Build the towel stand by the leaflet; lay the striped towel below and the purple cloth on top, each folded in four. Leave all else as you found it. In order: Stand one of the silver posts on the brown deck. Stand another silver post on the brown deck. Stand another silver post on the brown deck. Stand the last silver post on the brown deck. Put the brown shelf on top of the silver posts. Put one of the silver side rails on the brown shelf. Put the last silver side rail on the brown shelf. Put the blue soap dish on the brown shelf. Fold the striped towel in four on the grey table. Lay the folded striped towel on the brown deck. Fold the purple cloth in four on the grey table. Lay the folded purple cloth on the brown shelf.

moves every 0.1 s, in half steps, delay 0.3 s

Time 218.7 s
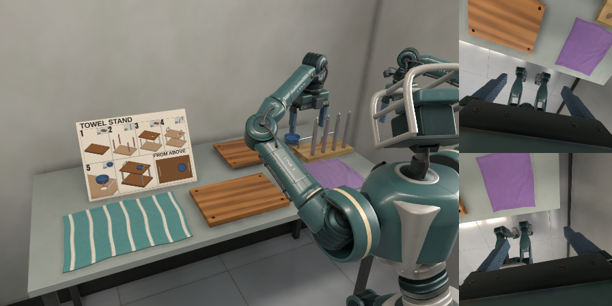C529 R650631556500600500588500547110e711592515 L566628527500600500588500547110e523607476

hold
R500496500 L500496500
R500482500e500482500 L500482500e500482500
R500466500e500464500 L500466500e500464500
R500454500e500456500 L500454500e500456500
R500448500e497454500 L500448500e503454500
R500452500e499456499 L500450500e503454500
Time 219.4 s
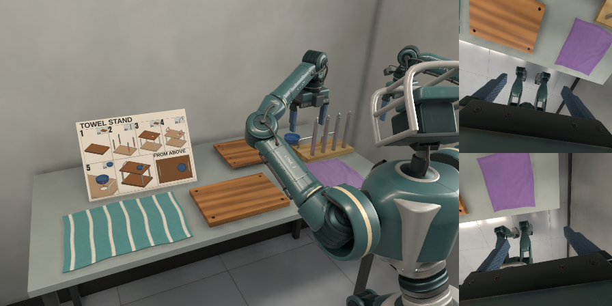C529 R650627556500600500588500547110e711591515 L566625527500600500588500547110e523605476

R500458500e500458500 L500456500e501458499
R500460500e500460500 L500460500e500460500
R500462500e500460500 L500462500e500460500
R500464500e501462501 L500466500e497462500
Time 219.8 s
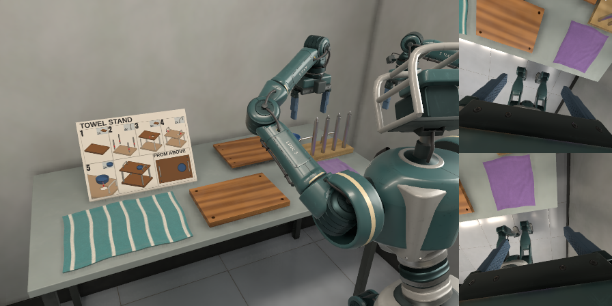C529 R650617556500600500588500547110e710581515 L566614527500600500588500547110e523595476

R500474500e504466502 L500476500e494468500
hold
hold
hold
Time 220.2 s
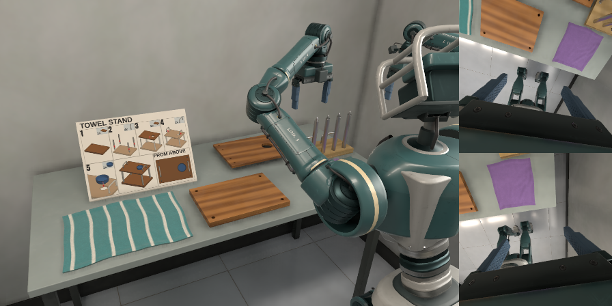C529 R650608556500600500588500547110e711570515 L566605527500600500588500547110e523585476

hold
hold
hold
L503500500500500497500
L507500502500498494500
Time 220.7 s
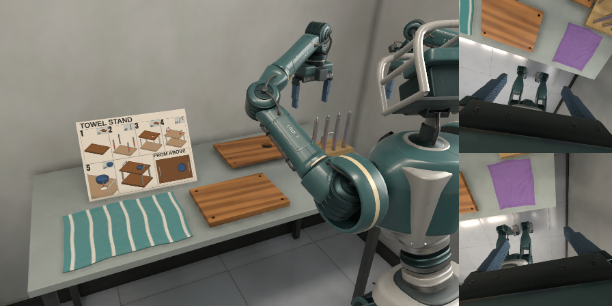C529 R650608556500600500588500547110e711570515 L566605527500600500588500547110e523584476

L513502502500496489500
L520502501501494483500e490506495
L527502500501492477500e485506492
L534500498501490472500e482510492
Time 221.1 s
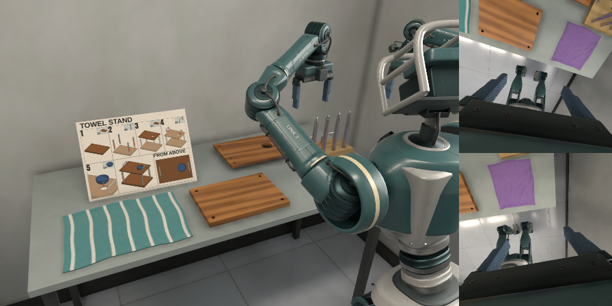C529 R650608556500600500588500547110e711570515 L568605527504600500587496549110e522585476

L541498500500488465500e481514491
L545490499497484459500e479516489
L550482495495480453500e476518489
L553472495491478449500e474520486
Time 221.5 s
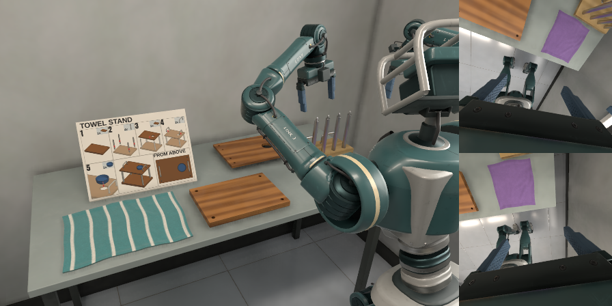C529 R650608556500600500588500547110e711570515 L574606527522598501582481554110e520586475

L553462495485476443500e472522485
L550448492481472438500e470526482
L543434493476470433500e468528480
L534420496470468430500e468530478
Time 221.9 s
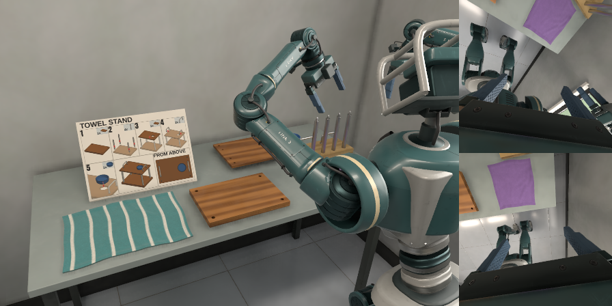C529 R650608556500600500588500547110e711570515 L586600526560580502556456570110e513591472

L520410501462468426500e468530475
L503400506453468423500e467532473
L484394512448468420500e468534472
L463396518442470417500e470536468
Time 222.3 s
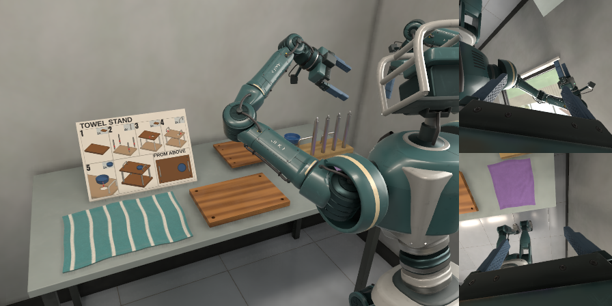C529 R650608556500600500588500547110e711570515 L594583525591540507512456589110e506597467

L439402529435474416500e470536465
L418412538431476414500e472534464
L399428544427478412500e473534462
L383452551425480411500e475536461
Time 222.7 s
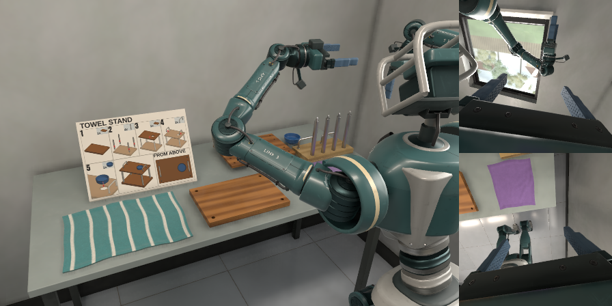C529 R650608556500600500588500547110e711570515 L586560529596486524476505597110e500604460

L372478553424482409500e476534457
L366508556424486409500
L365536552424486409500
L370564545424486412500
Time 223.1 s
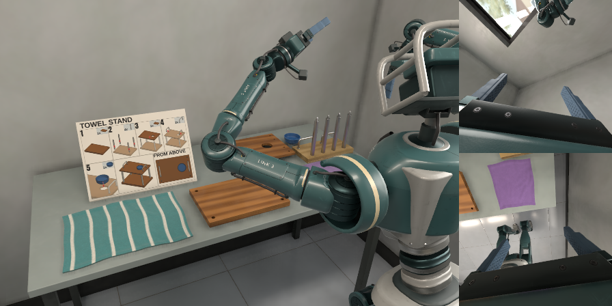C529 R650608556500600500588500547110e711570515 L561549540567453557490570571110e494611451

L376588536427484415500
L383606530429480421500e490524463
L390622523432474430500e493524471
Re500494500 L393630514434472444500e495518477
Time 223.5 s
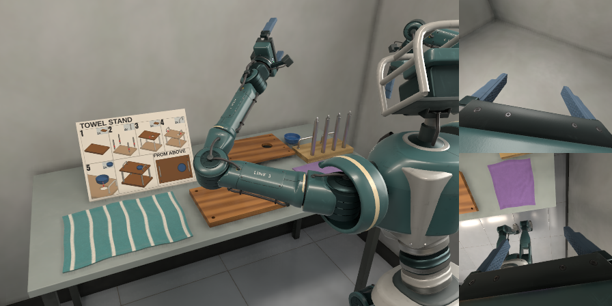C529 R650608556500600500588500547110e711570515 L535560549533460585535589529110e491616443

L399632503437472455500e496514481
L410634494436474464500e498512489
L424628483437478471500e499508493
L437622471441484475500e499508496
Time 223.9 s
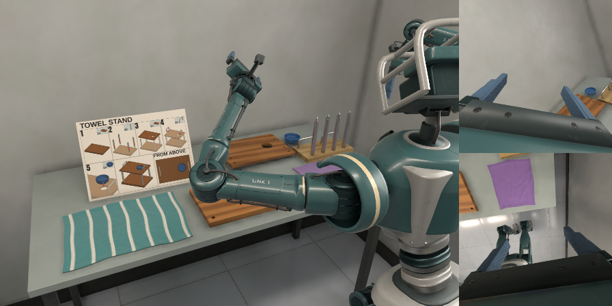C529 R650608556500600500588500547110e711569515 L508591553500506600576564496110e489621435

L453612461446490477500e500508497
L468600456448494480500e500508500
L482586451451498480500e500506500
L491576449457502480500
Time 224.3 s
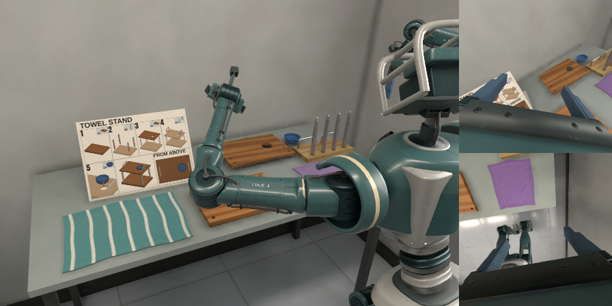C529 R650608556500600500588500547110e711570515 L494618547494550587589542482110e489624433

L496560452464504482500
L500550453468504483500
L504540458471506486500
L504532463475506488500
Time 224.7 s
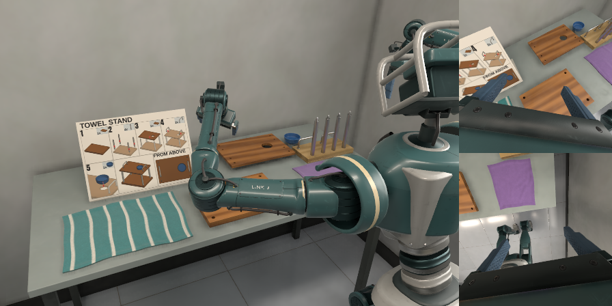C529 R650608556500600500588500547110e711570515 L492634536504575566594520471110e489625432

L505524470481504488500
L504516477486504491500
L502510485492504494500
hold
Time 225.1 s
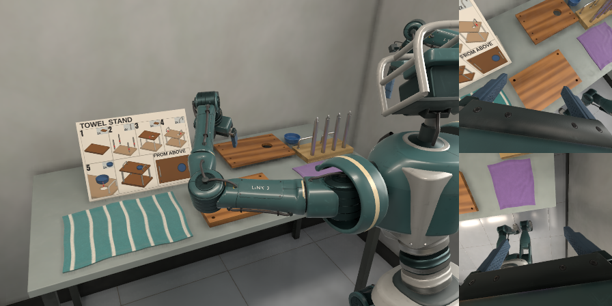C529 R650608556500600500588500547110e711570515 L493642528515585550594504465110e489625432

L500500497
hold
L500500500
hold
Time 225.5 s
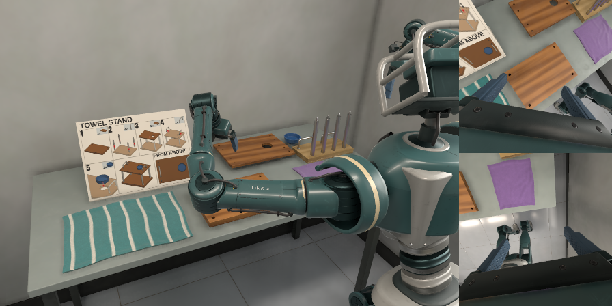C529 R650608556500600500588500547110e711570515 L493643526518586547593500463110e489625432

B501501501
B504505504
B509511508
B515518514
B521525519
B524529522
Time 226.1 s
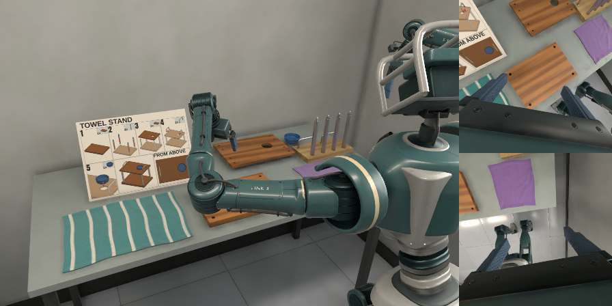C529 R648608557500600500588500548110e707570516 L491643525518586547593501464110e486625431

B526532524
B527533525
B527533525
B525531524
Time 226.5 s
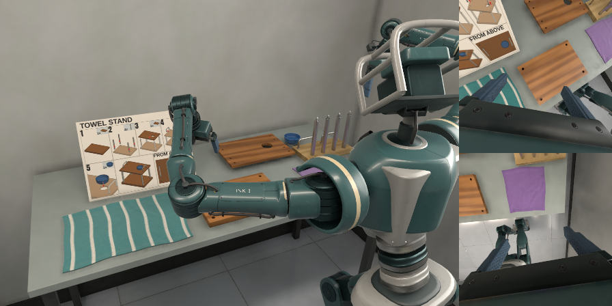C529 R626608561500600500585500553110e686570525 L471643520515586548595501470110e471625424

B523528521
B519522517
B514516513
B508510508
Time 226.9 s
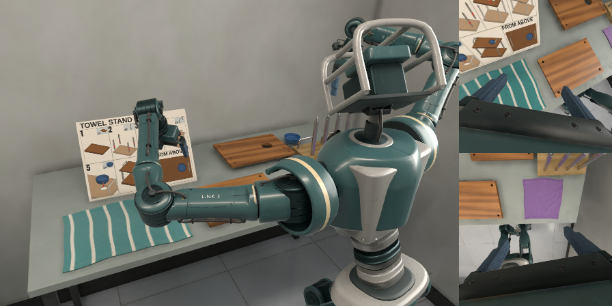C529 R598608564500600500580500559110e662570532 L447643511511586549597500477110e455625417

hold
hold
hold
hold
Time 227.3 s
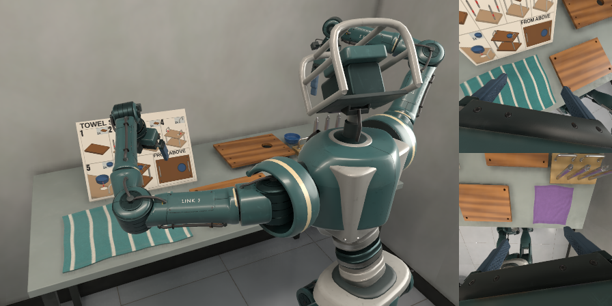C529 R586608565500600500578500562110e653570535 L436643507510586549598500480110e449625413

hold
hold
R500500500
R497500500498504504500
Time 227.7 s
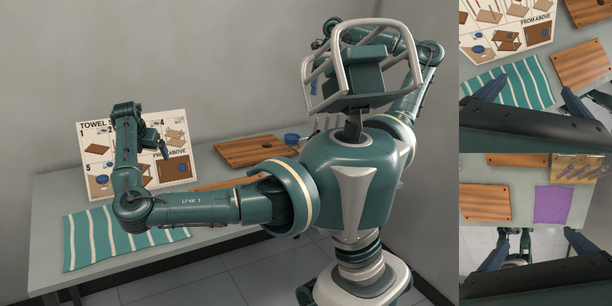C529 R587608565500600500578500562110e653570535 L437643507510586549598500480110e449625414

R493500501498508510500
R490500501499510514500e513504493
R487498498498512518500e516502491
R483496499496516523500e517506492
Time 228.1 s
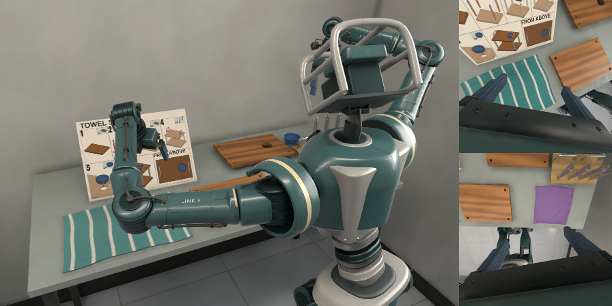C529 R586608565498600499580502560110e654571535 L437643507510586549598500480110e449625414

R480494502495518527500e520510492
R477492502492522529500e524514491
R474486502490526534500e527516491
R472482502489528538500e530520488
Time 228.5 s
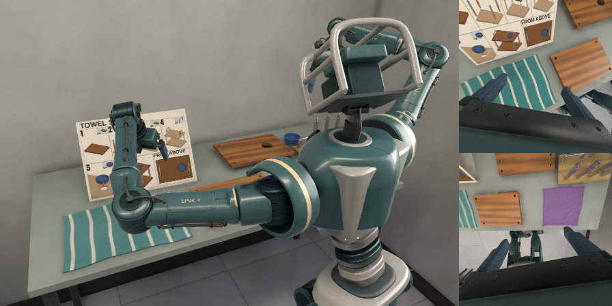C529 R583607565482598498584516551110e658572533 L437643507510586549598501480110e449625413

R470476503484530542500e532522490
R467466506480534546500e533526488
R468458510477536552500e534528490
R470452512473536553500e536532491
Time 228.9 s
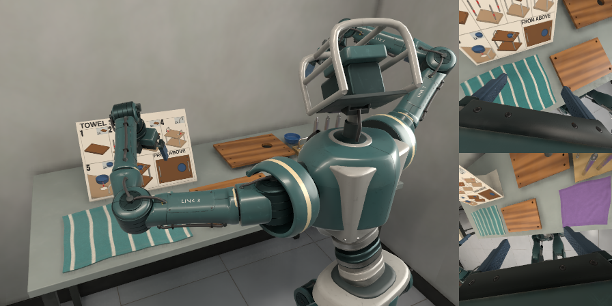C529 R577604565456590497585543531110e664576530 L437643507510586549598500480110e449626414

R474442516468538557500e533536491
R478434523462538559500e531540493
R485428528457536562500e530542497
R495422532451536565500e528546498
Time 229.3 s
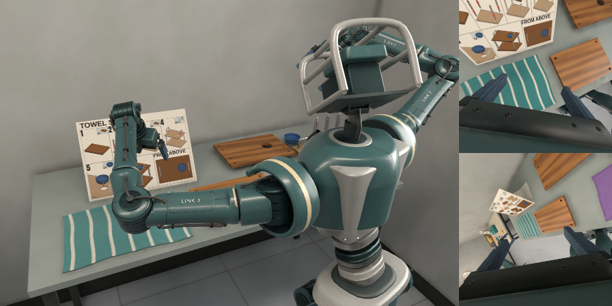C529 R570594567424565498565576498110e672583528 L437643507510586549598501480110e449625414

R504420537445534567500e525550501
R514422547439530567500e521550505
R523426555434526570500e517552509
R532434561429524571500
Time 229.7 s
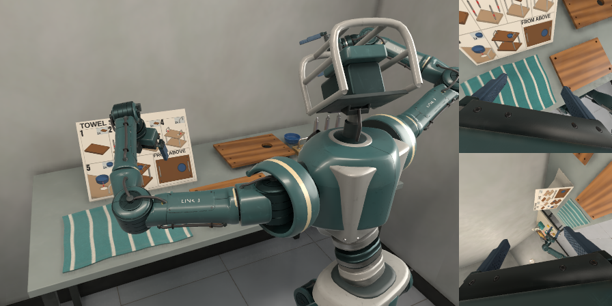C529 R567577574403523508517588455110e678593528 L437643507510586549598500480110e449626414

R539448565427520571500
R541464568424516571500
R543482572421514571500
R538500574418510568500
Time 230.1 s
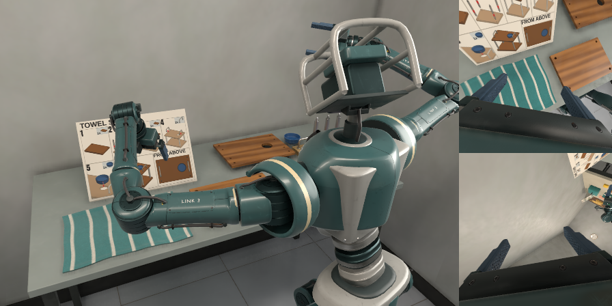C529 R573562587406479528465548419110e680604530 L437643507510586549598500480110e449625414

R530520570415508568500
R522536564413504568500
R519546550405500569500
R516554535403496566500
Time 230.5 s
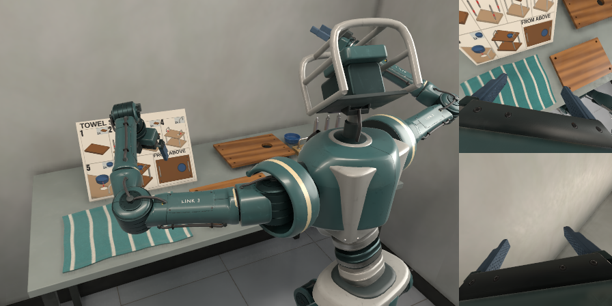C529 R582559601425460552452480415110e680612534 L437643507510586549598500480110e449625414

R516554523410500556500
R519552521424506535500
R522546518437506512500
R519544509446500498500
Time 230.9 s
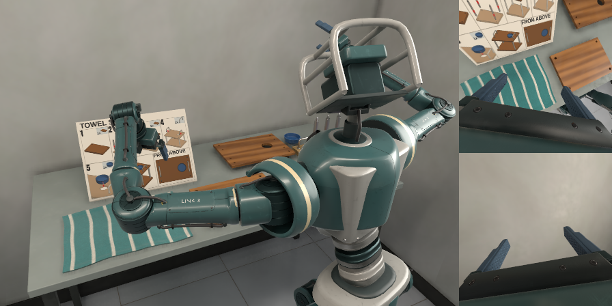C529 R586570613444477580486408464110e676618540 L437643507510586549598501480110e449625414

R510550496445494494500e482506519
R496566484435486495500e476508525
R481582471425482499500
R469586455419478498500
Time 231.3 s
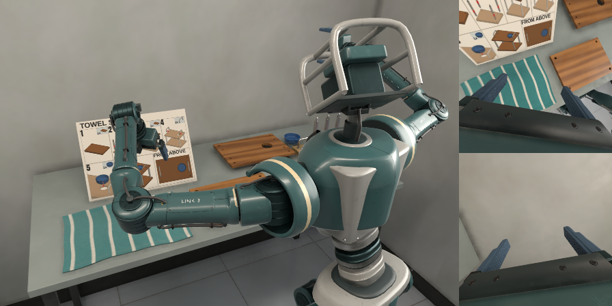C529 R590579616448508585495400506110e674620543 L437643507510586549598501480110e449625414

R464576438418474494500
R466572436420480490500
R473570459431500485500
R481564485444520481500e486458508 Le499500499
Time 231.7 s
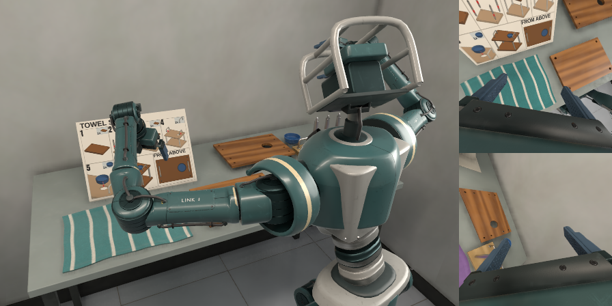C529 R586598607437555555487423563110e663623553 L437643507510586549598501480110e449625413

R487556495454528480500e497448500
R496554496456534479500e490460504
R497546497464532476500e476476512
R500538497471530475500e473480512
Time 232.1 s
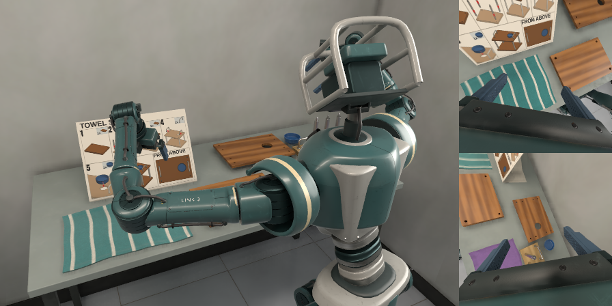C529 R580612600445580524483461591110e656618557 L437643507510586549598501480110e449625413

R504530496475530476500e476480509
R509522495480528478500e480480508
R510520496482528478500e481480506
R511518498485526478500e483480505
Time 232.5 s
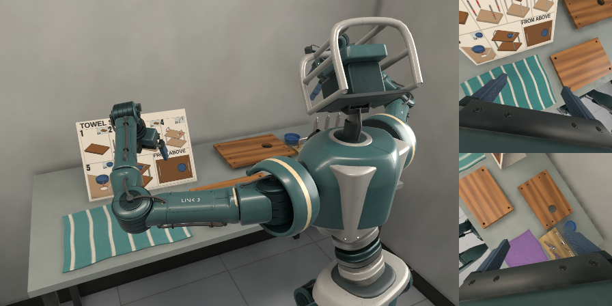C529 R580622598465593511503489599110e650613560 L437643507510586549598501480110e449626414

R511512498489524480500e484482504
R511506498492524483500e486482502
R513504499494522484500e487484501
R511502498495518486500e490484501
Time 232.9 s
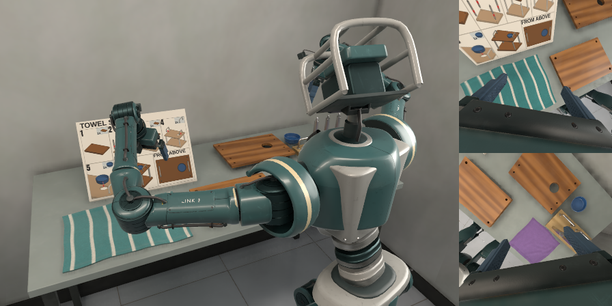C529 R582626598480598505521500598110e647610561 L437643507510586549598500480110e449625413

R510502499496516487500e493486501
R510502499496512490500e493490501
R507502499497510491500e494494500
R504500499e494494500
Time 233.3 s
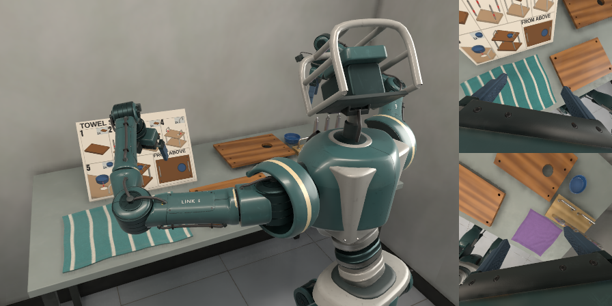C529 R585627597494600501539501592110e644606561 L437643507510586549598500480110e449625413

R501498499500504497500
hold
hold
hold
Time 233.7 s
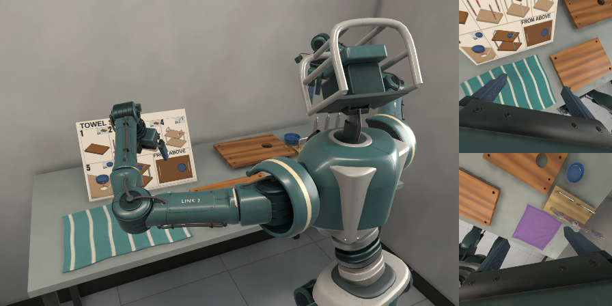C529 R586627597500600500544500590110e643604561 L437643507510586549598501480110e449626414

R507514510501494504460
R516528523501488507460e526506492
R526548536504482513460e537514487
R532564546505476520460
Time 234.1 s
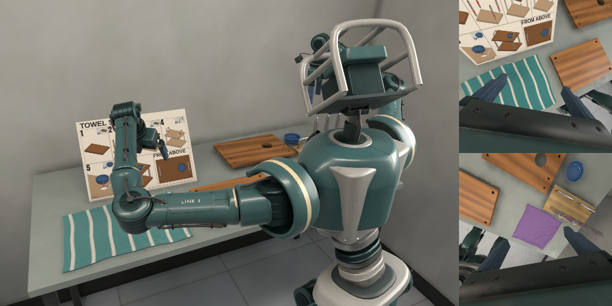C529 R587628598499600501543500590106e644605561 L437643507510586549598500480110e449626414

R536572551505472520460
R533568551506472519467
R527560543505476517500
R523548536505482514500
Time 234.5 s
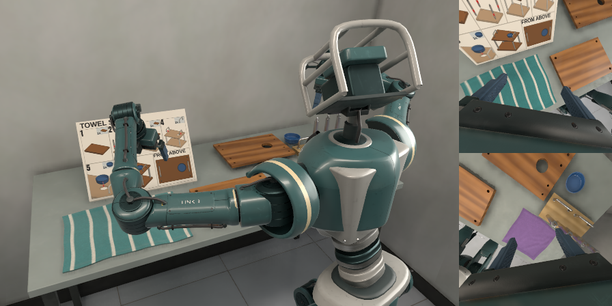C529 R593641607486599502527502596070e653611558 L437643507510586549598501480110e449626414

R516532526504488510500
R509518516503492506500
R504508507
hold
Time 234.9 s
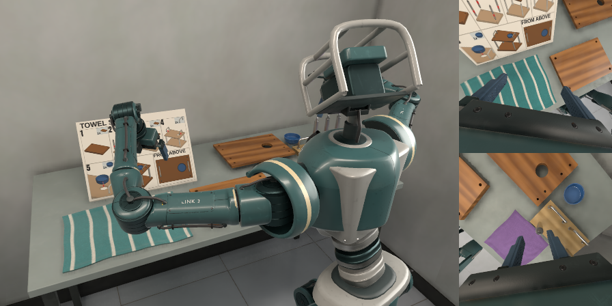C529 R598652615475597502512501599046e657616556 L437643507510586549598501480110e449626414

hold
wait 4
R500510500
R499520501
R496534501
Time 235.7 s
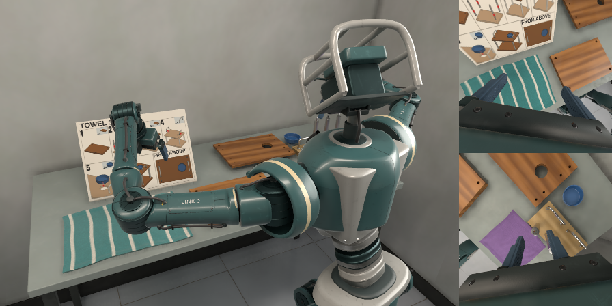C529 R599653616475597503511500599046e657616556 L437643507510586549598501480110e449626414

R491546503
R490552504
R487548504
R489542502
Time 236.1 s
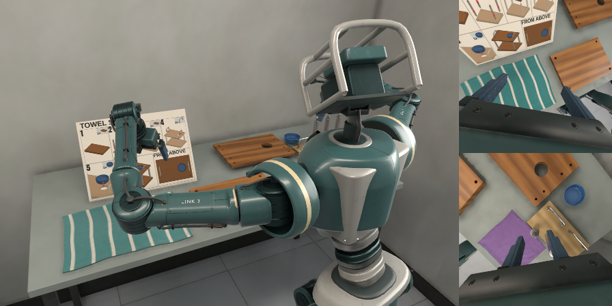C529 R598657616475597503511500599046e657617556 L437643507510586549598501480110e449626414

R492534500
R493524498
R496512498
R499506499
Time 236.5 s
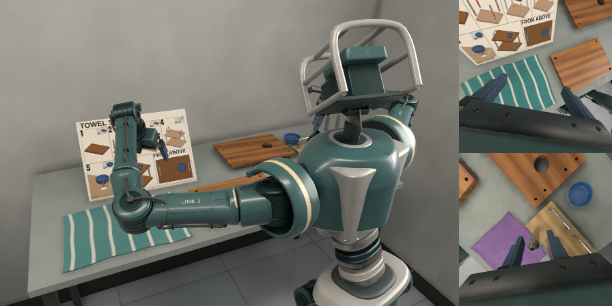C529 R596668617475597502511500599046e656620557 L437643507510586549598501480110e449626414

hold
hold
R500500500499502501460
R500500500499502501460
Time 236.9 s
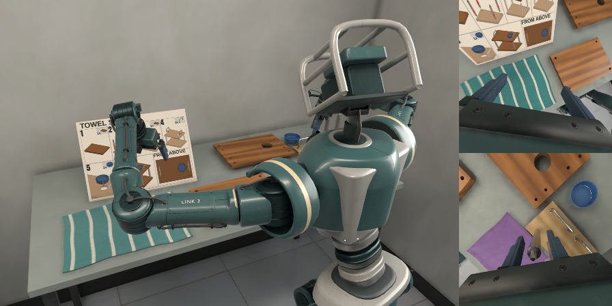C529 R595671617475597503511500599046e656620557 L437643507510586549598501480110e449626414

R500500500500500500460
hold
R500498500
hold
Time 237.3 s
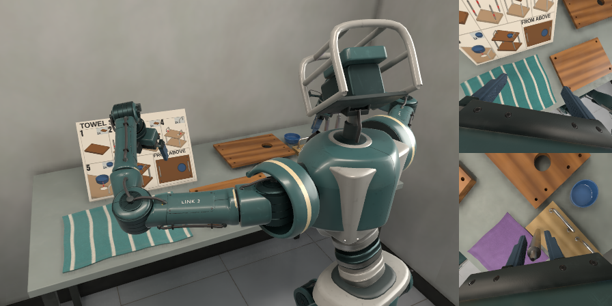C529 R595672617474597502512501599032e656621557 L437643507510586549598501480110e449626414

hold
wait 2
R500494500
R503486500
R503474500
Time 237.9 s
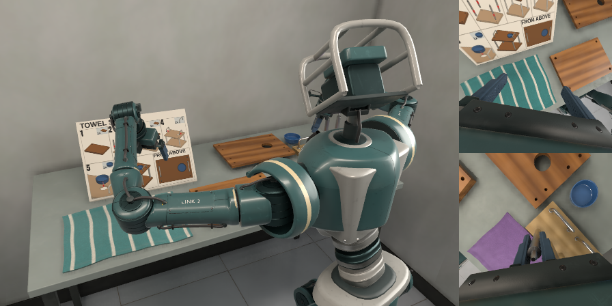C529 R595671617474597502512501599019e656621557 L437643507510586549598501480110e449626414

R501464499
R501454499
R500448500
R497458500
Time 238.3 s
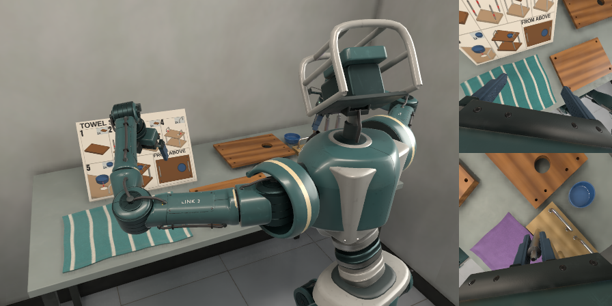C529 R595666617474597502512501599019e656620557 L437643507510586549598501480110e449626414

R497474500
R500488500
hold
hold
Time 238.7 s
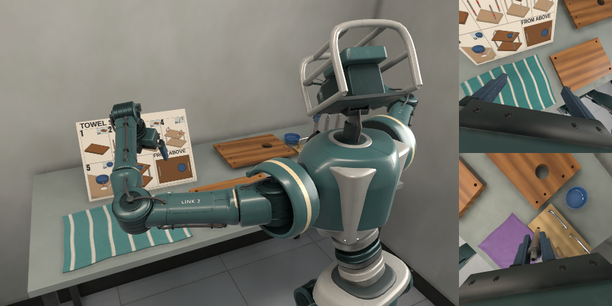C529 R595657617474597502512501599019e655618557 L437643507510586549598501480110e449626414

hold
R488498487e503492497
R473498471500502500500
R452498452500504500500
R437498435500504500500
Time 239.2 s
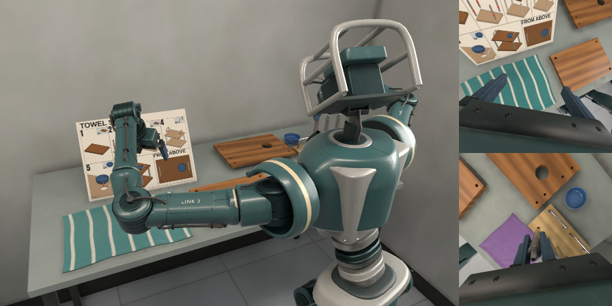C529 R595657616474597502512501599019e655617557 L437643507510586549598501480110e449626414

R431498425500504500500
R429496424500504500500
R428496425499504501500
R428498425499504501500e474488513
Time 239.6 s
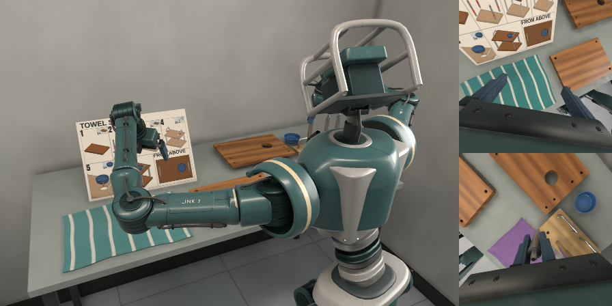C529 R583656604475597504514500599019e655617557 L437643507510586549598501480110e449626414

R429500427500504500500e465486516
R428498428500504500500e457486518
R428498428499506501500
R428498428499506501500
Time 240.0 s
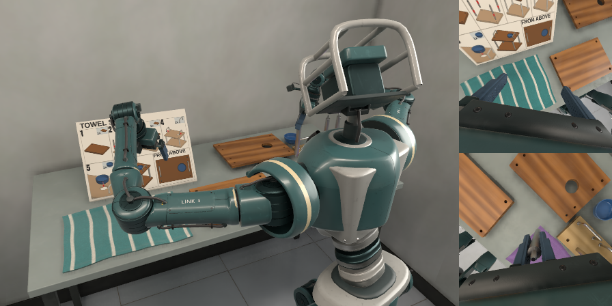C529 R567656588474597505518500598019e650615560 L437643507510586549598500480110e449625414

R429498427500504500500
R431498425500504500500
R431498425500504500500e427480513
R431500425499504501500e423478508
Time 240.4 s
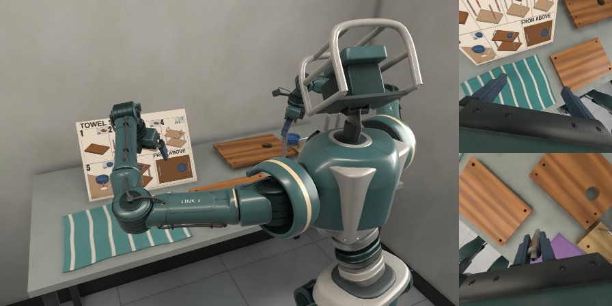C529 R551656572475597505522500598019e637612564 L437643507510586549598501480110e449626414

R429498427499504501500
R428498428500506500500
R426498426500506500500
R426498424500504500500
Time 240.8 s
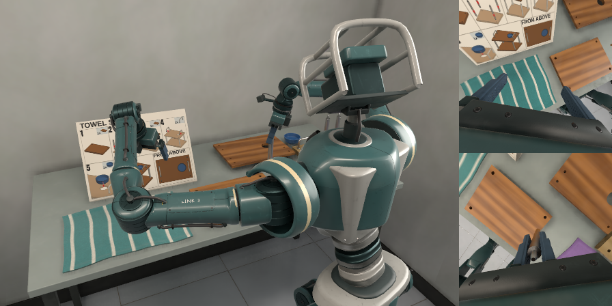C529 R536656555475597506525500597019e620608567 L437643507509586549598501480110e449626414

R428496425499504501500e407480480
R431494425500504503500
R432496424501504501500
R429498424500504500500
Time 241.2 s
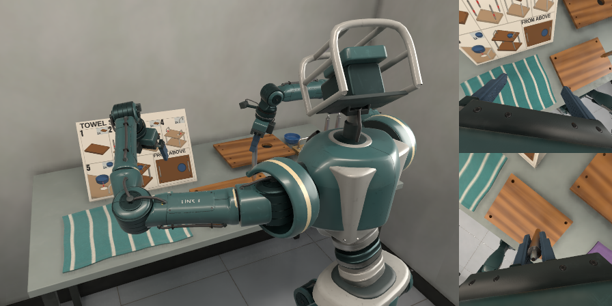C529 R519655538476597507529500596019e599605564 L437643507509586549598501480110e449625414

R429498424500504500500
R431498425499506501500e417488446
R432500430500506503500
R436502434501504501500
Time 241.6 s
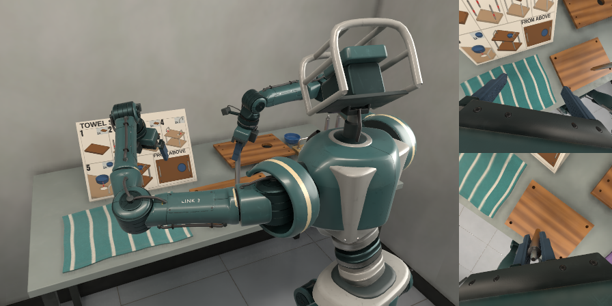C529 R503655522476597508532500595019e578602555 L437643507510586549598501480110e449625414

R452506449
R470510468
R486512488499502501500
R496510498
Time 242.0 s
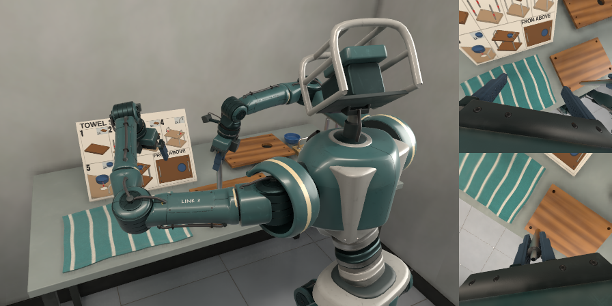C529 R489655506476597509536500593019e563602543 L437643507510586549598501480110e449625414

hold
R501502501
hold
hold
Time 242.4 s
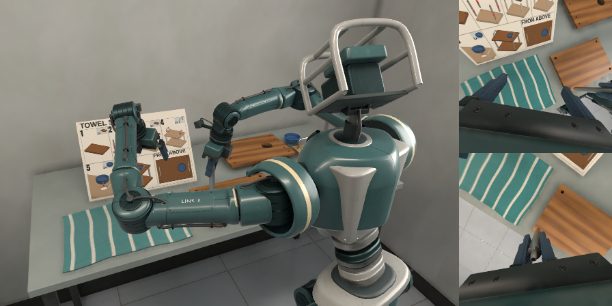C529 R486657504476597509537500593019e561603541 L437643507510586549598501480110e449625414

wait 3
R500508497
R500518497
R501530499500498500500
R503536497
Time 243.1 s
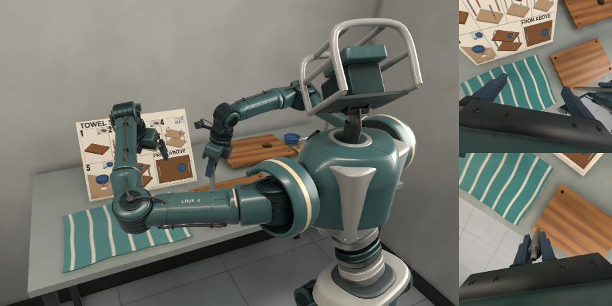C529 R486658503476597509537500593019e561603542 L437643507510586549598501480110e449625414

R503530497
R500518500e500500500
Re500496500
hold
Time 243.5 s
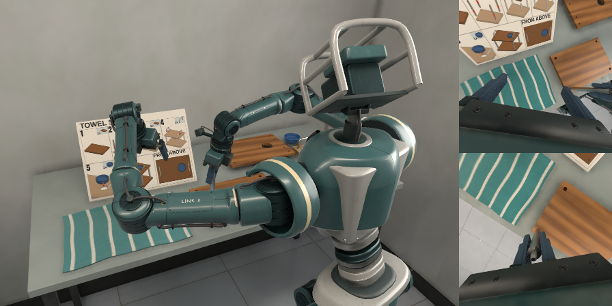C529 R487665503476597509536500593019e560607542 L437643507510586549598500480110e449625414

hold
hold
hold
hold
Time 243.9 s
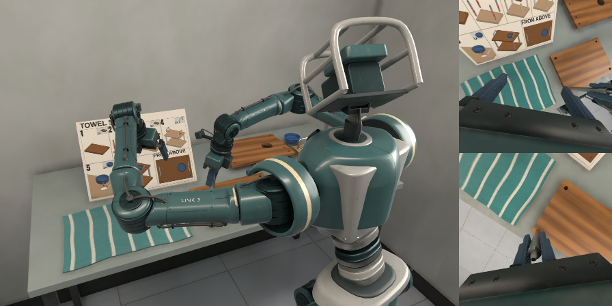C529 R487666503476597509536500593019e560607542 L437643507510586549598501480110e449625413

hold
R501506499
R503514500
R503518500
R501518501
R500520500
R500518500
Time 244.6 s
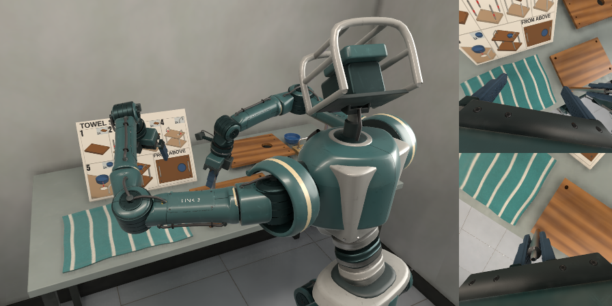C529 R487668503476597509536500593019e560607542 L437643507510586549598501480110e449625413

R500516500
R500516500
R500516500
hold
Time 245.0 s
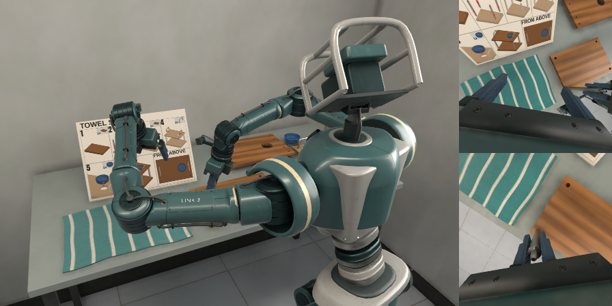C529 R487671503476597509536500593019e560609543 L437643507510586549598501480110e449625413

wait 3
R501508501
R503502500
R501498499
R500494500
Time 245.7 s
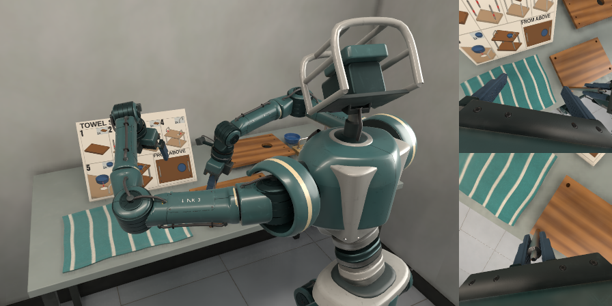C529 R487672503476597509536500593019e560610543 L437643507509586549598501480110e449625413

R500492500
R500490500
R501490499
hold
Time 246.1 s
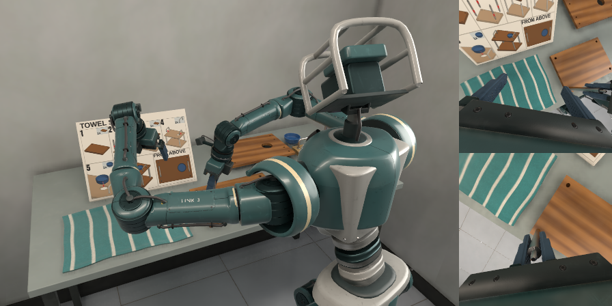C529 R487671503476597509536500593019e560610543 L437643507510586549598500480110e449625413

R500494497503502500500
R499494499
R500494500501500499500
hold
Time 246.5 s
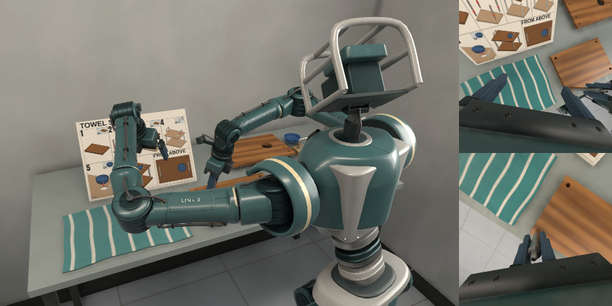C529 R487671503475596509536501593019e560609543 L437643507510586549598500480110e449625413

hold
R501496499
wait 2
R501504499
R501512499
hold
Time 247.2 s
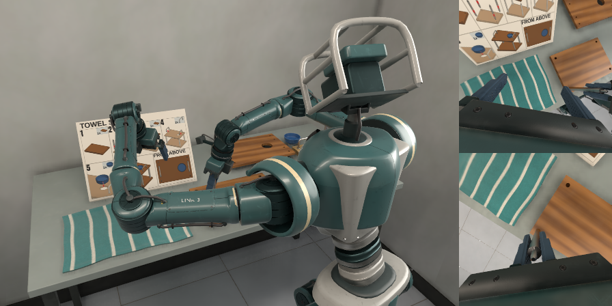C529 R487671503475597509536501593019e560609543 L437643507510586549598500480110e449625413

R501506501
hold
R501506501500500500528
hold
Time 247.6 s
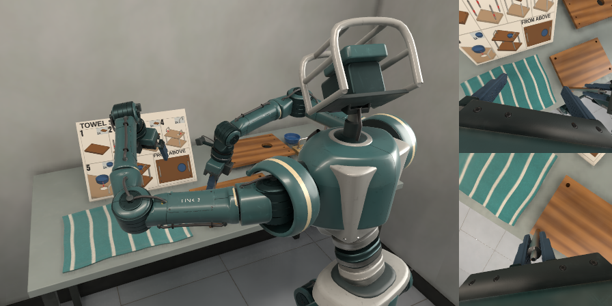C529 R487672503476597509536500593019e560610543 L437643507510586549598501480110e449625413

hold
hold
hold
hold
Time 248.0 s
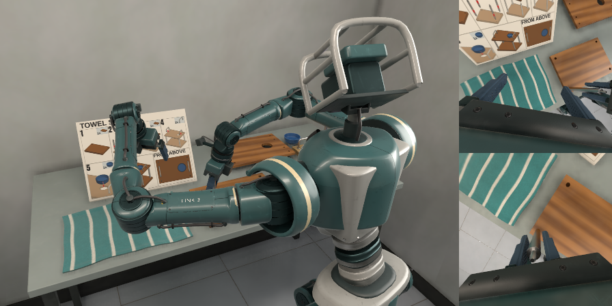C529 R487672503476597509536500593037e560610543 L437643507510586549598500480110e449625413

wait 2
R501486499
R504470499e504478499
R509448497e509466497
R510430496e510462499
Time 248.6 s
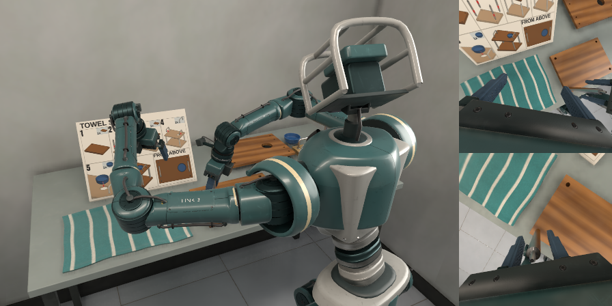C529 R487672503476597509536500593047e560610543 L437643507510586549598501480110e449625413

R513424499
R518428508
R536438530
R555444553
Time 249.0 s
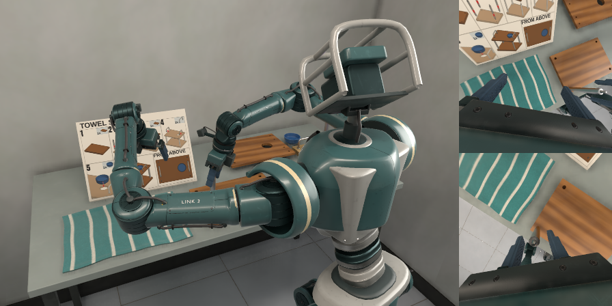C529 R489661502475596509536500593047e562604543 L437643507510586549598500480110e449625414

R566450565e573476547
R568456568
R568458568
R571460568
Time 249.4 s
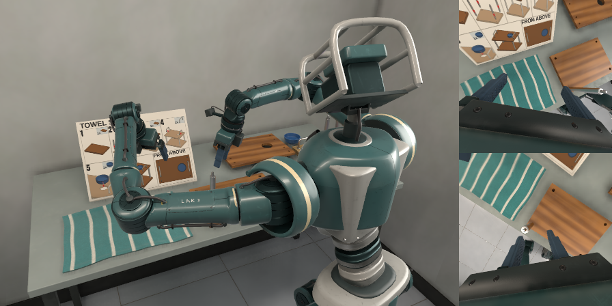C529 R498646510475596509536500593047e575596551 L437643507510586549598500480110e449625413

R571464568501502499500
R572472569501506499500e587496526
R572480569501516501500e588498522
R574486571503524503500e587504517
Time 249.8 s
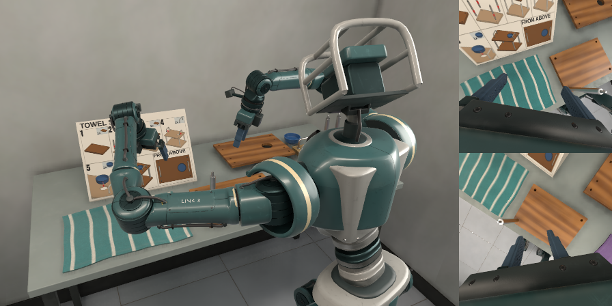C529 R514636525475596509536500593047e593595559 L437643507510586549598500480110e449625413

R574492574506528503500e589508513
R578500575506530503500e590514509
R578500575504530504500e590518503
R579498577504528504500
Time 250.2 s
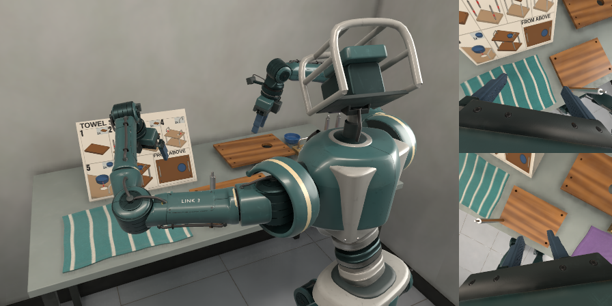C529 R530632541475596514549500587047e613596563 L437643507510586549598500480110e449625413

R578498575506528503500
R578498575506530503500
R578500575504530504500
R579500577504528504500
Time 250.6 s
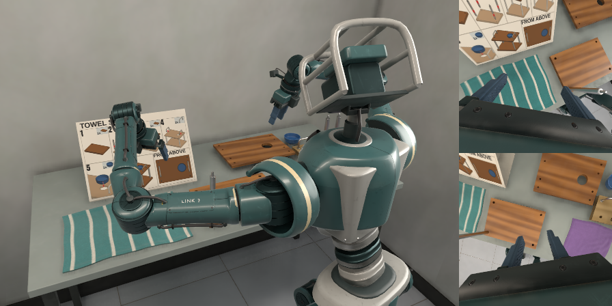C529 R548632558475594523567499574047e633601563 L437643507510586549598500480110e449625413

R582500577506528503500e570522476
R582502574506530503500e565522473
R578510572504528504500e558526474
R575520572503524503500
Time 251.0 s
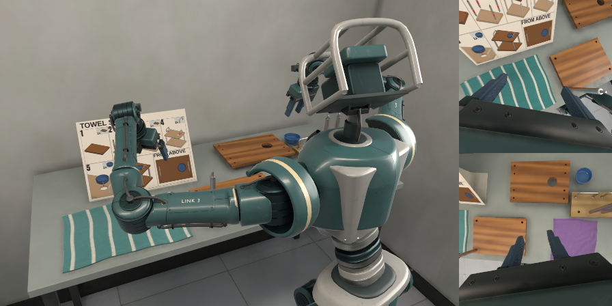C529 R565632575478592531582500558047e650607559 L437643507510586549598500480110e449625413

R574528571504514502500
R571536568
R571542565
R573548564
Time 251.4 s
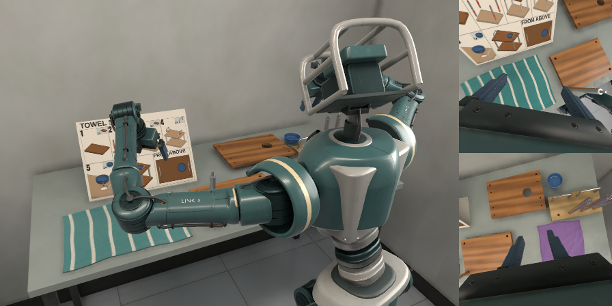C529 R583635591482591538591501541047e662613553 L437643507510586549598501480110e449625413

R570550563
R566546562
R556540554
R544534544
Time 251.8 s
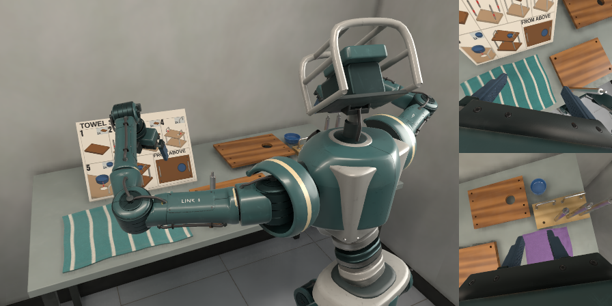C529 R599645605482591539591500540047e670619546 L437643507510586549598500480110e449625413

R531522531
R519512518500502500500
R508504509
hold
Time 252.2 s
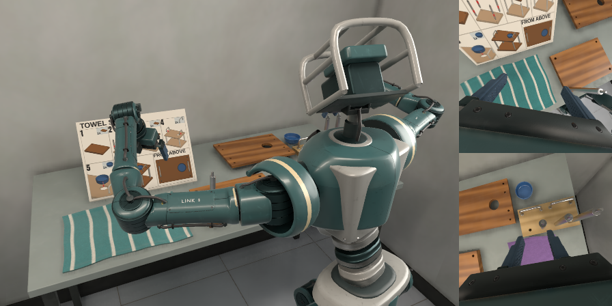C529 R610653616482591539591500541047e672620544 L437643507510586549598501480110e449625413

R499500499
R499500499
R500500500
hold
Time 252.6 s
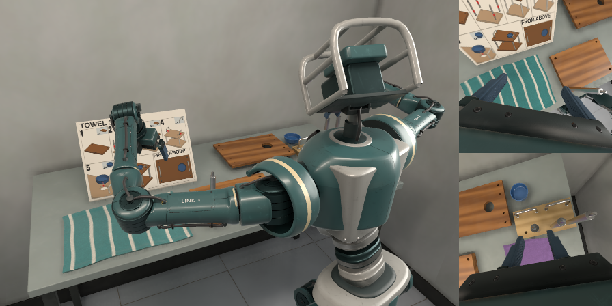C529 R612654618483591539592500540047e672620544 L437643507510586549598501480110e449625413

hold
R498506504
R498516510
R495532515
R492544521
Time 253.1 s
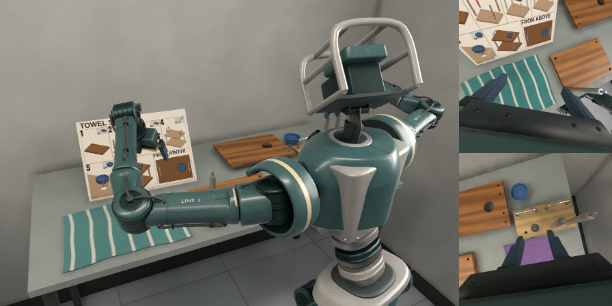C529 R612654618483591539592500540047e672620544 L437643507510586549598501480110e449625413

R492548521
R492544518500498500500
R492536515
R494528514500500500500
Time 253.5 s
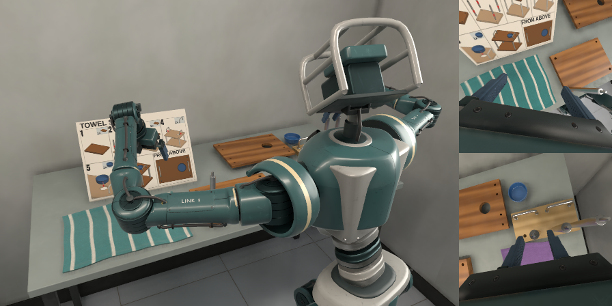C529 R611663622483591538592500540047e670621546 L437643507510586549598501480110e449625413

R497520511
R498514507
hold
hold
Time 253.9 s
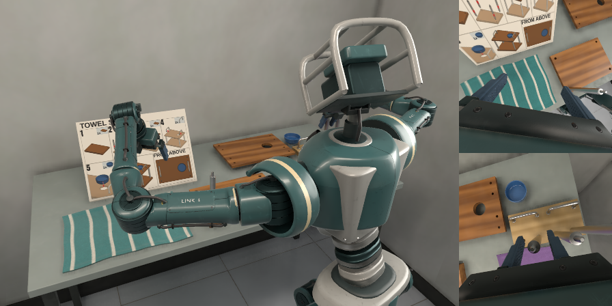C529 R609670626483591538591500540047e668621548 L437643507510586549598501480110e449625413

R500500500500500500460
R500500500500500500460
R500500500500500500460
hold
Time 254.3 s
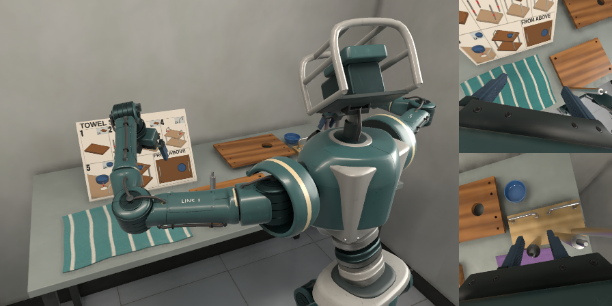C529 R609671626483591538591500540045e668621548 L437643507510586549598501480110e449625413

hold
hold
hold
hold
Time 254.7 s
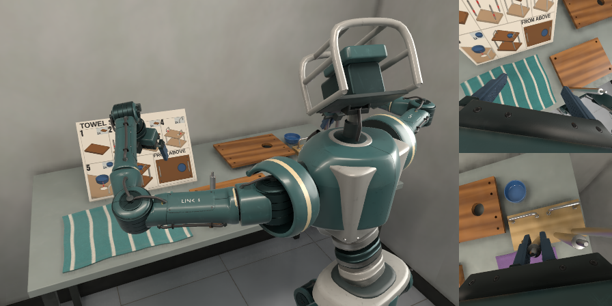C529 R609671626483591538591500540019e668621548 L437643507510586549598501480110e449625413

hold
hold
R501500499
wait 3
R500494500
R500488500
R500474500
R501460501
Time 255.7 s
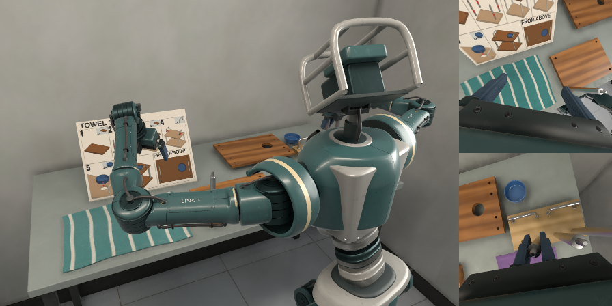C529 R609671626482591538591501540019e668621548 L437643507510586549598501480110e449625413

R501450501
R499450501
R499460501
R500474500
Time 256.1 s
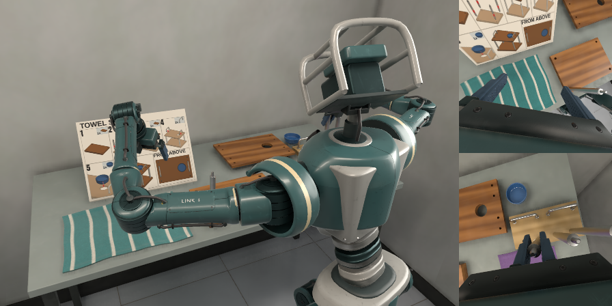C529 R610664626483591538591500540019e668620549 L437643507510586549598501480110e449625413

R499486501
hold
hold
hold
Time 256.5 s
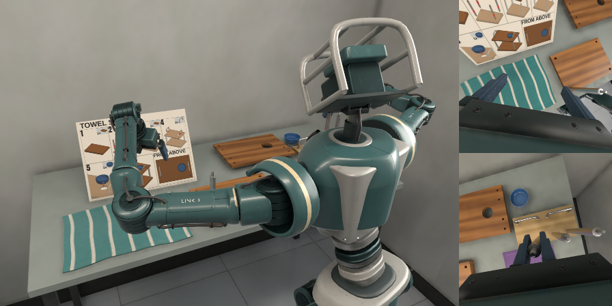C529 R609656626483591538591500540019e667620549 L437643507510586549598501480110e449625413

R485500490500498500500
R467500479500494500500
R440500465500490500500
R418500453500488500500
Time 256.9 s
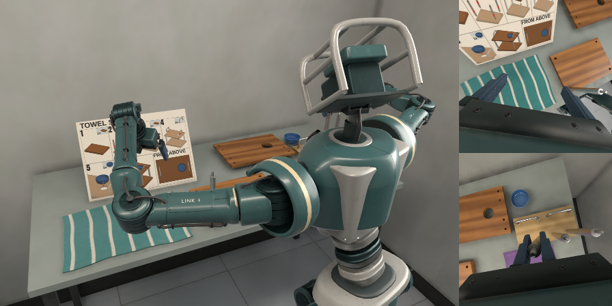C529 R608656625482591538591500541019e667619549 L437643507510586549598501480110e449625413

R407498447500486500500
R404498444500484500500
R404498444500484500500
R406498446499486501500e457488527
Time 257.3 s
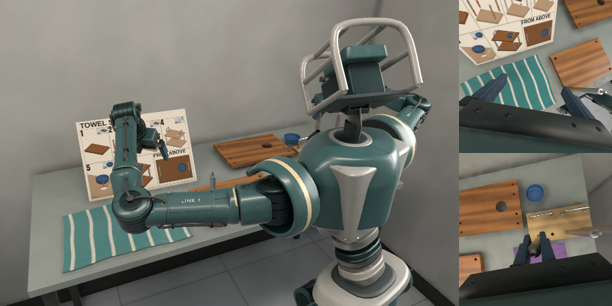C529 R591656616479591537587500549019e663619553 L437643507510586549598501480110e449625413

R406498446499486501500e454486527
R406498446500484500500
R407500447500484500500
R409498448500486500500
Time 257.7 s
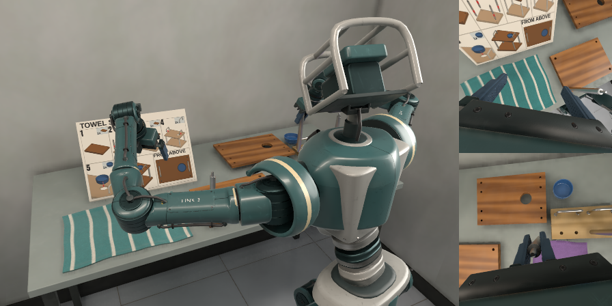C529 R570656604475591534581500558019e653617559 L437643507510586549598501480110e449625413

R409496446500486500500
R406494443499484501500e428486520
R407494444499484501500e424484516
R409494446500486500500e422488513
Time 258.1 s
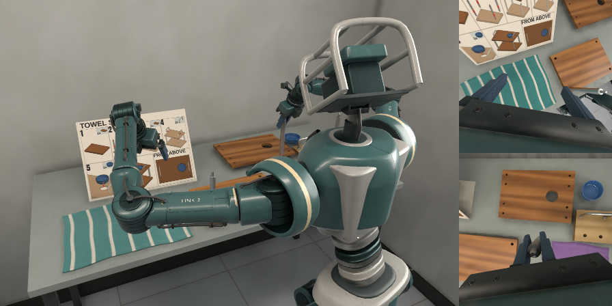C529 R550655592472591531574500567019e639616565 L437643507509586549598501480110e449625413

R411496446500486500500e420492508
R411496446501484501500e421492503
R407498444501484501500e417494498
R406498446500486500500e411494492
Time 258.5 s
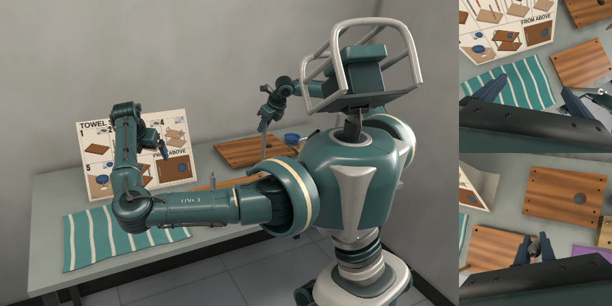C529 R529654580469591527566500575019e621613567 L437643507510586549598501480110e449625413

R406500448500486500500e411494487
R406500448500484500500e412496481
R409498446500484503500e415498476
R410500444500484503500e418500470
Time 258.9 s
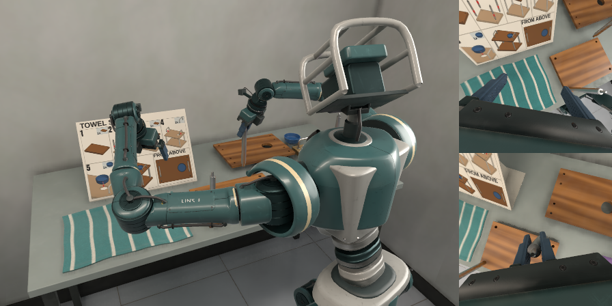C529 R508654568466591524557500582019e601612566 L437643507510586549598501480110e449625413

R410500444500486500500
R409498446500486500500
R411498449501486501500
R415496453501486501500
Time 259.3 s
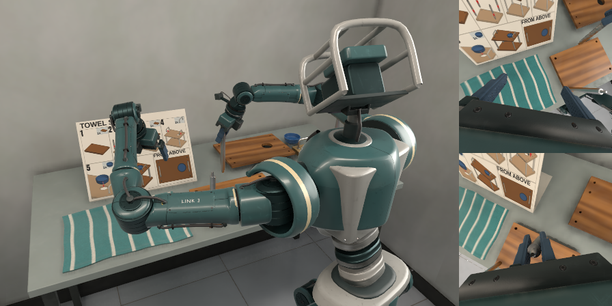C529 R488654556463591519547501588019e581611559 L437643507510586549598501480110e449625414

R436502464501488501500
R458508476
R481510491499498501500
R494510497e497500497
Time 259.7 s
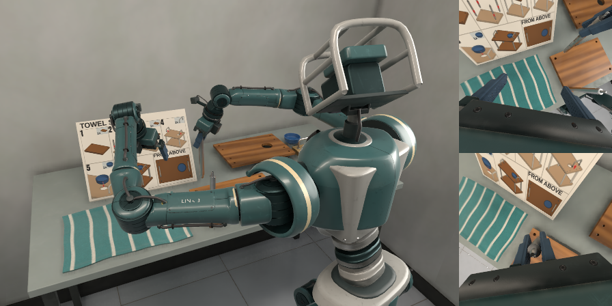C529 R470654545461591516537500593019e565613548 L437643507510586549598501480110e449625414

hold
R500502500
R500500500
hold
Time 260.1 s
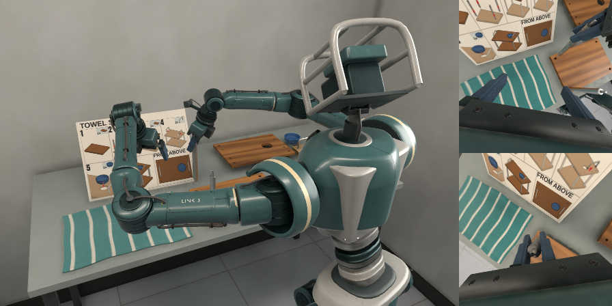C529 R467656544461591515537501593019e563613546 L437643507510586549598501480110e449625414

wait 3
R501510499
R501522499
R500534500
R500540500503500500500
R499532499
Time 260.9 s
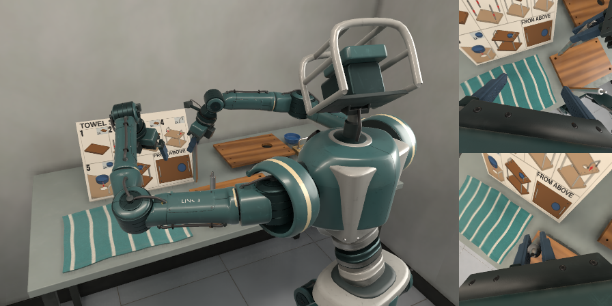C529 R468658544461591515536501593019e563614547 L437643507510586549598501480110e449625413

R500520497
R501516499
R500518500
R500522500
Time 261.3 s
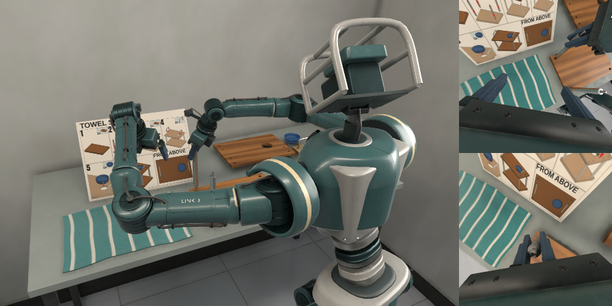C529 R467665544461591516536500593019e563618547 L437643507510586549598501480110e449625413

R500522500
R501518501
R501514501
R501514501
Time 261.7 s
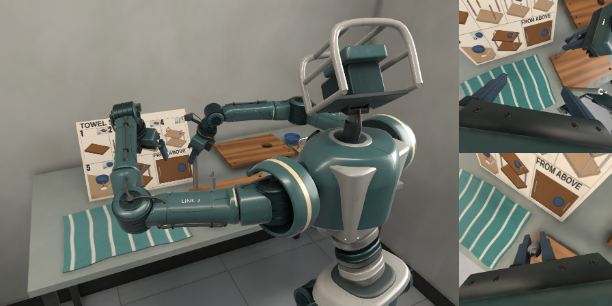C529 R467670543461591516536500593019e563621547 L437643507510586549598501480110e449625413

hold
hold
hold
hold
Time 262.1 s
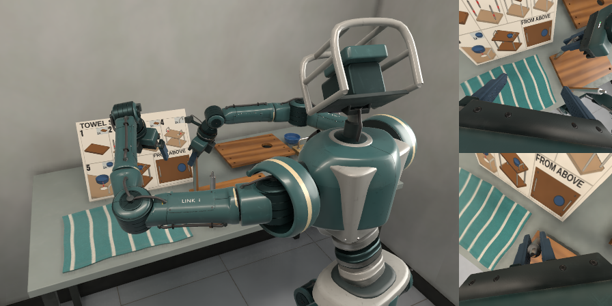C529 R467671544460590515536500593019e563621547 L437643507509586549598501480110e449625413

R500506500
R500500500
R500496500
R500494500
R500492500
R500490500
hold
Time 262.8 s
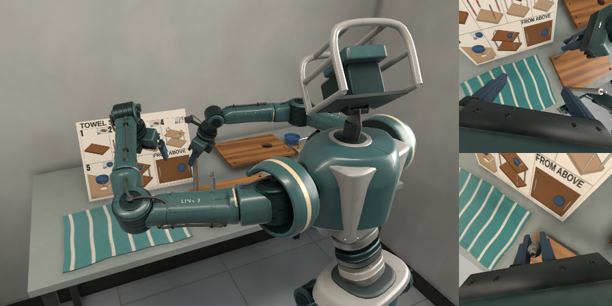C529 R467671544460591515536500593019e563621547 L437643507510586549598500480110e449625413

R500490500
hold
hold
hold
hold
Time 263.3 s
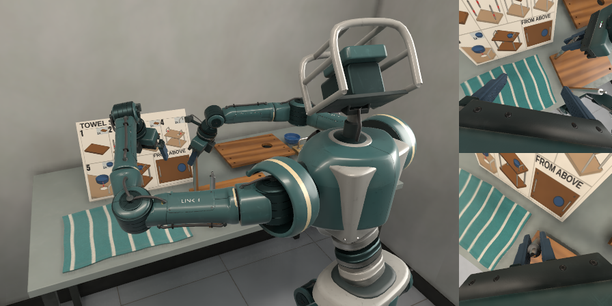C529 R467670544460590516537500593019e563621547 L437643507510586549598500480110e449625413

hold
R501502499e499494499
R501510499
R501508499
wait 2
R502506496500500500528
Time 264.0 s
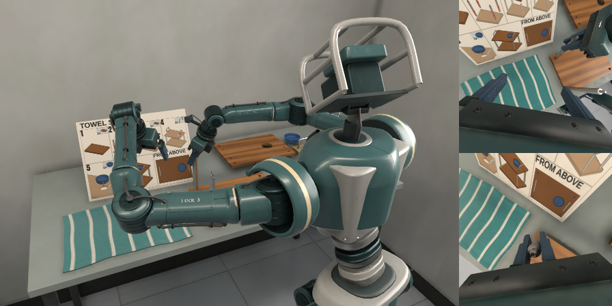C529 R467671544460591515536500593019e563620547 L437643507510586549598500480110e449625413

hold
hold
hold
hold
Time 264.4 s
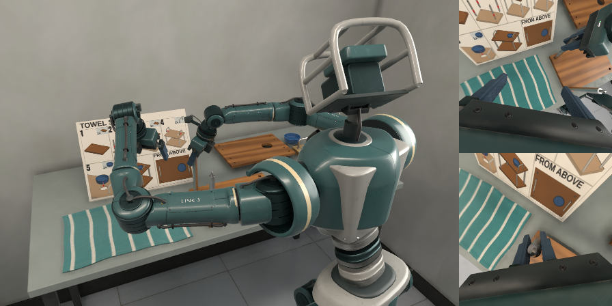C529 R467671543460591515537500593029e563620547 L437643507510586549598501480110e449625413

hold
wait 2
R504486499
R509468497
R512446495
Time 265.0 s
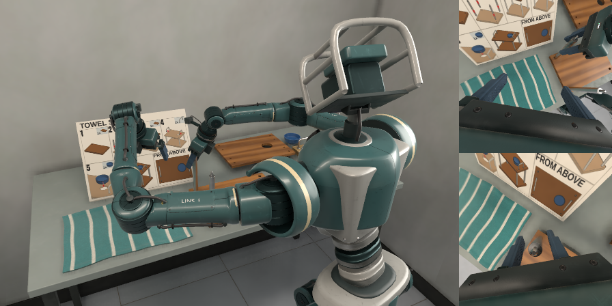C529 R467671543460591515537500593047e563621547 L437643507510586549598501480110e449625413

R516432494
R524424497
R534426504500498497500e524456514
R549432520e542460524
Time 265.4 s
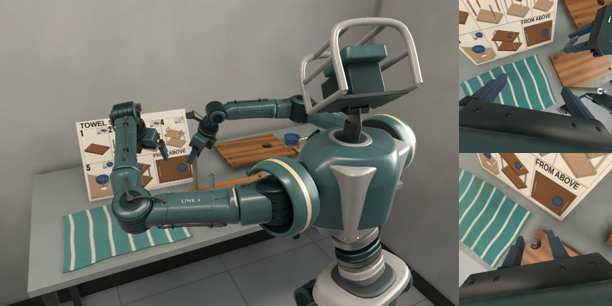C529 R469663543460590515537500593047e565615548 L437643507510586549598501480110e449625413

R565438535499496499500e558470536
R576442544497496497500e569476539
R580440545499496496500e571476535
R580440545499496496500e570478528
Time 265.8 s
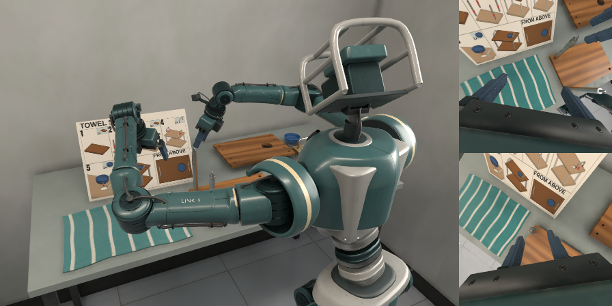C529 R478647545461591515535500594047e574607554 L437643507510586549598500480110e449625413

R579442547499494496500e568480524
R580446548
R583452548499496496500
R586462548499496496500
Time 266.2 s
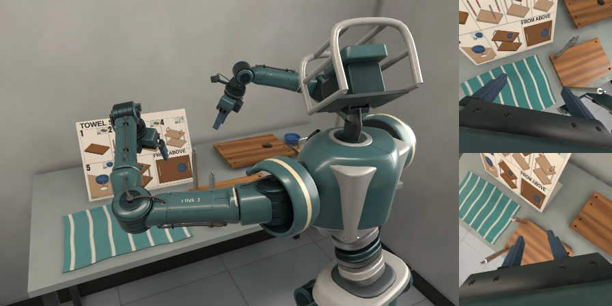C529 R496633555462592513532500595047e590602561 L437643507510586549598500480110e449625413

R589470549499496496500
R593482553499496496500e580502510
R594492554500496497500
R596498556500496497500
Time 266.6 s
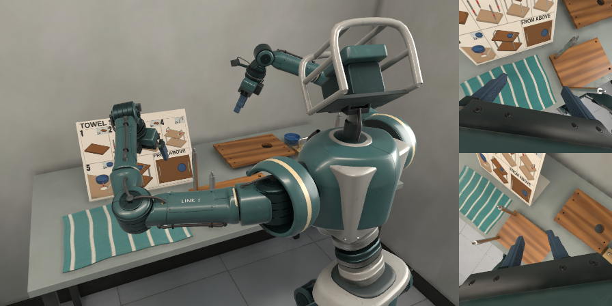C529 R515623566464593511529500596047e606601565 L437643507510586549598500480110e449625413

R596502553497496497500
R596502553499496496500
R596500553499496496500e570510493
R597500555499496496500e566510488
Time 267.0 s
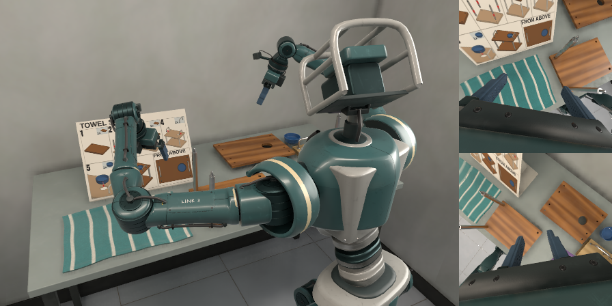C529 R536622578465593509526500597047e624605566 L437643507510586549598500480110e449625414

R596504556500496497500e561514487
R594504554500496497500e553514486
R596502553499496496500e547510486
R596506553499496496500e542510486
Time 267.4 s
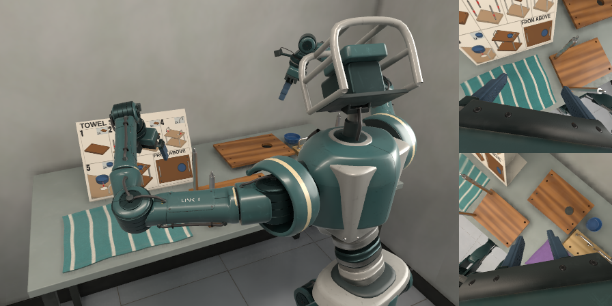C529 R558622590467594507523500597047e639608563 L437643507510586549598501480110e449625413

R593510553500496497500
R590520553500496497500
R587528550499496496500
R585540547
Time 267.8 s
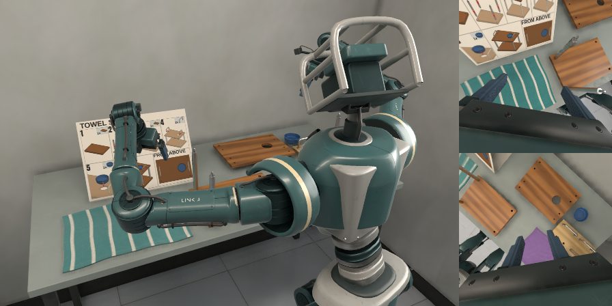C529 R579623602469595506519500598047e649610560 L437643507510586549598501480110e449625413

R582550544502496496500
R582558544502496496500
R579562544500496497500
R576564547500496497500
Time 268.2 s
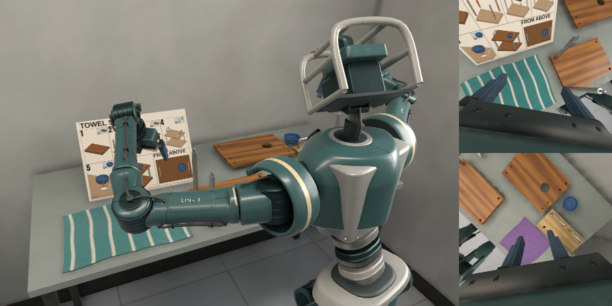C529 R599630612471595504516501599047e655614557 L437643507510586549598500480110e449625413

R573562547500496497500
R566554539500498497500
R555544530500498497500
R537530520
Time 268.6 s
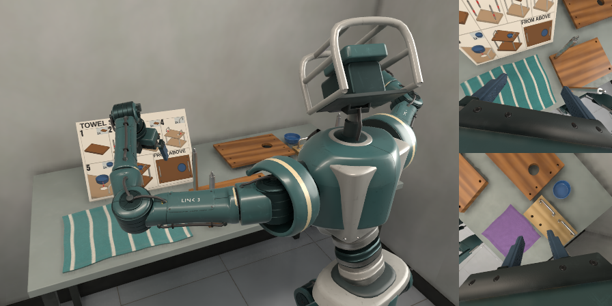C529 R616644622472596503513501599047e658617556 L437643507510586549598501480110e449625413

R522518512
R508508506501500499500
hold
R500498500
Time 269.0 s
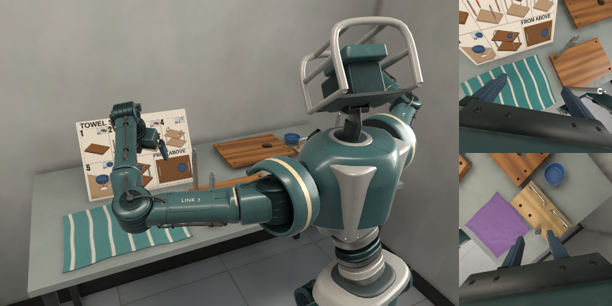C529 R627653628473596502511501599047e657619556 L437643507510586549598501480110e449625413

hold
hold
hold
hold
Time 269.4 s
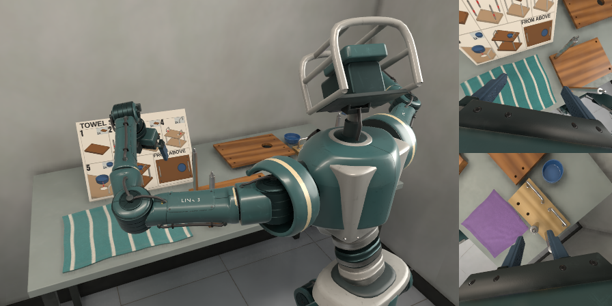C529 R627653629474597503511500599047e657619556 L437643507510586549598501480110e449625413

R497508500
R494520500
R489534500
R486544499e503506497
R486548499e503504497
R486548499
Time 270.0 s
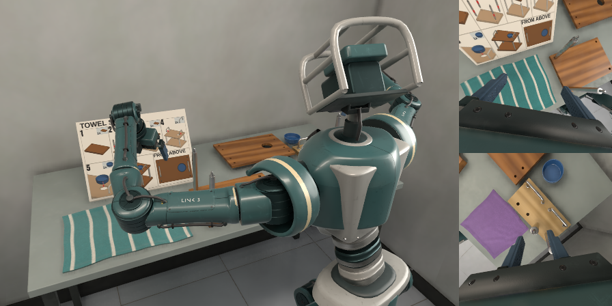C529 R627656629474597503511500599047e658620556 L437643507510586549598501480110e449625413

R487542501
R491532503
R494522500
R497512500
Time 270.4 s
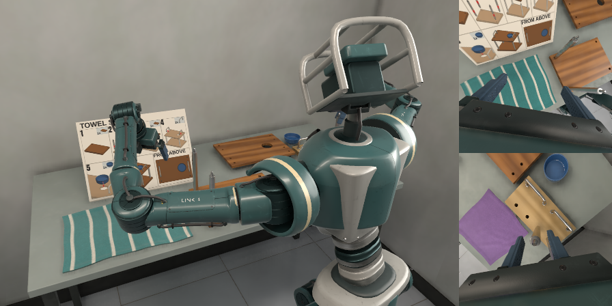C529 R623667629474597503511500599047e658622556 L437643507510586549598501480110e449625413

R500504500
hold
R500500500500500497460
R500500500500500497460
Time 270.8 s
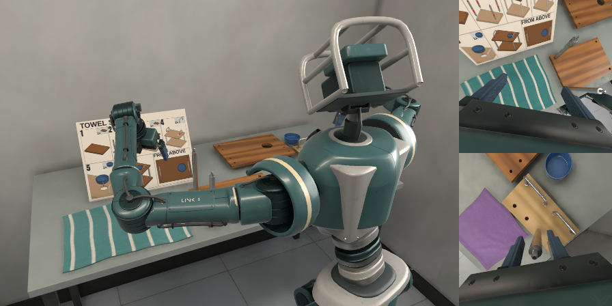C529 R622671629474597503511500599047e658622556 L437643507510586549598501480110e449625413

R497500500500500500460
R500500500500500500464
hold
R500500500
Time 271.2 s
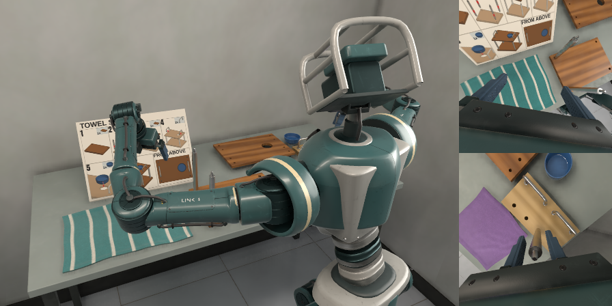C529 R622671629475597503511500599036e658622556 L437643507510586549598501480110e449625413

hold
hold
R500494500
R500486500
R500474500
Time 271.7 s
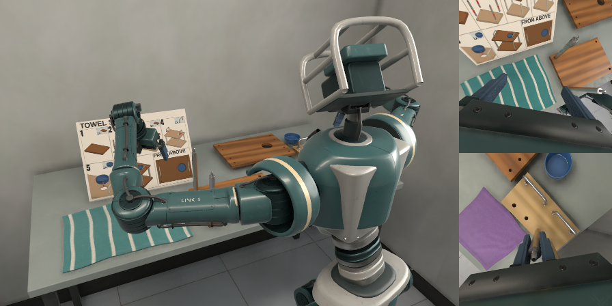C529 R622671629475597503511500599019e658622556 L437643507510586549598501480110e449625413

R500464500
R501454499
R501450499
R500458500
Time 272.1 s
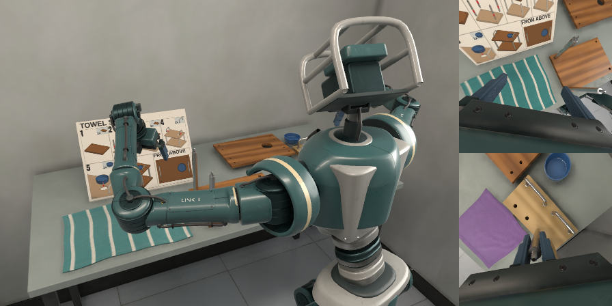C529 R622666629475597503511500599019e658621556 L437643507510586549598501480110e449625413

R499474501
R499488501
R500496500
hold
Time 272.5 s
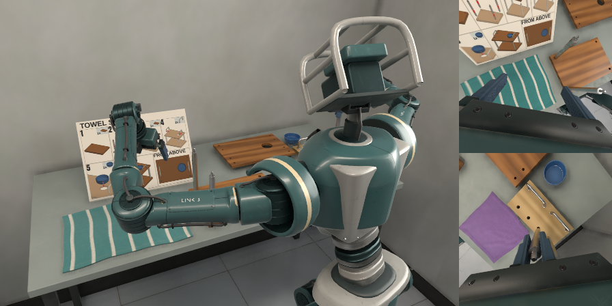C529 R622657629475597503511500599019e656619557 L437643507510586549598501480110e449625413

hold
R489500485501496501500
R477500469500492500500
R461498446499488501500
R447496429499484501500
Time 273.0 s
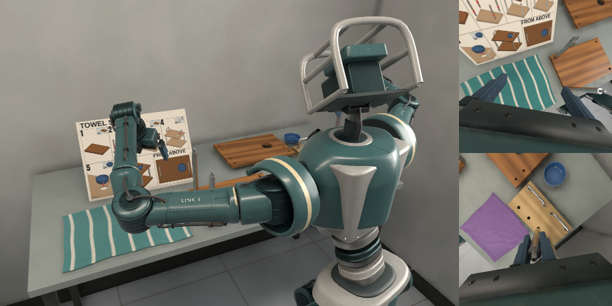C529 R622657629475597503511500599019e657619556 L437643507510586549598501480110e449625413

R441496419500482500500
R438496416500480500500
R440496414499480501500
R441498413497480500500
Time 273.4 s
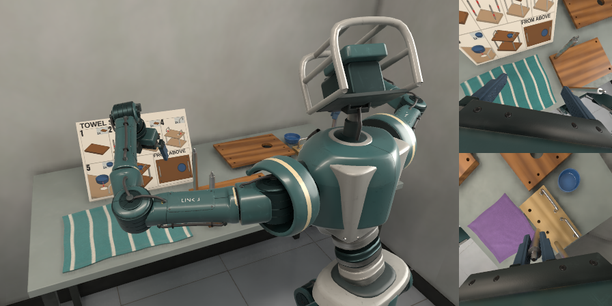C529 R612656616475597500501500600019e664620552 L437643507510586549598500480110e449625413

R438498413497480500500
R434496414499480501500
R435496416500482500500
R440498414500482500500e487492509 Le499500499
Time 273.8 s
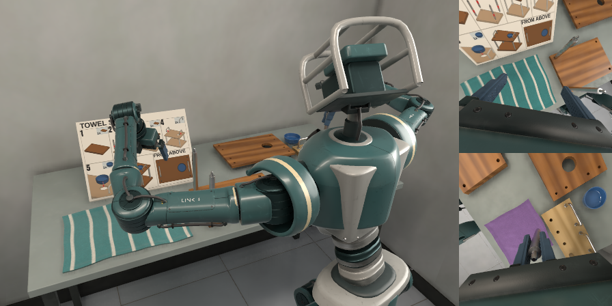C529 R599656597475597496486500599019e666621550 L437643507510586549598501480110e449625413

R442498414499480501500e483490511
R442494414499480501500
R442496414499480499500
R440496414500480500500
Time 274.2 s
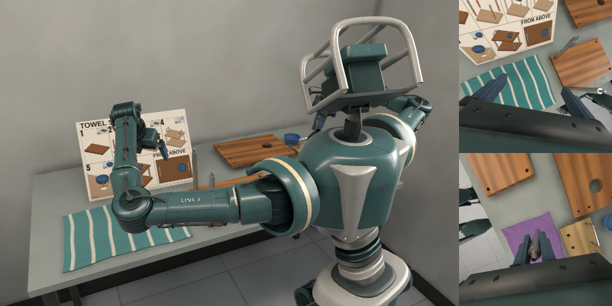C529 R585655578476597493472500596019e664620552 L437643507510586549598501480110e449625413

R440498414499480501500
R441498416499480501500e445490529
R441498416500482500500e437488532
R441498416500482500500e425488531
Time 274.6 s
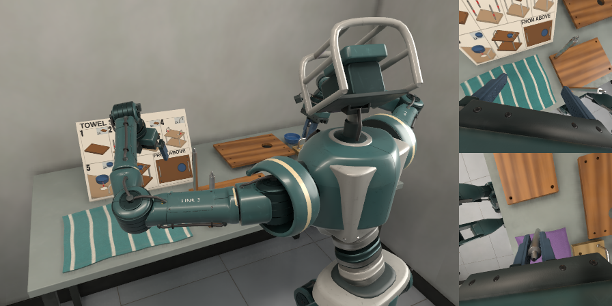C529 R572655559478597490457500590019e655619558 L437643507510586549598501480110e449625413

R438500418499480501500e418490530
R442504426499482501500e414490522
R457506445500488500500
R474510464500492500500
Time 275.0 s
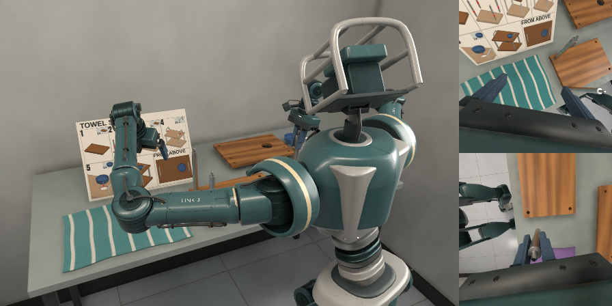C529 R559654540479597486445500583019e639616565 L437643507510586549598501480110e449625413

R489510483
R499510496
hold
R500502500
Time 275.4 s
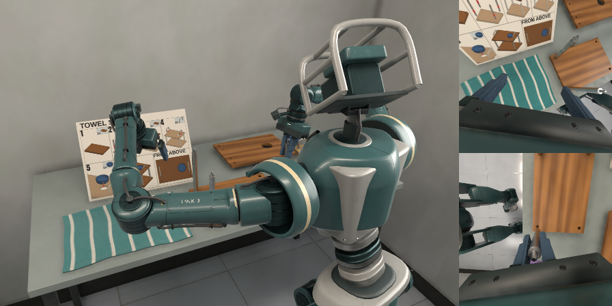C529 R550656529481597484437500578019e629616567 L437643507510586549598501480110e449625414

R500500500
hold
hold
hold
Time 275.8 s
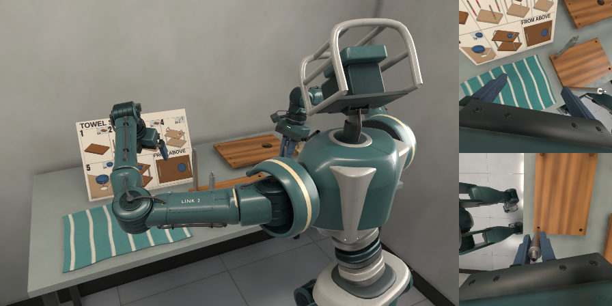C529 R550657529481597484438500578019e629616567 L437643507510586549598501480110e449625414

hold
R500508500
R499518499
R497528500
R497534500
R499528499
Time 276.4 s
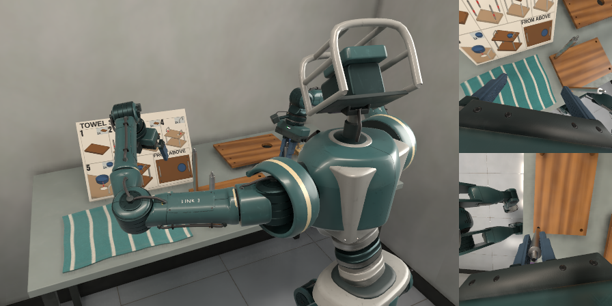C529 R550659529481597484438500578019e629617567 L437643507510586549598501480110e449625414

R499516499
R500508500
hold
hold
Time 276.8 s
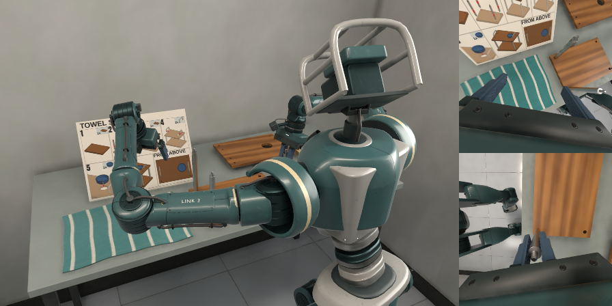C529 R550665529481597484438500578019e629620567 L437643507510586549598501480110e449625414

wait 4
R500506500
R499512501
R499516501
R499518501
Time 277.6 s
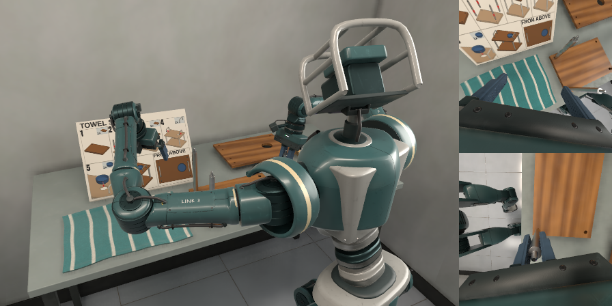C529 R550666529481597484438500578019e629620567 L437643507510586549598501480110e449625414

R500518500
R500518500
R500516500
R500514500
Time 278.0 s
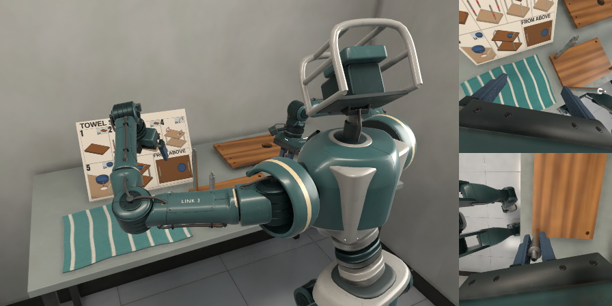C529 R549670529481597484438500578019e629622567 L437643507510586549598501480110e449625414

R499514499
hold
hold
hold
hold
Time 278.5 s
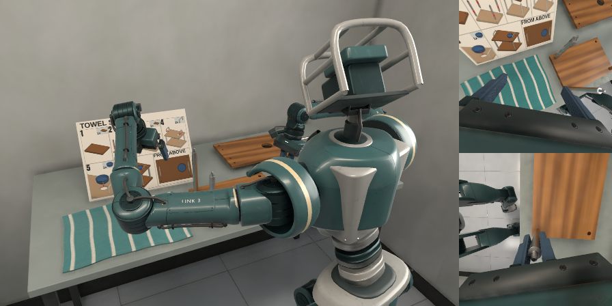C529 R550671529481597484438500578019e629623567 L437643507510586549598501480110e449625414

R500506500
R500498500
R499494499
R497492500
R497490500
R500490500499500501500
R500492500
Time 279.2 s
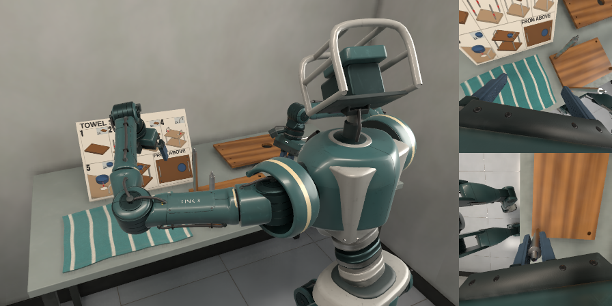C529 R549671529481597484438500578019e628623567 L437643507510586549598501480110e449626414

hold
hold
hold
hold
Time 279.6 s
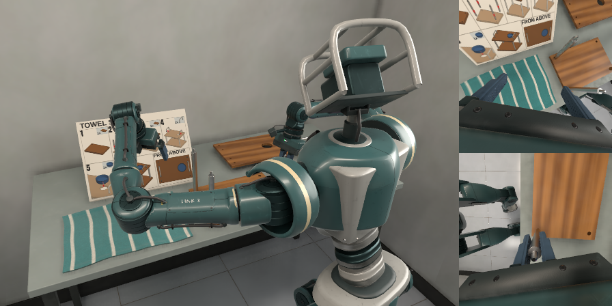C529 R549670529481597484438501578019e628623567 L437643507510586549598500480110e449625414

hold
hold
R501502499
R503510500e507498499
R501508501
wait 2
R499506501500500500528
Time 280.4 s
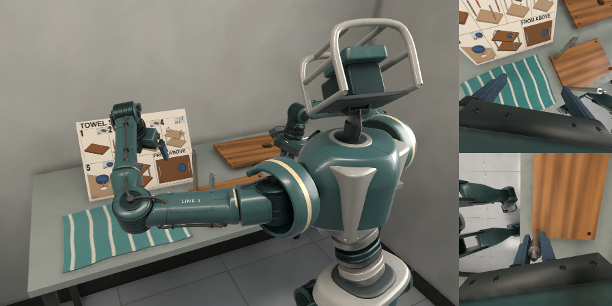C529 R550671529480597484438500578019e629622567 L437643507510586549598501480110e449625414

hold
R500504500
hold
hold
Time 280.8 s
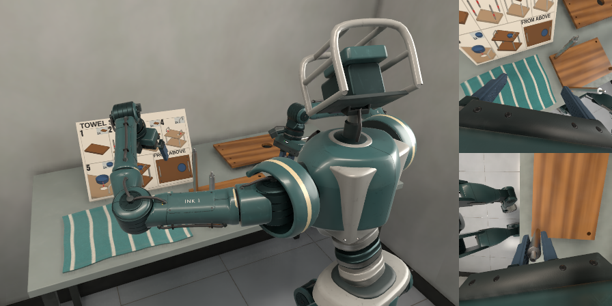C529 R549672529481597484438500578032e629622567 L437643507510586549598500480110e449626414

hold
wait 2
R503488500
R504472502
R507450505
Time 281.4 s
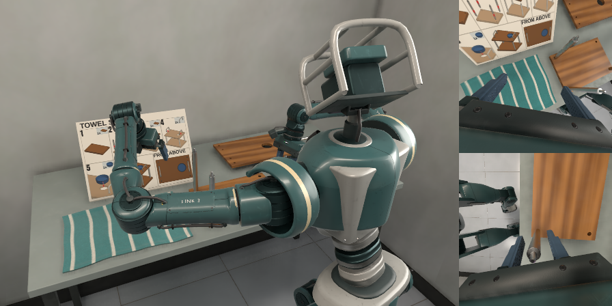C529 R549672529480597484438500578047e629622567 L437643507510586549598501480110e449625414

R510432507
R511426512
R515432522500502500500
R524446549500514500500
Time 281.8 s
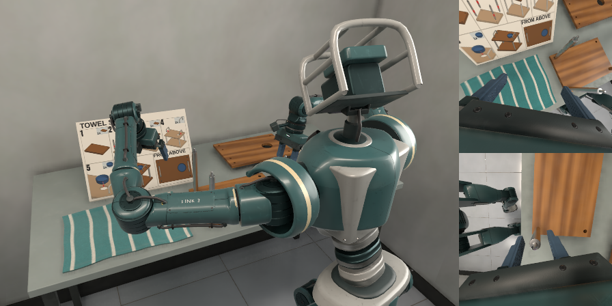C529 R551661530480597484438500578047e631618567 L437643507510586549598501480110e449625414

R533460573500526500500
R539470589499530499500e560494482
R542476595499532499500e557494479
R545480595500532500500
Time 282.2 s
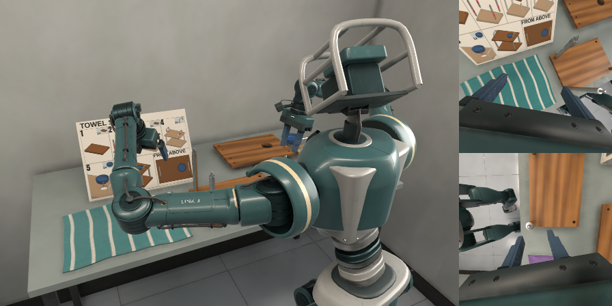C529 R556649540479597486446500584047e638615565 L437643507510586549598500480110e449626414

R546482594501532499500
R549482594501532499500
R550486592500532500500
R556492590501530501500
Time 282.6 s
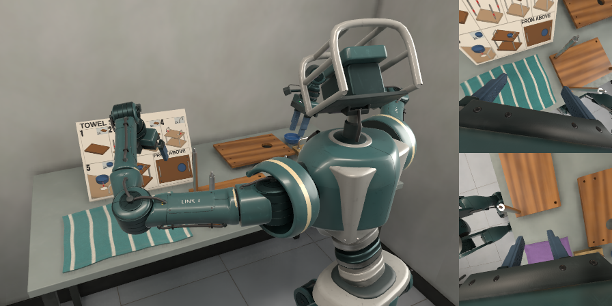C529 R565644559476597490465501594047e648615561 L437643507510586549598501480110e449626413

R563498586503530500500
R568502582501532499500
R568504582501532499500
R571502582501532499500
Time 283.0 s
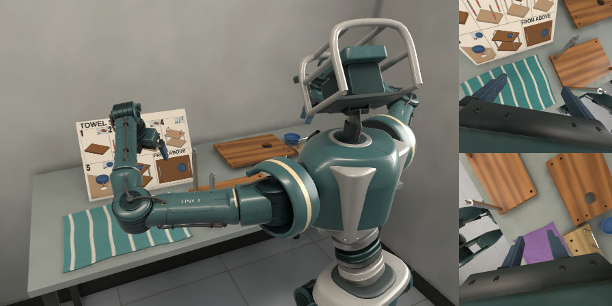C529 R579642581474597497491501600047e657617556 L437643507510586549598501480110e449625414

R571500582500532500500e515496489
R568500585500532500500
R566500586501532499500
R568500585501532499500
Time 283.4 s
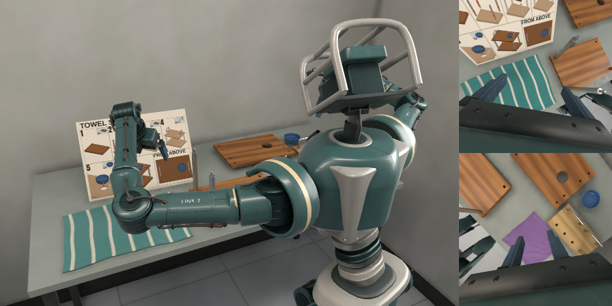C529 R595642599475597503516501599047e662617553 L437643507510586549598500480110e449625413

R568498585501532499500
R568498585503530500500
R566500583503530500500
R564502575501532499500
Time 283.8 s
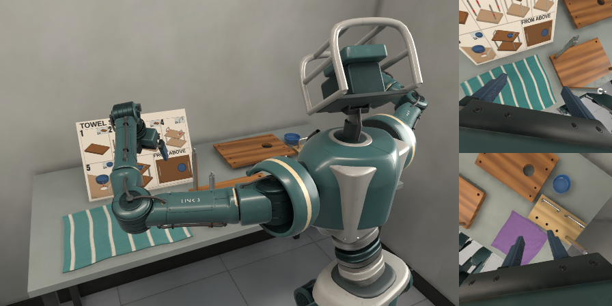C529 R608642616476597508537501593047e661617554 L437643507510586549598501480110e449625413

R564506563501532499500e475486515
R566518545501532499500e494492503
R568530527503530500500
R558540501503526500500
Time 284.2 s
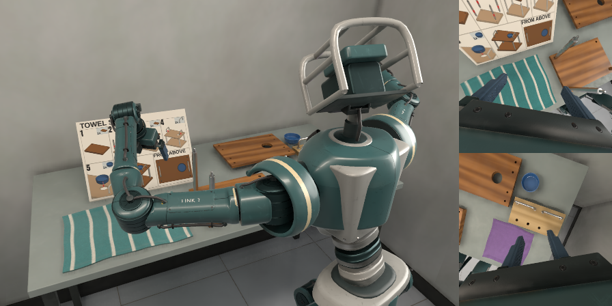C529 R625643634479597514560501580047e654615558 L437643507510586549598501480110e449625413

R542540480501522499500
R526532478500516500500
R515520486500508500500
R505510493500504500500
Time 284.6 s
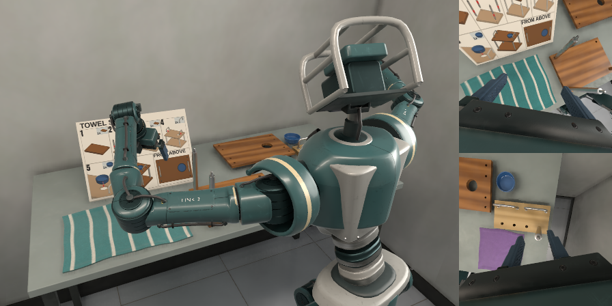C529 R638651635483597519575500566047e661617553 L437643507510586549598501480110e449625413

hold
hold
hold
hold
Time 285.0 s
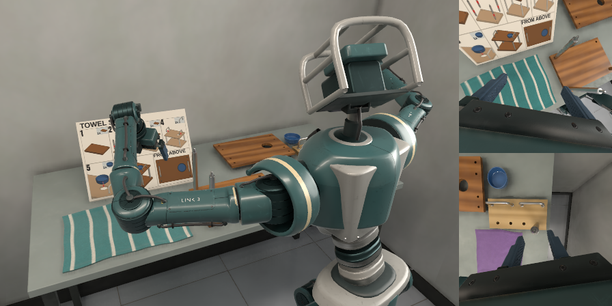C529 R640654633484597520578500562047e665619551 L437643507510586549598500480110e449625413

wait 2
R500508503
R498518504
R494532505
R491544508
R493550510
R493548510
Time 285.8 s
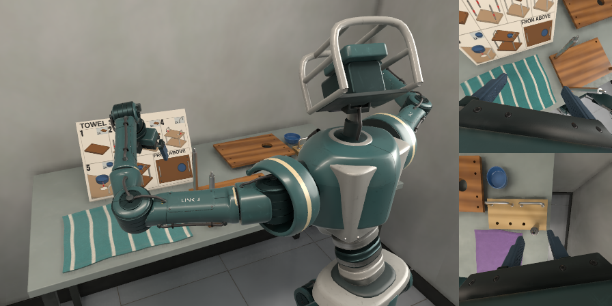C529 R639656634483597520578500562047e665619551 L437643507510586549598501480110e449625413

R494538508
R495530507
R496522504
R497514503
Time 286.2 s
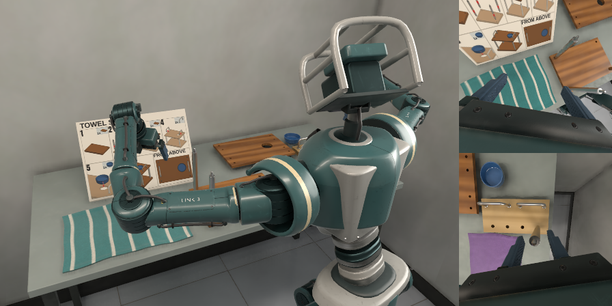C529 R637667636484597520578501562047e663621552 L437643507510586549598501480110e449625413

R499506501
hold
hold
R500500500500500500460
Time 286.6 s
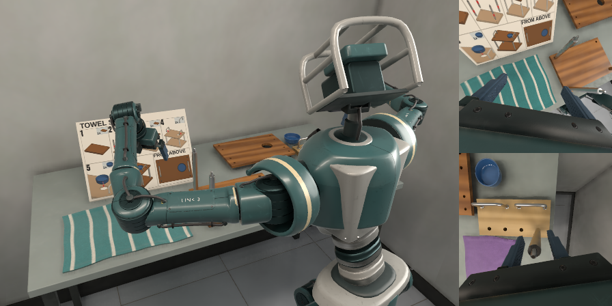C529 R637671636484597520578501562047e663622553 L437643507510586549598501480110e449625413

R500500500500500500460
R500500500500500500460
R500500500500500500465
hold
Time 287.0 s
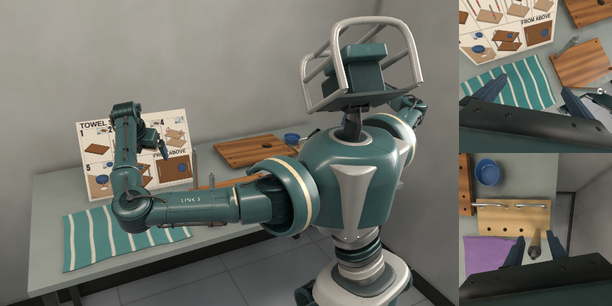C529 R637671636484597520578501562040e663622553 L437643507510586549598501480110e449625413

hold
hold
hold
hold
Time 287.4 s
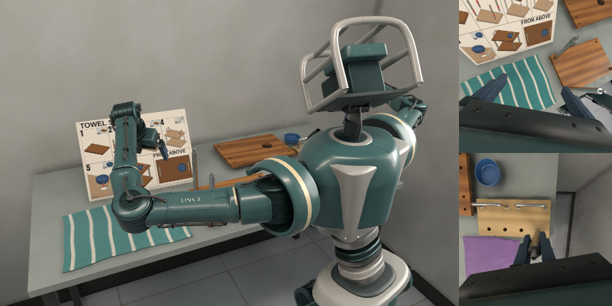C529 R637671636484597520578500562018e663622553 L437643507510586549598501480110e449625413

hold
R500494500
R499486501
R500474500
R499462499
R500454500
R501452501
R500460500
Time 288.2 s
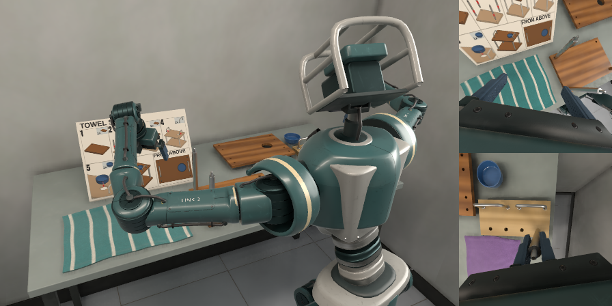C529 R637667636484597520578501562018e662621553 L437643507510586549598501480110e449625413

R500472500
R499486501
hold
R500500500
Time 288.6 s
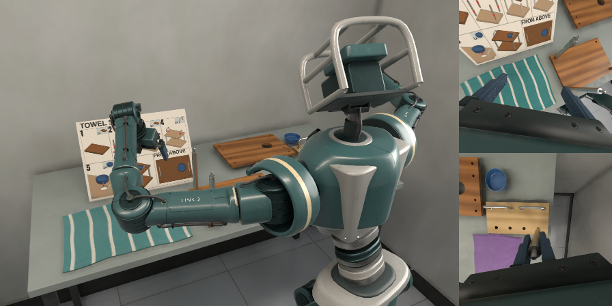C529 R637658637484597520578501562018e661620554 L437643507510586549598501480110e449625413

hold
R499500499
R486500491500498500500
R471498481
R446496465500496500500
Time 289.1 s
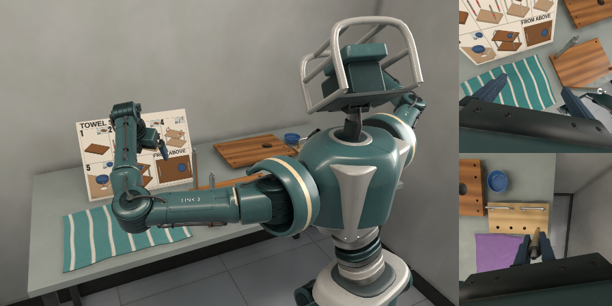C529 R636657637484597520578501562018e661619554 L437643507510586549598501480110e449625413

R424496450500494500500
R413496444500494500500
R410496444499494501500
R407496444499492501500e496494504 Le499500499
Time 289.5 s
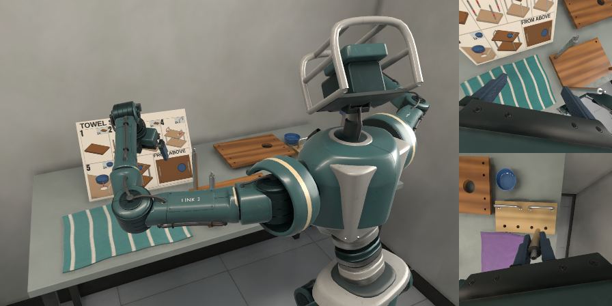C529 R625656629483597520576500565018e664620552 L437643507510586549598501480110e449625413

R407496444500492500500
R413496444500494500500
R416500445499494501500
R416502445499492501500
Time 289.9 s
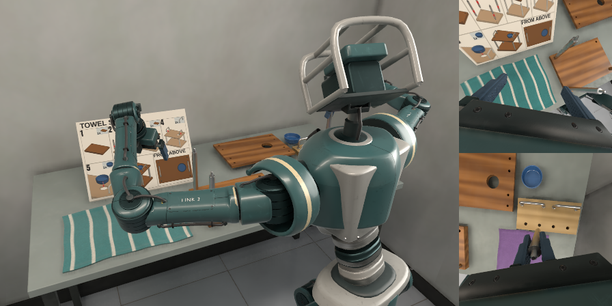C529 R605655617482597519573500568018e663619552 L437643507510586549598501480110e449625413

R414500446499492501500e468494519
R411498446500494500500e461490523
R407496444500494500500e455490525
R409496443500494500500
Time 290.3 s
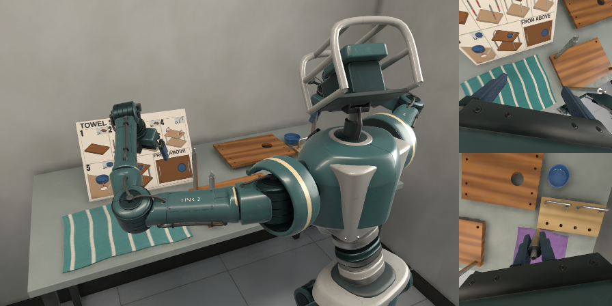C529 R588656606481597518570500572018e660619555 L437643507510586549598501480110e449625413

R412496443500494500500
R413498444499492501500
R414498446499492501500
R413498444500494500500
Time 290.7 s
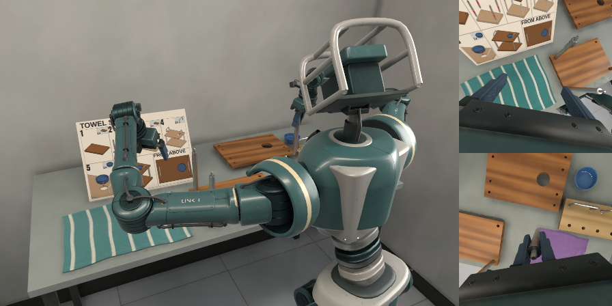C529 R566655592481597517566500575018e646617562 L437643507510586549598501480110e449625413

R411498446500494500500e423488517
R414498449500494500500e425486513
R423500452500494500500e429492509
R442506464e446498504
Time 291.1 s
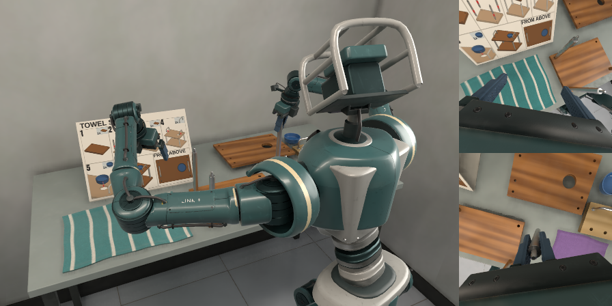C529 R548655582480597516562500578018e635616566 L437643507509586549598501480110e449625413

R463512477500498503500e466502502
R482510489
R496508496500498500500
R500508497
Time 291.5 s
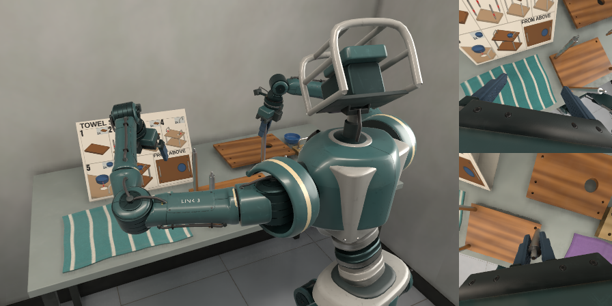C529 R533656572479597515560500580018e618615568 L437643507510586549598500480110e449625413

hold
hold
R501498501
hold
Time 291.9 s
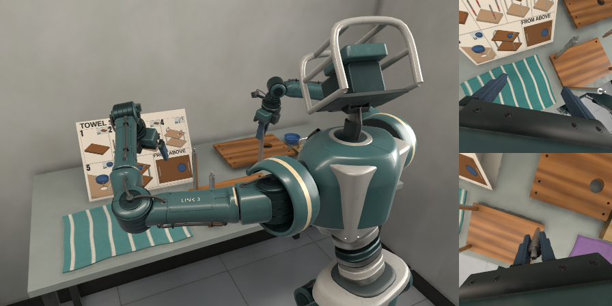C529 R532657571479597515559500581018e617615568 L437643507510586549598501480110e449625413

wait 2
R500510500
R500522500
R501532499
R501536499500502500500
R501530499
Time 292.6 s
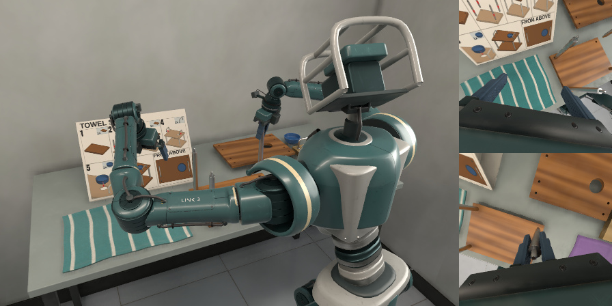C529 R532658572479597515559500581018e617616568 L437643507510586549598501480110e449625413

R499520499
R499518499
R500520500
R500520500
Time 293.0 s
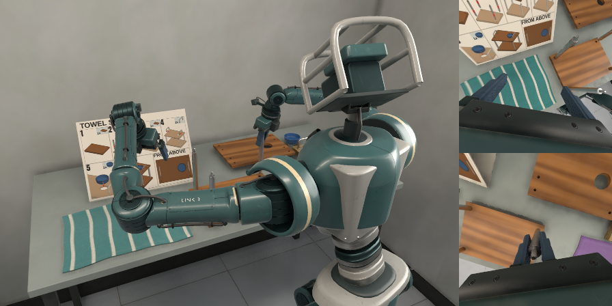C529 R532666571479597515560500580018e618619568 L437643507510586549598501480110e449625413

R500520500
R500520500
R500516500
hold
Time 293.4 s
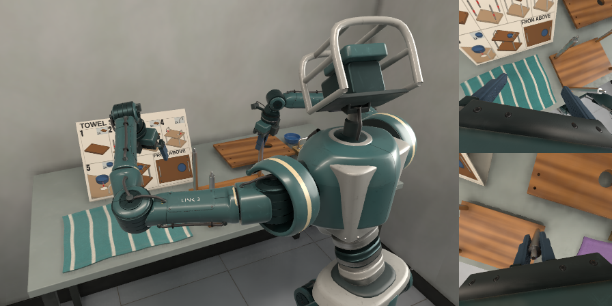C529 R532670571479597515560500580018e618621568 L437643507510586549598501480110e449625413

R500516500
hold
hold
hold
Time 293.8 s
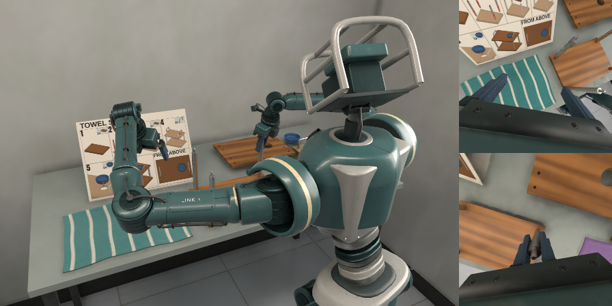C529 R532671571479597515560500580018e618622568 L437643507510586549598501480110e449625413

R500506500
R500498500
R500494500
R500492500
R500490500
R499488499
hold
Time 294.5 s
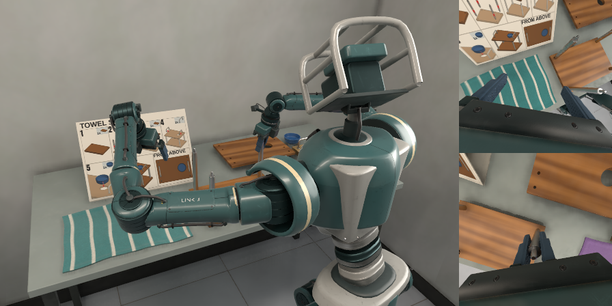C529 R532671571479597515560500580018e618622568 L437643507510586549598500480110e449625413

hold
hold
hold
hold
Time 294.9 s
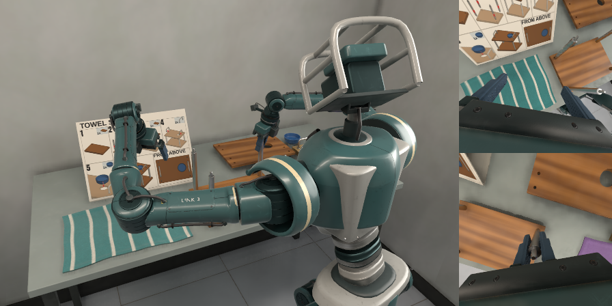C529 R532670571480597516560500580018e618621568 L437643507510586549598500480110e449625413

hold
R503494500499500501500
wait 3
R500502500
R500508500
R500506497
hold
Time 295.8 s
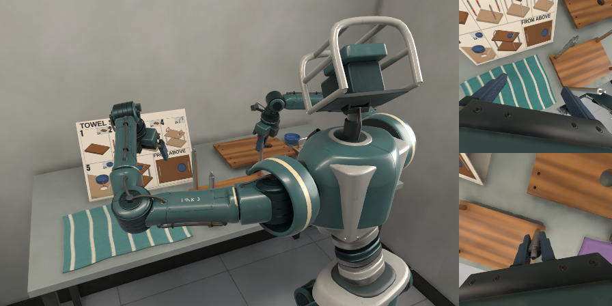C529 R532670571480597516560500580018e618621568 L437643507510586549598500480110e449625413

hold
R500504497500500500528
hold
hold
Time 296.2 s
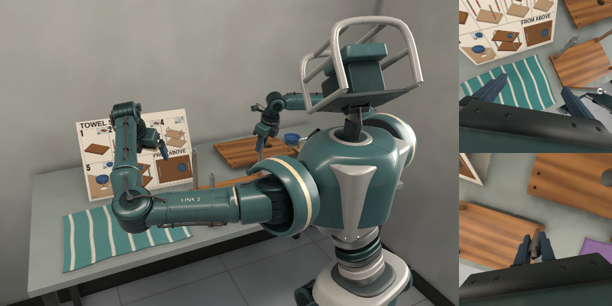C529 R532671572479597515560500580018e618622568 L437643507510586549598501480110e449625413

hold
hold
hold
hold
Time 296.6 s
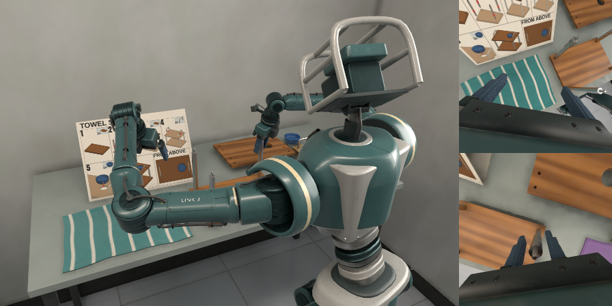C529 R532671571479597515560500580046e618622568 L437643507510586549598501480110e449625413

hold
R501488499
R503472497e504482499
R506452497e504472499
R510436496
R514430498
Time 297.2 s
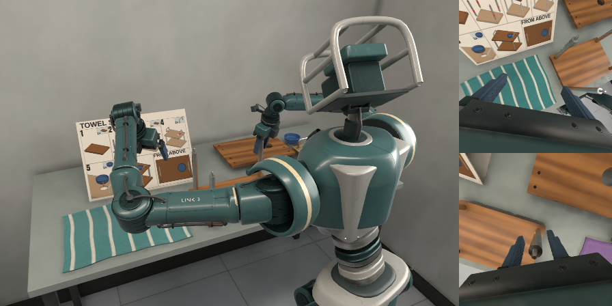C529 R532670571479597515560500580046e618620568 L437643507510586549598501480110e449625413

R520430501
R542438510496506496500
R564448522492510491500
R574464535490514490500
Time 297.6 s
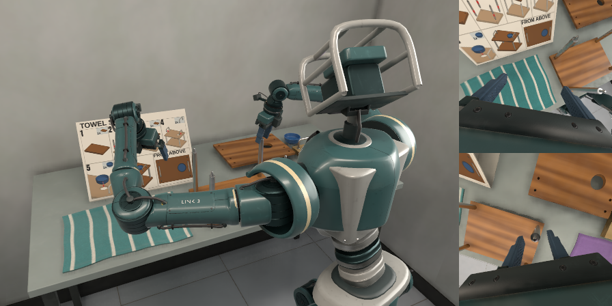C529 R535656570479597515560500580046e620614568 L437643507510586549598501480110e449626414

R571482541492514488500e540490493
R552508547491514487500
R529532552489514488500
R509552557490514490500
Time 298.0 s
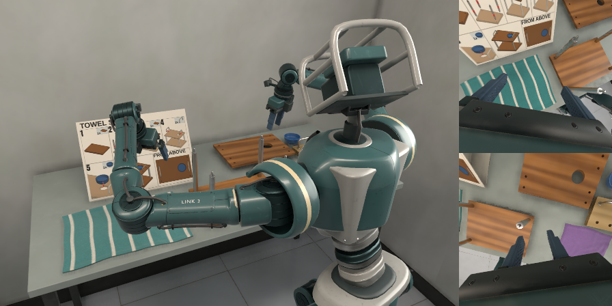C529 R549646576486598511566501575046e629611566 L437643507510586549598501480110e449626414

R499562558490514490500
R497560552492512491500
R497552544495510494500
R499534531497506497500
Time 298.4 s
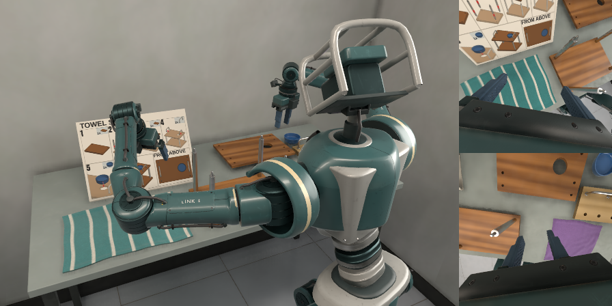C529 R554654588495600504574501567046e627615567 L437643507510586549598501480110e449626414

R502520520499504499500
R503508509
hold
R500500500
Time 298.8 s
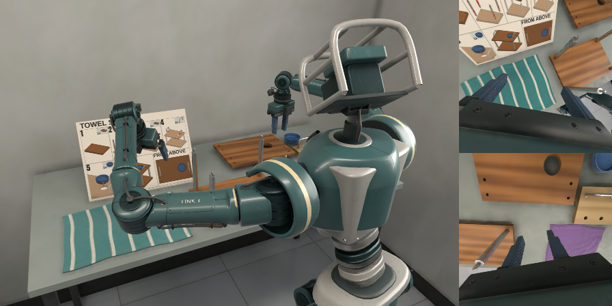C529 R554663596499600500578501563046e623618568 L437643507510586549598501480110e449626414

hold
B501499500
B509497500
B523494500
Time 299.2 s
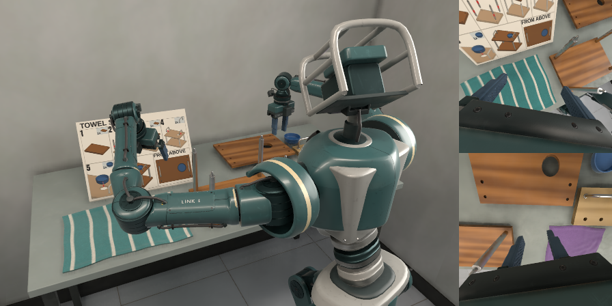C529 R554664597499600500578500562046e623618568 L437643507510586549598501480110e449626414

R498504504499500499500 B538490501
B545488502
R499502501 B543488501
B534491501
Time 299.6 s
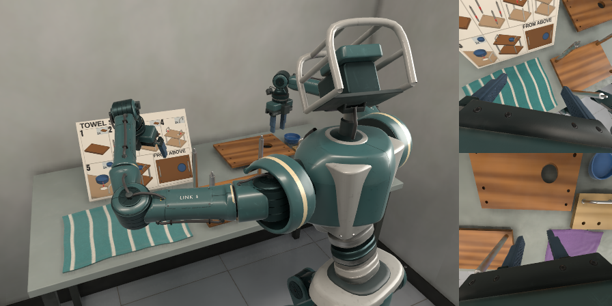C529 R550664606500600500578500562046e619618577 L433643515509586550598501480110e446626422

B518495501
hold
hold
hold
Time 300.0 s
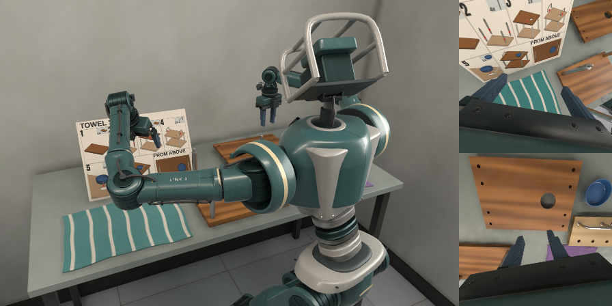C529 R543664620500600499578500563046e612618591 L426644530509587549598500481110e440626436

hold
hold
hold
R503510509500504500469
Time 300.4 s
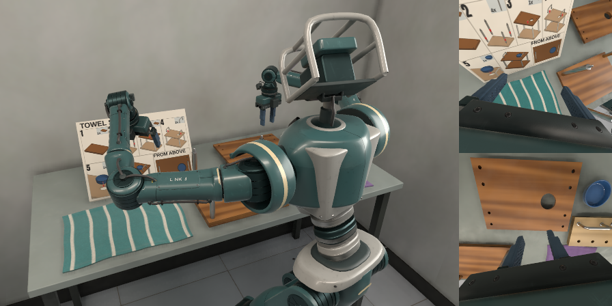C529 R544664619500600500578500563046e612618590 L427643529509586549598500481110e440626435

R504524519500508500500
R506544533500514500500
R510558546500518500500
R511566550500520500500
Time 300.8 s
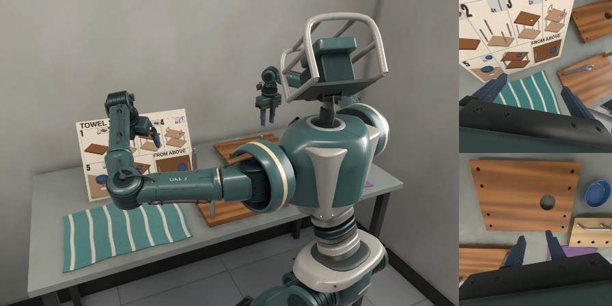C529 R544666621500600500580500560032e612619591 L427643529509586549598501481110e440626435

R511566550500520500500
R508556541501518501500
R507544531503514500500
R503528521501510499500
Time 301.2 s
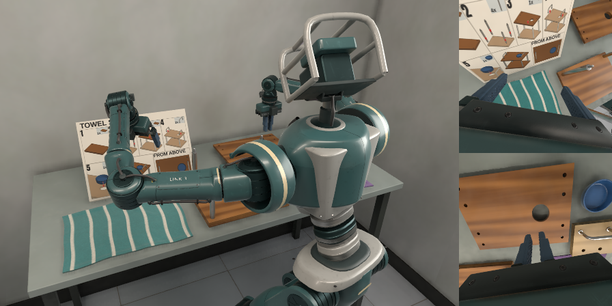C529 R546680632500600499588500548015e608625591 L427643529509586549598501481110e440626436

R501516513500506500500
R501508507
hold
hold
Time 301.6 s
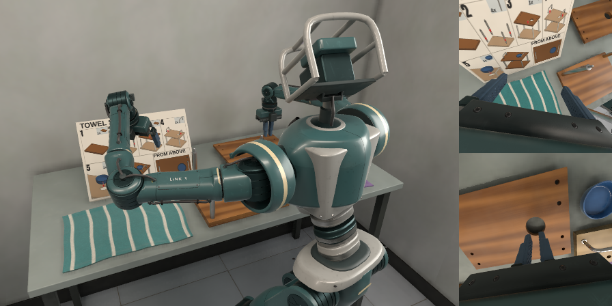C529 R547687637500600499592500540015e606628591 L427643529509586549598501481110e440626436

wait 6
R499500499
hold
hold
hold
R500506500
R500514497
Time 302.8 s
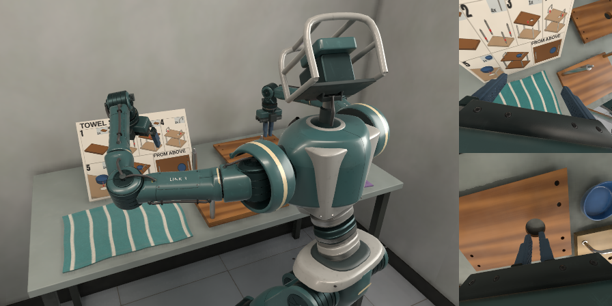C529 R547688637500600500592500540015e606628591 L427643529509586549598501481110e440626436

R499526499
R497536497
R497540497e496510498
R497540497
R500540500
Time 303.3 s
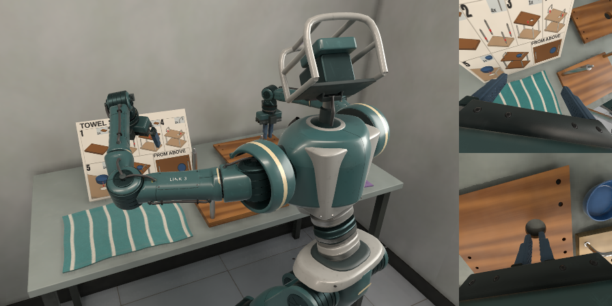C529 R547692637500600500592500540015e605631590 L427643529509586549598501481110e440626436

R503540500
R501534501
R501526501
R500518500
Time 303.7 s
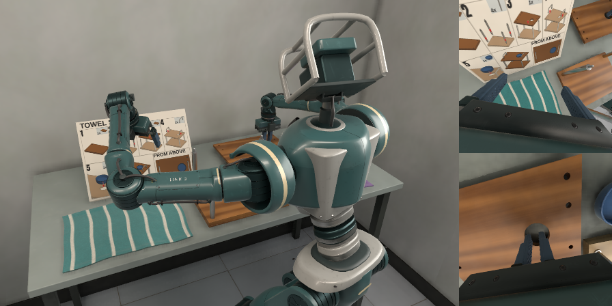C529 R547701636500600499592500540015e604634590 L427643529509586549598501481110e440626436

R500510500501500501535
hold
hold
hold
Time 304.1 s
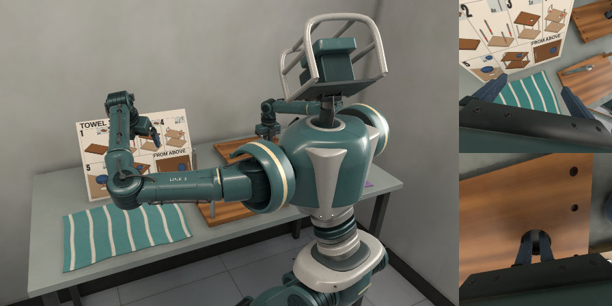C529 R547706637500600500592500540015e603636590 L427643529509586549598501481110e440626436

hold
hold
hold
hold
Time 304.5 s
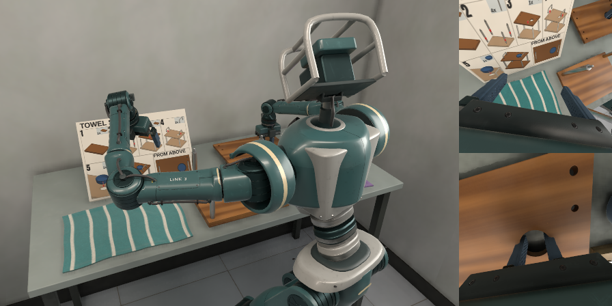C529 R547706637500600500592500540034e604636590 L427643529509586549598501481110e440626436

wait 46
R500492500
R500482500
R499462499
R499448499
R499452499
R500464500
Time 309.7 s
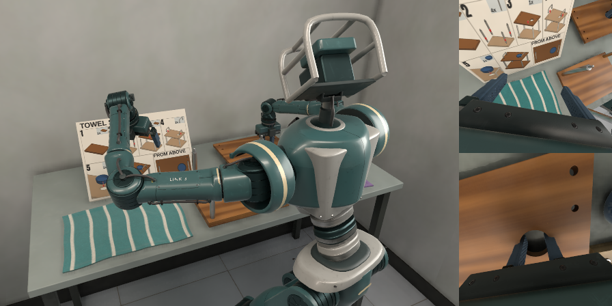C529 R547703636501600500592499540035e604634590 L427643529509586549598500481110e440626436

R499478499
hold
hold
hold
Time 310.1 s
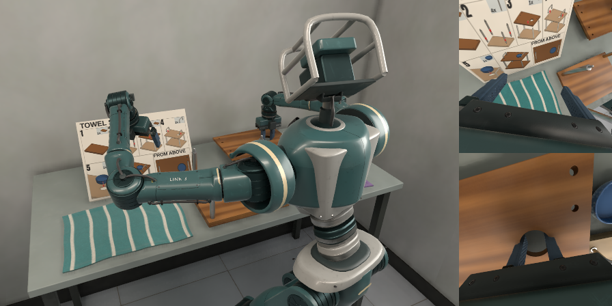C529 R547696636500600500592499540035e606631590 L427643529509586549598500481110e440626436

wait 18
R499480493
R498460486
R492432474e517466503
R489412464e517458503
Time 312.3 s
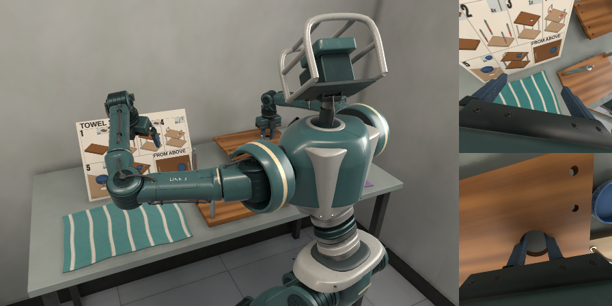C529 R547695636501600500592499540035e606631590 L427643529509586549598500481110e440626436

R487402457e518460502
R490400454e514462501
R492400456e510462499
R492400459e506462497
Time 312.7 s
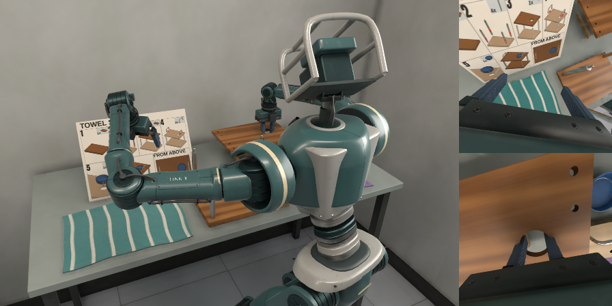C529 R545680630501600501592499540035e610623591 L427643529509586549598500481110e440626436

R492404456e503464497
R489408453497500503500e500466497
R488422443e499470496
R487438433
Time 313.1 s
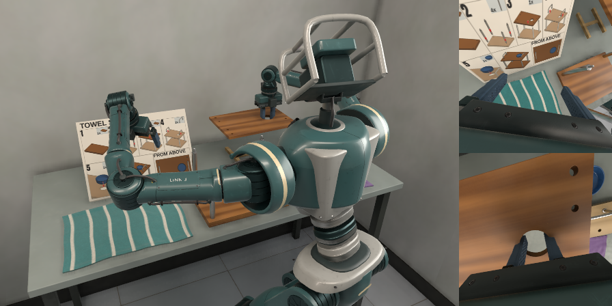C529 R543659620500600501592499540035e611615590 L427643529509586549598500481110e440626436

R485454422
R479464413e500468494
R477480404e499470496
R477492399e492484497
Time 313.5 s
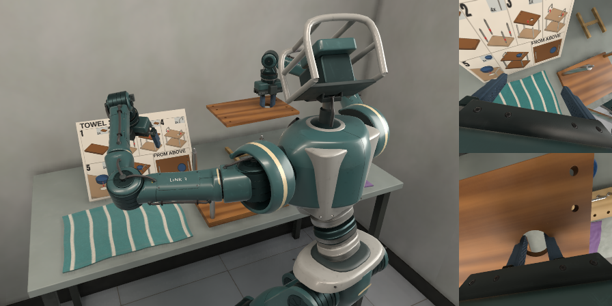C529 R541644607501600500592499540035e610609590 L427643529509586549598500481110e440626436

R480498399497500503500e485492498
R480500402e479492498
R477504401
R477510401
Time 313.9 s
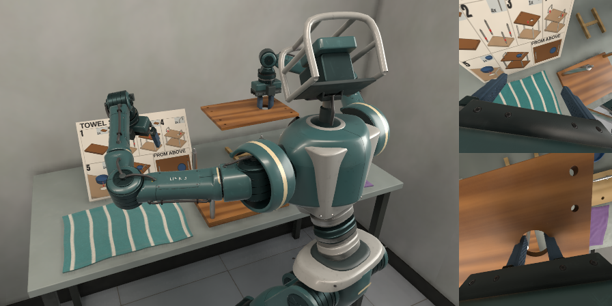C529 R536641586501600500592499540035e608605589 L427643529509586549598500481110e440626436

R475518403
R478528403
R478532409
R480534420
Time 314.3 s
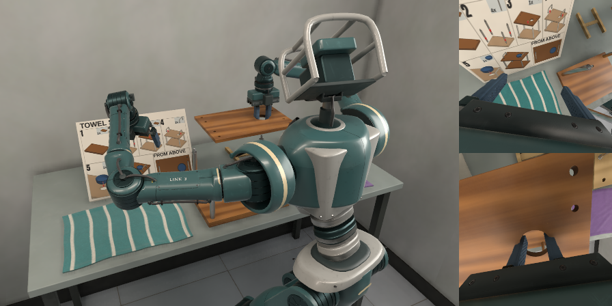C529 R532643564500600500592499540035e599603588 L427643529509586549598500481110e440626436

R486534447
R492532474e490508501
R497522491
R500512497498500504500
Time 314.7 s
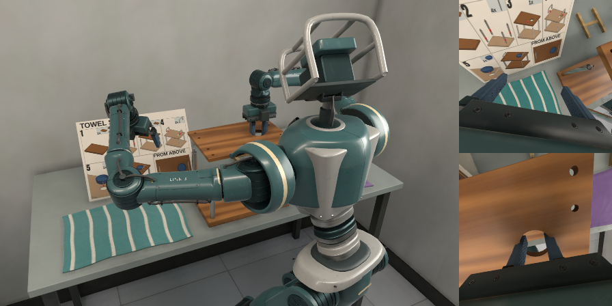C529 R527650545501600500592499540035e589604587 L427643529509586549598500481110e440626436

hold
hold
hold
hold
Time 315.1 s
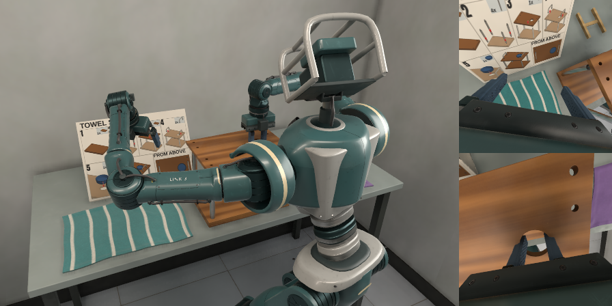C529 R527655543500600500592500540035e588605587 L427643529509586549598501481110e440626436

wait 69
R500504500
R500512500498500504500
R500516500
R500514500
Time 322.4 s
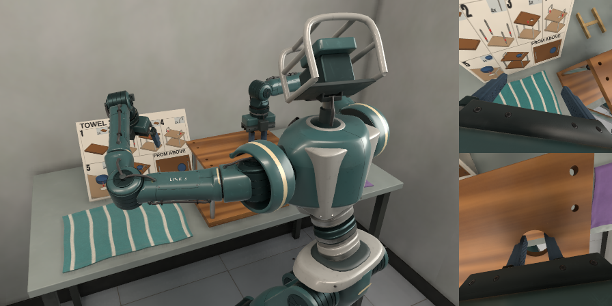C529 R527655543500600500592500540035e589605587 L427643529509586549598500481110e440626436

R500514500
R500516500
R500514500
R500510500
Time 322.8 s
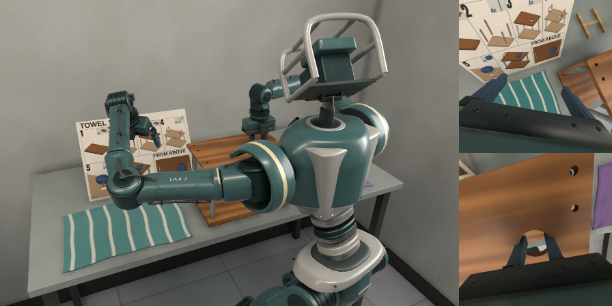C529 R527659544499600499592501540035e589607587 L427643529509586549598500481110e440626436

hold
hold
hold
hold
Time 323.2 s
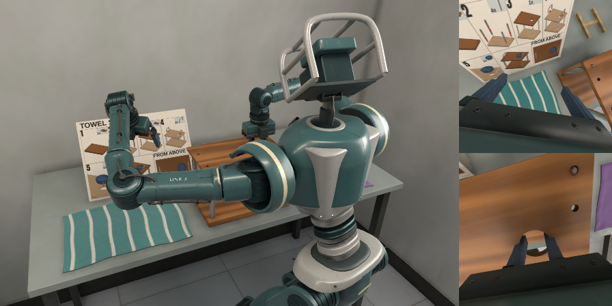C529 R527662544499600500592501540034e589609588 L427643529509586549598501481110e440626436

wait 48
R500502500499500501490
R500500500499500501490
R500500500499500501490
R501500499499500501491
hold
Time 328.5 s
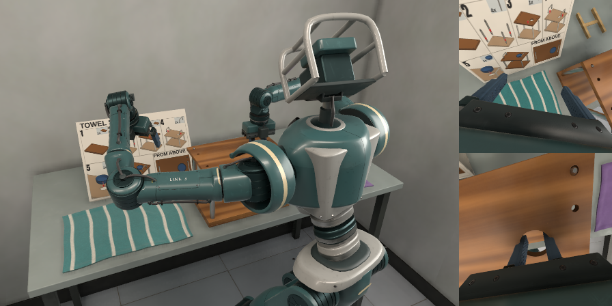C529 R527662544499600499592502540027e589609588 L427643529509586549598501481110e440626436

hold
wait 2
R500486500
R500470500
R501450501
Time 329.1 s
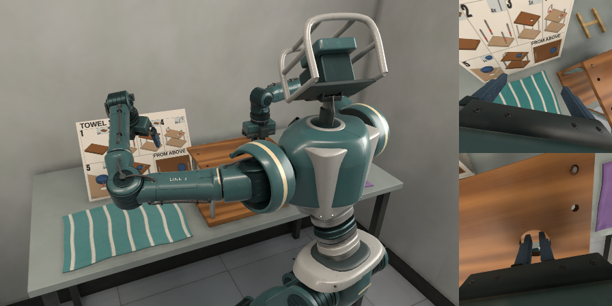C529 R527662543498600499592503540016e590609588 L427643529509586549598501481110e440626436

R505436506501502499520
R520446525501512499500
R536466548500524500500
R547484568500532500500e579498509
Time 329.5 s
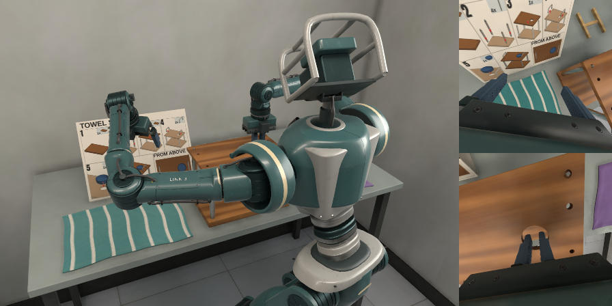C529 R528653544498600499592502540017e591604587 L427643529509586549598501481110e440626436

R552496580500536500500e586506507
R558500586499536499500e589514505
R562502587500538497500
R560502589501538499500
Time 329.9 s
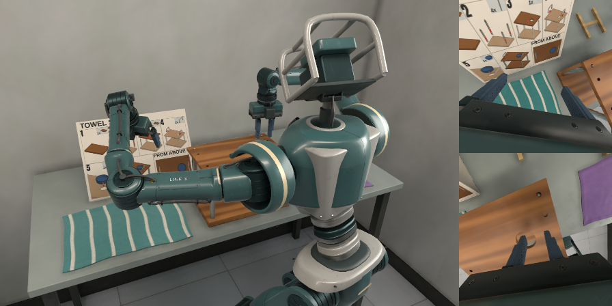C529 R536647556498600500598502521036e607604589 L427643529509586549598500481110e440626436

R558500586501538499500
R558504583501538499500
R558510580501538499500
R558516580500538500500
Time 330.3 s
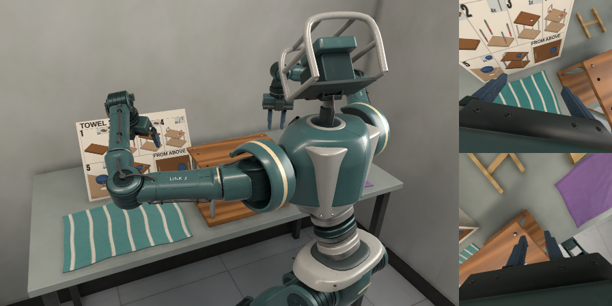C529 R549647575498600500600502492036e625608587 L427643529509586549598500481110e440625435

R556524581500536500500
R555534580501536499500
R552540577501538499500
R551546575500538500500e529512487
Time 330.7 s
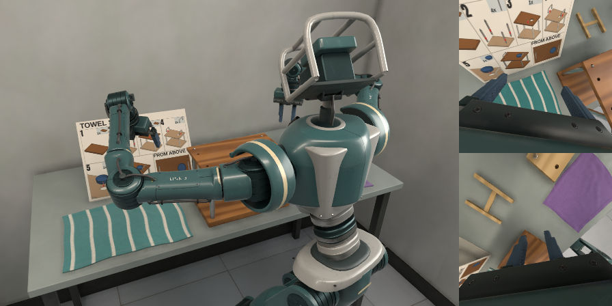C529 R562650593498600500593501463036e637612584 L427643529509586549598500481110e440625435

R551548575500538500500
R550546574501538499500
R551546573501538499500
R551546573500536500500
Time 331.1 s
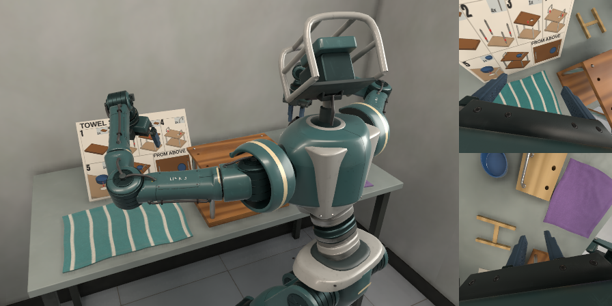C529 R574659610499600500579501438036e643616581 L427643529509586549598501481110e440625435

R551546570500536500500
R544542563501532499500
R536534551501526499500
R524524535501518499500
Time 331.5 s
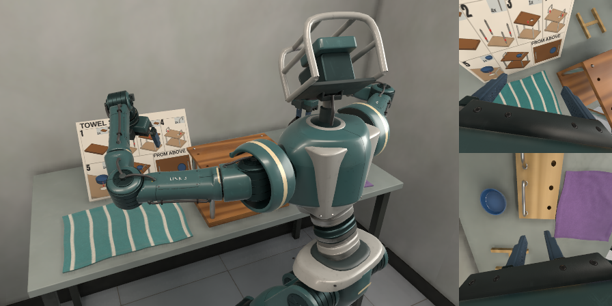C529 R585669627499600499558500418036e645619581 L427643529509586549598501481110e440625435

R515514519501510501500
R507506507501504501500
R503500503
hold
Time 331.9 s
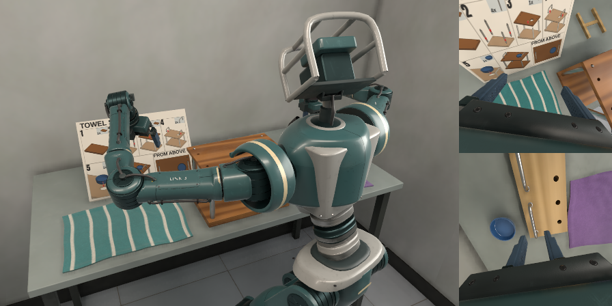C529 R593676636500600500542500409036e644621581 L427643529509586549598501481110e440625435

hold
hold
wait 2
R500508500
R501518501
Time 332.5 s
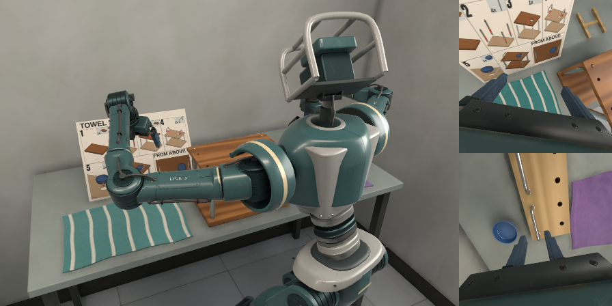C529 R593677637499600500542500409036e644621581 L427643529509586549598501481110e440625435

R501534501
R501546501499502499500
R500548503e496506504
R499544501500500500500e494504503
R500536500e499506501
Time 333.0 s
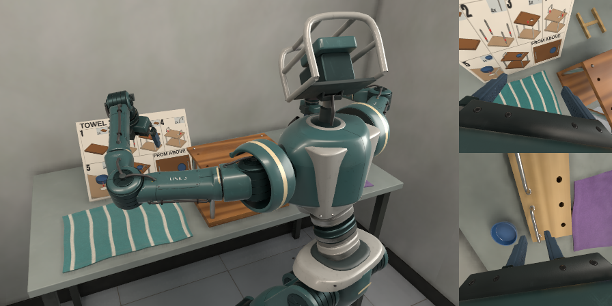C529 R593682637500600500541500409036e643622582 L427643529509586549598501481110e440625435

R501532499
R500520500
R500512497
hold
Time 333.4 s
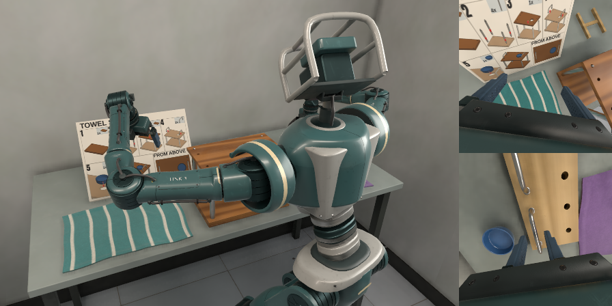C529 R594691638500600500541500409036e642624582 L427643529509586549598501481110e440626436

hold
hold
R500500500500500500465
hold
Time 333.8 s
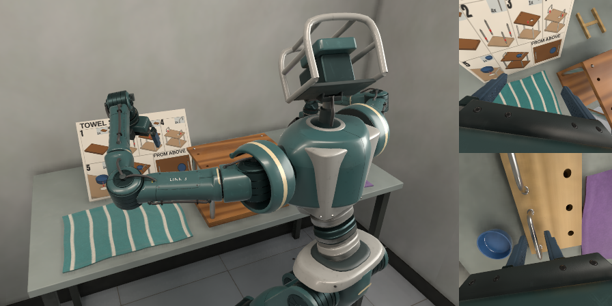C529 R594694637500600500541500409036e642624582 L427643529509586549598501481110e440626436

hold
hold
hold
hold
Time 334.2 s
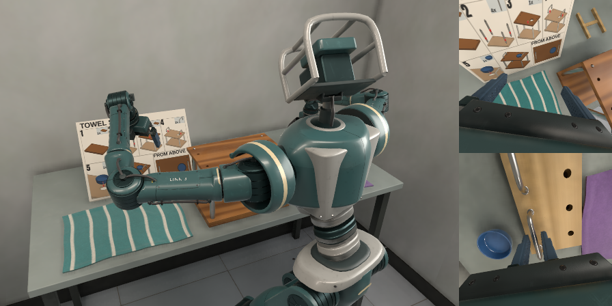C529 R594694637500600500541500409014e642624582 L427643529509586549598501481110e440626436

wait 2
R500492500
R499482501
R497468500
R499458499
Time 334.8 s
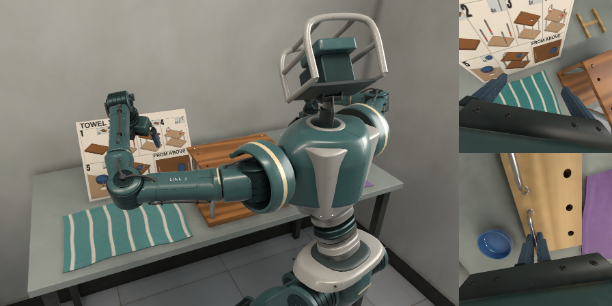C529 R594693637500600500541500409008e643624582 L427643529509586549598501481110e440626436

R500462500
R500474500
R500486500
hold
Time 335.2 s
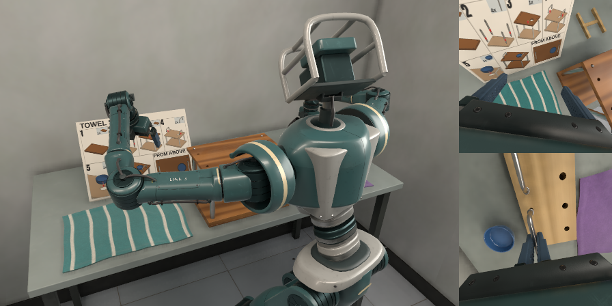C529 R593685637500600500541500409008e643622582 L427643529509586549598501481110e440626436

hold
hold
R488492490500496500500
R471480481500490500500
R450466467500482500500
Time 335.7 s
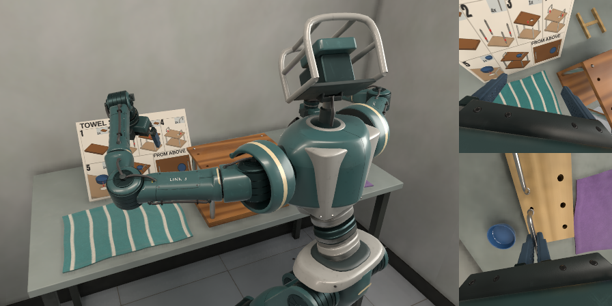C529 R593684637500600500541500409008e643622582 L427643529509586549598501481110e440626436

R434454452500474500500
R426448443500472500500e477480510
R426446441500472500500e473476512
R424444439500472500500
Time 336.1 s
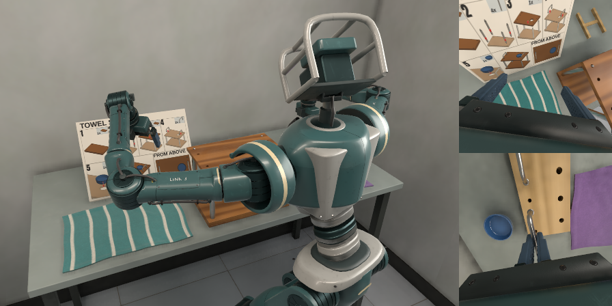C529 R585678631500600500550500414008e642621582 L427643529509586549598501481110e440626436

R426446441497472500500
R424448442497472500500
R423450443500472500500
R421448442500472500500
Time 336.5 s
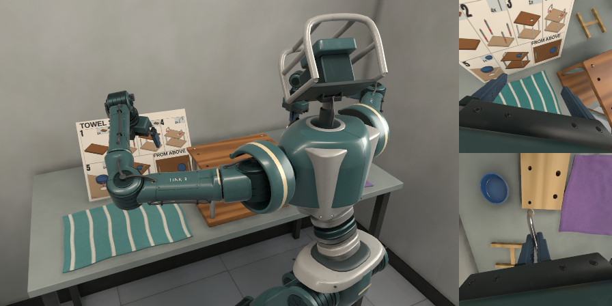C529 R571668620500600501566501425008e637617584 L427643529509586549598501481110e440626436

R422446439500472500500e437468512
R420448440500472500500e433464507
R420448443499472501500
R420454443499474501500
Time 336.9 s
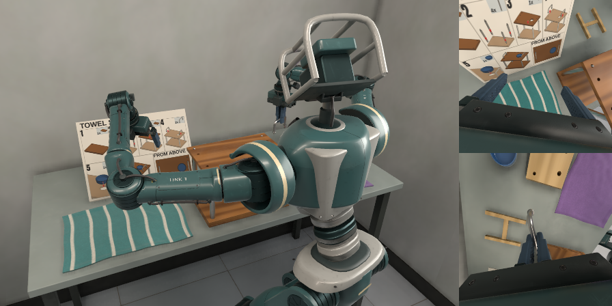C529 R551654605500600500582500443008e621610589 L427643529509586549598501481110e440625436

R422458439500474500500
R426468432500472500500
R431476428500472500500e430476486
R431486422499472501500e430480483
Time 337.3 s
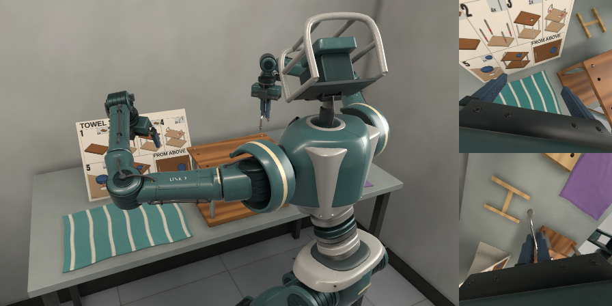C529 R533644592500600500592500461008e604604589 L427643529509586549598501481110e440626436

R431494417499472501500e429488482
R432500413500472500500e424490477
R432502413501472501500
R435500413501472501500
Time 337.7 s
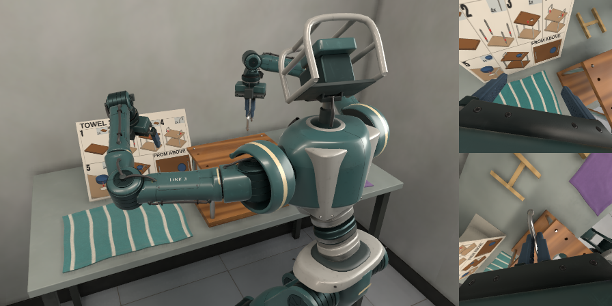C529 R518639575500600500598500483008e588600585 L427643529509586549598501481110e440626436

R438498413499472501500
R438498413499472501500
R437500414500472500500
R437500414500472500500e429490441
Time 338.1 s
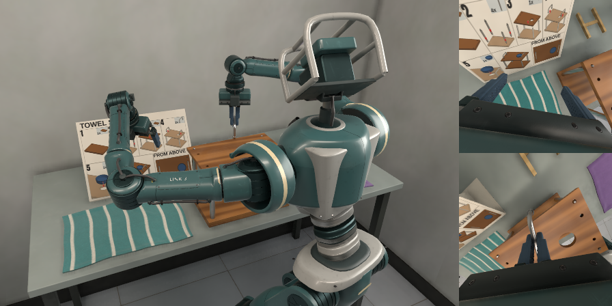C529 R505639558500600501600500501008e575599580 L427643529509586549598501481110e440626436

R438500413499472501500
R442500417500474503500
R449504425501476501500
R465514448500484500500
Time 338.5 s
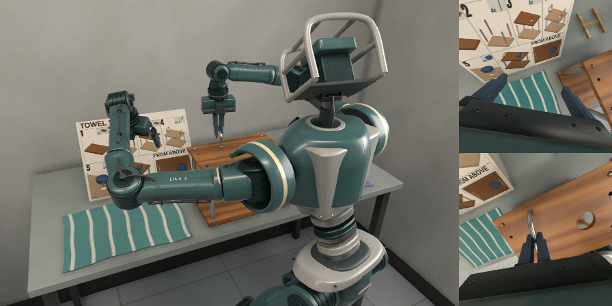C529 R489639537501600500597499526008e554597565 L427643529509586549598501481110e440626436

R481524474
R493522493499498501500
R497514500
hold
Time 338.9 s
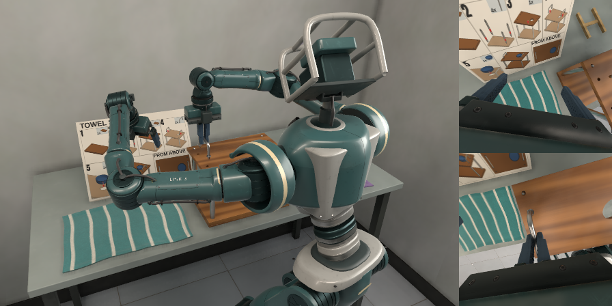C529 R480640523501600500592499540008e546598556 L427643529509586549598501481110e440626436

hold
R501500501
hold
hold
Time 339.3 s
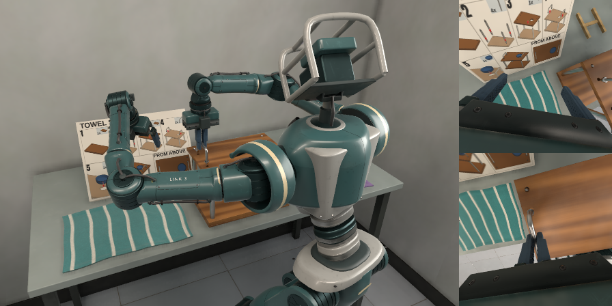C529 R479644522500600500591500540008e545600556 L427643529509586549598501481110e440626436

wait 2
R501508501
R503516503500502500500
R500520503
R500522503
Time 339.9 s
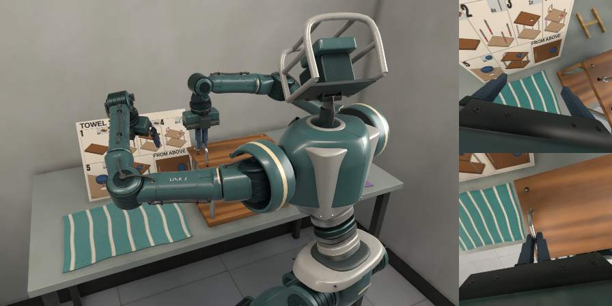C529 R479644522500600500591500540008e545600556 L427643529509586549598501481110e440626436

R500522500
R500518500
hold
R500518500
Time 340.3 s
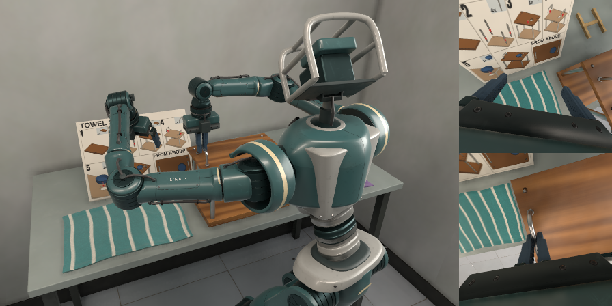C529 R479648523500600500592500540008e545603557 L427643529509586549598501481110e440626436

hold
hold
hold
R501508501
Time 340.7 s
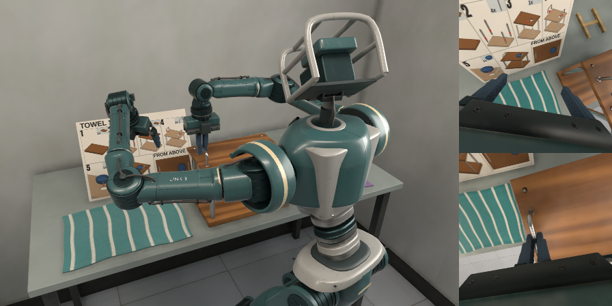C529 R479649523499600500592501540008e545603557 L427643529509586549598501481110e440626436

R501500501e501492499
R501498501
R501494501
R501492501
R501492501
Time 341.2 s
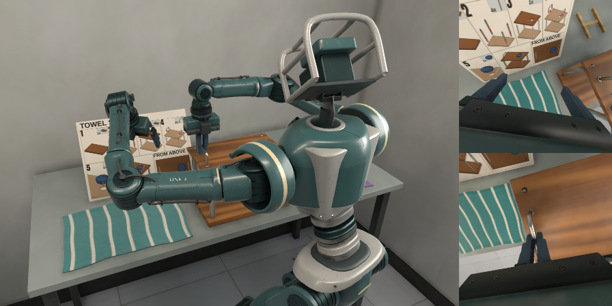C529 R479649523500600500592500540008e546602557 L427643529509586549598500481110e440626436

hold
hold
hold
hold
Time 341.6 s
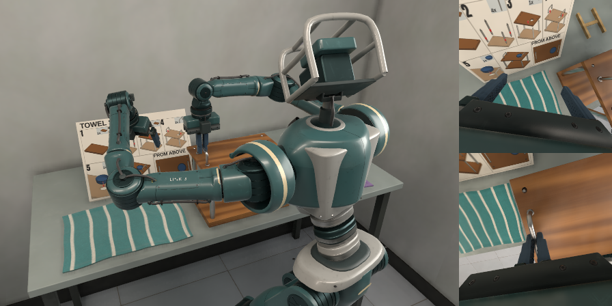C529 R479648523500600500592500540008e546602557 L427643529509586549598500481110e440626436

hold
hold
hold
R501504501
R501512501
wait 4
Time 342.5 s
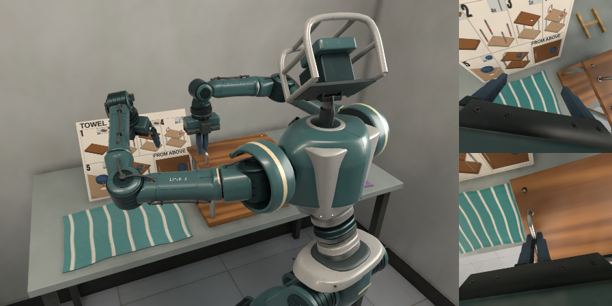C529 R479649523500600500592500540008e546602557 L427643529509586549598501481110e440626436

hold
R503506503500500500527
hold
R501506501
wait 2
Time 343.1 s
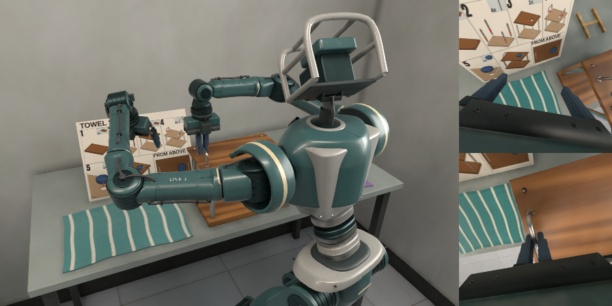C529 R479649523500600500592501539019e546603558 L427643529509586549598500481110e440626436

hold
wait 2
R499488499
R499472499
R500450500
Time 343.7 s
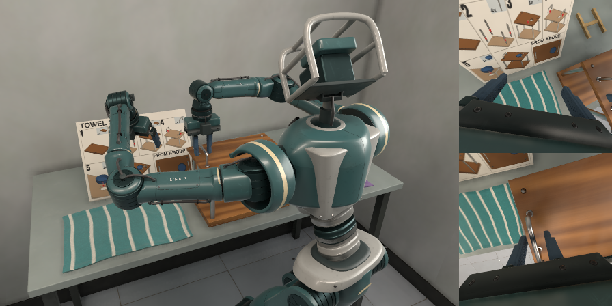C529 R479649523500600500592500540035e546603558 L427643529509586549598501481110e440626436

R505438506
R523448522500508500500
R547466541500516500500
R569484559500520500500e561486563
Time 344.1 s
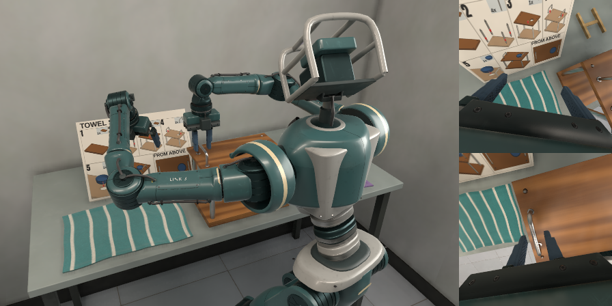C529 R479641523500600500592500540035e546598556 L427643529509586549598501481110e440626436

R580494568500522500500e577490571
R581498572501524499500
R579500574500526497500
R581500572499526499500
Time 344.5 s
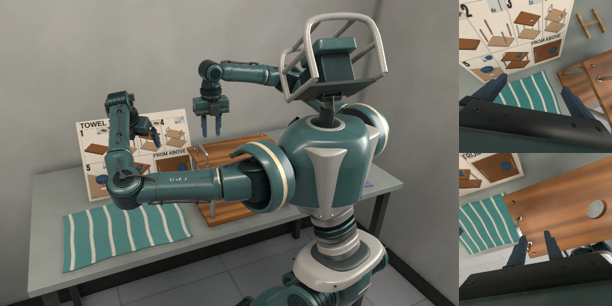C529 R489635531499600500595501530035e555596565 L427643529509586549598500481110e440626436

R584500572499524499500
R585500571500524500500e595504540
R587500570501524499500
R584500570500524497500
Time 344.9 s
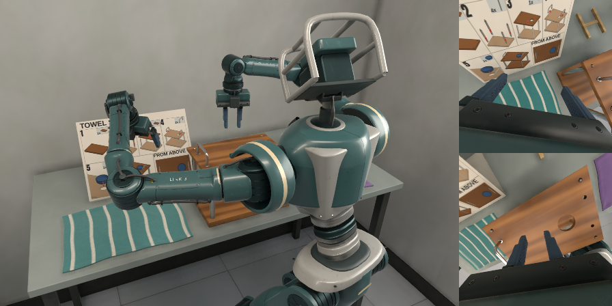C529 R509635549499600500600501509035e579597581 L427643529509586549598500481110e440626436

R582500571499524499500
R579500574500524500500e597496505
R579502577501524499500e596494498
R579504577501524499500e586512499
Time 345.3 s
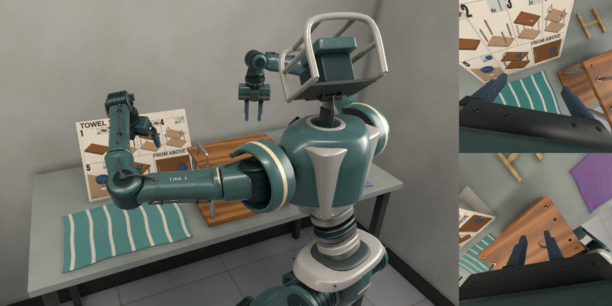C529 R528635565499600500600501491035e600600587 L427643529509586549598500481110e440626435

R578510575499524499500e579522497
R577518571499524499500
R574526568501524499500
R574532568501524499500
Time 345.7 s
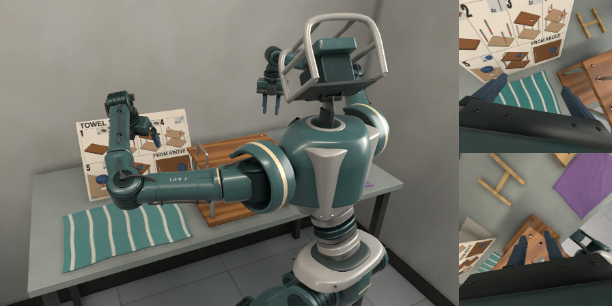C529 R546635582499600500596501472035e620601587 L427643529509586550598500481110e440626436

R574536568500524500500
R574542568500524500500
R574546568501524499500
R574546568501524499500
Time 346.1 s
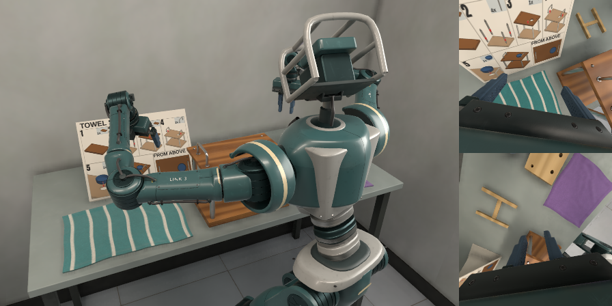C529 R562642597500600500589500455035e635609584 L427643529509586549598500481110e440626436

R574544565500524500500
R575542566500524500500e536514480
R577540568501524499500e530510483
R578540567501524499500
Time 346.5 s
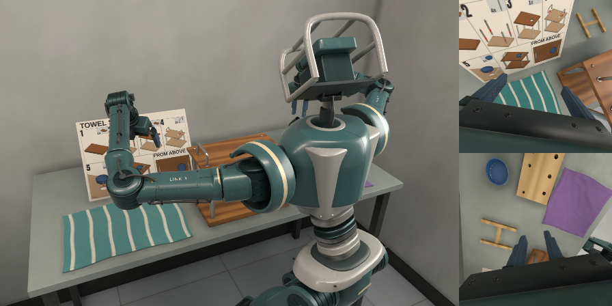C529 R579652612500600500579500439035e646615580 L427643529509586549598500481110e440626436

R578542567500524500500
R575544566501524501500
R573544564503524500500
R571542565501524499500
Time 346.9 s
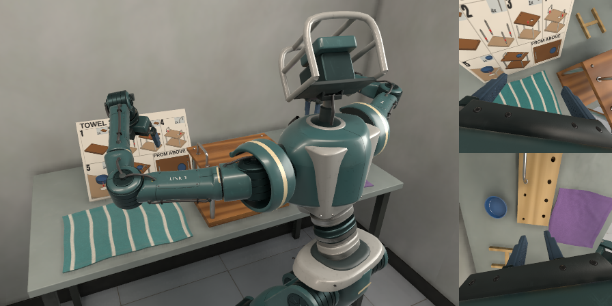C529 R596661627500600499567500425035e651617577 L427643529509586549598501481110e440625435

R568540565501522499500
R560536556501520499500
R551530546501516499500
R534520534500510500500
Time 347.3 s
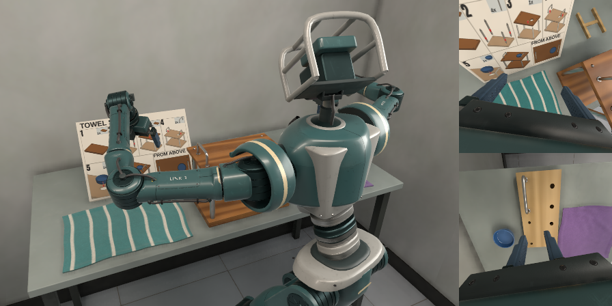C529 R613670642500600500552500414035e650620577 L427643529509586549598501481110e440625435

R516512520501506501500
R505506509
hold
hold
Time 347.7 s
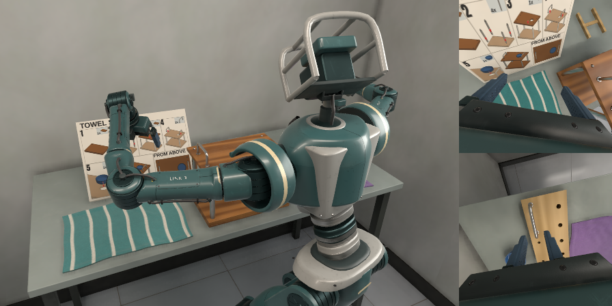C529 R622676650500600499543499410035e647621579 L427643529509586549598501481110e440625435

hold
hold
hold
hold
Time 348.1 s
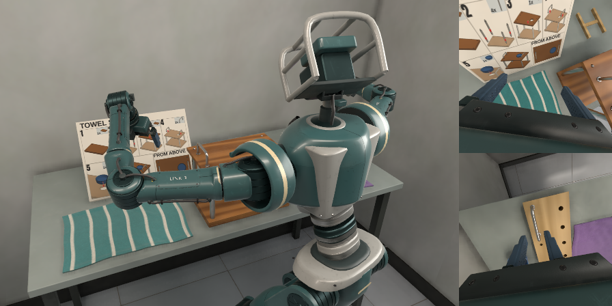C529 R623677651500600500542500409035e647621580 L427643529509586549598501481110e440625435

R501506501
R503516500499502499500
R501532499
R500542497
R500546497
R500544500
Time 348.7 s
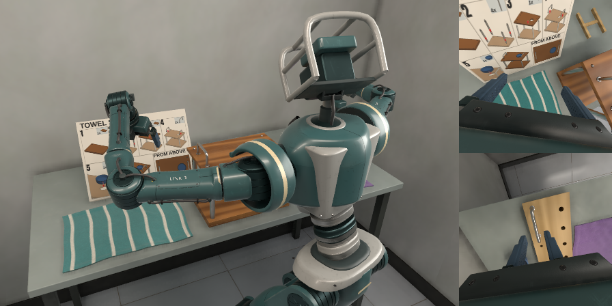C529 R623681651500600500541500409035e646622580 L427643529509586549598501481110e440625435

R500538503
R501530501
R501520501
R500510500
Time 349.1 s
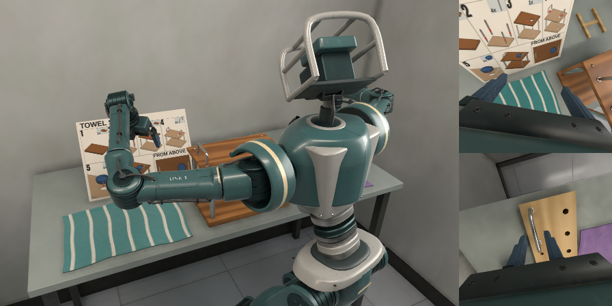C529 R623690651500600500541500409035e645624580 L427643529509586549598501481110e440625435

R500504500
hold
R500500500
R500500500500500500465
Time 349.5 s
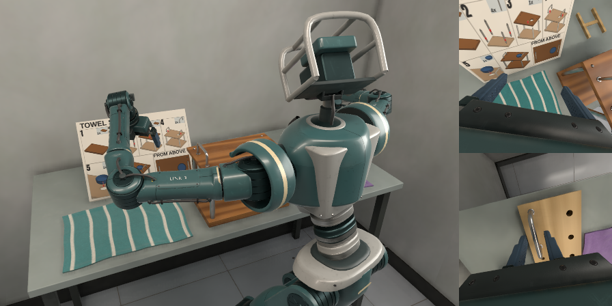C529 R624693651500600500541500409035e645625580 L427643529509586549598501481110e440625435

hold
R500500500
hold
hold
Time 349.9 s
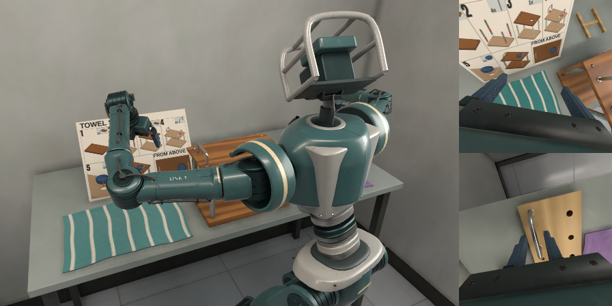C529 R624693651500600500541500409024e645625580 L427643529509586549598501481110e440625435

hold
hold
hold
R500492500
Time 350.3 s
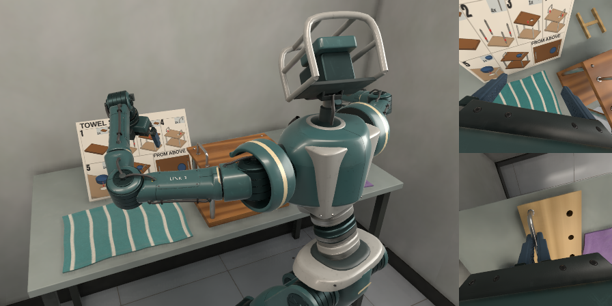C529 R624693651500600500541500409008e645625580 L427643529509586549598501481110e440625435

R499482499
R499468499
R500458500e506482497 Le499500499
R501462499
R500472500
R500486500
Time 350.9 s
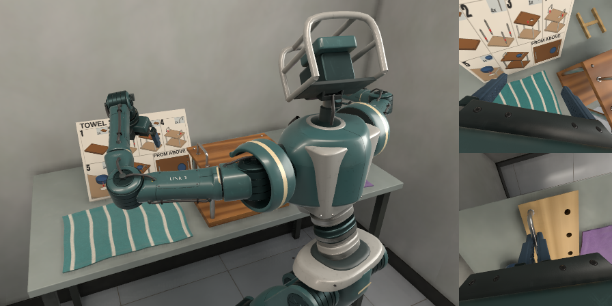C529 R623688651500600500541500409008e646623580 L427643529509586549598501481110e440625435

hold
hold
hold
R489490491500494500500
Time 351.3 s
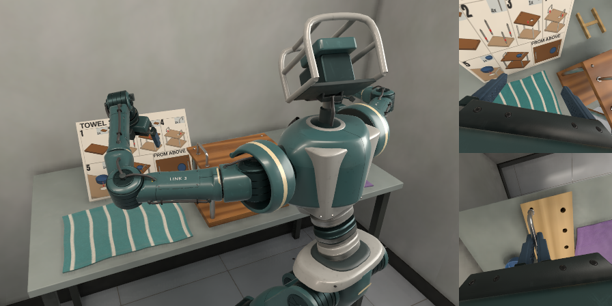C529 R624683651500600500541500409008e646622580 L427643529509586549598501481110e440625435

R475478479500488500500
R458460463500480500500
R444446451500472500500
R436440445500468500500
R433440442500468500500
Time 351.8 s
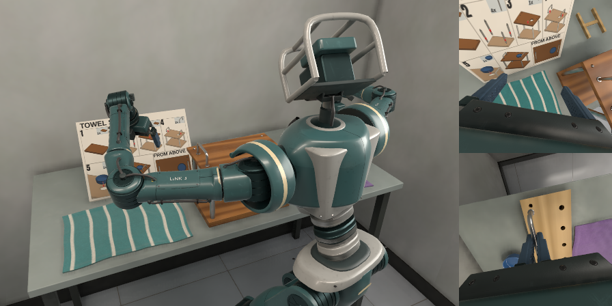C529 R620680648500600500547500412008e649621578 L427643529509586549598501481110e440625435

R433440442497468500500
R434440444497468500500
R431440444499466501500e487480507
R430440445500466500500
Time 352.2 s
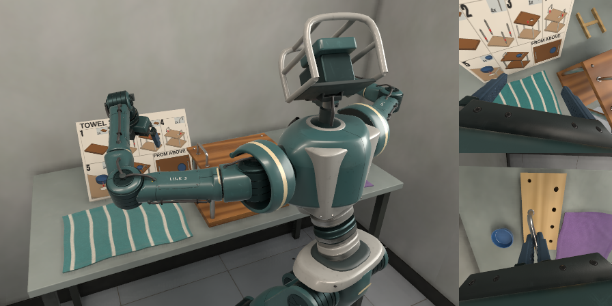C529 R605667635501600501567500425008e651619576 L427643529509586549598500481110e440625435

R431440446500468500500
R430442448497468500500
R434446444497468500500
R436454437500466500500
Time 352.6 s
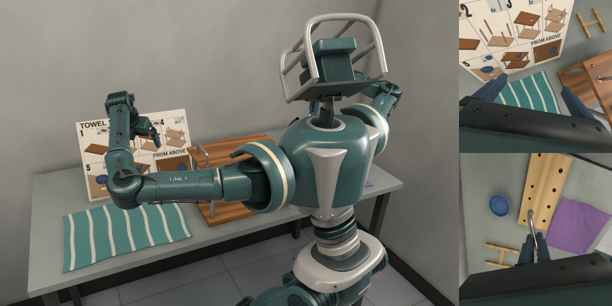C529 R592655625500600501582500442008e649616578 L427643529509586549598501481110e440625435

R438462430500466500500
R439472423499468501500
R444484419499468501500e473480509
R448492415500468500500
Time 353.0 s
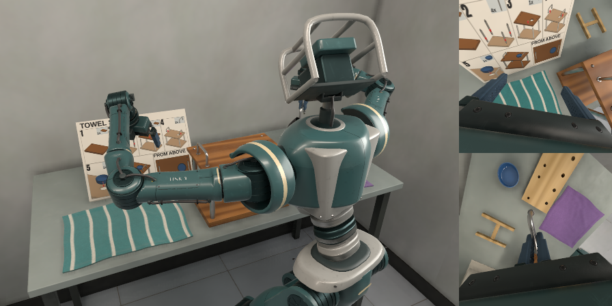C529 R577643612501600501594500465008e642612581 L427643529509586549598501481110e440625435

R448498409500468500500
R450502408497468500500
R451502409497468500500
R450500410499466501500
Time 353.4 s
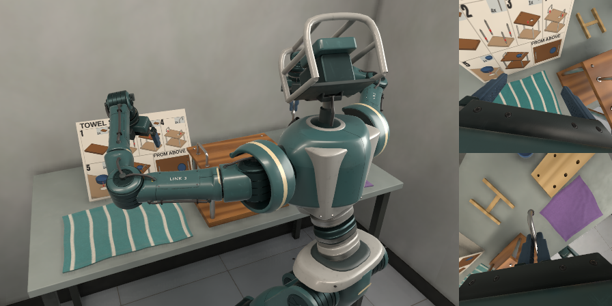C529 R563639591500600502600500492008e633607585 L427643529509586549598501481110e440625435

R450500408499466501500e439474508
R450498408500468500500
R454500415500468500500
R458504425499470501500
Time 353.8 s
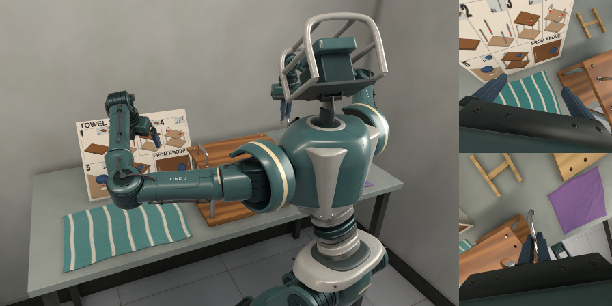C529 R552639571500600501598500518008e621603587 L427643529509586549598501481110e440625435

R472514449499482501500
R487524474
R496522490
R499514499
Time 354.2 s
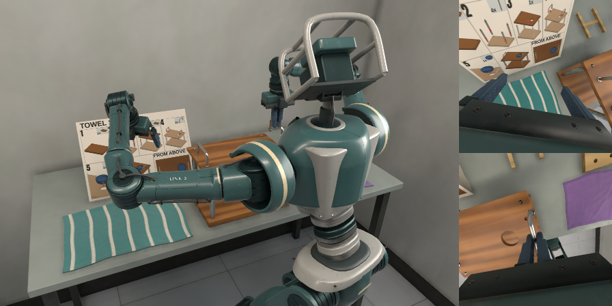C529 R543639553500600501592500540008e607599587 L427643529509586549598501481110e440625435

hold
hold
hold
hold
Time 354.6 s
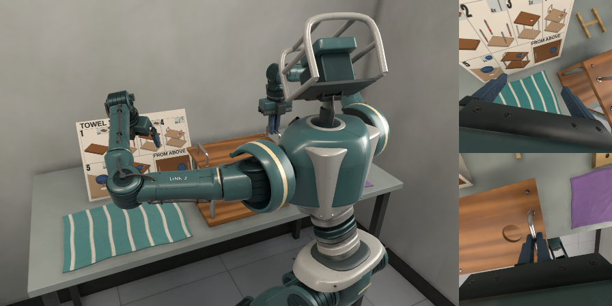C529 R542644551500600501592500540008e606601588 L427643529509586549598501481110e440625435

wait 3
R501508499
R506516497
R504520499
R501520499497502500500
R501520499
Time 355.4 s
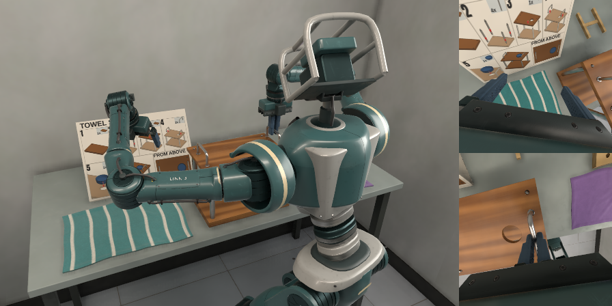C529 R542645551500600501592500540008e606602588 L427643529509586549598501481110e440625435

R500516500500500500500
hold
hold
hold
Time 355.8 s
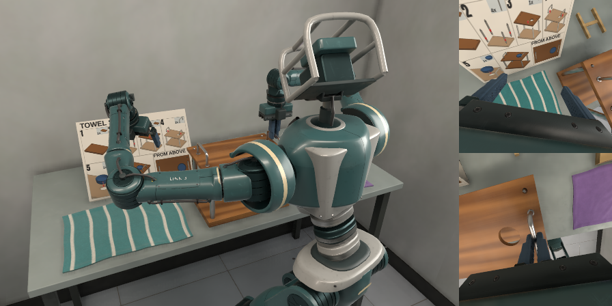C529 R542648551499600500592501539008e607603589 L427643529509586549598501481110e440625435

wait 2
R501504501
R501496501
R501492501
R501490501
R501490501
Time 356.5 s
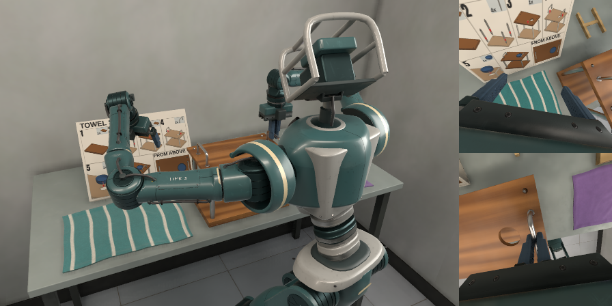C529 R542648551499600500592501540008e607603588 L427643529509586549598501481110e440625435

R503490500
hold
hold
hold
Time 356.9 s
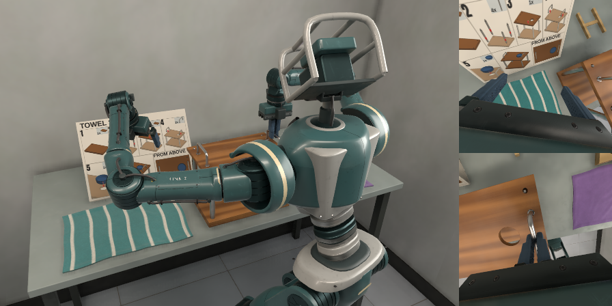C529 R542647551500600500592500540008e607603588 L427643529509586549598500481110e440625435

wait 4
R504504502
R504510502
R503508500
Re500492497
R501502501
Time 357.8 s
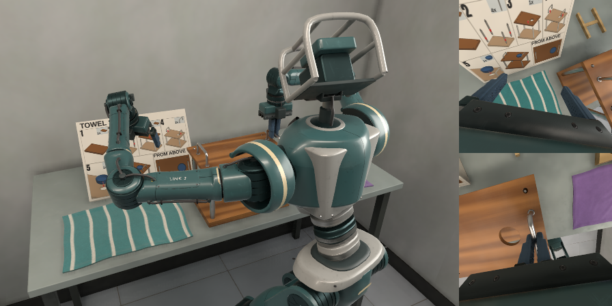C529 R542648551499600500592501540008e607603589 L427643529509586549598500481110e440625435

hold
hold
R501502501501500499527
hold
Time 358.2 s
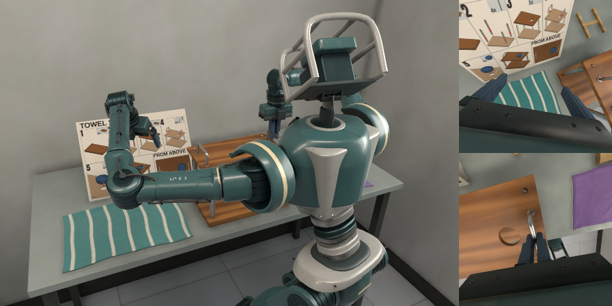C529 R542648551499600500592501540008e607602588 L427643529509586549598500481110e440625435

hold
hold
hold
hold
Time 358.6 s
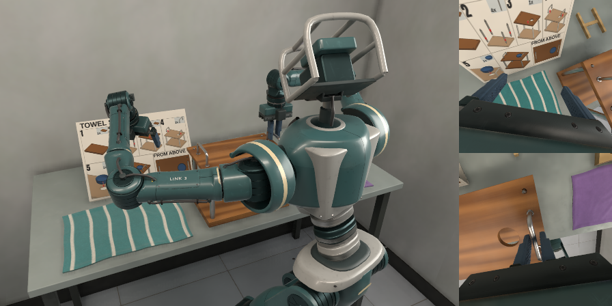C529 R542648551500600500592500540027e607602588 L427643529509586549598501481110e440625435

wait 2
R500488500
R500474500
R500456500
R501442507500500500540
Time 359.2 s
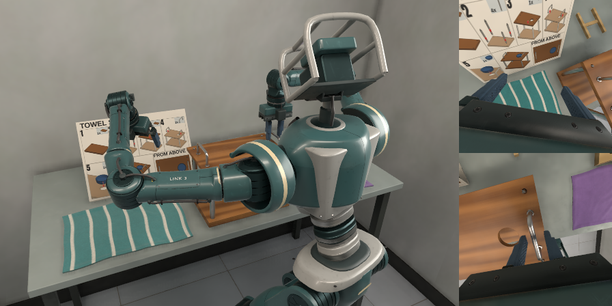C529 R542648551500600500592500540035e607602588 L427643529509586549598501481110e440625435

R507448529501500501540
R516466553501500501540
R527482576504500502540
R535494593506500500540
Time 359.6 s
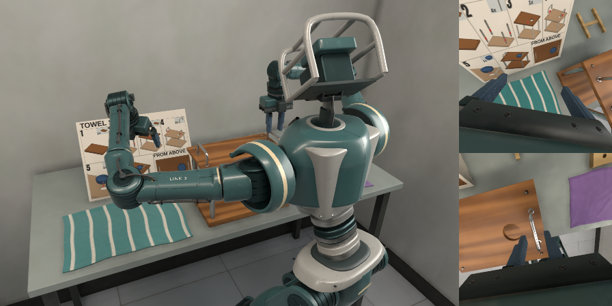C529 R543637552499600501592500540040e609598587 L427643529509586549598501481110e440625435

R537500599507500502540
R536504600506500503539
R536504600506500503500e550518492
R536504600507500502500e544514492
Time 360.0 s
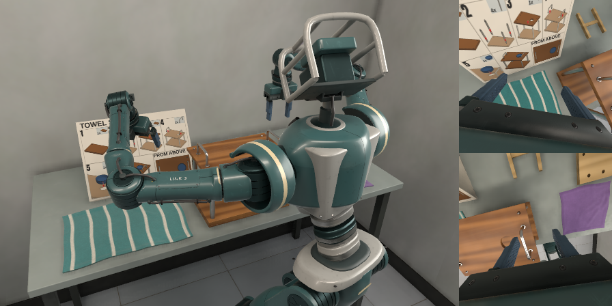C529 R549634570498600503592500540076e621603587 L427643529509586549598501481110e440625435

R535508596507500502500e534516493
R533516592507500502500e530518494
R531528589507500502500e526520495
R527538584507500502500e523520495
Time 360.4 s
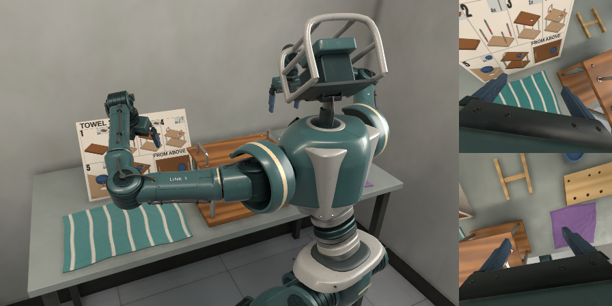C529 R557635592496600507592501540110e630607585 L427643529509586549598501481110e440625435

R527552582507500502500e521524497
R525562577506500503500e520526495 Le501502501
R526568575506500503500e516524496
R524568573507500502500e511524498
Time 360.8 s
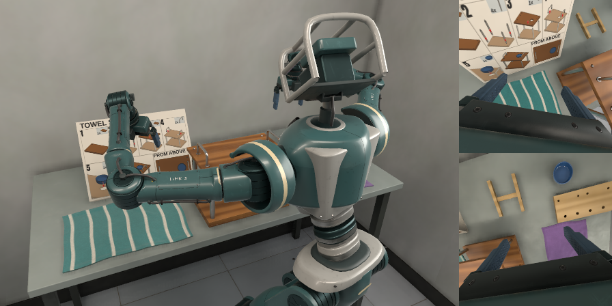C529 R563640609495599511592500540110e634610585 L427643529509586549598501481110e440625435

R523568572508500503500e511520498
R526570572
R526572572506500503500
R523572572508500503500
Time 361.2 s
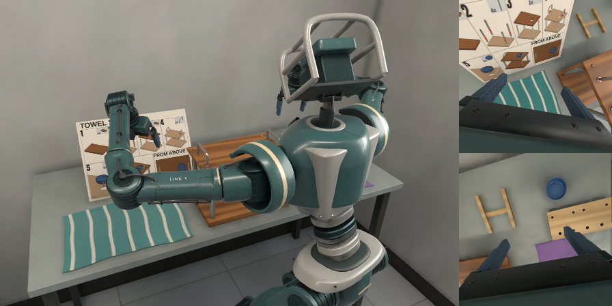C529 R570657628493599516592500540110e638617584 L427643529509586549598501481110e440625435

R524570570508500503500
R524566567506500503500
R522558559506500503500
R517550547
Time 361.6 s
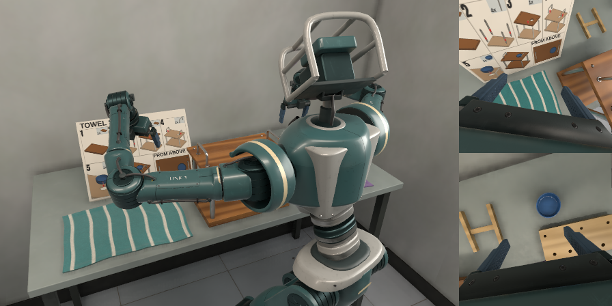C529 R576672644491598520592500540110e637621585 L427643529509586549598501481110e440625435

R509534530504500502500
R504520519
R500510508
hold
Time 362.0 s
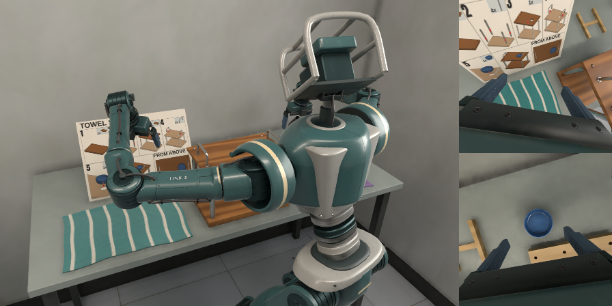C529 R581684656490597522592500540110e634625586 L427643529509586549598501481110e440625435

hold
R500498500
hold
hold
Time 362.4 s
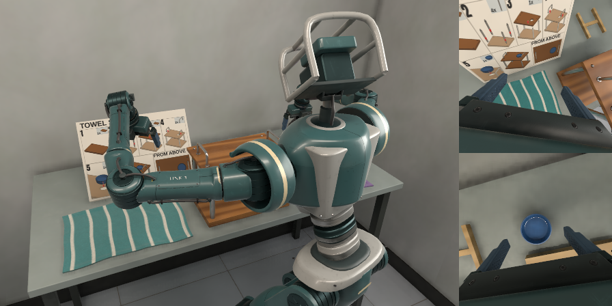C529 R581686657490597524592500540110e633626586 L427643529509586549598501481110e440625435

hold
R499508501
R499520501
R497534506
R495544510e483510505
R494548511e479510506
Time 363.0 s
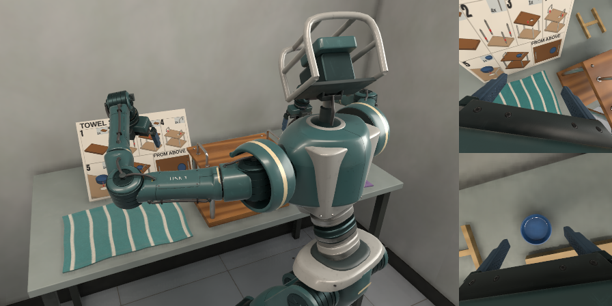C529 R581688658490597524592500540110e633626586 L427643529509586549598501481110e440625435

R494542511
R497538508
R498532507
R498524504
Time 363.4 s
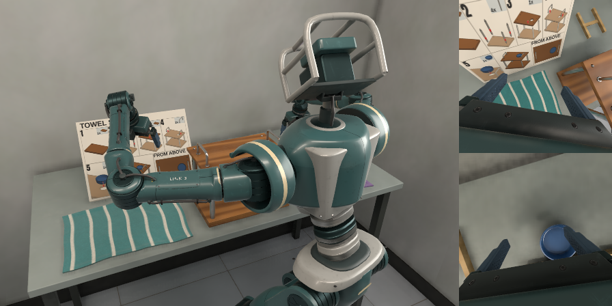C529 R580698660490597523592500540110e628629587 L427643529509586549598501481110e440625435

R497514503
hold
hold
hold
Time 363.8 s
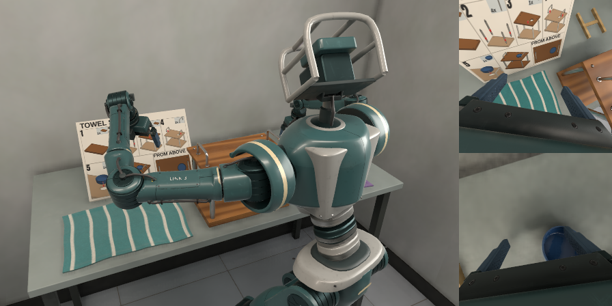C529 R579703661490597524592500540110e626632588 L427643529509586549598501481110e440625435

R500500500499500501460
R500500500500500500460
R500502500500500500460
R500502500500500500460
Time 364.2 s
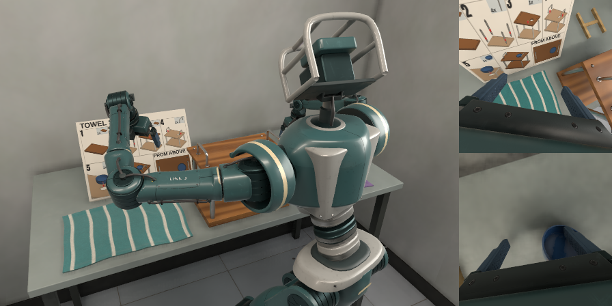C529 R579703661490597524592500540110e626632588 L427643529509586549598501481110e440625435

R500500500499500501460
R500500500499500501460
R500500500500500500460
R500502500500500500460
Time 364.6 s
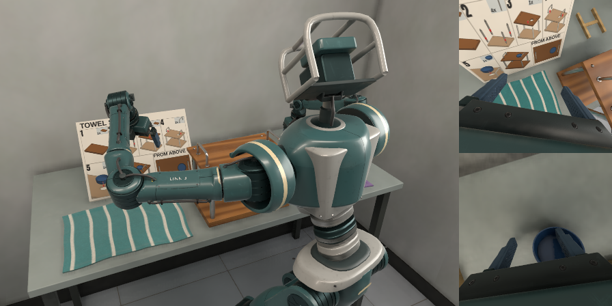C529 R579703661490597523592500540070e626632588 L427643529509586549598501481110e440625435

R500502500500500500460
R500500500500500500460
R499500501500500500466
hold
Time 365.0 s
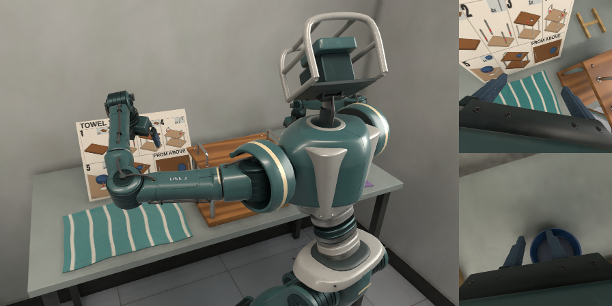C529 R580703661490597523592500540034e626632588 L427643529509586549598501481110e440625435

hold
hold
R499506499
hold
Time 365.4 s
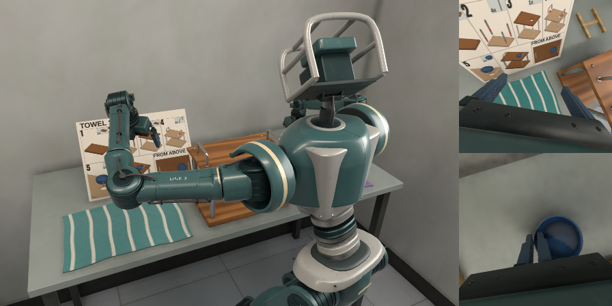C529 R579703661490597524592500540009e625632588 L427643529509586549598501481110e440625435

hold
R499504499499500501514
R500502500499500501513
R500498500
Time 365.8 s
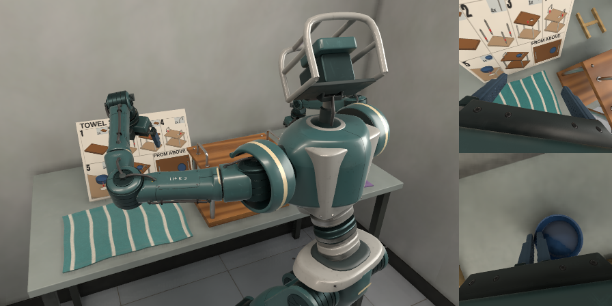C529 R579702661490597524592499540008e626632588 L427643529509586549598501481110e440625435

R500490500
R499488499
R500492500
R500494500
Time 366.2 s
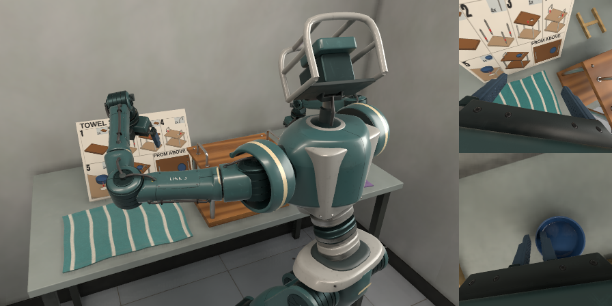C529 R579702661490597524592500540021e626632588 L427643529509586549598500481110e440625435

hold
hold
hold
hold
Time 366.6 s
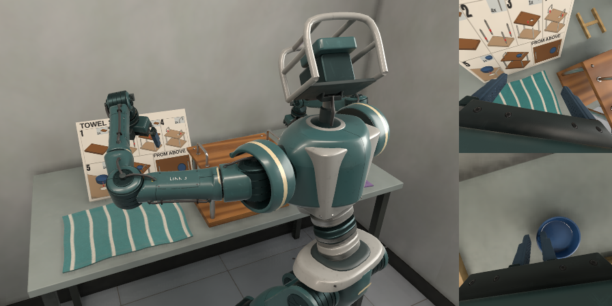C529 R579700661490597523592500540021e626631588 L427643529509586549598501481110e440625435

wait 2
R500490500
R501478501500498500540
R511464503500500500540
R524454502500500500540
R540454499500500500540
R550462498500500500540
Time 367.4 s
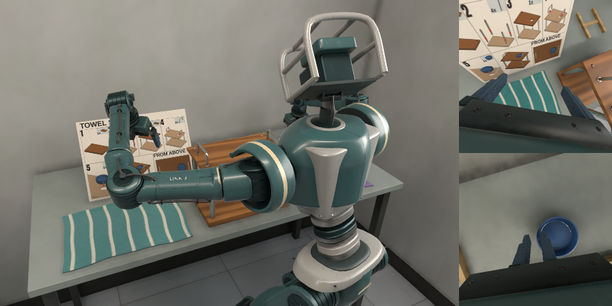C529 R579698661490597524591500541024e627630588 L427643529509586549598501481110e440625435

R540474499500500500540
R523484501500500500540
R508492500500500500540
R503498500500500500532
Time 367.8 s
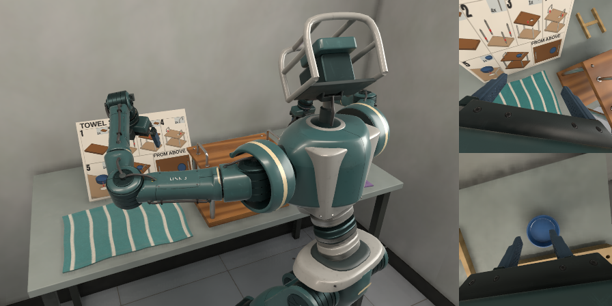C529 R589688661490597524592500540065e635626585 L427643529509586549598501481110e440625435

hold
hold
hold
hold
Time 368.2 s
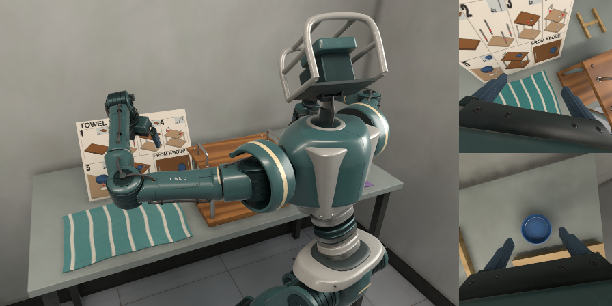C529 R590686661489597524592500540096e636626585 L427643529509586549598500481110e440625435

hold
R499508501
R498516504
R497530506499500501500
R495542510
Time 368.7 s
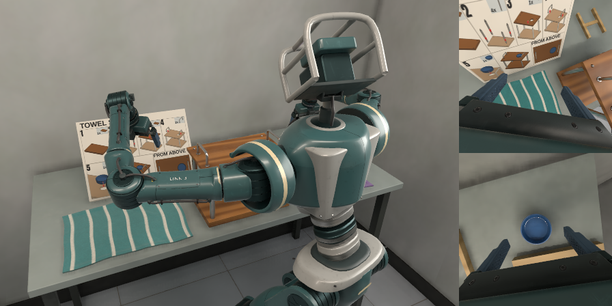C529 R591686661490597524592500540110e636626585 L427643529509586549598501481110e440625435

R497548511
R495546513e476512506
R497538511 Le500504503
R497530508
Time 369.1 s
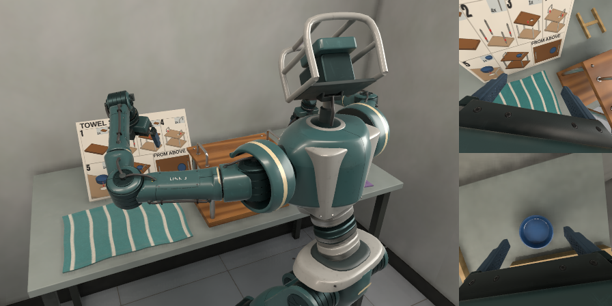C529 R590694663489597523592501540110e632629586 L427643529509586549598501481110e440625435

R498520504
R500510503
R501506501
hold
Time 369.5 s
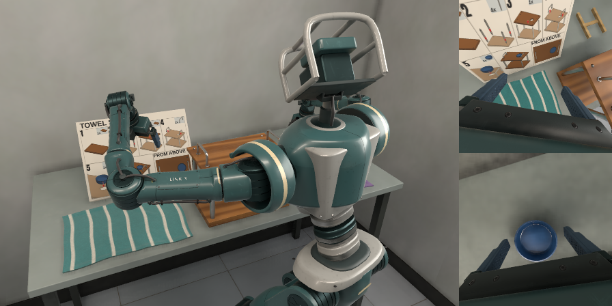C529 R589702665489597523592501540110e628632587 L427643529509586549598501481110e440626436

hold
R500500500500500500460
R500500500500500500460
R500500500500500500460
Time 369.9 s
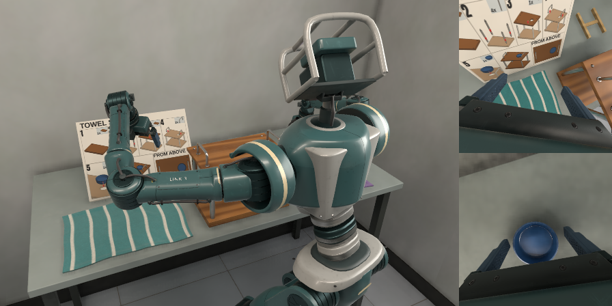C529 R589703665489597523592501540110e628632587 L427643529509586549598501481110e440626436

R500500500500500500460
R500500500500500500460
R500500500500500500490
R500500500500500500490
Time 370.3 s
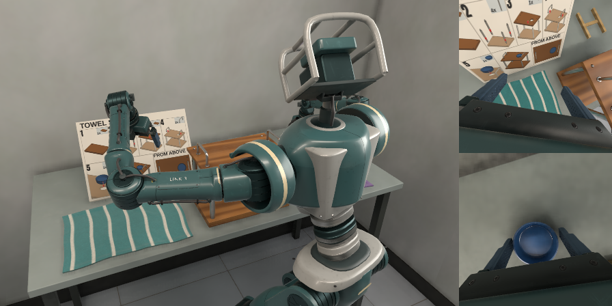C529 R589703665489597523592501540083e628632587 L427643529509586549598501481110e440626436

R500500500500500500490
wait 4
R500492500
R499480499
R499464499
R501454499
R500456500
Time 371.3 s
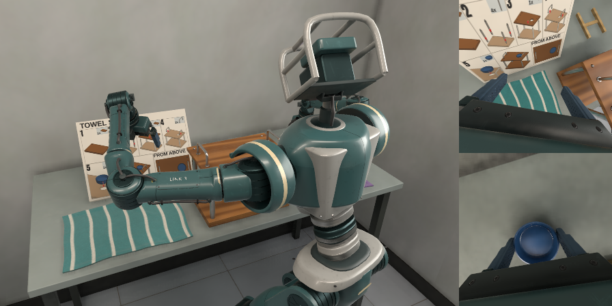C529 R589703665489597523592501540081e628632587 L427643529509586549598501481110e440626436

R500466500
R500482500
hold
hold
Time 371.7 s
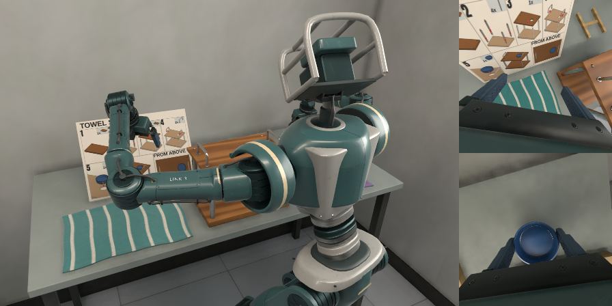C529 R589694665489597523592501540081e630629587 L427643529509586549598501481110e440626436

R493484493500498500500
R484466482500494500500e513480496
R470442471500488500500e517472495
R459424459500484500500e517470495 Le499500501
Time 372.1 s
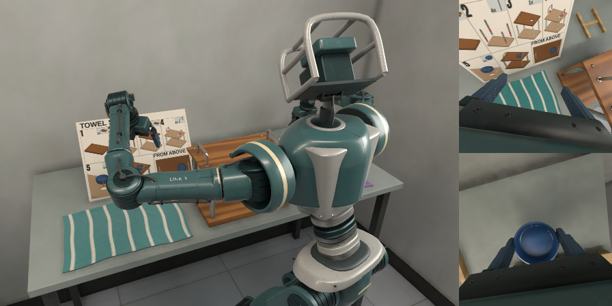C529 R589692665489597523591501540081e631628587 L427643529509586549598501481110e440626436

R456416453499484499500
R455414452499482499500
R454414453500482500500
R455416454499482501500
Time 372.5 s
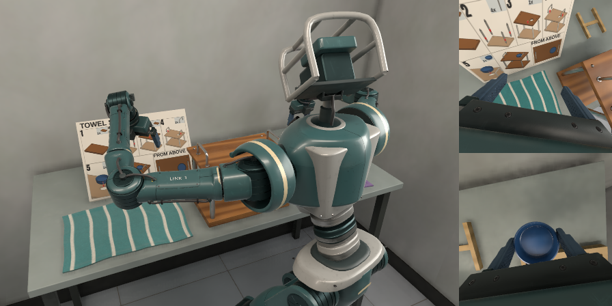C529 R582678658487597523587500549081e635622586 L427643529509586549598500481110e440625435

R455414454499482501500
R454414453499482499500
R452418452499482499500
R454424450500482500500e483468502
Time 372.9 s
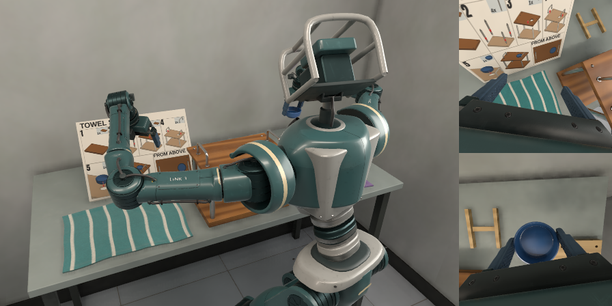C529 R572659647484597520580501560081e634617585 L427643529509586549598501481110e440625435

R454438445500482500500e484470501
R451450436500482500500
R450464426500482500500
R451476417499482501500
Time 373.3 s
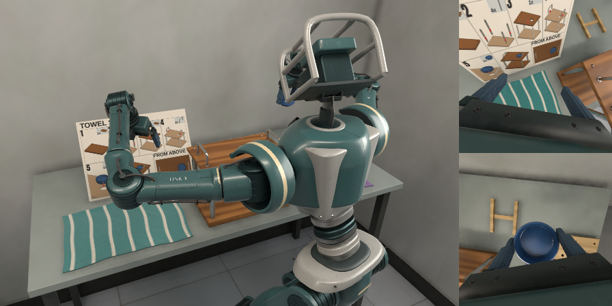C529 R563643638482597518572500570081e631612586 L427643529509586549598500481110e440625435

R450490410499484501500
R447498407499482499500e481490504
R448502406499482499500e479488503
R451500403499482501500e476490503
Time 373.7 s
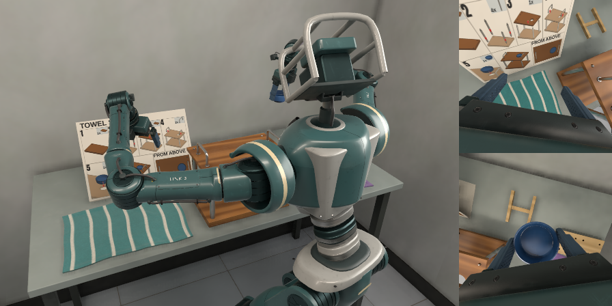C529 R551634619479597516560500580081e627608587 L427643529509586549598500481110e440625435

R451500403499482501500e469490504
R450500405500482500500e460486504
R451500406500482500500
R452502408499482501500
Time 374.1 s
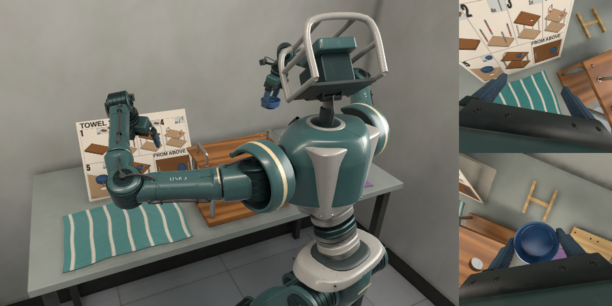C529 R539634598478597512549500587081e621606588 L427643529509586549598501481110e440625435

R452500408499482501500
R452498408499482499500
R457498409500482500500e439478493
R461502414500482500500e444480489
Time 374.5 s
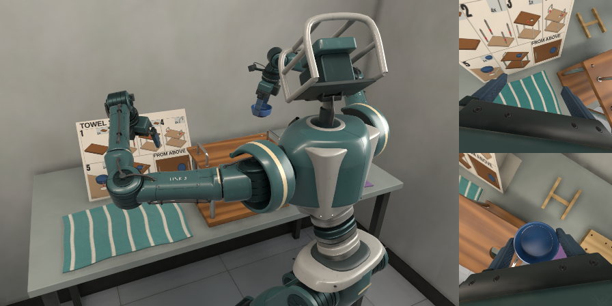C529 R528635577476597509537500593081e610603588 L427643529509586549598501481110e440625435

R475510417499482501500e451488491
R490522422499482501500
R519540438500484500500
R541552456500484500500
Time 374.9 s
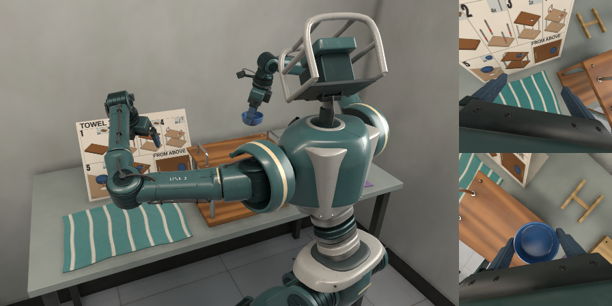C529 R519635557476597506523500597081e597599587 L427643529509586549598501481110e440625435

R538548476
R522540491
R506526497499498499500
R500514500
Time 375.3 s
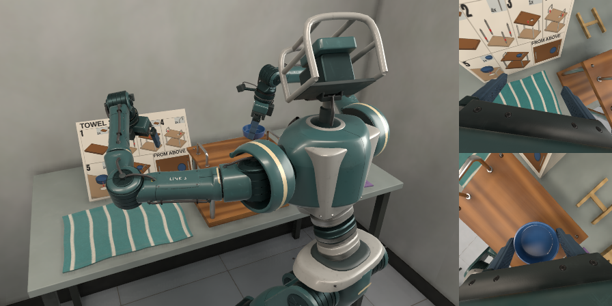C529 R524644545474597503511500599081e598603588 L427643529509586549598500481110e440625435

R500506500
hold
hold
hold
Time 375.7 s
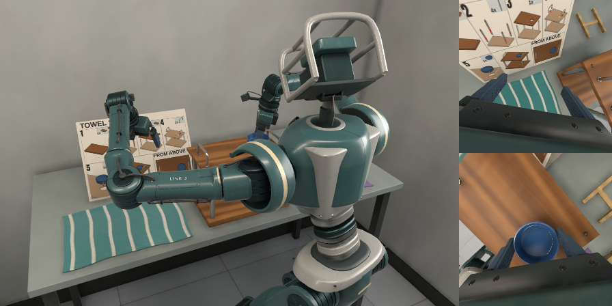C529 R526649544475597502510500599081e598605589 L427643529509586549598500481110e440625435

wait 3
R499506501500502500500
R497512500
R499516499
R499518499
R500518500
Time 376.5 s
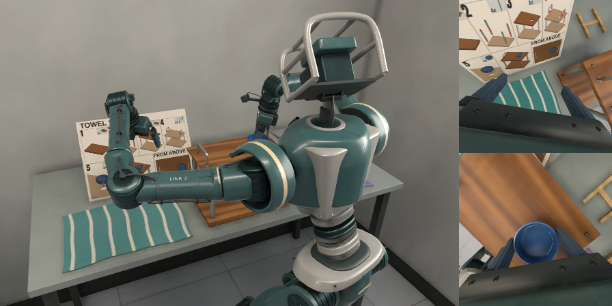C529 R525651544475597503511500599081e598606589 L427643529509586549598501481110e440625435

R500514500
hold
R500504500
hold
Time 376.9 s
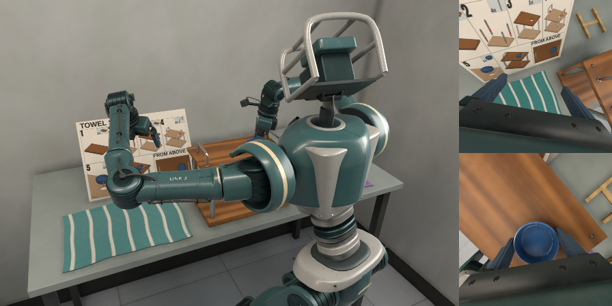C529 R525654544475597502511500599081e598607589 L427643529509586549598501481110e440625435

hold
hold
R499502501500500500519
hold
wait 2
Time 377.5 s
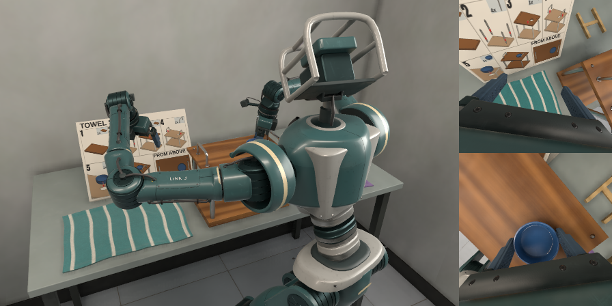C529 R525654544474597502511501599087e598608589 L427643529509586549598501481110e440625435

hold
hold
R501488499
R504476499
R508458500
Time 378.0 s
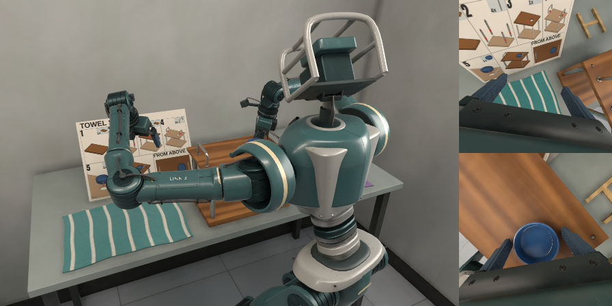C529 R525654544474597502511501599100e598608589 L427643529509586549598501481110e440625435

R510444502e512466492
R510442499
R509452497
R504466499
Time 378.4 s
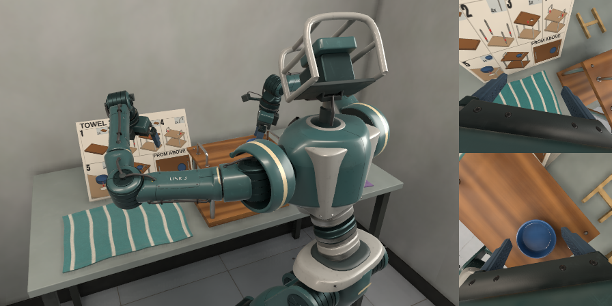C529 R527646545474597502511501599100e600603588 L427643529509586549598501481110e440625435

R501480499
hold
R500498500
hold
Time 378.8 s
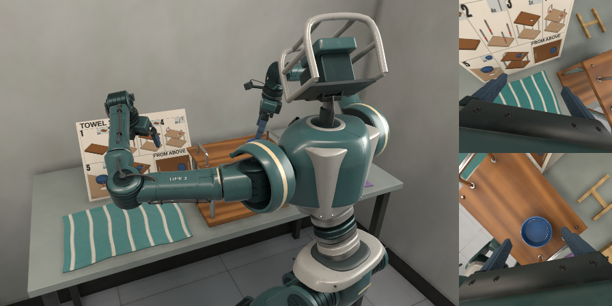C529 R528638544474597502511501599100e600599587 L427643529509586549598501481110e440625435

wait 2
B499502499
B499505498
B499507497
B499508496
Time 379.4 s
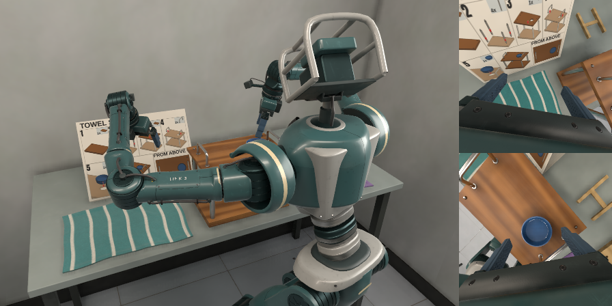C529 R528637544474597502511501599100e600599587 L427643529509586549598501481110e440625435

B498510495
B498513494
B498515493
B498517492
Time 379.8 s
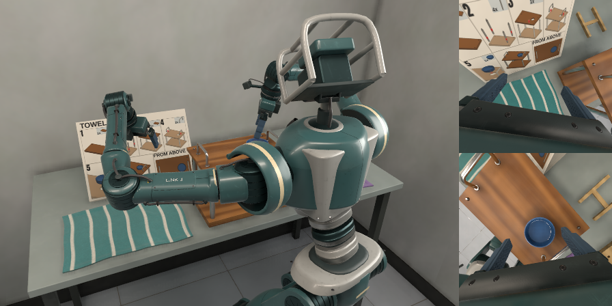C529 R526637542474597503513501599100e599599584 L425643528510586549598501479110e437625434

B497519491
B497520490
B497522489
B497524488
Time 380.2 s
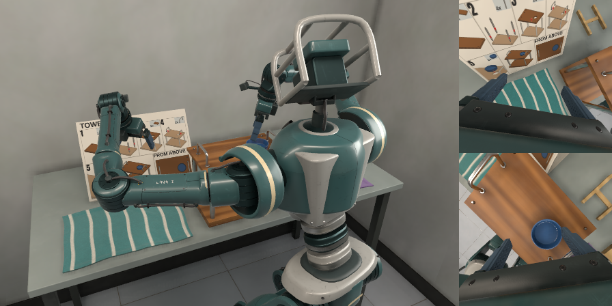C529 R523637538475597503515501599100e598599579 L422643526511586549597501477110e433625432

B496526487
B496528487
B496529486
B496530486
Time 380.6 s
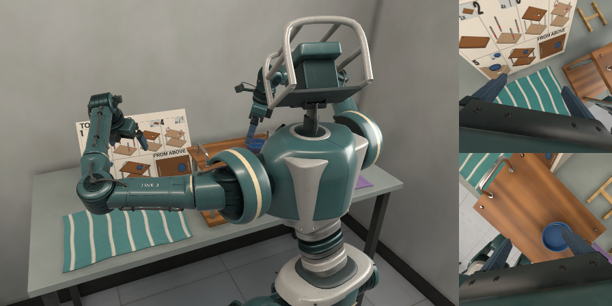C529 R519637532475597504518501598100e595599571 L417643524513586549597501474110e425625430

B496532485
B496533484
B495534483
B495535483
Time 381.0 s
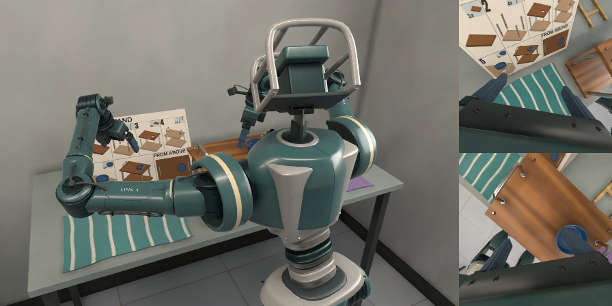C529 R512637525475597505522501597100e590599560 L410643521515586548595501470110e414625427

B495536483
B495537482
B495538482
B495539482
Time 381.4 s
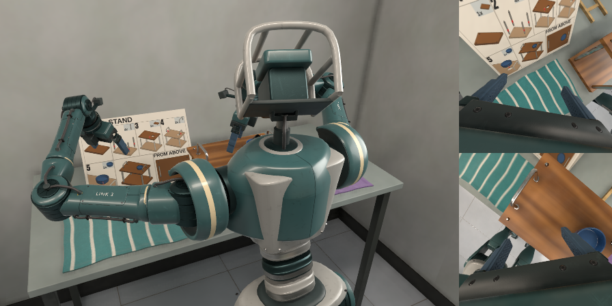C529 R505637516475597506527501596100e584599548 L403643518517586547594501465110e402625424

B495539481
B495539481
B495539481
B495540481
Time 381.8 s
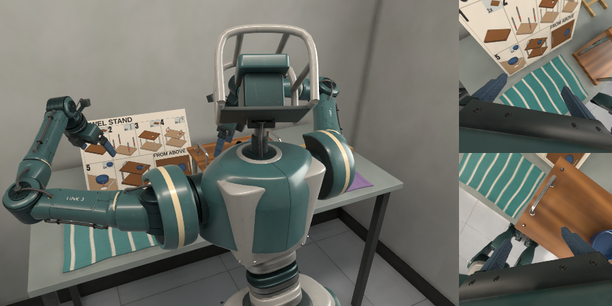C529 R494637506476597508534501594100e575599532 L392643515520586546591500459110e384625421

B494540481
B494540481
B495539481
B495539481
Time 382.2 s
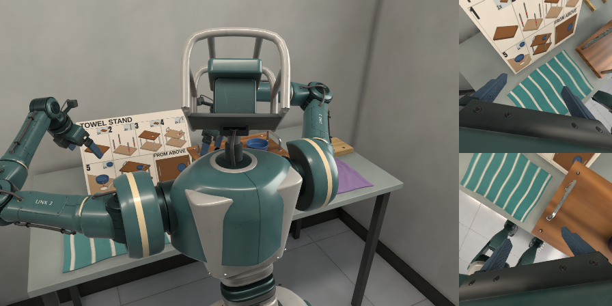C529 R484637498476597509539501592100e566599519 L383643512523586545589500454110e369625419

B495539481
B495538481
B495537482
B495537483
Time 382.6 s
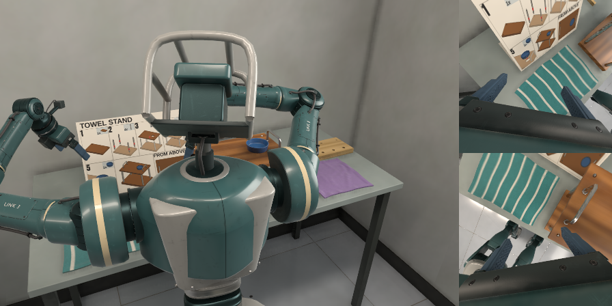C529 R475637491477597511544501590100e559599509 L375643511525586543586500449110e358625418

B495536483
B495535483
B496533484
B496532484
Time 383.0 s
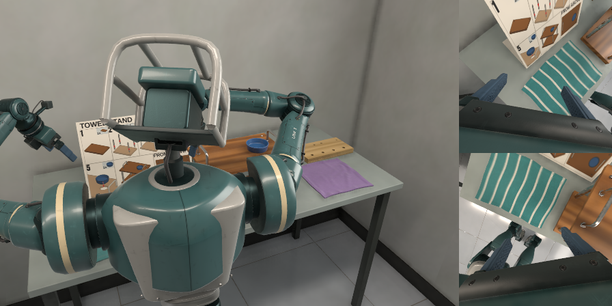C529 R464637484477597512549501587100e547599495 L365643509528586542583500444110e340625418

B496531485
B496530486
B496528487
B496527487
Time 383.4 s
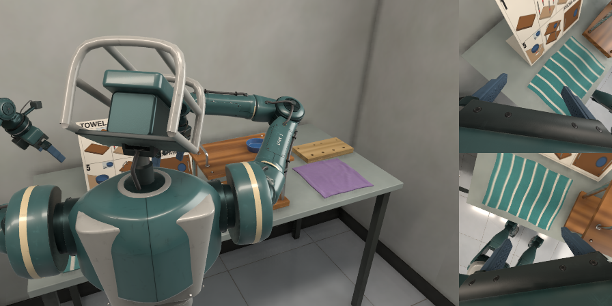C529 R454637479478597513554501584100e539599485 L357643509530586540580500440110e328625419

B496525488
B497523489
B497522489
B497520490
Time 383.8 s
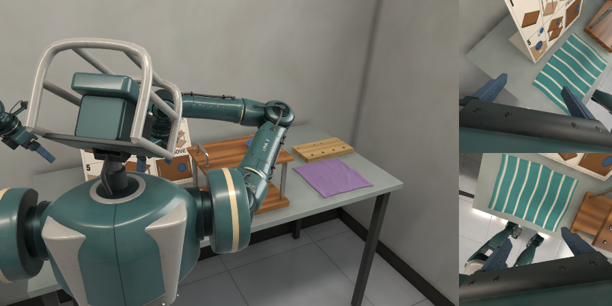C529 R447637475478597514557501582100e533599480 L351643509531586539578501437110e320625420

B497518491
B498516493
B498514494
B498511494
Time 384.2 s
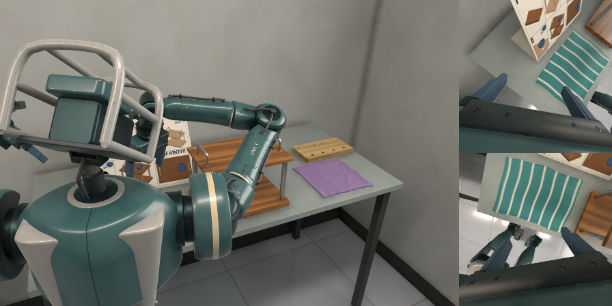C529 R440637471479597515559501580100e525599472 L346643509533586538575500434110e310625421

B499509495
B499507496
B499506498
B499504499
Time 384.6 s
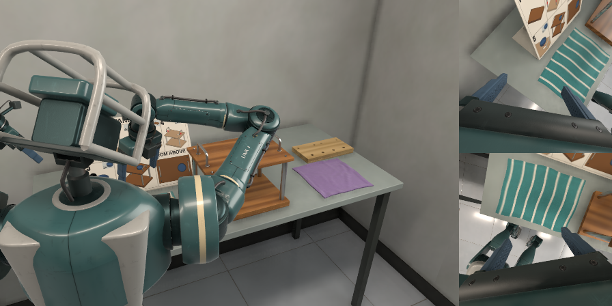C529 R437637470479597515561501579100e522599470 L343643509533586538574500433110e306625422

hold
hold
R500504500500500500460 L503502500500500500460
R497518500499506499460 L511508503499494501460
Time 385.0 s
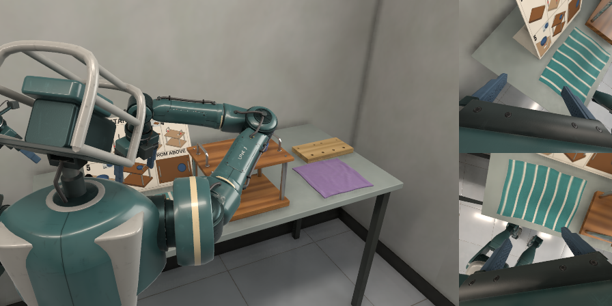C529 R436637469479597515561501579100e520599468 L341643508534586537574500433110e304625422

R494540500497512497460 L525518507497486500460
R490570501493520495460 L546530512494478500460
R486594502490528493462 L560542515491470503460
R483604502490530493500 L569546518491466503460
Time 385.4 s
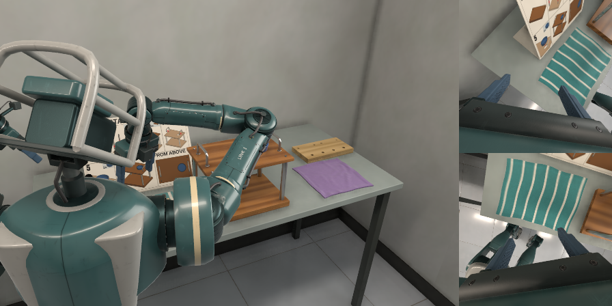C529 R435642469481597515565501576078e519600469 L345645509532587538577500436090e305626423

R480606499490532493500e461538523 L570548517490466501500
R480606499490532493500e457540521 L569550518490464501500
R479604501490530493500e457550521 L566552518492464500500
R483592499492526494500e463546516 L567552517492466500500
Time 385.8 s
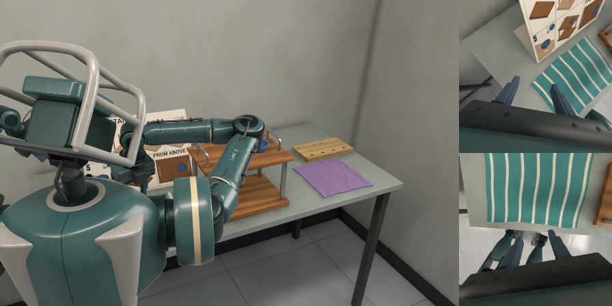C529 R431664469490599511580502559042e511609475 L359655513521590538590497457054e310628431

R487578498493522495500 L570552517491466503500
R493552501496516498500 L569552515491464503500
R496530501499508499500 L569550515492464500500
R497512500499504499500 L566550515490464501500
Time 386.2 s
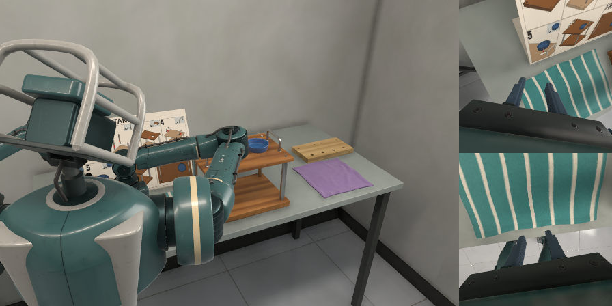C529 R427685469497600505591501542040e502619478 L374667516510593536599496483041e320631442

L566550515490464501500e572512545
R500500500 L569548515493466501500e575510542
L569546515493468501500
L559540514493470501500
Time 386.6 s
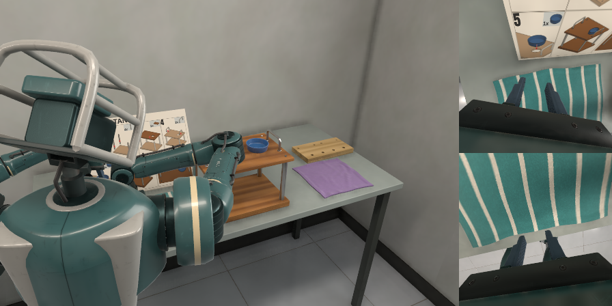C529 R427689469498600504593500537040e501621478 L389678520499595530599497511041e335635453

L546532509493476501500
R500500500 L531522504497484500500
L518514502500492500500
L508506500500496500500
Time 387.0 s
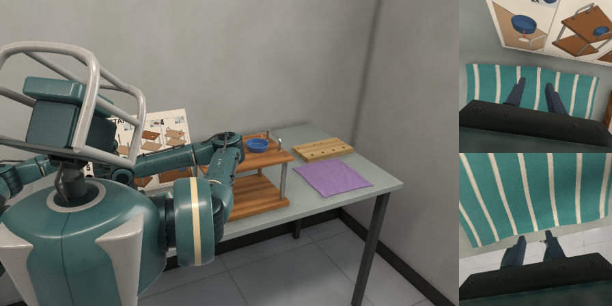C529 R427689469498600504593500537040e501621478 L402686523492597524595499532041e348637459

hold
hold
hold
hold
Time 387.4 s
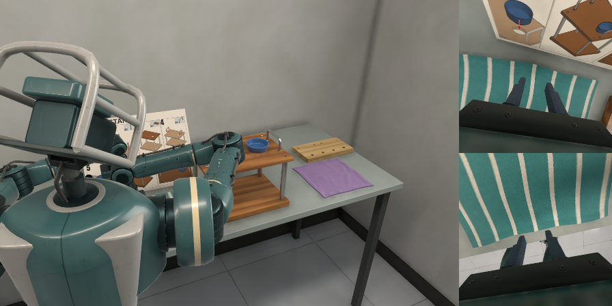C529 R427689469498600504593500538040e501621478 L405689523491597523593500538041e355639460

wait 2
R500512500 L497510503
R499526499 L493524507
R494544500 L490542512497500500500
R493556501501498501500 L488552517
R496554501e492524500 L490548512
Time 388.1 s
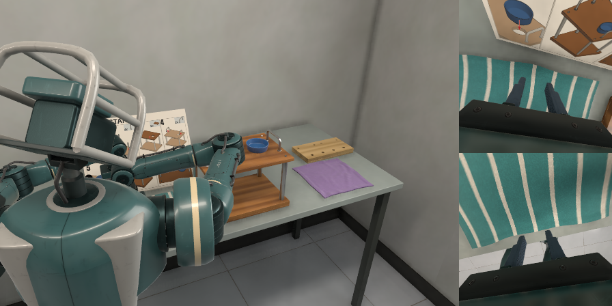C529 R427692469498600504593500537040e501623478 L404691524491597523593500538041e354640460

R499542499 L495538507
R499530499 L500530503
R500524500 L500522500
R500516500 L500514500
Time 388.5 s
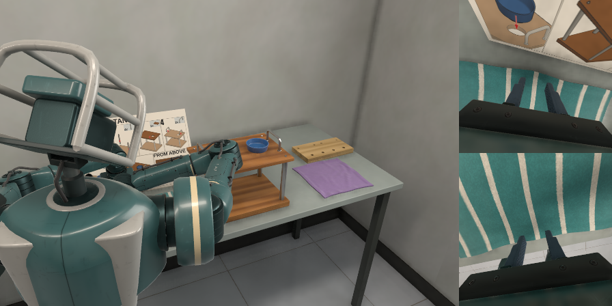C529 R426703469497600505592501538040e499628479 L402701526491597522593500538041e357644460

R500508497 L500510500
R501504499
hold
R501504499499500499490 L500502500500498500490
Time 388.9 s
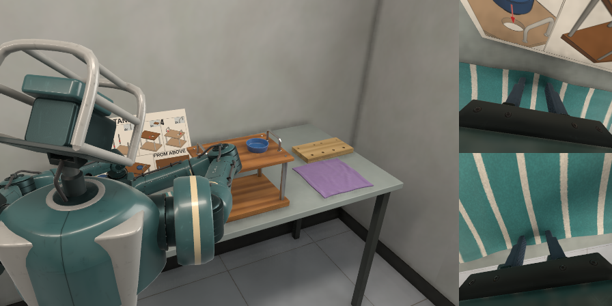C529 R426706469497600505592501538040e498631478 L403705526491597522593500538041e357645459

R501504499499500499490 L500502500500498500490
R500504500500500500490 L500502500500500500490
R500504500500500500490 L499502501500500500490
R501504499500500500490 L499502501500500500490
R501504499500500500490 L499502501500500500490
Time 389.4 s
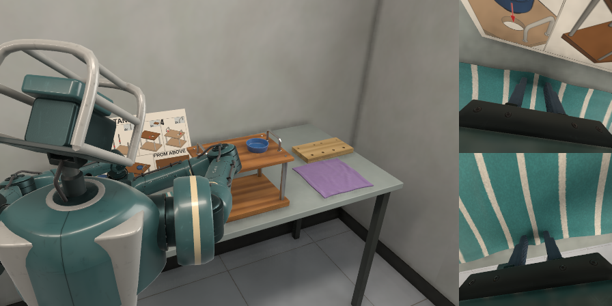C529 R426706469498600505592500538030e498631478 L403705526491597522592500538031e358646459

R503504500499500499491 L500502500500500500490
R503504500499500499494 L499502501500500500494
R500504500500500500495 L499502501500500500495
hold
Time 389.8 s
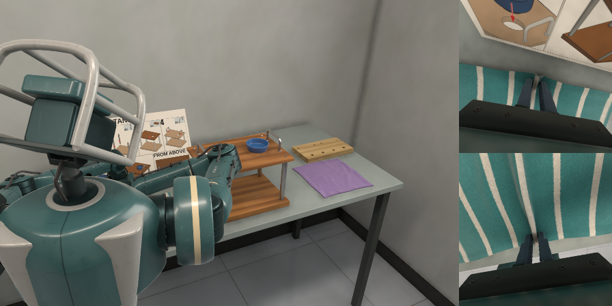C529 R426706469497600505592501538009e498631478 L403705526491597522592500538011e358646459

hold
hold
hold
hold
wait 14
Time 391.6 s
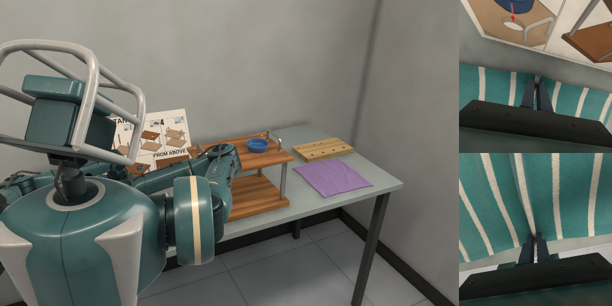C529 R426706469497600505592500538007e498631478 L403705526491597522592500538007e357646459

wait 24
R500498500 L500496500
R501486499 L500486500
R501468499 L500468500
R503450497 L501452499
R500434497 L501436499
R499426499e504454502 L500424500e493460510
R501422499e504450499 L500420500e493456510
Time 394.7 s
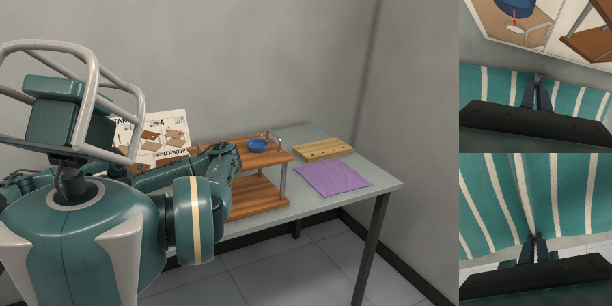C529 R426701469497600505592501538007e499627479 L403700526491597522592500538007e356643460

R501420499 L499420499e495458507
R500420500 L499418499
R499420501 L499418501
R500422500 L500422500
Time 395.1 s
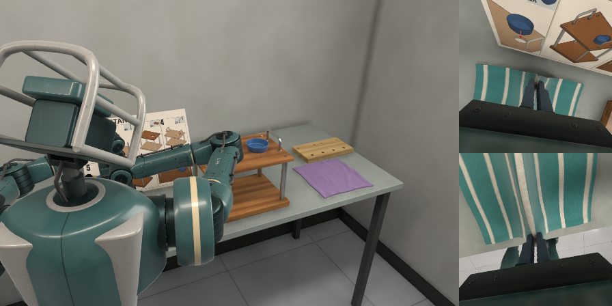C529 R426687469497600505592501538007e500620479 L403685526491597522592500538007e355636461

R500422500 L501422499
R500426500 L499426499
R500432500 L499434501
R500450503 L500452500
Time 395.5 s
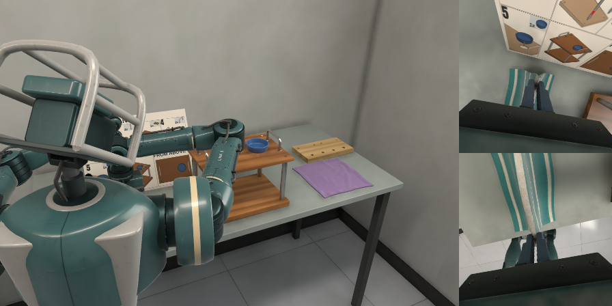C529 R426666469497600505592501538007e502608477 L403665526491597522592500538007e355626462

R500470503 L500470500
R500486500 L499486501
R500496500
hold
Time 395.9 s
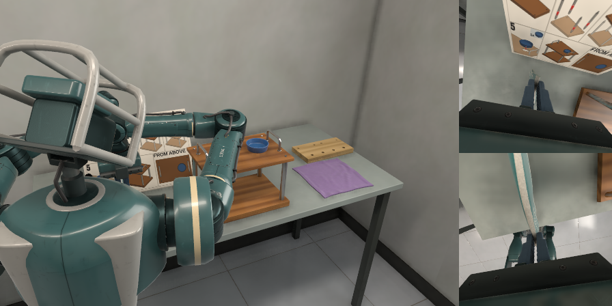C529 R426653469497600505592501538007e502603476 L402652526491597522593500538007e357620463

hold
hold
hold
hold
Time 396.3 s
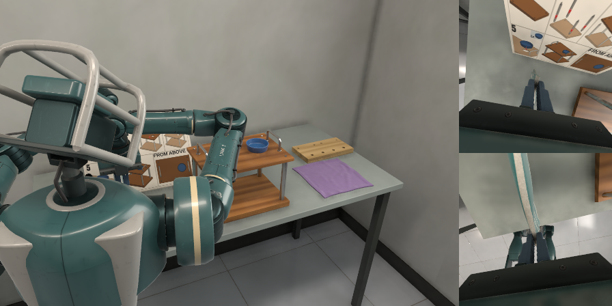C529 R426652469497600505592500538007e502603476 L402651526491597522592500538007e357620463

R499502501
hold
R500500500
hold
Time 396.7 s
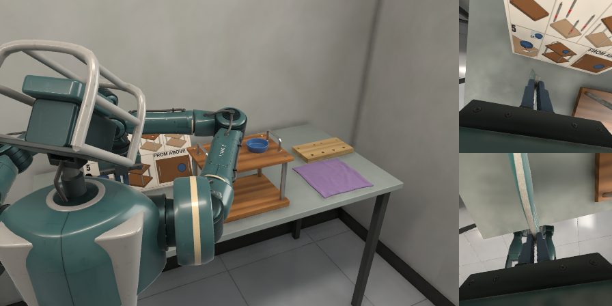C529 R426652469497600505592500538007e502603476 L402651526491597522592500538007e357620463

hold
R492508497 L492510497
R482520492 L482522492
R467536485 L467536487e461518490
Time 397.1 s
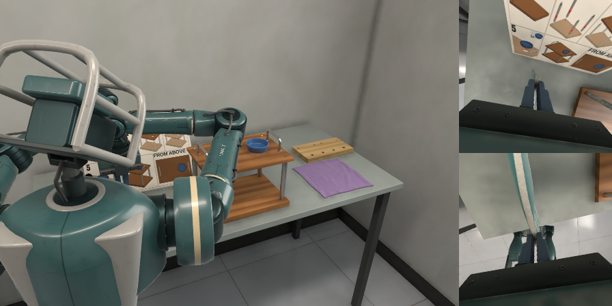C529 R426652469497600505592501538007e501603476 L402651526491597522592500538007e357620463

R457548477e452512510 L457546483e448522485
R451554477 L451554480
R451556480 L451556480
R451558480 L451560480
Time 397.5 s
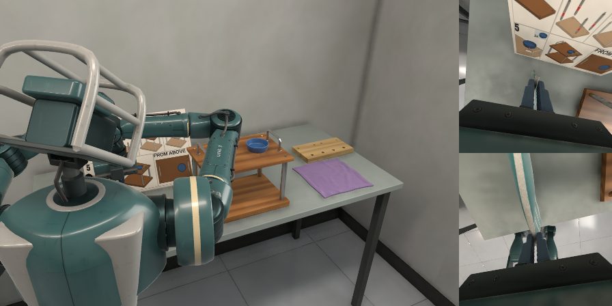C529 R422657467497600505592500538007e497605477 L398656524491597522592500538007e352622461

R450558478 L450560478
R450556481 L451558477
R450554484 L451558477
R450556481 L450558478
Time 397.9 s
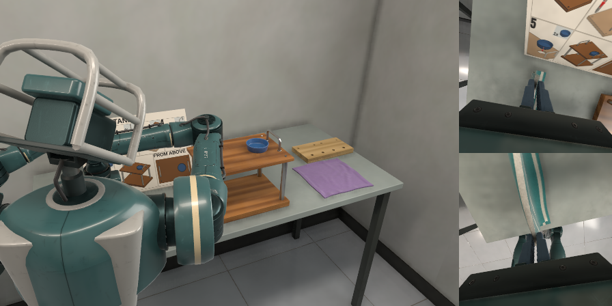C529 R409671462498600505592500538007e481611479 L386670519491597522592500538007e337632455

R450560478 L448556480
R450558475e440528485 L448554480
R449556474 L450554481e463514466
R448552477 L451554480
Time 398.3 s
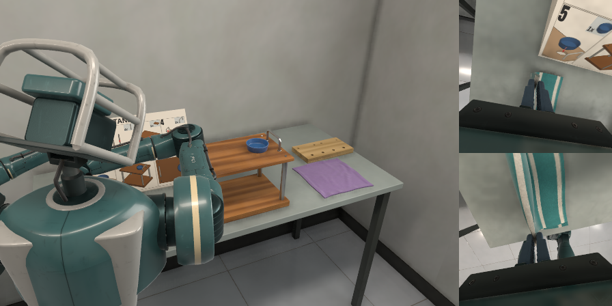C529 R400682458498600505592500538007e472617478 L376682515491597522592500538007e330637449

R453552478 L451552480
R460548483 L458550481
R465538489 L468536486
R478526491 L478524491
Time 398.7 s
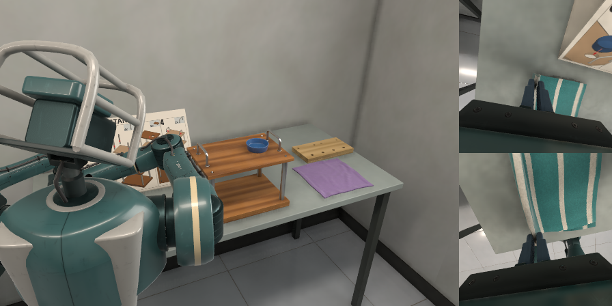C529 R388695453498600505592500538007e458623474 L365693511491597522592500538007e321641441

R487514495500500500518 L486516494500500500518
R494506500 L494508497
hold
hold
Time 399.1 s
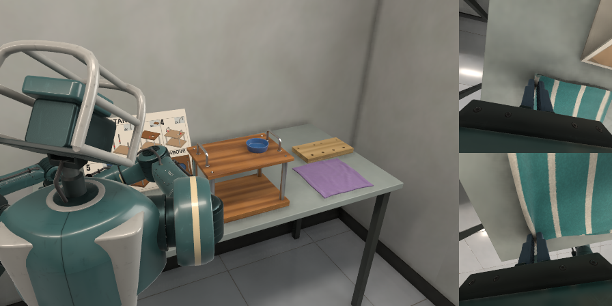C529 R380704450498600505592500538008e450629470 L357703507491597522593500538007e317644435

hold
R500500500
hold
hold
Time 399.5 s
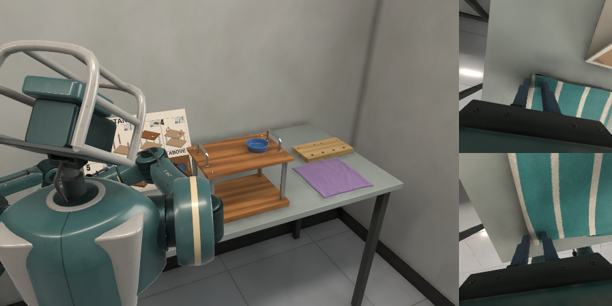C529 R380704450498600505592500538025e450630470 L357703507491597522593500538025e317644435

R500490500
R501476501
R503458503
R503448506500498500520
R507452513500494500500
R511464520500488503500
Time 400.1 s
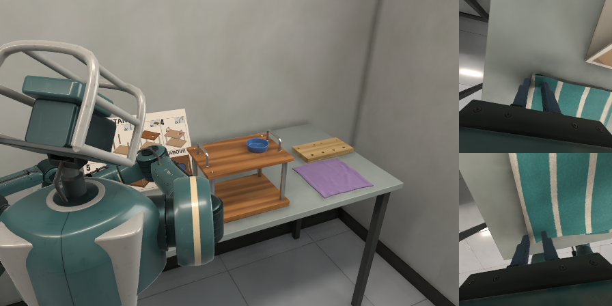C529 R380700450498600505592500538025e450628470 L357703507491597522592500538025e317644435

R516478526500476503500
R519486529500468503500
R523494533503464503500
R526498536503464503500
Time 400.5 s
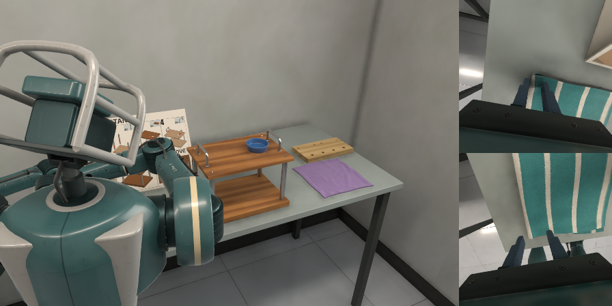C529 R382691454496600505589501545045e454623472 L357703507491597522593500538025e317644435

R527502538501464504500e541494514
R527502538501464504500
R527500535503464503500 L499490501
R526500534501464501500 L500478503
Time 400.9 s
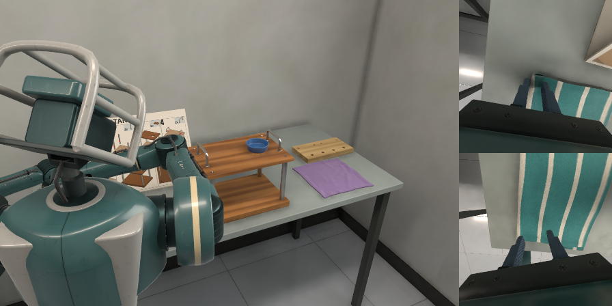C529 R388690462491600504571503570045e465622476 L357703507491597522592500538025e317644435

R524498535500464503500 L500460503
R526498536501464504500 L500450500500500500520
R526498534501464504500 L503454492499506501500
R526498534501464504500 L506466486499514501500
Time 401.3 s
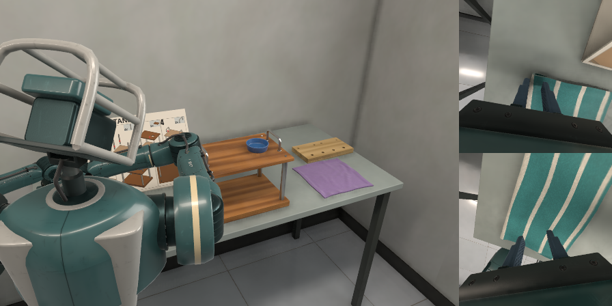C529 R394690470488599502549504587045e473622479 L357698507491597522593500538025e316642435

R527500535503464503500 L508480485500524500500
R528500536503464503500 L509490483500532500500
R526500536501466504500 L511494482500536500500
R526500536501466504500 L511494482499536501500
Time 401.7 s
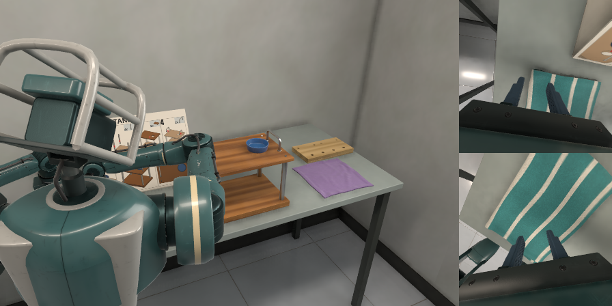C529 R399689477485599500526504596045e480623479 L357691505492597522595501531045e315640435

R526500536503464503500 L511498479497536500500
R527502538503464503500 L512500478499536499500
R528502536501464504500 L512500478500536500500
R527500535501466504500e521500499 L509500478500536500500
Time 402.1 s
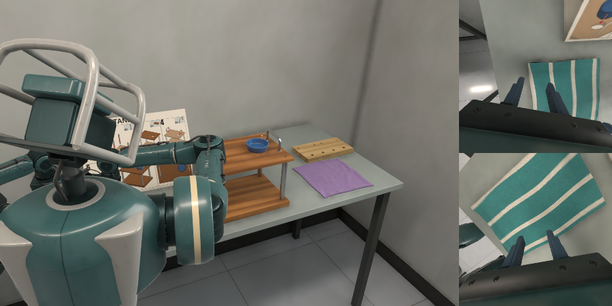C529 R406689486482598497495503600045e489625480 L360689501499597523600501501045e312638431

R522498529501470501500 L509500478499536501500e489490488
R516496523501476501500 L509498478499536501500
R512498516501482501500 L512498478500536500500
R508502509501490501500 L512502475499534499500
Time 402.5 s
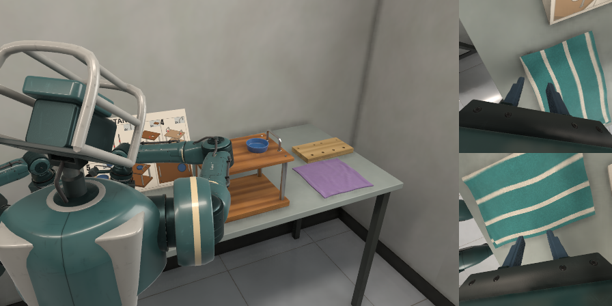C529 R411690494481598493470501595045e494625479 L362689496505597522596501473045e309638428

L511498476499534499500
R501500501 L512498475499536501500
R501500501500500500500 L512500475499536501500
L509500475500536500500
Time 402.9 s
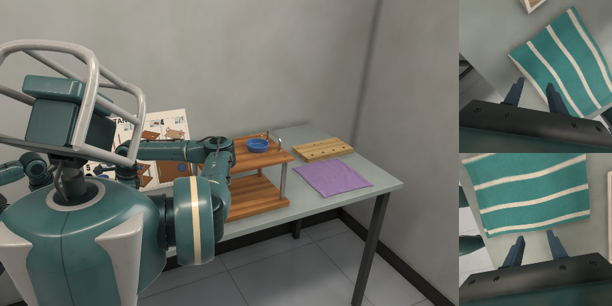C529 R413689496481598492462500592045e495626479 L365689490511597520585501448045e307637425

L508500476500536500500
L511500476499536501500
L511500476499536501500
L511500476499534499500
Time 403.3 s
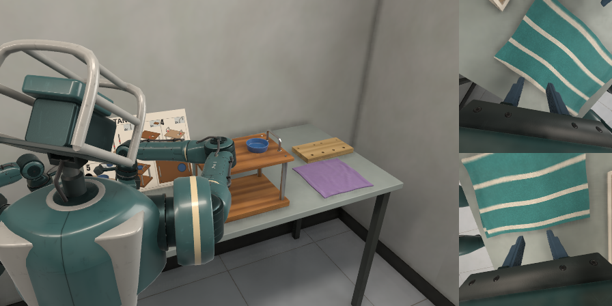C529 R413689496481598492462500592045e495626479 L367689485515598516567501426045e306636423

L508500479499528499500
L508500482500524500500
L506500489500516500500
L503500494500510500500
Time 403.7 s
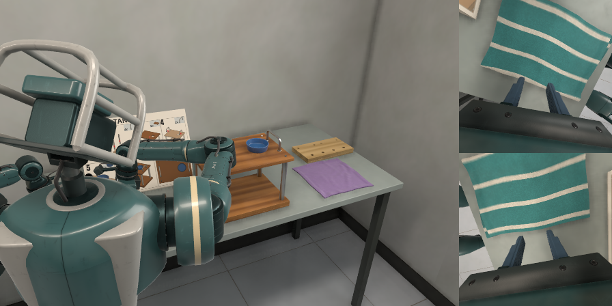C529 R413689496481598492462500592045e495626479 L369689480519598511546501411045e306636422

hold
hold
hold
L500500500
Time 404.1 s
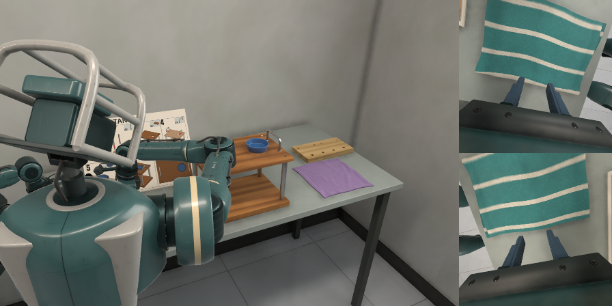C529 R413689496481598492462500592045e495626479 L370689478520598509538501408045e305636421

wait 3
R494508497 L501508501
R490516493 L501518501499502501500
R485530490500502500500 L506532500499504501500
R479540486500504500500 L508544500499504501500e505510509
R481544485499504499500 L506546500
R486540488500504500500 L503538503500502500500
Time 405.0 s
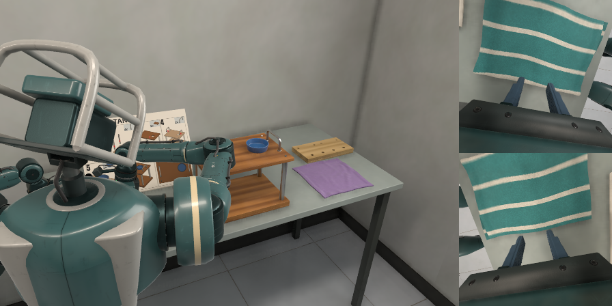C529 R412692495481598492462500592045e493628479 L370692479519598508537501407045e306638422

R492534494 L501532501
R497528497 L501526501
R499524499 L501520501
R500518500 L503516500
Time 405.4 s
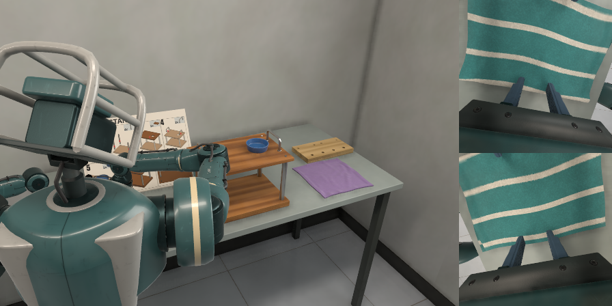C529 R408701492481598492465501593045e490633479 L371701479519598507535500406045e307641423

R500512500 L500510500
R500510500 L500508500
hold
R501510499499500499490 L500508500500500500490
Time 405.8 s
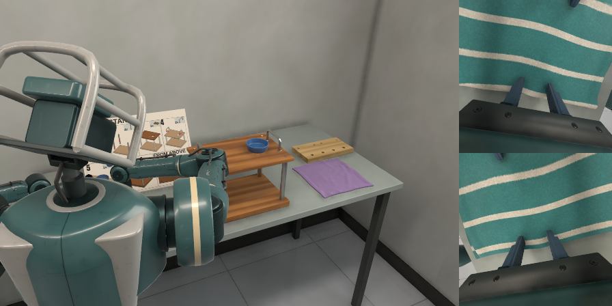C529 R408705492480598492465500594045e490635479 L372704479519598508535500406045e308642423

R501510499499500499490 L500508500500500500490
R500510500500500500490 L500508500500500500490
R500510500500500500490
R501510499499500499490
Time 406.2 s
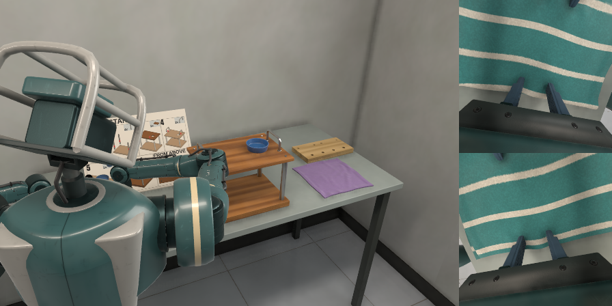C529 R408705492481598492465500594036e489635479 L372705479519598508535501406045e308642423

R503510500499500499490
R501510501499500499490 L499508499499500501490
R503510500499500499491 L499508499499500501490
R501510499500500500492 L500508500499500499490
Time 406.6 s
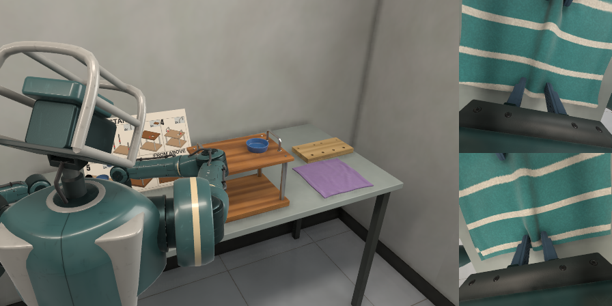C529 R408705492481598492465500594017e489635479 L372705479519598508535501406035e308642423

R501510499500500500494 L500508500499500499490
R501510499499500499494 L499508499499500501490
R503510500499500499495 L499508499499500501491
R503510500499500499495 L499508499500500500492
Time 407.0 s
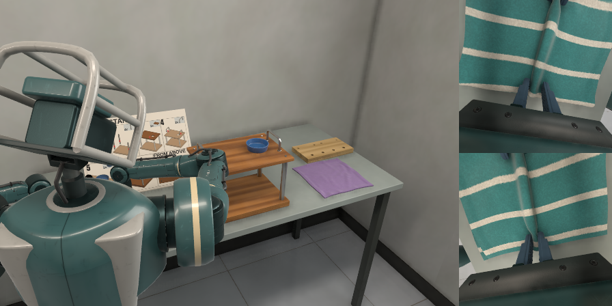C529 R408705492480598493465500594011e490635479 L372705479519598508535500406017e308642423

R503510500499500499495 L500510497500500500495
L500510497497500500495
hold
hold
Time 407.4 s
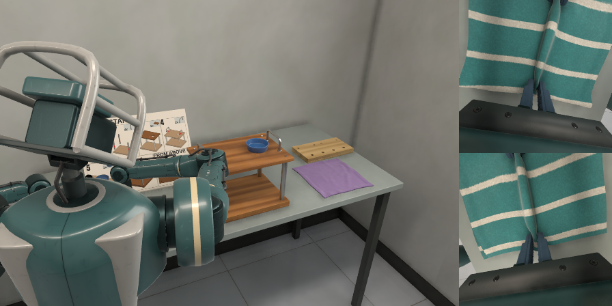C529 R408705492480598492465500594010e489635479 L372704479519598509535501406008e308642423

hold
R501502499 L500502497
R501492499 L500492497
R500474500e503478503 L499474499
R500452500 L499452499
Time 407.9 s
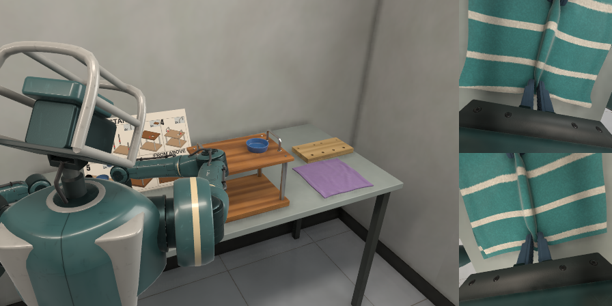C529 R408705492481598492465500594010e489635479 L372704479519598508535500406008e308642424

R500434500 L499434499
R500424500 L499424499
R500420503 L500420500e496464504
R501420501 L501420499
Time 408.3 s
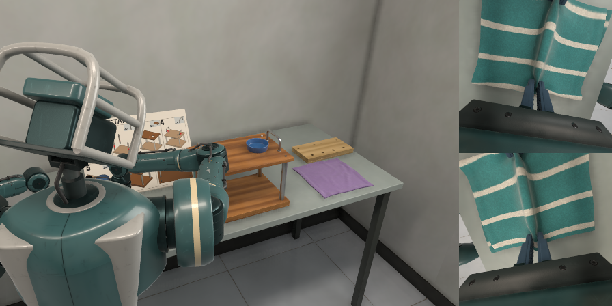C529 R408695492481598492465501594010e490629479 L372695479519598507535500406008e307639424

R501420499 L501420499
R501422499 L500422500
R500424500e500458497 L499426501
R500432500e499458496 L497432500
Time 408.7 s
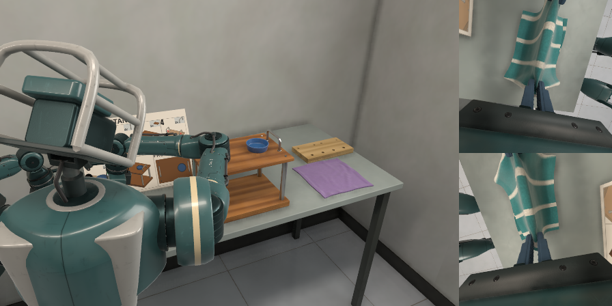C529 R408677492481598492465501594010e491620480 L372677479519598507535500406008e306632425

R500450500 L497450500
R500470500 L499472499
R500488500 L500488500
R500496500
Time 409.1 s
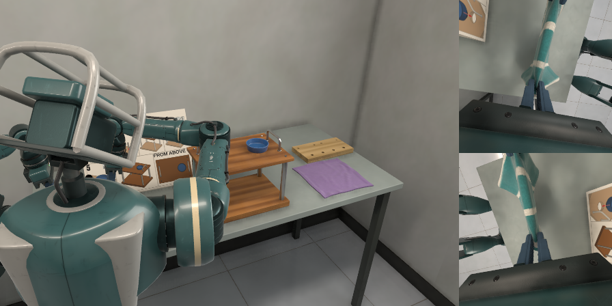C529 R408663492481598492465501594010e491612479 L372662479519598507535500406008e307627426

hold
hold
hold
hold
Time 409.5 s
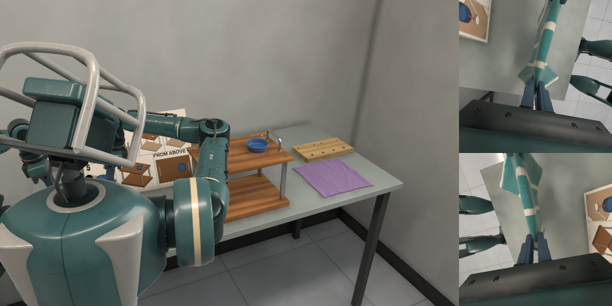C529 R408661492481598492465501594010e491612479 L372660479519598507535500406008e307626427

L499500499
hold
hold
R503500500 L503500500501500501500
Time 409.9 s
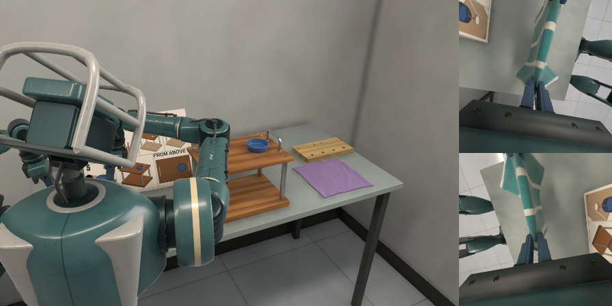C529 R408661492481598492465501594010e491612479 L372660479519598507535500406008e307626427

R514500498504504499500 L511500500503504503500
R530500494510508499500 L528500501507506505500
R553498486516512499500 L552498501511510509500
R574496480519516496500 L569496501517516512500e535486549
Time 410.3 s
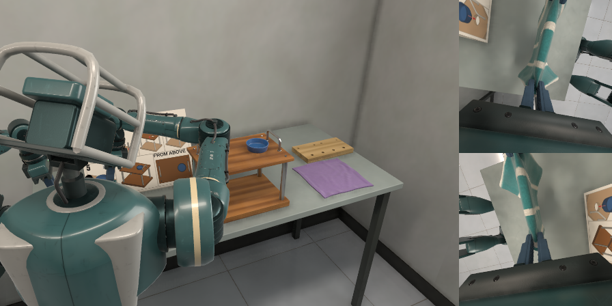C529 R409661492481598493466500594010e492611479 L373660479519598508534501406008e307626428

R584494476521518497500 L576494500518518513500
R582494476521518497500 L574494500518516513500
R572496480517516498500 L565494502517514512500
R559496484513514496500 L554496502514512509500
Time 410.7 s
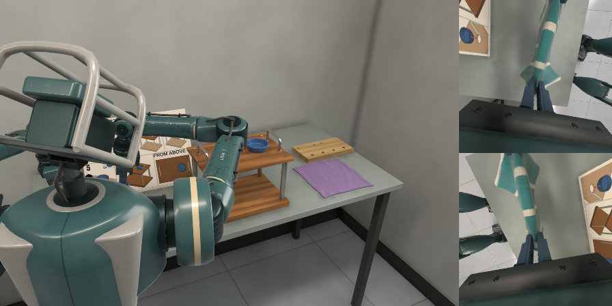C529 R424660488483598510477486596009e508608475 L387660479512598517524514404008e315624438

R540498490510510496500 L535496500508508506500
R523498495506506497500 L520498501504506504500
L508500500
R503500500
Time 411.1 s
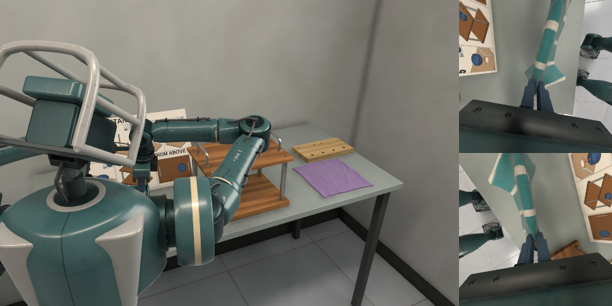C529 R437659484486596523487475596009e519606471 L399659479507596526514525404007e324622447

hold
hold
hold
hold
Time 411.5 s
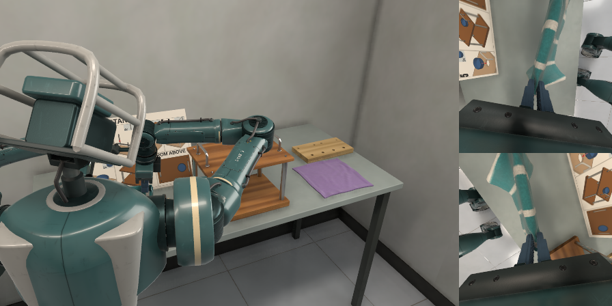C529 R438659484486596523488475596009e520606470 L400659479506596527513526404007e325622448

B499498500
B499496501
B499494502
B498491503
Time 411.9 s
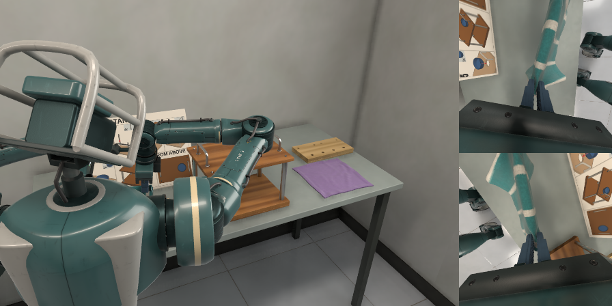C529 R438659484487596523487475596009e520606470 L400659479506596527513526404007e325622447

B497488503
B496486504
B496484504
B495482505
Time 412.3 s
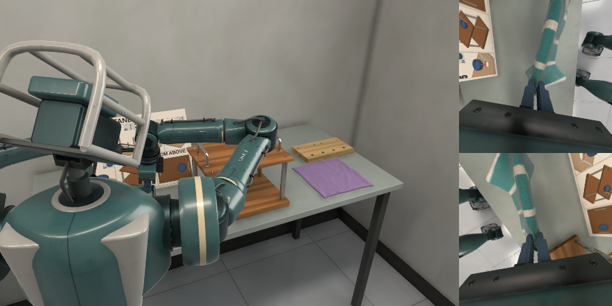C529 R441659483486596523487475596009e524606471 L403659478506596527513526404007e329622446

B495480506
B495478506
B494475506
B493473507
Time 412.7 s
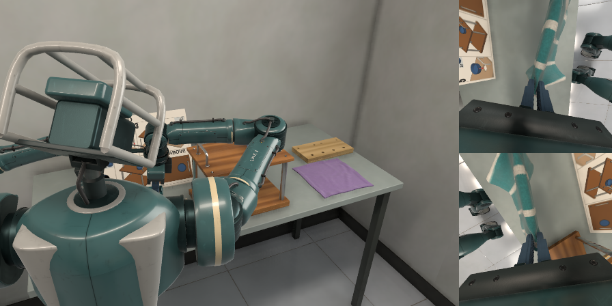C529 R448659483486596523485475596009e530606471 L410659477506596527515526405007e336622444

B493472508
B493471508
L499500501 B492469509
B492467509
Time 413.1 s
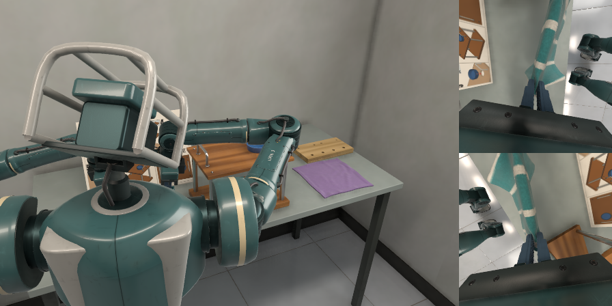C529 R458659482485596523483475595009e540606472 L420659475505596527517526405008e347622440

B492466509
B492465509
B491464510
B491463510
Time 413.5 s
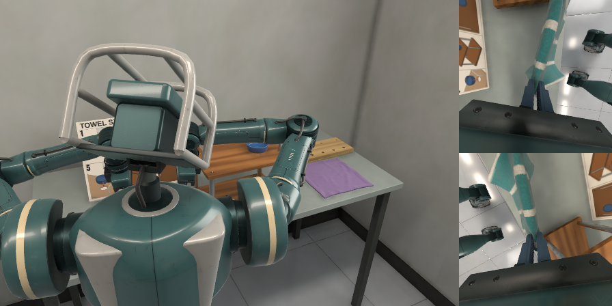C529 R470659481485596522481475595009e553606473 L432659473504596527519526405008e360622436

B491462510
B490462511
B490461511
B490461511
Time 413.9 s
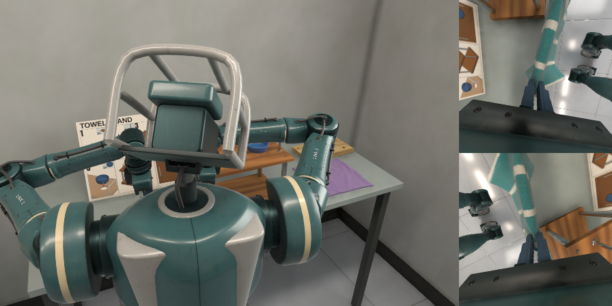C529 R483659480484596522478475594009e567606475 L446659472504596527522526406008e375622433

B491461511
B491461511
B490461510
B490461510
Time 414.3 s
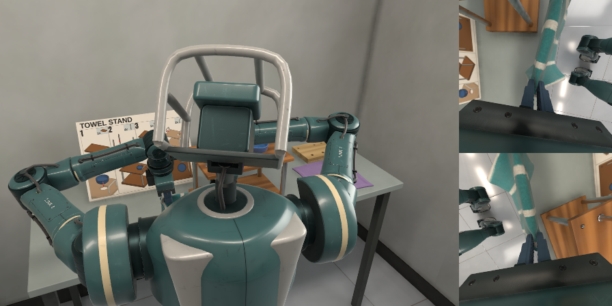C529 R498659480483596521475475593009e581606478 L461659470503596527525526407007e391622429

B491461510
B491462511
B491463510
B491464510
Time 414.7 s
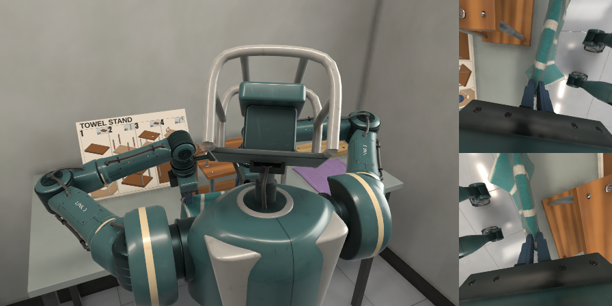C529 R512659480483596521472475593009e596606481 L476659469502596528528526408007e408622426

B491465510
B492466509
B492467509
B492468509
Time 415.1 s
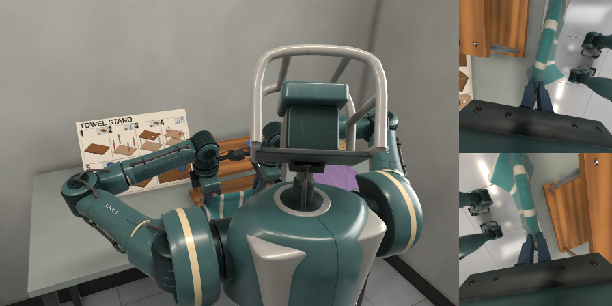C529 R526659481482596520469475592009e609606484 L490659469501596528531526409007e423622423

B492470508
B493472507
B494474507
B494475507
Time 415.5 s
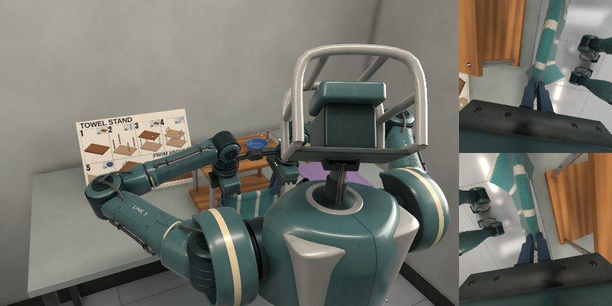C529 R538659482481596520466475591009e621606488 L502659469500596528534526409007e436622421

B494477506
B495479506
B496482505
B496484504
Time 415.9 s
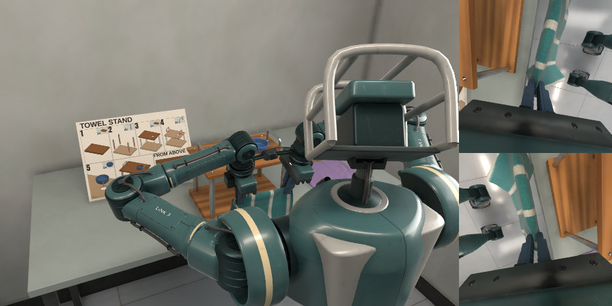C529 R547659483481596519465475590009e630606490 L512659469499596528535526410007e447622420

B496486504
B497488504
B498491503
B498493502
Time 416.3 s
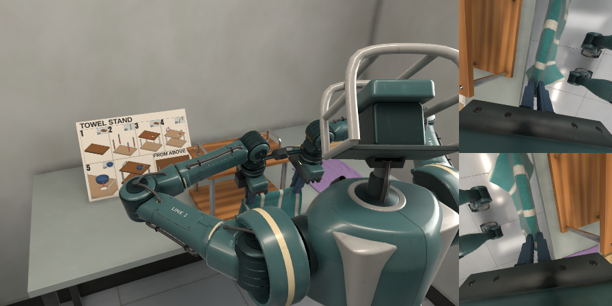C529 R553659484481596519463475590008e635606492 L517659470499596528537526411007e452622420

B499495501
hold
hold
hold
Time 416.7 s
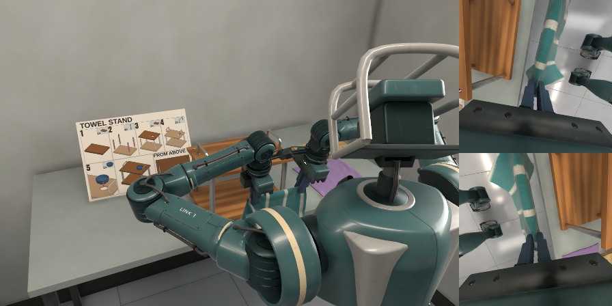C529 R556659484481596519463475589008e639606493 L521659470499596528537526411007e457622419

hold
hold
hold
L500500500500500500500
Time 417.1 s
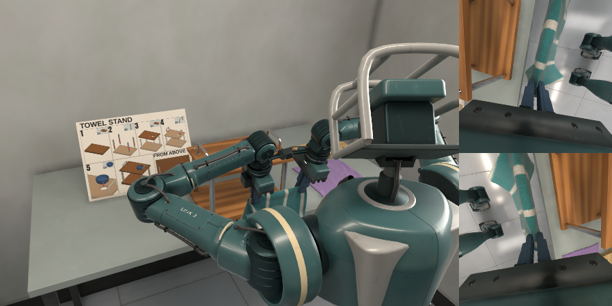C529 R556659484481596519463475589008e639606493 L521659470499596528537526411007e457622419

hold
R500502503503500500500 L500502503501500501500
R498506507508500503500 L498506507507498505500
R495512513515502505500 L494512514515498508500
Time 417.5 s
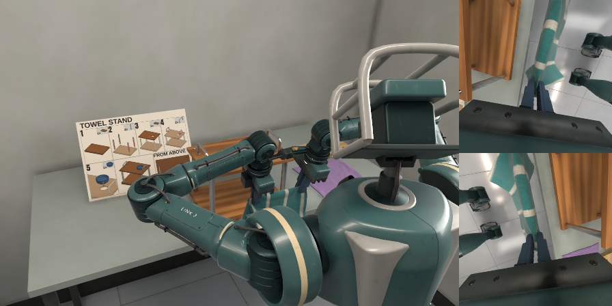C529 R556659484481596519463475589008e639606493 L521659470499596528537526411007e457622419

R494518522525502507500 L489520524525498512500
R490524528534502510500 L488524528531496515500
R490526531535502511500 L489524529532498517500
R490524531535502511500 L489524529533498518500
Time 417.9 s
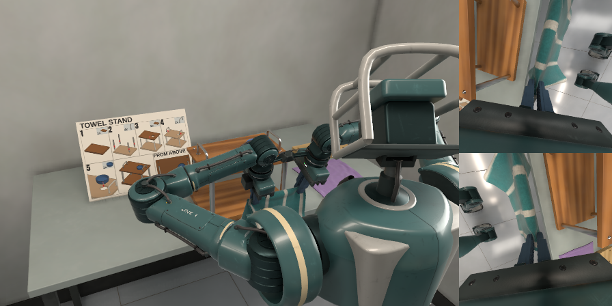C529 R555662488478593530465463586008e638606494 L519661473493592538536538415007e457623419

R489524529535504511500 L489524529533496518500
R489524529536504513500 L489524529533496518500
R489524529538504511500 L489524529533498518500
R489524529536504510500 L490524528533498518500
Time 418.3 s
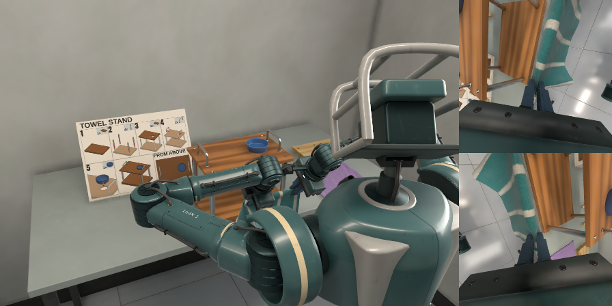C529 R553668494471579554471439574008e636610495 L517667479481579559531562428007e458627420

R490522528535502511500e470526503 L489524526533496518500
R493520525532502511500e472524502 L491522522531498515500
R494516520528502510500 L494516520526498514500
R492512515522502506500 L495510515521498511500
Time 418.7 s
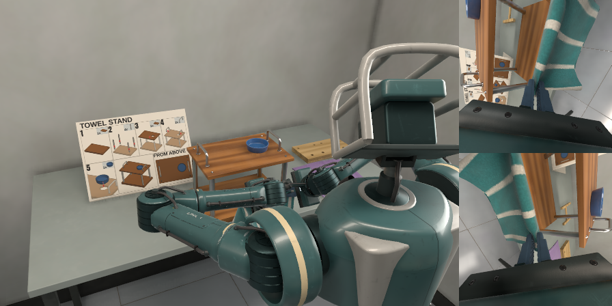C529 R550673501467559573478419555008e630616496 L515672486470558576523581446007e460633422

R495508510515502505500 L497506511514500506500
R497504506 L497504506507500505500
R500502503503500500500
hold
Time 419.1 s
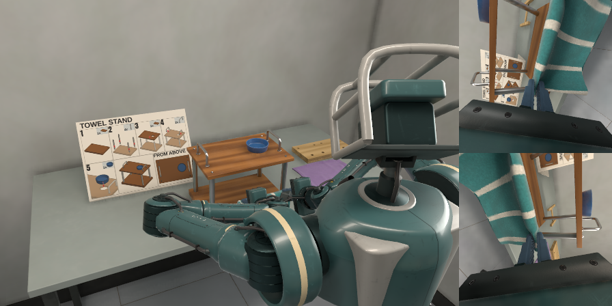C529 R549676504465544582483410541008e625621496 L514675489466543584517590460007e462637423

hold
hold
hold
R500498500501500501500
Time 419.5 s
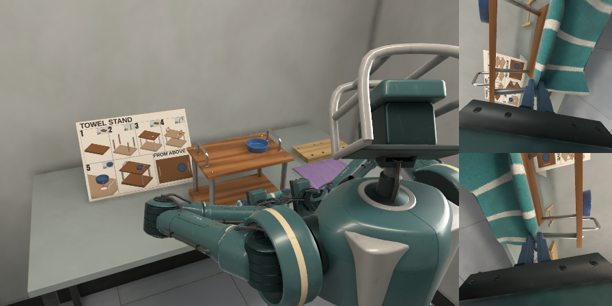C529 R549676504465543583484410540008e625622496 L514676489465542584516591461007e462638423

hold
hold
hold
hold
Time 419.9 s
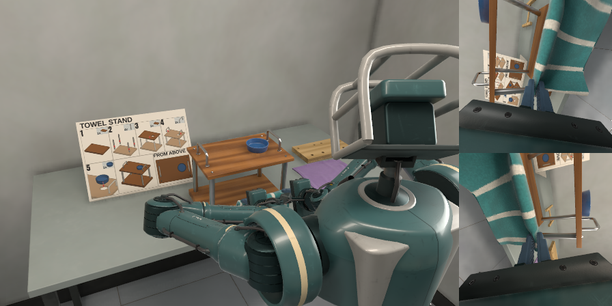C529 R548676504464543583484410540008e625622496 L514675489465542584516591461007e462638423

hold
hold
hold
hold
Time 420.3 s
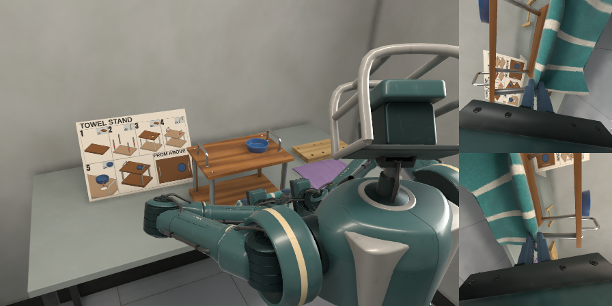C529 R548676504465543583484410540008e625622496 L514675489465542584516591461007e462638423

hold
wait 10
R495504507 L495504507e501494501
R490508515501502499500 L490508515
R483514526 L483512529503500500500
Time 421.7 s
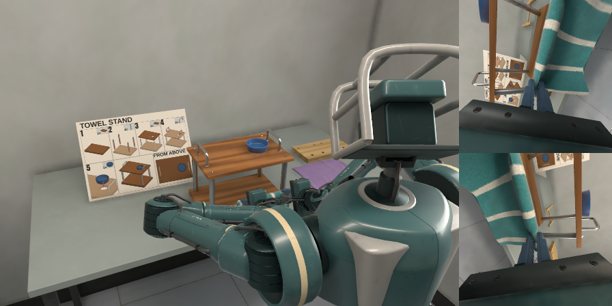C529 R548676504465543583484410540008e625622496 L514675489465542584516591461007e462638423

R479520533500502500500 L477520537
R477524540501504501500 L474522543501502501500
R476524544 L474522546
R477522546e485506498 L476522544500502500500
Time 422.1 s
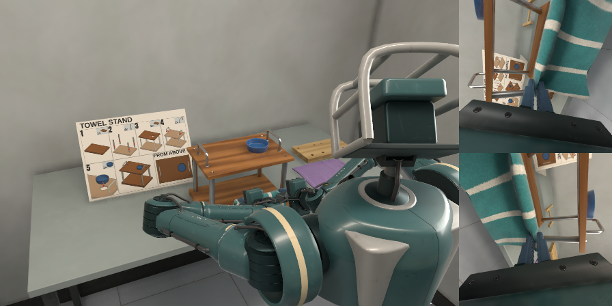C529 R545679510466543584484410540008e623623496 L511678495465541584516591462007e462638423

R480522543 L479522544
R480522543500500500500 L479522544
R481524545 L480524546
R481522545 L480522546e511502515
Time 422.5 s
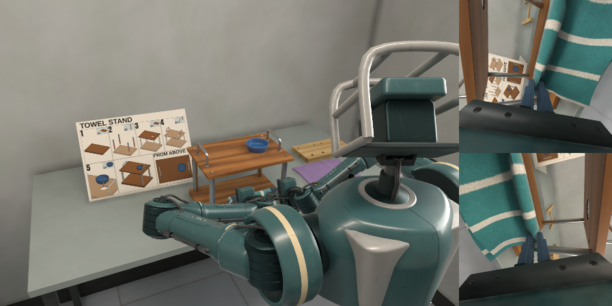C529 R540684520467542584485409539008e620625496 L505683506466541585515591462007e462638423

R480518546 L481520547
R480514549e485504498 L480514549
R481510550 L481512550
R481508550 L480510549
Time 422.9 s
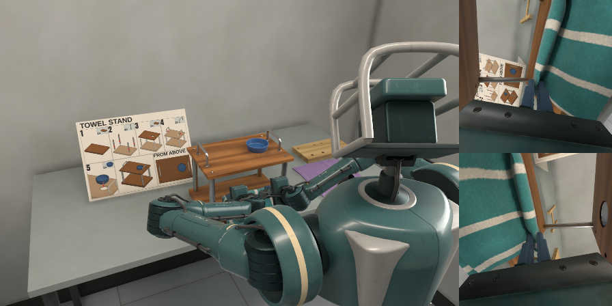C529 R536689530467543584485410540008e618629496 L501688516466541585515591462007e465639426

R481508547 L480508549
R483506540 L481504542
R486504532 L486502532
R491502522 L492502521
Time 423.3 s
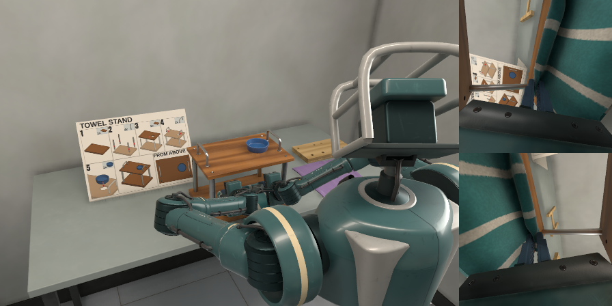C529 R531691541467543584485410540008e614630495 L496691527466541585515591461007e468640429

R495502513 L495502513
hold
R499500501
R500500500 L500500500
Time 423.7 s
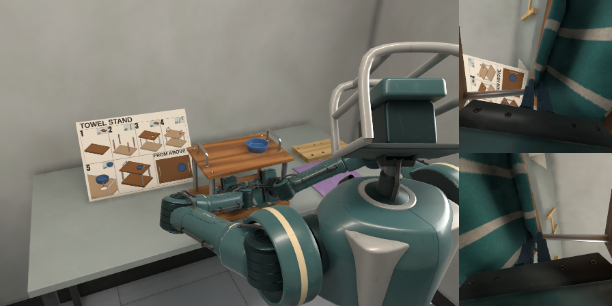C529 R529692547467543584485410540008e612631495 L494691533466541585515591461007e471641431

hold
R500498500 L500498500
R500490500 L501490501
R500482500500500500520e500486503 L500482503500500500521
Re499486501 L500486503e497488503
R500496500 Le500490503
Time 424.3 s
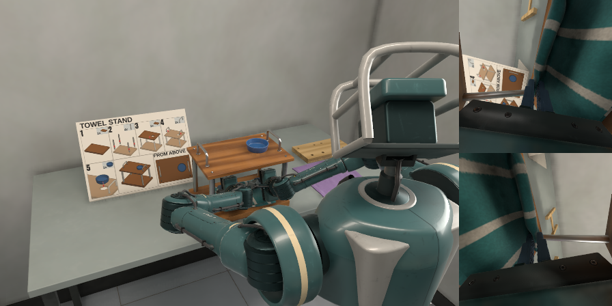C529 R529691547467543584485410540008e612631495 L494691533466541585515591461007e471640431

hold
hold
hold
hold
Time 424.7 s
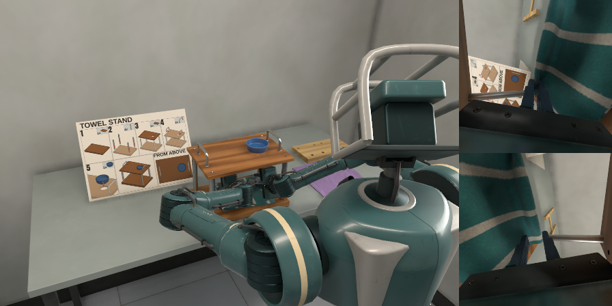C529 R529690547467543584485410540028e612629495 L494689533467542584515591461007e470639431

hold
hold
hold
R505496487 L506498489
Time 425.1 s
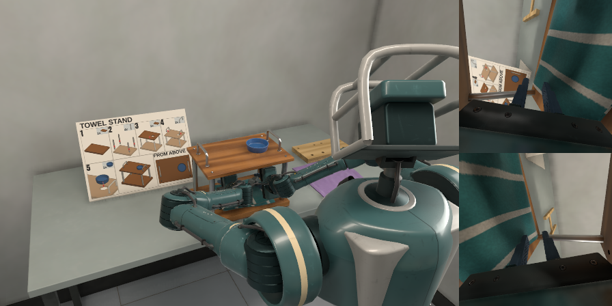C529 R529690547467543584485410540028e612629495 L494689533466541585515591461028e470639431

R509492475 L511494476
R517486460 L516490458500502500500
R522484447 L522486444
R525484439e520482504 L522484439
R528486439 L522484441e481488482
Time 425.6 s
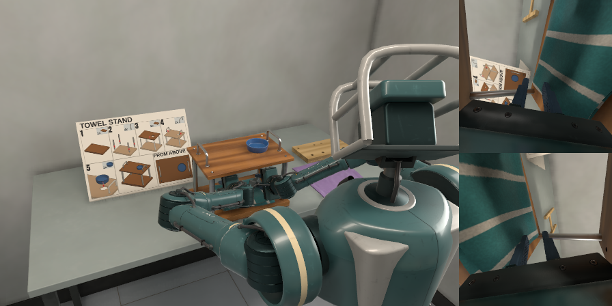C529 R530689543467543584485410540028e614628496 L496688529467541585515591461028e468639429

R528482439 L523482440
R526478440 L525480439
R526476440 L523480440
R526476440 L523478440
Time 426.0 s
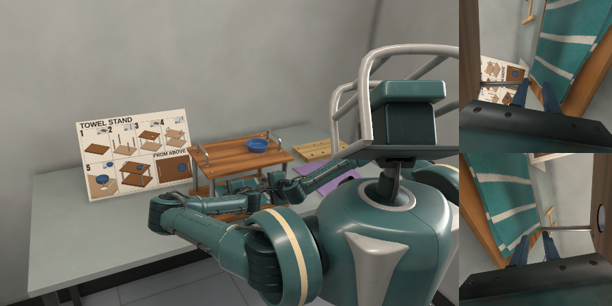C529 R536685529467543584485410540028e619624496 L501684516467541585515591461028e463637425

R525476441 L522478439e490490490
R523476446499502501500 L522478441499500499500e492488494
R523478460494506505500 L516476447496498496500
R524484475490512510500 L508474449490498493500
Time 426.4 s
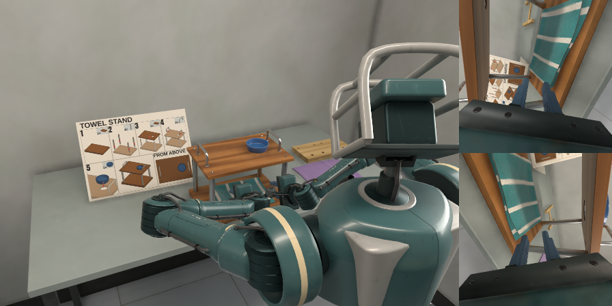C529 R542680515467543584485410540028e622623496 L506679502467542585515591461028e460636422

R524486491485518514500e515496502 L497472453481498485500
R526492498481522518500e520498501 L487472457475496479500
R527492502481524521500 L482470460473496476500
R527494505481524521500 L482468460473496476500
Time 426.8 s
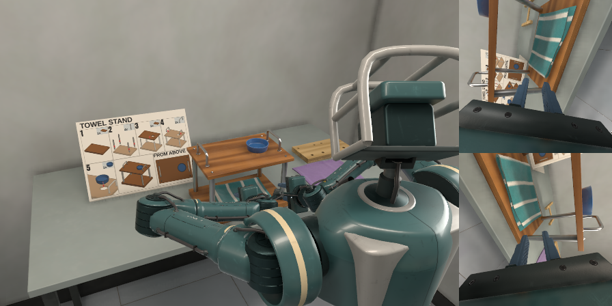C529 R547676508469545584490411544028e624623496 L509675492469546583518589458028e458634419

R527492508481524521500 L483468458473496476500
R527492508479524519500 L486470458473498476500
R525492507479524519500 L485468460473496476500
R525494507481524521500 L485468460471496475500
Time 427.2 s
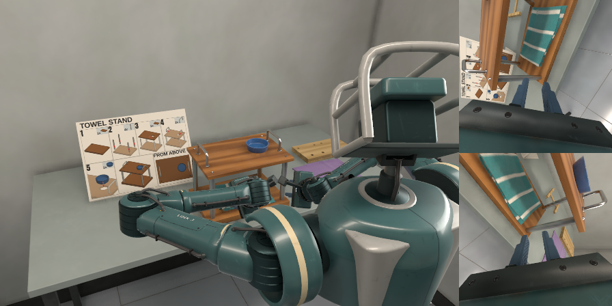C529 R553674508477554581515420558028e631624496 L505667481477568570535572441028e450624408

R527494508481524521500 L486468458471496475500
R525490509479524519500 L486466458473496476500
R524490508479522519500e533494494 L486466458473496476500
R525490507481522521500 L486466458473496476500
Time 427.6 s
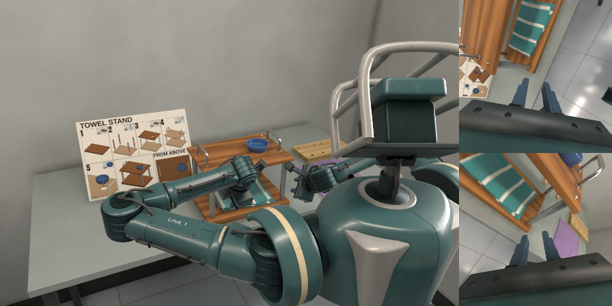C529 R559672510483563576538434564028e638626495 L501660472490584553548550429028e446618398

R525490507481524521500 L489464459473498476500
R524492505479524519500 L490464460473498476500
R524492505479524519500 L489470464477498481500
R524492508481524521500 L491476470481498485500
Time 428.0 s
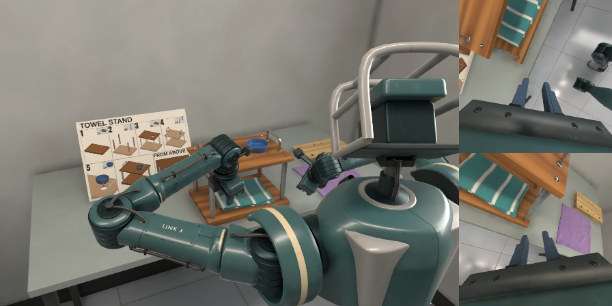C529 R564670511485571569556449565028e644625494 L499653464503593537557529423028e445616392

R524492508481524521500 L494484479486498488500
R524492505479524519500 L496492490492498494500
R524490505479524519500 L497496494
R524490505481522521500 L499498499499500499500
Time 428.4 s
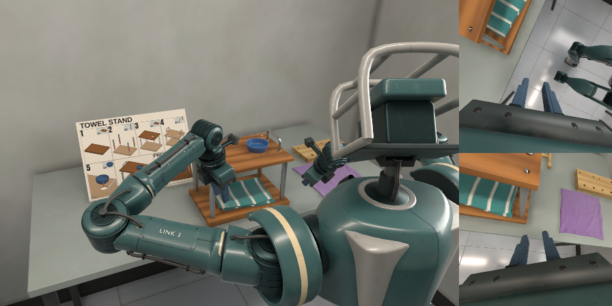C529 R570668513485579559576471558028e653626491 L496645455518597519561504421028e444615387

R520492504484520518500 L500500500
R515494505485516514500
R511496503490512510500
R507498502494506505500
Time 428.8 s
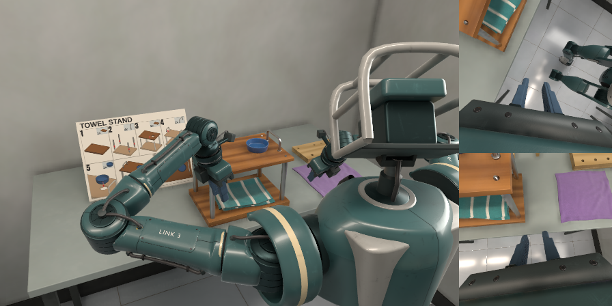C529 R575666514482585550589492546028e660626488 L496644454520597516561500421028e444615387

hold
R500500500500502500500
hold
hold
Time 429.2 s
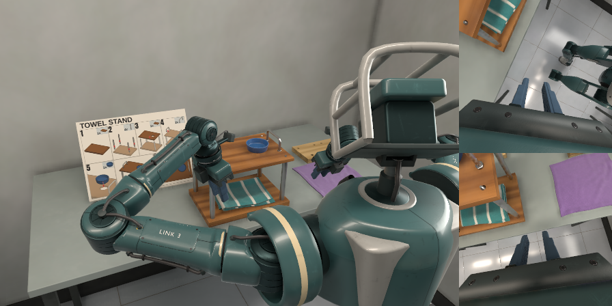C529 R577665514480587545592501539028e663626487 L496644454520597516561500421028e444615387

hold
B500499500
B501496501
B503493502
B504490503
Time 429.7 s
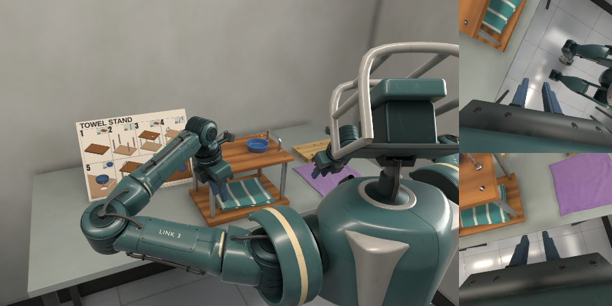C529 R577665514480587545592501539028e662626487 L496645454520597516561500421028e444615387

B504487504
B505484505
B506481506
B507479506
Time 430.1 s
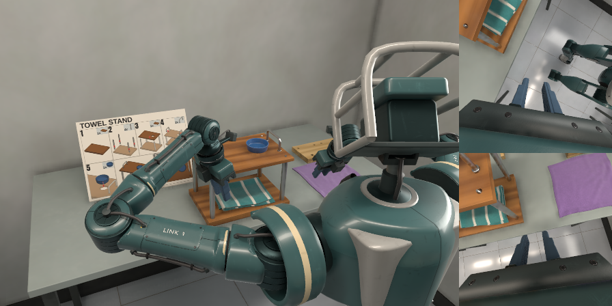C529 R578665516480587545592501539028e664626489 L497645456520597516562500421028e446615388

B507477507
B508475507
B509472508
B510470509
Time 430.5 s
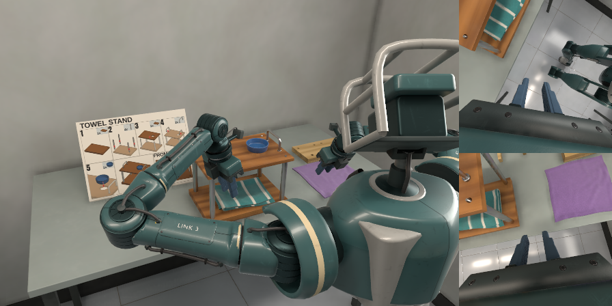C529 R583665523479587545591501541028e670626499 L503645461520597517563500422028e454615393

B510469510
B511467510
B512466510
B512464510
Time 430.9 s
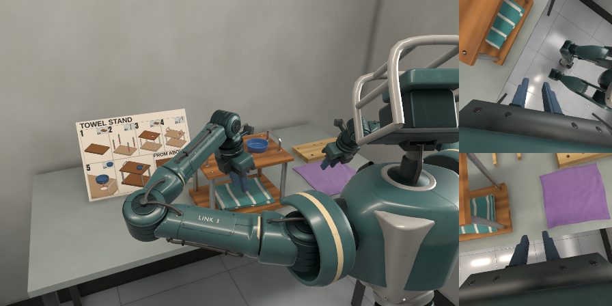C529 R590665531478587544590501543028e677626510 L512645468519597517565500424028e465615398

B512463511
B512463511
B512462511
B513462511
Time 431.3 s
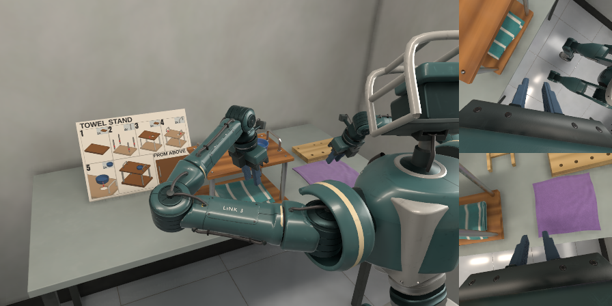C529 R597665543477587544589501546028e686626525 L521645476519597518568500426028e477615406

B513461512
B513461512
B513462511
B512463511
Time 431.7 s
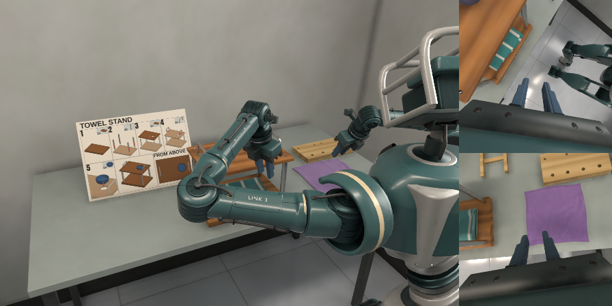C529 R605665555475587543587501549028e694626540 L531644486518597519570500429028e489615414

B512463511
B512464511
B512465510
B511466510
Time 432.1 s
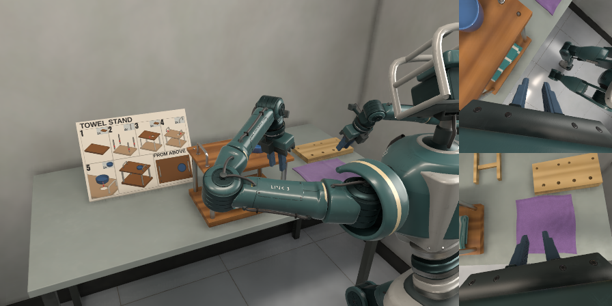C529 R612665568474587542585501552028e702626556 L541645496518597519573500431028e502615423

B510468510
B510470509
B509472508
B508474508
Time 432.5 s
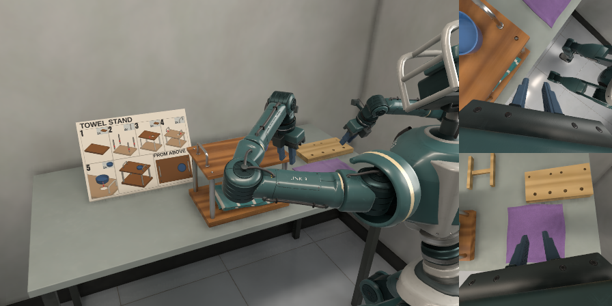C529 R619665580472587541583501555028e708626571 L550645506517597520575500434028e512615431

B508476507
B507478506
B506481505
B506484505
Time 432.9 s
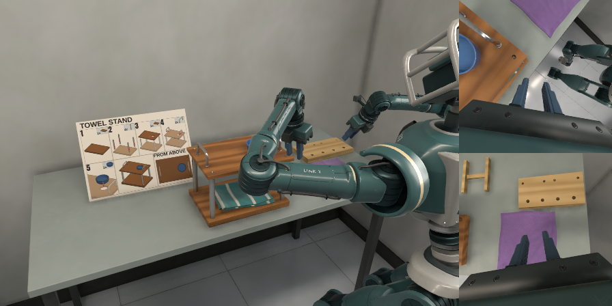C529 R623665589471587540582501557028e713626582 L556644514516597520576500435028e521615438

B505486504
B503489504
B502492503
B502495501
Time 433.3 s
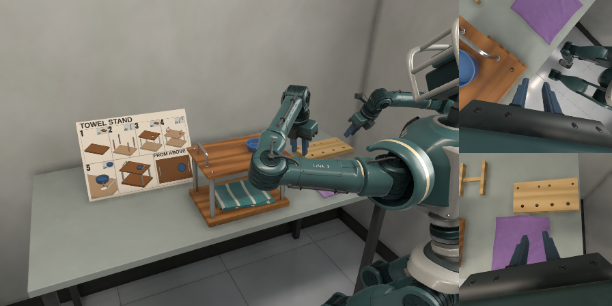C529 R626665595471587540581501558028e715626588 L560644519516597520577500437028e525615442

hold
hold
hold
hold
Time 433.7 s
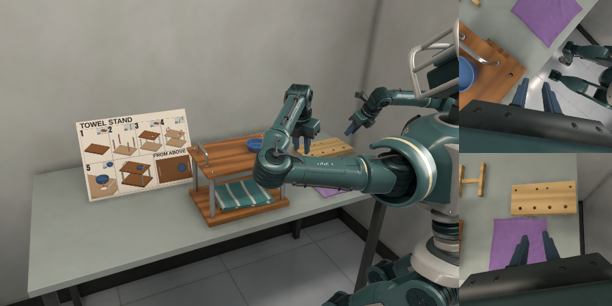C529 R628665598470587540581501559028e717626592 L562645521516597520578500437028e527615444

hold
R484500501494504497512 L514500506500494500512
R465504500490508493500 L532500514499488501500
R446524501485514490500 L557500529499480501500
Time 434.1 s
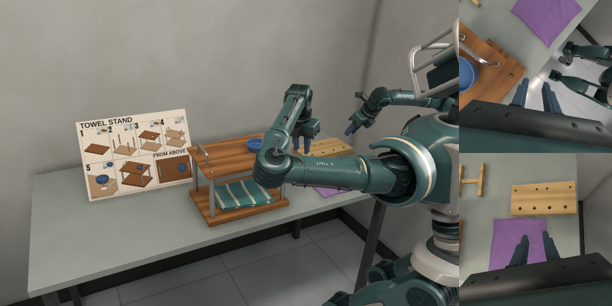C529 R627665598470587540581501559028e717626592 L562645521516597520578500437028e527615444

R439546502478520488500 L578502540497472500500
R446564501474522486500 L586506540496470501500
R458576498474522486500 L585510539496468501500e519470591
R466574496476518489500 L584518537497466500500
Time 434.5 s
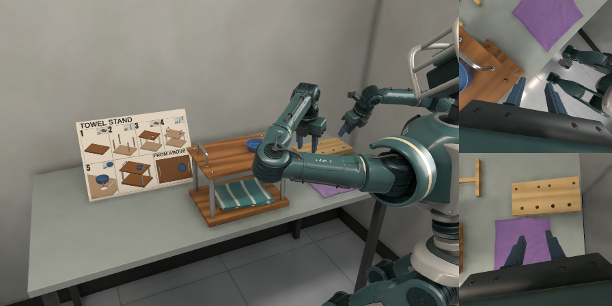C529 R619669598479592533585501552040e701628594 L572645526513597521585500447040e528612455

R473560498482516492500 L581528534499466501500
R482542498487510495500 L575542531497468500500
R489526497493506495500 L568552529496468498500
R496512498 L561564528496468498500
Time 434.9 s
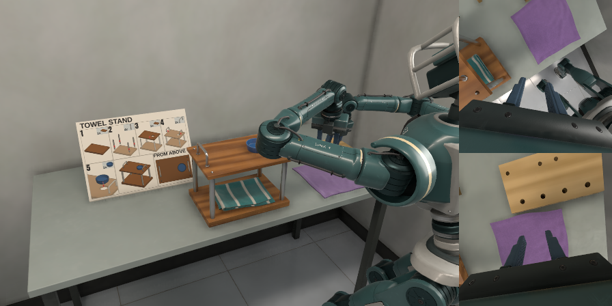C529 R610682598491598519592501539040e690633593 L588647533507598521594500467040e531608471

R500504500 L557574526497468500500
L554576523497466500500e544522565
Re503496503 L556574522497466500500e549524564
L556572525497468500500e553532563
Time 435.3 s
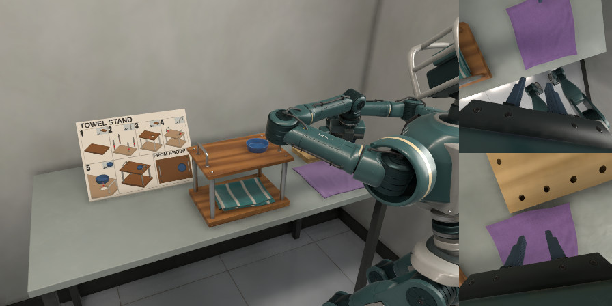C529 R607689598496599513594500534040e685636592 L605661541501598518600500494040e542610493

L554572526496470498500e553538557
L546564523499474499500
L536550518499480499500
L524534511499486499500
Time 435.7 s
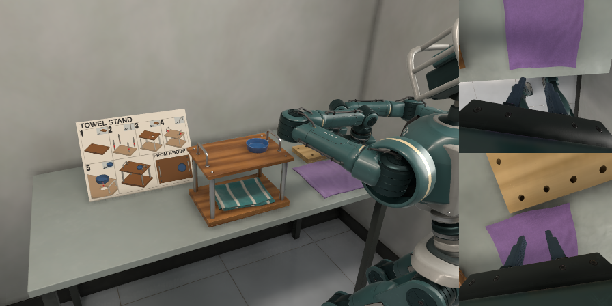C529 R607689598496599513594500534040e685636592 L616675545497599516599500516040e551615504

L514522506500492500500
L506510503500496500500
hold
hold
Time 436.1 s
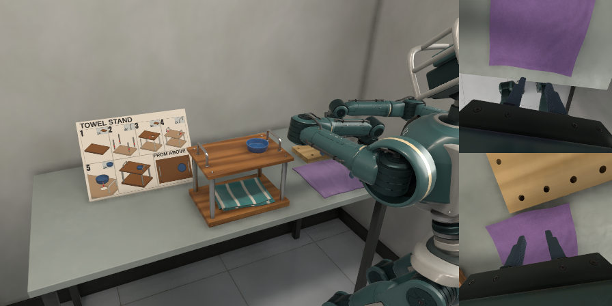C529 R608689598496599513594500534040e685635592 L625687549495599513594500533040e560622513

hold
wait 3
R497510503 L496506504
R491520508499498501500 L491516508500498500500
R484534515 L485530516500496500500
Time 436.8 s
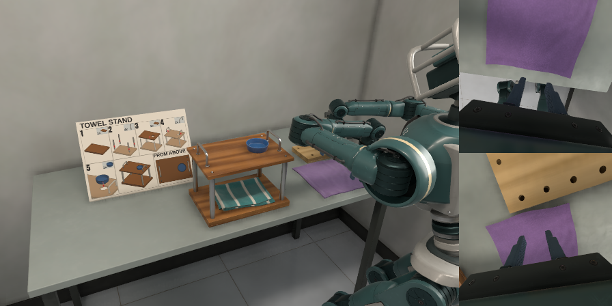C529 R607689598495599513594500534040e685635592 L626688549495599513594500534040e560622513

R477542519500496500500 L479542522500496500500
R477546516 L478546523501496501500
R480542513501496501500 L482544519
R488536508 L490536512500498500500
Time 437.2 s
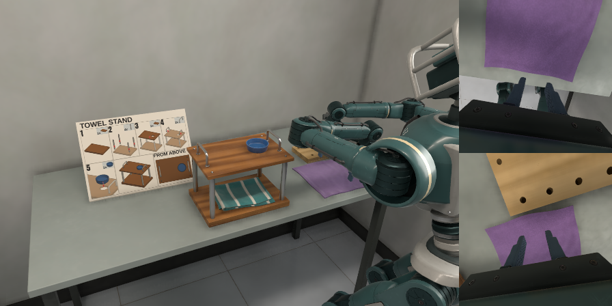C529 R605695600495599512594501535040e682639591 L623693552495599513594500535040e560626512

R494528505 L497530506e503510500
R497524503 L500524500
R500520500 L500518500
R499514499 L500512500
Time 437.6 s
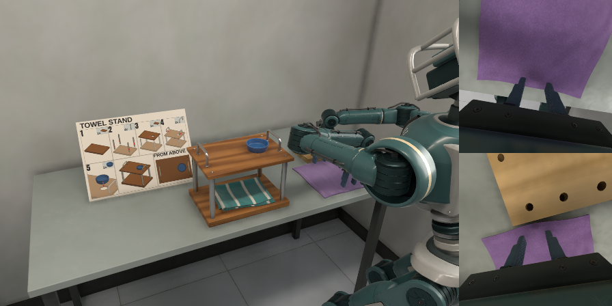C529 R601703603494599512593501537040e679642590 L620702556494599513593501537040e560630512

R499510499 L500506500
hold
R501510499500500500490 L500506500500500500490
R501510499500500500490 L500506500500500500490
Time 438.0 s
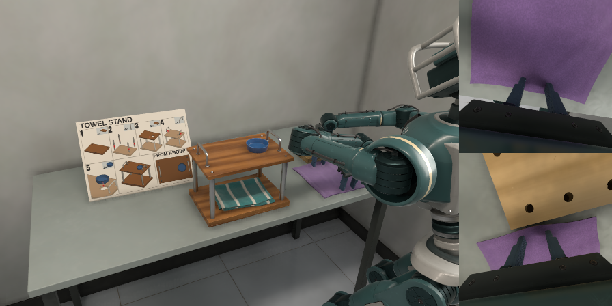C529 R601706603494599513593501537040e678643589 L620705556494599513593501537040e561631512

R501510499499500499490 L500506500500500500490
R501510499499500499490 L499506499500500500490
R501510499499500499490 L499506499500500500490
R503510500500500500490 L499506499499500499490
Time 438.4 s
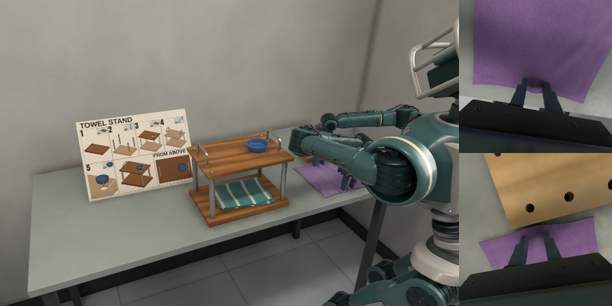C529 R601706603494599513593501537030e678643589 L620705556494599513593500537030e561631512

R503510500500500500490 L500506500499500499490
R501510501499500499494 L500506500499500501494
R501510501499500499494 L500506500499500501494
hold
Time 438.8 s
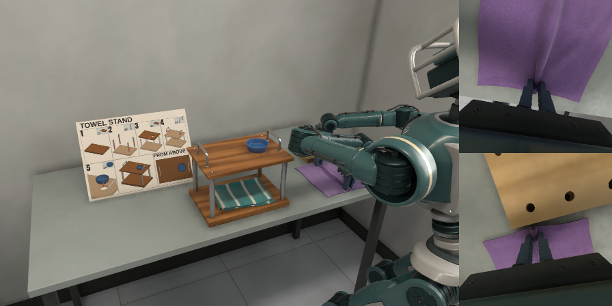C529 R601706603494599513593501537012e678643589 L620705556495599513593500537011e560631512

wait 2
R501504501 L499498499
R501494501 L499488499
R500476500 L499470499
R499456499 L500452500
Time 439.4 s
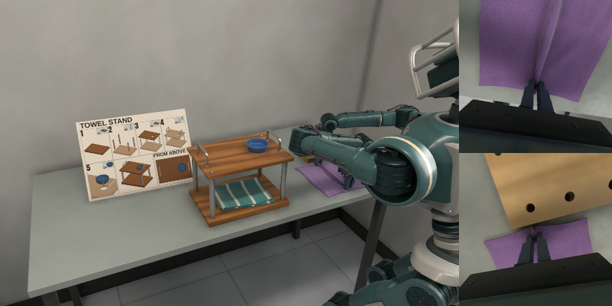C529 R601706603494599512593501538008e678643589 L620705556494599513593501537008e561631512

R499436499 L500438500
R500428500 L500426500
R501422501e501484504 L500422500e494454497
R501424501e503460509 L501426499e497454497
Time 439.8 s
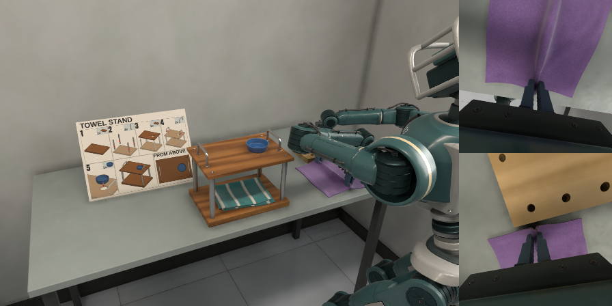C529 R601699602494599512593501538008e679639590 L620697556494599513593501537008e559626512

R501430501e500448508 L501430499e497460497
R501436501 L500436500e500466497
R500454500 L501456501
R500472500 L500474500
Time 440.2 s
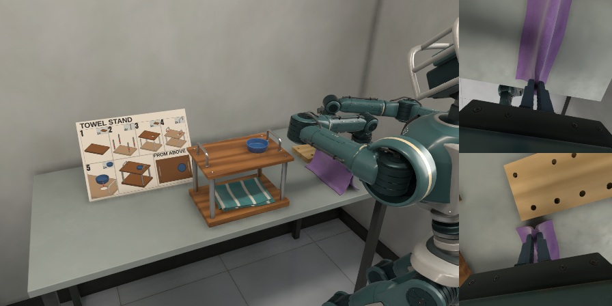C529 R601682603494599513593501537008e679631592 L620681555494599513593501537008e558617511

R499486501 L500488500
hold
hold
hold
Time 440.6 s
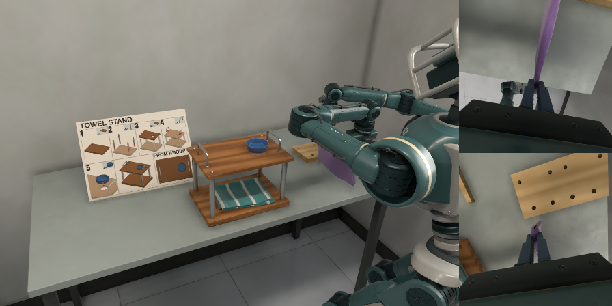C529 R601673603494599512593501537008e678628592 L620671555494599513593501537008e559613511

hold
R508508503 L508508503
R520520506 L517518506
R532536514 L531536512
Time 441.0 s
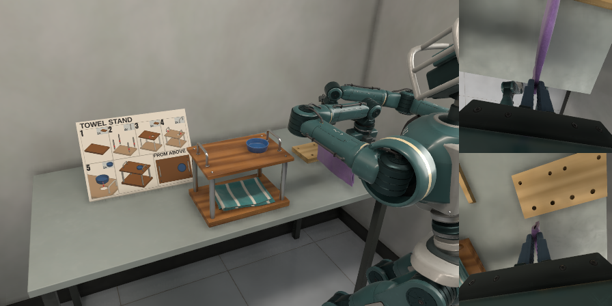C529 R601673603494599512593501537008e678628592 L620671556494599513593501537008e559613511

R542548519 L540550517
R549554517 L546556520
R550554519 L547558522
R549556520 L547556522
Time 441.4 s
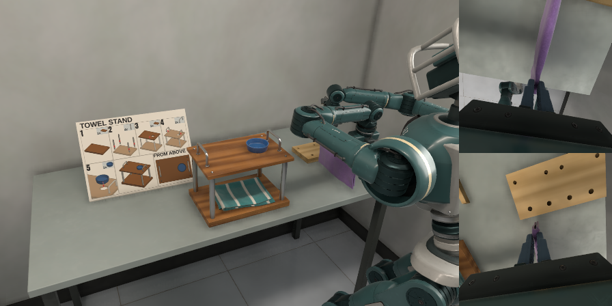C529 R605677604494599512593501537008e683630593 L624676557494599513593501537008e562616513

R546558520e545516499 L546554520
R546556520 L547554519
R546552520 L546552517e550526516
R540544517 L541544514
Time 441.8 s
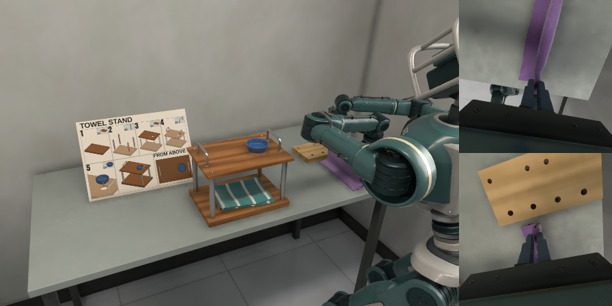C529 R617691609494599512593501537008e696637593 L636690562494599512593501537008e575625521

R531534512 L532534511501500499500
R521524508 L521524508
R513514505500500500517 L513514505501500499517
L506506503
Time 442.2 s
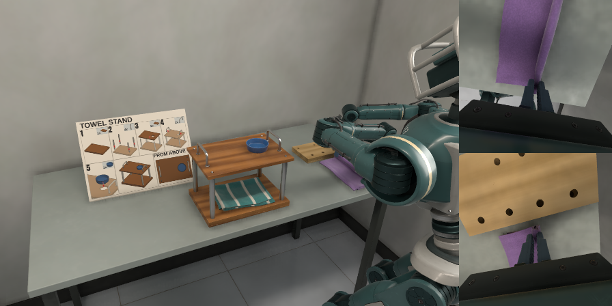C529 R626702613494599512593501537008e703639592 L645701566494599512593501537008e585631523

R500502500
hold
hold
hold
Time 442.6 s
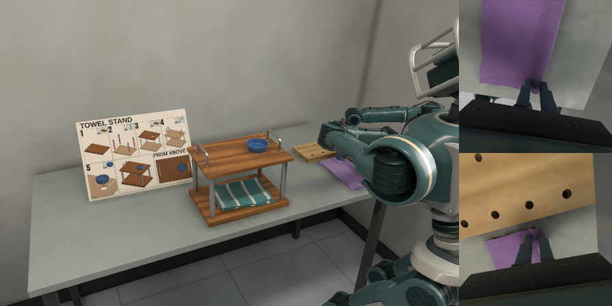C529 R629704614494599512593501537020e705640592 L648703567495599513593500538023e587632524

R500490500 L500490500
R499478501 L500476500
R499460501 L501460501
R500446503 L501450504500500500520
R510440510499502499500 L495456507499506501500
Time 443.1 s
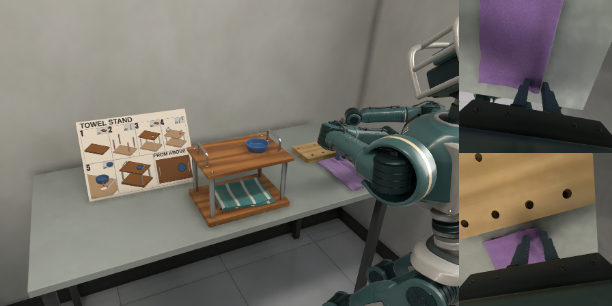C529 R629703614494599512593501537025e705639592 L648702567495599513593500537025e586631524

R522440521 L490468510499514501500
R541444535496504498500 L487478512497524500500
R558446547492506497500 L487488512496532501500
R566446559490506495500 L487494512497536503500e493490498
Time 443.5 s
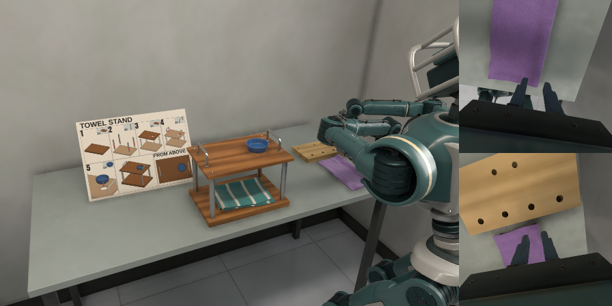C529 R630691616495599512593501537025e707634593 L647692568495599513594501534041e585626524

R566446562492506497500 L487494512497536503500e493490498
R563442559492506497500e517472501 L484496512496536501500e493496495
R560444553492506497500e508470500 L483498514496536501500
R551452546494506497500 L481500515497536500500
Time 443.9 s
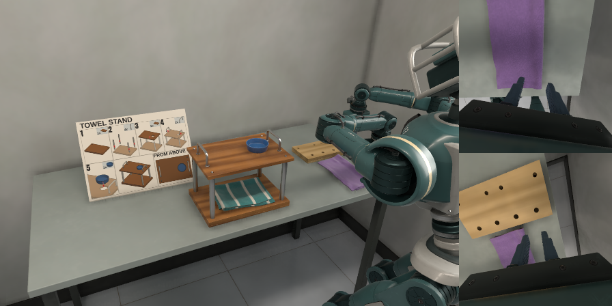C529 R641680625497600507594501534025e712630592 L644690570496599512599502514045e584625524

R541466535494504497500 L481502515497536500500
R529478525 L482500516497536503500
R518486516499502499500 L482498516497536503500
L484498515496536501500
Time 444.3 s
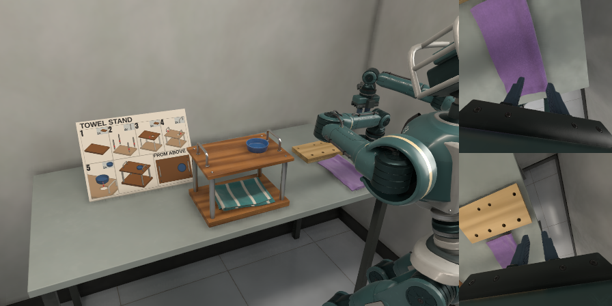C529 R655667638499600501596501529025e714624592 L640689574499600510598503482045e582625523

R500498503 L483498514496536501500
L481498512499536501500
L480498513499536501500
L480500513497536503500
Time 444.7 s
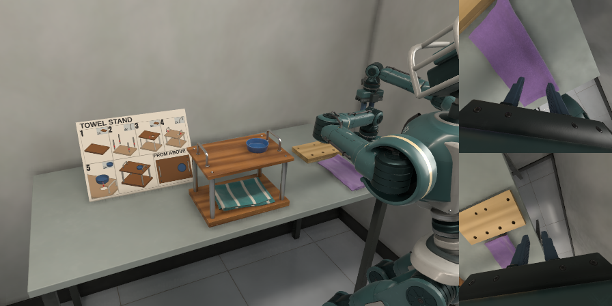C529 R658665641500600499596501528025e714623592 L636689577500600507590503456045e582625523

L483500514496536501500
L482498516496536501500
L481498515497536503500
L483500514499536501500
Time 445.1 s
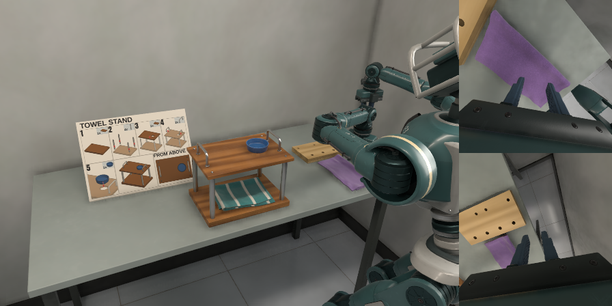C529 R658665641500600499596501528025e714623592 L632688580500600505574503432045e582626523

L483500514497534500500
L484500512499530501500
L485500511499524501500
L490500507499516501500
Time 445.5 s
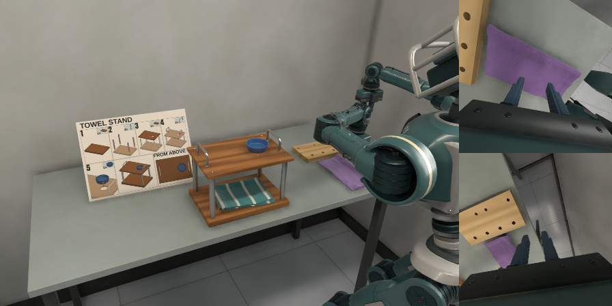C529 R658665641500600499596500528025e714623592 L628688584501600502552501415045e583626523

L496500504499510501500
L497500503
hold
hold
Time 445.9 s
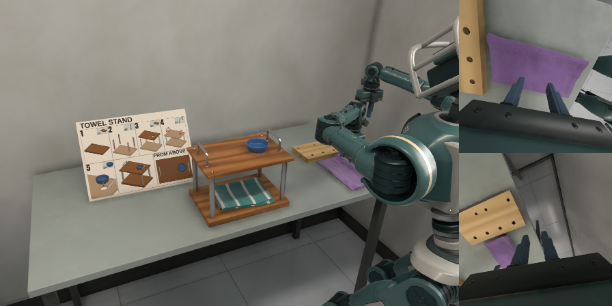C529 R658665641500600499596500528025e714623592 L625688586500600500538500407045e584627523

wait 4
L503508500
L506518500500498500500
L511534500500496500500
L516546499500496500500
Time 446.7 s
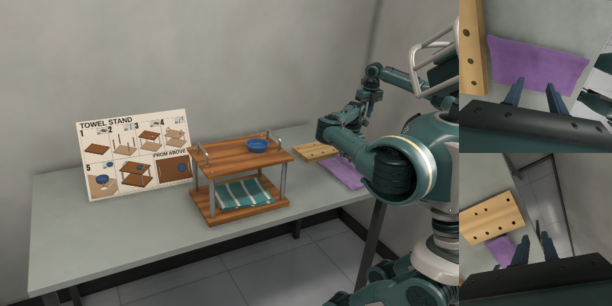C529 R658665641500600499596500528025e714623592 L625689586500600500537500407045e584627523

L514548501500496500500
L510542502500496500500
L507534499
L503528500
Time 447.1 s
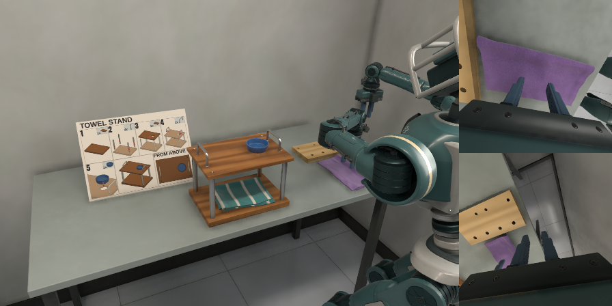C529 R658665641500600499596500528025e714623592 L628698586500600500540500408045e588632524

L500522500
L500516500
L500510500
L500508500
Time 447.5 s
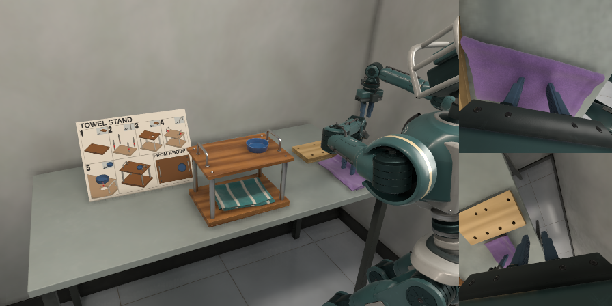C529 R658665641500600499596500528025e714623592 L628704586500600500541500409045e590636523

L500508500500500500490
L500508500500500500490
L499508499500500500490
L499508499500500500490
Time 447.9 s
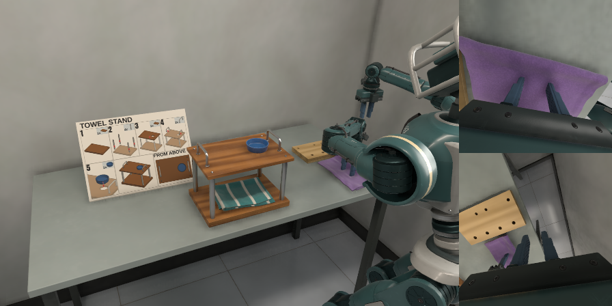C529 R658665641500600499596501528025e714623592 L629705586500600500541501409041e590636523

L499508499500500500490
L499508499500500500490
L500508500500500500490
L500508500499500501491
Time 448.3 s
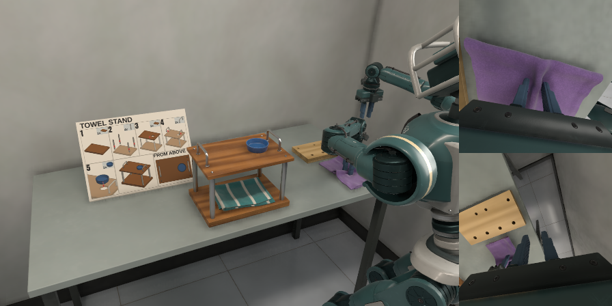C529 R658665641500600499596500528025e714623592 L629705586500600501541501409023e590636523

L499508499499500501493
L499508499499500499495
L499508499499500499495
L499510499500500500495
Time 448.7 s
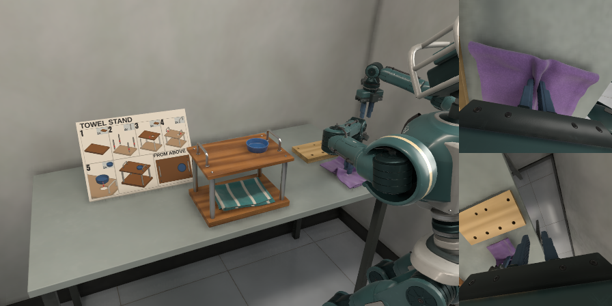C529 R658665641500600499596500528025e714623592 L629705586499600501541501409010e590636523

hold
hold
L499500499
L499490499
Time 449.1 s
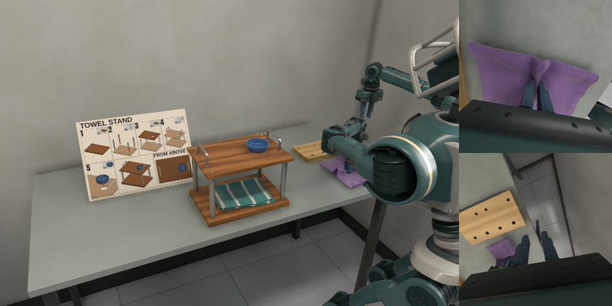C529 R658665641500600499596501528025e714623592 L629705586500600501541501409009e589636523

L499470499e491478503
L499446499e487464504
L499430499
L499424499
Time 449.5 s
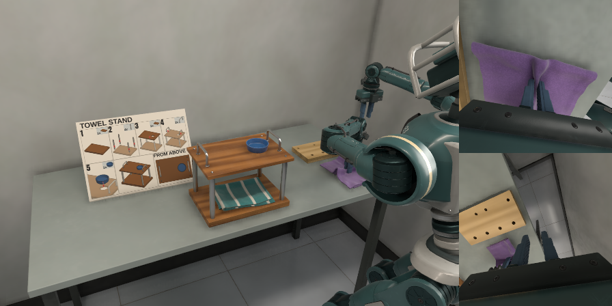C529 R658665641500600499596500528025e714623592 L629703586500600501541501409008e589636523

L499422499
L499424499
L500424500
L501428501e503458500
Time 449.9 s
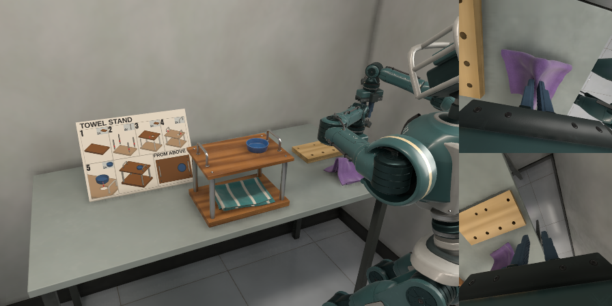C529 R658665641500600499596501528025e714623592 L628685586500600501541501409008e585625524

L503444500e506462500
L500462500e503478500
L500482500
hold
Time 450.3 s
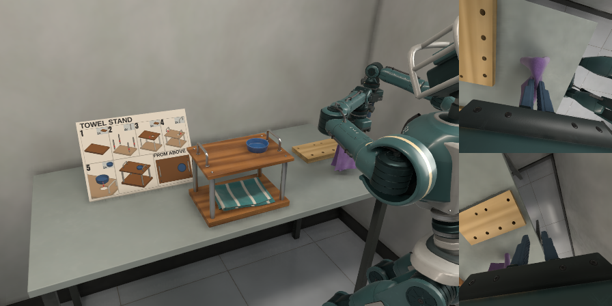C529 R658665641500600499596500528025e713624592 L628670586500600501541501409008e586617524

L500502500
hold
hold
hold
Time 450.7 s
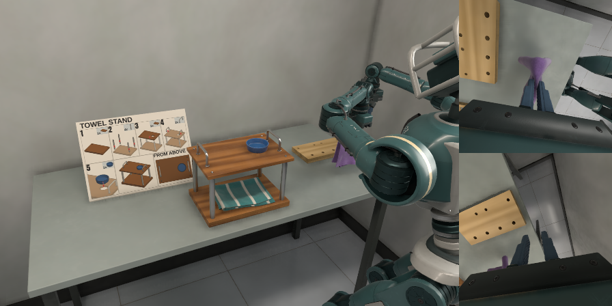C529 R658665641500600499596500528025e714623592 L628668586500600501541501409008e586616524

hold
hold
hold
hold
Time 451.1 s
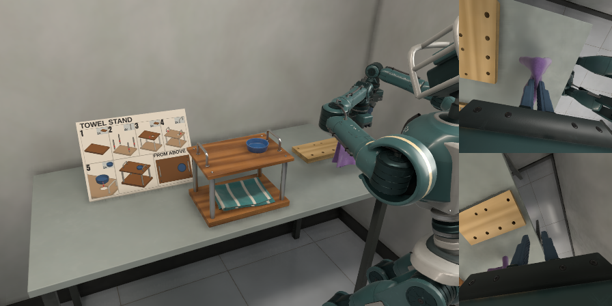C529 R658665641500600499596500528025e714623592 L628667586500600501541501409008e586616524

hold
hold
hold
hold
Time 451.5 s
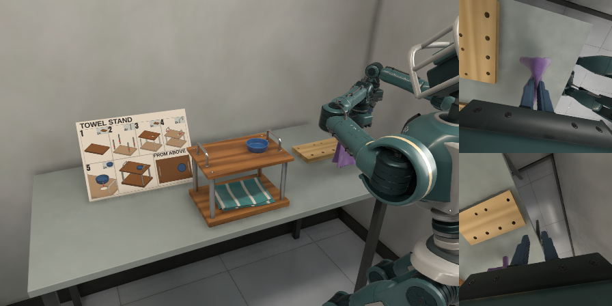C529 R658665641500600499596501528025e714623592 L628667586500600501541501409008e586616524

hold
L492492486
L481484465
L467476444
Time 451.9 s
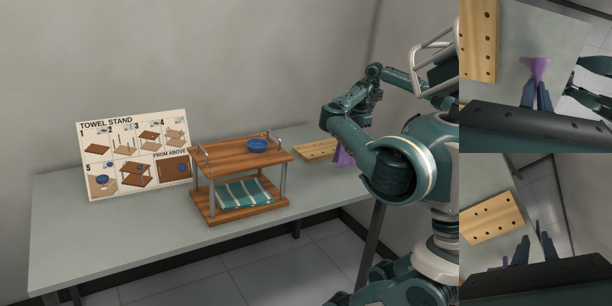C529 R658665641500600499596501528025e714623592 L628667586500600501541501409008e586616524

L455470425
L449466413497502500500e411480454
L448464409e416478447
L448464409e423482443
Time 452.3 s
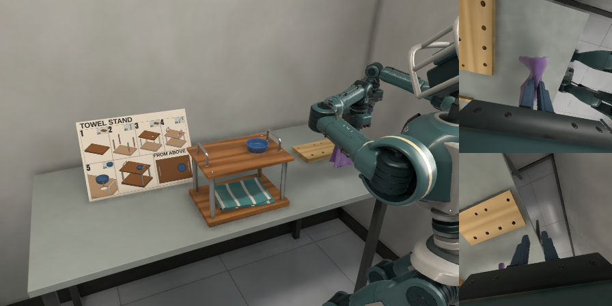C529 R658665641500600499596501528025e714623592 L621663574500600502541501409008e571614518

L448466409e429484441
L450464410499502501500
L448462412
L447464410
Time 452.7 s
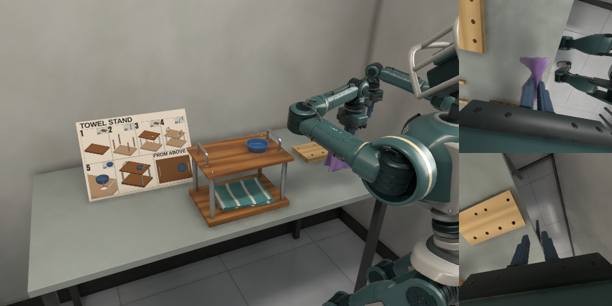C529 R658665641500600499596501528025e714623592 L610655554500600501540501408008e553609506

L447466413
L442468417497502500500
L438470421e455480405
L433476431e461474397
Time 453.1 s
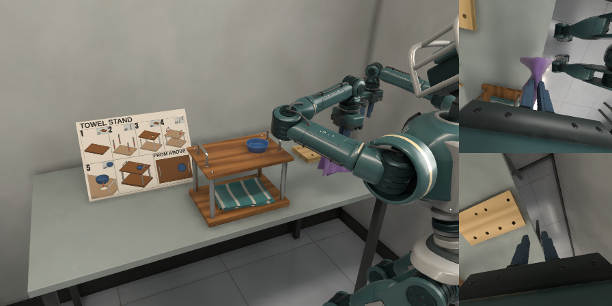C529 R658665641500600499596501528025e714623592 L598647535499600501539502408008e540607490

L426482441499502499500e468492398
L414488449
L405494454499502501500
L401498458
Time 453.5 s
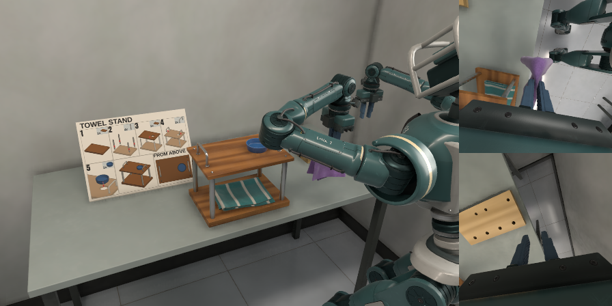C529 R658665641500600499596501528025e714623592 L583642519500600501538501408008e531604468

L398496464
L396498468
L396500468500502500500
L398500466
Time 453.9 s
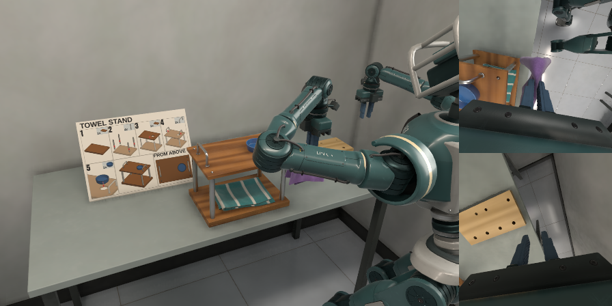C529 R658665641500600499596501528025e714623592 L562641510500600501537500407008e528610447

L399500468e508510447
L401500469500502503500e509504456
L401500469
L412500473
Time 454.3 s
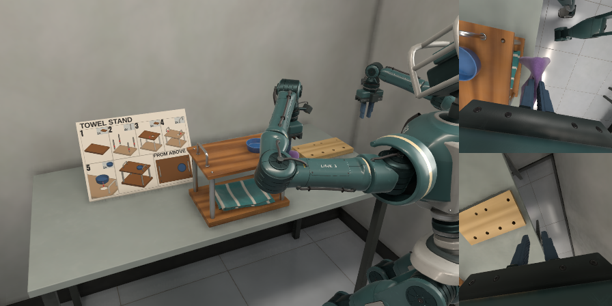C529 R658665641500600499596501528025e714623592 L539641503501600501537500407008e529614433

L430502478
L454502486
L472500490
L486498497
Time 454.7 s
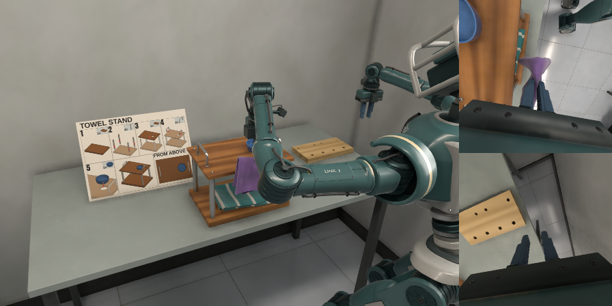C529 R658665641500600499596500528025e714623592 L520641496500600501536501407008e530615427

L497500500500502500500
hold
hold
hold
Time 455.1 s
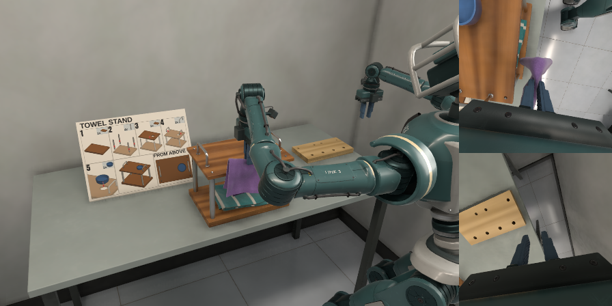C529 R658665641500600499596500528025e714623592 L516641495500600501536501407008e530615427

hold
hold
hold
hold
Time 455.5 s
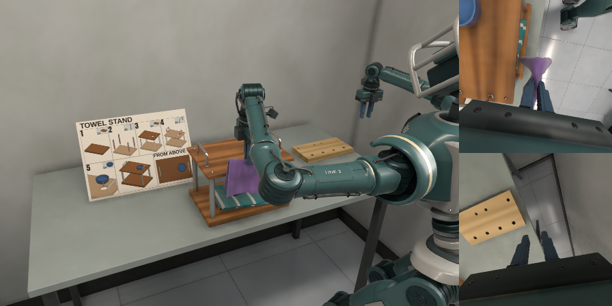C529 R658665641500600499596500528025e714623592 L516641495500600501535501407008e530615427

hold
hold
hold
hold
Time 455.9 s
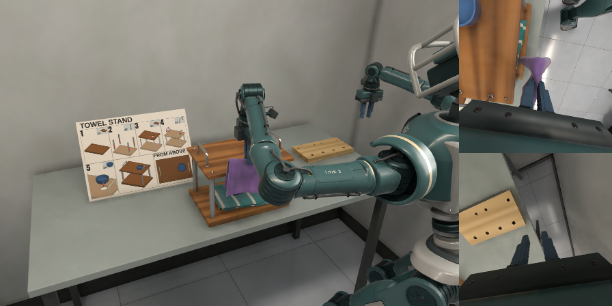C529 R658665641500600499596501528025e714623592 L516641495500600501536501407008e530615427

hold
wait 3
L493502510
L486508521
L479514536
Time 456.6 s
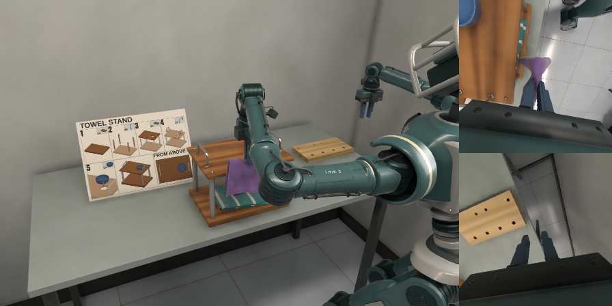C529 R658665641500600499596501528025e714623592 L516641495500600501535501407008e530615427

L474518549
L470520555500500500500
L467518558e492494556
L468516560e495492556
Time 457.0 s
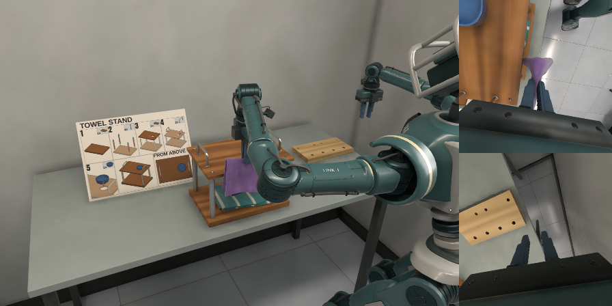C529 R658665641500600499596500528025e714623592 L513643501500600500535500407008e528615434

L471512560
L471510560
L474510560
L475510561
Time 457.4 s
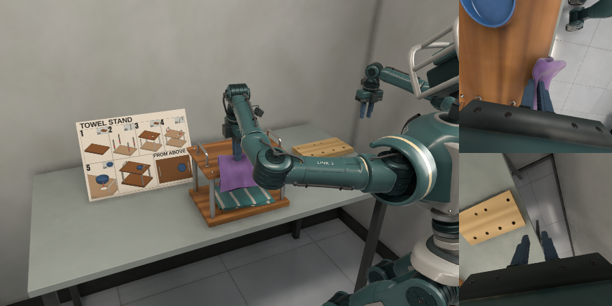C529 R658665641500600499596500528025e714623592 L506647514501600500536500407008e527614447

L475508561
L474508563
L475508561
L480506554501498501500
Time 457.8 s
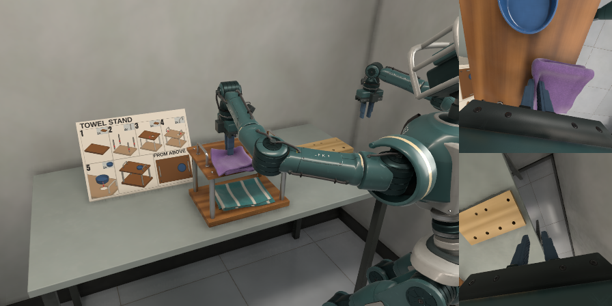C529 R658665641500600499596500528025e714623592 L500649528501600500536500407008e528614462

L483504543
L488502531
L492502518
L497502508
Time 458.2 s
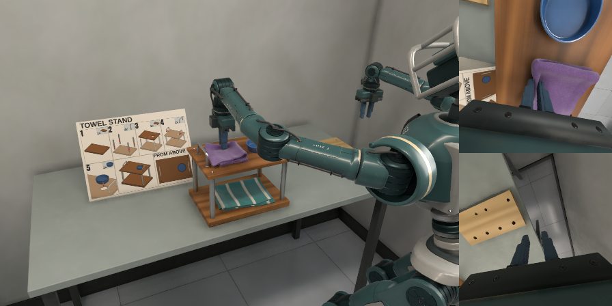C529 R658665641500600499596500528025e714623592 L495651540501600500537500407008e533612478

hold
hold
L499502501500500500517
hold
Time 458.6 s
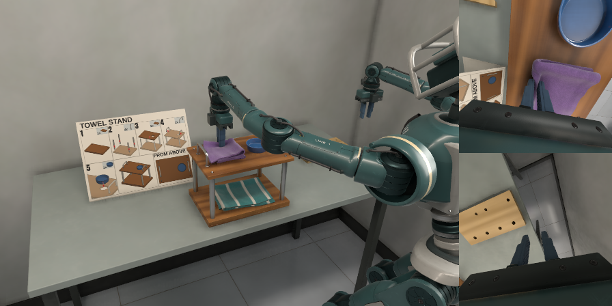C529 R658665641500600499596500528025e714623592 L494651543500600500537500407008e535612482

L500502500
hold
hold
hold
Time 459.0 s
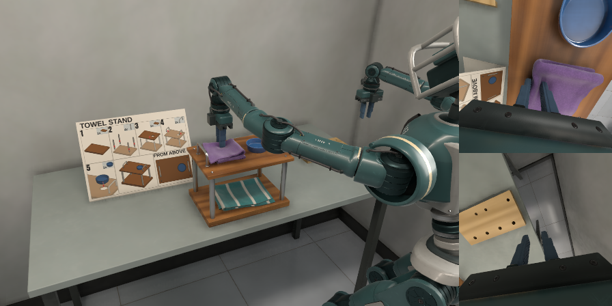C529 R658665641500600499596501528025e714623592 L494651544500600500537500407025e535612482

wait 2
R500498500500500500540 L500490500
R500498500500500500540 L497478500
R500498500500500500540 L499460501
R500498500500500500540 L500446500
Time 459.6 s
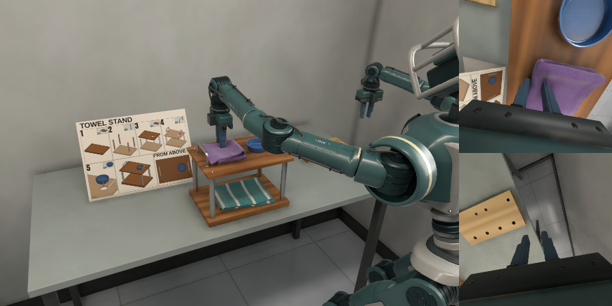C529 R658665641500600499596500528029e714623592 L494650543500600500537500407025e535612482

R500500500500500500540 L503442494
R500500500500500500540 L506446486500500500540
R500500500500500500540 L511454471500500500540e487476463
R500500500500500500537 L516460455500500500540e474484437
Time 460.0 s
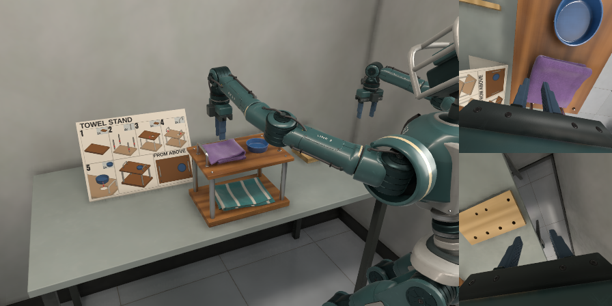C529 R658664641500600499596501528065e713623592 L494640543500600501536500407025e538606485

L522466439500500500540
L528472430500500500540e471498410
L530476426499500499540e481488409
L530476429499500499540e490482416
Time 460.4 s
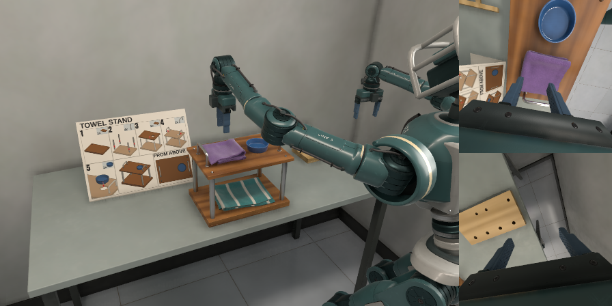C529 R658664641500600499596501528096e713623592 L497631536500600501536501407053e535603477

L528480439499500499535e497484429
L523484451e501486445
L515488467e501488463
L509492481e502492479
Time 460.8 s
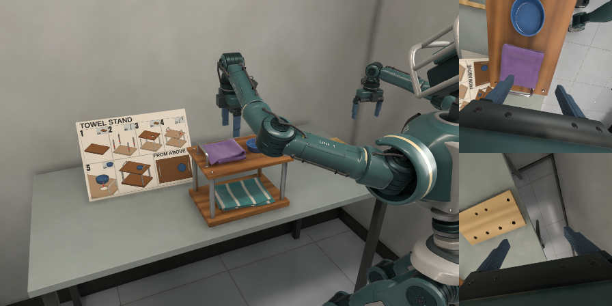C529 R658665641500600499596501528110e714623592 L503626520499600500536501407089e530601458

hold
hold
L500500500
hold
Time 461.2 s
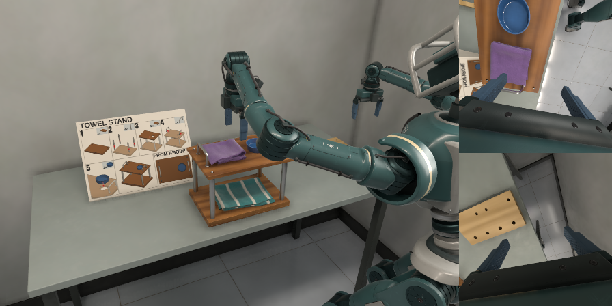C529 R658664641500600499596501528110e714623592 L506623513500600500537500407110e530598448

hold
hold
hold
hold
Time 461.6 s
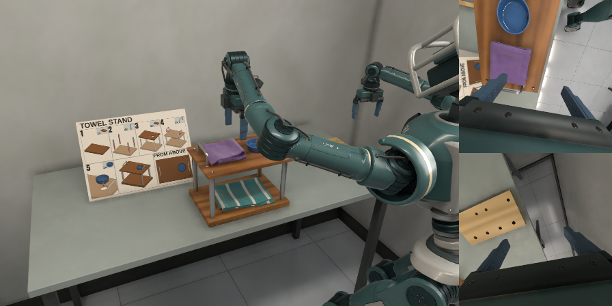C529 R658664641500600499596501528110e714623592 L506623513500600500536500407110e530598449

hold
hold
hold
hold
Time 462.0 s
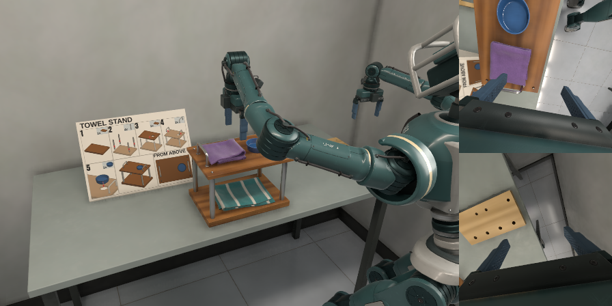C529 R658664641500600499596501528110e714623592 L506623513500600500536500407110e530598449

done
